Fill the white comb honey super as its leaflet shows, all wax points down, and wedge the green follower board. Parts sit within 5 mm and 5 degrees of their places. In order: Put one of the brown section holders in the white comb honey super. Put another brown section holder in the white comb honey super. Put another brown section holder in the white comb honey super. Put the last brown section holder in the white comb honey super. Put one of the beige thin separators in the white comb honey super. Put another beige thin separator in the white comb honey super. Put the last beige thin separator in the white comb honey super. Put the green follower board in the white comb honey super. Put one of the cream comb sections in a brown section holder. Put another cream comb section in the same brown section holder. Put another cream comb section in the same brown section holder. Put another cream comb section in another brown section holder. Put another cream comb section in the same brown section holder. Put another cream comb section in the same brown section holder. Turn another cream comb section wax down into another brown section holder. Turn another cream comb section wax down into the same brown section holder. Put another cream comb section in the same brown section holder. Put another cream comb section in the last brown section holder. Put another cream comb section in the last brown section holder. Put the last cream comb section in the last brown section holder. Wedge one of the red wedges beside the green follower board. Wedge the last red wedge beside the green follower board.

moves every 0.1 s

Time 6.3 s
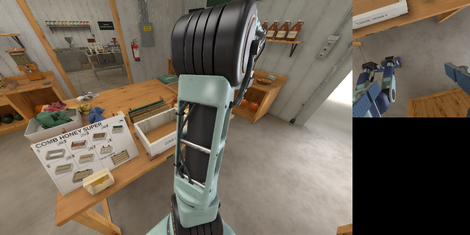C538 R565574365501600500581500558138e513502294 E464538

hold
R500498500
R500492500e500492500
R500484500e500483500
R500477500e500479500
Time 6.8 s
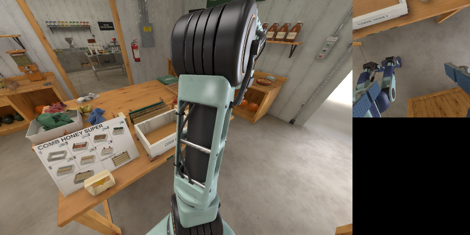C538 R565574365501600500581500558138e513503294 E464538

R500475500e500479500
R500476500e500480500
R500479500e500480500
R500481500e500480500
R500481500e500480500
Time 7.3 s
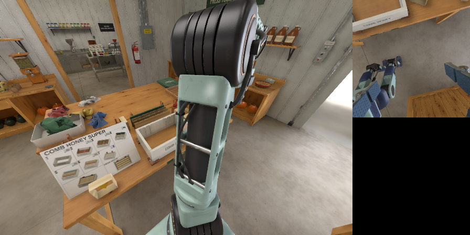C538 R565573365501600500581500558138e513503293 E464538

R500481500e500480500
R500481500e500479500
R500485500e500479500
R500492500e500486501
hold
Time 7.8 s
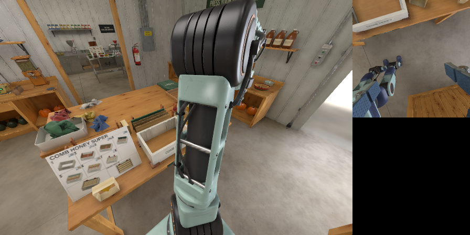C538 R565575365501600500581500558138e513502294 E464538

hold
hold
hold
hold
E512505
E539516
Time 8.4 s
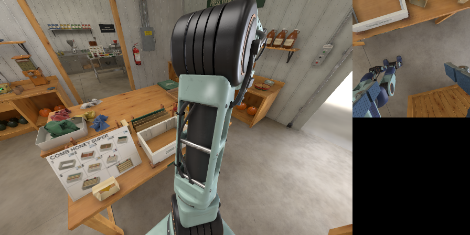C538 R566575364501600500582500557138e514502293 E464538

E572530
E598541
E609545
E601542
E573530
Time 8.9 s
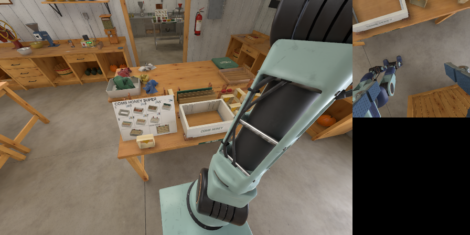C548 R617570327500600500598500519138e540498285 E489548

hold
hold
hold
hold
hold
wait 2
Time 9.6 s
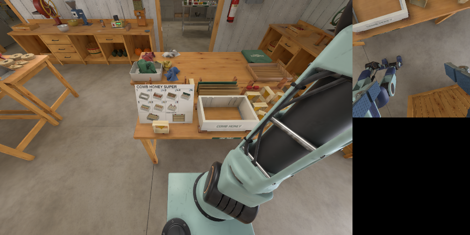C553 R634569304500600500600500499138e551496277 E500553

B503501500
B511502500
B522504500
R500500503 B533506501
B544509501
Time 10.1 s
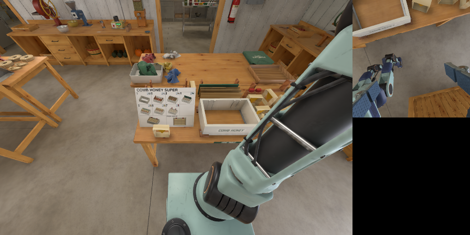C553 R634569304500600500600500499138e551496275 E500553

B552510500
B557511500
B561512501
B563512501
B563512501
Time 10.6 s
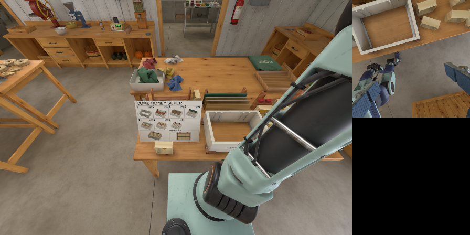C553 R634569304500600500600500499138e551496274 E500553

B560512501
B554511501
B547509500
B539507500
B529505500
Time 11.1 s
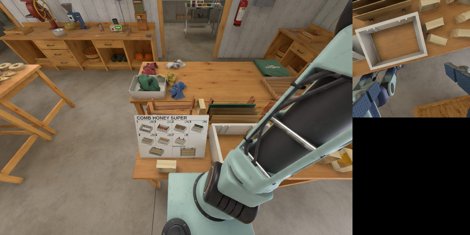C553 R634569304500600499600500499138e551496275 E500553

B517503500
hold
hold
hold
hold
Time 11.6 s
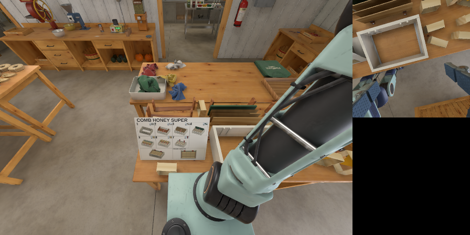C553 R634569304500600500600500499138e551496278 E500553

hold
hold
R499501501500500500460
R492504507500503500460
R483509514500506500460
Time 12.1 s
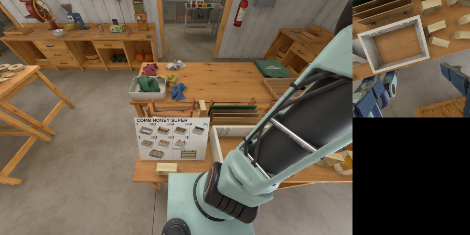C553 R632570307500600500600500496119e550496277 E500553

R473514522500508500460
R465518529500510500460
R462520532500512501465
R463520532500512501500
R463520532501512501500
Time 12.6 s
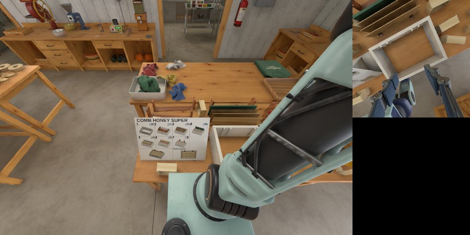C553 R613581323500600500597500476063e543495273 E500553

R462520532501512501500
R462519531500512500500
R462520531500512500500
R462520532501512501500
R463520532501512501500
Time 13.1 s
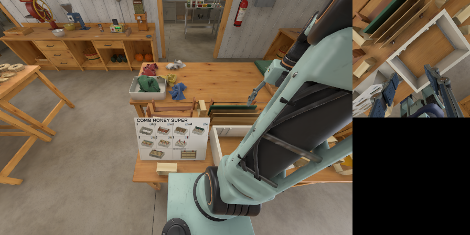C553 R593592341500600500589500454063e540495275 E500553

R464520532501512501500
R463520532501512501500
R463520532501512501500
R463520533501512501500
R464520533501512500500
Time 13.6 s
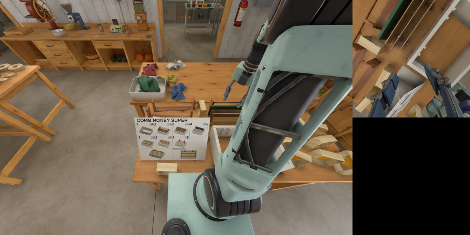C553 R573603359499600501576501435063e536497286 E500553

R463520533501512500500
R464520533501512501500
R464520533501512501500
R464520533501511501500e482515527
R465520533501511501500
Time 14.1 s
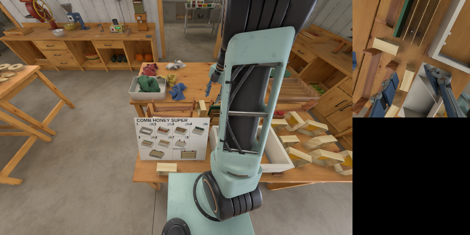C553 R553614378499600501559502419063e528504301 E500553

R465520534501512500500
R465520534501512500500
R464520533501512501500
R464520534501512501500
R466520534501512500500
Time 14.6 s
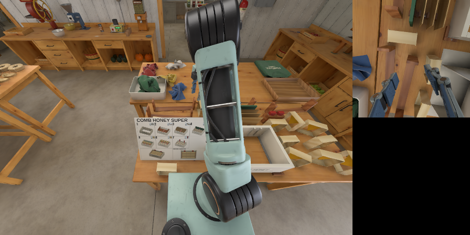C553 R533625397499600502539502408063e518516316 E500553

R466520534502512500500
R465520534502512501500
R465520534501511501500
R466520534501511500500
R465520534501512501500
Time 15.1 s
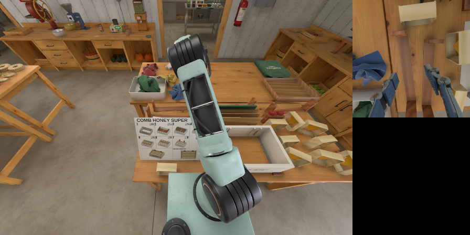C553 R514636415499600503517503402063e509535329 E500553

R467519533501512501500
R470518531502511501500
R477514524502508500500
R485508516501505500500
R494503509
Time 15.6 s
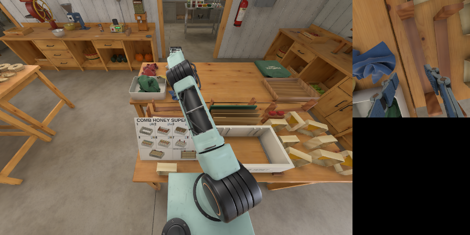C553 R501644428500600504502504400063e506556339 E500553

hold
R500499501501500501500
hold
hold
hold
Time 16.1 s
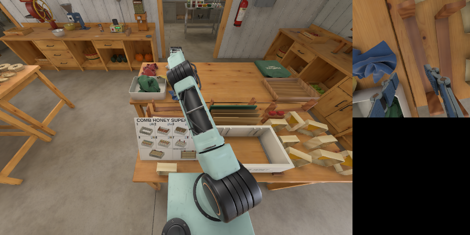C553 R501644429499600504502504400063e506557339 E500553

R504506491499499500500
R508514482497498499500
R507524482497497499500
R505533487498498500500
R503545493
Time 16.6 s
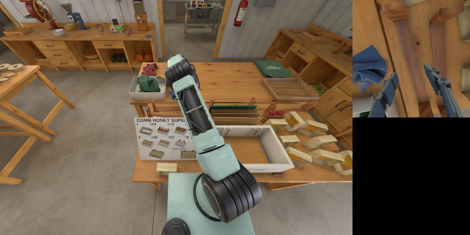C553 R504656421500600500505500400063e505555338 E500553

R501551498
R500549500
R501541500500500499500
R501531500
R500522500
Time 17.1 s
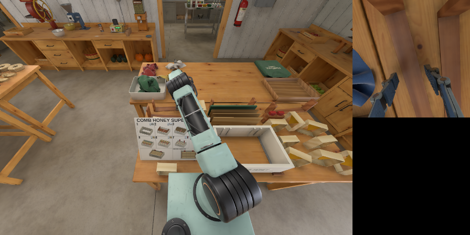C553 R504679421501600500505500400063e505570342 E500553

R499512500
hold
hold
hold
hold
R500503500
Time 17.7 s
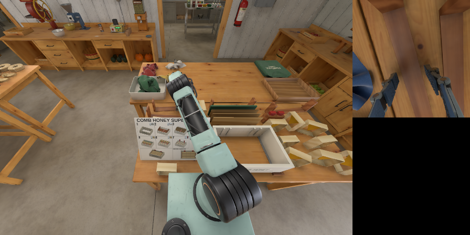C553 R504681421500600500505500400063e505572342 E500553

R501507500
R501508500
R500507500
R500504501
hold
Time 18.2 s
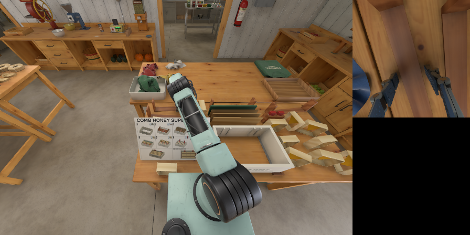C553 R504684421500600500505500400063e506574343 E500553

R500500500
R500500500500500500467
hold
R500500500
hold
hold
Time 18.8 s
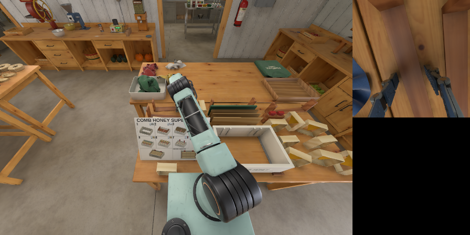C553 R504684421500600500505500400061e506574343 E500553

hold
hold
hold
hold
hold
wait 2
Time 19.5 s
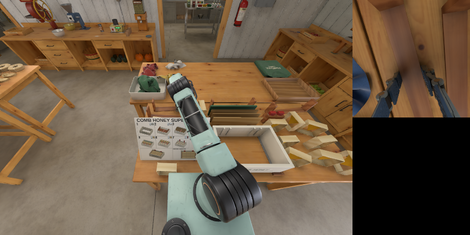C553 R504684421500600500505500400047e506574343 E500553

R500487500
R500473500
R500457500
R500449499e496468492
R501445499e497468491
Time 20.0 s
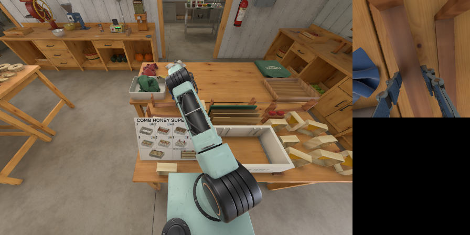C553 R504667421500600501505501400047e504562340 E500553

R504447498e501469491
R515453495e506468491
R528462489e509467490
R539477484499500501500e513470491
R547490482
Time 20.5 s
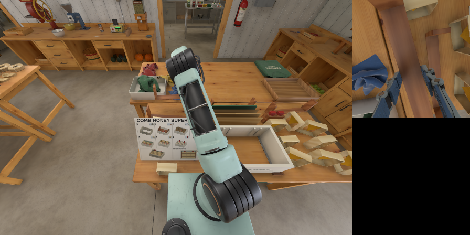C553 R515645417500600500505500400047e508544335 E500553

R552498481
R551499480500501500500
R551499480500501500500
R551499480
R551500481
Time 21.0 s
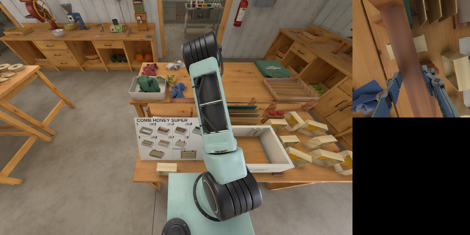C553 R543645406499600500504501400047e519533332 E500553

R551500480
R551500480500501501500
R552499480
R551500480
R551500480
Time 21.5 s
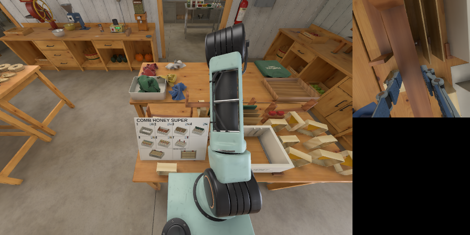C553 R571645394498600500504501400047e534529330 E500553

R551499480
R550499479499501500500
R548500475
R546500470
R542499464e520493491
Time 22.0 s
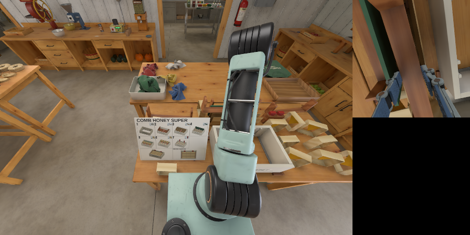C553 R598645381498600500503500400047e548528327 E500553

R537499460500501500500e518491489
R529500456e517489485
R524500452e514487483
R518499448500500500500e512484481
R512499447e510484480
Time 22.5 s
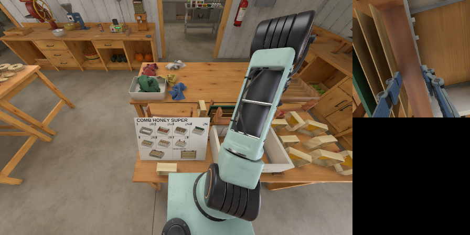C553 R614645355497600500502501400047e557520318 E500553

R508499446499501501500e508485480
R506499445
R505499446
R505501445
R505504447
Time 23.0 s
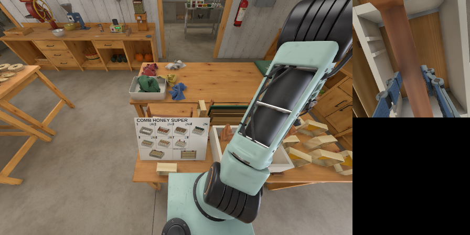C553 R617645325497600500502500400047e561512306 E500553

R504508453499501501500
R503510464
R503510477
R501506489
R500502497
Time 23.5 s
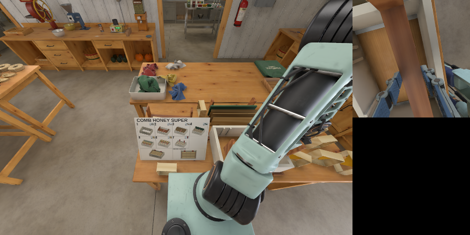C553 R619649308496600500501500400047e567511301 E500553

hold
hold
hold
R499500499
R498502499500500501500
R497503498
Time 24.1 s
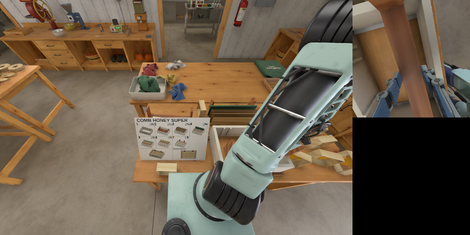C553 R618650308495600499501500400047e567511301 E500553

R497504498500501500500
R496504498500501500500
R496504497
R499504498
R501505500
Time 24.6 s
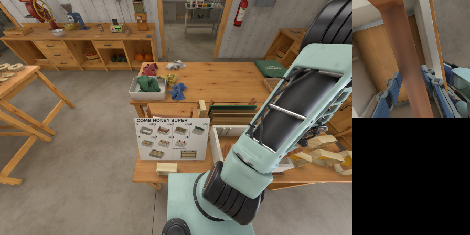C553 R616652307495600499500499400047e568511301 E500553

R502504500
R502502500
R502500500500501500500
R502500500
R503500500
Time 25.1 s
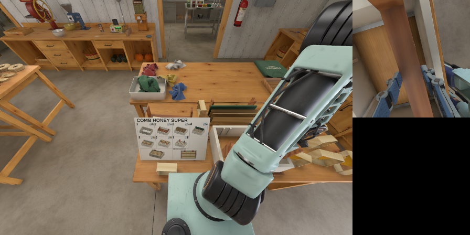C553 R618653307495600499499499400047e569513302 E500553

R503499500
R500500500
R500500500
hold
hold
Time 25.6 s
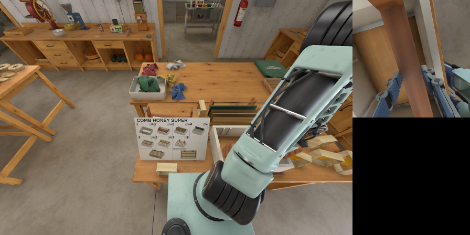C553 R618653307495600499499499400047e569513302 E500553

hold
hold
R499504500500500498500
R498509500500500496500
R498516499500500497500
R499523499500500498500
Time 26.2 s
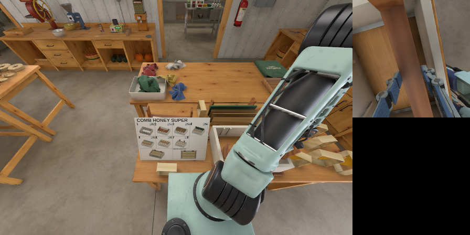C553 R617659307499600499499499400047e570514303 E500553

R500536500
R500545500
R500545500
R500536500
R499525500
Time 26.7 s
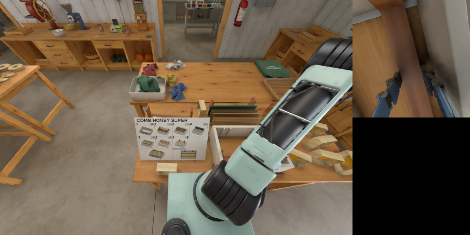C553 R617681307500600499499499400047e585527307 E500553

R499516500
R500507500
R500502500500500500514
R500500499500500500506
hold
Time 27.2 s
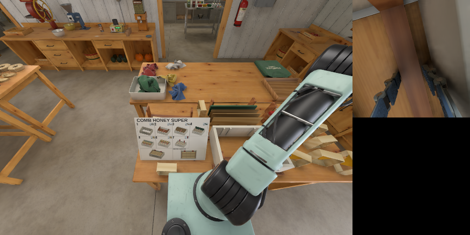C553 R617684307500600500499500400053e589530306 E500553

R500500500
hold
hold
hold
R500488500
R500475500
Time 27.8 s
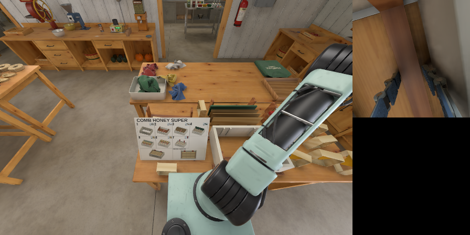C553 R617682307500600500499500400053e587529306 E500553

R500461500
R500452500
R499448501
R498449503499500501510
R492457510
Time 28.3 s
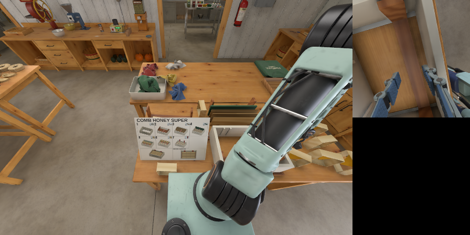C553 R617656307500600500499500400054e569512302 E500553

R483469519
R474483530
R467493538500501500500
R465499540
R464500541
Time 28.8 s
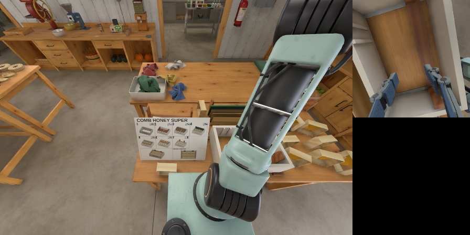C553 R602647324500600500498500400063e552507304 E500553

R464500541500501500500
R464500540
R463500538
R461500536500501501500
R459500536
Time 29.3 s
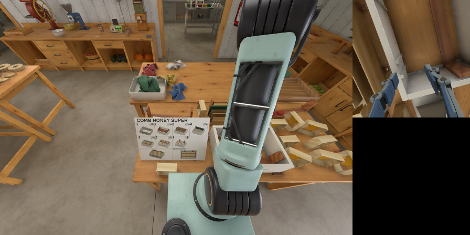C553 R582647346500600499496499400063e538510310 E500553

R459500535
R458499532501501500500
R457498531
R456499529
R455499528500501501500
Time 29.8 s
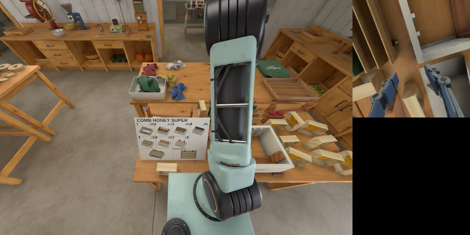C553 R561646362501600499495499400063e525513314 E500553

R453498527
R453498525e473508502
R452499524501501501500
R452499524
R452498524
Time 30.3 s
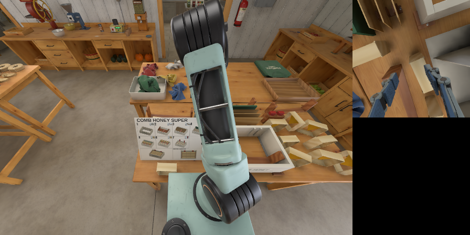C553 R532645378500600499493499400063e510518316 E500553

R452498523
R452499524501501500500
R453499524
R455499523
R458498521500501501500
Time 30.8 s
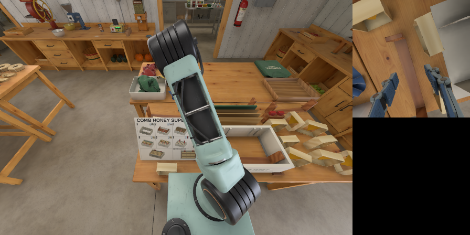C553 R507644391500600500492500400063e498526318 E500553

R467499516
R478500511
R489500505
hold
R500499500
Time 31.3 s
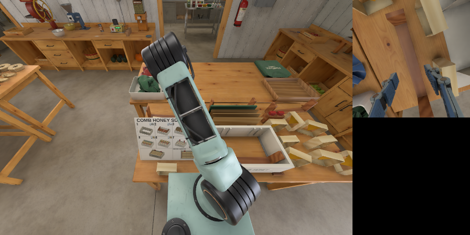C553 R496644396500600499491499400063e495531320 E500553

hold
hold
hold
R500510500500499500500
R500521499500498500500
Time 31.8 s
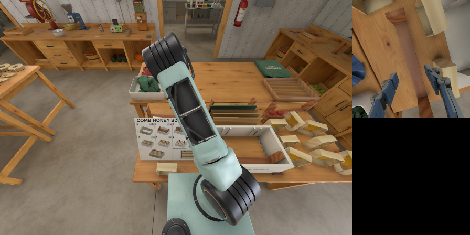C553 R496647397499600500492500400063e495532321 E500553

R500534499
R500542499
R500547500
R500547501
R500542500501500500500
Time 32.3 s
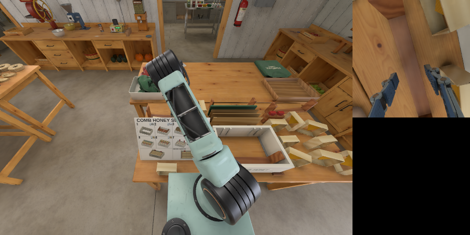C553 R496671396500600499493499400063e493544328 E500553

R500534500
R500525500
R500518500
R500510500
hold
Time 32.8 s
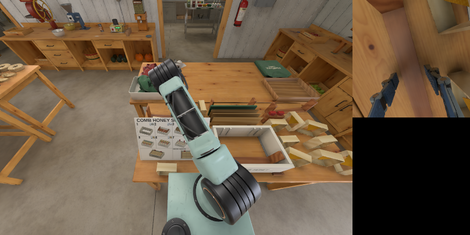C553 R496681396500600500493500400063e493552331 E500553

hold
hold
hold
R500503500
R500506500
R500507501
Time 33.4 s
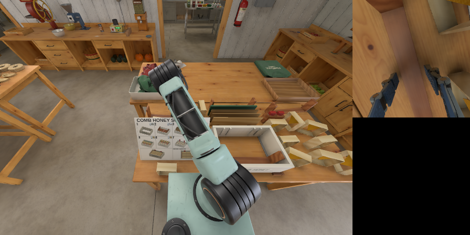C553 R496682396500600500493500400063e493552332 E500553

R500506501
R501504500
hold
hold
R500500500500500500467
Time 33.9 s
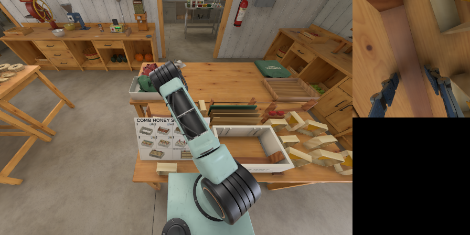C553 R496684396500600500493500400063e493554332 E500553

hold
hold
hold
hold
hold
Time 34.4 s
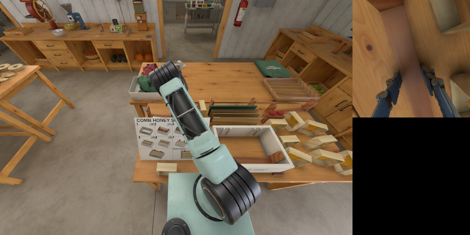C553 R496684396500600500493500400047e493554332 E500553

hold
hold
R500490500
R500479500
R499465500e497479489
R499456500
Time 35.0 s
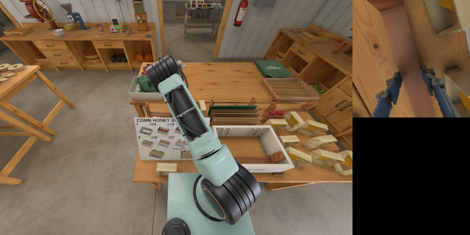C553 R496673396499600501493500400047e493548330 E500553

R499451500
R501452500
R500455500
R500459500
R499468500
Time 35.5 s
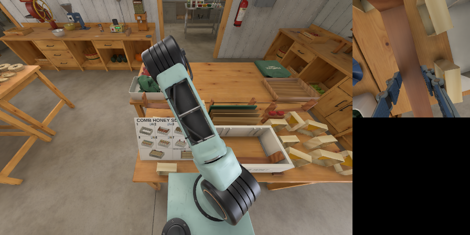C553 R496648396500600500493500400047e494533321 E500553

R500480500
R500491501
R500497501
hold
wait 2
B500498500
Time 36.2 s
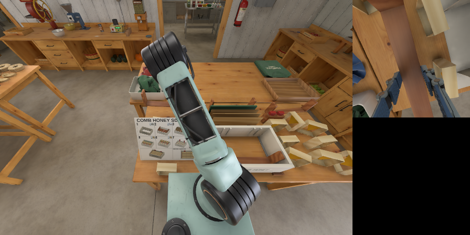C553 R496645396500600500493500400047e495531320 E500553

B500495500
B500493500
B500491500
B500489500
B500486500
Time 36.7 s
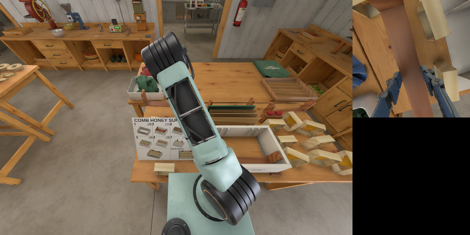C553 R496645396500600500493500400047e495531320 E500553

B499484500
B499483499
B500481499
B500478500
B499476500
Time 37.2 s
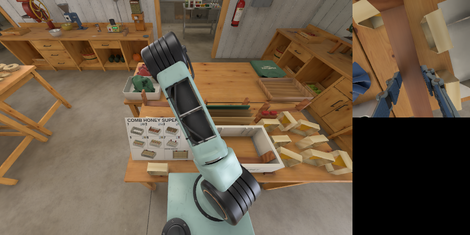C553 R496645396500600500493500400047e495531320 E500553

B499474500
B500473500
B500471500
B499470499
B499469499
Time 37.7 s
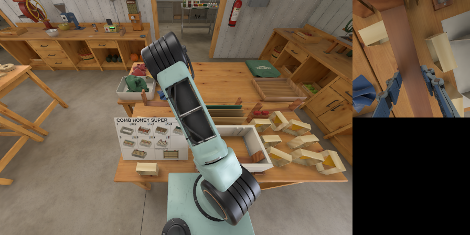C553 R496645396500600500493500400047e495531320 E500553

B499467499
B500465500
B500464500
B499463500
B499463499
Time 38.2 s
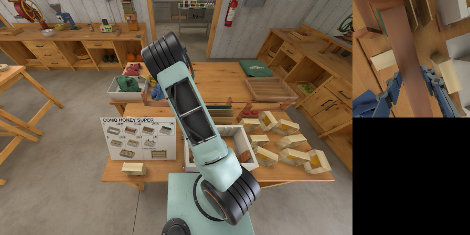C553 R496645396500600500493500400047e494531320 E500553

B499462499
B499462499
B499461500
B499460500
B499460500
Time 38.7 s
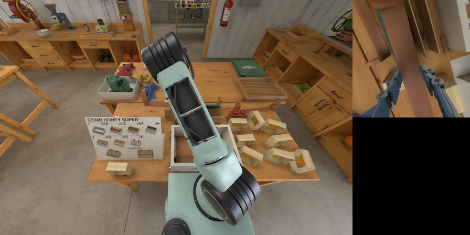C553 R496645396500600500493500400047e495531320 E500553

B500460499
B500460499
B499461499
B499461500
B499461500
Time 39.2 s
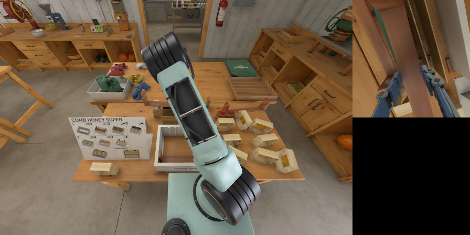C553 R496645396500600500493500400047e495531320 E500553

B499461500
B499462499
B499463499
B500465499
B500466500
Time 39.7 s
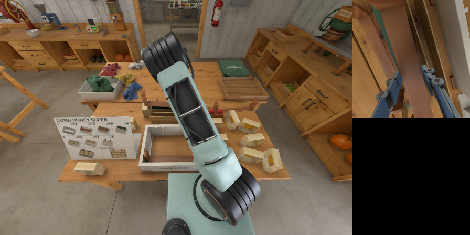C553 R496645396500600500493500400047e494531320 E500553

B499466500
B499467500
B499469499
B500471499
B500473500
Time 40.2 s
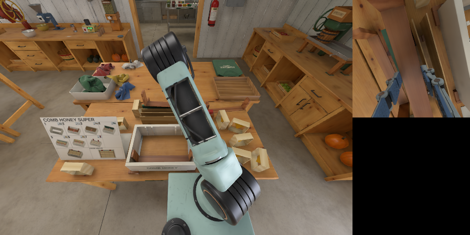C553 R496645396500600500493500400047e495531320 E500553

B500474500
B499475500
B499477500
B499480500
B500482499
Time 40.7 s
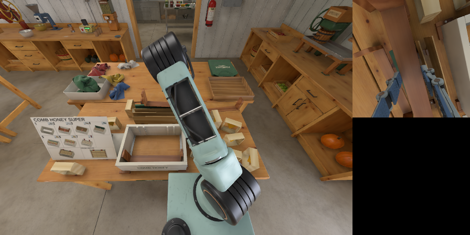C553 R496645396500600500493500400047e494531320 E500553

B500484499
B500486500
B500488500
B500490500
B500492500
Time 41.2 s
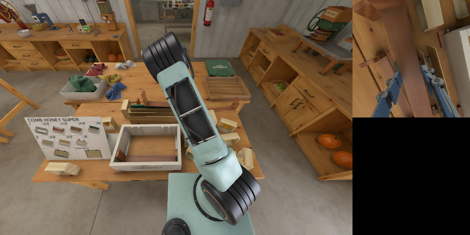C553 R496645396500600500493500400047e494531320 E500553

B500495500
B500497500
hold
hold
R495500489
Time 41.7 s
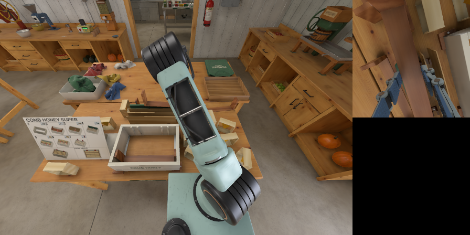C553 R496645396500600500493500400047e494531320 E500553

R490500477
R485499465500499501500
R481499456500498501500
R479499452500498501500
R478499451
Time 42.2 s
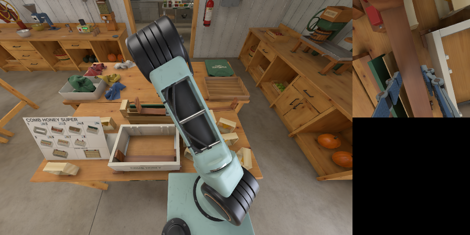C553 R487645377498600501495501400047e492521307 E500553

R478499451499499501500
R479499450499498501500
R479499450499498501500
R479500452
R478500452499499501500
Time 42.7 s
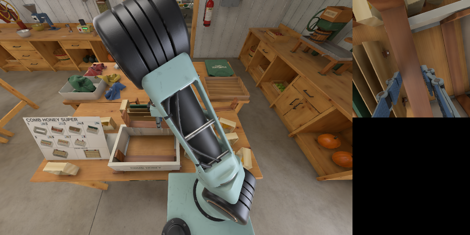C553 R475645350496600501497501400047e491511290 E500553

R479501451499498501500
R480504453499498501500
R482509459
R487510470500499501500
R492509481
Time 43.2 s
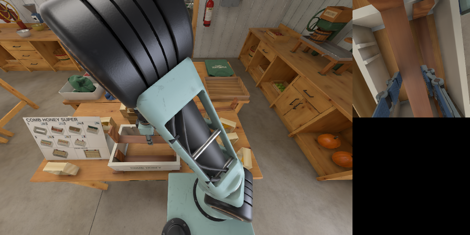C553 R464648327495600501500501400047e490507279 E500553

R496505491
hold
hold
hold
hold
R500501500
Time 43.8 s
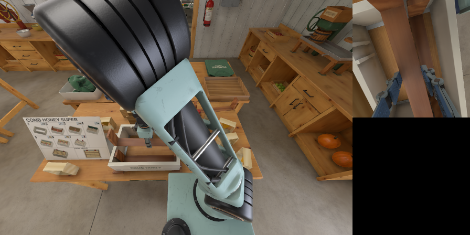C553 R463649325494600501500501400047e489508279 E500553

R499503500
R499505500
R499505500
R499505500499500501500
R499505500
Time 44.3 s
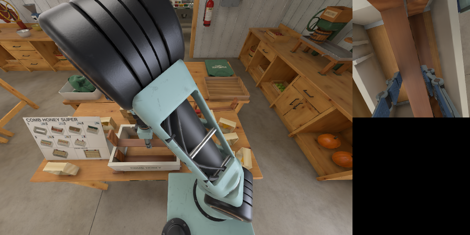C553 R463652325494600500500500400047e488509281 E500553

R501504500
R502502500
R502501499
R502500500
R503500500
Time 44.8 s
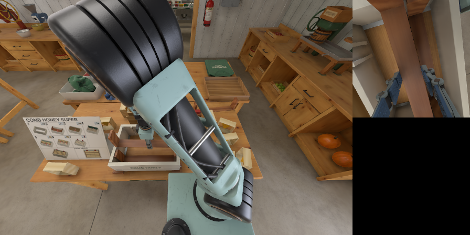C553 R463653325494600500500500400047e488509282 E500553

R503499500
R503499500
hold
R500500500500500500500
hold
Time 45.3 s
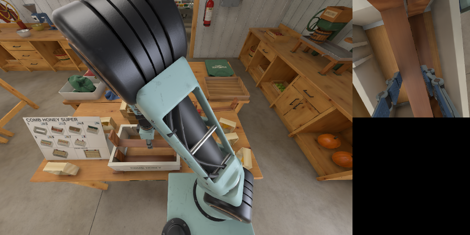C553 R464653325493600500500500400047e489509282 E500553

hold
hold
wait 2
R500503501500500497500
R499507501500500495500
R499509501501499495500
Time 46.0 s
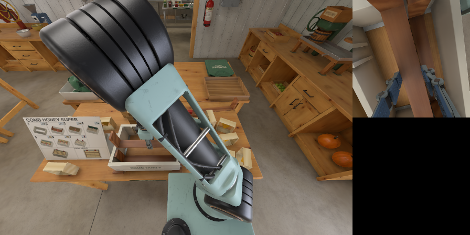C553 R464655325498600500500500400047e485511282 E500553

R499511500501499497500
R499520500
R499531500
R500540500500500500500
R500544499
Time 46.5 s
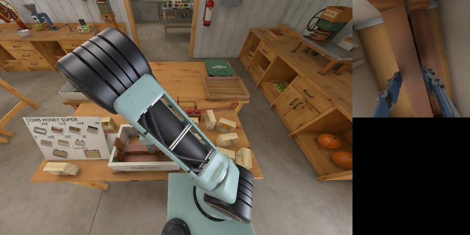C553 R463671325501600500501500400047e477520288 E500553

R500538497
R500527493
R500515486
R501505481
R501501483
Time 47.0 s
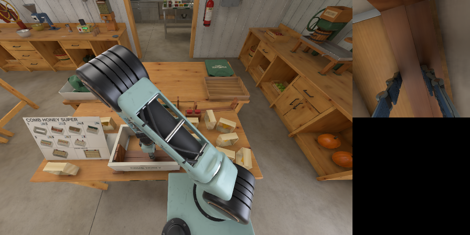C553 R463682319500600500501500400047e473528295 E500553

R500500488
R500499494
R500499499
R500500503
R500500506
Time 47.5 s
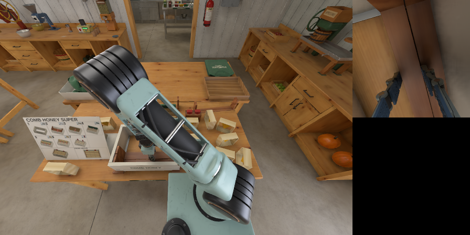C553 R463682317500600500501500400047e473528295 E500553

R500500505
R500500502500500500514
R500500501500500500506
hold
R500500500
hold
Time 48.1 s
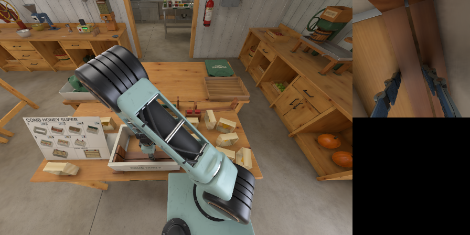C553 R463682319500600500501500400053e473528295 E500553

hold
R500488500
R500475500
R500461499
R500452500
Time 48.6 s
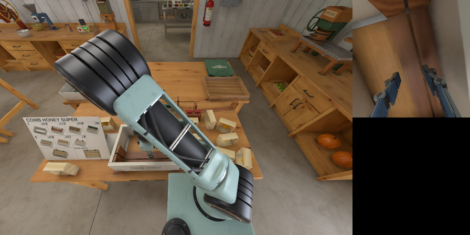C553 R463669318499600500501500400053e476520287 E500553

R500448502
R500451505500500499506
R500460516
R501471530
R502485543
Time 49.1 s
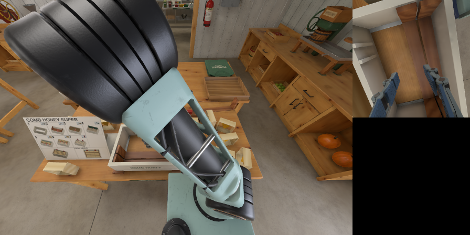C553 R464647328500600501501501400059e486509276 E500553

R502495551
R502500554501500500500
R503500555
R505500554
R506500554502499501500
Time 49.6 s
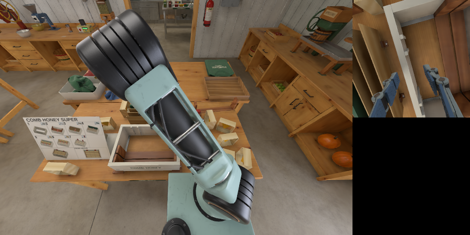C553 R466647354500600501501501400059e483517292 E500553

R506499553
R507498553
R508499553
R509499554502500500500
R510498553
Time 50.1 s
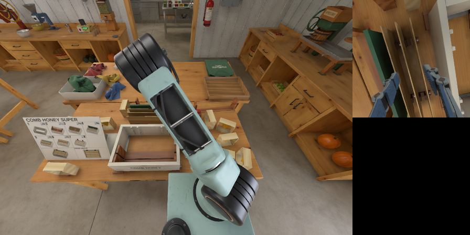C553 R471646387500600502502502400059e484529309 E500553

R510498553502500501500
R510498553
R509498553
R509499551502499501500
R508499548
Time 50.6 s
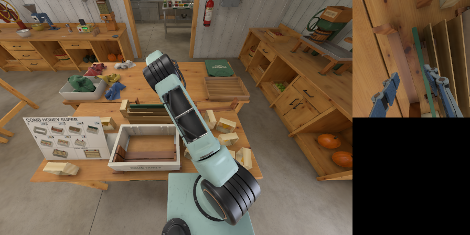C553 R477645415500600503503503400059e491547328 E500553

R506498536
R504499524
R502499513
hold
hold
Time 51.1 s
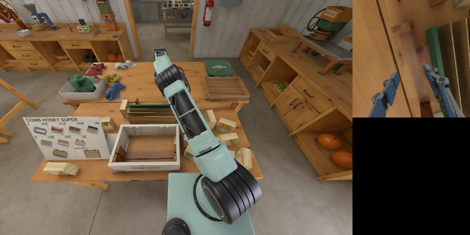C553 R479644424499600504503504400059e496559336 E500553

R499499500501500500500
hold
hold
R500500501
R500500501500500501500
hold
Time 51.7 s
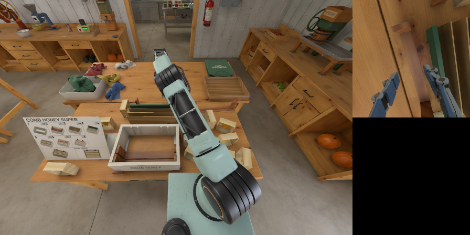C553 R478644424499600505503505400059e496558336 E500553

R500500501
hold
hold
hold
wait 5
R500500494499500499500
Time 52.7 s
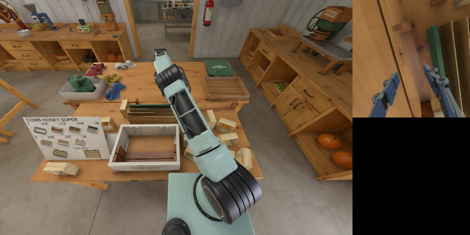C553 R478644424498600505503505400059e497558336 E500553

R500500490498500498500
R500500493
hold
R501500500499500500500
hold
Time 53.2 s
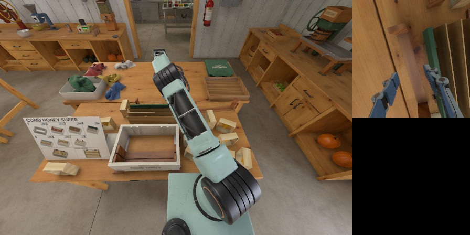C553 R478644421500600503503503400059e495557335 E500553

hold
hold
B504501500
B509501500
B509501500
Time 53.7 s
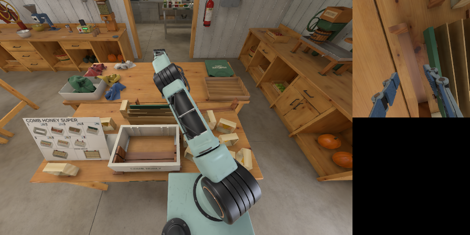C553 R478644422500600503503503400059e496557335 E500553

hold
hold
hold
hold
hold
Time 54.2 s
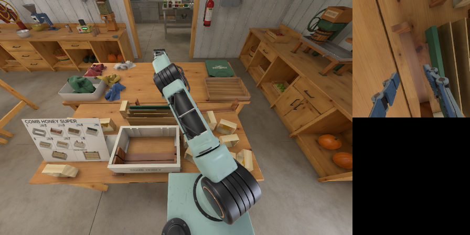C553 R478644421500600502503502400059e496557335 E500553

hold
R499510500
R499521500500500501500
R499535500
R500542500
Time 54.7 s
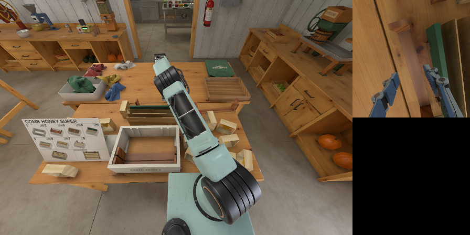C553 R478653422499600502503502400059e495561336 E500553

R500548499
R500546500
R500541500
R499534500
R499526500
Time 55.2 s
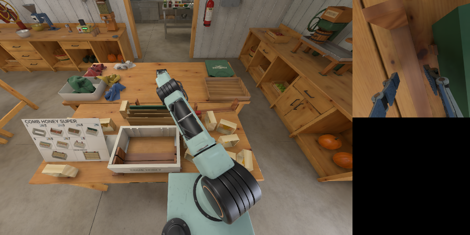C553 R478676421499600502503502400059e496576339 E500553

R500519501
R501509501
R501503500
hold
hold
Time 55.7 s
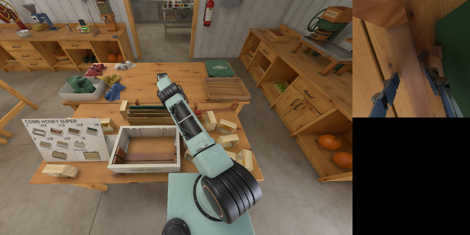C553 R478681421499600502503502400059e496580340 E500553

R499503500
R500507500
R500508500
R500507500
hold
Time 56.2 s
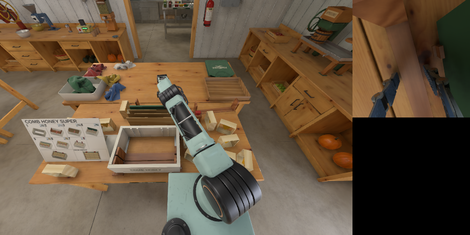C553 R478684421499600502503502400059e497582340 E500553

R500501500
R500501500500500500471
hold
hold
hold
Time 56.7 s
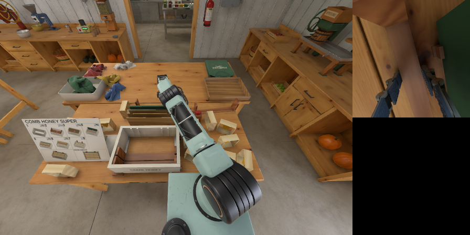C553 R478684421499600502503502400048e497582340 E500553

hold
hold
hold
hold
R500489500
R500476500
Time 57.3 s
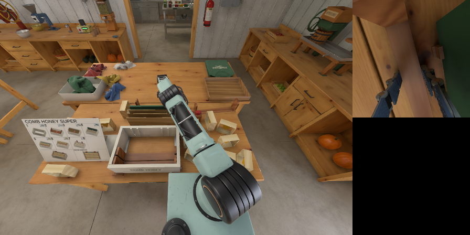C553 R478683421499600502503502400047e496580339 E500553

R499459500
R500450500
R500445499
R500446497
R499452487
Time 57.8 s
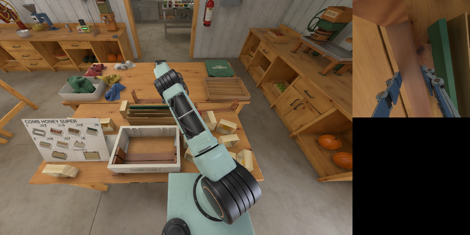C553 R478657421499600503503503400047e495561336 E500553

R497460475
R496473461e486450469
R496487451499501501500e486453465
R496496447
R495499445499500501500
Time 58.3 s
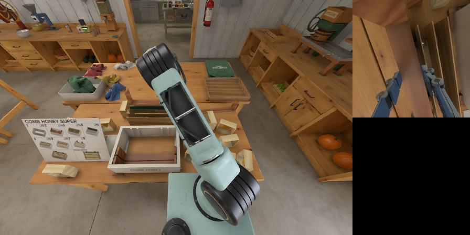C553 R476645399497600503502503400047e489535319 E500553

R495499445
R495499445499501500500
R495500445499501501500
R495500446
R496500445
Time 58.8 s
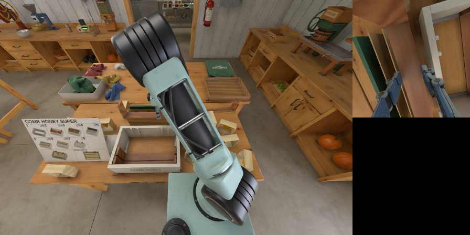C553 R473645369495600503501504400047e489518301 E500553

R496500446499501500500
R495504449499501501500
R496509455
R498511466
R498509478
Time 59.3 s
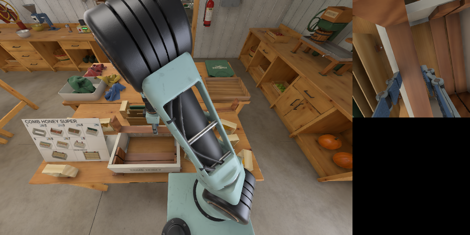C553 R471648344495600503500503400047e491510288 E500553

R499505489499500501500
hold
hold
hold
hold
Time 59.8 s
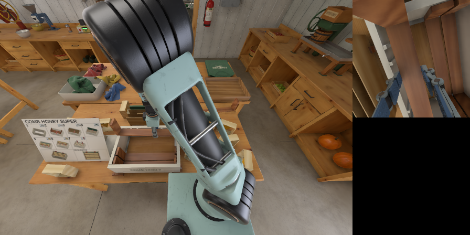C553 R470649341494600502500502400047e491510288 E500553

R500501500
R499503500
R499505500
R500506500
R500506500499500500500
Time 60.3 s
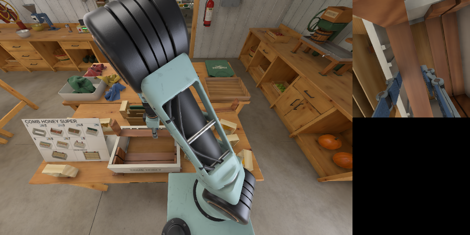C553 R470652341494600502500502400047e490511289 E500553

R499505500
R499504500
R501504500
R502503500
R503501500
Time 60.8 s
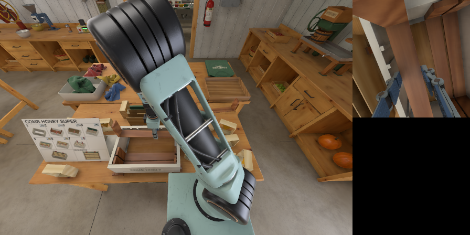C553 R470654341494600501500501400047e489512291 E500553

R503500500
R503499500
hold
R503500500
R503500500
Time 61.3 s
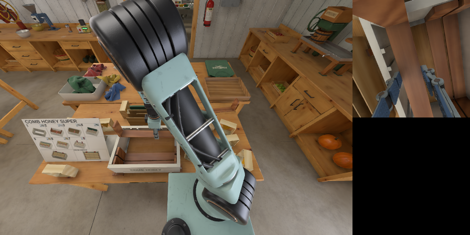C553 R472654341494600501500501400047e490512291 E500553

R503499500
R503499500
R500500500
hold
hold
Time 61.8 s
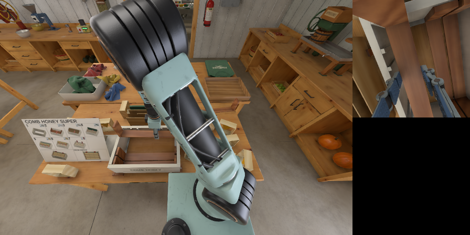C553 R472654341494600501500501400047e490512292 E500553

hold
hold
hold
R500502500500500498500
R499505501500500496500
R499508501500500496500
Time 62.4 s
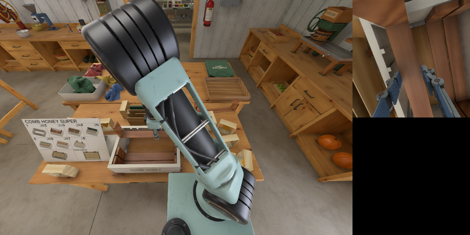C553 R471655341498600501500501400047e487513291 E500553

R499511500501500497500
R499521500
R499531500
R500539500
R500541500
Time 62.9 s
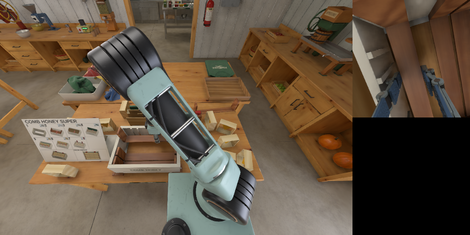C553 R471671341501600502500502400047e480522297 E500553

R500536500
R500528500500500501500
R500519500
R500512500
R500506499
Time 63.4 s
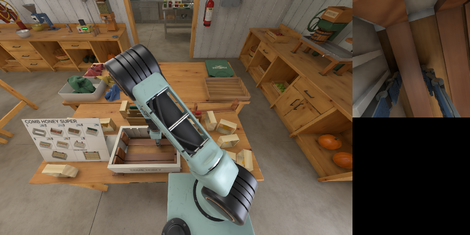C553 R471683341499600502501502400047e478532307 E500553

R500502500500500500515
R500500500500500499506
R500500500
hold
hold
hold
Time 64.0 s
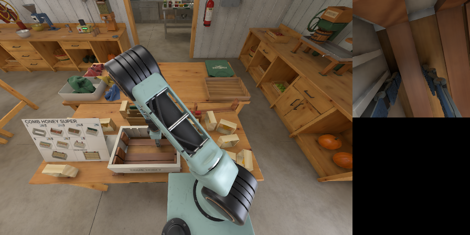C553 R471684341500600502501502400053e478532307 E500553

R500488500
R500474500
R500461500
R500453500
R500447501
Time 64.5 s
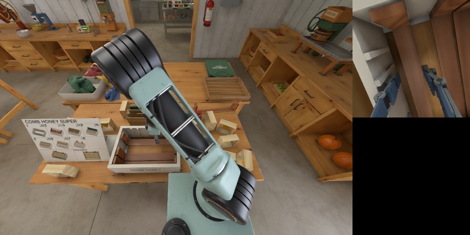C553 R471668341500600502501502400053e481521297 E500553

R503448501499500500510
R512457507
R522468514499499499500
R533482522
R542493528500499499500
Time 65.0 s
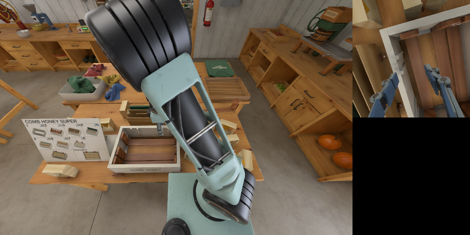C553 R480647347500600502502502400063e492510290 E500553

R545499529
R545499529500499500500
R546499529500498500500
R546499529
R544499529500499500500
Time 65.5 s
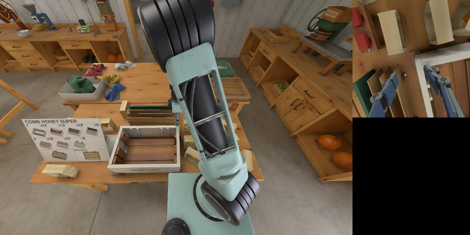C553 R505646362500600501504501400063e502512302 E500553

R545499529500499499500
R546499529500498499500
R545499529
R545499529501499500500
R546499529501499500500
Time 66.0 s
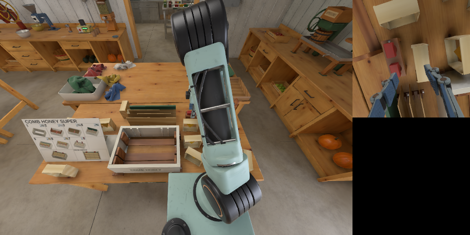C553 R531646378500600500507500400063e513517315 E500553

R545499529
R545499529500499500500
R545499529500498500500
R545500529
R546499530501499499500
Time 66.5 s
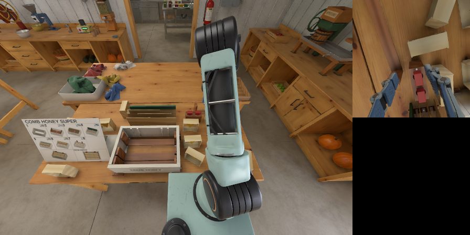C553 R556645394500600500509500400063e526526327 E500553

R545499529501499499500
R545499529501498500500
R546500529
R544500528501499499500
R540499526501499499500
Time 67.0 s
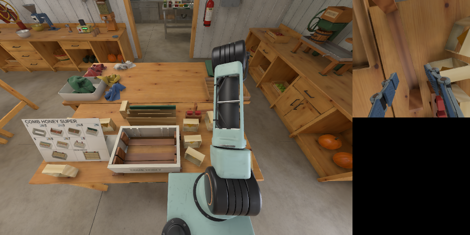C553 R581645409500600500512500401063e542542338 E500553

R531499520
R521500514501499500500
R509500507
hold
R500499500
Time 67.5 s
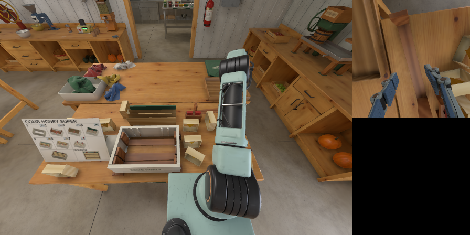C553 R591645415500600500513500401063e551551341 E500553

hold
hold
hold
R500510499500501500500
R500521497
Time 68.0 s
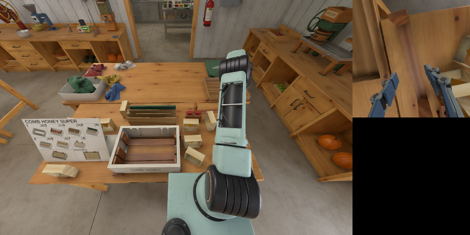C553 R591647415500600500512500401063e551552341 E500553

R500535497
R500543498
R501549498
R501547500
R500543500
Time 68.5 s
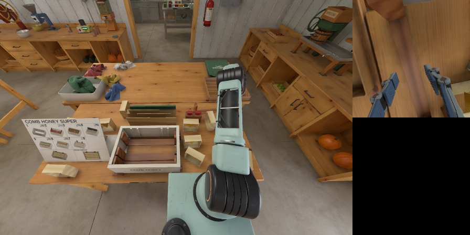C553 R591671414500600500513500401063e552563344 E500553

R499535500
R499527500
R500518500
R501510500
hold
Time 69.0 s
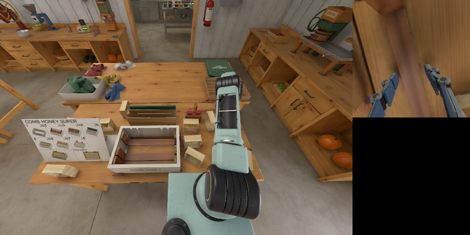C553 R591682414500600500513500401063e554572345 E500553

hold
hold
R499503500
R499506500
R499508501
R500506501500501500500
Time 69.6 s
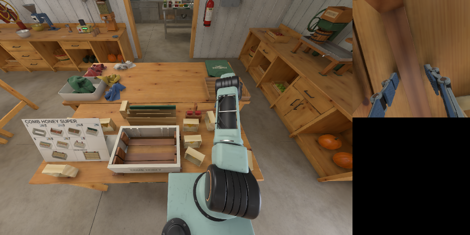C553 R591684414500600500513500401063e554574345 E500553

R500503500
hold
R500502500500500500467
hold
hold
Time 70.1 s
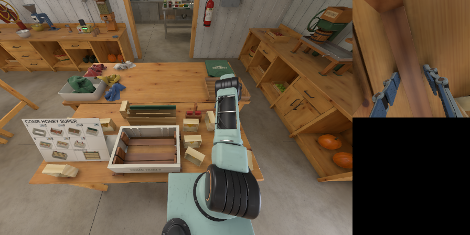C553 R591685415501600500512500401058e554575346 E500553

R500502500
hold
hold
hold
hold
R500490500
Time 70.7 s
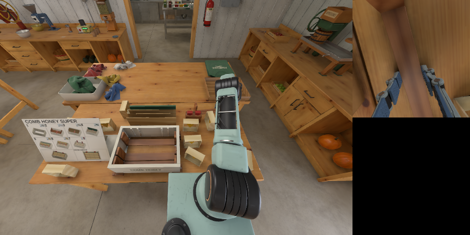C553 R591685415501600500512500401047e554575346 E500553

R500476500
R500458501e491472497
R499449500e491469496
R499445500
R498446498
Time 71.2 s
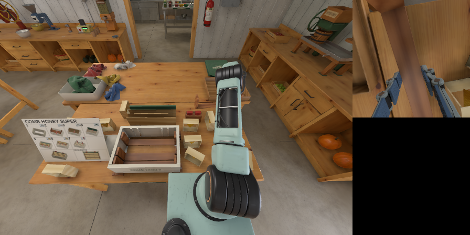C553 R591663414501600501512501401047e550559343 E500553

R489451492
R479458486
R468474478
R460487472499501501500
R456495469
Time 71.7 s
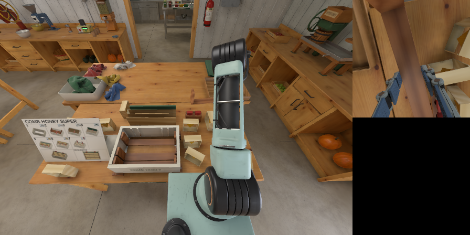C553 R577645405500600501511501401047e538537335 E500553

R455498468499501501500
R455500468
R455500468499501501500
R455500468498502501500
R455499468
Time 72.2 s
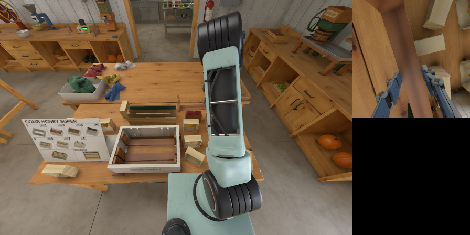C553 R552644388499600501508501400047e524522323 E500553

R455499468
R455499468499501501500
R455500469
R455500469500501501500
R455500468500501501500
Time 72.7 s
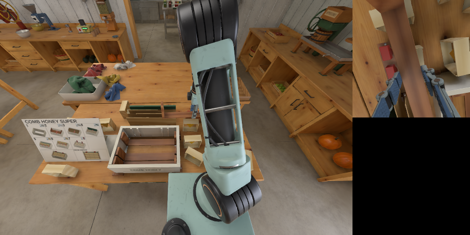C553 R527644371499600501506501400047e513513310 E500553

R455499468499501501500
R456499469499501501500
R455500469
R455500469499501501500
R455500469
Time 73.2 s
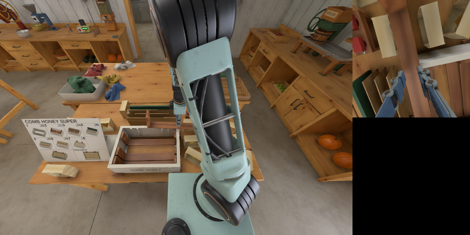C553 R502644354498600500504500400030e504507297 E500553

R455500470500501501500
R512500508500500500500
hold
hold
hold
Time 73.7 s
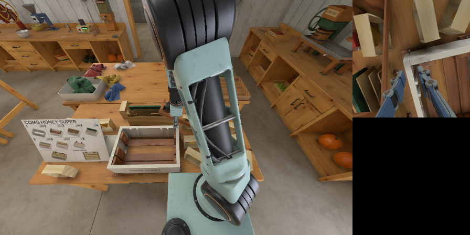C553 R500644352497600500504500400030e503507295 E500553

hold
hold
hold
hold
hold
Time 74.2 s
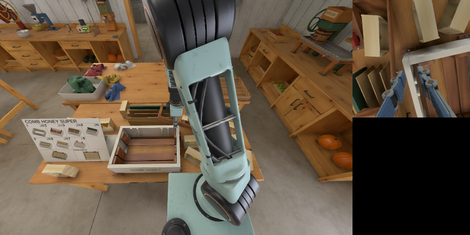C553 R500644353497600500504500400030e504507296 E500553

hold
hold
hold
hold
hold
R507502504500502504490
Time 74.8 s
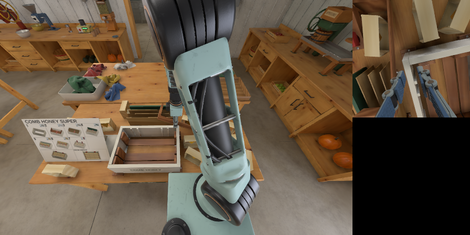C553 R500644353497600500504500400030e504507296 E500553

R515504509501504508500
R521505513501506512500
R523505514501507514500
R524505516501507514500
R524505515501507514500
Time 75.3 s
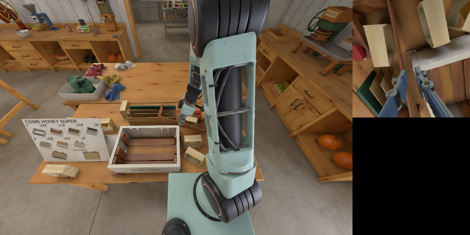C553 R511647359477597503493501400020e519508306 E500553

R520504513501506512500
R514503509501504508500
R506501504501502504500
hold
hold
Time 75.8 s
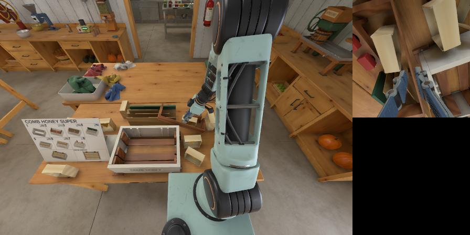C553 R517648363464593506486502401020e529510311 E500553

R500500500
hold
hold
R497508500499500500500
R493517501
R491523502
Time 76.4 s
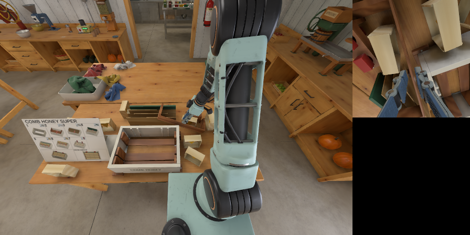C553 R516652363464593505486501401020e528513314 E500553

R491524501500500500500
R493520500
R495515500
R495511501
R496509501
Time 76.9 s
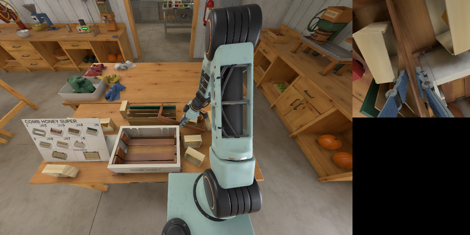C553 R512662364464593505487500401020e528519321 E500553

R498506500
hold
hold
R500500500500500500480
hold
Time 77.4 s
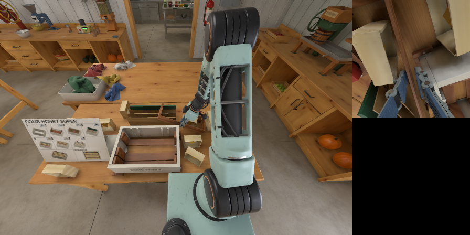C553 R512663364464593505487501401019e529520322 E500553

hold
hold
hold
hold
hold
hold
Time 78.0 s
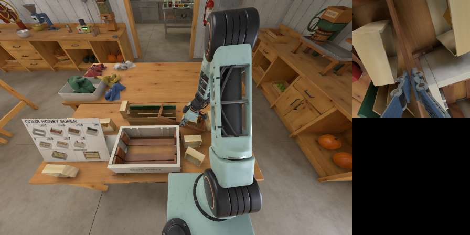C553 R512664364464593505487501401005e529520322 E500553

R500488499
R501475499
R501464498
R501457497500500499500
R499452496499500495500
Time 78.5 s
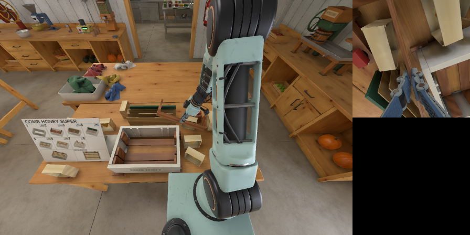C553 R512649363465594506486501401005e526510310 E500553

R496451495498499490500
R491453495498499486500
R488457494498499485500
R487471492502496492500
R486485492506491501500
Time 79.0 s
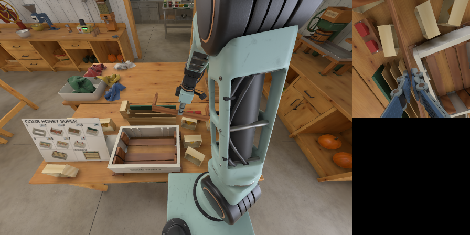C553 R508626360485599504489503401005e519500289 E500553

R485494492508488506500
R483497491509487508500
R481501489510487509500
R480502488510487509500
R480503489510487509500
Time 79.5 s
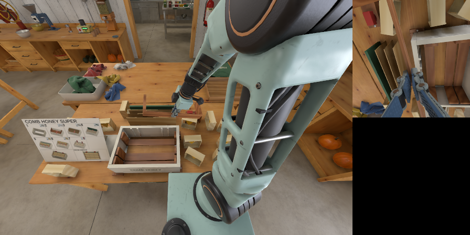C553 R497625354468593516512521403005e525496282 E500553

R480504488509486509500
R481504488509486509500
R480503488510486509500
R480503488510487509500
R480504488510486509500
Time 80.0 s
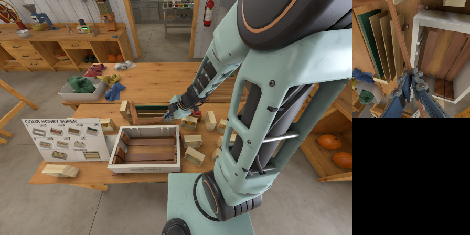C553 R486627348449583522530541414005e528497283 E500553

R480504488510486509500
R479504488510486510500
R479503488510486510500
R480503488510487509500e493509521
R480503488510487509500
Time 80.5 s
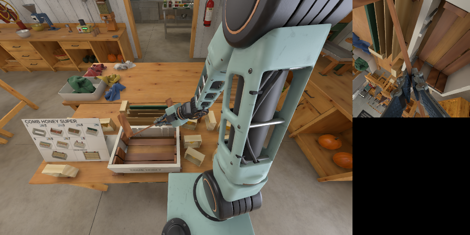C553 R475629341430568520541562434005e527500293 E500553

R480503487510486509500
R480503488510486509500
R480503488510486509500
R480504488510487509500
R480504488510487509500
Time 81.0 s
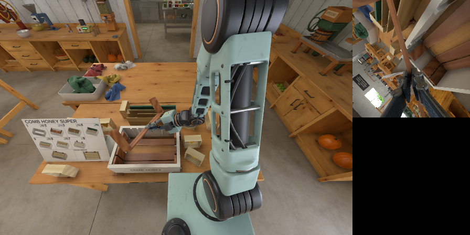C553 R464631335415552512544580459005e523509308 E500553

R480503487510486509500
R480503487509486509500
R481504487509487509500
R482505488510487509500
R483506489510487509500
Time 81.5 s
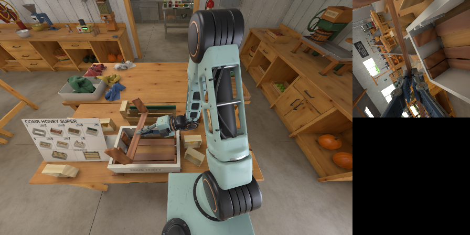C553 R453633328407536497536592486005e520521321 E500553

R485508490509487509500
R486513491508489508500
R487518492506492506500
R490525494503496503500
R494531495
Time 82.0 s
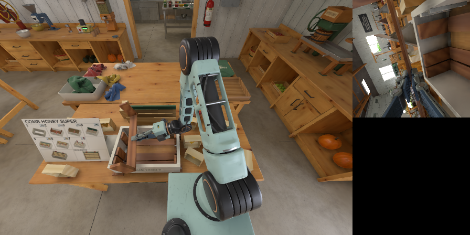C553 R446640324405526484525597504005e515536333 E500553

R497529498
R500522500
R501511500
hold
R500500500
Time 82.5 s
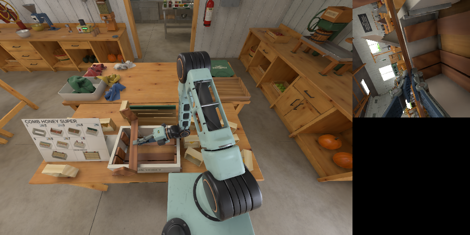C553 R445652323405526484525597504005e514546338 E500553

hold
hold
hold
R500501500
R500503500
R500505500
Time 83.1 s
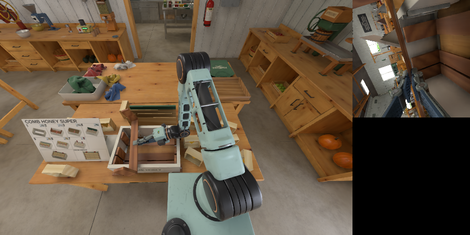C553 R445653323405526484525597504005e514547338 E500553

R500506500
R500506500
R500505500
R500505500e496505501
R500505500
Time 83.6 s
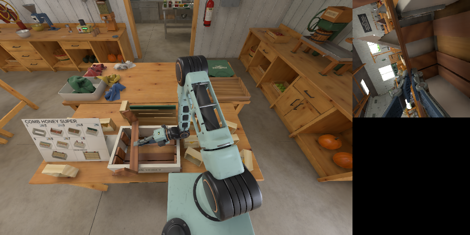C553 R445656323405525484525597505005e513550339 E500553

R500506500
R500500500500500500500
hold
hold
hold
hold
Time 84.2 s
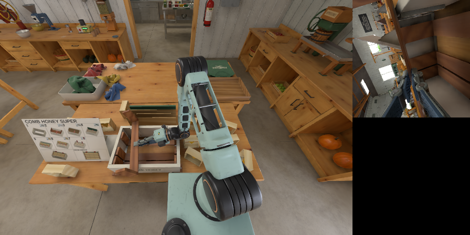C553 R445656323405525484525597505005e513551339 E500553

hold
R500500500500499499514
R500500500500499499508
hold
hold
R500499500500500500508
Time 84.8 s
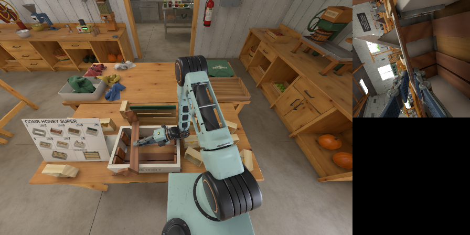C553 R445656323405526483526597505014e513550339 E500553

hold
R500500500
hold
R500500500500500501508
hold
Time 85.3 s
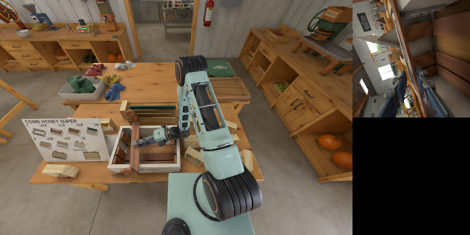C553 R445656323405526483525597505028e513550339 E500553

hold
hold
R500500500500500499508
hold
hold
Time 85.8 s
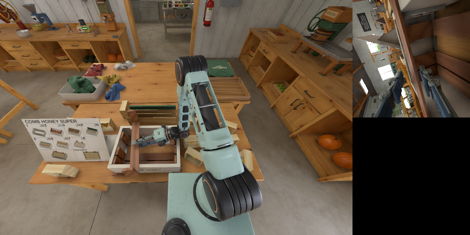C553 R445656323405526483526597505038e513550339 E500553

hold
R501500500
R508498501
R517495503
R523493505
R524492504500500500512
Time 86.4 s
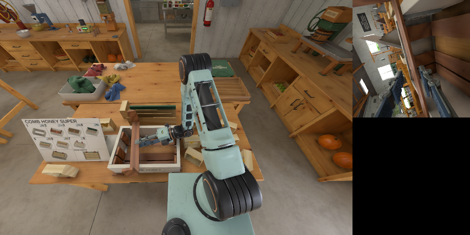C553 R451654324405526483526596505038e517548339 E500553

R516489502500500494500
R507487501502500487500
R501486499503499483500
R500486500503499482500
R500485500503500482500
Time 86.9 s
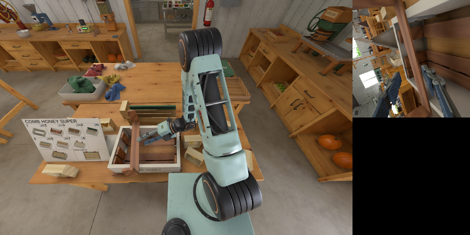C553 R455647325414548484547588508050e514526325 E500553

R499484499503500482500
R498486500503500483500
R497489501503499483513
R494491502503499482500
R491493502503500482500
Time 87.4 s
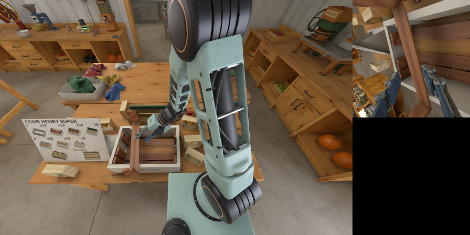C553 R454640325434575488573567513057e511507301 E500553

R488497503503500483500
R485500505503500483500
R483502505503500482500
R481503505504500482500
R481504505504500483500
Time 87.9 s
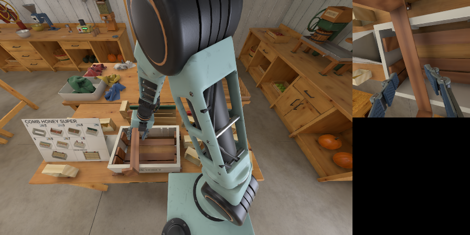C553 R446640327463592492591538517063e500505288 E500553

R481504505503501483500e460512478
R482504505503501482500
R482504504504500482500
R485504504504500485500
R488503504503500488500
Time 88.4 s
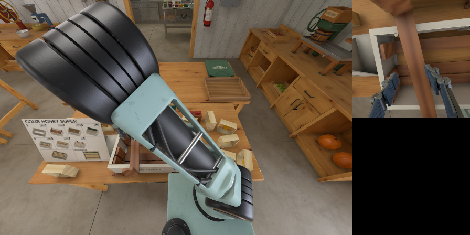C553 R436642330494600498598506518063e480514278 E500553

R493501502502500492500
hold
R500500500
hold
hold
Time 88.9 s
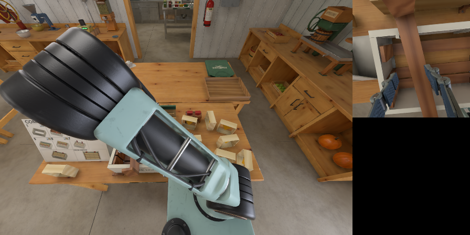C553 R434642331501600500598499518063e475517276 E500553

hold
R505506499
R510513499500501500500
R511516499
R509515499
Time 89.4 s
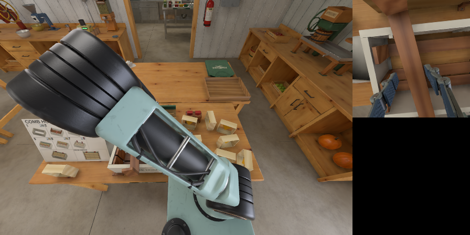C553 R438647330501600500599499517063e475518277 E500553

R506514499
R502513500
R501512500
R500510500
R500506500
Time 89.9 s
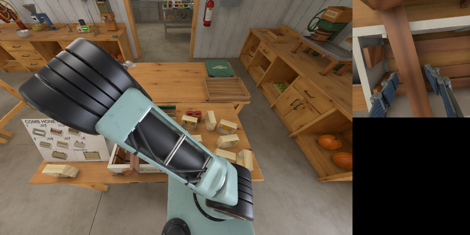C553 R439654330501600500599499517063e473521279 E500553

hold
hold
R500500500500500500467
R500500500
hold
hold
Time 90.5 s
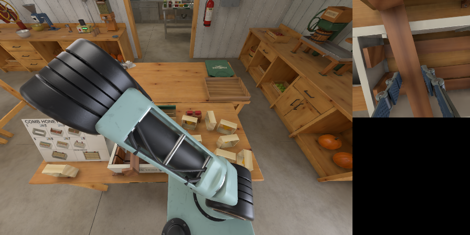C553 R439654330501600500599499517047e472521280 E500553

hold
hold
hold
hold
R502489499
R503479498500499500500
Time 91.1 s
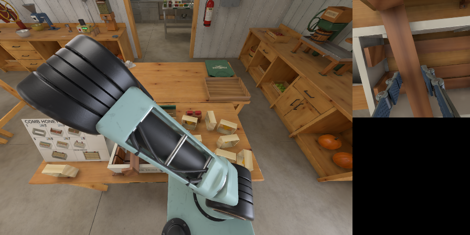C553 R439652330501600500599499517047e474520279 E500553

R505480497499494500500
R507487498499487500500
R507493498499483499500
R507495497500482499500
R508497496500482499500
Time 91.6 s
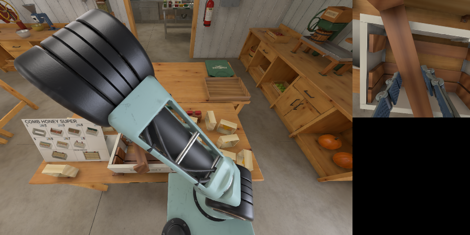C553 R443645328502600500590499543047e480514279 E500553

R509498496499481499500
R509500496499481499500
R509500495499481499500e505496500
R509500496500482499500e505496499
R509500496500482499500e506496501
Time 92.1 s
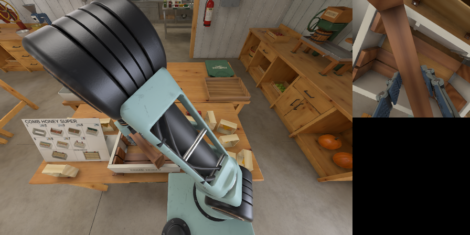C553 R448645326504600500569497573047e483512279 E500553

R508501498499481499500e506497503
R507501499499481499500e505498504
R506502499499482499500e504499504
R505503500499481499500e503499504
R504504502500481500500
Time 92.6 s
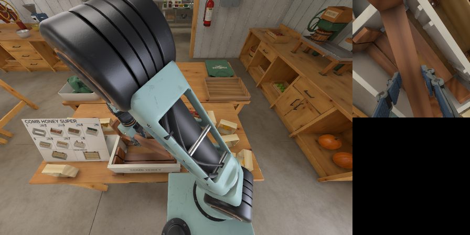C553 R451646326505600500538498593047e486511281 E500553

R503504503500481500500
R503504503499482499500
R502505504499482499500
R500506505500484499500
R500505505500486500500
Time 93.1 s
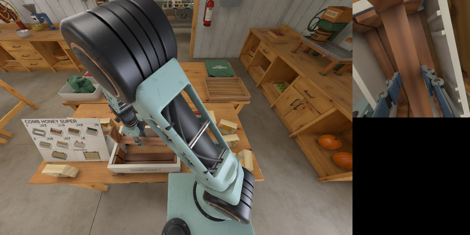C553 R452649328506600501505498600047e486512285 E500553

R499502503500492500500
R500500501
hold
R500500500500500500500
hold
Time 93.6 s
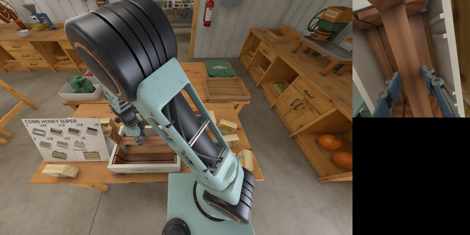C553 R452650328506600502500498600047e486512287 E500553

hold
hold
R500502500
R500504500
R500506500
R500506500
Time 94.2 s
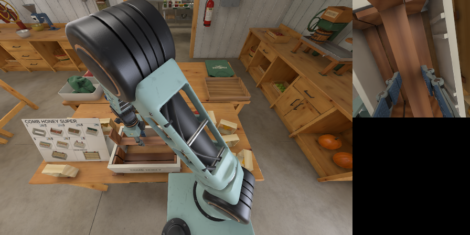C553 R452651328506600501500499600047e485513287 E500553

R500505500
R500504500
R499503500
R498502500
R498501500
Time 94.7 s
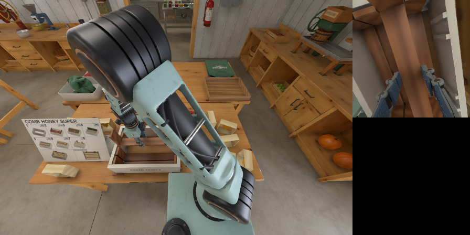C553 R452654328506600501500498600047e484514288 E500553

R498500500
R497500500
R497500500500499500500
R498500500
R497499500
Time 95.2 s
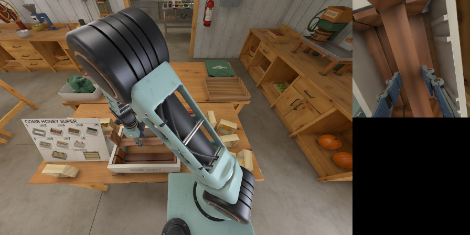C553 R450654329506600501500499600047e483515288 E500553

R496499499
R500500500
R500500500
hold
hold
hold
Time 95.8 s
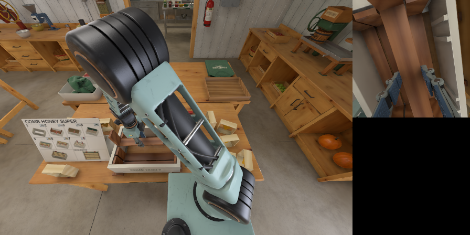C553 R451654328506600502500498600047e484515288 E500553

hold
R500503500500500502500
R501506500500500504500
R501508500500500504500
R501512500500500503500
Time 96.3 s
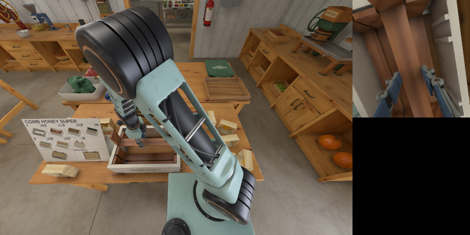C553 R451657328501600502500498600047e485515290 E500553

R501524499
R501536500
R501543500
R501542500
R501534501
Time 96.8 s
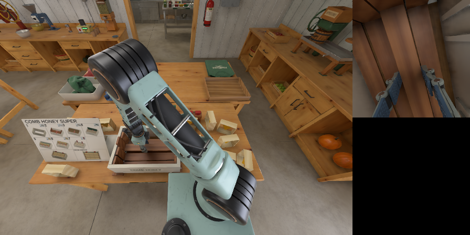C553 R451677328501600501500499600047e477526299 E500553

R500523503
R500511506
R500503509
hold
hold
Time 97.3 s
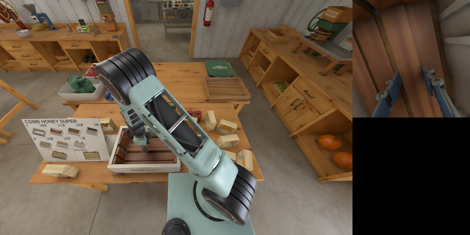C553 R451682331500600501500499600047e475532303 E500553

R500499497
R500499494
R501499495
R501500498499500500515
R500500499499500500506
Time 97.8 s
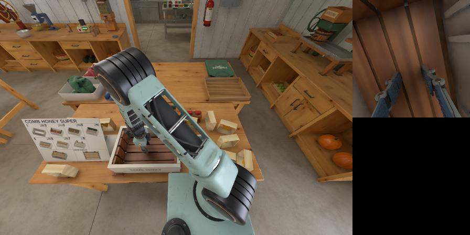C553 R451682330500600501500499600053e475531303 E500553

R500500500
hold
hold
hold
R500490500
R500478500
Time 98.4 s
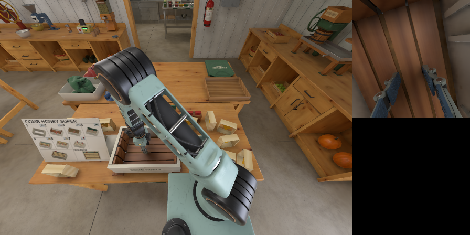C553 R451680329500600501500499600053e476530302 E500553

R500465500
R500455500e517470479
R499451501e519469476
R499451502500500500469
R500458511
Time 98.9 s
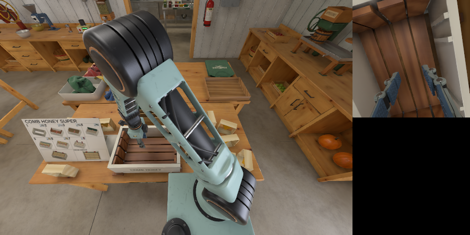C553 R451656330499600501500499600052e486515292 E500553

R500466522
R499480535
R498490545
R498496550
R499497551
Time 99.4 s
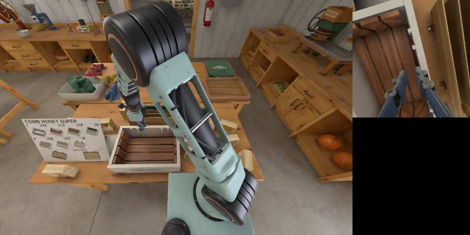C553 R451645349500600501500499600022e490515298 E500553

R499497551500500500500
R499497552e496521526
R498498551e496523525
R498497550500500501500e498525526
R499497547
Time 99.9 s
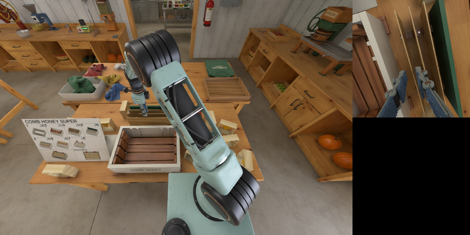C553 R451644378500600500500500600022e489528313 E500553

R499498542
R499499532
R500499521
R500499511
hold
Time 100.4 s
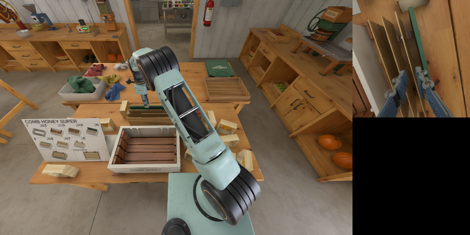C553 R451643393500600500500500600022e489538322 E500553

hold
hold
R500508499
R500517499
R501524499
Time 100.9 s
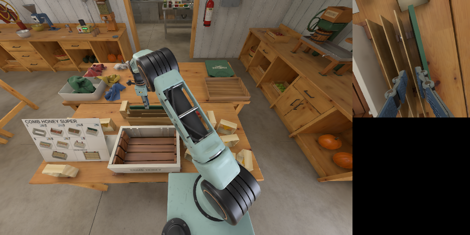C553 R451647393500600500500500600022e488540322 E500553

R501525499
R501525499
R500523500
R500519501
R499514501
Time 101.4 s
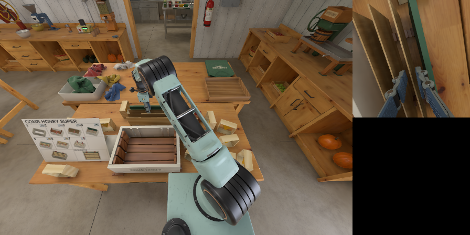C553 R451659392500600500500500600022e487546325 E500553

R500508500
hold
hold
hold
R499500500500500500478
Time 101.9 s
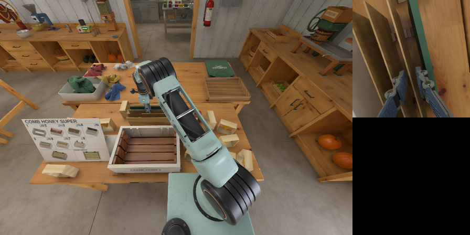C553 R451661393500600500500500600022e487547326 E500553

hold
hold
hold
hold
hold
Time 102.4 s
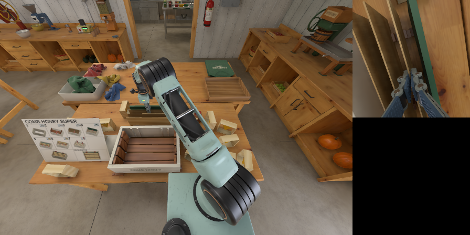C553 R451661393500600500500500600002e487547326 E500553

hold
hold
R500488499
R500475499
R500461499
R500452500
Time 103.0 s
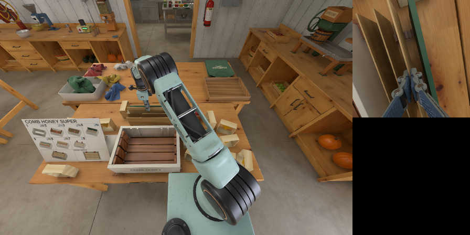C553 R451652392500600500500500600002e488541323 E500553

R500446500
R500447497e505478486
R500454486e503475481
R500463474500500499500
R501477461500500498500
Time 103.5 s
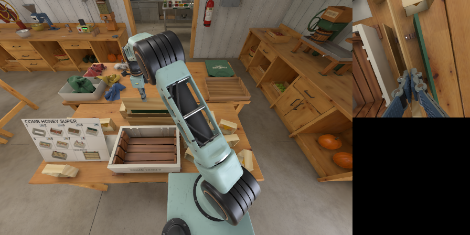C553 R451625386500600501500499600002e492526313 E500553

R501489451
R501497446499500498500
R501499445499500498500
R501500446499500498500
R501501447
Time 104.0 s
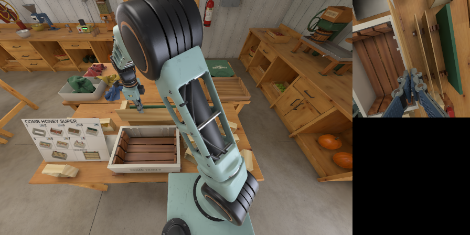C553 R451623358502600501500499600002e496511295 E500553

R500505450499500498500
R500509454
R501511466500500498500
R501509479
R500505490
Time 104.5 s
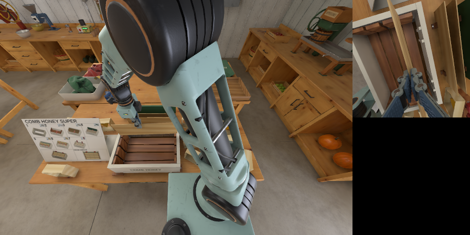C553 R451627337505600501500499600002e498505286 E500553

hold
hold
hold
R500500500
hold
hold
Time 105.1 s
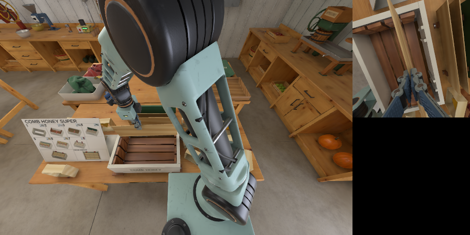C553 R451627336505600501500499600002e498505285 E500553

R500502500
R500504500e495502500
R500506501e494502500
R500506501
R500506500
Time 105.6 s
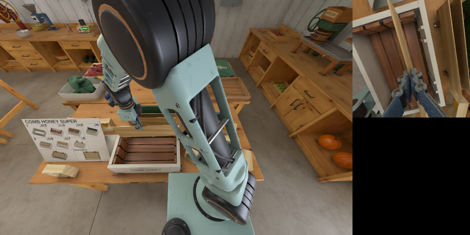C553 R451630336505600501500499600002e496506286 E500553

R500505500
R499504500
R498504500
R498502500
R498500500
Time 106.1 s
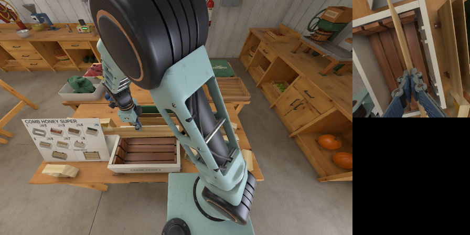C553 R450632336505600501500499600002e495507286 E500553

R497500500499500500500
R497500500
R497500500
hold
R498500500
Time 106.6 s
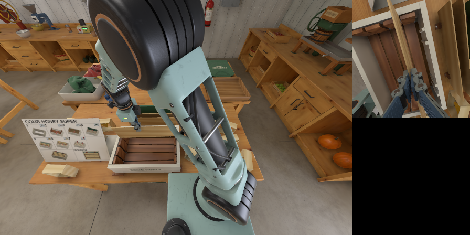C553 R449632336505600500500500600002e494508287 E500553

R497500500
R500500500500500500500
hold
hold
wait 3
R502502500500499502500
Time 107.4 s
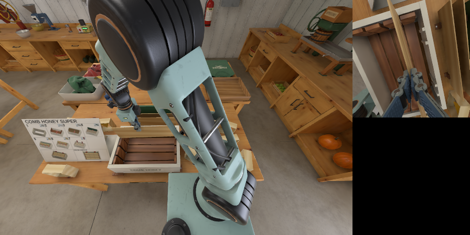C553 R449632336505600500500500600002e494508287 E500553

R503505500500499503500
R504505500500500504500
R504504500500500503500
R502502500
R501501500
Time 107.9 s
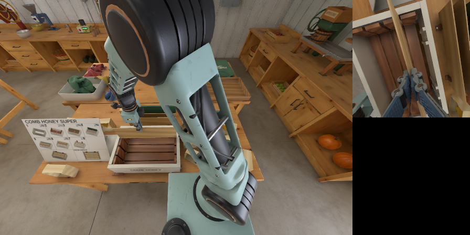C553 R451634336500600500499500600002e496507288 E500553

R500500500500500500500
hold
hold
hold
R500511500
R501524500
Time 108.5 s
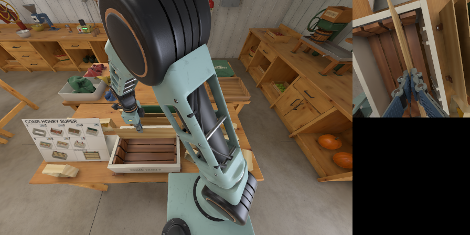C553 R451638336500600500499500600002e495507289 E500553

R501538500
R500544500
R500541500
R500534500
R500524500
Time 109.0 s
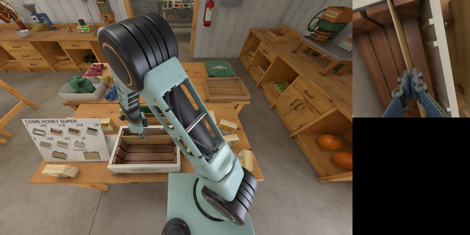C553 R451659336500600500499500600002e487517297 E500553

R500516500
R501507500
R500502500500500500514
R500500500500500500509
hold
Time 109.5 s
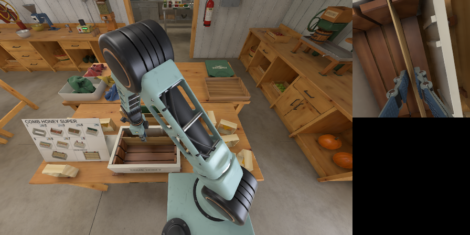C553 R451662336500600500499500600015e485520299 E500553

hold
hold
hold
R500490500
R500480502500500500507
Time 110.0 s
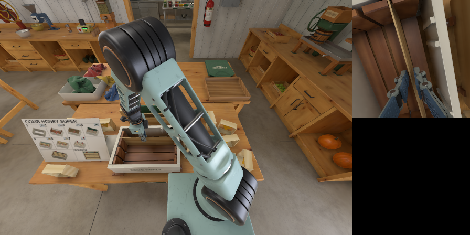C553 R451659337500600500499500600015e486519298 E500553

R500471509
R500469518
R499475530e507498503
R498484541e501507513
R498492546e499513520
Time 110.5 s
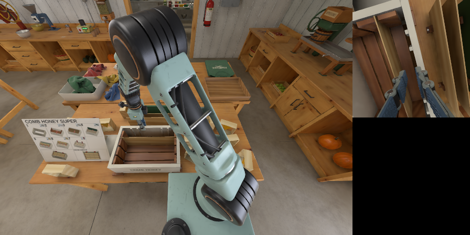C553 R451646352500600500499500600022e490516299 E500553

R499495548e499516523
R499497547e499518524
R499496548e499520524
R499497544e499520522
R499497539e500519519
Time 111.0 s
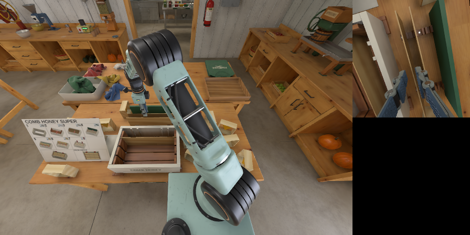C553 R451644377500600499499501600022e490527312 E500553

R499498529e500515514
R500498519e500510509
R500499510e500504504
Re500501501
hold
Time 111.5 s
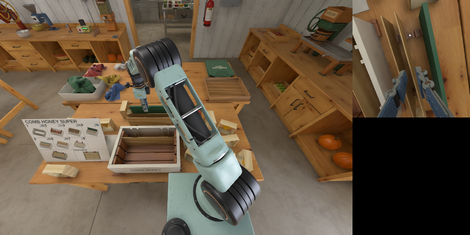C553 R451643384500600500499500600022e490532317 E500553

hold
hold
R500508499
R501516498
R501523498
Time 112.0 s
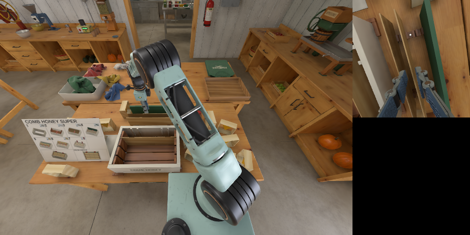C553 R451648384500600500499500600022e489533318 E500553

R501525499
R501526499
R500523500
R500519500
R500514500
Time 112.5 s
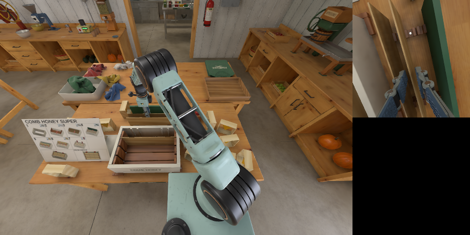C553 R451660383500600500499500600022e487539321 E500553

R500507500
R500502500
R500500500
R500500500500500500478
hold
hold
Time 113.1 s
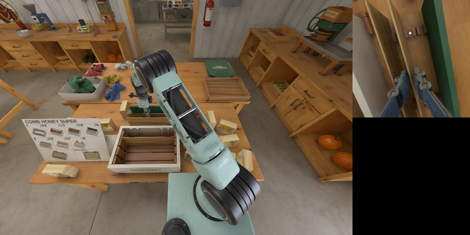C553 R451661383500600500499500600008e487540322 E500553

hold
hold
hold
hold
hold
R500490499
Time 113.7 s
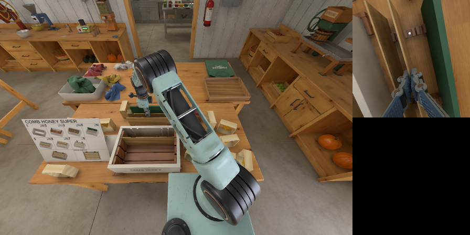C553 R451662384500600501499499600002e487540321 E500553

R500478499
R500463499
R500455500
R500450501e507478486
R500451499e506479485
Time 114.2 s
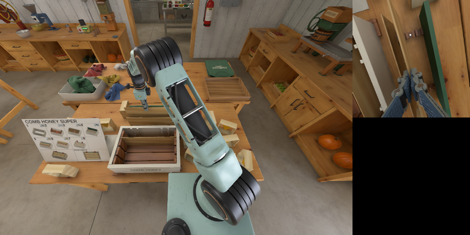C553 R451642383500600500499500600002e490530316 E500553

R499453491e507477483
R500460481e508475479
R501473468e507474474
R501485457500500499500
R501493452500500498500
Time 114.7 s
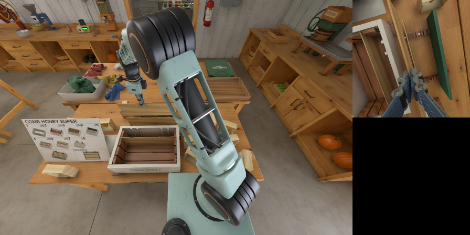C553 R451623370500600501499499600002e495515303 E500553

R501498450
R501500450499500498500
R501500450499500498500
R500500449499500498500
R501501450
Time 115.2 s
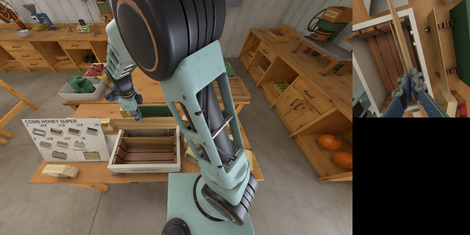C553 R451623342502600501499499600002e499505287 E500553

R501505454499500498500
R501509459
R500511470
R500509480500500499500
R500505491
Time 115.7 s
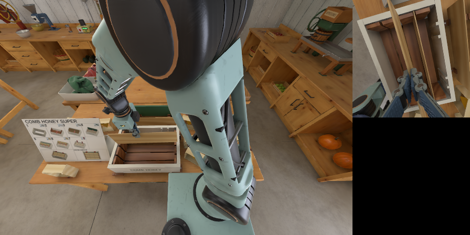C553 R451627323504600501499499600002e501502280 E500553

hold
hold
hold
hold
R500500500
R500502500
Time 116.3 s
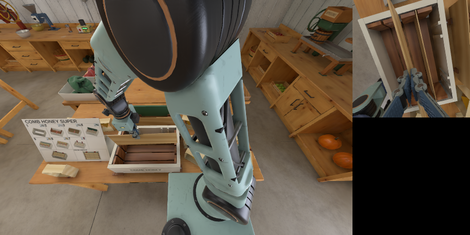C553 R451628322505600501499499600002e501502279 E500553

R500505500
R500506500
R500505500
R500505500499500500500
R500505500
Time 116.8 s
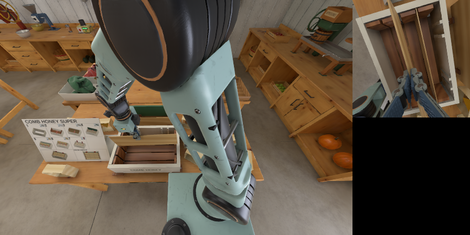C553 R451631322505600500499500600002e499503281 E500553

R499505500
R498504499
R498502500
R497501500
R497500500
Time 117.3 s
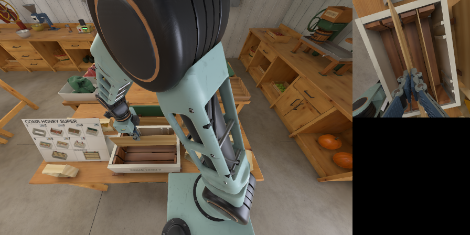C553 R450633322505600500499500600002e498504282 E500553

hold
R498500500
R497500500
R497500500
R500500500
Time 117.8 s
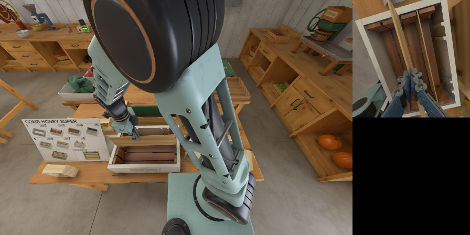C553 R449632322506600500499500600002e497504282 E500553

hold
hold
hold
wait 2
R501502500500500502500
R503504500500500503500
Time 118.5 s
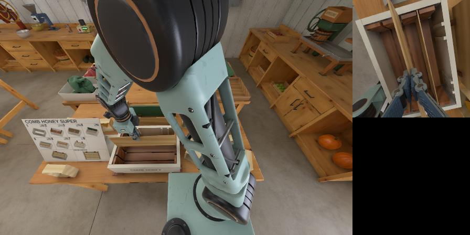C553 R450633322503600500499500600002e498504282 E500553

R504504500500500504500
R503503500500501503500
R502502500
hold
hold
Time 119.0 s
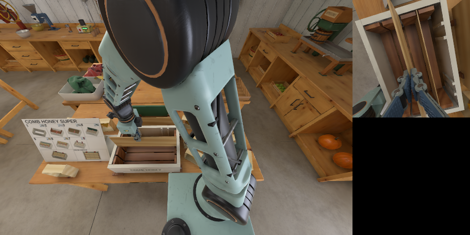C553 R451635322500600500500500600002e500503282 E500553

hold
R500511500
R500524500
R500537500
R501543500
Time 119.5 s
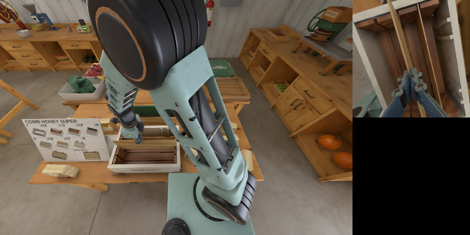C553 R451647322500600500500500600002e494507286 E500553

R501542500
R500535500
R500524500
R500515500
R500507500
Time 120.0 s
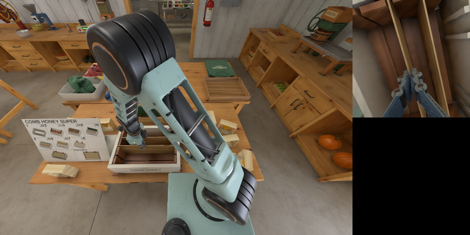C553 R451662322500600500500500600002e486516293 E500553

R500502500500500500514
R501500500500500500509
hold
hold
hold
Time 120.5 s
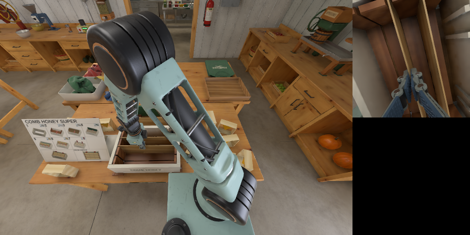C553 R451662322500600500500500600006e486516294 E500553

hold
hold
hold
hold
hold
R500489500
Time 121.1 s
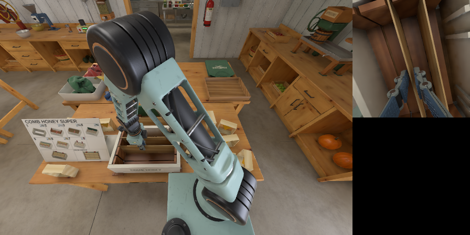C553 R451662322500600500500500600015e486516294 E500553

R499478502500500500507
R499470510
R499470521
R497478535
R496489545e500508516
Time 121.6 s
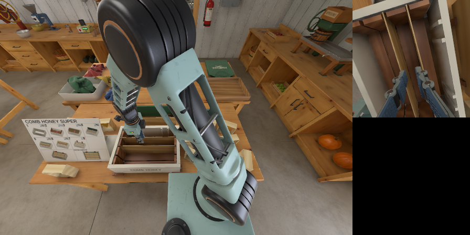C553 R450648332499600500500500600022e492511293 E500553

R497496550
R498497552500499500500
R499496552
R500495551
R500494548
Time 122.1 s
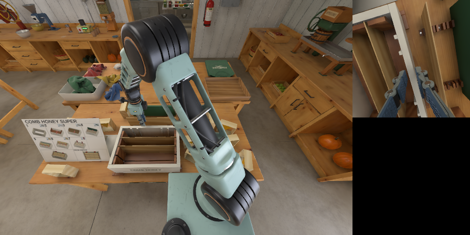C553 R450645359500600499499501600022e492520306 E500553

R501494544
R501495533
R500497522
R499499510
R499500503
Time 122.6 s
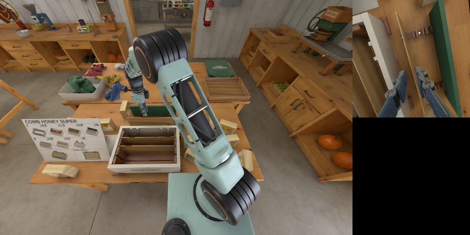C553 R450643375500600499499501600022e492526314 E500553

R500500500
hold
hold
R500508499
R501516499
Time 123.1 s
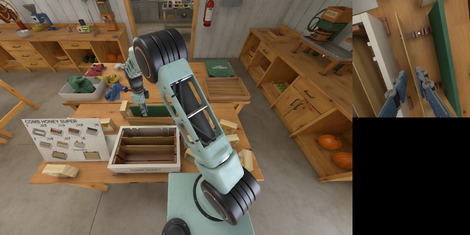C553 R450644375500600500499500600022e492526314 E500553

R502523499
R502525499
R501525500
R500523500e492511504
R500519500
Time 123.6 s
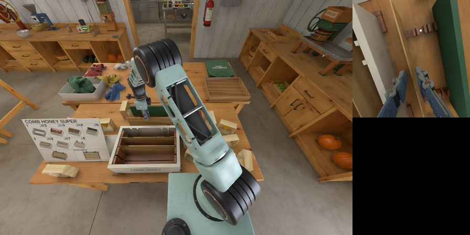C553 R451657374500600500499500600022e489533317 E500553

R500514500
R500508501
hold
hold
R500499499500500500478
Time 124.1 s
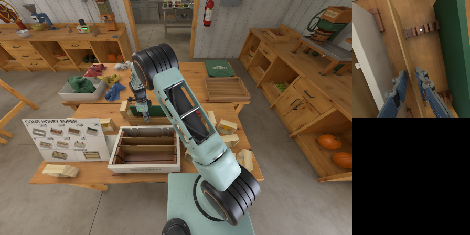C553 R451662375500600500499500600022e488535319 E500553

hold
R500500500
hold
hold
hold
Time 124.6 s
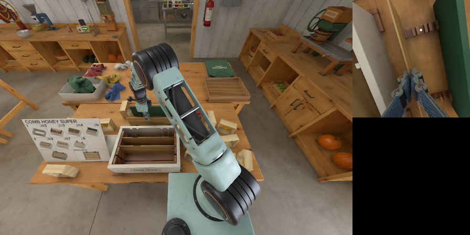C553 R451661375500600500499500600002e488535318 E500553

hold
hold
R500490499
R500477499
R500463499
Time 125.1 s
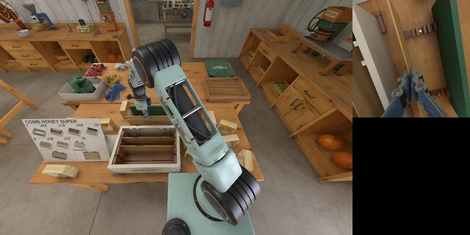C553 R451655374500600500499500600002e489532317 E500553

R500455500
R500450501
R500449500500500500500
R500453496
R500460489
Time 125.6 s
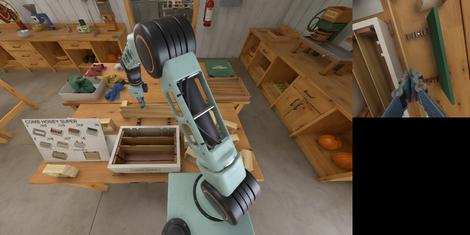C553 R451628373499600501499499600002e495520309 E500553

R500474476500500498500
R501488464500500497500
R501500458500500497500
R501508459499500497500
R500511468499500497500
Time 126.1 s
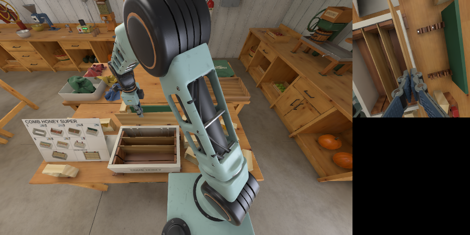C553 R451626354504600501499499600002e498510297 E500553

R500509480
R501505491
hold
hold
hold
hold
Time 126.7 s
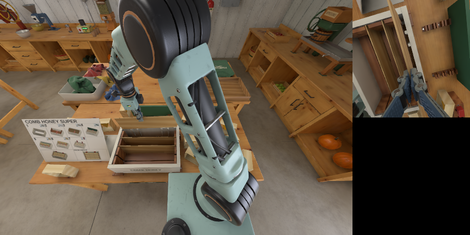C553 R451628350505600500499500600002e497510295 E500553

R499502500e496502498
R499504500
R500505500
R500506500
R500506500
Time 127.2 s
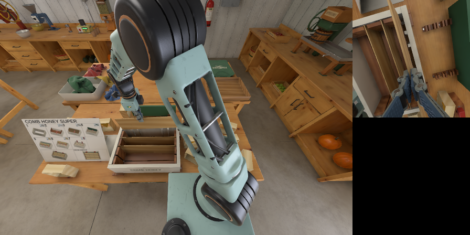C553 R451630350505600500499500600002e496510295 E500553

R500506500
R500505500
R499505500
R498503500
R497501500
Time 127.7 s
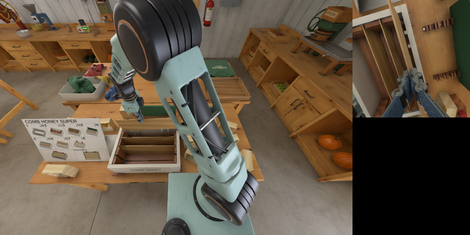C553 R450632350505600500499500600002e495512296 E500553

R497500499
R497500499
R497500500
hold
R497500500500500500500
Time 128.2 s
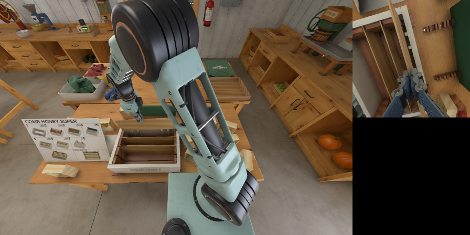C553 R449632350505600500499500600002e494512296 E500553

R496500500
R500500500
hold
hold
hold
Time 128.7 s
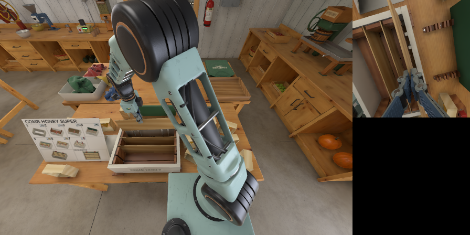C553 R449632350505600500499500600002e494512296 E500553

hold
hold
R501502500500500502500
R503504501500500503500
R504505501500501503500
R503505500500501503500
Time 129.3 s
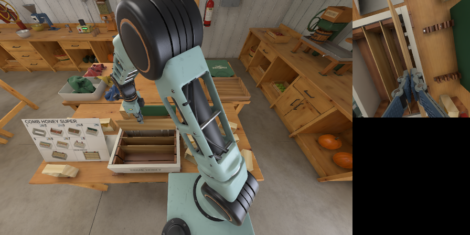C553 R450634350502600500500500600002e495511297 E500553

R502503500
hold
hold
R501511500
R501522500
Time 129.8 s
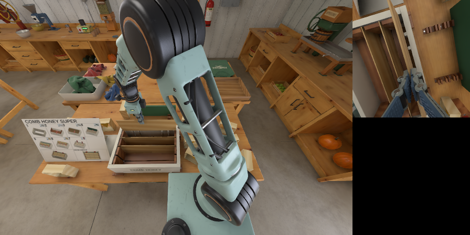C553 R451637350500600500500500600002e496512298 E500553

R500533500
R500539499
R501533498
R501522497
R501510494
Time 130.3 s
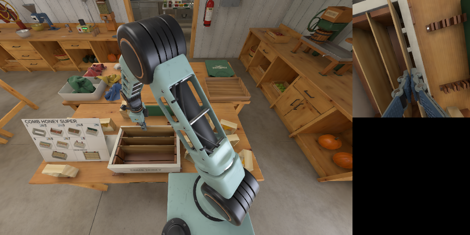C553 R451653350500600500500500600002e490519304 E500553

R500503491
hold
R500498497
R500489500
R500477501499500500500
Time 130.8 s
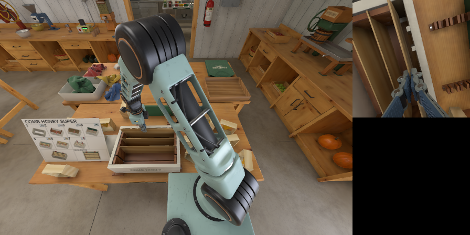C553 R451653347500600501500499600002e491518302 E500553

R500462501
R500453500
R500453495
R500459487
R500473473500500498500
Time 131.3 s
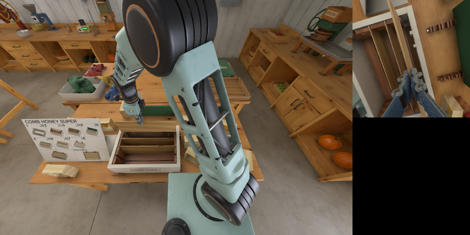C553 R451630345500600500500500600002e500507293 E500553

R500486460500500497500
R499495451499500497500e504488472
R500499449499500498500
R500501449499500498500
R500502454500500498500
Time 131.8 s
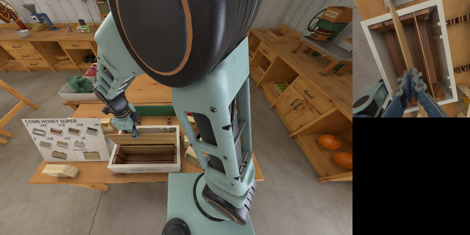C553 R451626320503600500500500600002e503501279 E500553

R500503465
R500504478499500499500
R500502490
R500501497
hold
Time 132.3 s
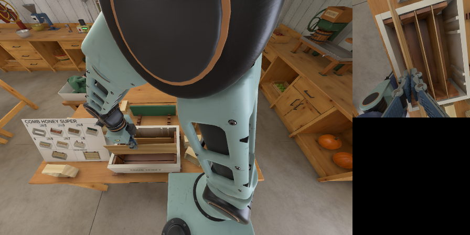C553 R450627308505600500500500600002e504500275 E500553

hold
R500501501
R499503500
R499505500
R499506500
R499506500500499500500
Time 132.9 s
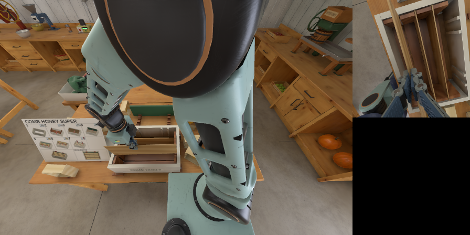C553 R450630309505600500500500600002e503500276 E500553

R499505500
R499505500
R499505500
R498505500
hold
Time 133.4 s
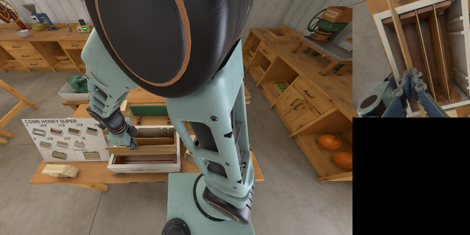C553 R449633309505600500499500600002e501501277 E500553

hold
hold
R502502500500500501500
R503504500500500503500
R504504500500500503500
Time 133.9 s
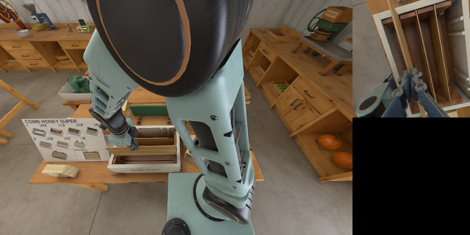C553 R450634309503600500499500600002e501501277 E500553

R504504500500500503500
hold
hold
hold
R500511500
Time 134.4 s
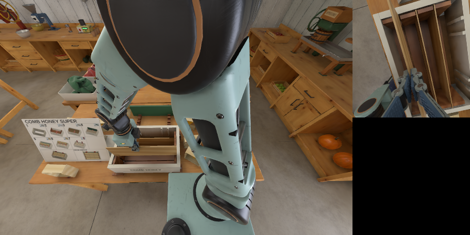C553 R451635309500600500499500600002e502501277 E500553

R500524500
R500537500
R500544500
R501543500
R501534500
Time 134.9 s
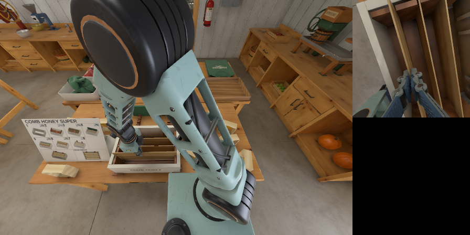C553 R451654309500600500499500600002e490509285 E500553

R501523500
R500515500
R500507500
R500502500500500500514
R501500500500500500509
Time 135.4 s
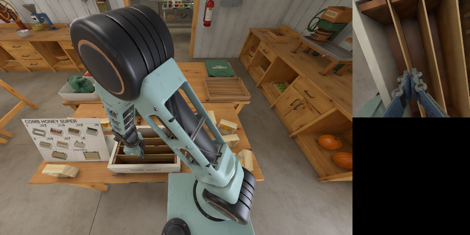C553 R451662309500600500499500600004e485513288 E500553

hold
hold
hold
hold
R499488500
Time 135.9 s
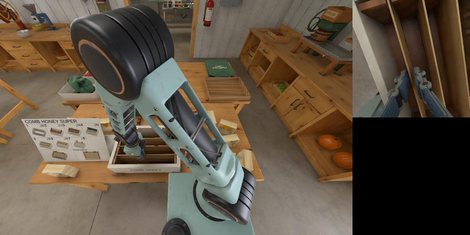C553 R451662309500600500499500600015e485513288 E500553

R499476503500500500517
R499470513
R498470525
R496480539e509498508
R496491549
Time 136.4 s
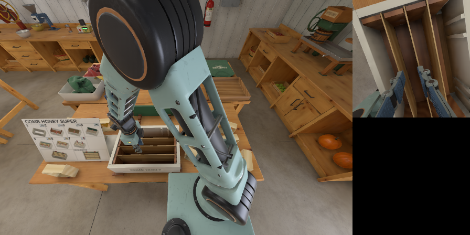C553 R450648317500600500499500600032e494508288 E500553

R496498554
R496500555
R497499555
R498498555
R499498554
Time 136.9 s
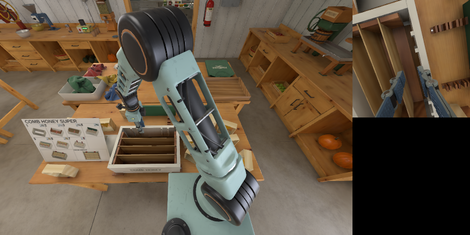C553 R449647349500600499499501600032e493517303 E500553

R500498555
R500497554
R500496554
R500496554
R500497555e497530525
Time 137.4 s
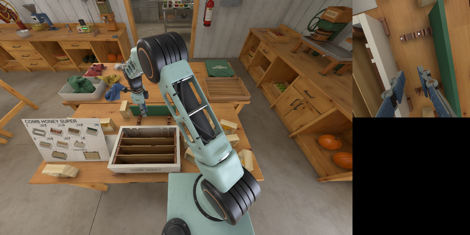C553 R449645379501600499499501600032e493530318 E500553

R501497553e497533524
R500497548501500501500
R500497537
R500498524
R499499512
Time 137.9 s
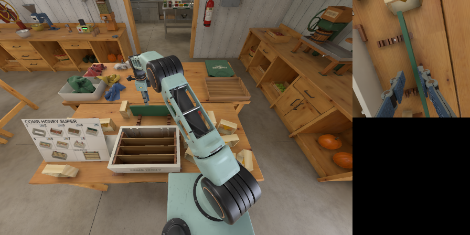C553 R450643401500600499499501600032e492547329 E500553

hold
hold
hold
hold
R501509501
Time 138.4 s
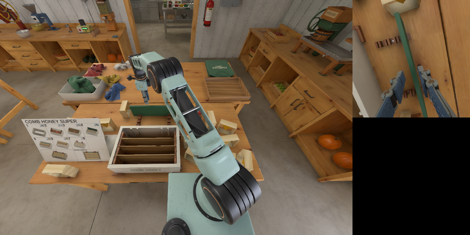C553 R450643402500600500499500600032e492548329 E500553

R502518501
R503525500
R502525499
R501522499
R501517500
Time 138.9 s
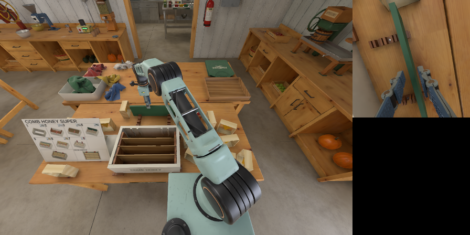C553 R451655402500600500499500600032e492553331 E500553

R501508500
R500502500
hold
R500500500500501500468
hold
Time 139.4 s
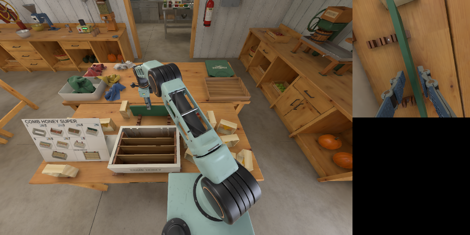C553 R451657402500600500500500600030e492554332 E500553

R500500500500500500500
hold
hold
hold
hold
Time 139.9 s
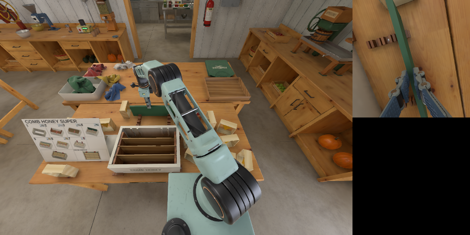C553 R451657402500600500500500600011e492554332 E500553

hold
R500489500
R500477500
R500461500
R500451500
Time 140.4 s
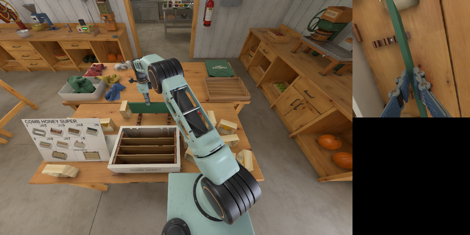C553 R451645402500600500500500600011e493549330 E500553

R500447500
R501449497
R500454489
R500460478
R500474463500500498500
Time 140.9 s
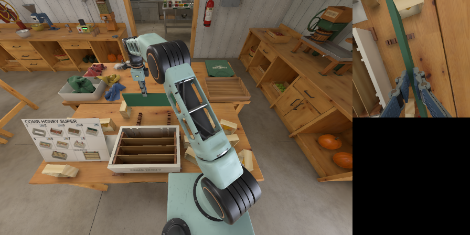C553 R451621395500600501500499600011e496534323 E500553

R500486453
R501495449499499498500e502465466
R501498448499500498500
R501499448499500497500
R501500448
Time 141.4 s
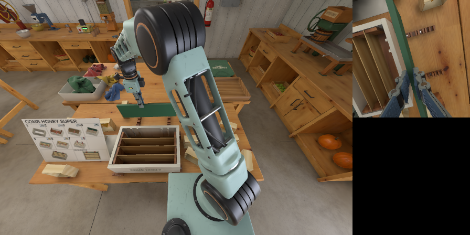C553 R451619367503600501500499600011e498515304 E500553

R501505451499500498500
R501509457
R500510468
R500508479499500499500
R501504490
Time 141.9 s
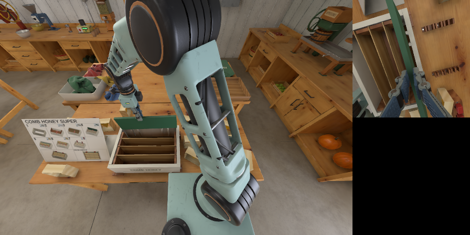C553 R451624349504600500500500600011e500508294 E500553

hold
hold
hold
hold
R499501500500500499500
R499503500
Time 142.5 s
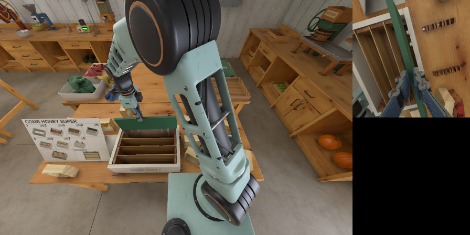C553 R451624349505600500500500600011e499508295 E500553

R500505500
R500505500
R500505501
R499505500
R500505500
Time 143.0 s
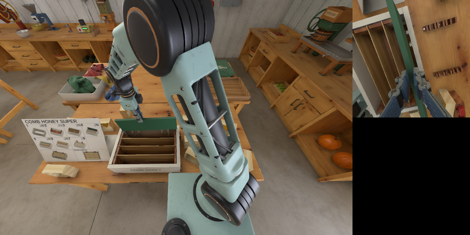C553 R451627349505600500500500600011e498509296 E500553

R499504499
R499503500
R498502500
R497500500
R497499500
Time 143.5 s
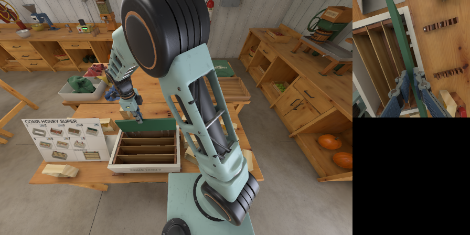C553 R450629349505600500500500600011e497510296 E500553

R498499500
R498499500
R497499500
R497500500
R500500500
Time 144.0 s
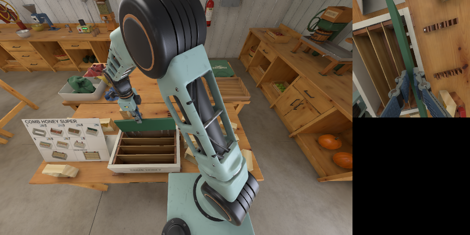C553 R449629349506600500500500600011e496511297 E500553

hold
hold
hold
hold
hold
R502501499500500502500
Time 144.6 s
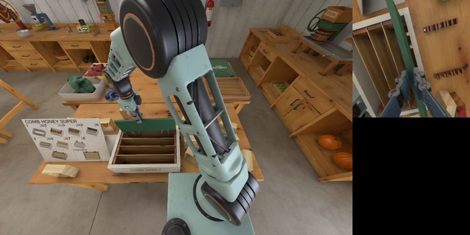C553 R449629349505600500500500600011e497511296 E500553

R504503499500500504500
R505504500499500504500
R504503500499500503500
R502502500
hold
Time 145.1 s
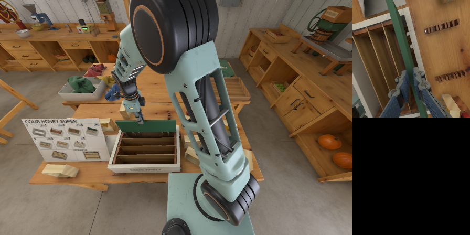C553 R451631349500600499500501600011e500509297 E500553

hold
R501509500500500500500
R501520500
R500532499
R500538499
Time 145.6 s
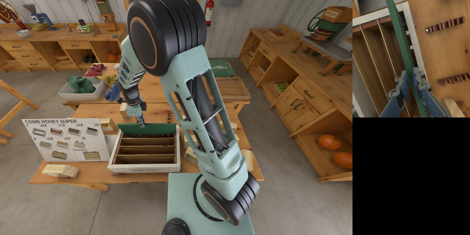C553 R451641349500600499500501600011e497513300 E500553

R501536500
R501528500
R500519500
R500512500
R500506500
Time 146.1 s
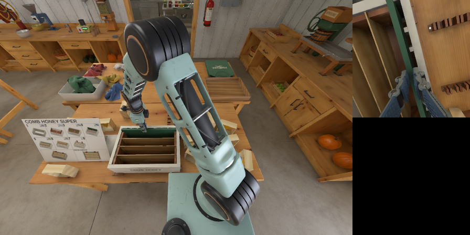C553 R451654349500600499500501600011e493519306 E500553

R500502500500500500514
R500500500500500500513
hold
hold
hold
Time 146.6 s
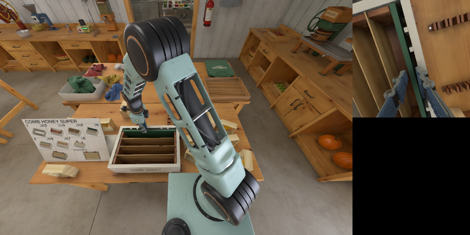C553 R451654349500600499500501600024e492519306 E500553

hold
R504490501500500500538
R509482502500501500500
R522483505500508500500
R535490509500515500500
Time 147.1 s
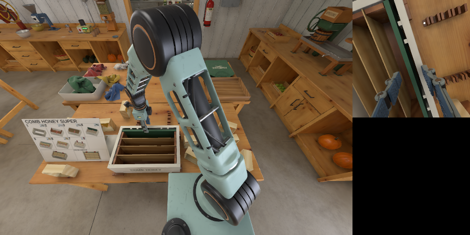C553 R458648350499600499508501600057e497515304 E500553

R545496512500517500500
R550499513500519500500
R551500513500519500500
R551500513499519499500
R551500514499519499500e515496503
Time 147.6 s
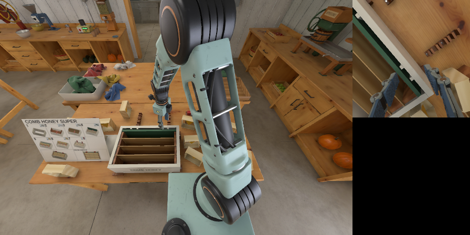C553 R485647357499600499543501590063e508511305 E500553

R551500514500519500500
R550500513500518500500
R551500513500519499500
R550500513500519499500
R550500513500519499500
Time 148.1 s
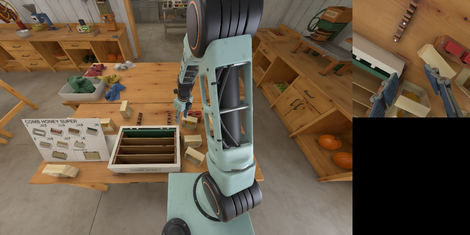C553 R514647364499600500572501569063e518510308 E500553

R551500514500519499500
R551500514500518499500
R551500513500519500500
R551500513501519500500
R551500514500519500500
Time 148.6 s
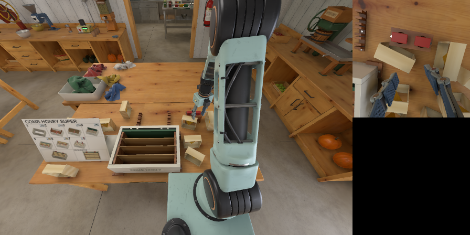C553 R542647371499600500592501539063e528512313 E500553

R551500514500519499500e513509512
R549500513500518499500e512510512
R545500512501516499500
R535500509500513500500
R524500506500509500500
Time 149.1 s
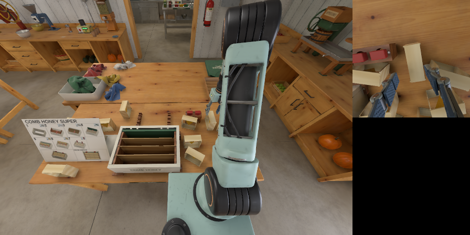C553 R565647377499600500599501510063e536517319 E500553

R512500503500504499500
hold
hold
hold
hold
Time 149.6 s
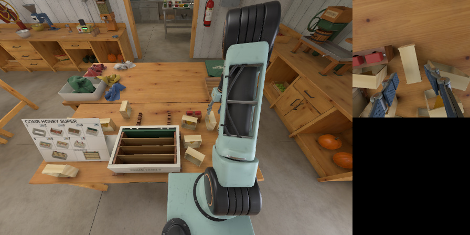C553 R567647377500600500600500508063e537518320 E500553

R500508499501502500500
R500516497500504500500
R499521496500504500500
R499522499
R500520499500501500500
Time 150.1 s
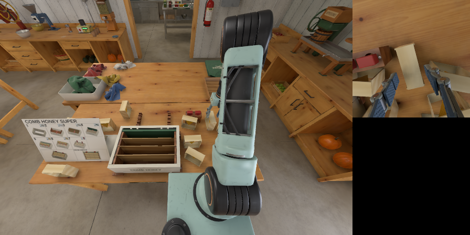C553 R567657376500600500600500504063e538521323 E500553

R501514499
R500507500
R500502500
hold
R500500500500500500468
hold
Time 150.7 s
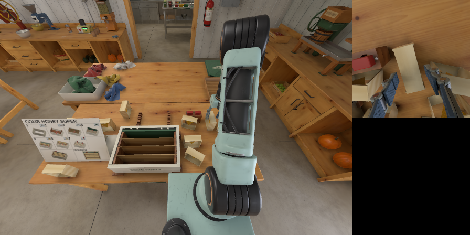C553 R567660376500600500600500503060e539523325 E500553

hold
hold
hold
hold
hold
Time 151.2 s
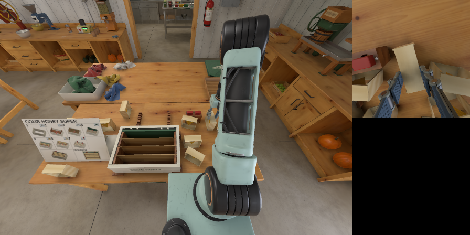C553 R567660376500600500600500503040e539523325 E500553

hold
R500489500
R500475500
R500460500
R500452500
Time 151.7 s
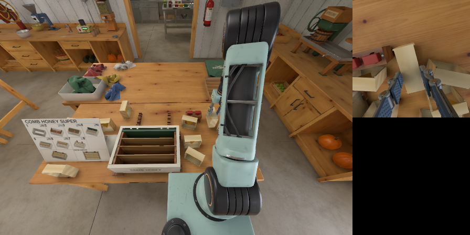C553 R567647376500600501600500503040e537518320 E500553

R499448500
R497449499
R492457497499498500500
R486468495499495501500
R483480494499489501500
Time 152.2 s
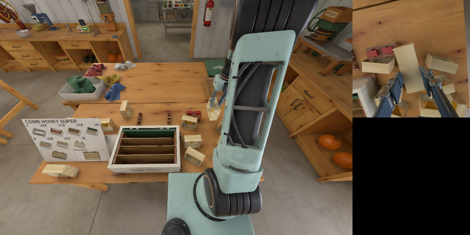C553 R563624375499600501600501509040e534507307 E500553

R482489493498484502500
R479494491498482502500e495495492
R477497491498482502500
R474498490498482502500
R474499489498481502500
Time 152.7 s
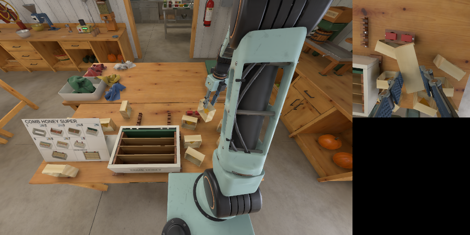C553 R550621370496600496591505541040e532504302 E500553

R474500489498481502500
R473500489498482502500
R473500489498482502500
R473500489498482502500
R473500489499482502500
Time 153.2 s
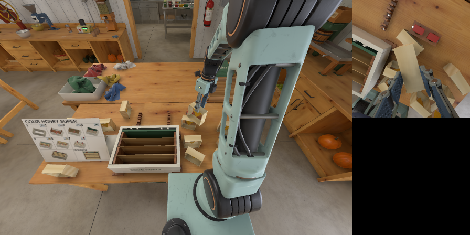C553 R535621364495600491571509570040e530502298 E500553

R473500489499482502500
R473500489498482502500
R474500489498482502500
R474500489498482502500
R473499489498482502500
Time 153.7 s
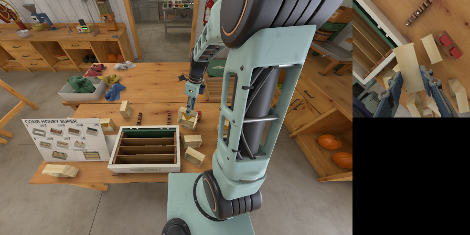C553 R520621358496599487542514590040e528501296 E500553

R473499489498481502500
R473500489498481502500
R473500489498482502500
R475500490498483502500
R478500491499484502500
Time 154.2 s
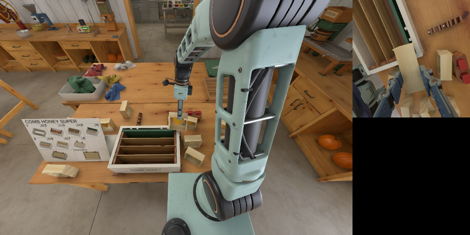C553 R506621352498598482508518598040e524501295 E500553

R482500492499487502500
R490500496
R496500499500498501500
hold
R500500500500500500500
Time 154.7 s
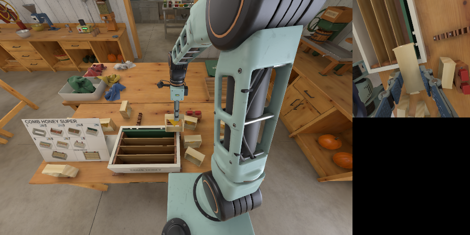C553 R502621351498598482499518598040e523501295 E500553

B499500500
B493503500
B481507500
R500499498 B467512500
B456517500
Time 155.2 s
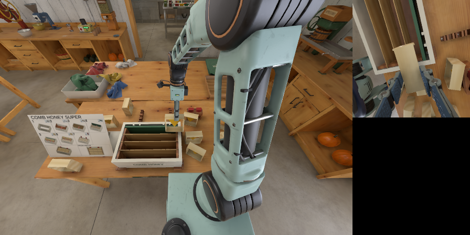C553 R502621351498598481499519598040e524502297 E500553

B448520500
B445520500
B447519500
B451518500
B459515500
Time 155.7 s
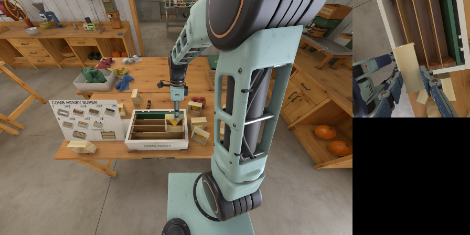C553 R502621351499598482499518598040e524501297 E500553

B471511500
B485506500
hold
hold
hold
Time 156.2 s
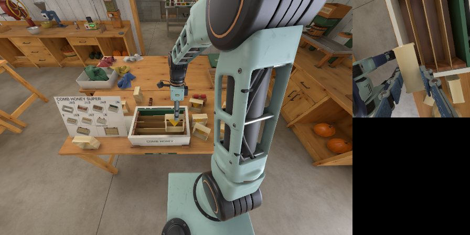C553 R502621351499598482499518598040e523501294 E500553

hold
hold
hold
R500505500
R501510500
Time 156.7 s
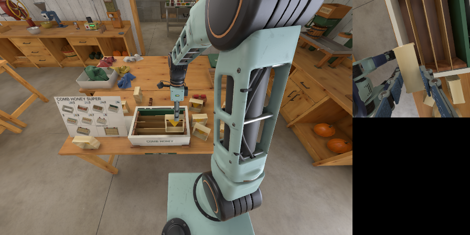C553 R502623351499598482499518598040e523502295 E500553

R501511501500500499500
R501509500
R500505500
R500502500501500500500
hold
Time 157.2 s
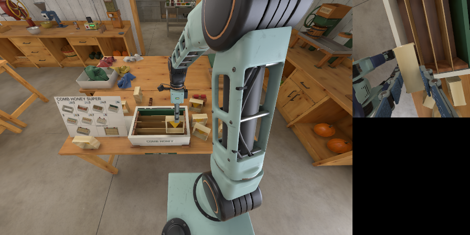C553 R502626351500598482499518598040e523503297 E500553

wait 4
R500499501
hold
hold
hold
R501502500
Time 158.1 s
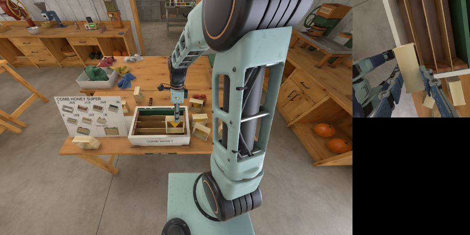C553 R502626351500598482499518598040e523503297 E500553

R501504500
R501505500
R501505500
R500506500
R500506500
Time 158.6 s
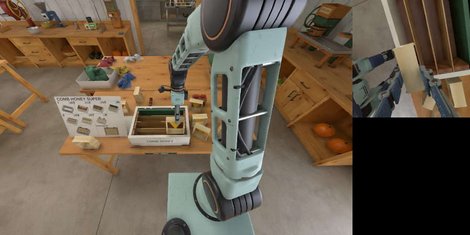C553 R503629351500598482499518598040e522503299 E500553

R500505501
R500504502
R500504501
R500504500
R500503500
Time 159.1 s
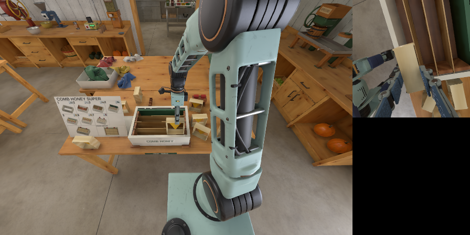C553 R503631351500598482499518598040e522504300 E500553

hold
hold
hold
R500504494505500500500
R500508489510500500500
R501510487512500500500
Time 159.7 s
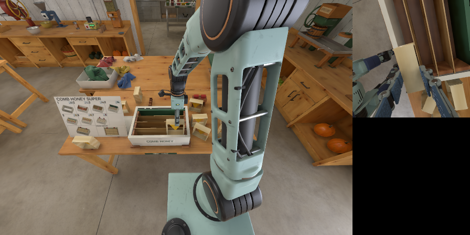C553 R503633349500599490499510599040e522502296 E500553

R502513489510500500500
R502522494505500500500
R503531498
R503533500500500500500
R503529500
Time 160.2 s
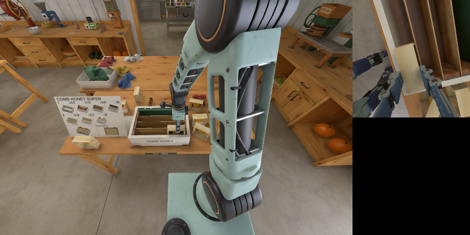C553 R504647346500600499500501600040e520504300 E500553

R502521500
R501514500
hold
R500501499500500500515
R500500499500500500513
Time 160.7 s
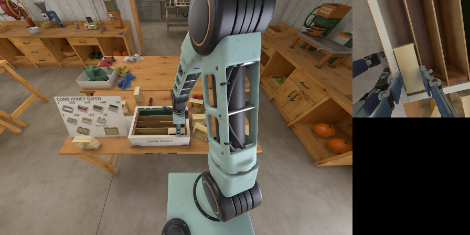C553 R505653346500600499499501600040e519508305 E500553

hold
hold
R500500500
hold
hold
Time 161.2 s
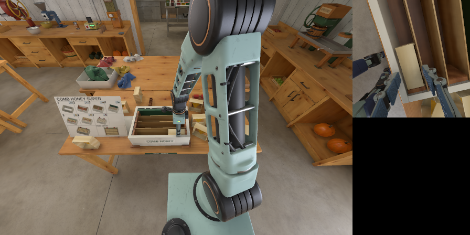C553 R505653346500600499500501600054e519508305 E500553

hold
R502491501
R507483502500501500508
R519484503500506500500
R531490505500512500500
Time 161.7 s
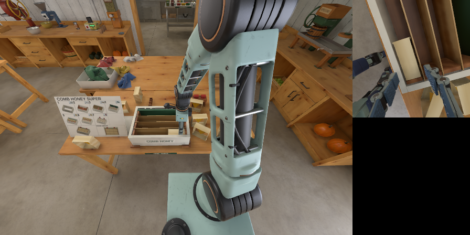C553 R510648347499600499506501600062e522505301 E500553

R540496508500516500500
R546499508500518499500
R548500509500518499500
R547500509500517500500
R545500508500516500500
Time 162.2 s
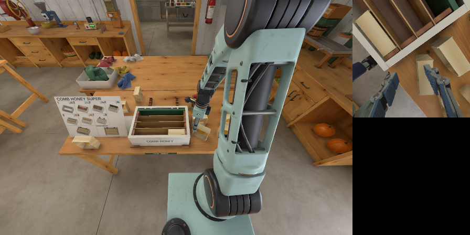C553 R535647351499600499538501593062e531504302 E500553

R541500507500515499500e509503505
R531500506501512499500
R520500504501508499500
R511500502
hold
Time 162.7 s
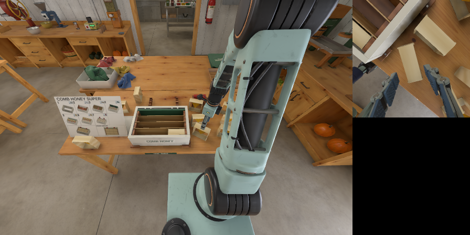C553 R548647353500600500552500585062e536505304 E500553

hold
hold
hold
R500507500
R500515500
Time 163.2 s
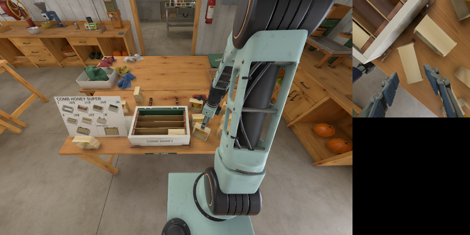C553 R548649354500600500552500586062e536506305 E500553

R501522500
R501523501
R501520500
R500515500
R499508500
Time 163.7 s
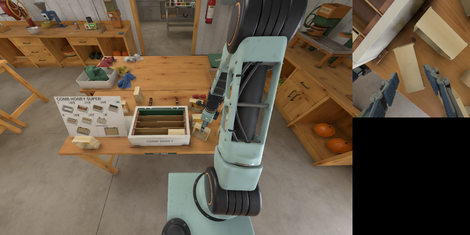C553 R548659353500600500552500586062e537512313 E500553

hold
hold
R500500500500500500468
hold
hold
hold
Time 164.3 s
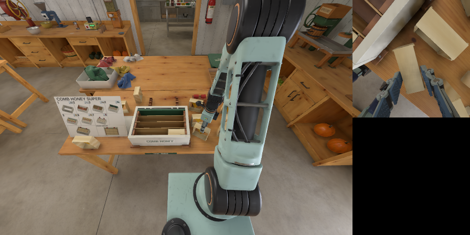C553 R548660354500600500552500586041e537512313 E500553

hold
hold
hold
hold
R500489500
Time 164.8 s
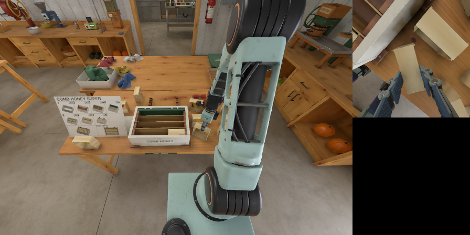C553 R548659353500600500552500586041e537512313 E500553

R500477500
R500464499
R500455500
R500450500
R498450500
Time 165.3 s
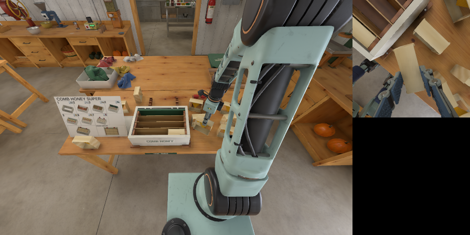C553 R548636354500600501552499586041e535502298 E500553

R490454500499499500500
R480461499498497500500
R467474499497493501500
R456485499496490501500
R451495499496489501500
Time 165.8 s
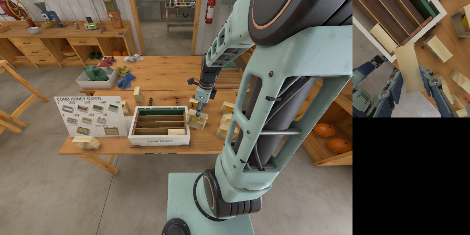C553 R532621353500600497542503591041e532497286 E500553

R449499498496489501500
R449500498497489502500
R448500498497489502500
R449500498497489502500
R449501498496489502500
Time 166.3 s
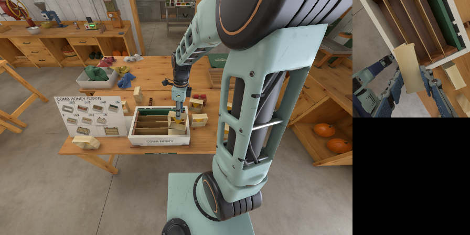C553 R503621352499599490521510597041e525499291 E500553

R449501498496489502500e481508513
R450502498497490501500
R453505498497490501500
R458510498497491502500
R469511499498493502500
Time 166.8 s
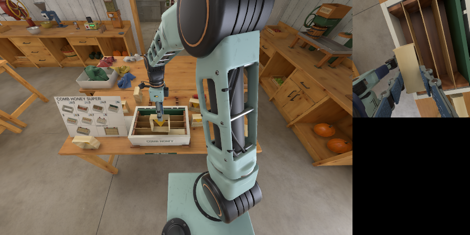C553 R478624352500599483503517599041e515505299 E500553

R481509499499495501500
R492505500
R498502500
hold
hold
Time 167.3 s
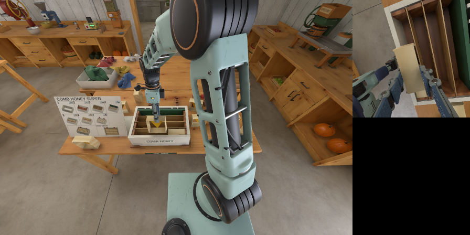C553 R475626352500599483500517599041e512507302 E500553

hold
R500501500
R501503500
R501505500500499501500
R501506500
R501505500
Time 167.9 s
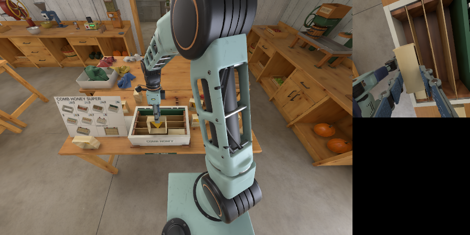C553 R475628352500599483499517599041e513508302 E500553

R500505500
R500505500
R500505500
R500504500
R500503500
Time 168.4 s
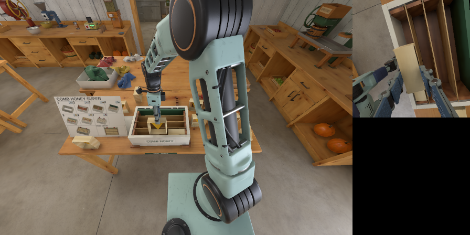C553 R475631352499599483499517599041e512509304 E500553

R500502500
hold
hold
R500503494505500500500
R501508488511500500500
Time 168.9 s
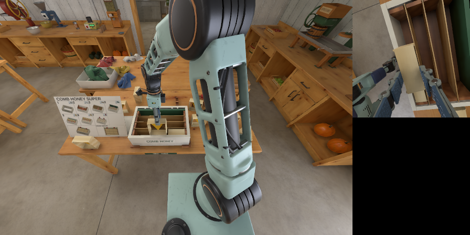C553 R475632350499599488499512599041e512508302 E500553

R501510486512500500500
R501513489510500500500
R502523495505500500500
R504532499
R504534500500500500500
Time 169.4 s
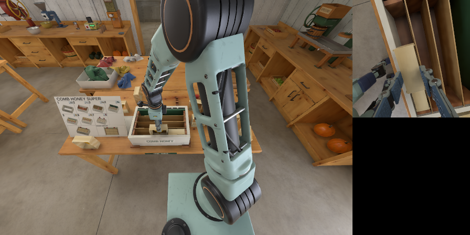C553 R476645346500600500499500600041e510507299 E500553

R503530500
R502522499
R501514500
R501506500
R500502500500500500515
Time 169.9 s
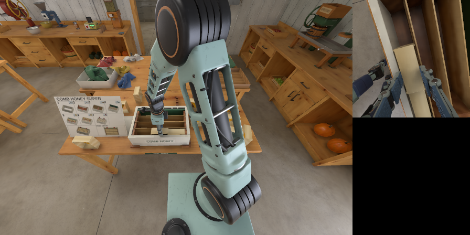C553 R477653346499600500499500600041e506511305 E500553

R500500499500500500513
hold
hold
hold
hold
R502491502
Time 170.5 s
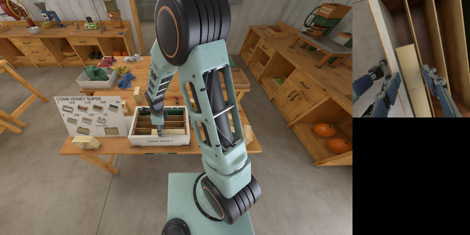C553 R477653346500600500499500600054e506511305 E500553

R507483504500500500508
R518484508
R529490513
R537496519
R543499522500499500500
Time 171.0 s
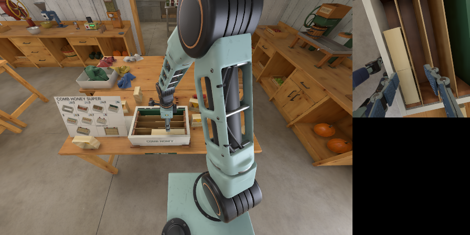C553 R491647353499600500498500600062e515508304 E500553

R545500523
R546500523500499499500
R546500522e517503509
R546500522e517503509
R545500522500499500500
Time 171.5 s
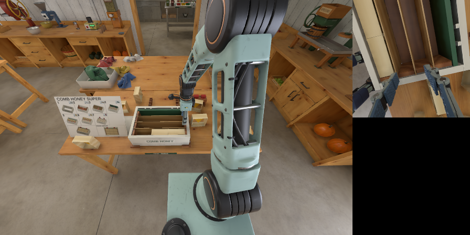C553 R517647365500600500497500600062e526509309 E500553

R546500523
R545500523
R544500522501499499500
R542500521
R539500519
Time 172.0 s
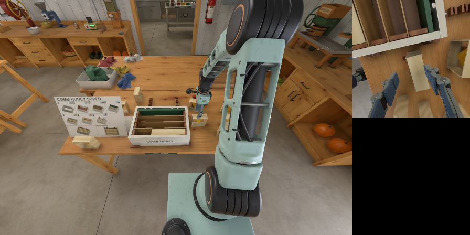C553 R541647377500600500495500600062e539514315 E500553

R529500514
R519500509
R509499505
hold
hold
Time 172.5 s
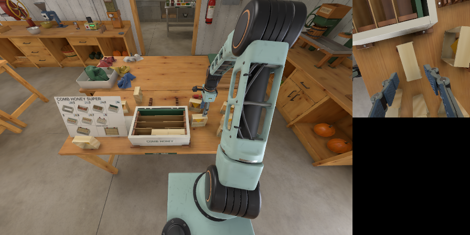C553 R549647380500600500495500600062e543516317 E500553

hold
R498508500
R497516499
R497523499
R499524500500501500500
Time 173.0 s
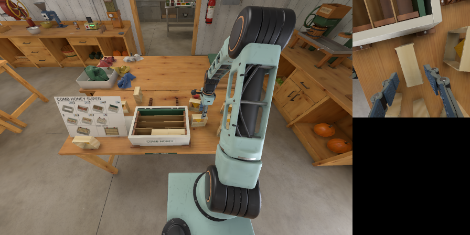C553 R548654380500600500495500600062e543519320 E500553

R500520500
R500514500
R500507500
R500503500
hold
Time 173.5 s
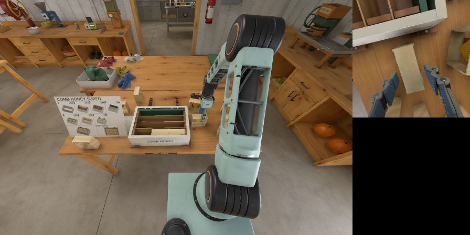C553 R548660380500600500496500600062e543522324 E500553

hold
R500500500500500500468
hold
hold
hold
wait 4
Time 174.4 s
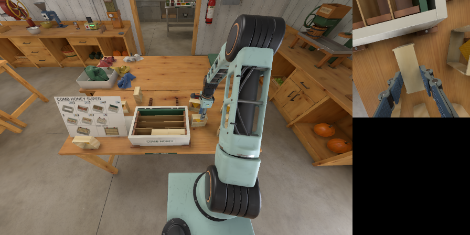C553 R548660380500600500496500600041e543522324 E500553

hold
hold
hold
hold
R500489500
R500476500
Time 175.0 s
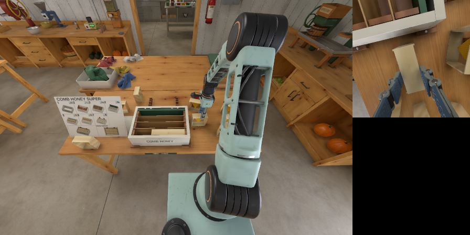C553 R548657380500600500496500600041e543521323 E500553

R500461500
R499453499e495478476
R499449500e494478474
R497449500e495480475
R489454497e493483477
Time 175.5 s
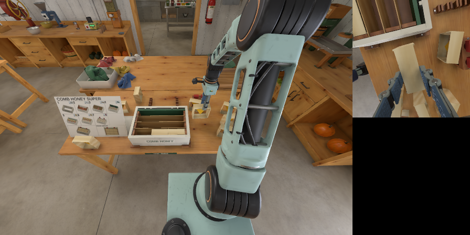C553 R546630380500600501496499600041e541510310 E500553

R477460493498500501500
R464474489497500501500
R455486487497500501500
R450496485497500501500
R450499484497500501500
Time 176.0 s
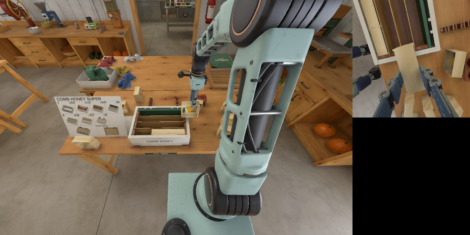C553 R524620373499600496496504600041e534504302 E500553

R450500485497500501500
R450500485497501501500
R450500484497501501500
R450500484497500502500
R450500485497500502500
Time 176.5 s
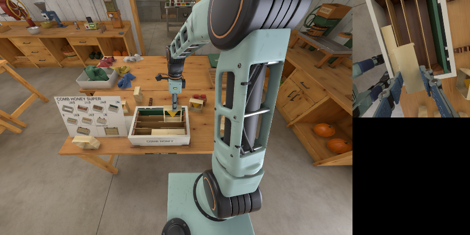C553 R496620365497600491497509600041e526504301 E500553

R450500485497500502500
R450500485497501501500
R450500484497501501500
R450500485497500502500
R451501485
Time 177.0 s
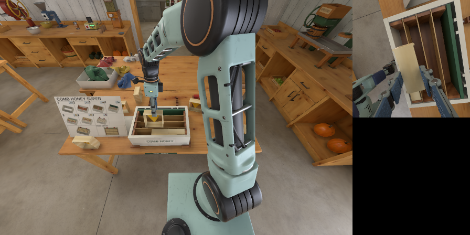C553 R469620357495599486498514599041e517507304 E500553

R453506486498500501500
R458510487498501501500
R469511491498501502500
R481509494
R491505497499500501500
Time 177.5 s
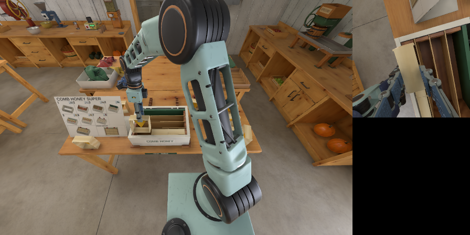C553 R451625352494598483498517599041e508513307 E500553

hold
hold
hold
R500500500
hold
hold
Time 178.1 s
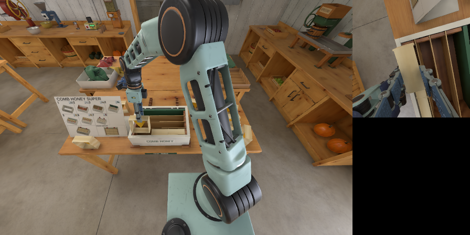C553 R451625352494598482498518598041e507513308 E500553

R501502500e497499498
R501505500501501501500
R500506500
R501505500
R501505500
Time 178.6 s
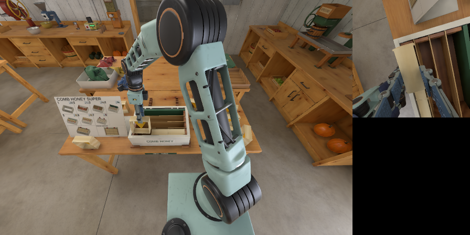C553 R451628352493598483499517599041e507513308 E500553

R500505500
R500505500
R501504500
R503502500
R503502500
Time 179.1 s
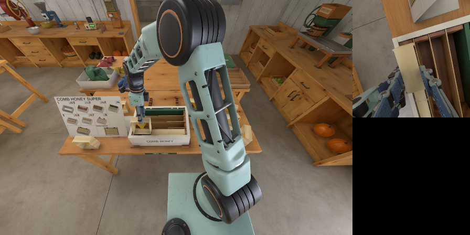C553 R452630352493598483499517599041e507514308 E500553

R502503500
R501504499
R501504499
R501503500
hold
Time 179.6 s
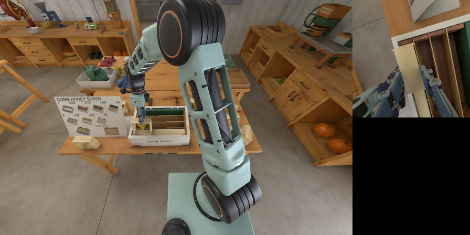C553 R453632352492598483499517599041e507514309 E500553

R500500500
hold
R500500499
R498503495504500498500
R496506490509500496500
R495508488512500495500
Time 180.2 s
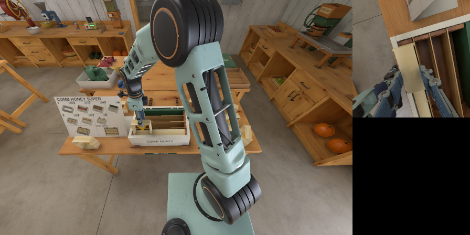C553 R451634349496600492499508600041e505512306 E500553

R495510489511500496500
R497519493507500497500
R499529497
R500533500
R500531501
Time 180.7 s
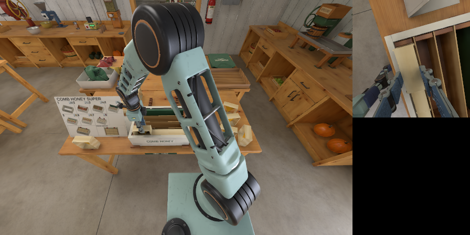C553 R450647346500600500500500600041e497515304 E500553

R501525500
R500517499
R500508499
R500503500500501501515
R500500500500501501513
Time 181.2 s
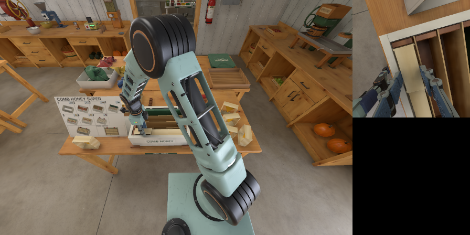C553 R450654347499600500500500600048e495519307 E500553

R500499500500500500500
hold
R500500500
hold
hold
R502491502
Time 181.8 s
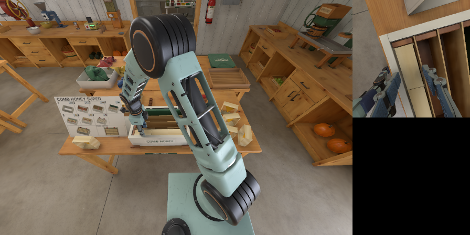C553 R450653346499600500500500600054e495518307 E500553

R506482505
R517483513500501500500
R528490522500503500500
R536496529500504500500
R540499532500503500500
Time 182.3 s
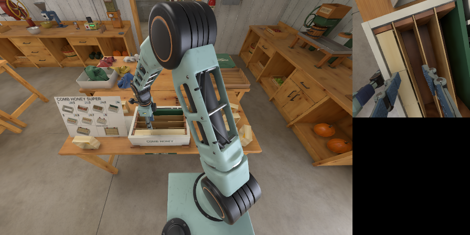C553 R464647357499600501504499600054e503515308 E500553

R542500532500503500500
R542500532500504500500
R541500533500504500500
R542500533500503499500
R542500532500503499500
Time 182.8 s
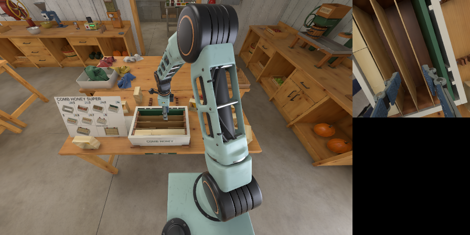C553 R488647375500600500510500599054e515517316 E500553

R542500532500504500500
R541500532500504500500
R541501532500503500500e515511513
R541500533501503500500
R542500533501504499500
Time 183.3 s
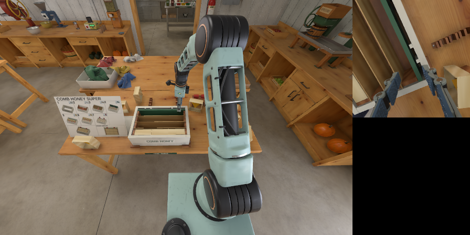C553 R508647390499600500516501599054e525522324 E500553

R543500534501504499500
R541501532500504500500
R542500532500504500500
R542500532501503500500
R540500532501503500500
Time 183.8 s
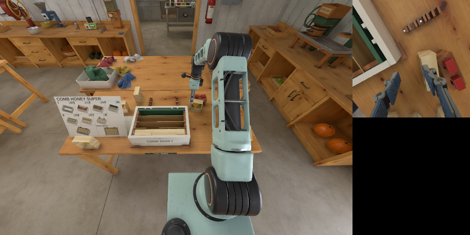C553 R534647410499600500524501597054e536532332 E500553

R536500529500503500500
R527501522501503499500
R518501514
R509499507
R503500502500500500500
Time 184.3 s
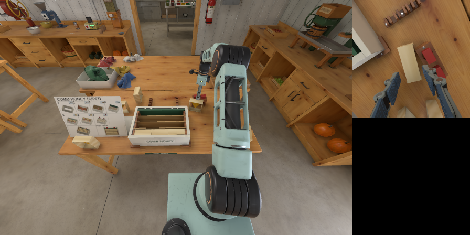C553 R546647418500600500527500596054e541542338 E500553

hold
hold
hold
hold
R500507500
R500516499500501500500
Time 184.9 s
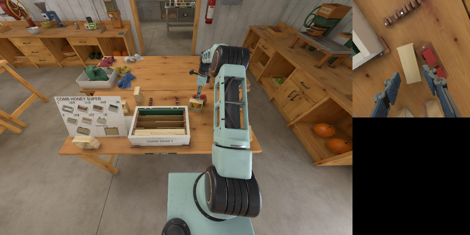C553 R545649418500600500527500596054e542542338 E500553

R501523499
R501524499
R500520499
R500514500
R500507500
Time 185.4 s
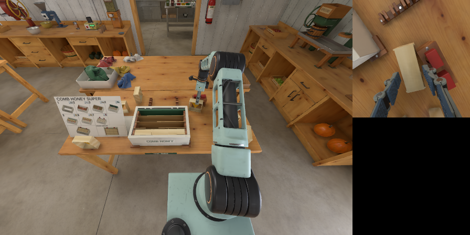C553 R546659418500600500528500596054e542548340 E500553

hold
R500500500
R500500500500500500476
hold
hold
hold
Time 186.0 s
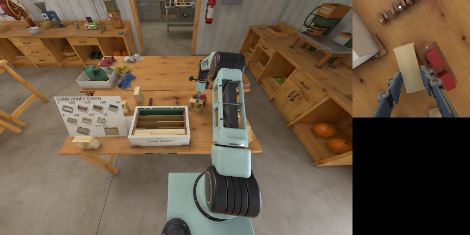C553 R546659418500600500528500596041e542548340 E500553

hold
hold
hold
hold
R500489500
R500475500
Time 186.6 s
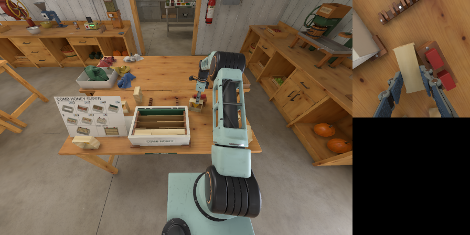C553 R546658417500600500528500596041e542547340 E500553

R500460500
R500452500
R499446500
R497447497
R491454488499498500500
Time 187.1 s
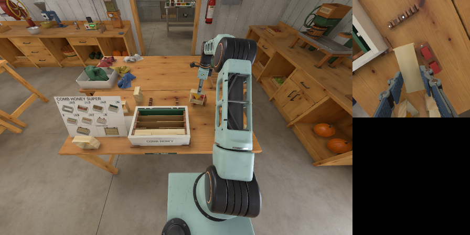C553 R545632417500600500528500596041e541535334 E500553

R483463478498497500500
R475477468497495500500
R469490461496494500500
R467497457496493501500
R466499456496493501500
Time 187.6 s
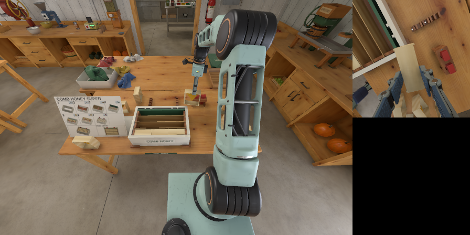C553 R531621400500600496518504598041e536519321 E500553

R467500457496494500500
R466500457496494500500
R466500457496494501500
R468501458496494501500
R469505460496494501500
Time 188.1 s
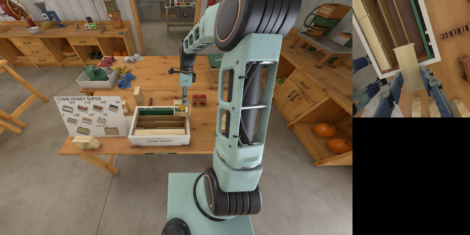C553 R512621376500600490507510599041e531509309 E500553

R472510464496494500500
R479511474497495500500
R487510483498497500500
R494505492499499501500
hold
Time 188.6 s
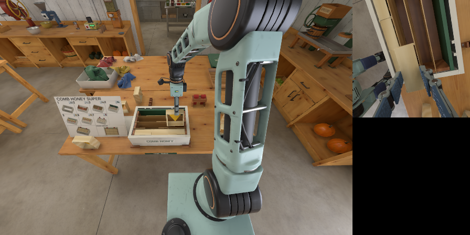C553 R502626364501599486499514599041e527507305 E500553

hold
hold
hold
R500501500
R501504500499500501500
R502505500
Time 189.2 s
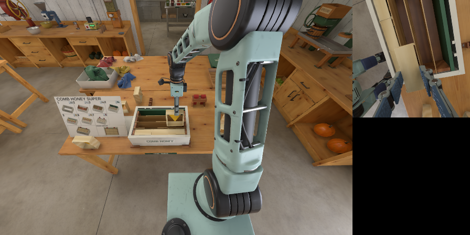C553 R503626364500599485499515599041e528507306 E500553

R501505500500500501500
R500505499
R500504500
R500504502
R500503503
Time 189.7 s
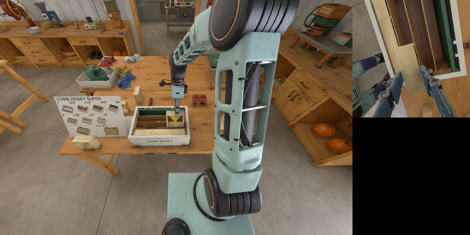C553 R503629364499599485499515599041e528508307 E500553

R500503503
R500503502
R500504501
R500503500
R500502500e496500500
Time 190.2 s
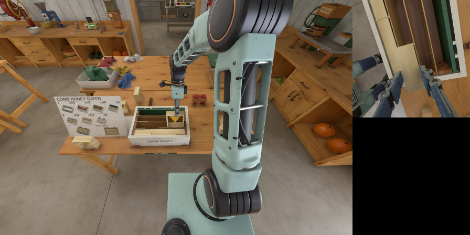C553 R503631365499599485499515599041e528509309 E500553

hold
hold
hold
R501504495505500500500
R501509490510500500500
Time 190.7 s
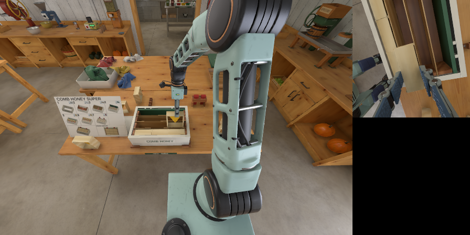C553 R503632364499599488499512599041e527508307 E500553

R501512489510500500500
R501516492507500500500
R502526497503500500500
R503533499501500500500
R503533500
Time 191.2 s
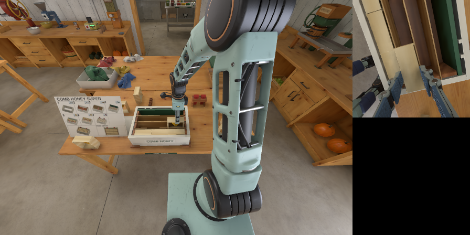C553 R504644360499600499499501600041e526508307 E500553

R502528500
R502520500
R501513500
R500506500
R500502500500500500514
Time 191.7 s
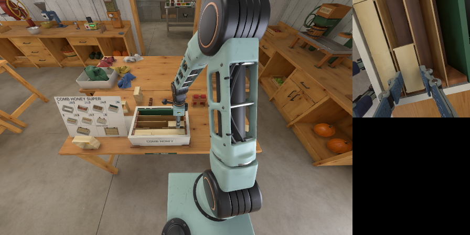C553 R504654360499600499499501600041e524513313 E500553

R500500500500500500513
hold
hold
hold
hold
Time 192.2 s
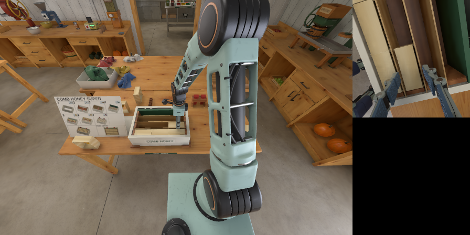C553 R504654360499600499499501600054e525513313 E500553

R502491500
R507483500500500500508
R519484498500502500500
R531489498500504500500
R541494498500505500500
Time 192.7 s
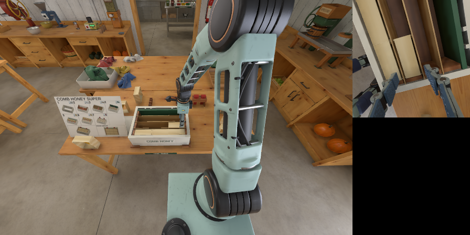C553 R512648360499600500502500600062e529508308 E500553

R548498497500505500500
R551500497500505500500
R550501496500505499500
R549500497500505499500
R550499497500505499500
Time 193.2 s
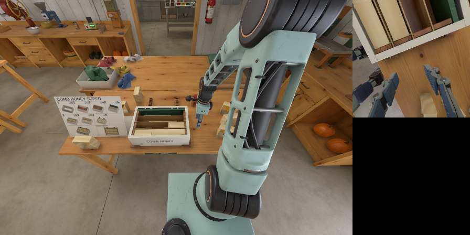C553 R540647358499600500512500599062e542507305 E500553

R550500497500506499500
R551500497500506499500
R549500497500505499500
R551500497500505499500
R550500496500505500500e518504500
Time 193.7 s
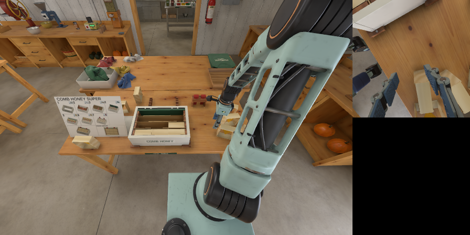C553 R567647356499600500522500598062e553508304 E500553

R550500496500505500500e518505500
R547500497500505499500e519506499
R542500498500505499500e517506499
R532500498500503499500
R521500499500502499500
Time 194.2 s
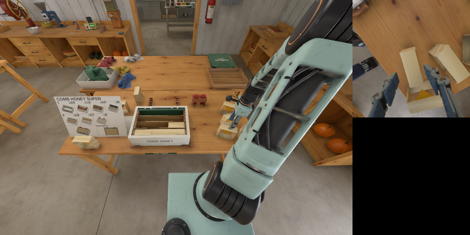C553 R591647353499600500530500595062e563511303 E500553

R510500499
hold
hold
hold
R500508500
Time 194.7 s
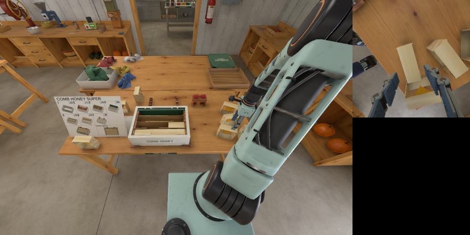C553 R594647353500600500531500595062e564511303 E500553

R500516499
R500522499
R500523499
R500520499
R500515500
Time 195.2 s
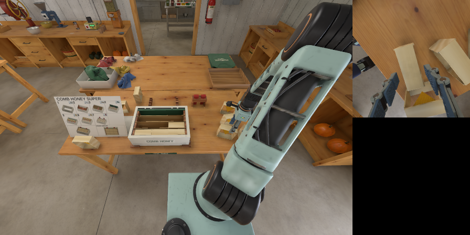C553 R594658353500600500531500595062e568516309 E500553

R500508500
hold
hold
R500499500500499500468
hold
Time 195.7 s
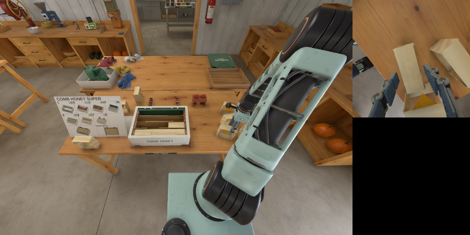C553 R594660353500600500530500595057e568518310 E500553

R500500500
hold
hold
hold
hold
hold
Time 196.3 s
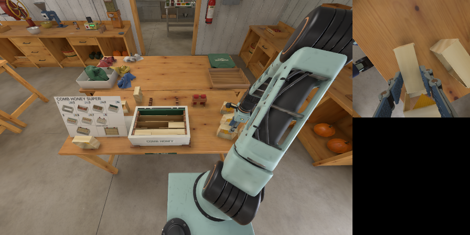C553 R594660353500600500530500595040e568517310 E500553

R500488500
R500474500
R500460500
R500451500
R499446500
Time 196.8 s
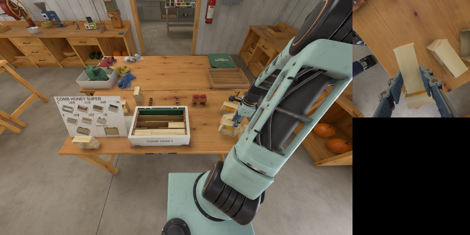C553 R594644353500600500530500595040e563509301 E500553

R495446501
R484454503
R471465505499498501500
R458480507498496500500
R449491508497496500500
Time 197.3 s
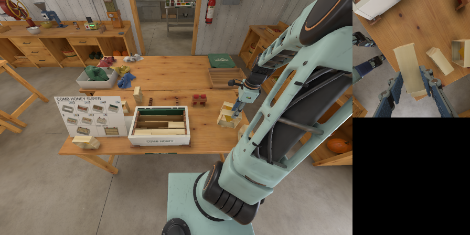C553 R582621355500600499527501596040e552501290 E500553

R446498509497496501500
R446500509498496501500
R446500508498496501500
R445500507498496501500
R446500506498496501500
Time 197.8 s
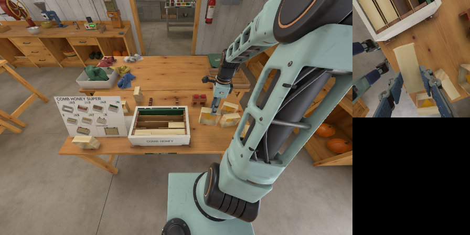C553 R552621360500600495520505598040e544500292 E500553

R446500505498495501500
R446500505499495501500
R445500505499496501500
R445500503498496501500
R446500502498496501500
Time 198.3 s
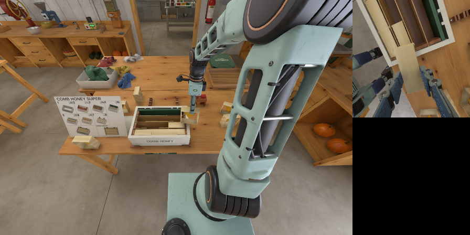C553 R522621363500600491512509599040e536502297 E500553

R445500501498496501500
R445500501498496501500
R444500501498496501500
R447501501498496501500
R449505501499496501500
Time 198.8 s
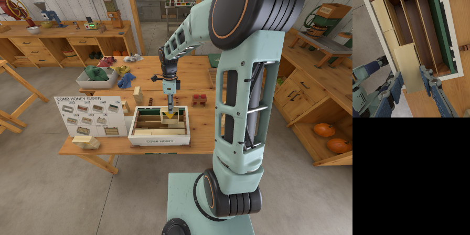C553 R492621363501599487504513599040e527507306 E500553

R453510501499496501500
R464511500499497501500
R478510500
R491505500
R498501500500499501500
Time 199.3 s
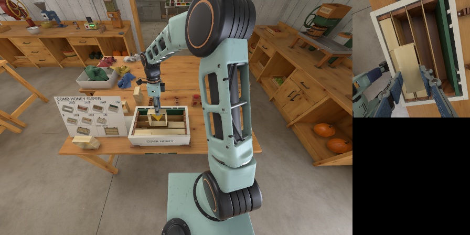C553 R475626364501599486500514599040e519513312 E500553

R500500500
hold
hold
hold
R501501500
R501503500
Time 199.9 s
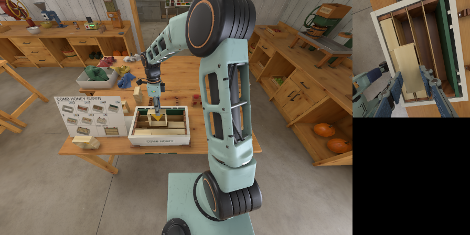C553 R475626364500599486499514599040e519513312 E500553

R501505500500500501500
R501506501
R501505501
R500505500
R500505501
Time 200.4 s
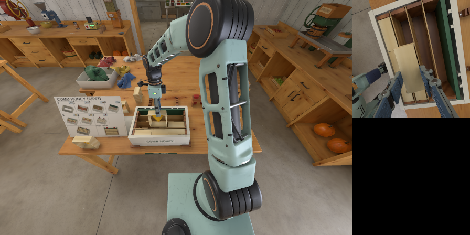C553 R475629364499599486499514599040e520514313 E500553

R500505502
R500504501
R500504500
R500503500
hold
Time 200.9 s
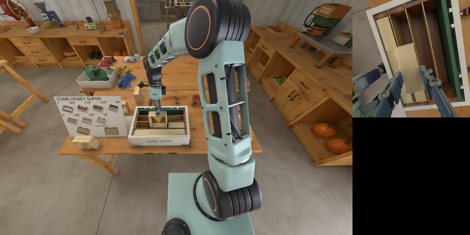C553 R475631364499599485499515599040e519515315 E500553

hold
R500500499501500500500
R500504495506500500500
R500509490510500500500
R500512489510500500500
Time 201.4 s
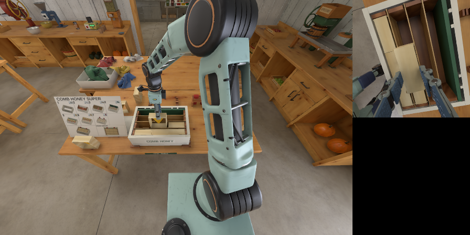C553 R475634362499600496499504600040e519511311 E500553

R502516493507500500500
R503525497
R504533499
R504533500500500500500
R503527500
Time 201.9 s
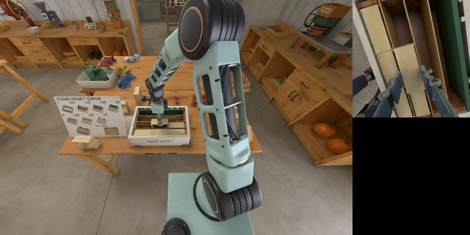C553 R477649360499600500499500600040e516514313 E500553

R502520499
R501513500
R500506500
R500501500500500500515
R500500500500500500513
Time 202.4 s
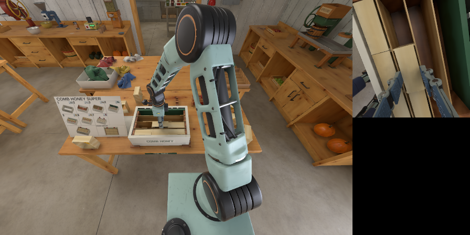C553 R477654360499600500499500600047e514517316 E500553

hold
hold
hold
hold
R503490501
R508481502500500500508
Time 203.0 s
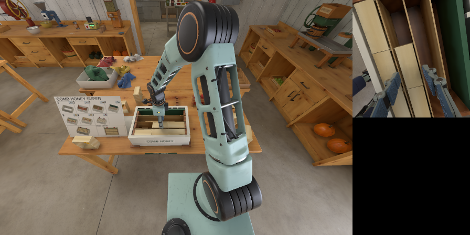C553 R478651360499600500499500600054e515516315 E500553

R521483503
R534490505500499500500
R545496508
R550498509500499500500
R552500509
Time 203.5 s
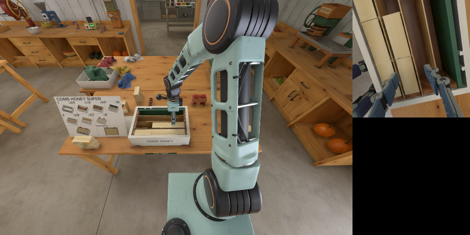C553 R500647364499600500498500600062e527512312 E500553

R552500509500499500500
R553500509500498499500
R553500509e521499499
R552500509e521500499
R552500509500499500500e524502499
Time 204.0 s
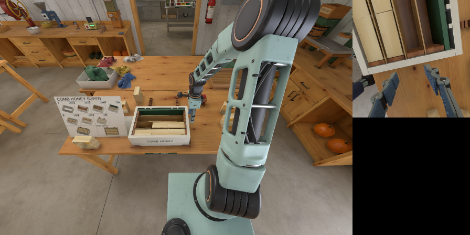C553 R529647368499600500495500600062e541511312 E500553

R552500508
R552500509500499499500
R552500509500499499500
R552500509500499500500
R552500509501499500500
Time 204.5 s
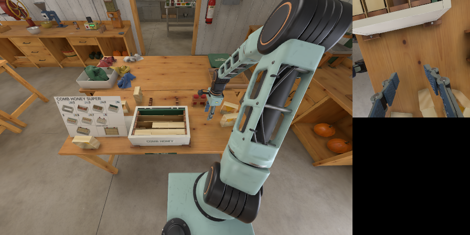C553 R558647373499600500493500600062e555514312 E500553

R552500509501499499500
R552500509500498499500
R552500509
R553501509
R551500509501499499500
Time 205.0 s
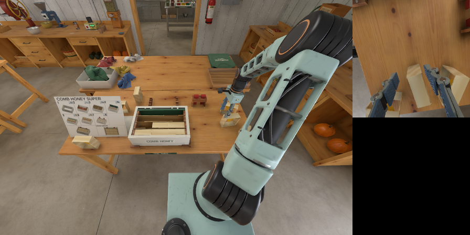C553 R587647377499600500491500600062e569520312 E500553

R549500509
R546500508500499499500
R536500506500499500500
R523500504
R511500502
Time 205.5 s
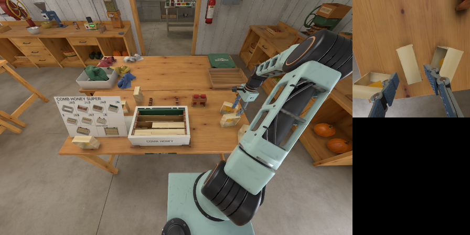C553 R606647380499600500489500599062e579528313 E500553

hold
hold
hold
hold
R500507499500499500500
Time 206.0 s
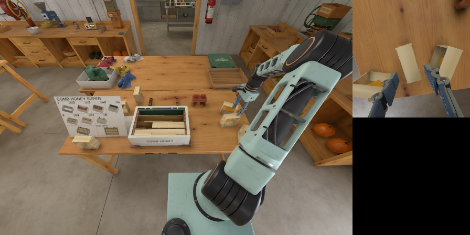C553 R607647380500600500489500599062e580528313 E500553

R500516498500498500500
R500522498500498500500
R500523499
R500520500500499500500
R500515500
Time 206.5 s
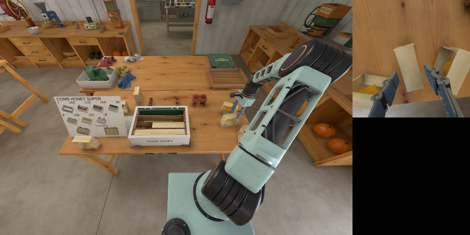C553 R607658380500600500486500599062e582533316 E500553

R501507500
hold
hold
R500500500500500499468
hold
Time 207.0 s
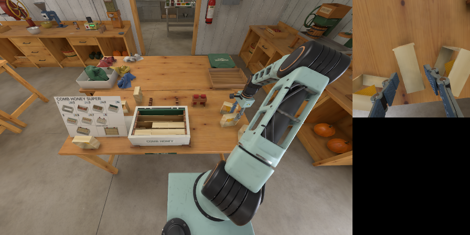C553 R607659380500600500486500599059e582534316 E500553

R500500500500500500500
hold
hold
hold
hold
hold
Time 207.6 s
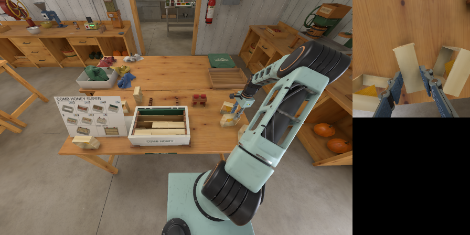C553 R607659380500600500486500599041e582534316 E500553

R500488500
R500473500
R500458500
R499451500
R498447500
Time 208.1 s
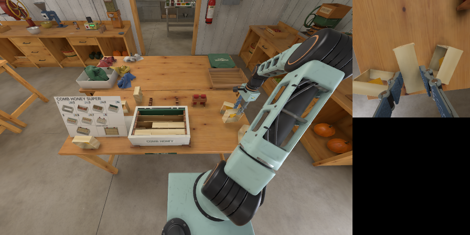C553 R607643380500600500486500599041e579525311 E500553

R495446500
R483453500
R469464500499501501500
R457479500498501501500
R449491499498501501500
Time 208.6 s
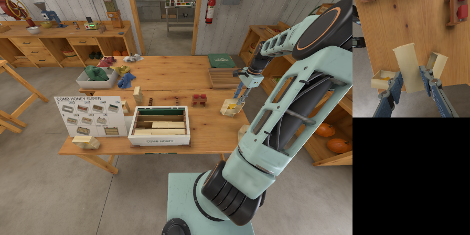C553 R595621380500600499487501599041e569514304 E500553

R445498500498501501500
R444499500498501501500
R445500499498501501500
R446500499498502501500
R446500498498501501500
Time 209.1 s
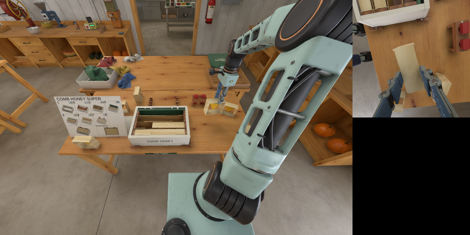C553 R564620380499600496490504599041e557510305 E500553

R445500498498501501500
R445500497498501501500
R445500497498501501500
R445500496498501501500
R445500495499502501500
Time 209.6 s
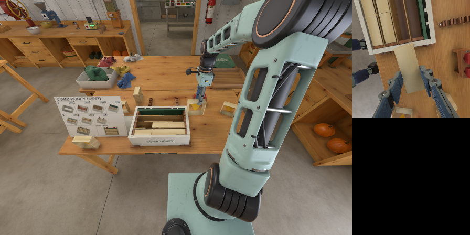C553 R534620379498600493492507599041e547508307 E500553

R445500493499502501500
R445500492498501501500
R446500492498501501500
R447500491499501501500
R446500489499501501500
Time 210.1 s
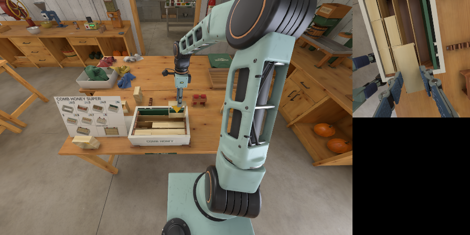C553 R504620375497599490495509599041e536509310 E500553

R446499489498501501500
R447499489498501501500
R446500488499502502500
R446500488499502502500
R447501488
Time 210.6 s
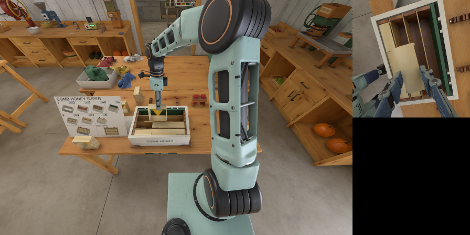C553 R473620369495599488497512599041e524513313 E500553

R450506489498501501500
R453509490
R464511492499501501500
R477510495
R490506498
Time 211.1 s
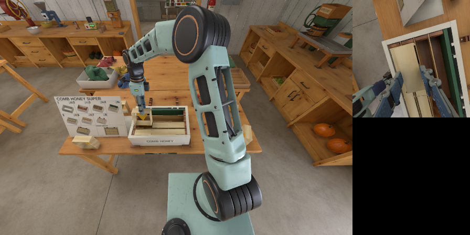C553 R452625364494599486499514599041e513519318 E500553

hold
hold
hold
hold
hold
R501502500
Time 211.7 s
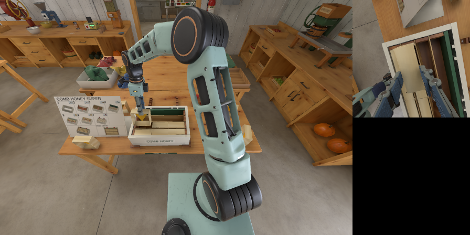C553 R451625364493599486499514599041e513519318 E500553

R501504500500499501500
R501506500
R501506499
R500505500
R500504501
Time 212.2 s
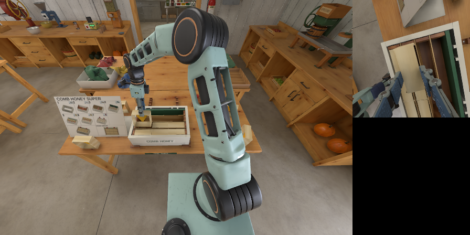C553 R452628364493599486498514599041e513520319 E500553

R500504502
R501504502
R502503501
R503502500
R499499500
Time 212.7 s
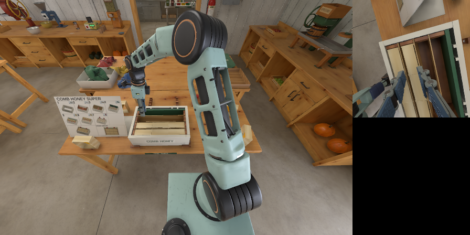C553 R452630364493599486498514599030e513521319 E500553

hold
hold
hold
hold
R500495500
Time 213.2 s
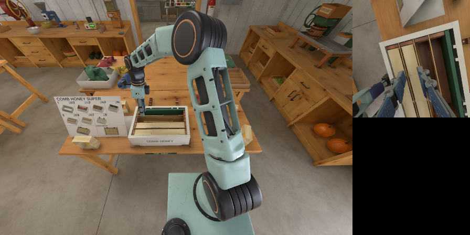C553 R452629364493599486498514599030e513521319 E500553

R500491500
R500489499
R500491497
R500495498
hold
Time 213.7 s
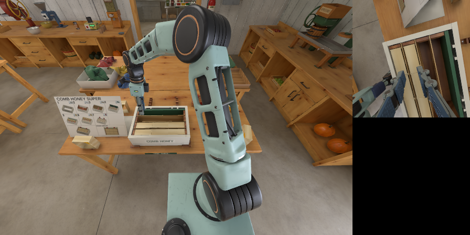C553 R452625364493599486498514599030e513519318 E500553

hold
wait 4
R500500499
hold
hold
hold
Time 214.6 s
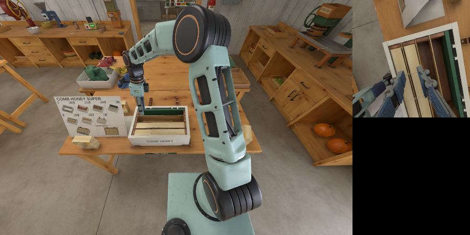C553 R452625363493599486498514599030e513519317 E500553

R511502504501501500532
R525504507501502499500
R539505511501503499500
R547506514501504499500
R552507515501505499500
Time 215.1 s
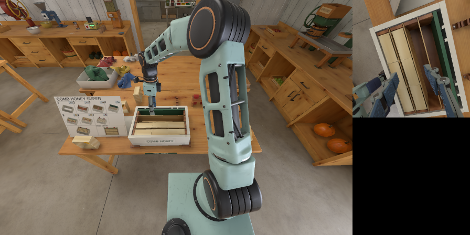C553 R470627369493599488503512599062e521516316 E500553

R553507514501505499500
R553508515501504499500
R552507515501504499500
R552507515501505499500
R552507515501505498500
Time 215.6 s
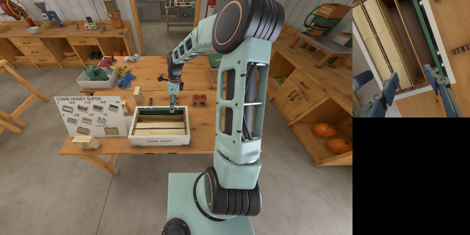C553 R499631376494599491512510599062e533514316 E500553

R552507515501504498500
R553508515501504499500
R553508515501505499500
R552507515501505498500
R552507515502504498500
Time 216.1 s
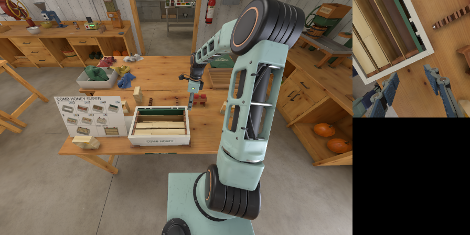C553 R528636384495600493521508597062e544516318 E500553

R552507515502504499500
R553507515501505499500
R552508514501505499500
R552508515502504498500
R552507515502504498500
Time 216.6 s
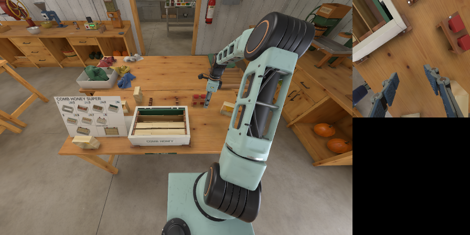C553 R557640392497600495529505596062e555522321 E500553

R552507516502505499500
R554507515501505499500
R554507515501504498500
R552507515502504498500
R551508515502505499500
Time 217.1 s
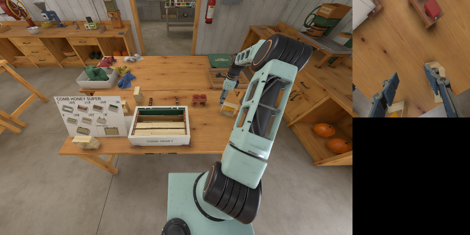C553 R587643400498600497537503593062e567533325 E500553

R553508515502505499500
R551507515502504498500
R546506514502504498500
R536505510
R525504507501502499500
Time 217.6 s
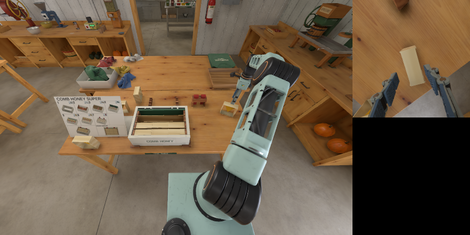C553 R610647406499600499543501590062e577549329 E500553

R512502504
hold
R500500500
hold
hold
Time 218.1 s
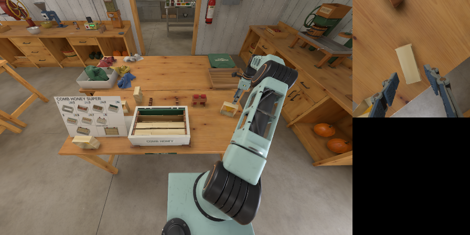C553 R613647407500600500544500590062e578552330 E500553

R500507498500499500500
R500515496
R500522496500499500500
R500523497
R500521499500499500500
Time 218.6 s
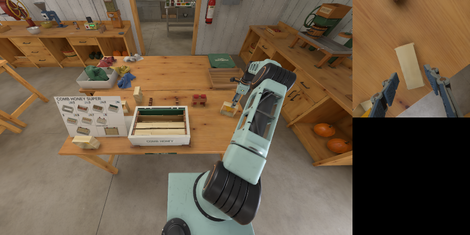C553 R612657405500600499542501591062e579554331 E500553

R501515500
R500507500
R500502500
hold
hold
R499500500500500500468
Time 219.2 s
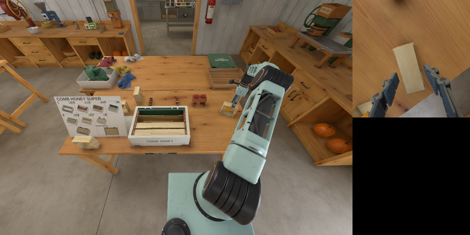C553 R613660405500600500542500591062e579557331 E500553

hold
R500500500
hold
hold
hold
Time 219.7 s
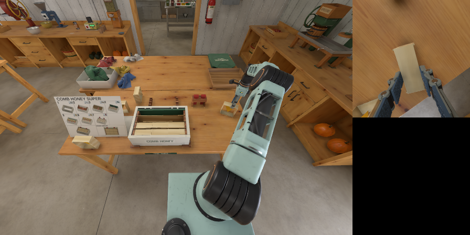C553 R613659405500600500542500591041e579556331 E500553

hold
hold
R500488500
R500475500
R500460500
R500452500
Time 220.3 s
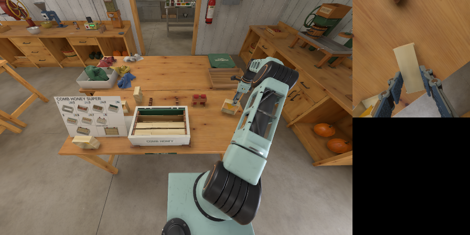C553 R613649405500600500542500591040e579551329 E500553

R499447500
R496448499
R486454496500498500500
R474463491501497500500
R461477487501496500500
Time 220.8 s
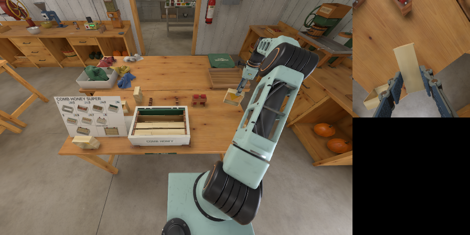C553 R607624403500600501540499592040e574535323 E500553

R453489484501495500500
R450497483501494500500
R450499482501494500500
R449500482501494500500
R449500482501494500500
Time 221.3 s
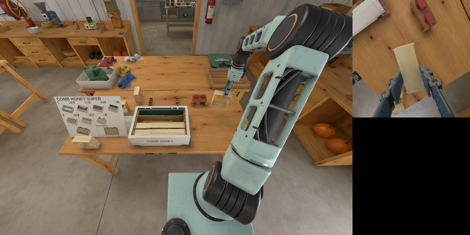C553 R580621395501600505530495595040e562517312 E500553

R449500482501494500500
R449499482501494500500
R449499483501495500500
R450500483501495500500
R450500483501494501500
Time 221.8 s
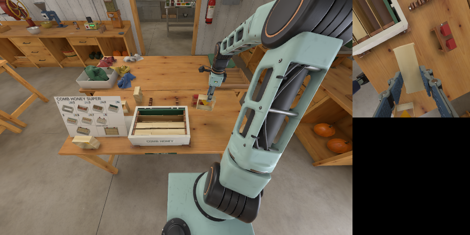C553 R551621385502600508520492598040e550507304 E500553

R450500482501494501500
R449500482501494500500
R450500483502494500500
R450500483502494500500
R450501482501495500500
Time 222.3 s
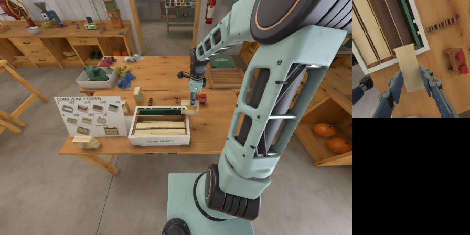C553 R524621376501599511508489599030e540502297 E500553

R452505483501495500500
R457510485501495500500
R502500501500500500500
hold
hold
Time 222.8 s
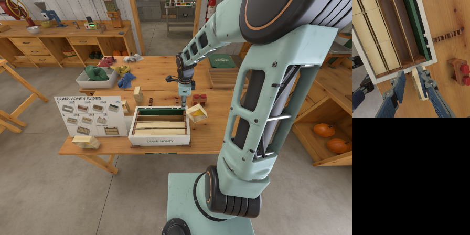C553 R513622372501599513504487599030e536501296 E500553

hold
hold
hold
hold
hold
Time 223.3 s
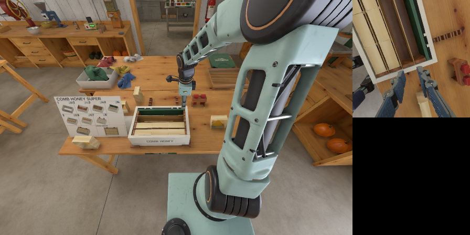C553 R513622373501599512504488599030e536502296 E500553

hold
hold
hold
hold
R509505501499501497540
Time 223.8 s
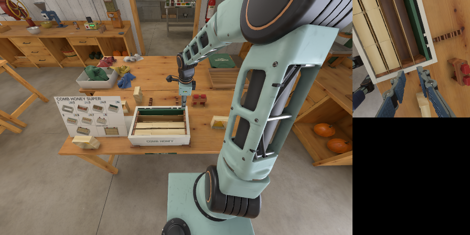C553 R513622373501599512504488599030e536502296 E500553

R519512502498501493500
R529519504497501488500
R537524504496502485500
R540527504496502483500
R541527505497502483500
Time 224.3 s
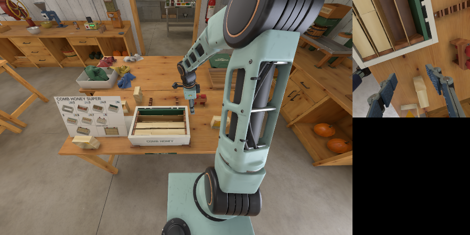C553 R530633374523597505505493600070e533507307 E500553

R541526505497502483500
R541525505496501483500
R540523505496501484500
R538519505497501485500
R530513503498501488500
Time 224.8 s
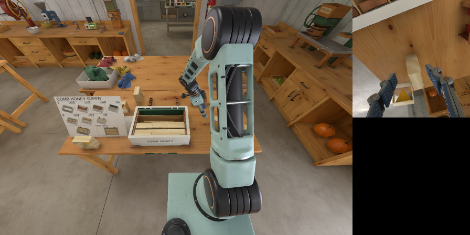C553 R552646377551586497507499600070e527520321 E500553

R520508502499501492500
R511503501
R503501500500500498500
hold
hold
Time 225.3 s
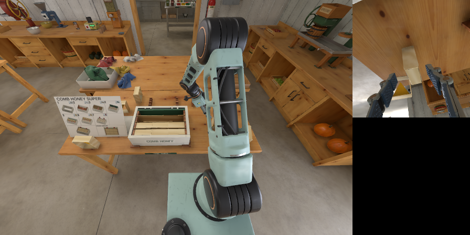C553 R557648377557582496508500600070e526523325 E500553

hold
R499504500500501500500
R498509499501501499500
R505517499501501499500
R513522499
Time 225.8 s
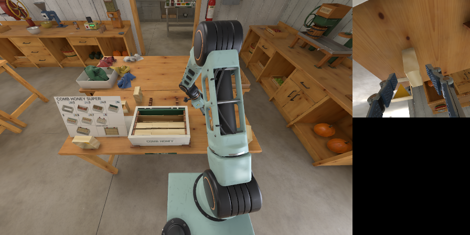C553 R558652377558581496509499600070e525526327 E500553

R517524499
R518524498
R517524498
R516523499
R513519499
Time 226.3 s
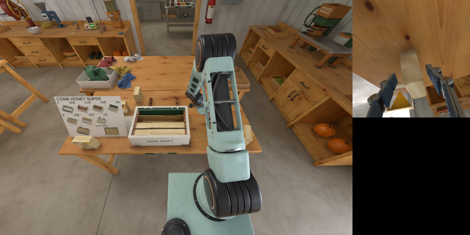C553 R567665376558581495509499600070e527534333 E500553

R510514499
R507510500
R506508500
R504505500
hold
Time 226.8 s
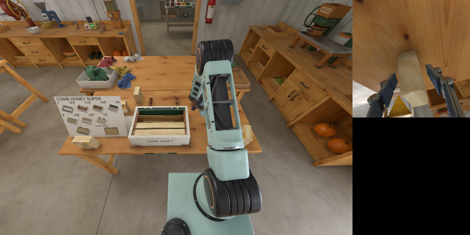C553 R571671376558581495509499600070e528538335 E500553

hold
R499500500500500500464
hold
R500500500
hold
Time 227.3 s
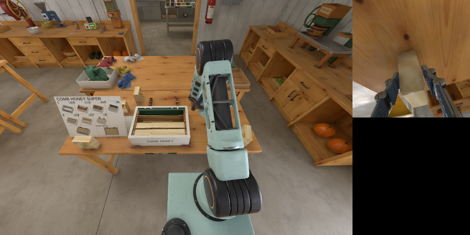C553 R571671376558581495509499600047e528538335 E500553

hold
hold
hold
hold
R501489500
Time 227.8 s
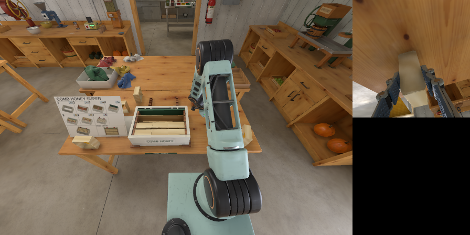C553 R571670376558581495509499600047e528538335 E500553

R502476500
R503461500
R504453500
R504451501
R504454500499501501500
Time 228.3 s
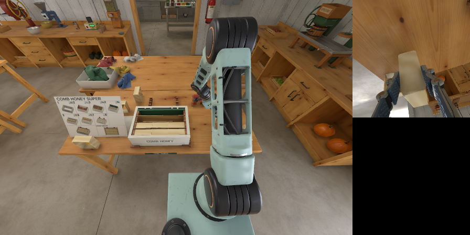C553 R573647376558582496509499600047e531523325 E500553

R502465501500501505500
R501479501502501509500
R501490501503502513500
R499494501504503516500
R499496501504503518500
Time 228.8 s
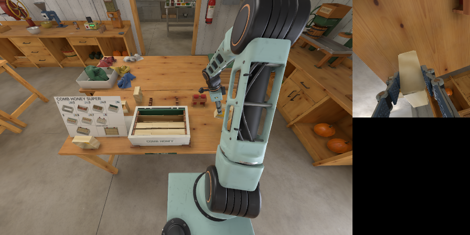C553 R573638376538592498513496599047e541513315 E500553

R499496500504503518500
R499496500504503518500
R499496501504503518500
R499496501504503518500
R499497501505502518500
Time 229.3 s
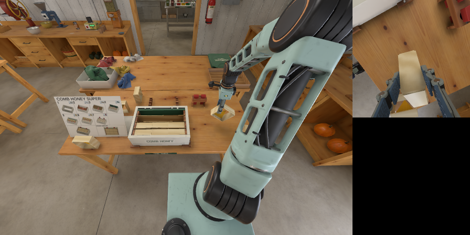C553 R572636376505600505520494598047e557511307 E500553

R499497501505502518500
R499496500504503518500
R499496500504503518500
R499496501504503519500
R499496500504503519500
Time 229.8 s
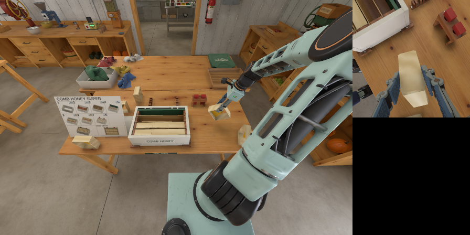C553 R572634377472595514527494596047e574514299 E500553

R499496501504502518500
R498496500504502518500
R499496501504503518500
R500495501505503518500
R500495500505503518500
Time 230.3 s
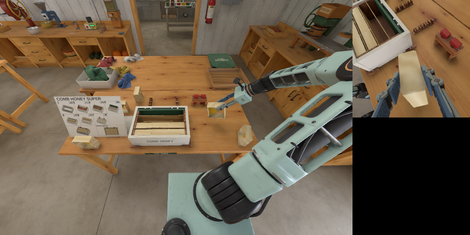C553 R571632377444579524534496594047e591523293 E500553

R499495500504503518500
R499496500504502518500
R500496501504502516500
R500497500503502513500
R500498500501501507500
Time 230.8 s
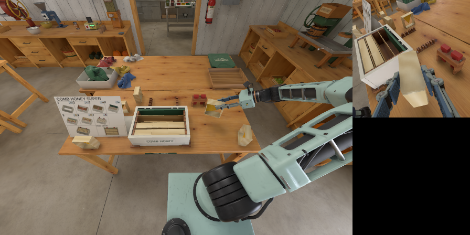C553 R571630377425559531538500592047e605535288 E500553

hold
R499500500500500500500
hold
hold
hold
R500509500
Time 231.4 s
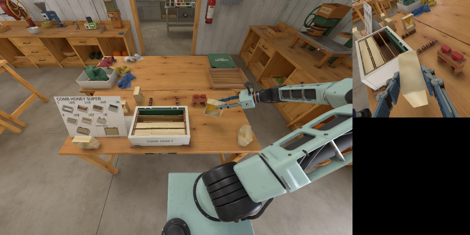C553 R571630377425558531538500592047e605536287 E500553

R500518499
R500527499
R499534499500501500500
R499537499
R500537499
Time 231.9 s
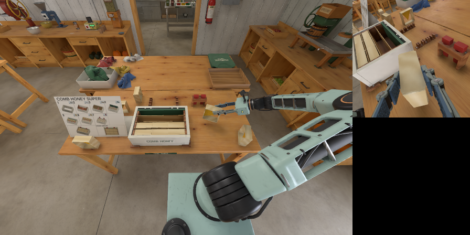C553 R570645376424558531538500592047e610546290 E500553

R500535500
R499533499
R500526499
R500517500
R500507500
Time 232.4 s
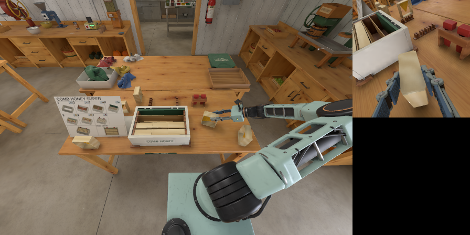C553 R570661376425558531539500592047e613558293 E500553

hold
hold
R500500500
R500502500
R500505500
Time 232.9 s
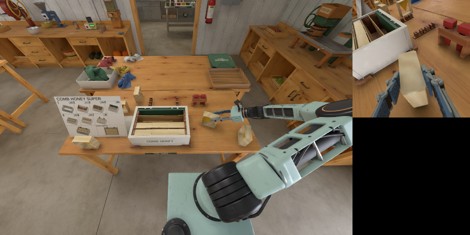C553 R570661376425558531539500592047e613558294 E500553

R500506500
R500505500
R500504500
R500505500
R500506500
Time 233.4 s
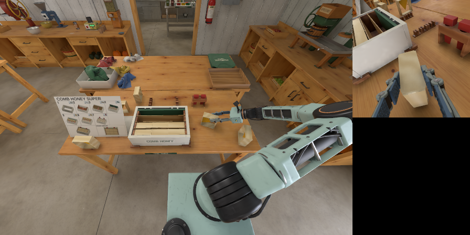C553 R570664376425558531539500592047e614560294 E500553

R500500500
hold
hold
hold
hold
hold
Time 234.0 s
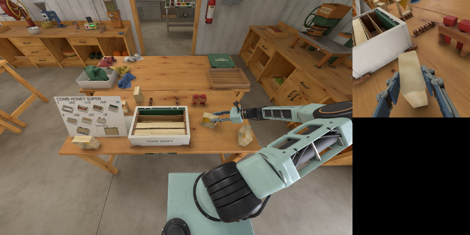C553 R570664376425558532539500592047e614560294 E500553

R500500500500500500523
hold
hold
hold
R501499500
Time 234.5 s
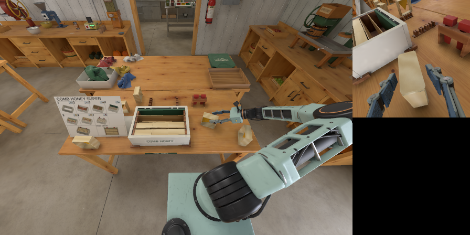C553 R570664376425558532539500592070e614560294 E500553

R508495497
R516489493
R522484491
R524481490
R521484491
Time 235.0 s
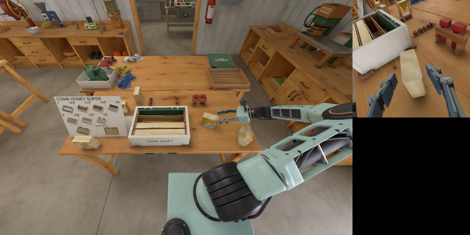C553 R579657372425558532539500592070e614556290 E500553

R517487494
R509493497
R503498499
hold
R500500500
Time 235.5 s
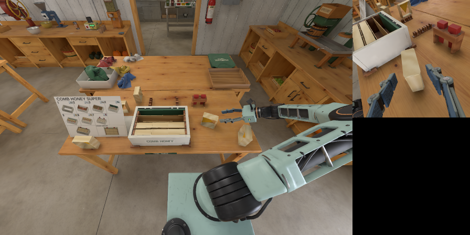C553 R584654371425558532539500592070e614554288 E500553

hold
hold
R497490501
R495482502499500499500
R493484502497500494500
R491491503495500488500
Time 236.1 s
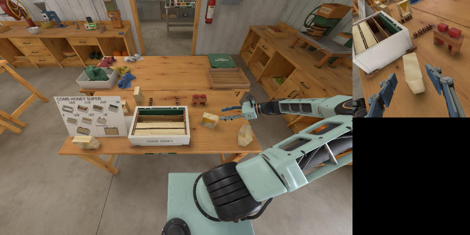C553 R581648371429563530539500592070e611548288 E500553

R488497504494499484500
R487500505493499484500
R487501506493500483500
R486501505493500483500
R485501505493500483500
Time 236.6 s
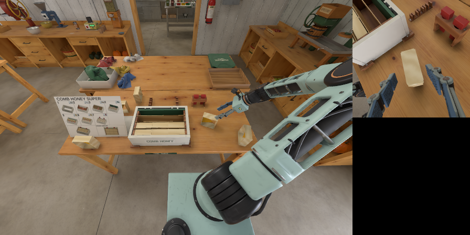C553 R574648374452585520539500592070e595529297 E500553

R486501506493500483500
R486501505493500483500
R486501505493500483500
R486502505493500483500
R486501506493500483500
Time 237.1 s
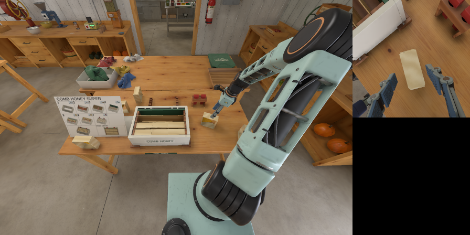C553 R566649377481598508539500592070e572519309 E500553

R486501506493500483500
R486501506493499483500
R486501505493499483500
R486501505492500482500
R486501505493500482500
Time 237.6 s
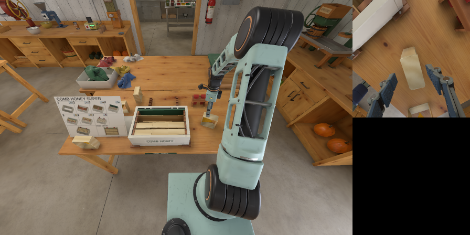C553 R559649381513599494539500592070e547519320 E500553

R486502505493500483500
R486501505493500483500
R486501506493500483500
R486501505493500483500
R486501505493500483500
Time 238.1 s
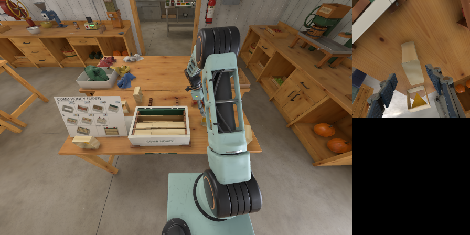C553 R551649384543588481539500592070e526529329 E500553

R486501506493499483500
R487501506493499483500
R488500504494500485500
R490500503496500488500
R494500502498499493500
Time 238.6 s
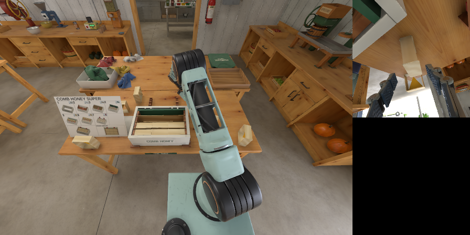C553 R544649387565571473539500592070e511545336 E500553

R499501501499500497500
R501500500
hold
hold
R504503499
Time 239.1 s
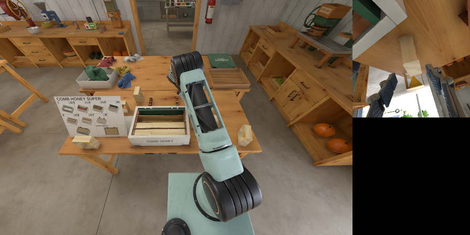C553 R544649387566570473539500592070e509547337 E500553

R508506498500499501500
R513512496
R517517494
R519520492
R518520493
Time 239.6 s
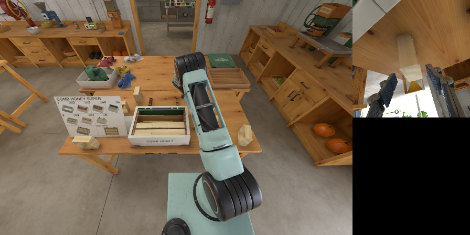C553 R553657384565571473538500592070e512548338 E500553

R515517494
R511512495
R508509496
R507507498
R505504499
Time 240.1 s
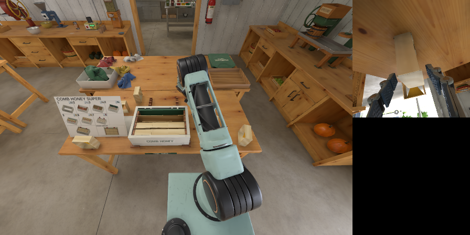C553 R558663382565571473538500592070e514550339 E500553

hold
hold
R499500500501500500464
hold
hold
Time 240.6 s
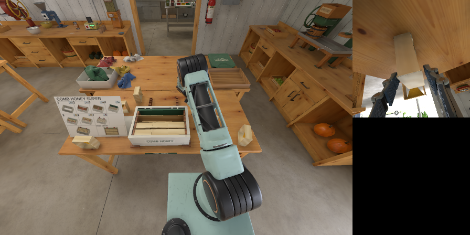C553 R558663382565571474538499592054e514550339 E500553

hold
hold
hold
hold
hold
R500496500502500505500
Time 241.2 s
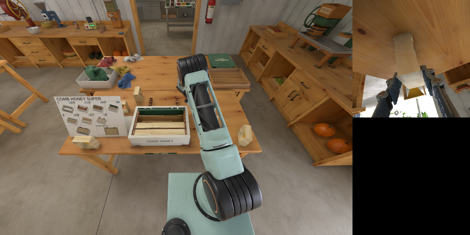C553 R558663382565571474538499592046e514550339 E500553

R500492501504500511500
R500491501506500516500
R500491500506500517500
R499490501506501517500
R499490501506501517500
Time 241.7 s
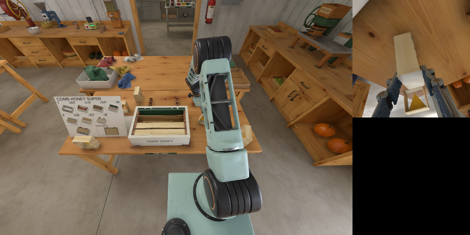C553 R558658382544588482538500592046e527534333 E500553

R499489501506500517500
R500489501507500517500
R500489501507500517500
R499489501506500517500
R499489501506500517500
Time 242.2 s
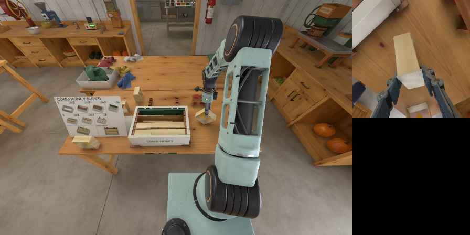C553 R558653382514599494538500592046e545522324 E500553

R500489501507500517500
R500489501507500517500
R500489501506500517500
R500489501506500517500
R500489501506500517500
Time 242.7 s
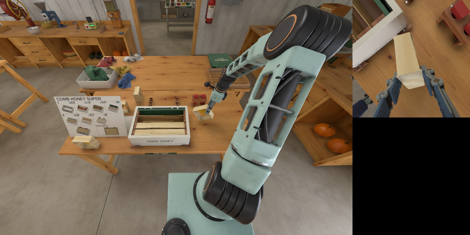C553 R558647383483598507538500593046e565519313 E500553

R500489501506500517500
R500489501507500517500
R500489501507501518500
R500489501507500518500
R499489501506500517500
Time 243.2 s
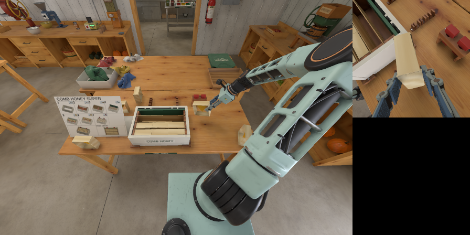C553 R558641383453586519538500592046e585523303 E500553

R500489501506500517500
R500489501506500515500
R500491501505500513500
R499495501503500508500
hold
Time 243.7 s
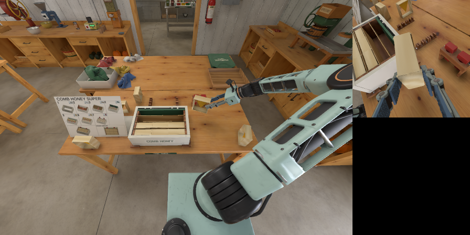C553 R558636384434570527538501592046e598532296 E500553

hold
hold
hold
R500509499
R500518499e502508506
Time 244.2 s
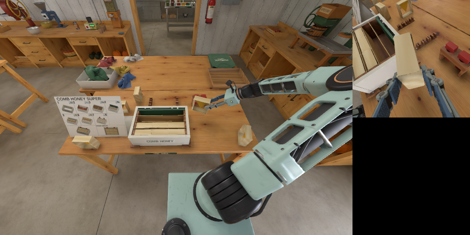C553 R558638383434570527538501593046e599533297 E500553

R500528500
R500534500
R500536499
R500536499
R500535500500501499500
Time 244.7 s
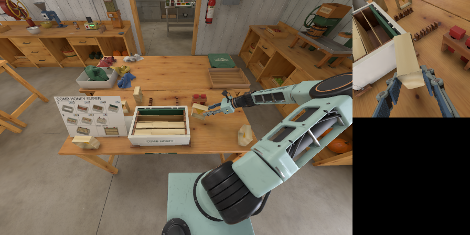C553 R557657383434570526538501593046e603545302 E500553

R500532500
R500525499
R501517500
R501508500
hold
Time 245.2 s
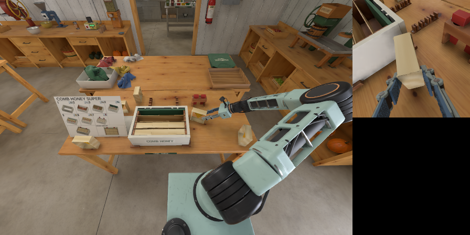C553 R558667383434570527538501592046e605554304 E500553

hold
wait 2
R500501500
R500503500
R500505500
R500506500
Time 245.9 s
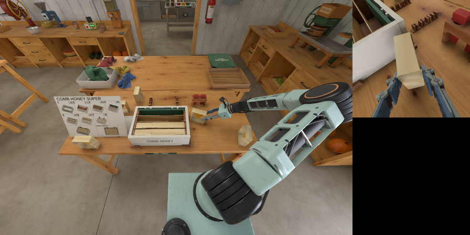C553 R558668383434571527538501592046e606554305 E500553

R499505500
R499505500
R500505500
R501506500
R500500500500500500500
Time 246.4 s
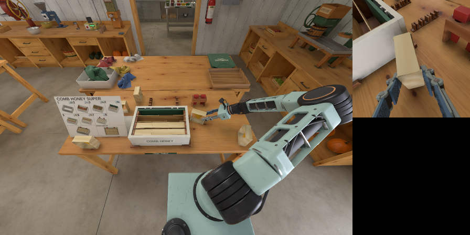C553 R557670383434570527538500592046e606556305 E500553

hold
hold
hold
hold
hold
R500500500500500500524
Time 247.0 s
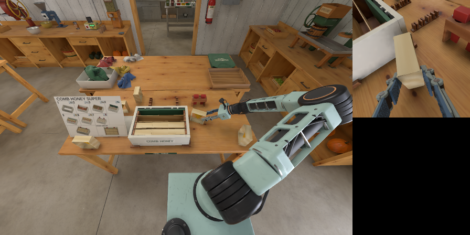C553 R557670383434570527538500592046e606556305 E500553

hold
hold
hold
hold
hold
R502499499
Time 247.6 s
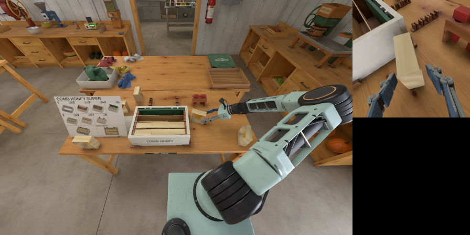C553 R557670383434570527538500592070e606556305 E500553

R508492497
R515484494
R520479492
R520479492
R518481493
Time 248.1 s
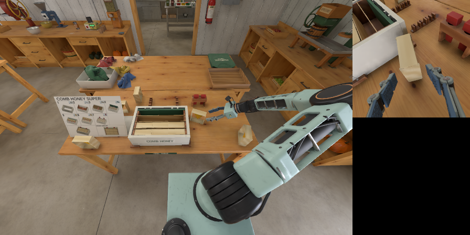C553 R565662380434570527538500592070e607550299 E500553

R513485495
R507493497
R502498499
hold
hold
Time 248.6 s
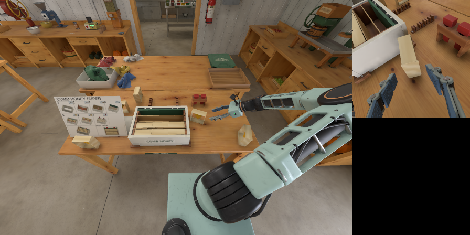C553 R569658378434570527538500592070e607547297 E500553

R498491500
R497481500500500499492
R493479499499500496500
R489482498497500494500
R488488498495500490500
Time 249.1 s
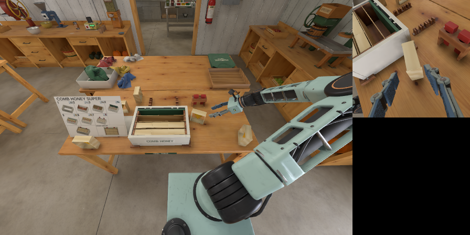C553 R565649378439575525539500592062e602538296 E500553

R489493498494500486500
R488496498494499484500
R487498498493499484500
R486499498493500484500
R485500497494500484500
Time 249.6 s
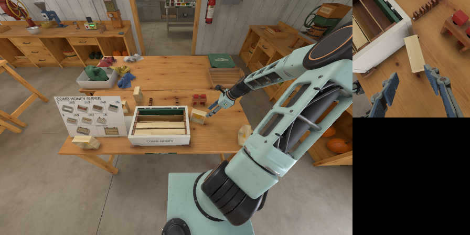C553 R558647377464592515538500592062e581521304 E500553

R484500496494499484500
R484500497493499484500
R484500498493500484500
R484500498494500484500
R486500497494500486500
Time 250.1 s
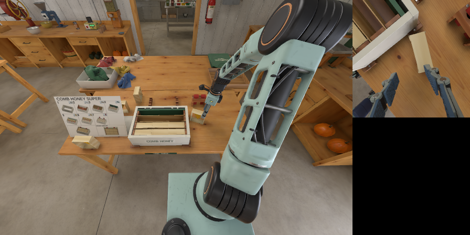C553 R550647375492600503538500593062e556514312 E500553

R489500498495500489500
R494500499497499493500
hold
hold
hold
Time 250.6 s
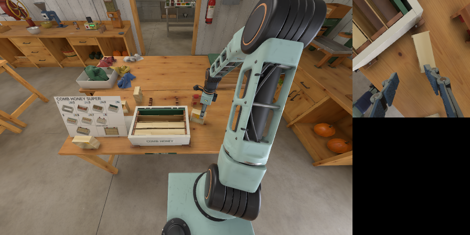C553 R547647375500600500537500593062e547514314 E500553

B501500500
B509500500
B523500500
R500501502 B532501501
B530501501
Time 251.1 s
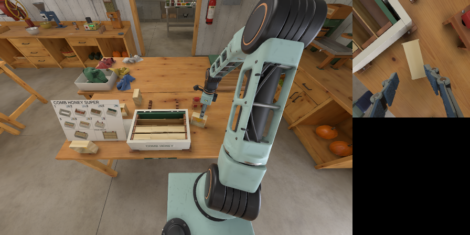C553 R547647375500600499537500593062e547514312 E500553

B516500500
hold
hold
hold
hold
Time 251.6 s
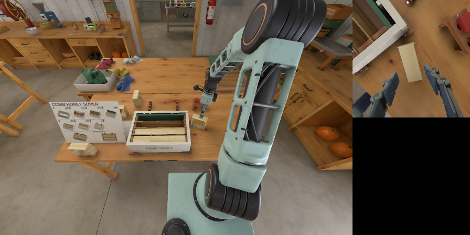C553 R547647375500600499537500593062e547514314 E500553

hold
hold
R500508500
R500516501500501500500
R500522501
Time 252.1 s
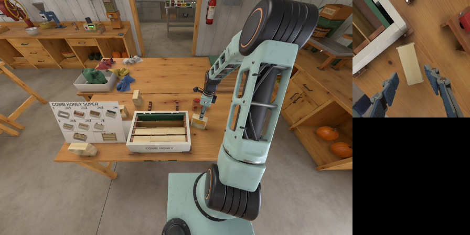C553 R547651375500600499538501593062e547516316 E500553

R500522501
R500520500
R500514500
R499507500501500500500
R499502500
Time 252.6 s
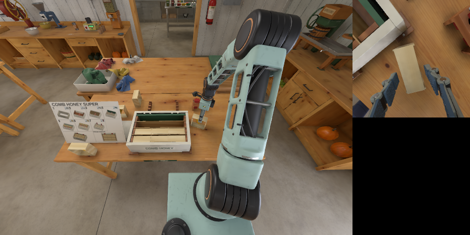C553 R547659375500600500538500592062e548520321 E500553

hold
hold
R500500500500500500468
hold
hold
hold
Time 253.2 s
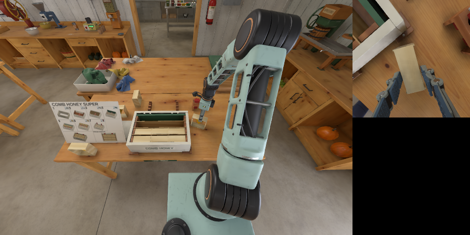C553 R547659375500600500538500592041e548520321 E500553

hold
hold
hold
hold
R500490500
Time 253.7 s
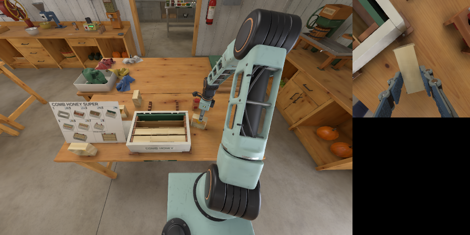C553 R547659375500600500538500592041e548520321 E500553

R500479500
R500465500
R500456500
R501452500
R499451499
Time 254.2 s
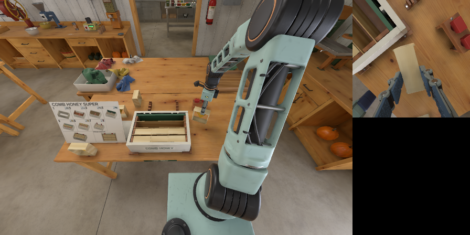C553 R547637375500600501538499592041e547511310 E500553

R492454497
R484460493500498500500
R472472488502493500500
R462484484503489499500
R457493481504488499500
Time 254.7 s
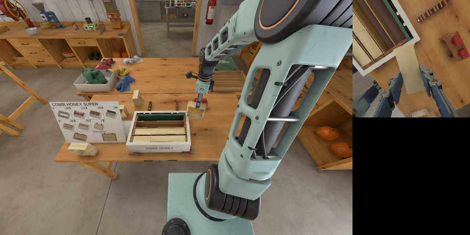C553 R533621370501600505527495596041e541501296 E500553

R456498481504488499500
R455500480503488500500
R455502480503489500500
R458506482504489500500
R464510484503490500500
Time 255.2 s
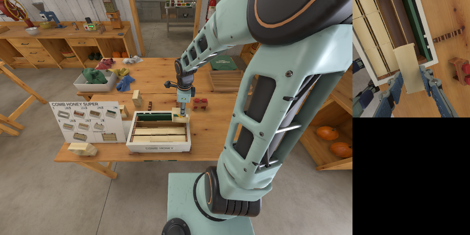C553 R509623360501599512506488599041e533498288 E500553

R473511488502493500500
R484509493501495500500
R492505496
hold
R500500500
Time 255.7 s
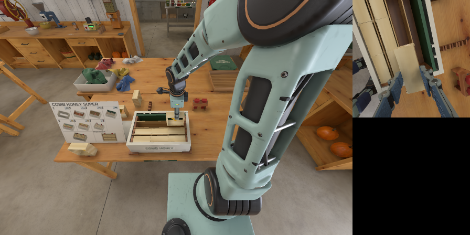C553 R503626357500599514500486599041e531498288 E500553

hold
hold
hold
R500501500501500500500
R500504500
R500505501
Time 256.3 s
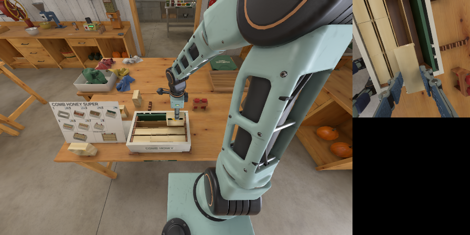C553 R503627357500599514500486599041e531498288 E500553

R499506501
R500506501
R500505499
R500504498
R500503497
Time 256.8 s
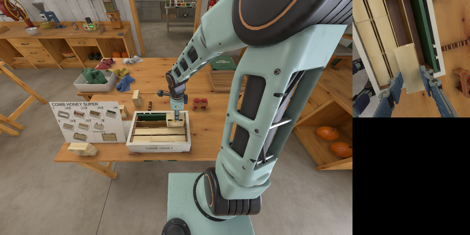C553 R502630356500599514500486599041e530499290 E500553

R500504498
R500504500
hold
hold
hold
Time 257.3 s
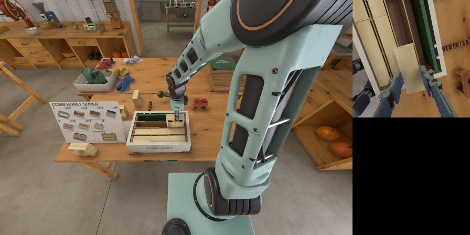C553 R502631356500599514500486599041e530499291 E500553

R500504505495500500500
R500509510490500500500
R500514511490500500500
R501518508493500501500
R502525503
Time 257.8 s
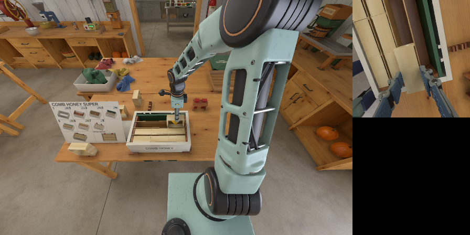C553 R503638360500600500500500600041e532505304 E500553

R503532501500500500500
R503532500
R502527500
R502520500
R501513499
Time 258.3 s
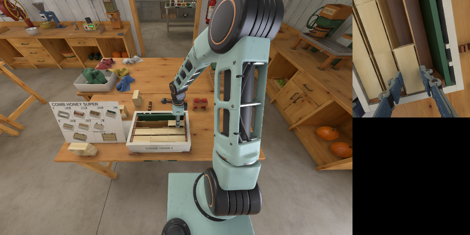C553 R504653360500600500500500600041e530512314 E500553

R500506499
R500502500500500500515
R500500500500500500513
hold
R500499500
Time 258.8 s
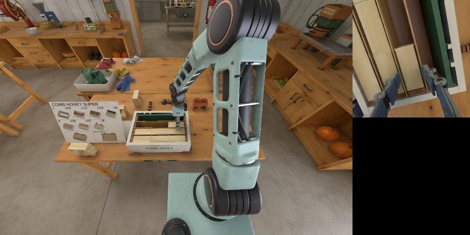C553 R504654360500600501500499600054e530513315 E500553

hold
hold
hold
R503491500
R507482499500501500508
R517483496500507500500
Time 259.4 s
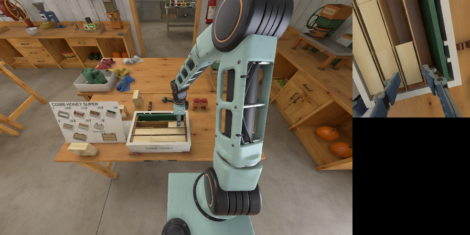C553 R506649360500600501502499600059e531511312 E500553

R527490493499514500500
R534496492499517500500
R538499492500518500500
R539500491500518500500
R540500490499518500500
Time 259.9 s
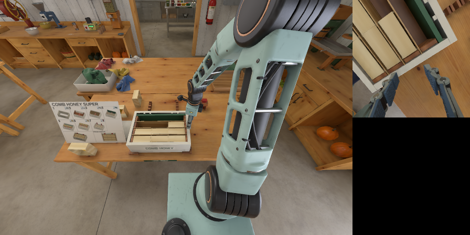C553 R526647355499600501534500594062e538506305 E500553

R539500491499518500500
R540500491500518499500
R539500491500517499500
R539500491500518499500
R539500491500518500500
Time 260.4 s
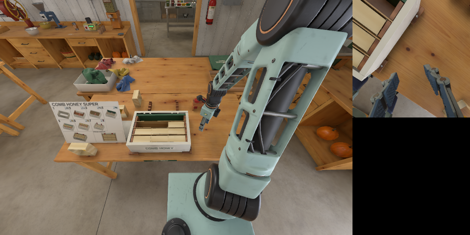C553 R548647350500600501564500577062e545504301 E500553

R540500491499518500500
R540500491499518500500
R539500491500517499500
R539500491500518499500
R539500491500518499500
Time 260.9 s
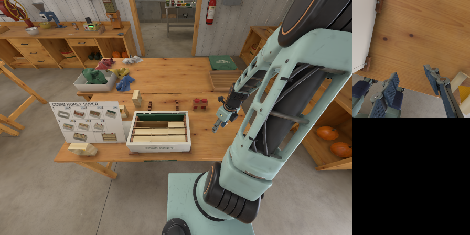C553 R570647345500600500586500551062e552504298 E500553

R540500491500518500500
R539500491500517500500
R540500491500518500500
R539500491499518499500
R539500492499517499500
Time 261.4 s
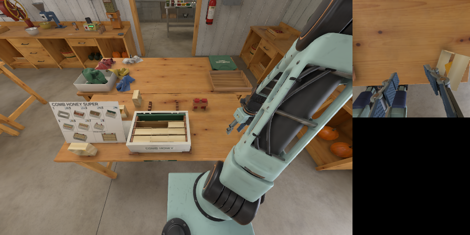C553 R591647339500600500598500519062e560506297 E500553

R539500491500517500500
R540500491500518500500
R540500491500518499500
R538500492500518499500
R537500492500517499500
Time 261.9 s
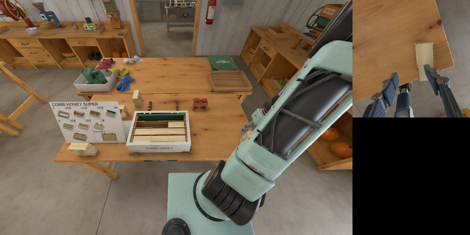C553 R613647334500600500599500485062e569509297 E500553

R530500493500513500500
R521500495500509500500
R510500497500505499500
hold
hold
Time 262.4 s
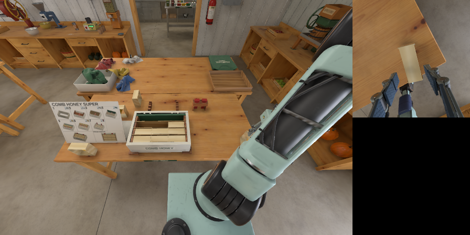C553 R620647332500600500596500474062e572512298 E500553

hold
hold
R501507500500501500500
R502516499500502500500
R501522498
R501523498500501500500
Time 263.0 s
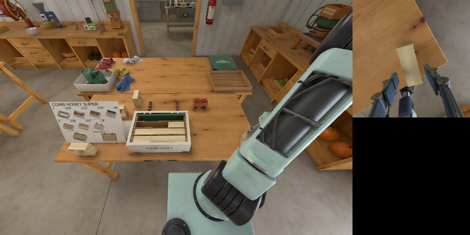C553 R621653331500600500596500472062e575515300 E500553

R500519499
R500514500
R500508500
hold
hold
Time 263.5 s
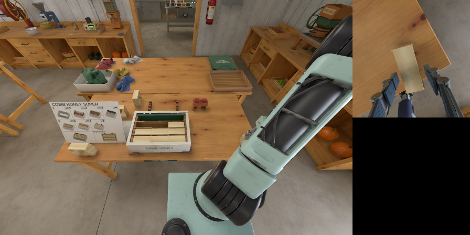C553 R621659331500600500596500471062e578518302 E500553

R499500500500500500468
hold
hold
hold
hold
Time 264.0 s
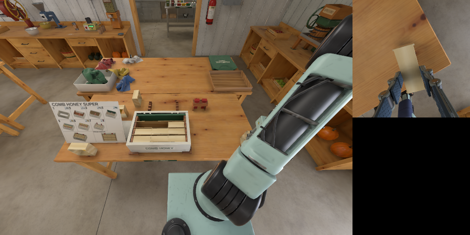C553 R621659331500600500596500471041e578518302 E500553

hold
hold
hold
R500488500
R500473500
R500459500
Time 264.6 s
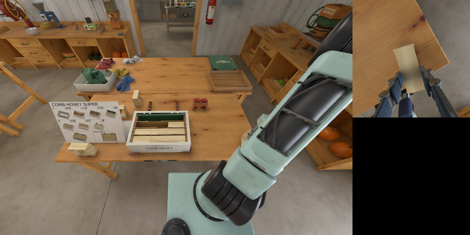C553 R621656331500600500596500471041e575515300 E500553

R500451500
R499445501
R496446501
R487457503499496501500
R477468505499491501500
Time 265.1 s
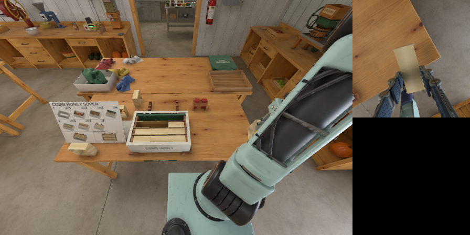C553 R619628332500600500596500472041e563503289 E500553

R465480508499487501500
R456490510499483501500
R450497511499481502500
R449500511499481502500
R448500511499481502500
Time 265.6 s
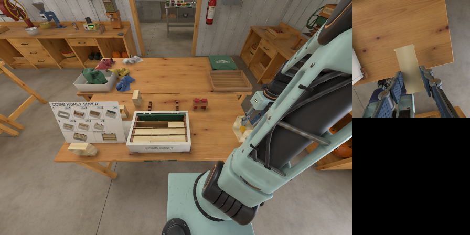C553 R594621337499600498600501505041e552498283 E500553

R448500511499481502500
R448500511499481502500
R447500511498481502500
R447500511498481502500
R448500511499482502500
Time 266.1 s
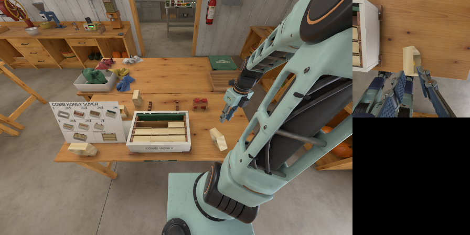C553 R566621344498600495592504540030e544497282 E500553

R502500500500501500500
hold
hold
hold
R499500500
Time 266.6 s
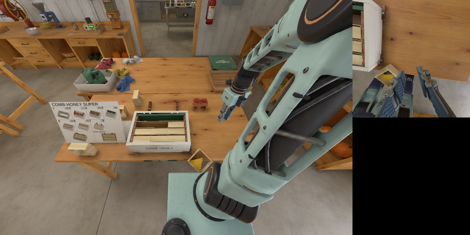C553 R566621344498600495592504539030e545497282 E500553

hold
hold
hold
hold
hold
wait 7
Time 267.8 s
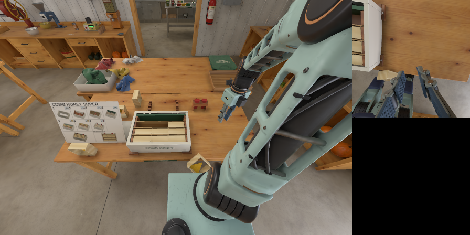C553 R566621344498600495592504539030e544497282 E500553

R496505498498494502534
R493511496496488505500
R491514495494485506500
R489515494494484506500
R489516494494484506500
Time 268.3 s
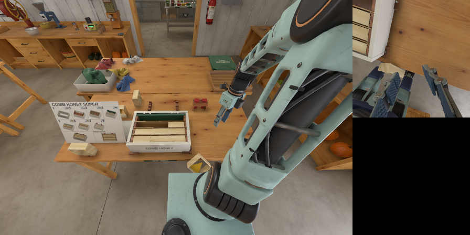C553 R562626342492599486581515557062e547499289 E500553

R489516494494484506500
R490515495493483507500
R490515494493483507500
R489516494494483506500
R489515494494484506500
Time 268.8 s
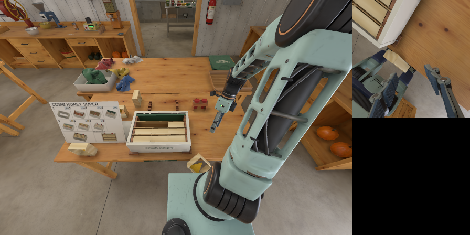C553 R556635338487594470556532576064e552506300 E500553

R489515494494484507500
R490515495494484507500
R490516494494484506500
R490515494494483506500
R490515494494483506500
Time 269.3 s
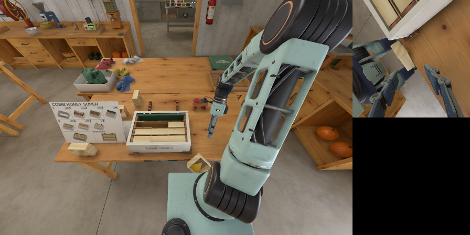C553 R551643336487589456529546584064e556514312 E500553

R490515494494484506500
R491515494494484506500
R491515493494484507500
R490517492495486506500
R491520488496488504500
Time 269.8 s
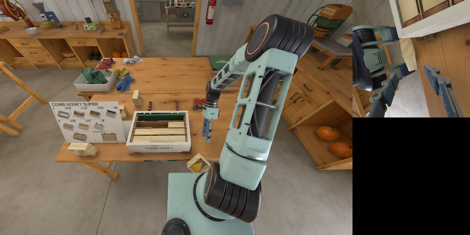C553 R545652332493581442494558581064e556524322 E500553

R490524484498493502500
R489528481499498501500
R491524482
R495517487
R498509494
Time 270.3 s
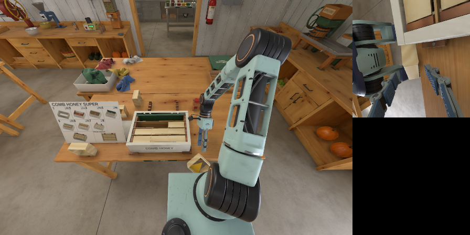C553 R541665323495579439488560579064e555531328 E500553

R499503497
hold
hold
hold
R497503498500502496500
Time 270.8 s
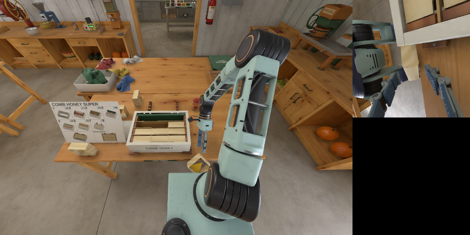C553 R540666322495580440488560579064e555531328 E500553

R493507495499504492500
R494514489499503494500
R497520484
R500520484
R500516488
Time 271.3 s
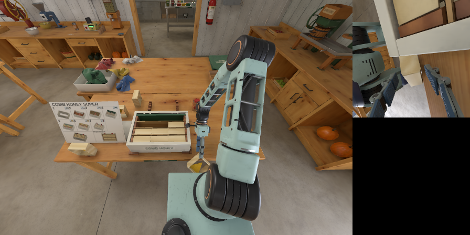C553 R538674316499579439496561579064e551536333 E500553

R500512491
R500509493
R500505496
hold
hold
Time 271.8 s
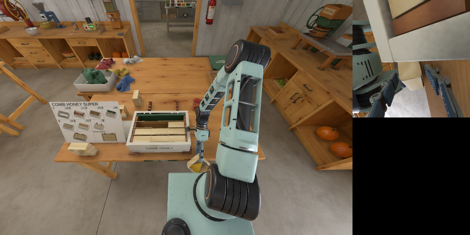C553 R538678313499579439496561579064e552538334 E500553

R500499500500500499470
hold
R500500500
hold
hold
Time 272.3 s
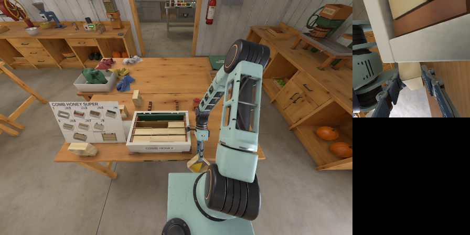C553 R538678313499579439496561579047e551538334 E500553

hold
hold
hold
R501491504
R501480507
R502473509
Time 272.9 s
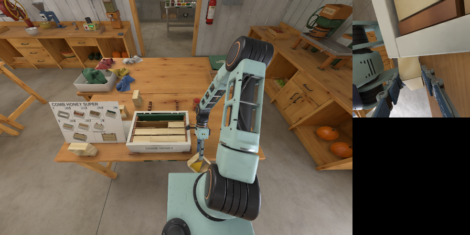C553 R538674315499579439496561579046e551535332 E500553

R504470512
R507467518
R509466524
R512465530
R514466534
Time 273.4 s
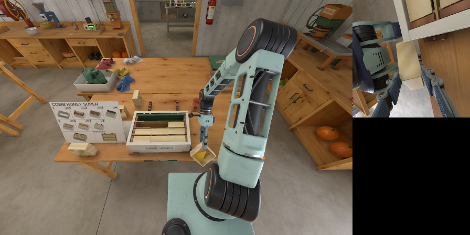C553 R543655326499580439496561580046e552525324 E500553

R515467534
R514469530
R511476523
R506485515500500500500
R503493508
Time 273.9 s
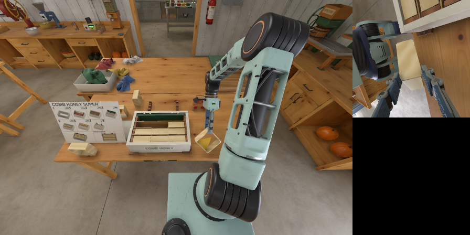C553 R549641340499579439496561579046e554522321 E500553

hold
hold
hold
R500490500
R500478500
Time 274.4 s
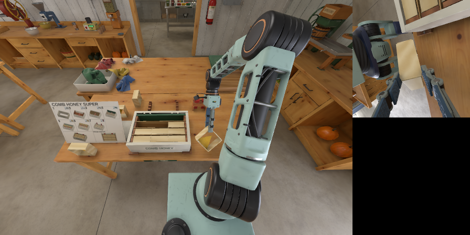C553 R549637341499579439496561579046e553521321 E500553

R501468501
R503464501500500501500
R505472502502501504500
R505485503505503507500
R505494503508504510500
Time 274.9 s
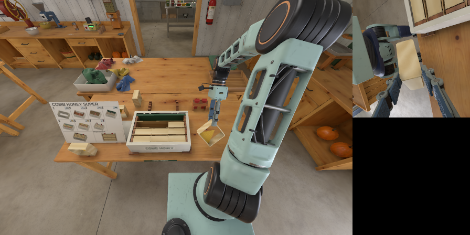C553 R551624342491583444494555583046e554513312 E500553

R504498503510505513500
R503500502510505513500
R504501503510505513500
R504503503511506513500
R504504503511506514500
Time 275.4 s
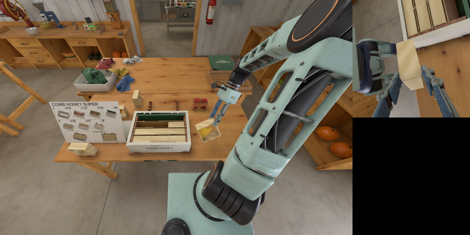C553 R553625343466587464492535593046e562509302 E500553

R505504503511505513500
R505505504510505513500
R506505504510505513500
R506506503511505513500
R505506503511505513500
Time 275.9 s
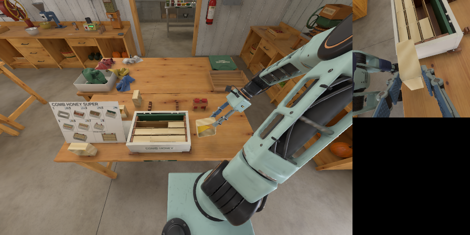C553 R556628345442580486494514599046e573511295 E500553

R506506504511506513500
R505505503509505511500
R504504502508504509500
R502502502504502505500
R501500501501501502500
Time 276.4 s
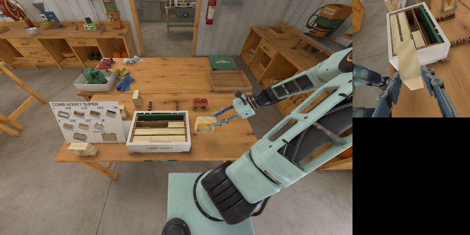C553 R558630346430571500500500600046e584516291 E500553

hold
hold
R500509500
R500518500
R500527500
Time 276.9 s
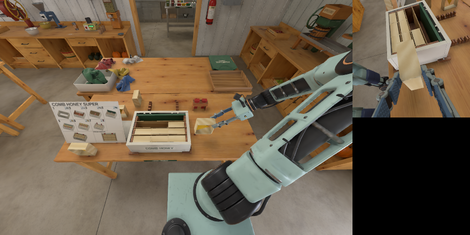C553 R558635346429571500500500600046e586518292 E500553

R500533499
R500536499
R500536500
R500534500
R500531499
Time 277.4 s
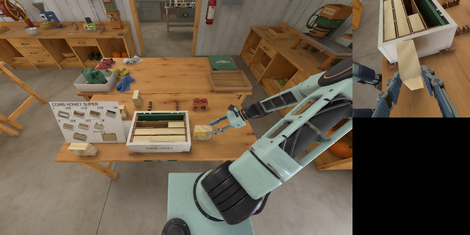C553 R558654346429571500500500600046e595530299 E500553

R500524500
R500517500
R500508500
hold
hold
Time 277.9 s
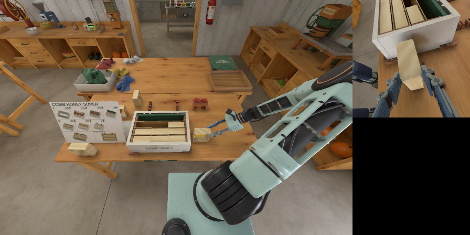C553 R558661346430571500500500600046e598536301 E500553

hold
R500502500
R500504500
R500505500
R500505500e500503504
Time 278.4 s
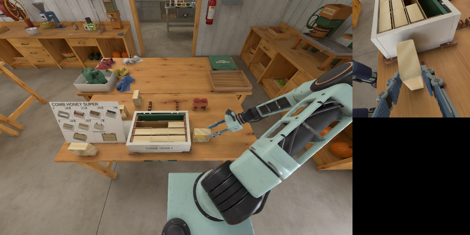C553 R558662346430571500500500600046e598537302 E500553

R500505500e500503504
R500505500e501504502
R500506499e501504501
R500500500e500499500
hold
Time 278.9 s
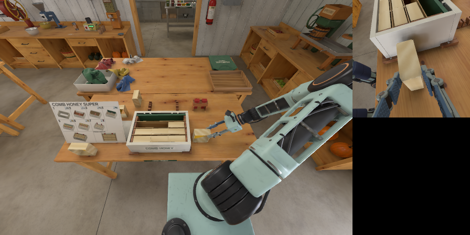C553 R558664346430571500500500600046e598538303 E500553

hold
hold
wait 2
R500500500500500500524
hold
hold
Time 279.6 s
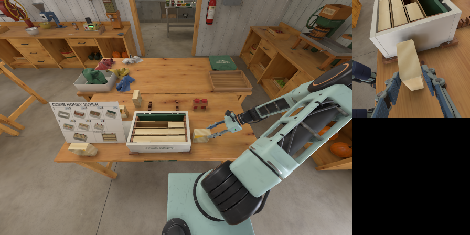C553 R558664346429571500500500600055e598538303 E500553

hold
hold
hold
R502499500
R508492500
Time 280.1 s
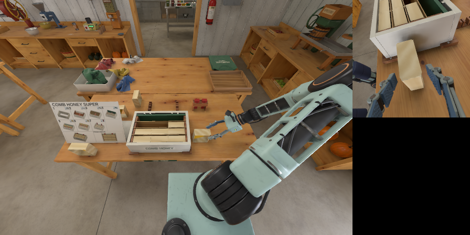C553 R559663346429571500500500600070e598538303 E500553

R515485500
R520480500
R522478500
R520481500
R515486500
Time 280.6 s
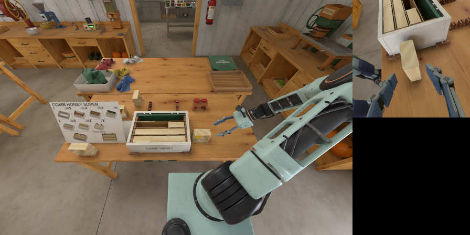C553 R569653346430571500500500600070e597533298 E500553

R508492500
hold
R500500500
hold
hold
R497493502500500498500
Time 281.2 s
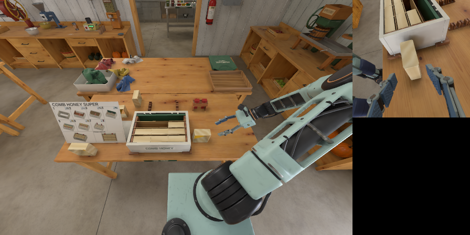C553 R570651346430571500500500600070e597532297 E500553

R494487504500500495500
R488489508500500489500
R484496510500500484500
R481499512500500482500
R480500513500500481500
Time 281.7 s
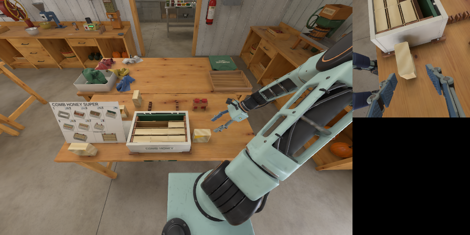C553 R563647351450586500501500600070e583519299 E500553

R481501513500500481500
R480501512500500481500
R481501510500500481500
R481500508500499481500
R481500505500499481500
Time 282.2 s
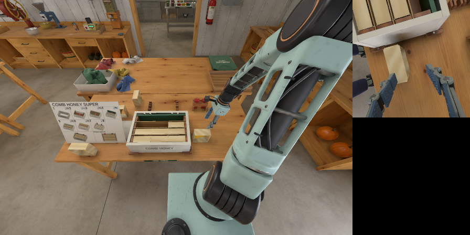C553 R552648357483599500500500600070e559510304 E500553

R480501503500500481500
R480501501500500481500
R480501498500500481500
R481501495500500481500
R481501493500500481500
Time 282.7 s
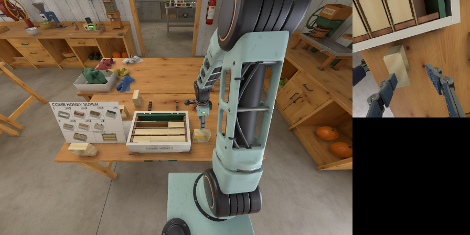C553 R541648356519598500500500600070e531507306 E500553

R481501491500500481500
R480502489500500481500
R480501487500500480500
R480501487500500480500
R480501487500500481500
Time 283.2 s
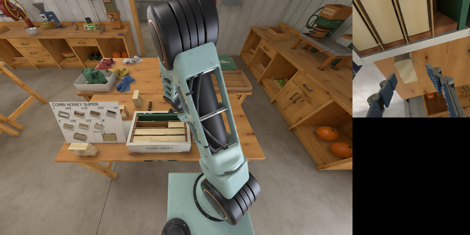C553 R530649350552585500500500600070e503513305 E500553

R481501487500500481500
R484501489500500484500e459523495
R486501491500500487500e467521495
R492501494500500492500
hold
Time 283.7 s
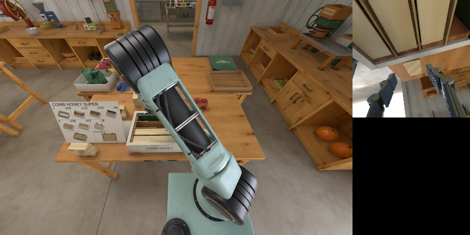C553 R523649346571570500500500600070e484523303 E500553

hold
hold
hold
R502501502500500501500
R505503504
R512510503501501501500
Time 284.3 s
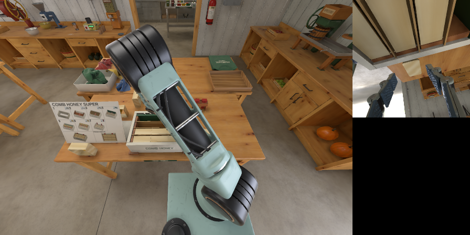C553 R524649347570571500500500600070e484523304 E500553

R517517501
R521521500500500500500
R520520500
R516516500
R512513500
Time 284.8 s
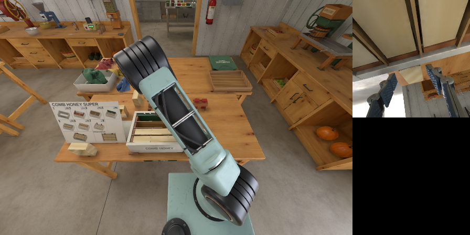C553 R534659347570571500501499600070e483530310 E500553

R509510500
R507507500
R504504500
hold
hold
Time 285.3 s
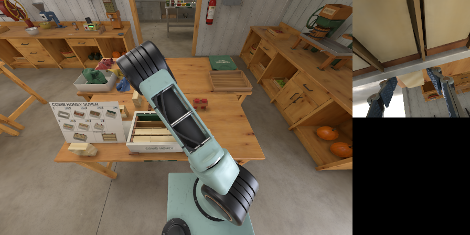C553 R537663347570571500500499600070e483532312 E500553

R500500500500500500464
hold
hold
hold
hold
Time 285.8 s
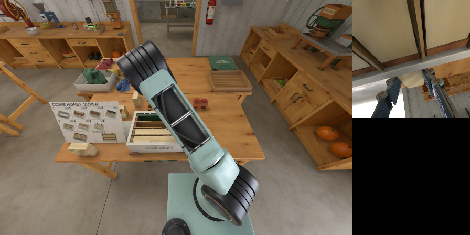C553 R537663347570571500500499600047e483532312 E500553

hold
hold
hold
R500488500
R500474500
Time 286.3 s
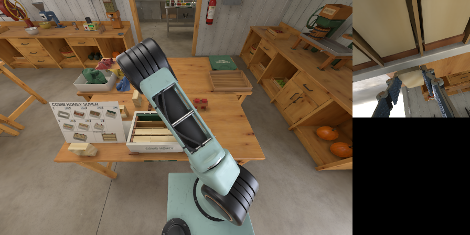C553 R537659347570571500500499600046e483531311 E500553

R500460500
R500452500
R500447501
R502447503500500500500
R504457509499500502500
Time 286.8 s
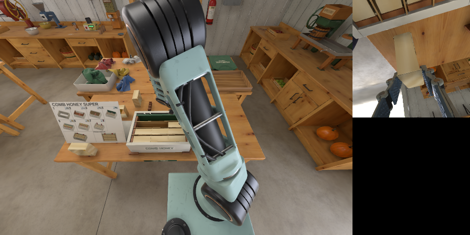C553 R537633348569573501500499600046e497511298 E500553

R506470514498499504500
R507481518497498510500
R507490518497497515500
R508495520497496517500
R509497524497496518500
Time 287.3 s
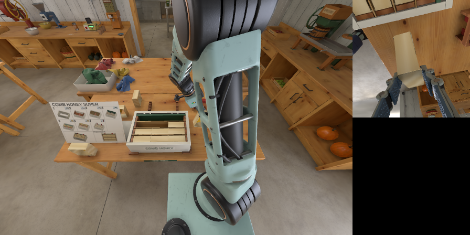C553 R542625358549587499494504600046e512504295 E500553

R510499526496496519500
R510500526497496519500
R510500526497496518500
R510500525497496518500
R510500520497496518500
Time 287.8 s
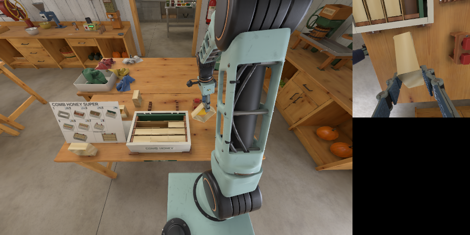C553 R548625371517598495485508599046e527505302 E500553

R510500514497496518500
R510500506497496518500
R509500498497496518500
R508499489497496519500e524505504
R508500482496496519500e524505503
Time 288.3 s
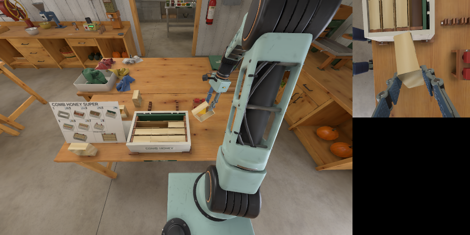C553 R552625370482598489475507597046e542508308 E500553

R507501478496496518500
R507503477496496518500
R506507477496497518500
R506510478496497518500
R505514480495496518500
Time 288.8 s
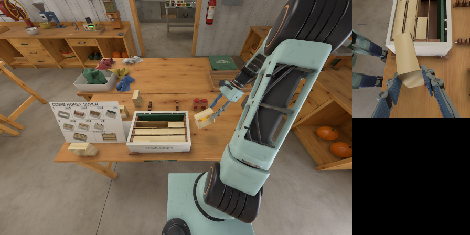C553 R556628358452585480467503594046e557513310 E500553

R505517482496496518500
R504517485497497516500
R503515489497498513500
R501509494498498507500
R500503498
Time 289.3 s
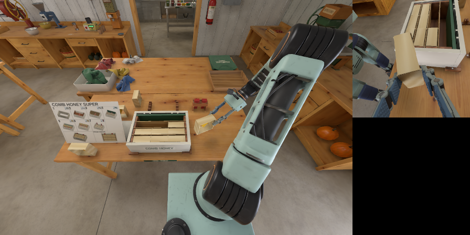C553 R557636352435571473462500592046e570525316 E500553

hold
hold
hold
R500509500
R500518499
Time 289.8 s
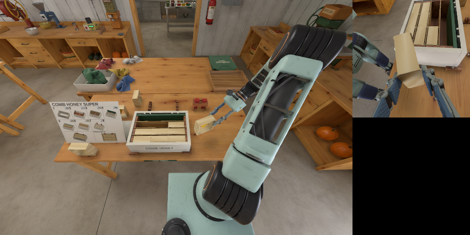C553 R557638352435571473461500592046e570525317 E500553

R500527499
R501534499
R501537499
R501536499e506522513
R500535499e505522513
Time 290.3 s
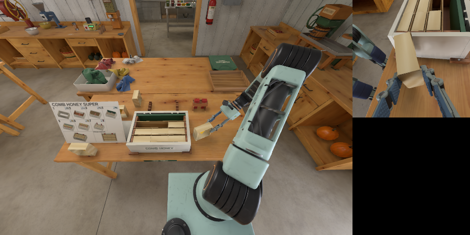C553 R558657351435571473461500592046e575537323 E500553

R500532499e506521510
R500525500e505516507
R500517500e503511505
R500508499
hold
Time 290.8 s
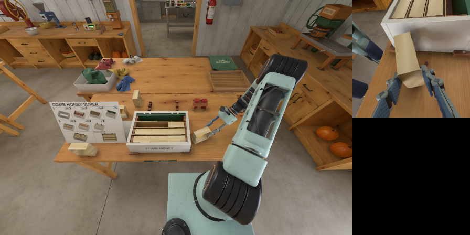C553 R557667351435571473461500592046e577545327 E500553

hold
R500500500
hold
R500502500
R500504500
R500505500
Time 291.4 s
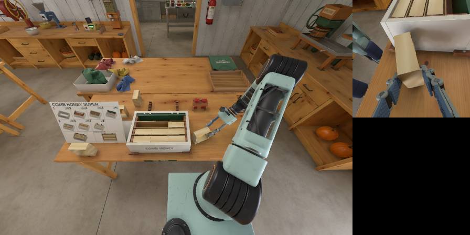C553 R558668351435571473461500592046e577545327 E500553

R500505500
R500505500
R500506500e506505499
R500507500e508505497
R500500500500500500500e498499501
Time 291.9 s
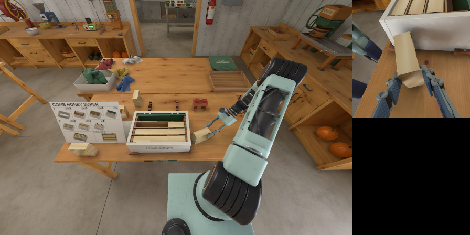C553 R558670351435571473461500592046e580548328 E500553

hold
hold
hold
hold
hold
R500500500500500499524
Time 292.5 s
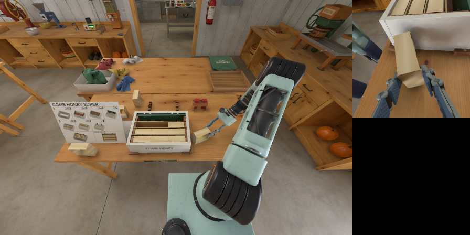C553 R558670351435571473461500592046e578547328 E500553

hold
hold
hold
hold
hold
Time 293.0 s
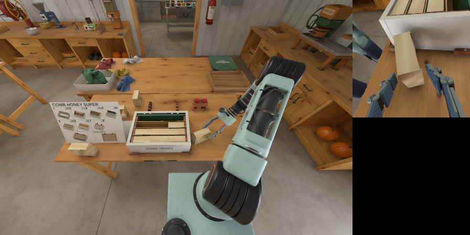C553 R558670351435571473461500592070e578547328 E500553

R502498501
R508492504
R514485506
R519480508
R520478508
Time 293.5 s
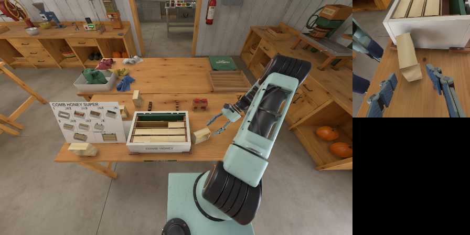C553 R564663354436572473461500592070e579545326 E500553

R517481507
R513486506
R507493504
R502498501
hold
hold
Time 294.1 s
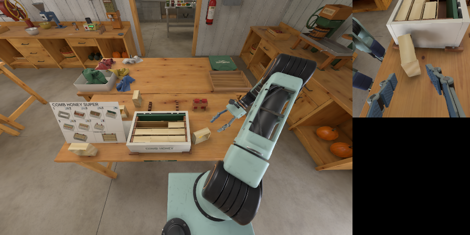C553 R569657356436571473461500592070e580544325 E500553

R498489499
R495479498501500500492
R492478497502500495500
R489484495504500490500
R486489494506501486500
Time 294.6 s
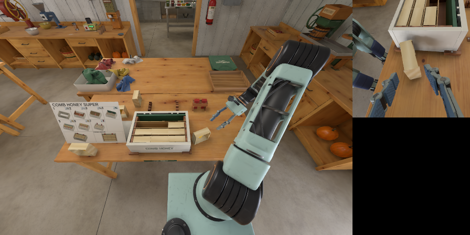C553 R566649355441577476462500592062e574532320 E500553

R485494493506501484500
R484497493506500483500e462465483
R483499493507500482500e460468482
R482500492507501482500
R482500491507501482500
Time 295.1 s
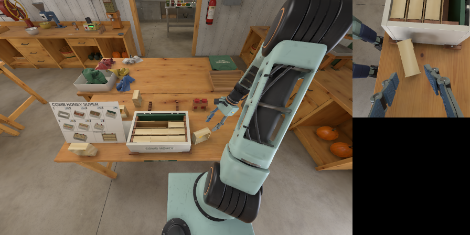C553 R557647351469594488463500593062e555513310 E500553

R482500492507500482500
R482499493506500483500
R484499493506501484500
R487500494505500487500
R492500497503500493500
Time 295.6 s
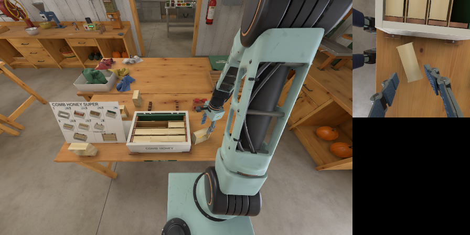C553 R548647347499600500464499593062e536504301 E500553

hold
R500500500499500500500
hold
hold
R500508500500499500500
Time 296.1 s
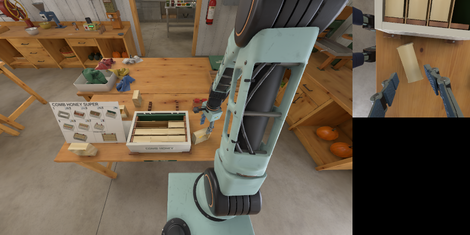C553 R547647347500600500464500593062e534503300 E500553

R500516500500498500500
R500521501
R500523501500499500500
R500520500
R500514500
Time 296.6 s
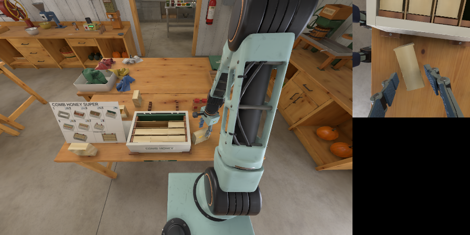C553 R547658347500600500462500593062e536509309 E500553

R500507499
hold
hold
hold
R500500500500500500468
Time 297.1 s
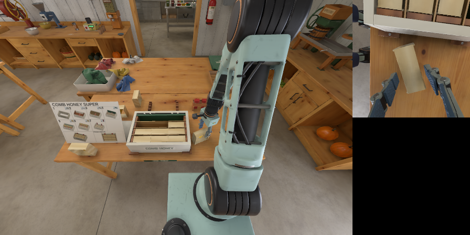C553 R547660347500600500462500593062e536510311 E500553

hold
hold
hold
hold
hold
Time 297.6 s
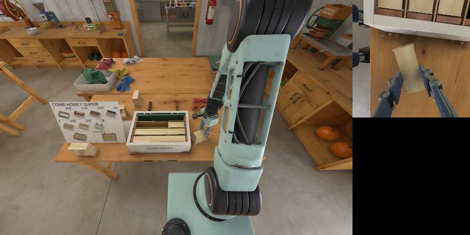C553 R547660347501600500462500593041e536510311 E500553

hold
hold
R500490500
R500478501
R500464500
R500455500
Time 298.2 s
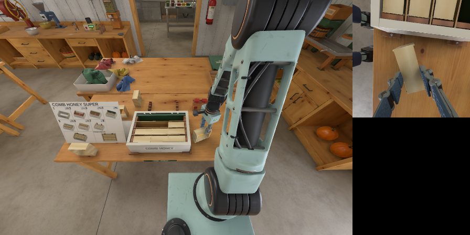C553 R547650347501600501462500593041e535505303 E500553

R499451500
R497451501
R490455503499501500500
R480461505499502500500
R467473508498505500500
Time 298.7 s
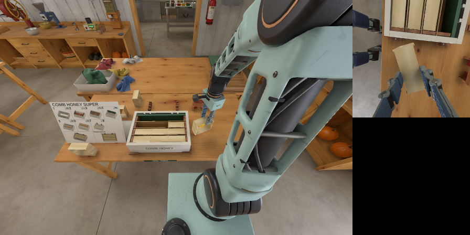C553 R542625348501600501464500593041e533496283 E500553

R457486509496507499500
R452496511496508499500e483504512
R449499512497508500500
R449500511498507500500
R450500511498507500500
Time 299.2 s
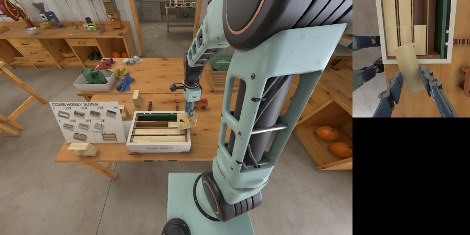C553 R517621354502600495477506597041e525499288 E500553

R450501511497508500500
R451501511497508500500
R451500511498507500500
R451501510498507501500
R454506510498507501500
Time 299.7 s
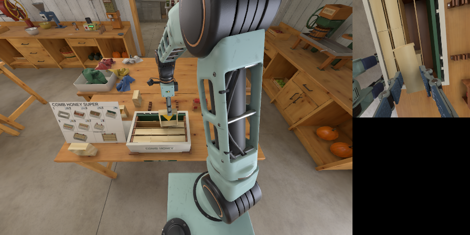C553 R489621361502599489492511599041e514505299 E500553

R459511509498507500500e476517517
R471511506498505500500
R482509504499503500500
R492505502500502501500
hold
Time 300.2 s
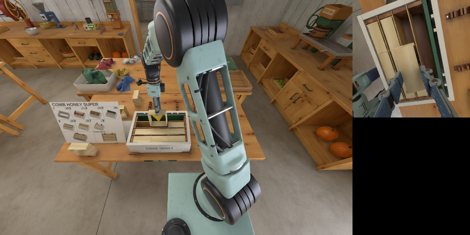C553 R475627364501599486500514599041e506512305 E500553

hold
hold
hold
R500500501
R500502501
R500504502
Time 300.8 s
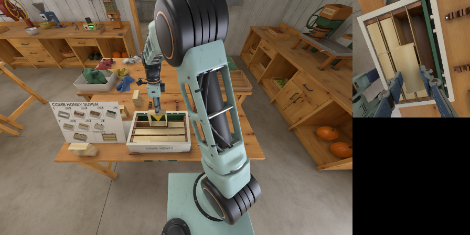C553 R475627364501599486500514599041e506512305 E500553

R500505502
R500505501
R500506500
R500505501
R500504502
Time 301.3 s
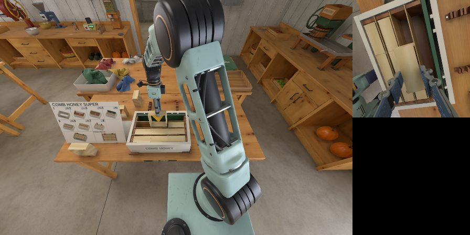C553 R475630365501599486500514599041e505513307 E500553

R500504502
R500505501
hold
hold
R500500500
hold
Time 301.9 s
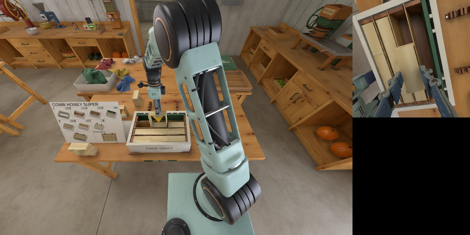C553 R475631365501599486500514599041e505514308 E500553

R500500500501500500500
R500503496505500500500
R500508490509500500500
R501512490510500500500
R502515492507500500500
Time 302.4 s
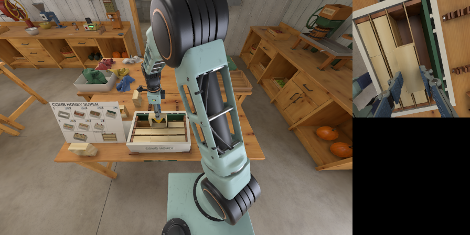C553 R475635362501600497500503600041e505510303 E500553

R502524495504500500500
R504532499
R504534500
R503529501
R503522500
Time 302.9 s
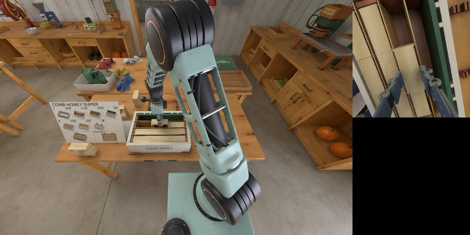C553 R477650361501600500500500600041e501515307 E500553

R501514500
R500507500
R500503500500500500514
R500500500500500500513
hold
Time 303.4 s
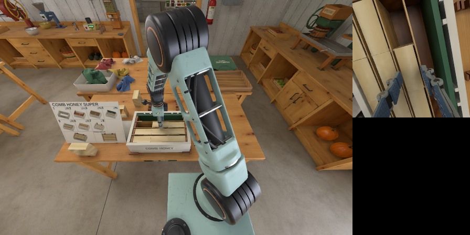C553 R477654361501600500500500600051e501517310 E500553

hold
hold
hold
R498490502
R494482505500500500508
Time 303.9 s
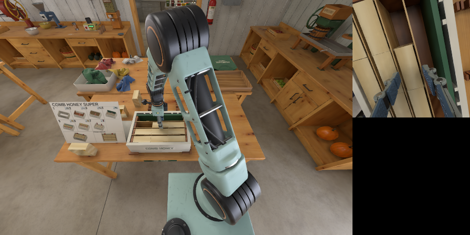C553 R477653361501600500500500600054e501516309 E500553

R484483513500499500500e494501497
R474490523500498500500e487511505
R466496530500498500500
R462499533500497500500
R461500533
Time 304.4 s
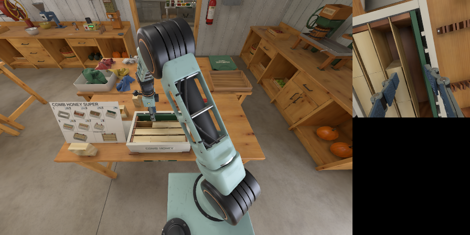C553 R462647374501600500497500600062e495523313 E500553

R465500531500498501500
R474500524501498501500
R484500515
R491500507
hold
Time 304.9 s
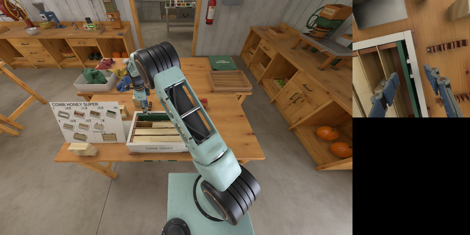C553 R450647385501600500494500600062e489535319 E500553

hold
hold
B500501500
B501504500
B503509500
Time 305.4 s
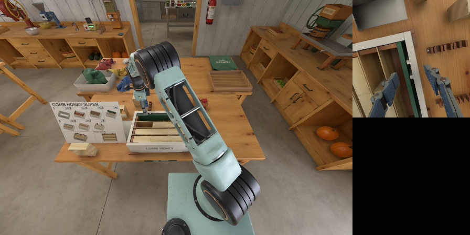C553 R450647385500600501494499600062e489534319 E500553

B505515500
B507520500
B508524500
B508527500
B509530500
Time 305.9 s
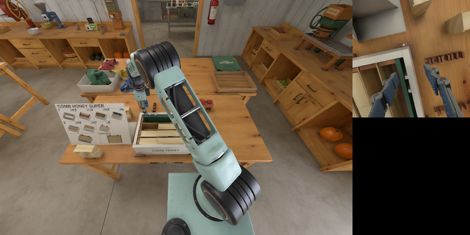C553 R450647385500600501494499600062e489534319 E500553

B510532500
B511534500
B512536500
B512537500
B512536500
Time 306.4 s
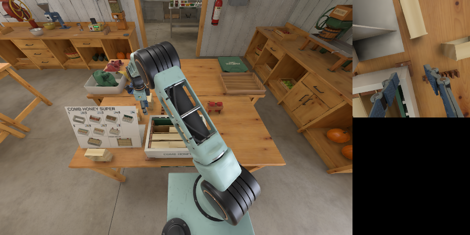C553 R450647385500600501494499600062e489534319 E500553

B511535501
B511534501
B510532500
B509529500
B508526500
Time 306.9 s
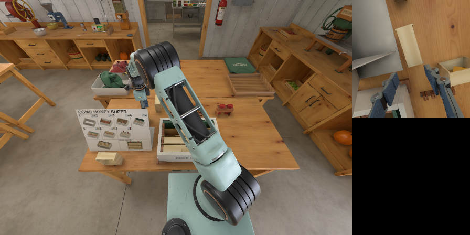C553 R450647385501600501494500600062e489534319 E500553

B507522500
B506518500
B504513500
B503508500
hold
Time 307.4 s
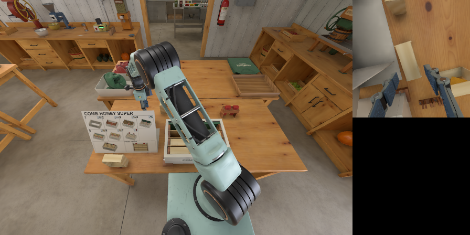C553 R450647385501600501494499600062e489534319 E500553

hold
hold
hold
hold
R498508499500499500500
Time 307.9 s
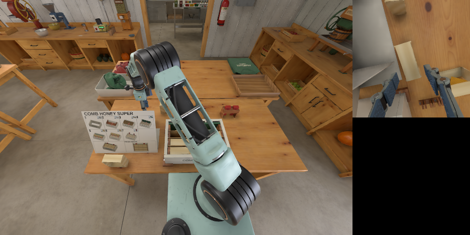C553 R450647385500600501494499600062e489534319 E500553

R496515498500498500500
R495521498499498500500
R497524498
R499521499500499501500
R500515500
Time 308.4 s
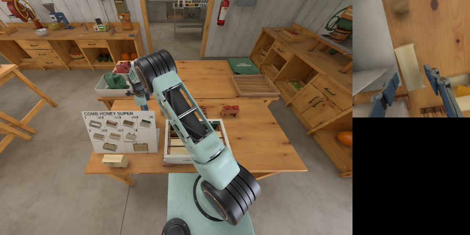C553 R448658384500600500491500600062e487540322 E500553

R500507500
hold
hold
R500500500500500500468
hold
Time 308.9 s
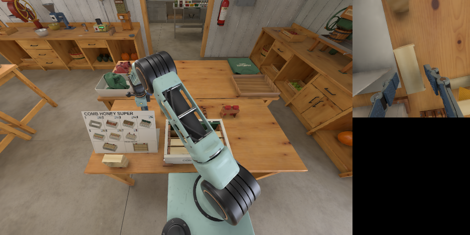C553 R448660384500600500491500600061e487541322 E500553

hold
hold
hold
hold
hold
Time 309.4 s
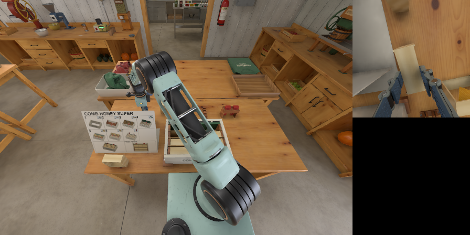C553 R448660384500600500491500600040e487541322 E500553

hold
R500489500
R500476500
R500461500
R500451500
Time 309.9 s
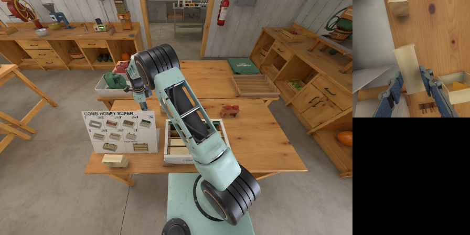C553 R448647384500600500491500600040e489536320 E500553

R501447500
R504448499
R513454497
R525462495499500500500
R538475493498501501500e521476487
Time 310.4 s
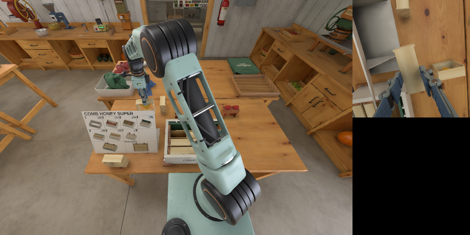C553 R456622383499600500492500600040e497522313 E500553

R548487491497502501500
R552496490496502500500
R552499490497501500500
R551500490497501501500
R552500490497501501500
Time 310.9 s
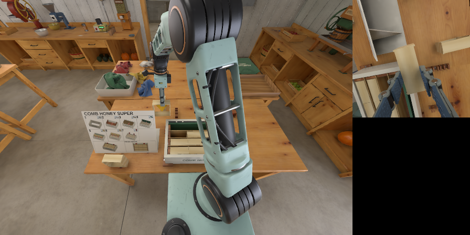C553 R484620377496600495494505600040e511511307 E500553

R553500490497501500500
R551500489497501500500
R547500486497502500500
R542500480497502501500
R525499469497501501500
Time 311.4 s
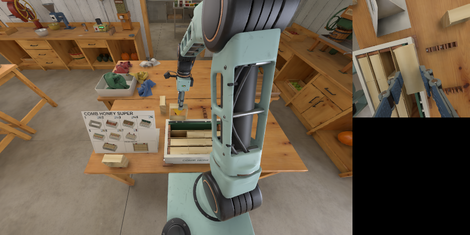C553 R509620367494599490497510599040e523505301 E500553

R510500458497501500500
R500505454498501500500
R496510456498501500500
R496511467497501500500
R497509479
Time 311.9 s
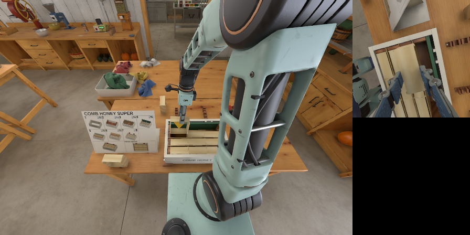C553 R509624346493599487499513599040e526499290 E500553

R499506490
hold
R500500500
hold
hold
R500501500500500501500
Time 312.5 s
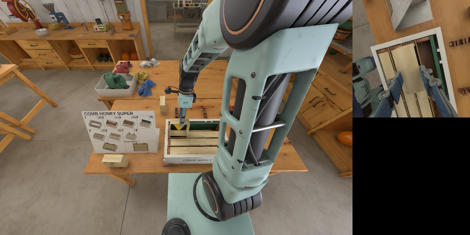C553 R509625345493599486499514599040e526499289 E500553

R499503501
R499505501
R500506502
R500505501
R500505500
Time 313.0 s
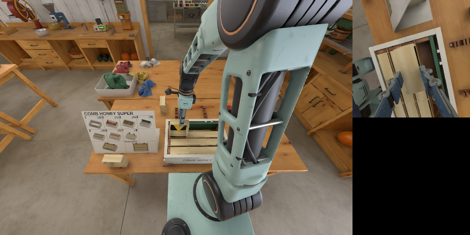C553 R509628345492599486499514599040e526500291 E500553

R500505501
R500504502
R501503502e496500502
R503502501
R503502500
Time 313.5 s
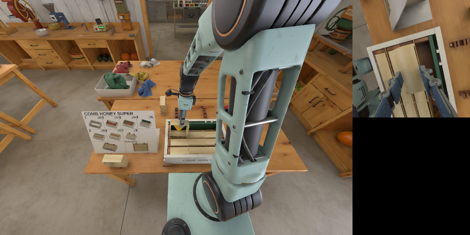C553 R509630346492599486499514599040e524500293 E500553

R504503500
R503504500
R501505500
R500504500501500500500
hold
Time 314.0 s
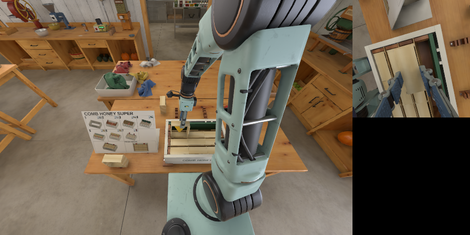C553 R510632346492599486499514599040e525501294 E500553

hold
R497503495505500498500
R494507490509500495500
R494510489510500495500
R496514492507500496500
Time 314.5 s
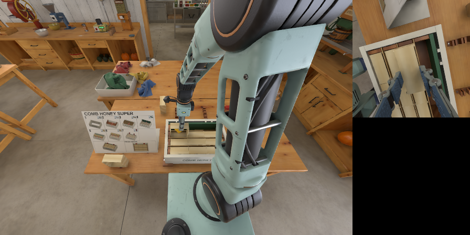C553 R508635343497600497499503600040e523499289 E500553

R498524497504500498500
R499532499
R500533500
R501529500
R500520500
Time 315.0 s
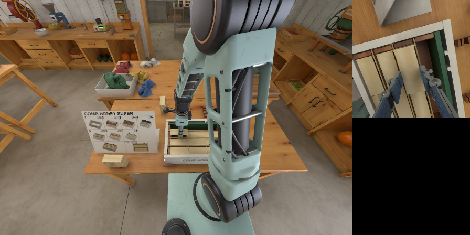C553 R508651342499600500499500600040e518504299 E500553

R500513500
R500506500
R500502500500500500514
hold
hold
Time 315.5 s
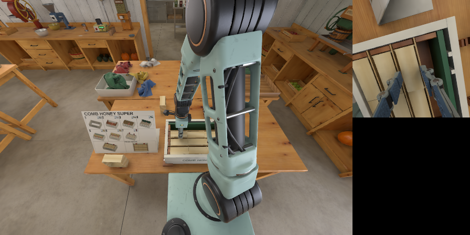C553 R508654342499600501499499600050e517506302 E500553

hold
hold
hold
R499490502
R497481507500502500507
R493483515500508500500
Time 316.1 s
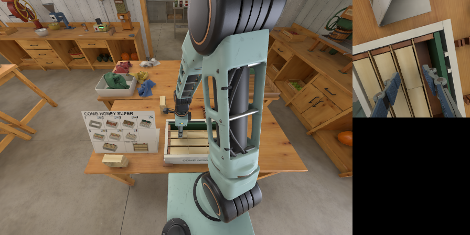C553 R507650343499600501500499600056e518504299 E500553

R490491523499515500500
R487497529499519500500
R485499532500519500500
R485500533500519500500
R485500533500519500500e482514513
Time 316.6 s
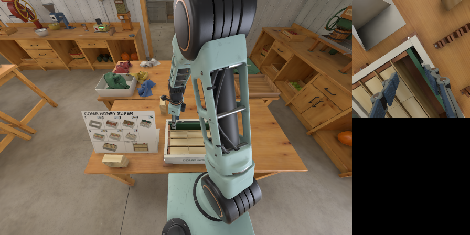C553 R501647357499600500529500596062e512509305 E500553

R486500533501519500500
R485500532501519500500
R486500533501519500500
R485501533500518500500
R485500533500518500500
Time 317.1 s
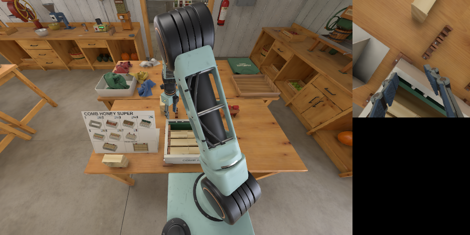C553 R492647377500600500564500576062e503518312 E500553

R485500533501519500500
R486500533501519500500
R485500533501519500500
R486501533500519501500
R485501532500519501500
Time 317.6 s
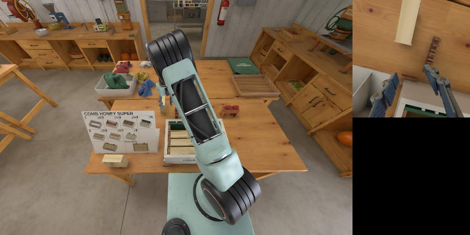C553 R484647395500600500587500549062e497531321 E500553

R486500534501519500500
R486500533501518500500
R486500534501519500500
R486500533501518500500
R487500527500515501500
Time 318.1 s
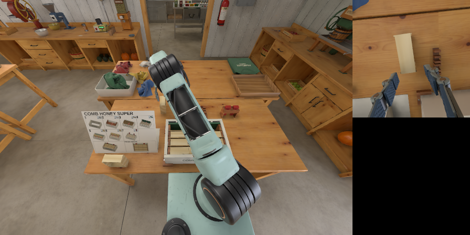C553 R477647413501600500599499514062e494550331 E500553

R491501520500512501500
R495500512
R498500504501502500500
hold
hold
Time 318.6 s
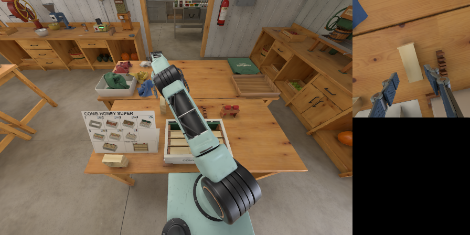C553 R474647418500600500600500503062e495558335 E500553

hold
R501507500500499500500
R502515500
R502522500500499500500
R502522500
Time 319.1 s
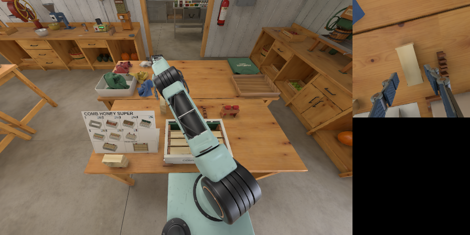C553 R475653418500600500600500504062e495561336 E500553

R501519500
R500515500
R500508500
hold
hold
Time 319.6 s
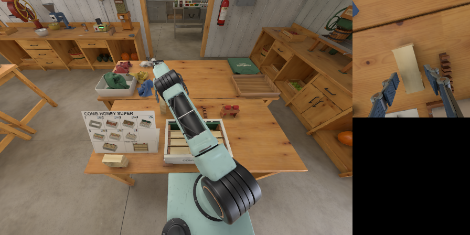C553 R475659418500600500600500505062e495564337 E500553

hold
R499500500500500500468
hold
R500500500
hold
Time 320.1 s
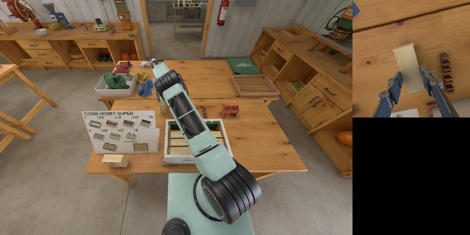C553 R475659418500600500600500505041e495564337 E500553

hold
hold
hold
hold
R500489500
R500475500
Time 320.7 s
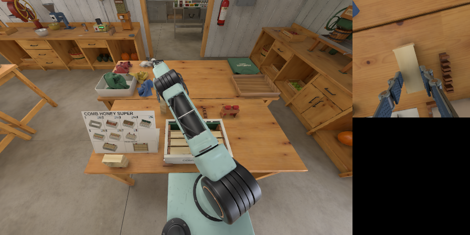C553 R475658418500600500600500504041e495562336 E500553

R500460500
R500451500e500480493
R501447499
R503448497500499500500
R509457494500497500500
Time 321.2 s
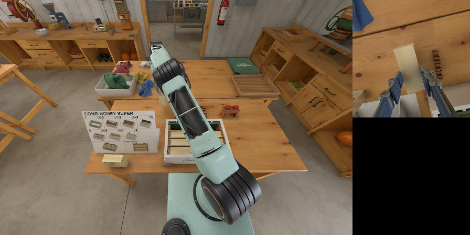C553 R476635418500600501600500505041e496550333 E500553

R516466489500494499500
R524479484500488499500
R529487479501484499500
R534495476501482498500
R536498474501482498500
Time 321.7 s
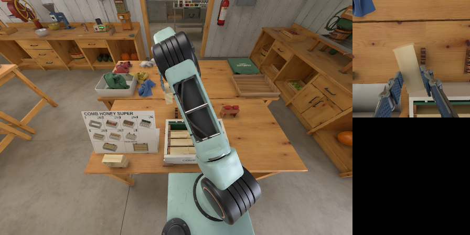C553 R489621408501600503596498528041e500530322 E500553

R538500473501482498500
R539499473501482498500
R538499473501481498500
R538500474501481498500e517477480
R539500474501482498500e517480481
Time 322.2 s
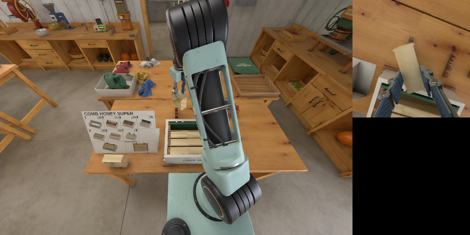C553 R510621393502600506580494560041e510513310 E500553

R538500473500482498500
R537499473500482498500
R536499473501482499500
R536500471501482499500
R536500470501482498500
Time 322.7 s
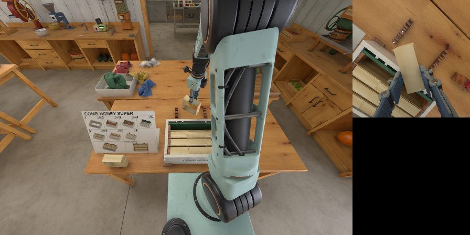C553 R531621378502600509554491583041e522503298 E500553

R535499470501482498500
R534499470501482498500
R534500469501482498500
R534501469501482498500
R532505470501482498500
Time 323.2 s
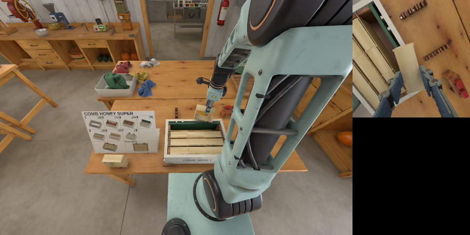C553 R549621361501599513522487597041e532497285 E500553

R530510472501482498500
R523511479500486499500
R515509487500491499500
R507506494500495499500
hold
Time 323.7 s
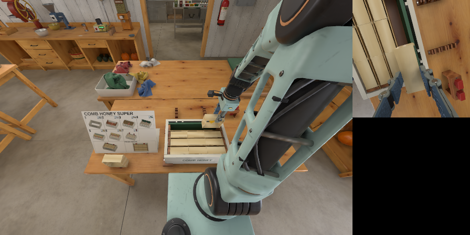C553 R560626351500599515500485599041e537496282 E500553

R500500499
hold
R500500500
hold
hold
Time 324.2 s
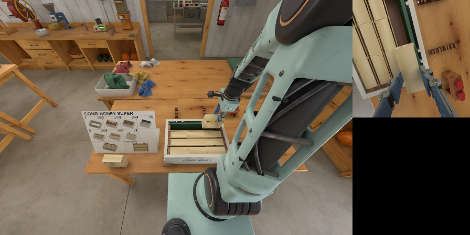C553 R560626351500599514500486599041e537496282 E500553

R501502500
R501504499500501500500
R501506499
R501506499
R500505500
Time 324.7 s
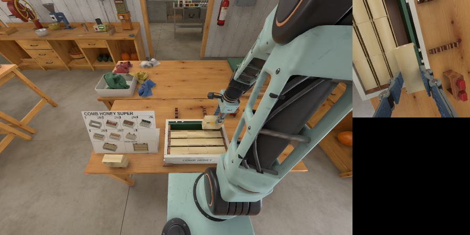C553 R561629350500599514501486599041e537497283 E500553

R500504499
R500504498
R500504498
R500504499
R500503499
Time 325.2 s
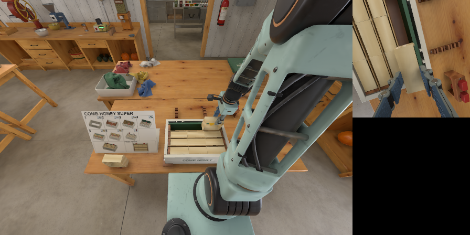C553 R561631350500599515500485599041e537497285 E500553

hold
R500500500499500499500
R500500500
hold
R500500500
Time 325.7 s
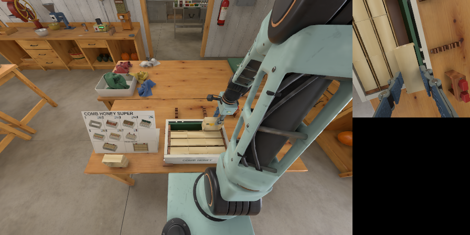C553 R561631350501599514500486599041e537497285 E500553

R500504505495500500500
R500509510490500500500
R500513511490500500500
R501516508494500500500
R502524503497500500500e498513527
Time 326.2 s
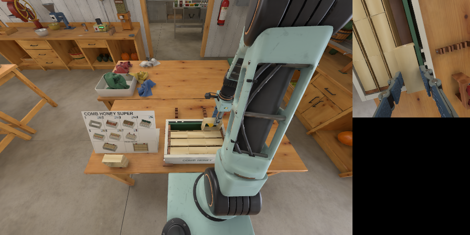C553 R561638354501600500500500600041e536502298 E500553

R503533501
R503534500
R503528499
R501520499
R501514500
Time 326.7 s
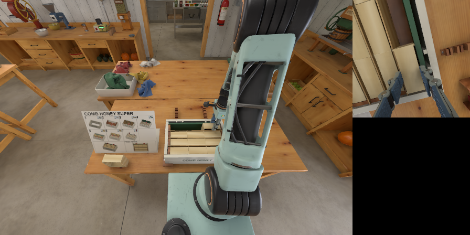C553 R562653354501600500501500600041e538510310 E500553

R500507500
R500502500500500500514
R500499500500500500513
hold
hold
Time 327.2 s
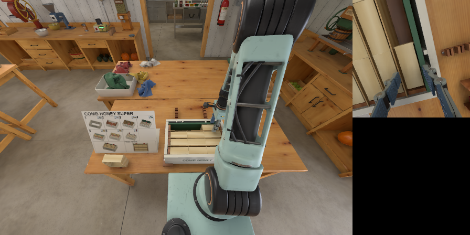C553 R562654354501600500500500600054e539511311 E500553

hold
hold
R497490498500500500508
R492482496
R479483490
R467490485
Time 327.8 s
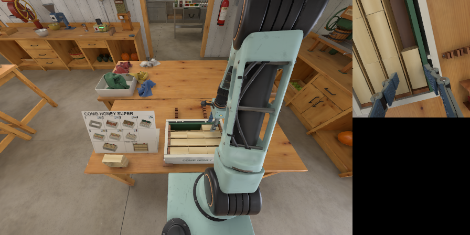C553 R556648351501600500500500600062e536507306 E500553

R458496481
R453499478
R451500476e477493483
R450500476e477494483
R451500477499501501500e480495483
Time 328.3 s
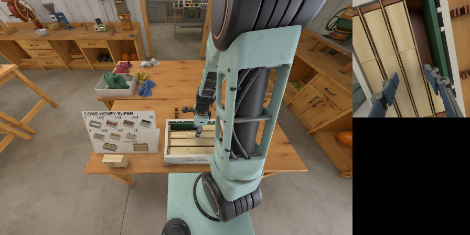C553 R529647339501600500501500600062e524502296 E500553

R451500478
R450500478
R451500479
R451500480
R449500481
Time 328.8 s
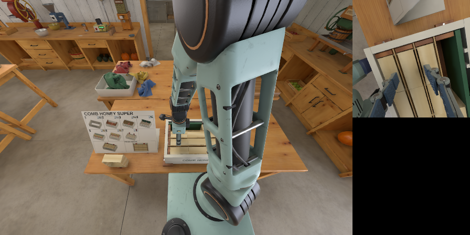C553 R502647328501600500501500600062e513500287 E500553

R449500482500501500500
R449500482
R448500483
R449499485e478505490
R449500485e477506490
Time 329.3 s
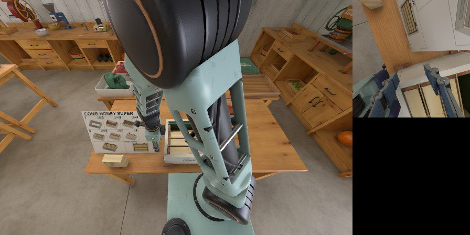C553 R473647319501600501502499600062e501503281 E500553

R447500486e477508491
R447500487e477510492
R447500487e477510492
R447500487500501502500e476512492
R448500488
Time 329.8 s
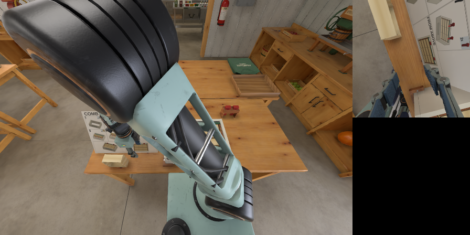C553 R444647312501600500503500600062e487508276 E500553

R448500488
R447500488
R449500488
R454500488
R464500491499500501500
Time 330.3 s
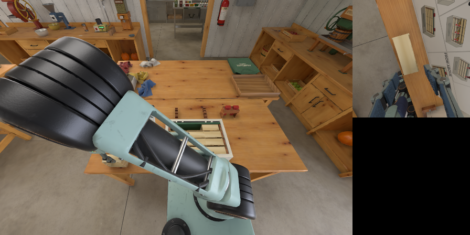C553 R417647306501600500503500600062e474518272 E500553

R476500495
R489500498e494505496
R497500499e498501495
Re500499498
hold
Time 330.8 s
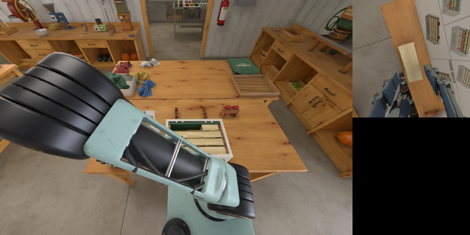C553 R412647305500600500503500600062e470521271 E500553

hold
hold
R500507501
R499516502
R498522502
R499523501
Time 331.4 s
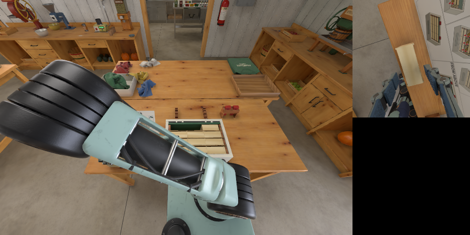C553 R412653305500600500504500600062e468524273 E500553

R500519500
R500515499
R500508500
hold
hold
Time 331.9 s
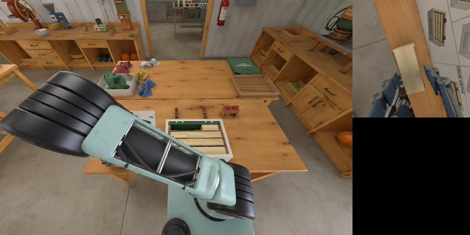C553 R412660305500600500503500600062e465527274 E500553

R500499500500500500468
hold
hold
hold
hold
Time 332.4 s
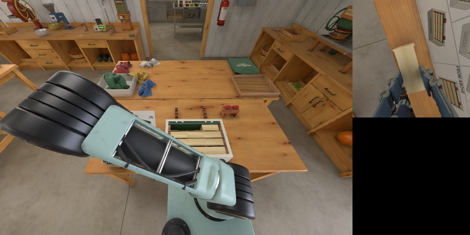C553 R412660305500600500503500600041e465527274 E500553

hold
hold
hold
Re502499505
Re506498516
Re510498525
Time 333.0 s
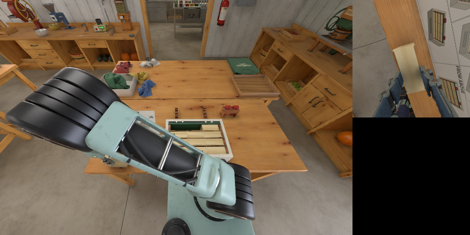C553 R412660305500600500503500600041e466527277 E500553

R500500500e511499528
Re510500528
R500500499e510502529
Re511504528
Re511506528
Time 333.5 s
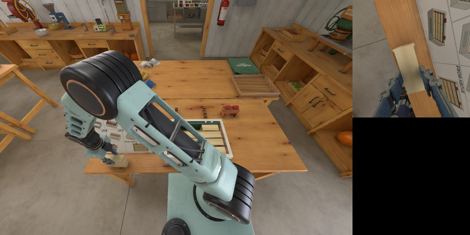C553 R412660305500600500504500600041e472527292 E500553

Re511507529
Re511509530
R499500500e512512530
R499500499500499500500e512514530
R500500499e512517530
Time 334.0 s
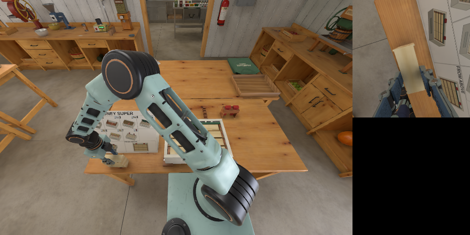C553 R412660305500600500503500600041e478533307 E500553

Re513519530
R500495500e513516526
R500484500e512501512
R500471500e511488500
R500458500
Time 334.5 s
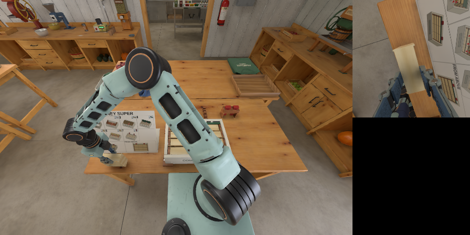C553 R412653305500600500503500600041e485536317 E500553

R500449500
R502447500
R508451501
R519458505e527476495
R532468508501500499500e535476496
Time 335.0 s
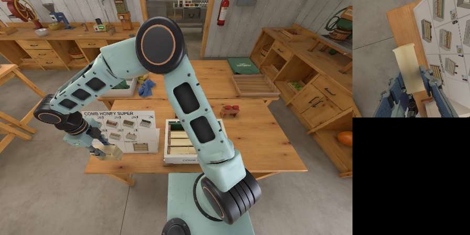C553 R416626306500600501503499600041e497521312 E500553

R544483510
R551494512501500499500
R553499513501499500500
R553500512501499499500
R553500512501500499500e539482484
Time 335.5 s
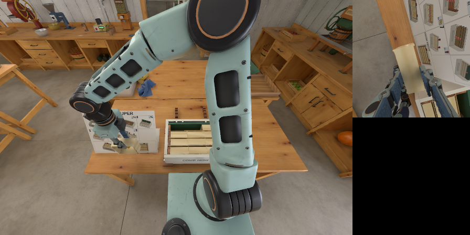C553 R443621312499600503502497600041e520508306 E500553

R552500512502500499500e537484481
R553501513
R553501512501500499500
R551500512501500499500
R550500513502500499500
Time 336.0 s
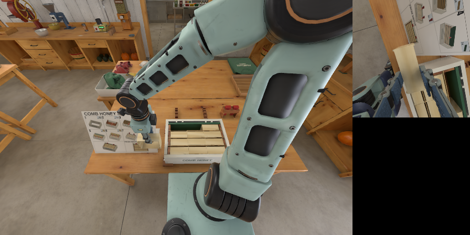C553 R472621319499600506502494600040e539499291 E500553

R550500514502500499500e528494475
R550500516e530497479
R550500520501500499500e529499482
R549500523502500499500e530502487
R548500526502500499500e530505493
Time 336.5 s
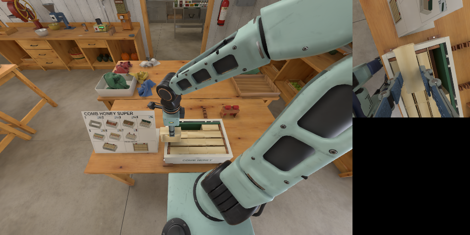C553 R499621328499600509501491600041e556498281 E500553

R546499529502500499500
R545500532502500499500
R544501533502500499500
R541505531502500499500
R537510528503500499500
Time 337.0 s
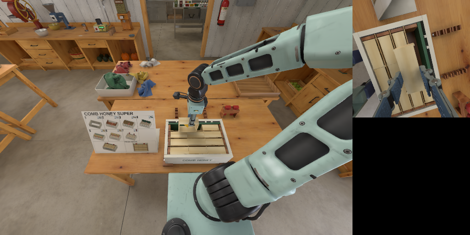C553 R523622344499599511500489599041e571504280 E500553

R528511521
R518509514
R508506507
hold
hold
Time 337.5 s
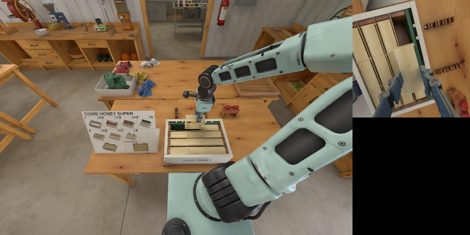C553 R532626350500599513500487599040e575506283 E500553

hold
R500501500
R500503501
R500505501
R500506501501500500500
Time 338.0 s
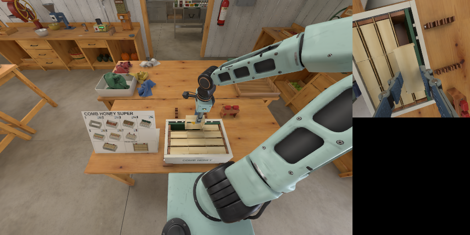C553 R532628350500599513500487599040e575507284 E500553

R500506500
R500505499
R500504498
R500504498
R500505499
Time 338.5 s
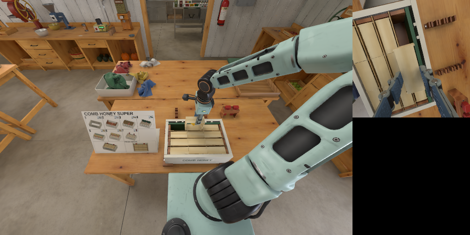C553 R532630350500599514500486599040e574507285 E500553

R500504500
hold
hold
R500500500
hold
R500502503497500500500
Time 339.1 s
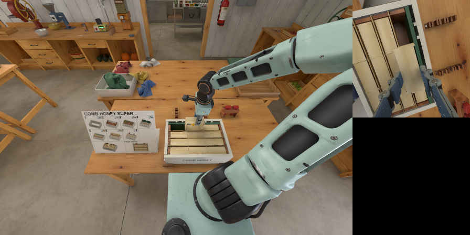C553 R532632350500599514500486599040e574507286 E500553

R500506508492500500500
R500511511490500500500
R500514509492500500500
R501520505495500500500
R503529502e505518522
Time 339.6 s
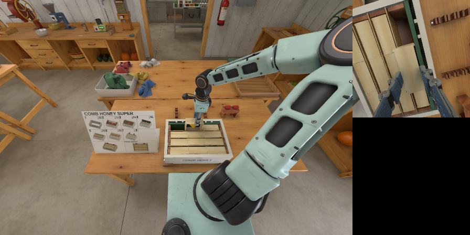C553 R533640354500600500500500600041e578517300 E500553

R504534501e504517519
R503530500e502514516
R502524500e501511513
R501517500e500508510
R500510500
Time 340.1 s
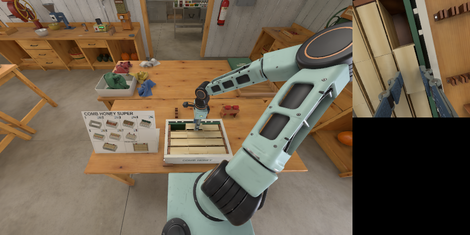C553 R534654354500600500500500600040e580524309 E500553

hold
R500500500500500500514
hold
R500500500
hold
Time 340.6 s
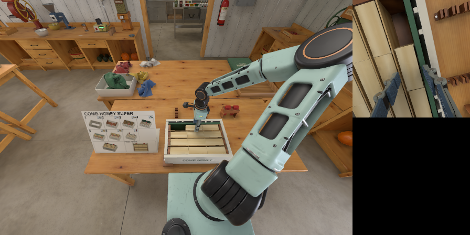C553 R534654354500600500500500600055e580525309 E500553

hold
hold
R498489501
R494480503500500500507
R483480510501501500500
R471486517501501501500
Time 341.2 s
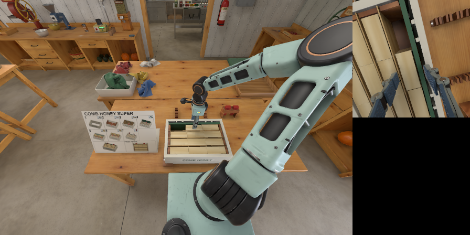C553 R529647358500600501501499600062e578522308 E500553

R461493522501501501500
R455498524501501502500e480513527
R453500525501501502500e479516529
R454501526502501502500e476515527
R454500525502501502500
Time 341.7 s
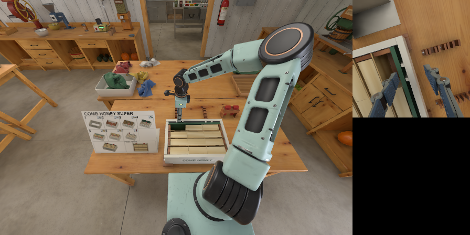C553 R505646371497600503503497600062e566528322 E500553

R452500523502502502500
R451500521502502502500
R450500518502501503500e470515519
R449500516502501503500e470515517
R448500514503501502500e466514515
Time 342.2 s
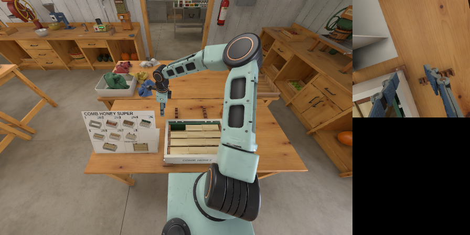C553 R477646382493600505506495600062e549536334 E500553

R448501510503501502500
R447501507502501502500
R448500505502501502500
R448501502502502503500
R447501500503502503500e465513503
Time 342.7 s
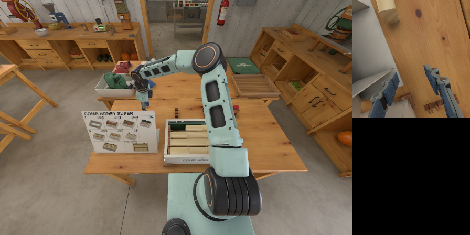C553 R448647385490599508509493599062e528544339 E500553

R448501499e463516502
R447501498502501502500
R446501498502501503500
R447501498502501503500
R447501498502501502500
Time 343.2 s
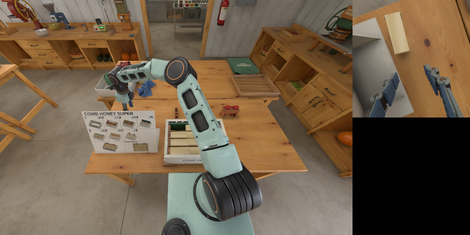C553 R419647384487599511511490599062e505553338 E500553

R449501497503501502500
R453501498503501502500
R465500499502501502500
R477500500
R489500500
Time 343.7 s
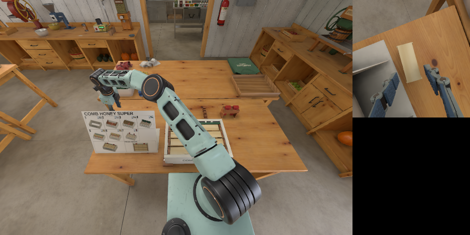C553 R399648383485598514513488598062e485564331 E500553

hold
hold
R500500501
hold
hold
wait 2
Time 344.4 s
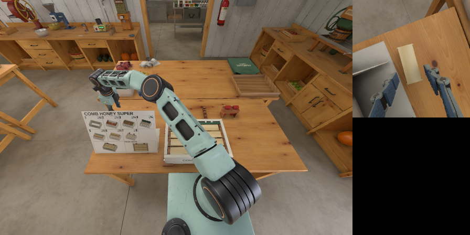C553 R399648384485598514513488598062e485564331 E500553

Re496493495
Re492488491
Re491488490
Re492489490
Re492491490
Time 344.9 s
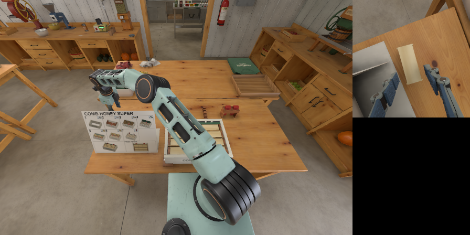C553 R399648384485598514513488598062e481559327 E500553

R500501500e492493490
Re491493489
R501500500500501500500e490493489
R500499500e493496492
Re497499497
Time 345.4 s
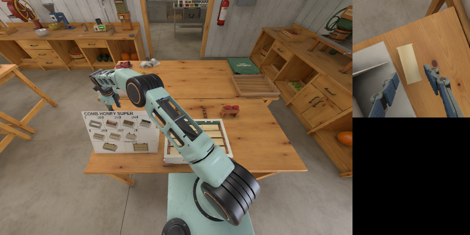C553 R399648384485598514513488598062e476556322 E500553

hold
hold
hold
R499508501
R497516501
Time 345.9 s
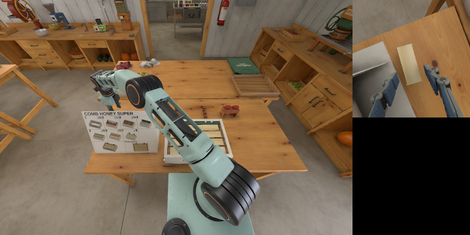C553 R399650384485598514513488598062e476557322 E500553

R496522501
R496522502
R497520502
R498515502
R499508501
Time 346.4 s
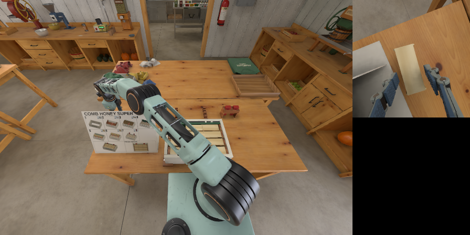C553 R397660385485598514513488598062e474566322 E500553

hold
hold
R500500500500500500468
hold
hold
hold
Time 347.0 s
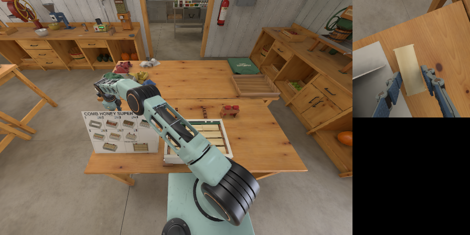C553 R397660385485598514513488598042e473566322 E500553

hold
hold
hold
hold
R500489500
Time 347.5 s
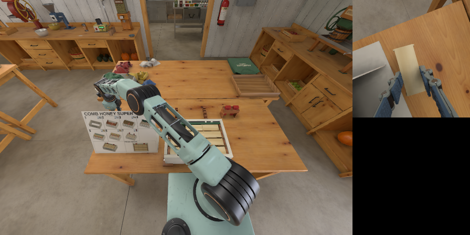C553 R397660385485598514513488598040e473566322 E500553

R500476500
R500461500
R500453500
R501448500
R504449499
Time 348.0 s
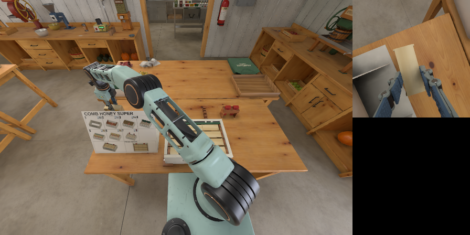C553 R397636385485598514513488598040e475555320 E500553

R513453499500499500500
R524462497
R538475496501499500500
R547487494501499501500
R552496493501499501500
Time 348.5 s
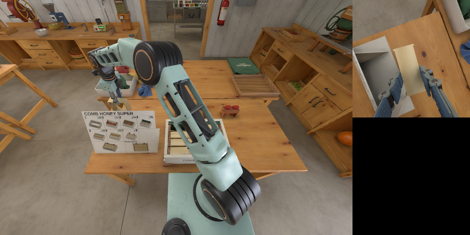C553 R415621382483597517512485598040e490532317 E500553

R553499493501498500500
R552500493501498499500
R553500494501499500500
R552500494501499500500
R552500494501499500500
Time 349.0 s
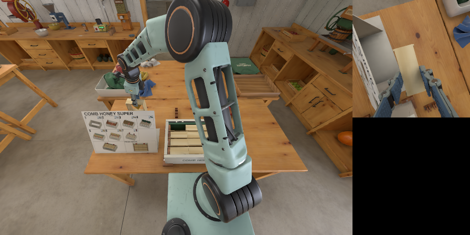C553 R444621379481596519509482598040e510514311 E500553

R552500494501499500500
R552500493501498500500
R551500494
R552500494501499500500
R552500494501499500500
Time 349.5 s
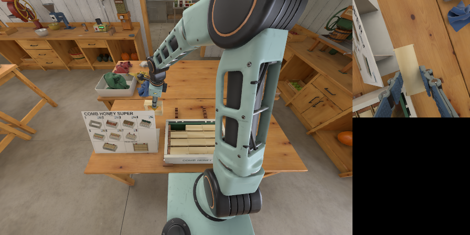C553 R473622375480595522507479598040e526505302 E500553

R552500493501499500500
R550500491501499500500
R548500486501498500500
R543500475502498501500
R537501465
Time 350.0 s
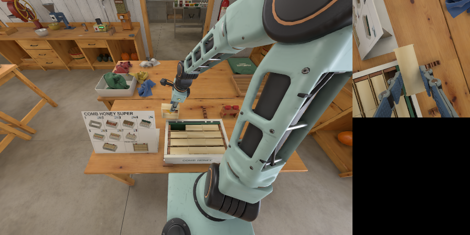C553 R499622365477594524505476597040e539498289 E500553

R530505462501499500500
R524510464501499500500
R518512473
R512510483500499500500
R506505492
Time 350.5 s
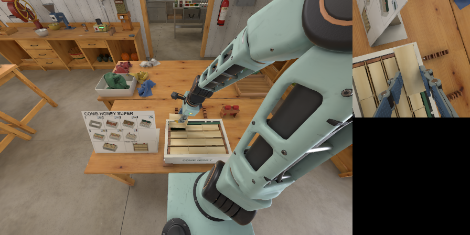C553 R509626350476594526504474597040e540495276 E500553

hold
R500500499
hold
hold
R499501500
R499503500
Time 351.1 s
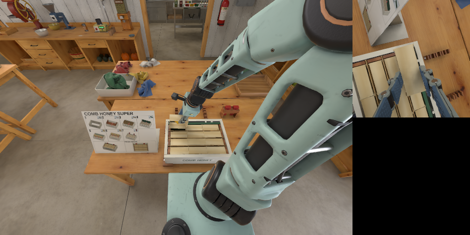C553 R509627350477594526503474597040e540495276 E500553

R498505500
R498506500500499500500
R499505500
R501505500
R501504499
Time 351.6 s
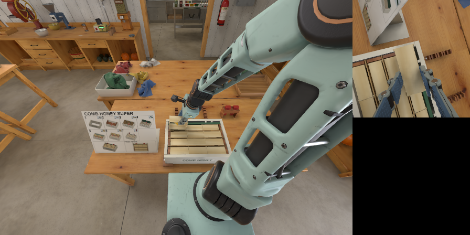C553 R509630350476594525502474597040e541496279 E500553

R501503498
R502502499
R504501500
R505501500
R505501500
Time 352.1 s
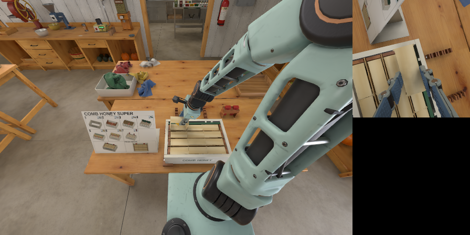C553 R510631350476594525502474597040e542496280 E500553

R504502500
R503503500
R501504500
R500504500
hold
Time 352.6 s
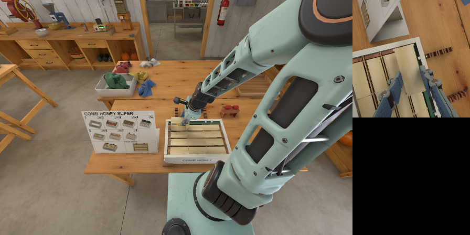C553 R511633350476594525502474597040e544496282 E500553

hold
hold
R497503504495500498500
R494507509491500496500
R494510510490500495500
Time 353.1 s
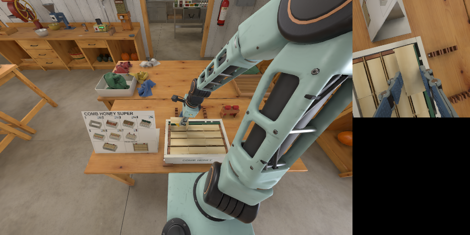C553 R510635352480596517501483599040e542498287 E500553

R496513508492500496500
R498521504496500498500
R499529501
R500530500
R500526500
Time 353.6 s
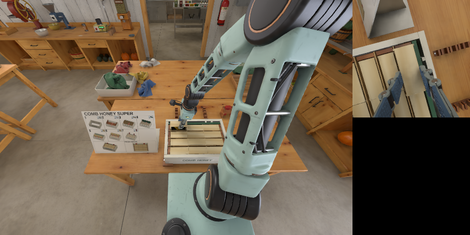C553 R509648354482598511501489599040e541505302 E500553

R500519499
R500512500
R500506500
R500502500500500500514
hold
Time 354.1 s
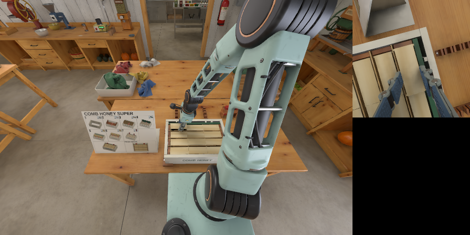C553 R509653354482598511501489599042e540508307 E500553

hold
hold
hold
hold
R502490501
R506482503500500499490
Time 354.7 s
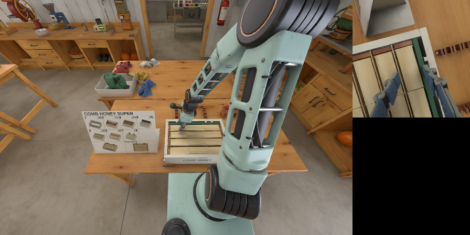C553 R509651354483598511501489599055e541507306 E500553

R518483509
R529490516499500499500
R539496522498500498500
R544499524498500497500
R546500525
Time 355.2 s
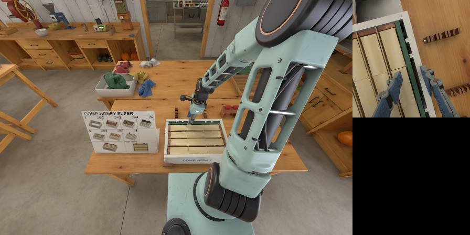C553 R526646363486599509501491600045e548507304 E500553

R546500525499500498500
R546500525498500497500
R546500525498500496500
R546500525499500497500
R547500524499500497500
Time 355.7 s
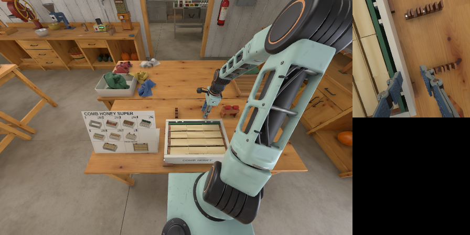C553 R552646376490599506500494600045e559514310 E500553

R546500524499500497500
R546500525499500497500
R546501525499500497500
R546500525499500497500
R546500525499500497500
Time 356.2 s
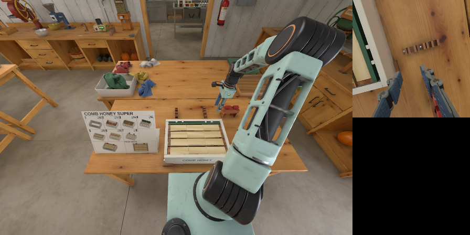C553 R577646389495600502500498600045e568524317 E500553

R546500525499500497500
R544501524499500497500
R540501522500500497500
R529500516500500498500
R520500510
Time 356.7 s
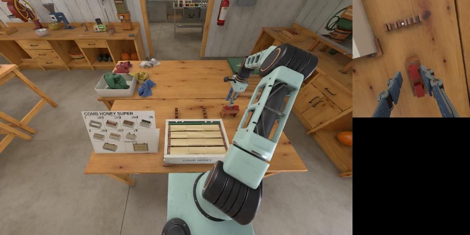C553 R600646400499600500500500600045e575539325 E500553

R510500505
R503500502
hold
R499500500500500499500
R500500500
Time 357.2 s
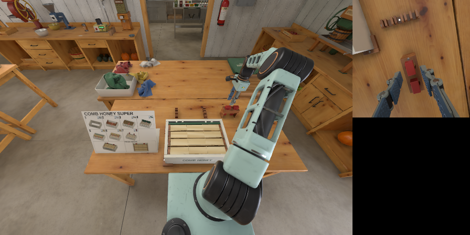C553 R602646402500600500500500600045e576541326 E500553

hold
R500502500
R501510499500501500500
R501520498500503500500
R501527499
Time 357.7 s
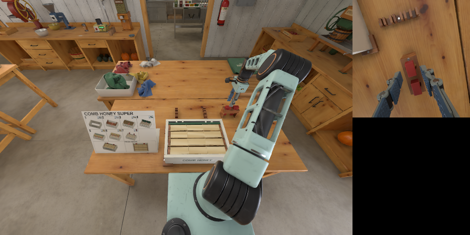C553 R603650401500600500502500600045e576543327 E500553

R501528500
R501524500500501500500
R500518499
R500510500
hold
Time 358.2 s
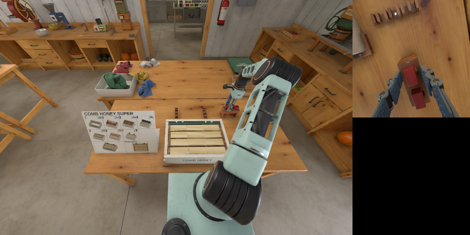C553 R603662401500600499503501600045e578549329 E500553

hold
R500499500500500500465
hold
hold
hold
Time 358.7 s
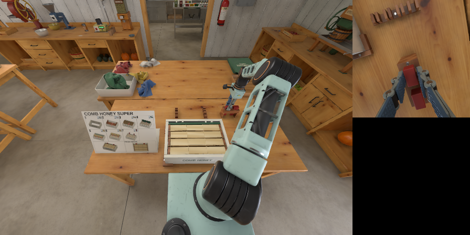C553 R603661401500600500503500600024e578549329 E500553

hold
hold
hold
hold
R500489500
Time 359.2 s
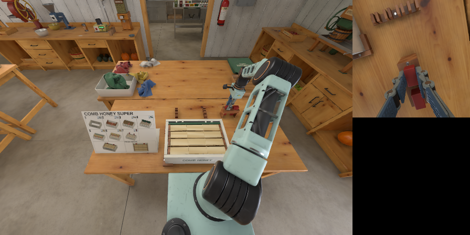C553 R603661401500600499503501600023e578549329 E500553

R500476500
R500461500
R499453499
R497449498500500500500
R494449495
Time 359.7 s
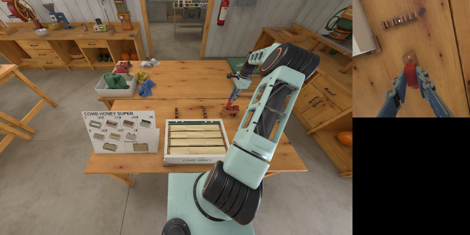C553 R602638401500600501503499600023e575537324 E500553

R485456487
R475466479499499500500
R466480473
R461491469499499501500
R459498466
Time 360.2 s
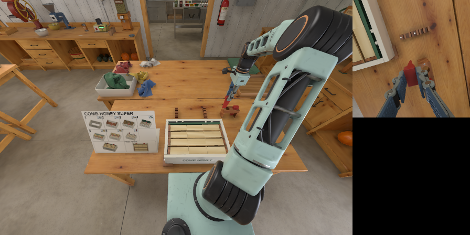C553 R586625387500600500502500600023e567518312 E500553

R459499466
R458500466499499500500
R459501467
R462505469
R466510472499499501500
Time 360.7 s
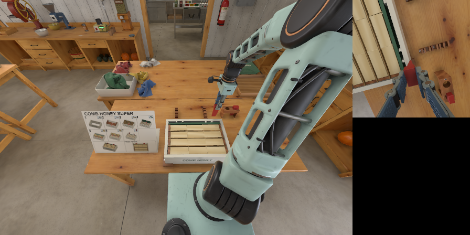C553 R564626370500600500501500600023e556506300 E500553

R474511479
R484509487
R492506494
hold
hold
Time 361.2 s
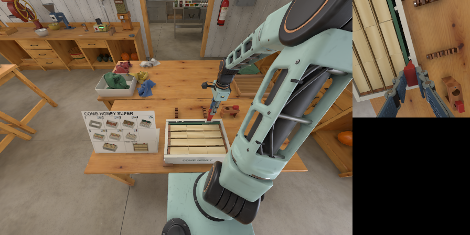C553 R557630365500600500500500600023e553504297 E500553

hold
hold
R501501499
R502503498
R503504498
R502505499500499501500
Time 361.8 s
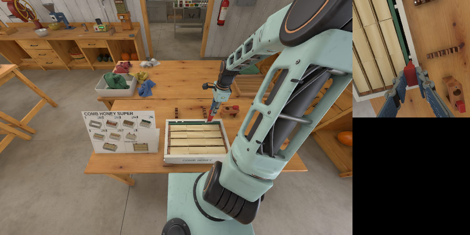C553 R558631364500600500500500600023e553504298 E500553

R501505499
R500505500500500500500
R500505500
R499504500
R500502500
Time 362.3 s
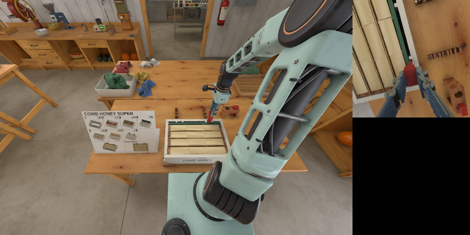C553 R558634364499600500499500600023e554505299 E500553

hold
hold
hold
R500507501498500500500
R500514502496500500500
R500518503496500500500
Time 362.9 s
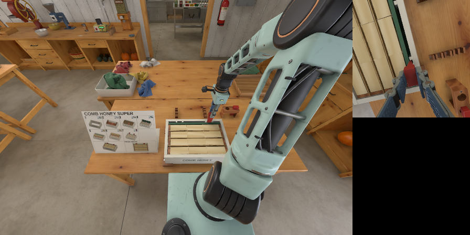C553 R558638365499600496499504600023e555508302 E500553

R500518502497500500500
R499518500498500500500
R500518499
R500517497501500500500
R500515497503500500500
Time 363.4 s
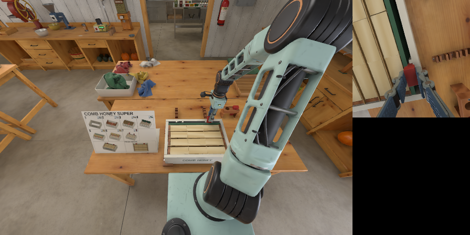C553 R558647365499600495500505600023e557512309 E500553

R500514498504500500500
R500513498504500500500
R500511499
R500508499
R500505500
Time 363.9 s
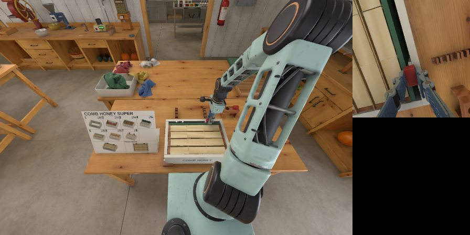C553 R558653364499600500500500600023e558514310 E500553

hold
hold
R500500500
hold
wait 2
R500500500500500500519
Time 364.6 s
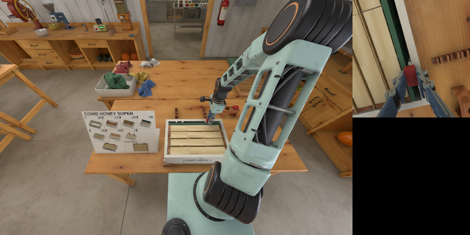C553 R558653364499600499500501600023e558514311 E500553

hold
hold
hold
hold
hold
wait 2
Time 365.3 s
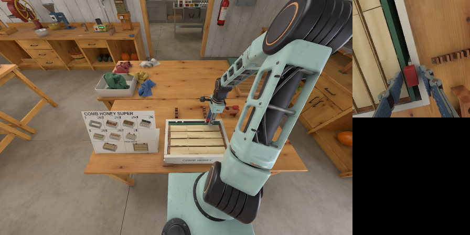C553 R558653364499600499500501600042e558514311 E500553

R503492501
R507484504500500500505
R518484511
R528490518
R537496524500500500497
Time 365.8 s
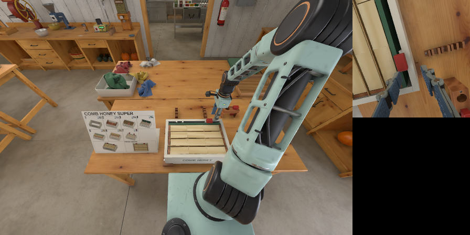C553 R568647370499600499500501600047e560513309 E500553

R542498528
R544499528
R544499528
R545499529
R544500529
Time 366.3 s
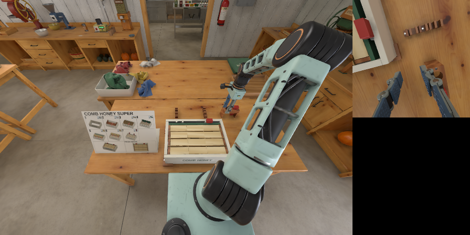C553 R592646385499600499500501600044e572525315 E500553

R544500529
R543499528
R541499527
R538499524
R529500519
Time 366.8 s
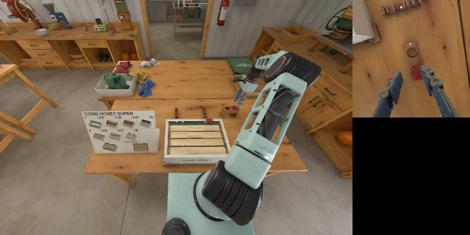C553 R614646399499600499500501600044e581543323 E500553

R519500513
R509500506
R503499502
R500499500501501499500
hold
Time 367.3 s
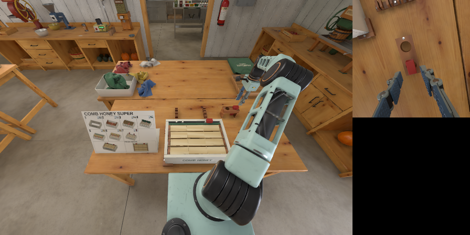C553 R618645401500600500500500600044e583549326 E500553

R500500500
hold
R500502501
R500511500500501500500
R500520500500502500500
R500527500500502500500
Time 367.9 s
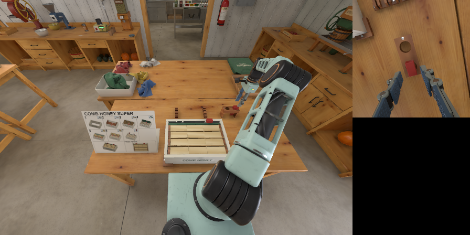C553 R618650401500600500502500600044e583551326 E500553

R500528500500502500500
R500524500
R500518500
R500510500
hold
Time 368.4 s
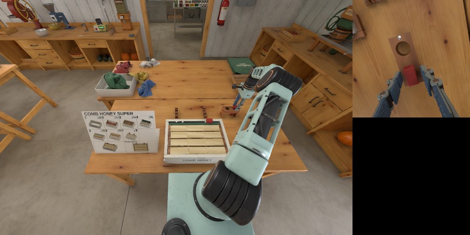C553 R618661401500600499504501600044e584557328 E500553

hold
R500500500501500500466
R500500500
R500500500500500500500
hold
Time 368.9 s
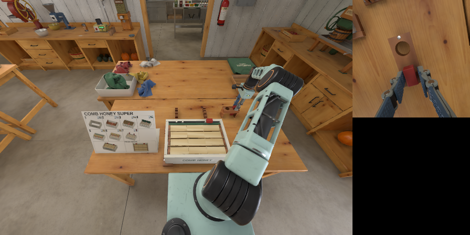C553 R618661401500600500504500600025e584556328 E500553

R500500500
hold
hold
hold
R500489500
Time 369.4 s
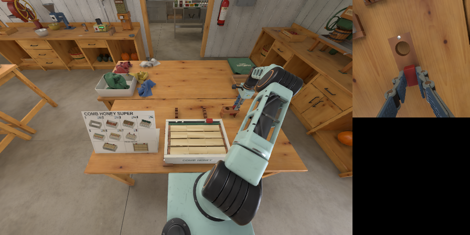C553 R618661401500600500504500600023e584556328 E500553

R500476500
R500461500
R499453500
R497449499
R493450497
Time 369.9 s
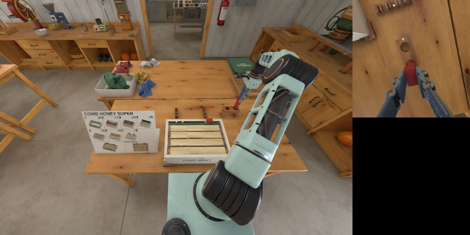C553 R617637401500600501504499600023e582545324 E500553

R482456493
R469466489
R458479486499499500500
R453491484
R451498483
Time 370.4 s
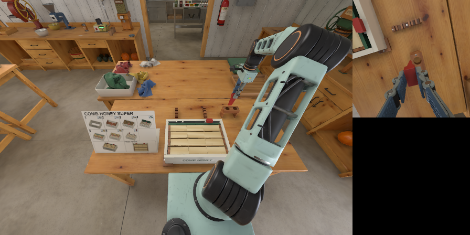C553 R597625394500600500503500600023e573526316 E500553

R451500482
R451500482
R451499483
R449499483499499501500
R450500482
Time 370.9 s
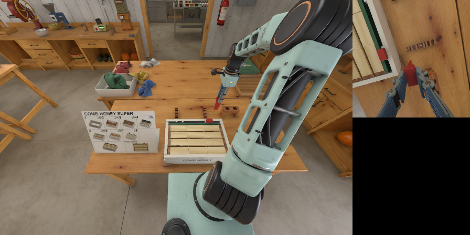C553 R569625385500600500502500600023e560513309 E500553

R451500482
R451500483
R450500483500499500500
R450500483
R451499482
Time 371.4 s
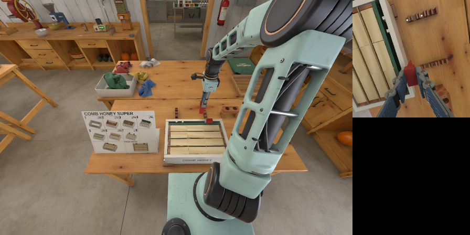C553 R542625376500600501501499600023e549506303 E500553

R451499482
R451500482499499501500
R451501483
R455506484
R459510486
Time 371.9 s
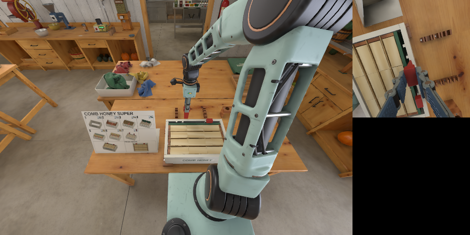C553 R516626367500600500501500600023e539503300 E500553

R468511489
R480509493
R491505497
R498502499
hold
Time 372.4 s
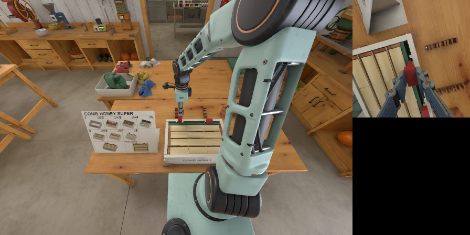C553 R508630364499600500500500600023e535504302 E500553

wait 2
R500501500
R500503500500499500500
R500505500
R500506500500499500500
R500506500
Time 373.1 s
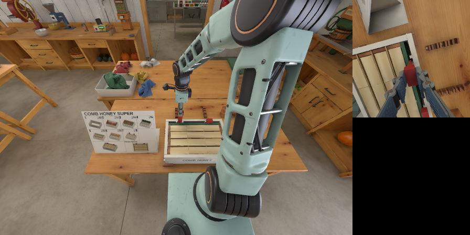C553 R508632364499600500499500600023e536505303 E500553

R500505500
R500505500
R500504500
hold
hold
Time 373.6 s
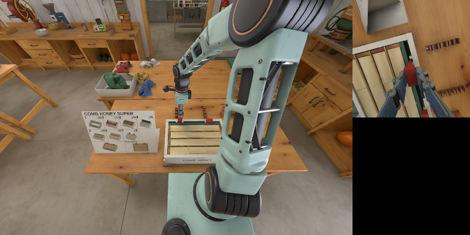C553 R508634364499600500499500600023e536506304 E500553

R500501500
R500507502498500500500
R500513503496500500500
R500517504496500500500
R500518503497500501500
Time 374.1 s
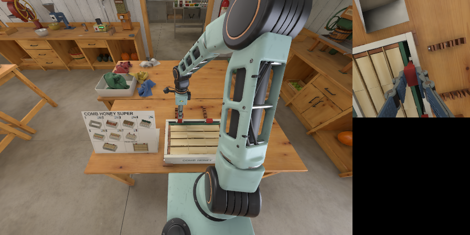C553 R508640365499600495499505600023e536509310 E500553

R500518501498500500500
R500517499
R500517498502500500500
R500516497503500500500
R500514498504500500500
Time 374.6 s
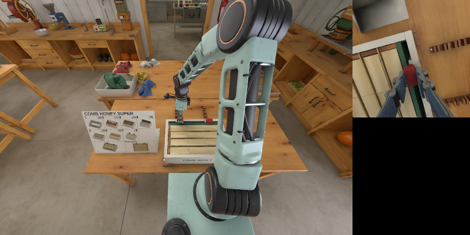C553 R508649365499600497499503600023e535513315 E500553

R500513498504500500500
R500510499
R500508500
R500505500
hold
hold
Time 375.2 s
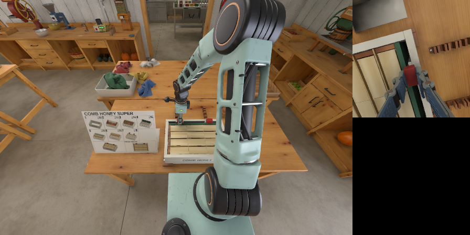C553 R508653365499600500499500600023e533514316 E500553

R500500500
hold
hold
hold
R500500500500500500519
hold
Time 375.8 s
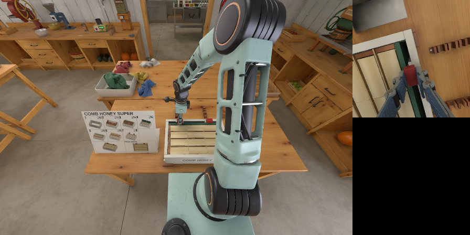C553 R508653364499600500499500600025e534514316 E500553

hold
hold
hold
hold
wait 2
R500490500
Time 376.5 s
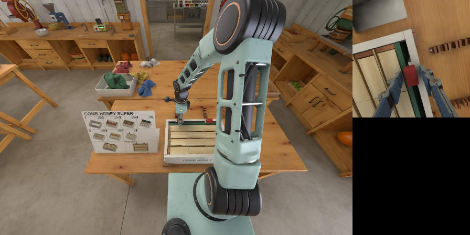C553 R508653364499600500499500600042e534514316 E500553

R500478499
R501464497
R502455495500500500528
R503450490
R504450485
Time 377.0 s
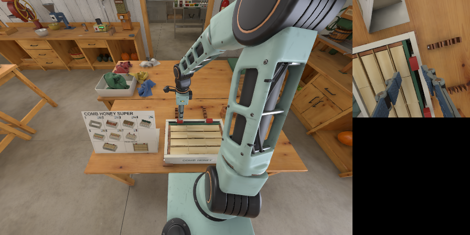C553 R509630361499600501499499600056e536504302 E500553

R504454481
R504459481
R503469485
R502479490
R501490495
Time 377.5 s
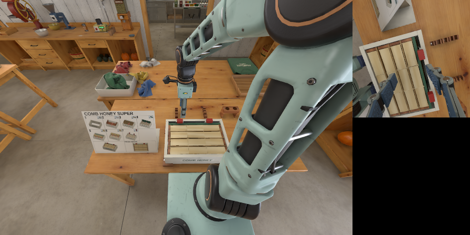C553 R510613353499600501499499600070e535496283 E500553

hold
hold
hold
hold
hold
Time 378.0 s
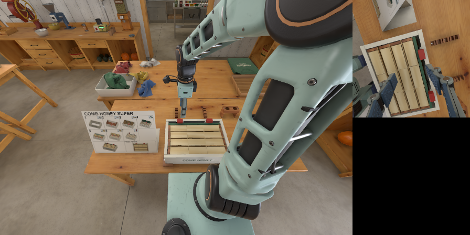C553 R510612353499600500499500600070e535496282 E500553

hold
hold
hold
hold
hold
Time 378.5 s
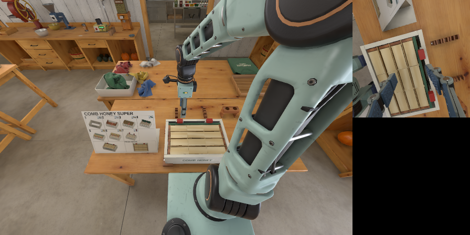C553 R510612353499600500499500600070e535496282 E500553

done
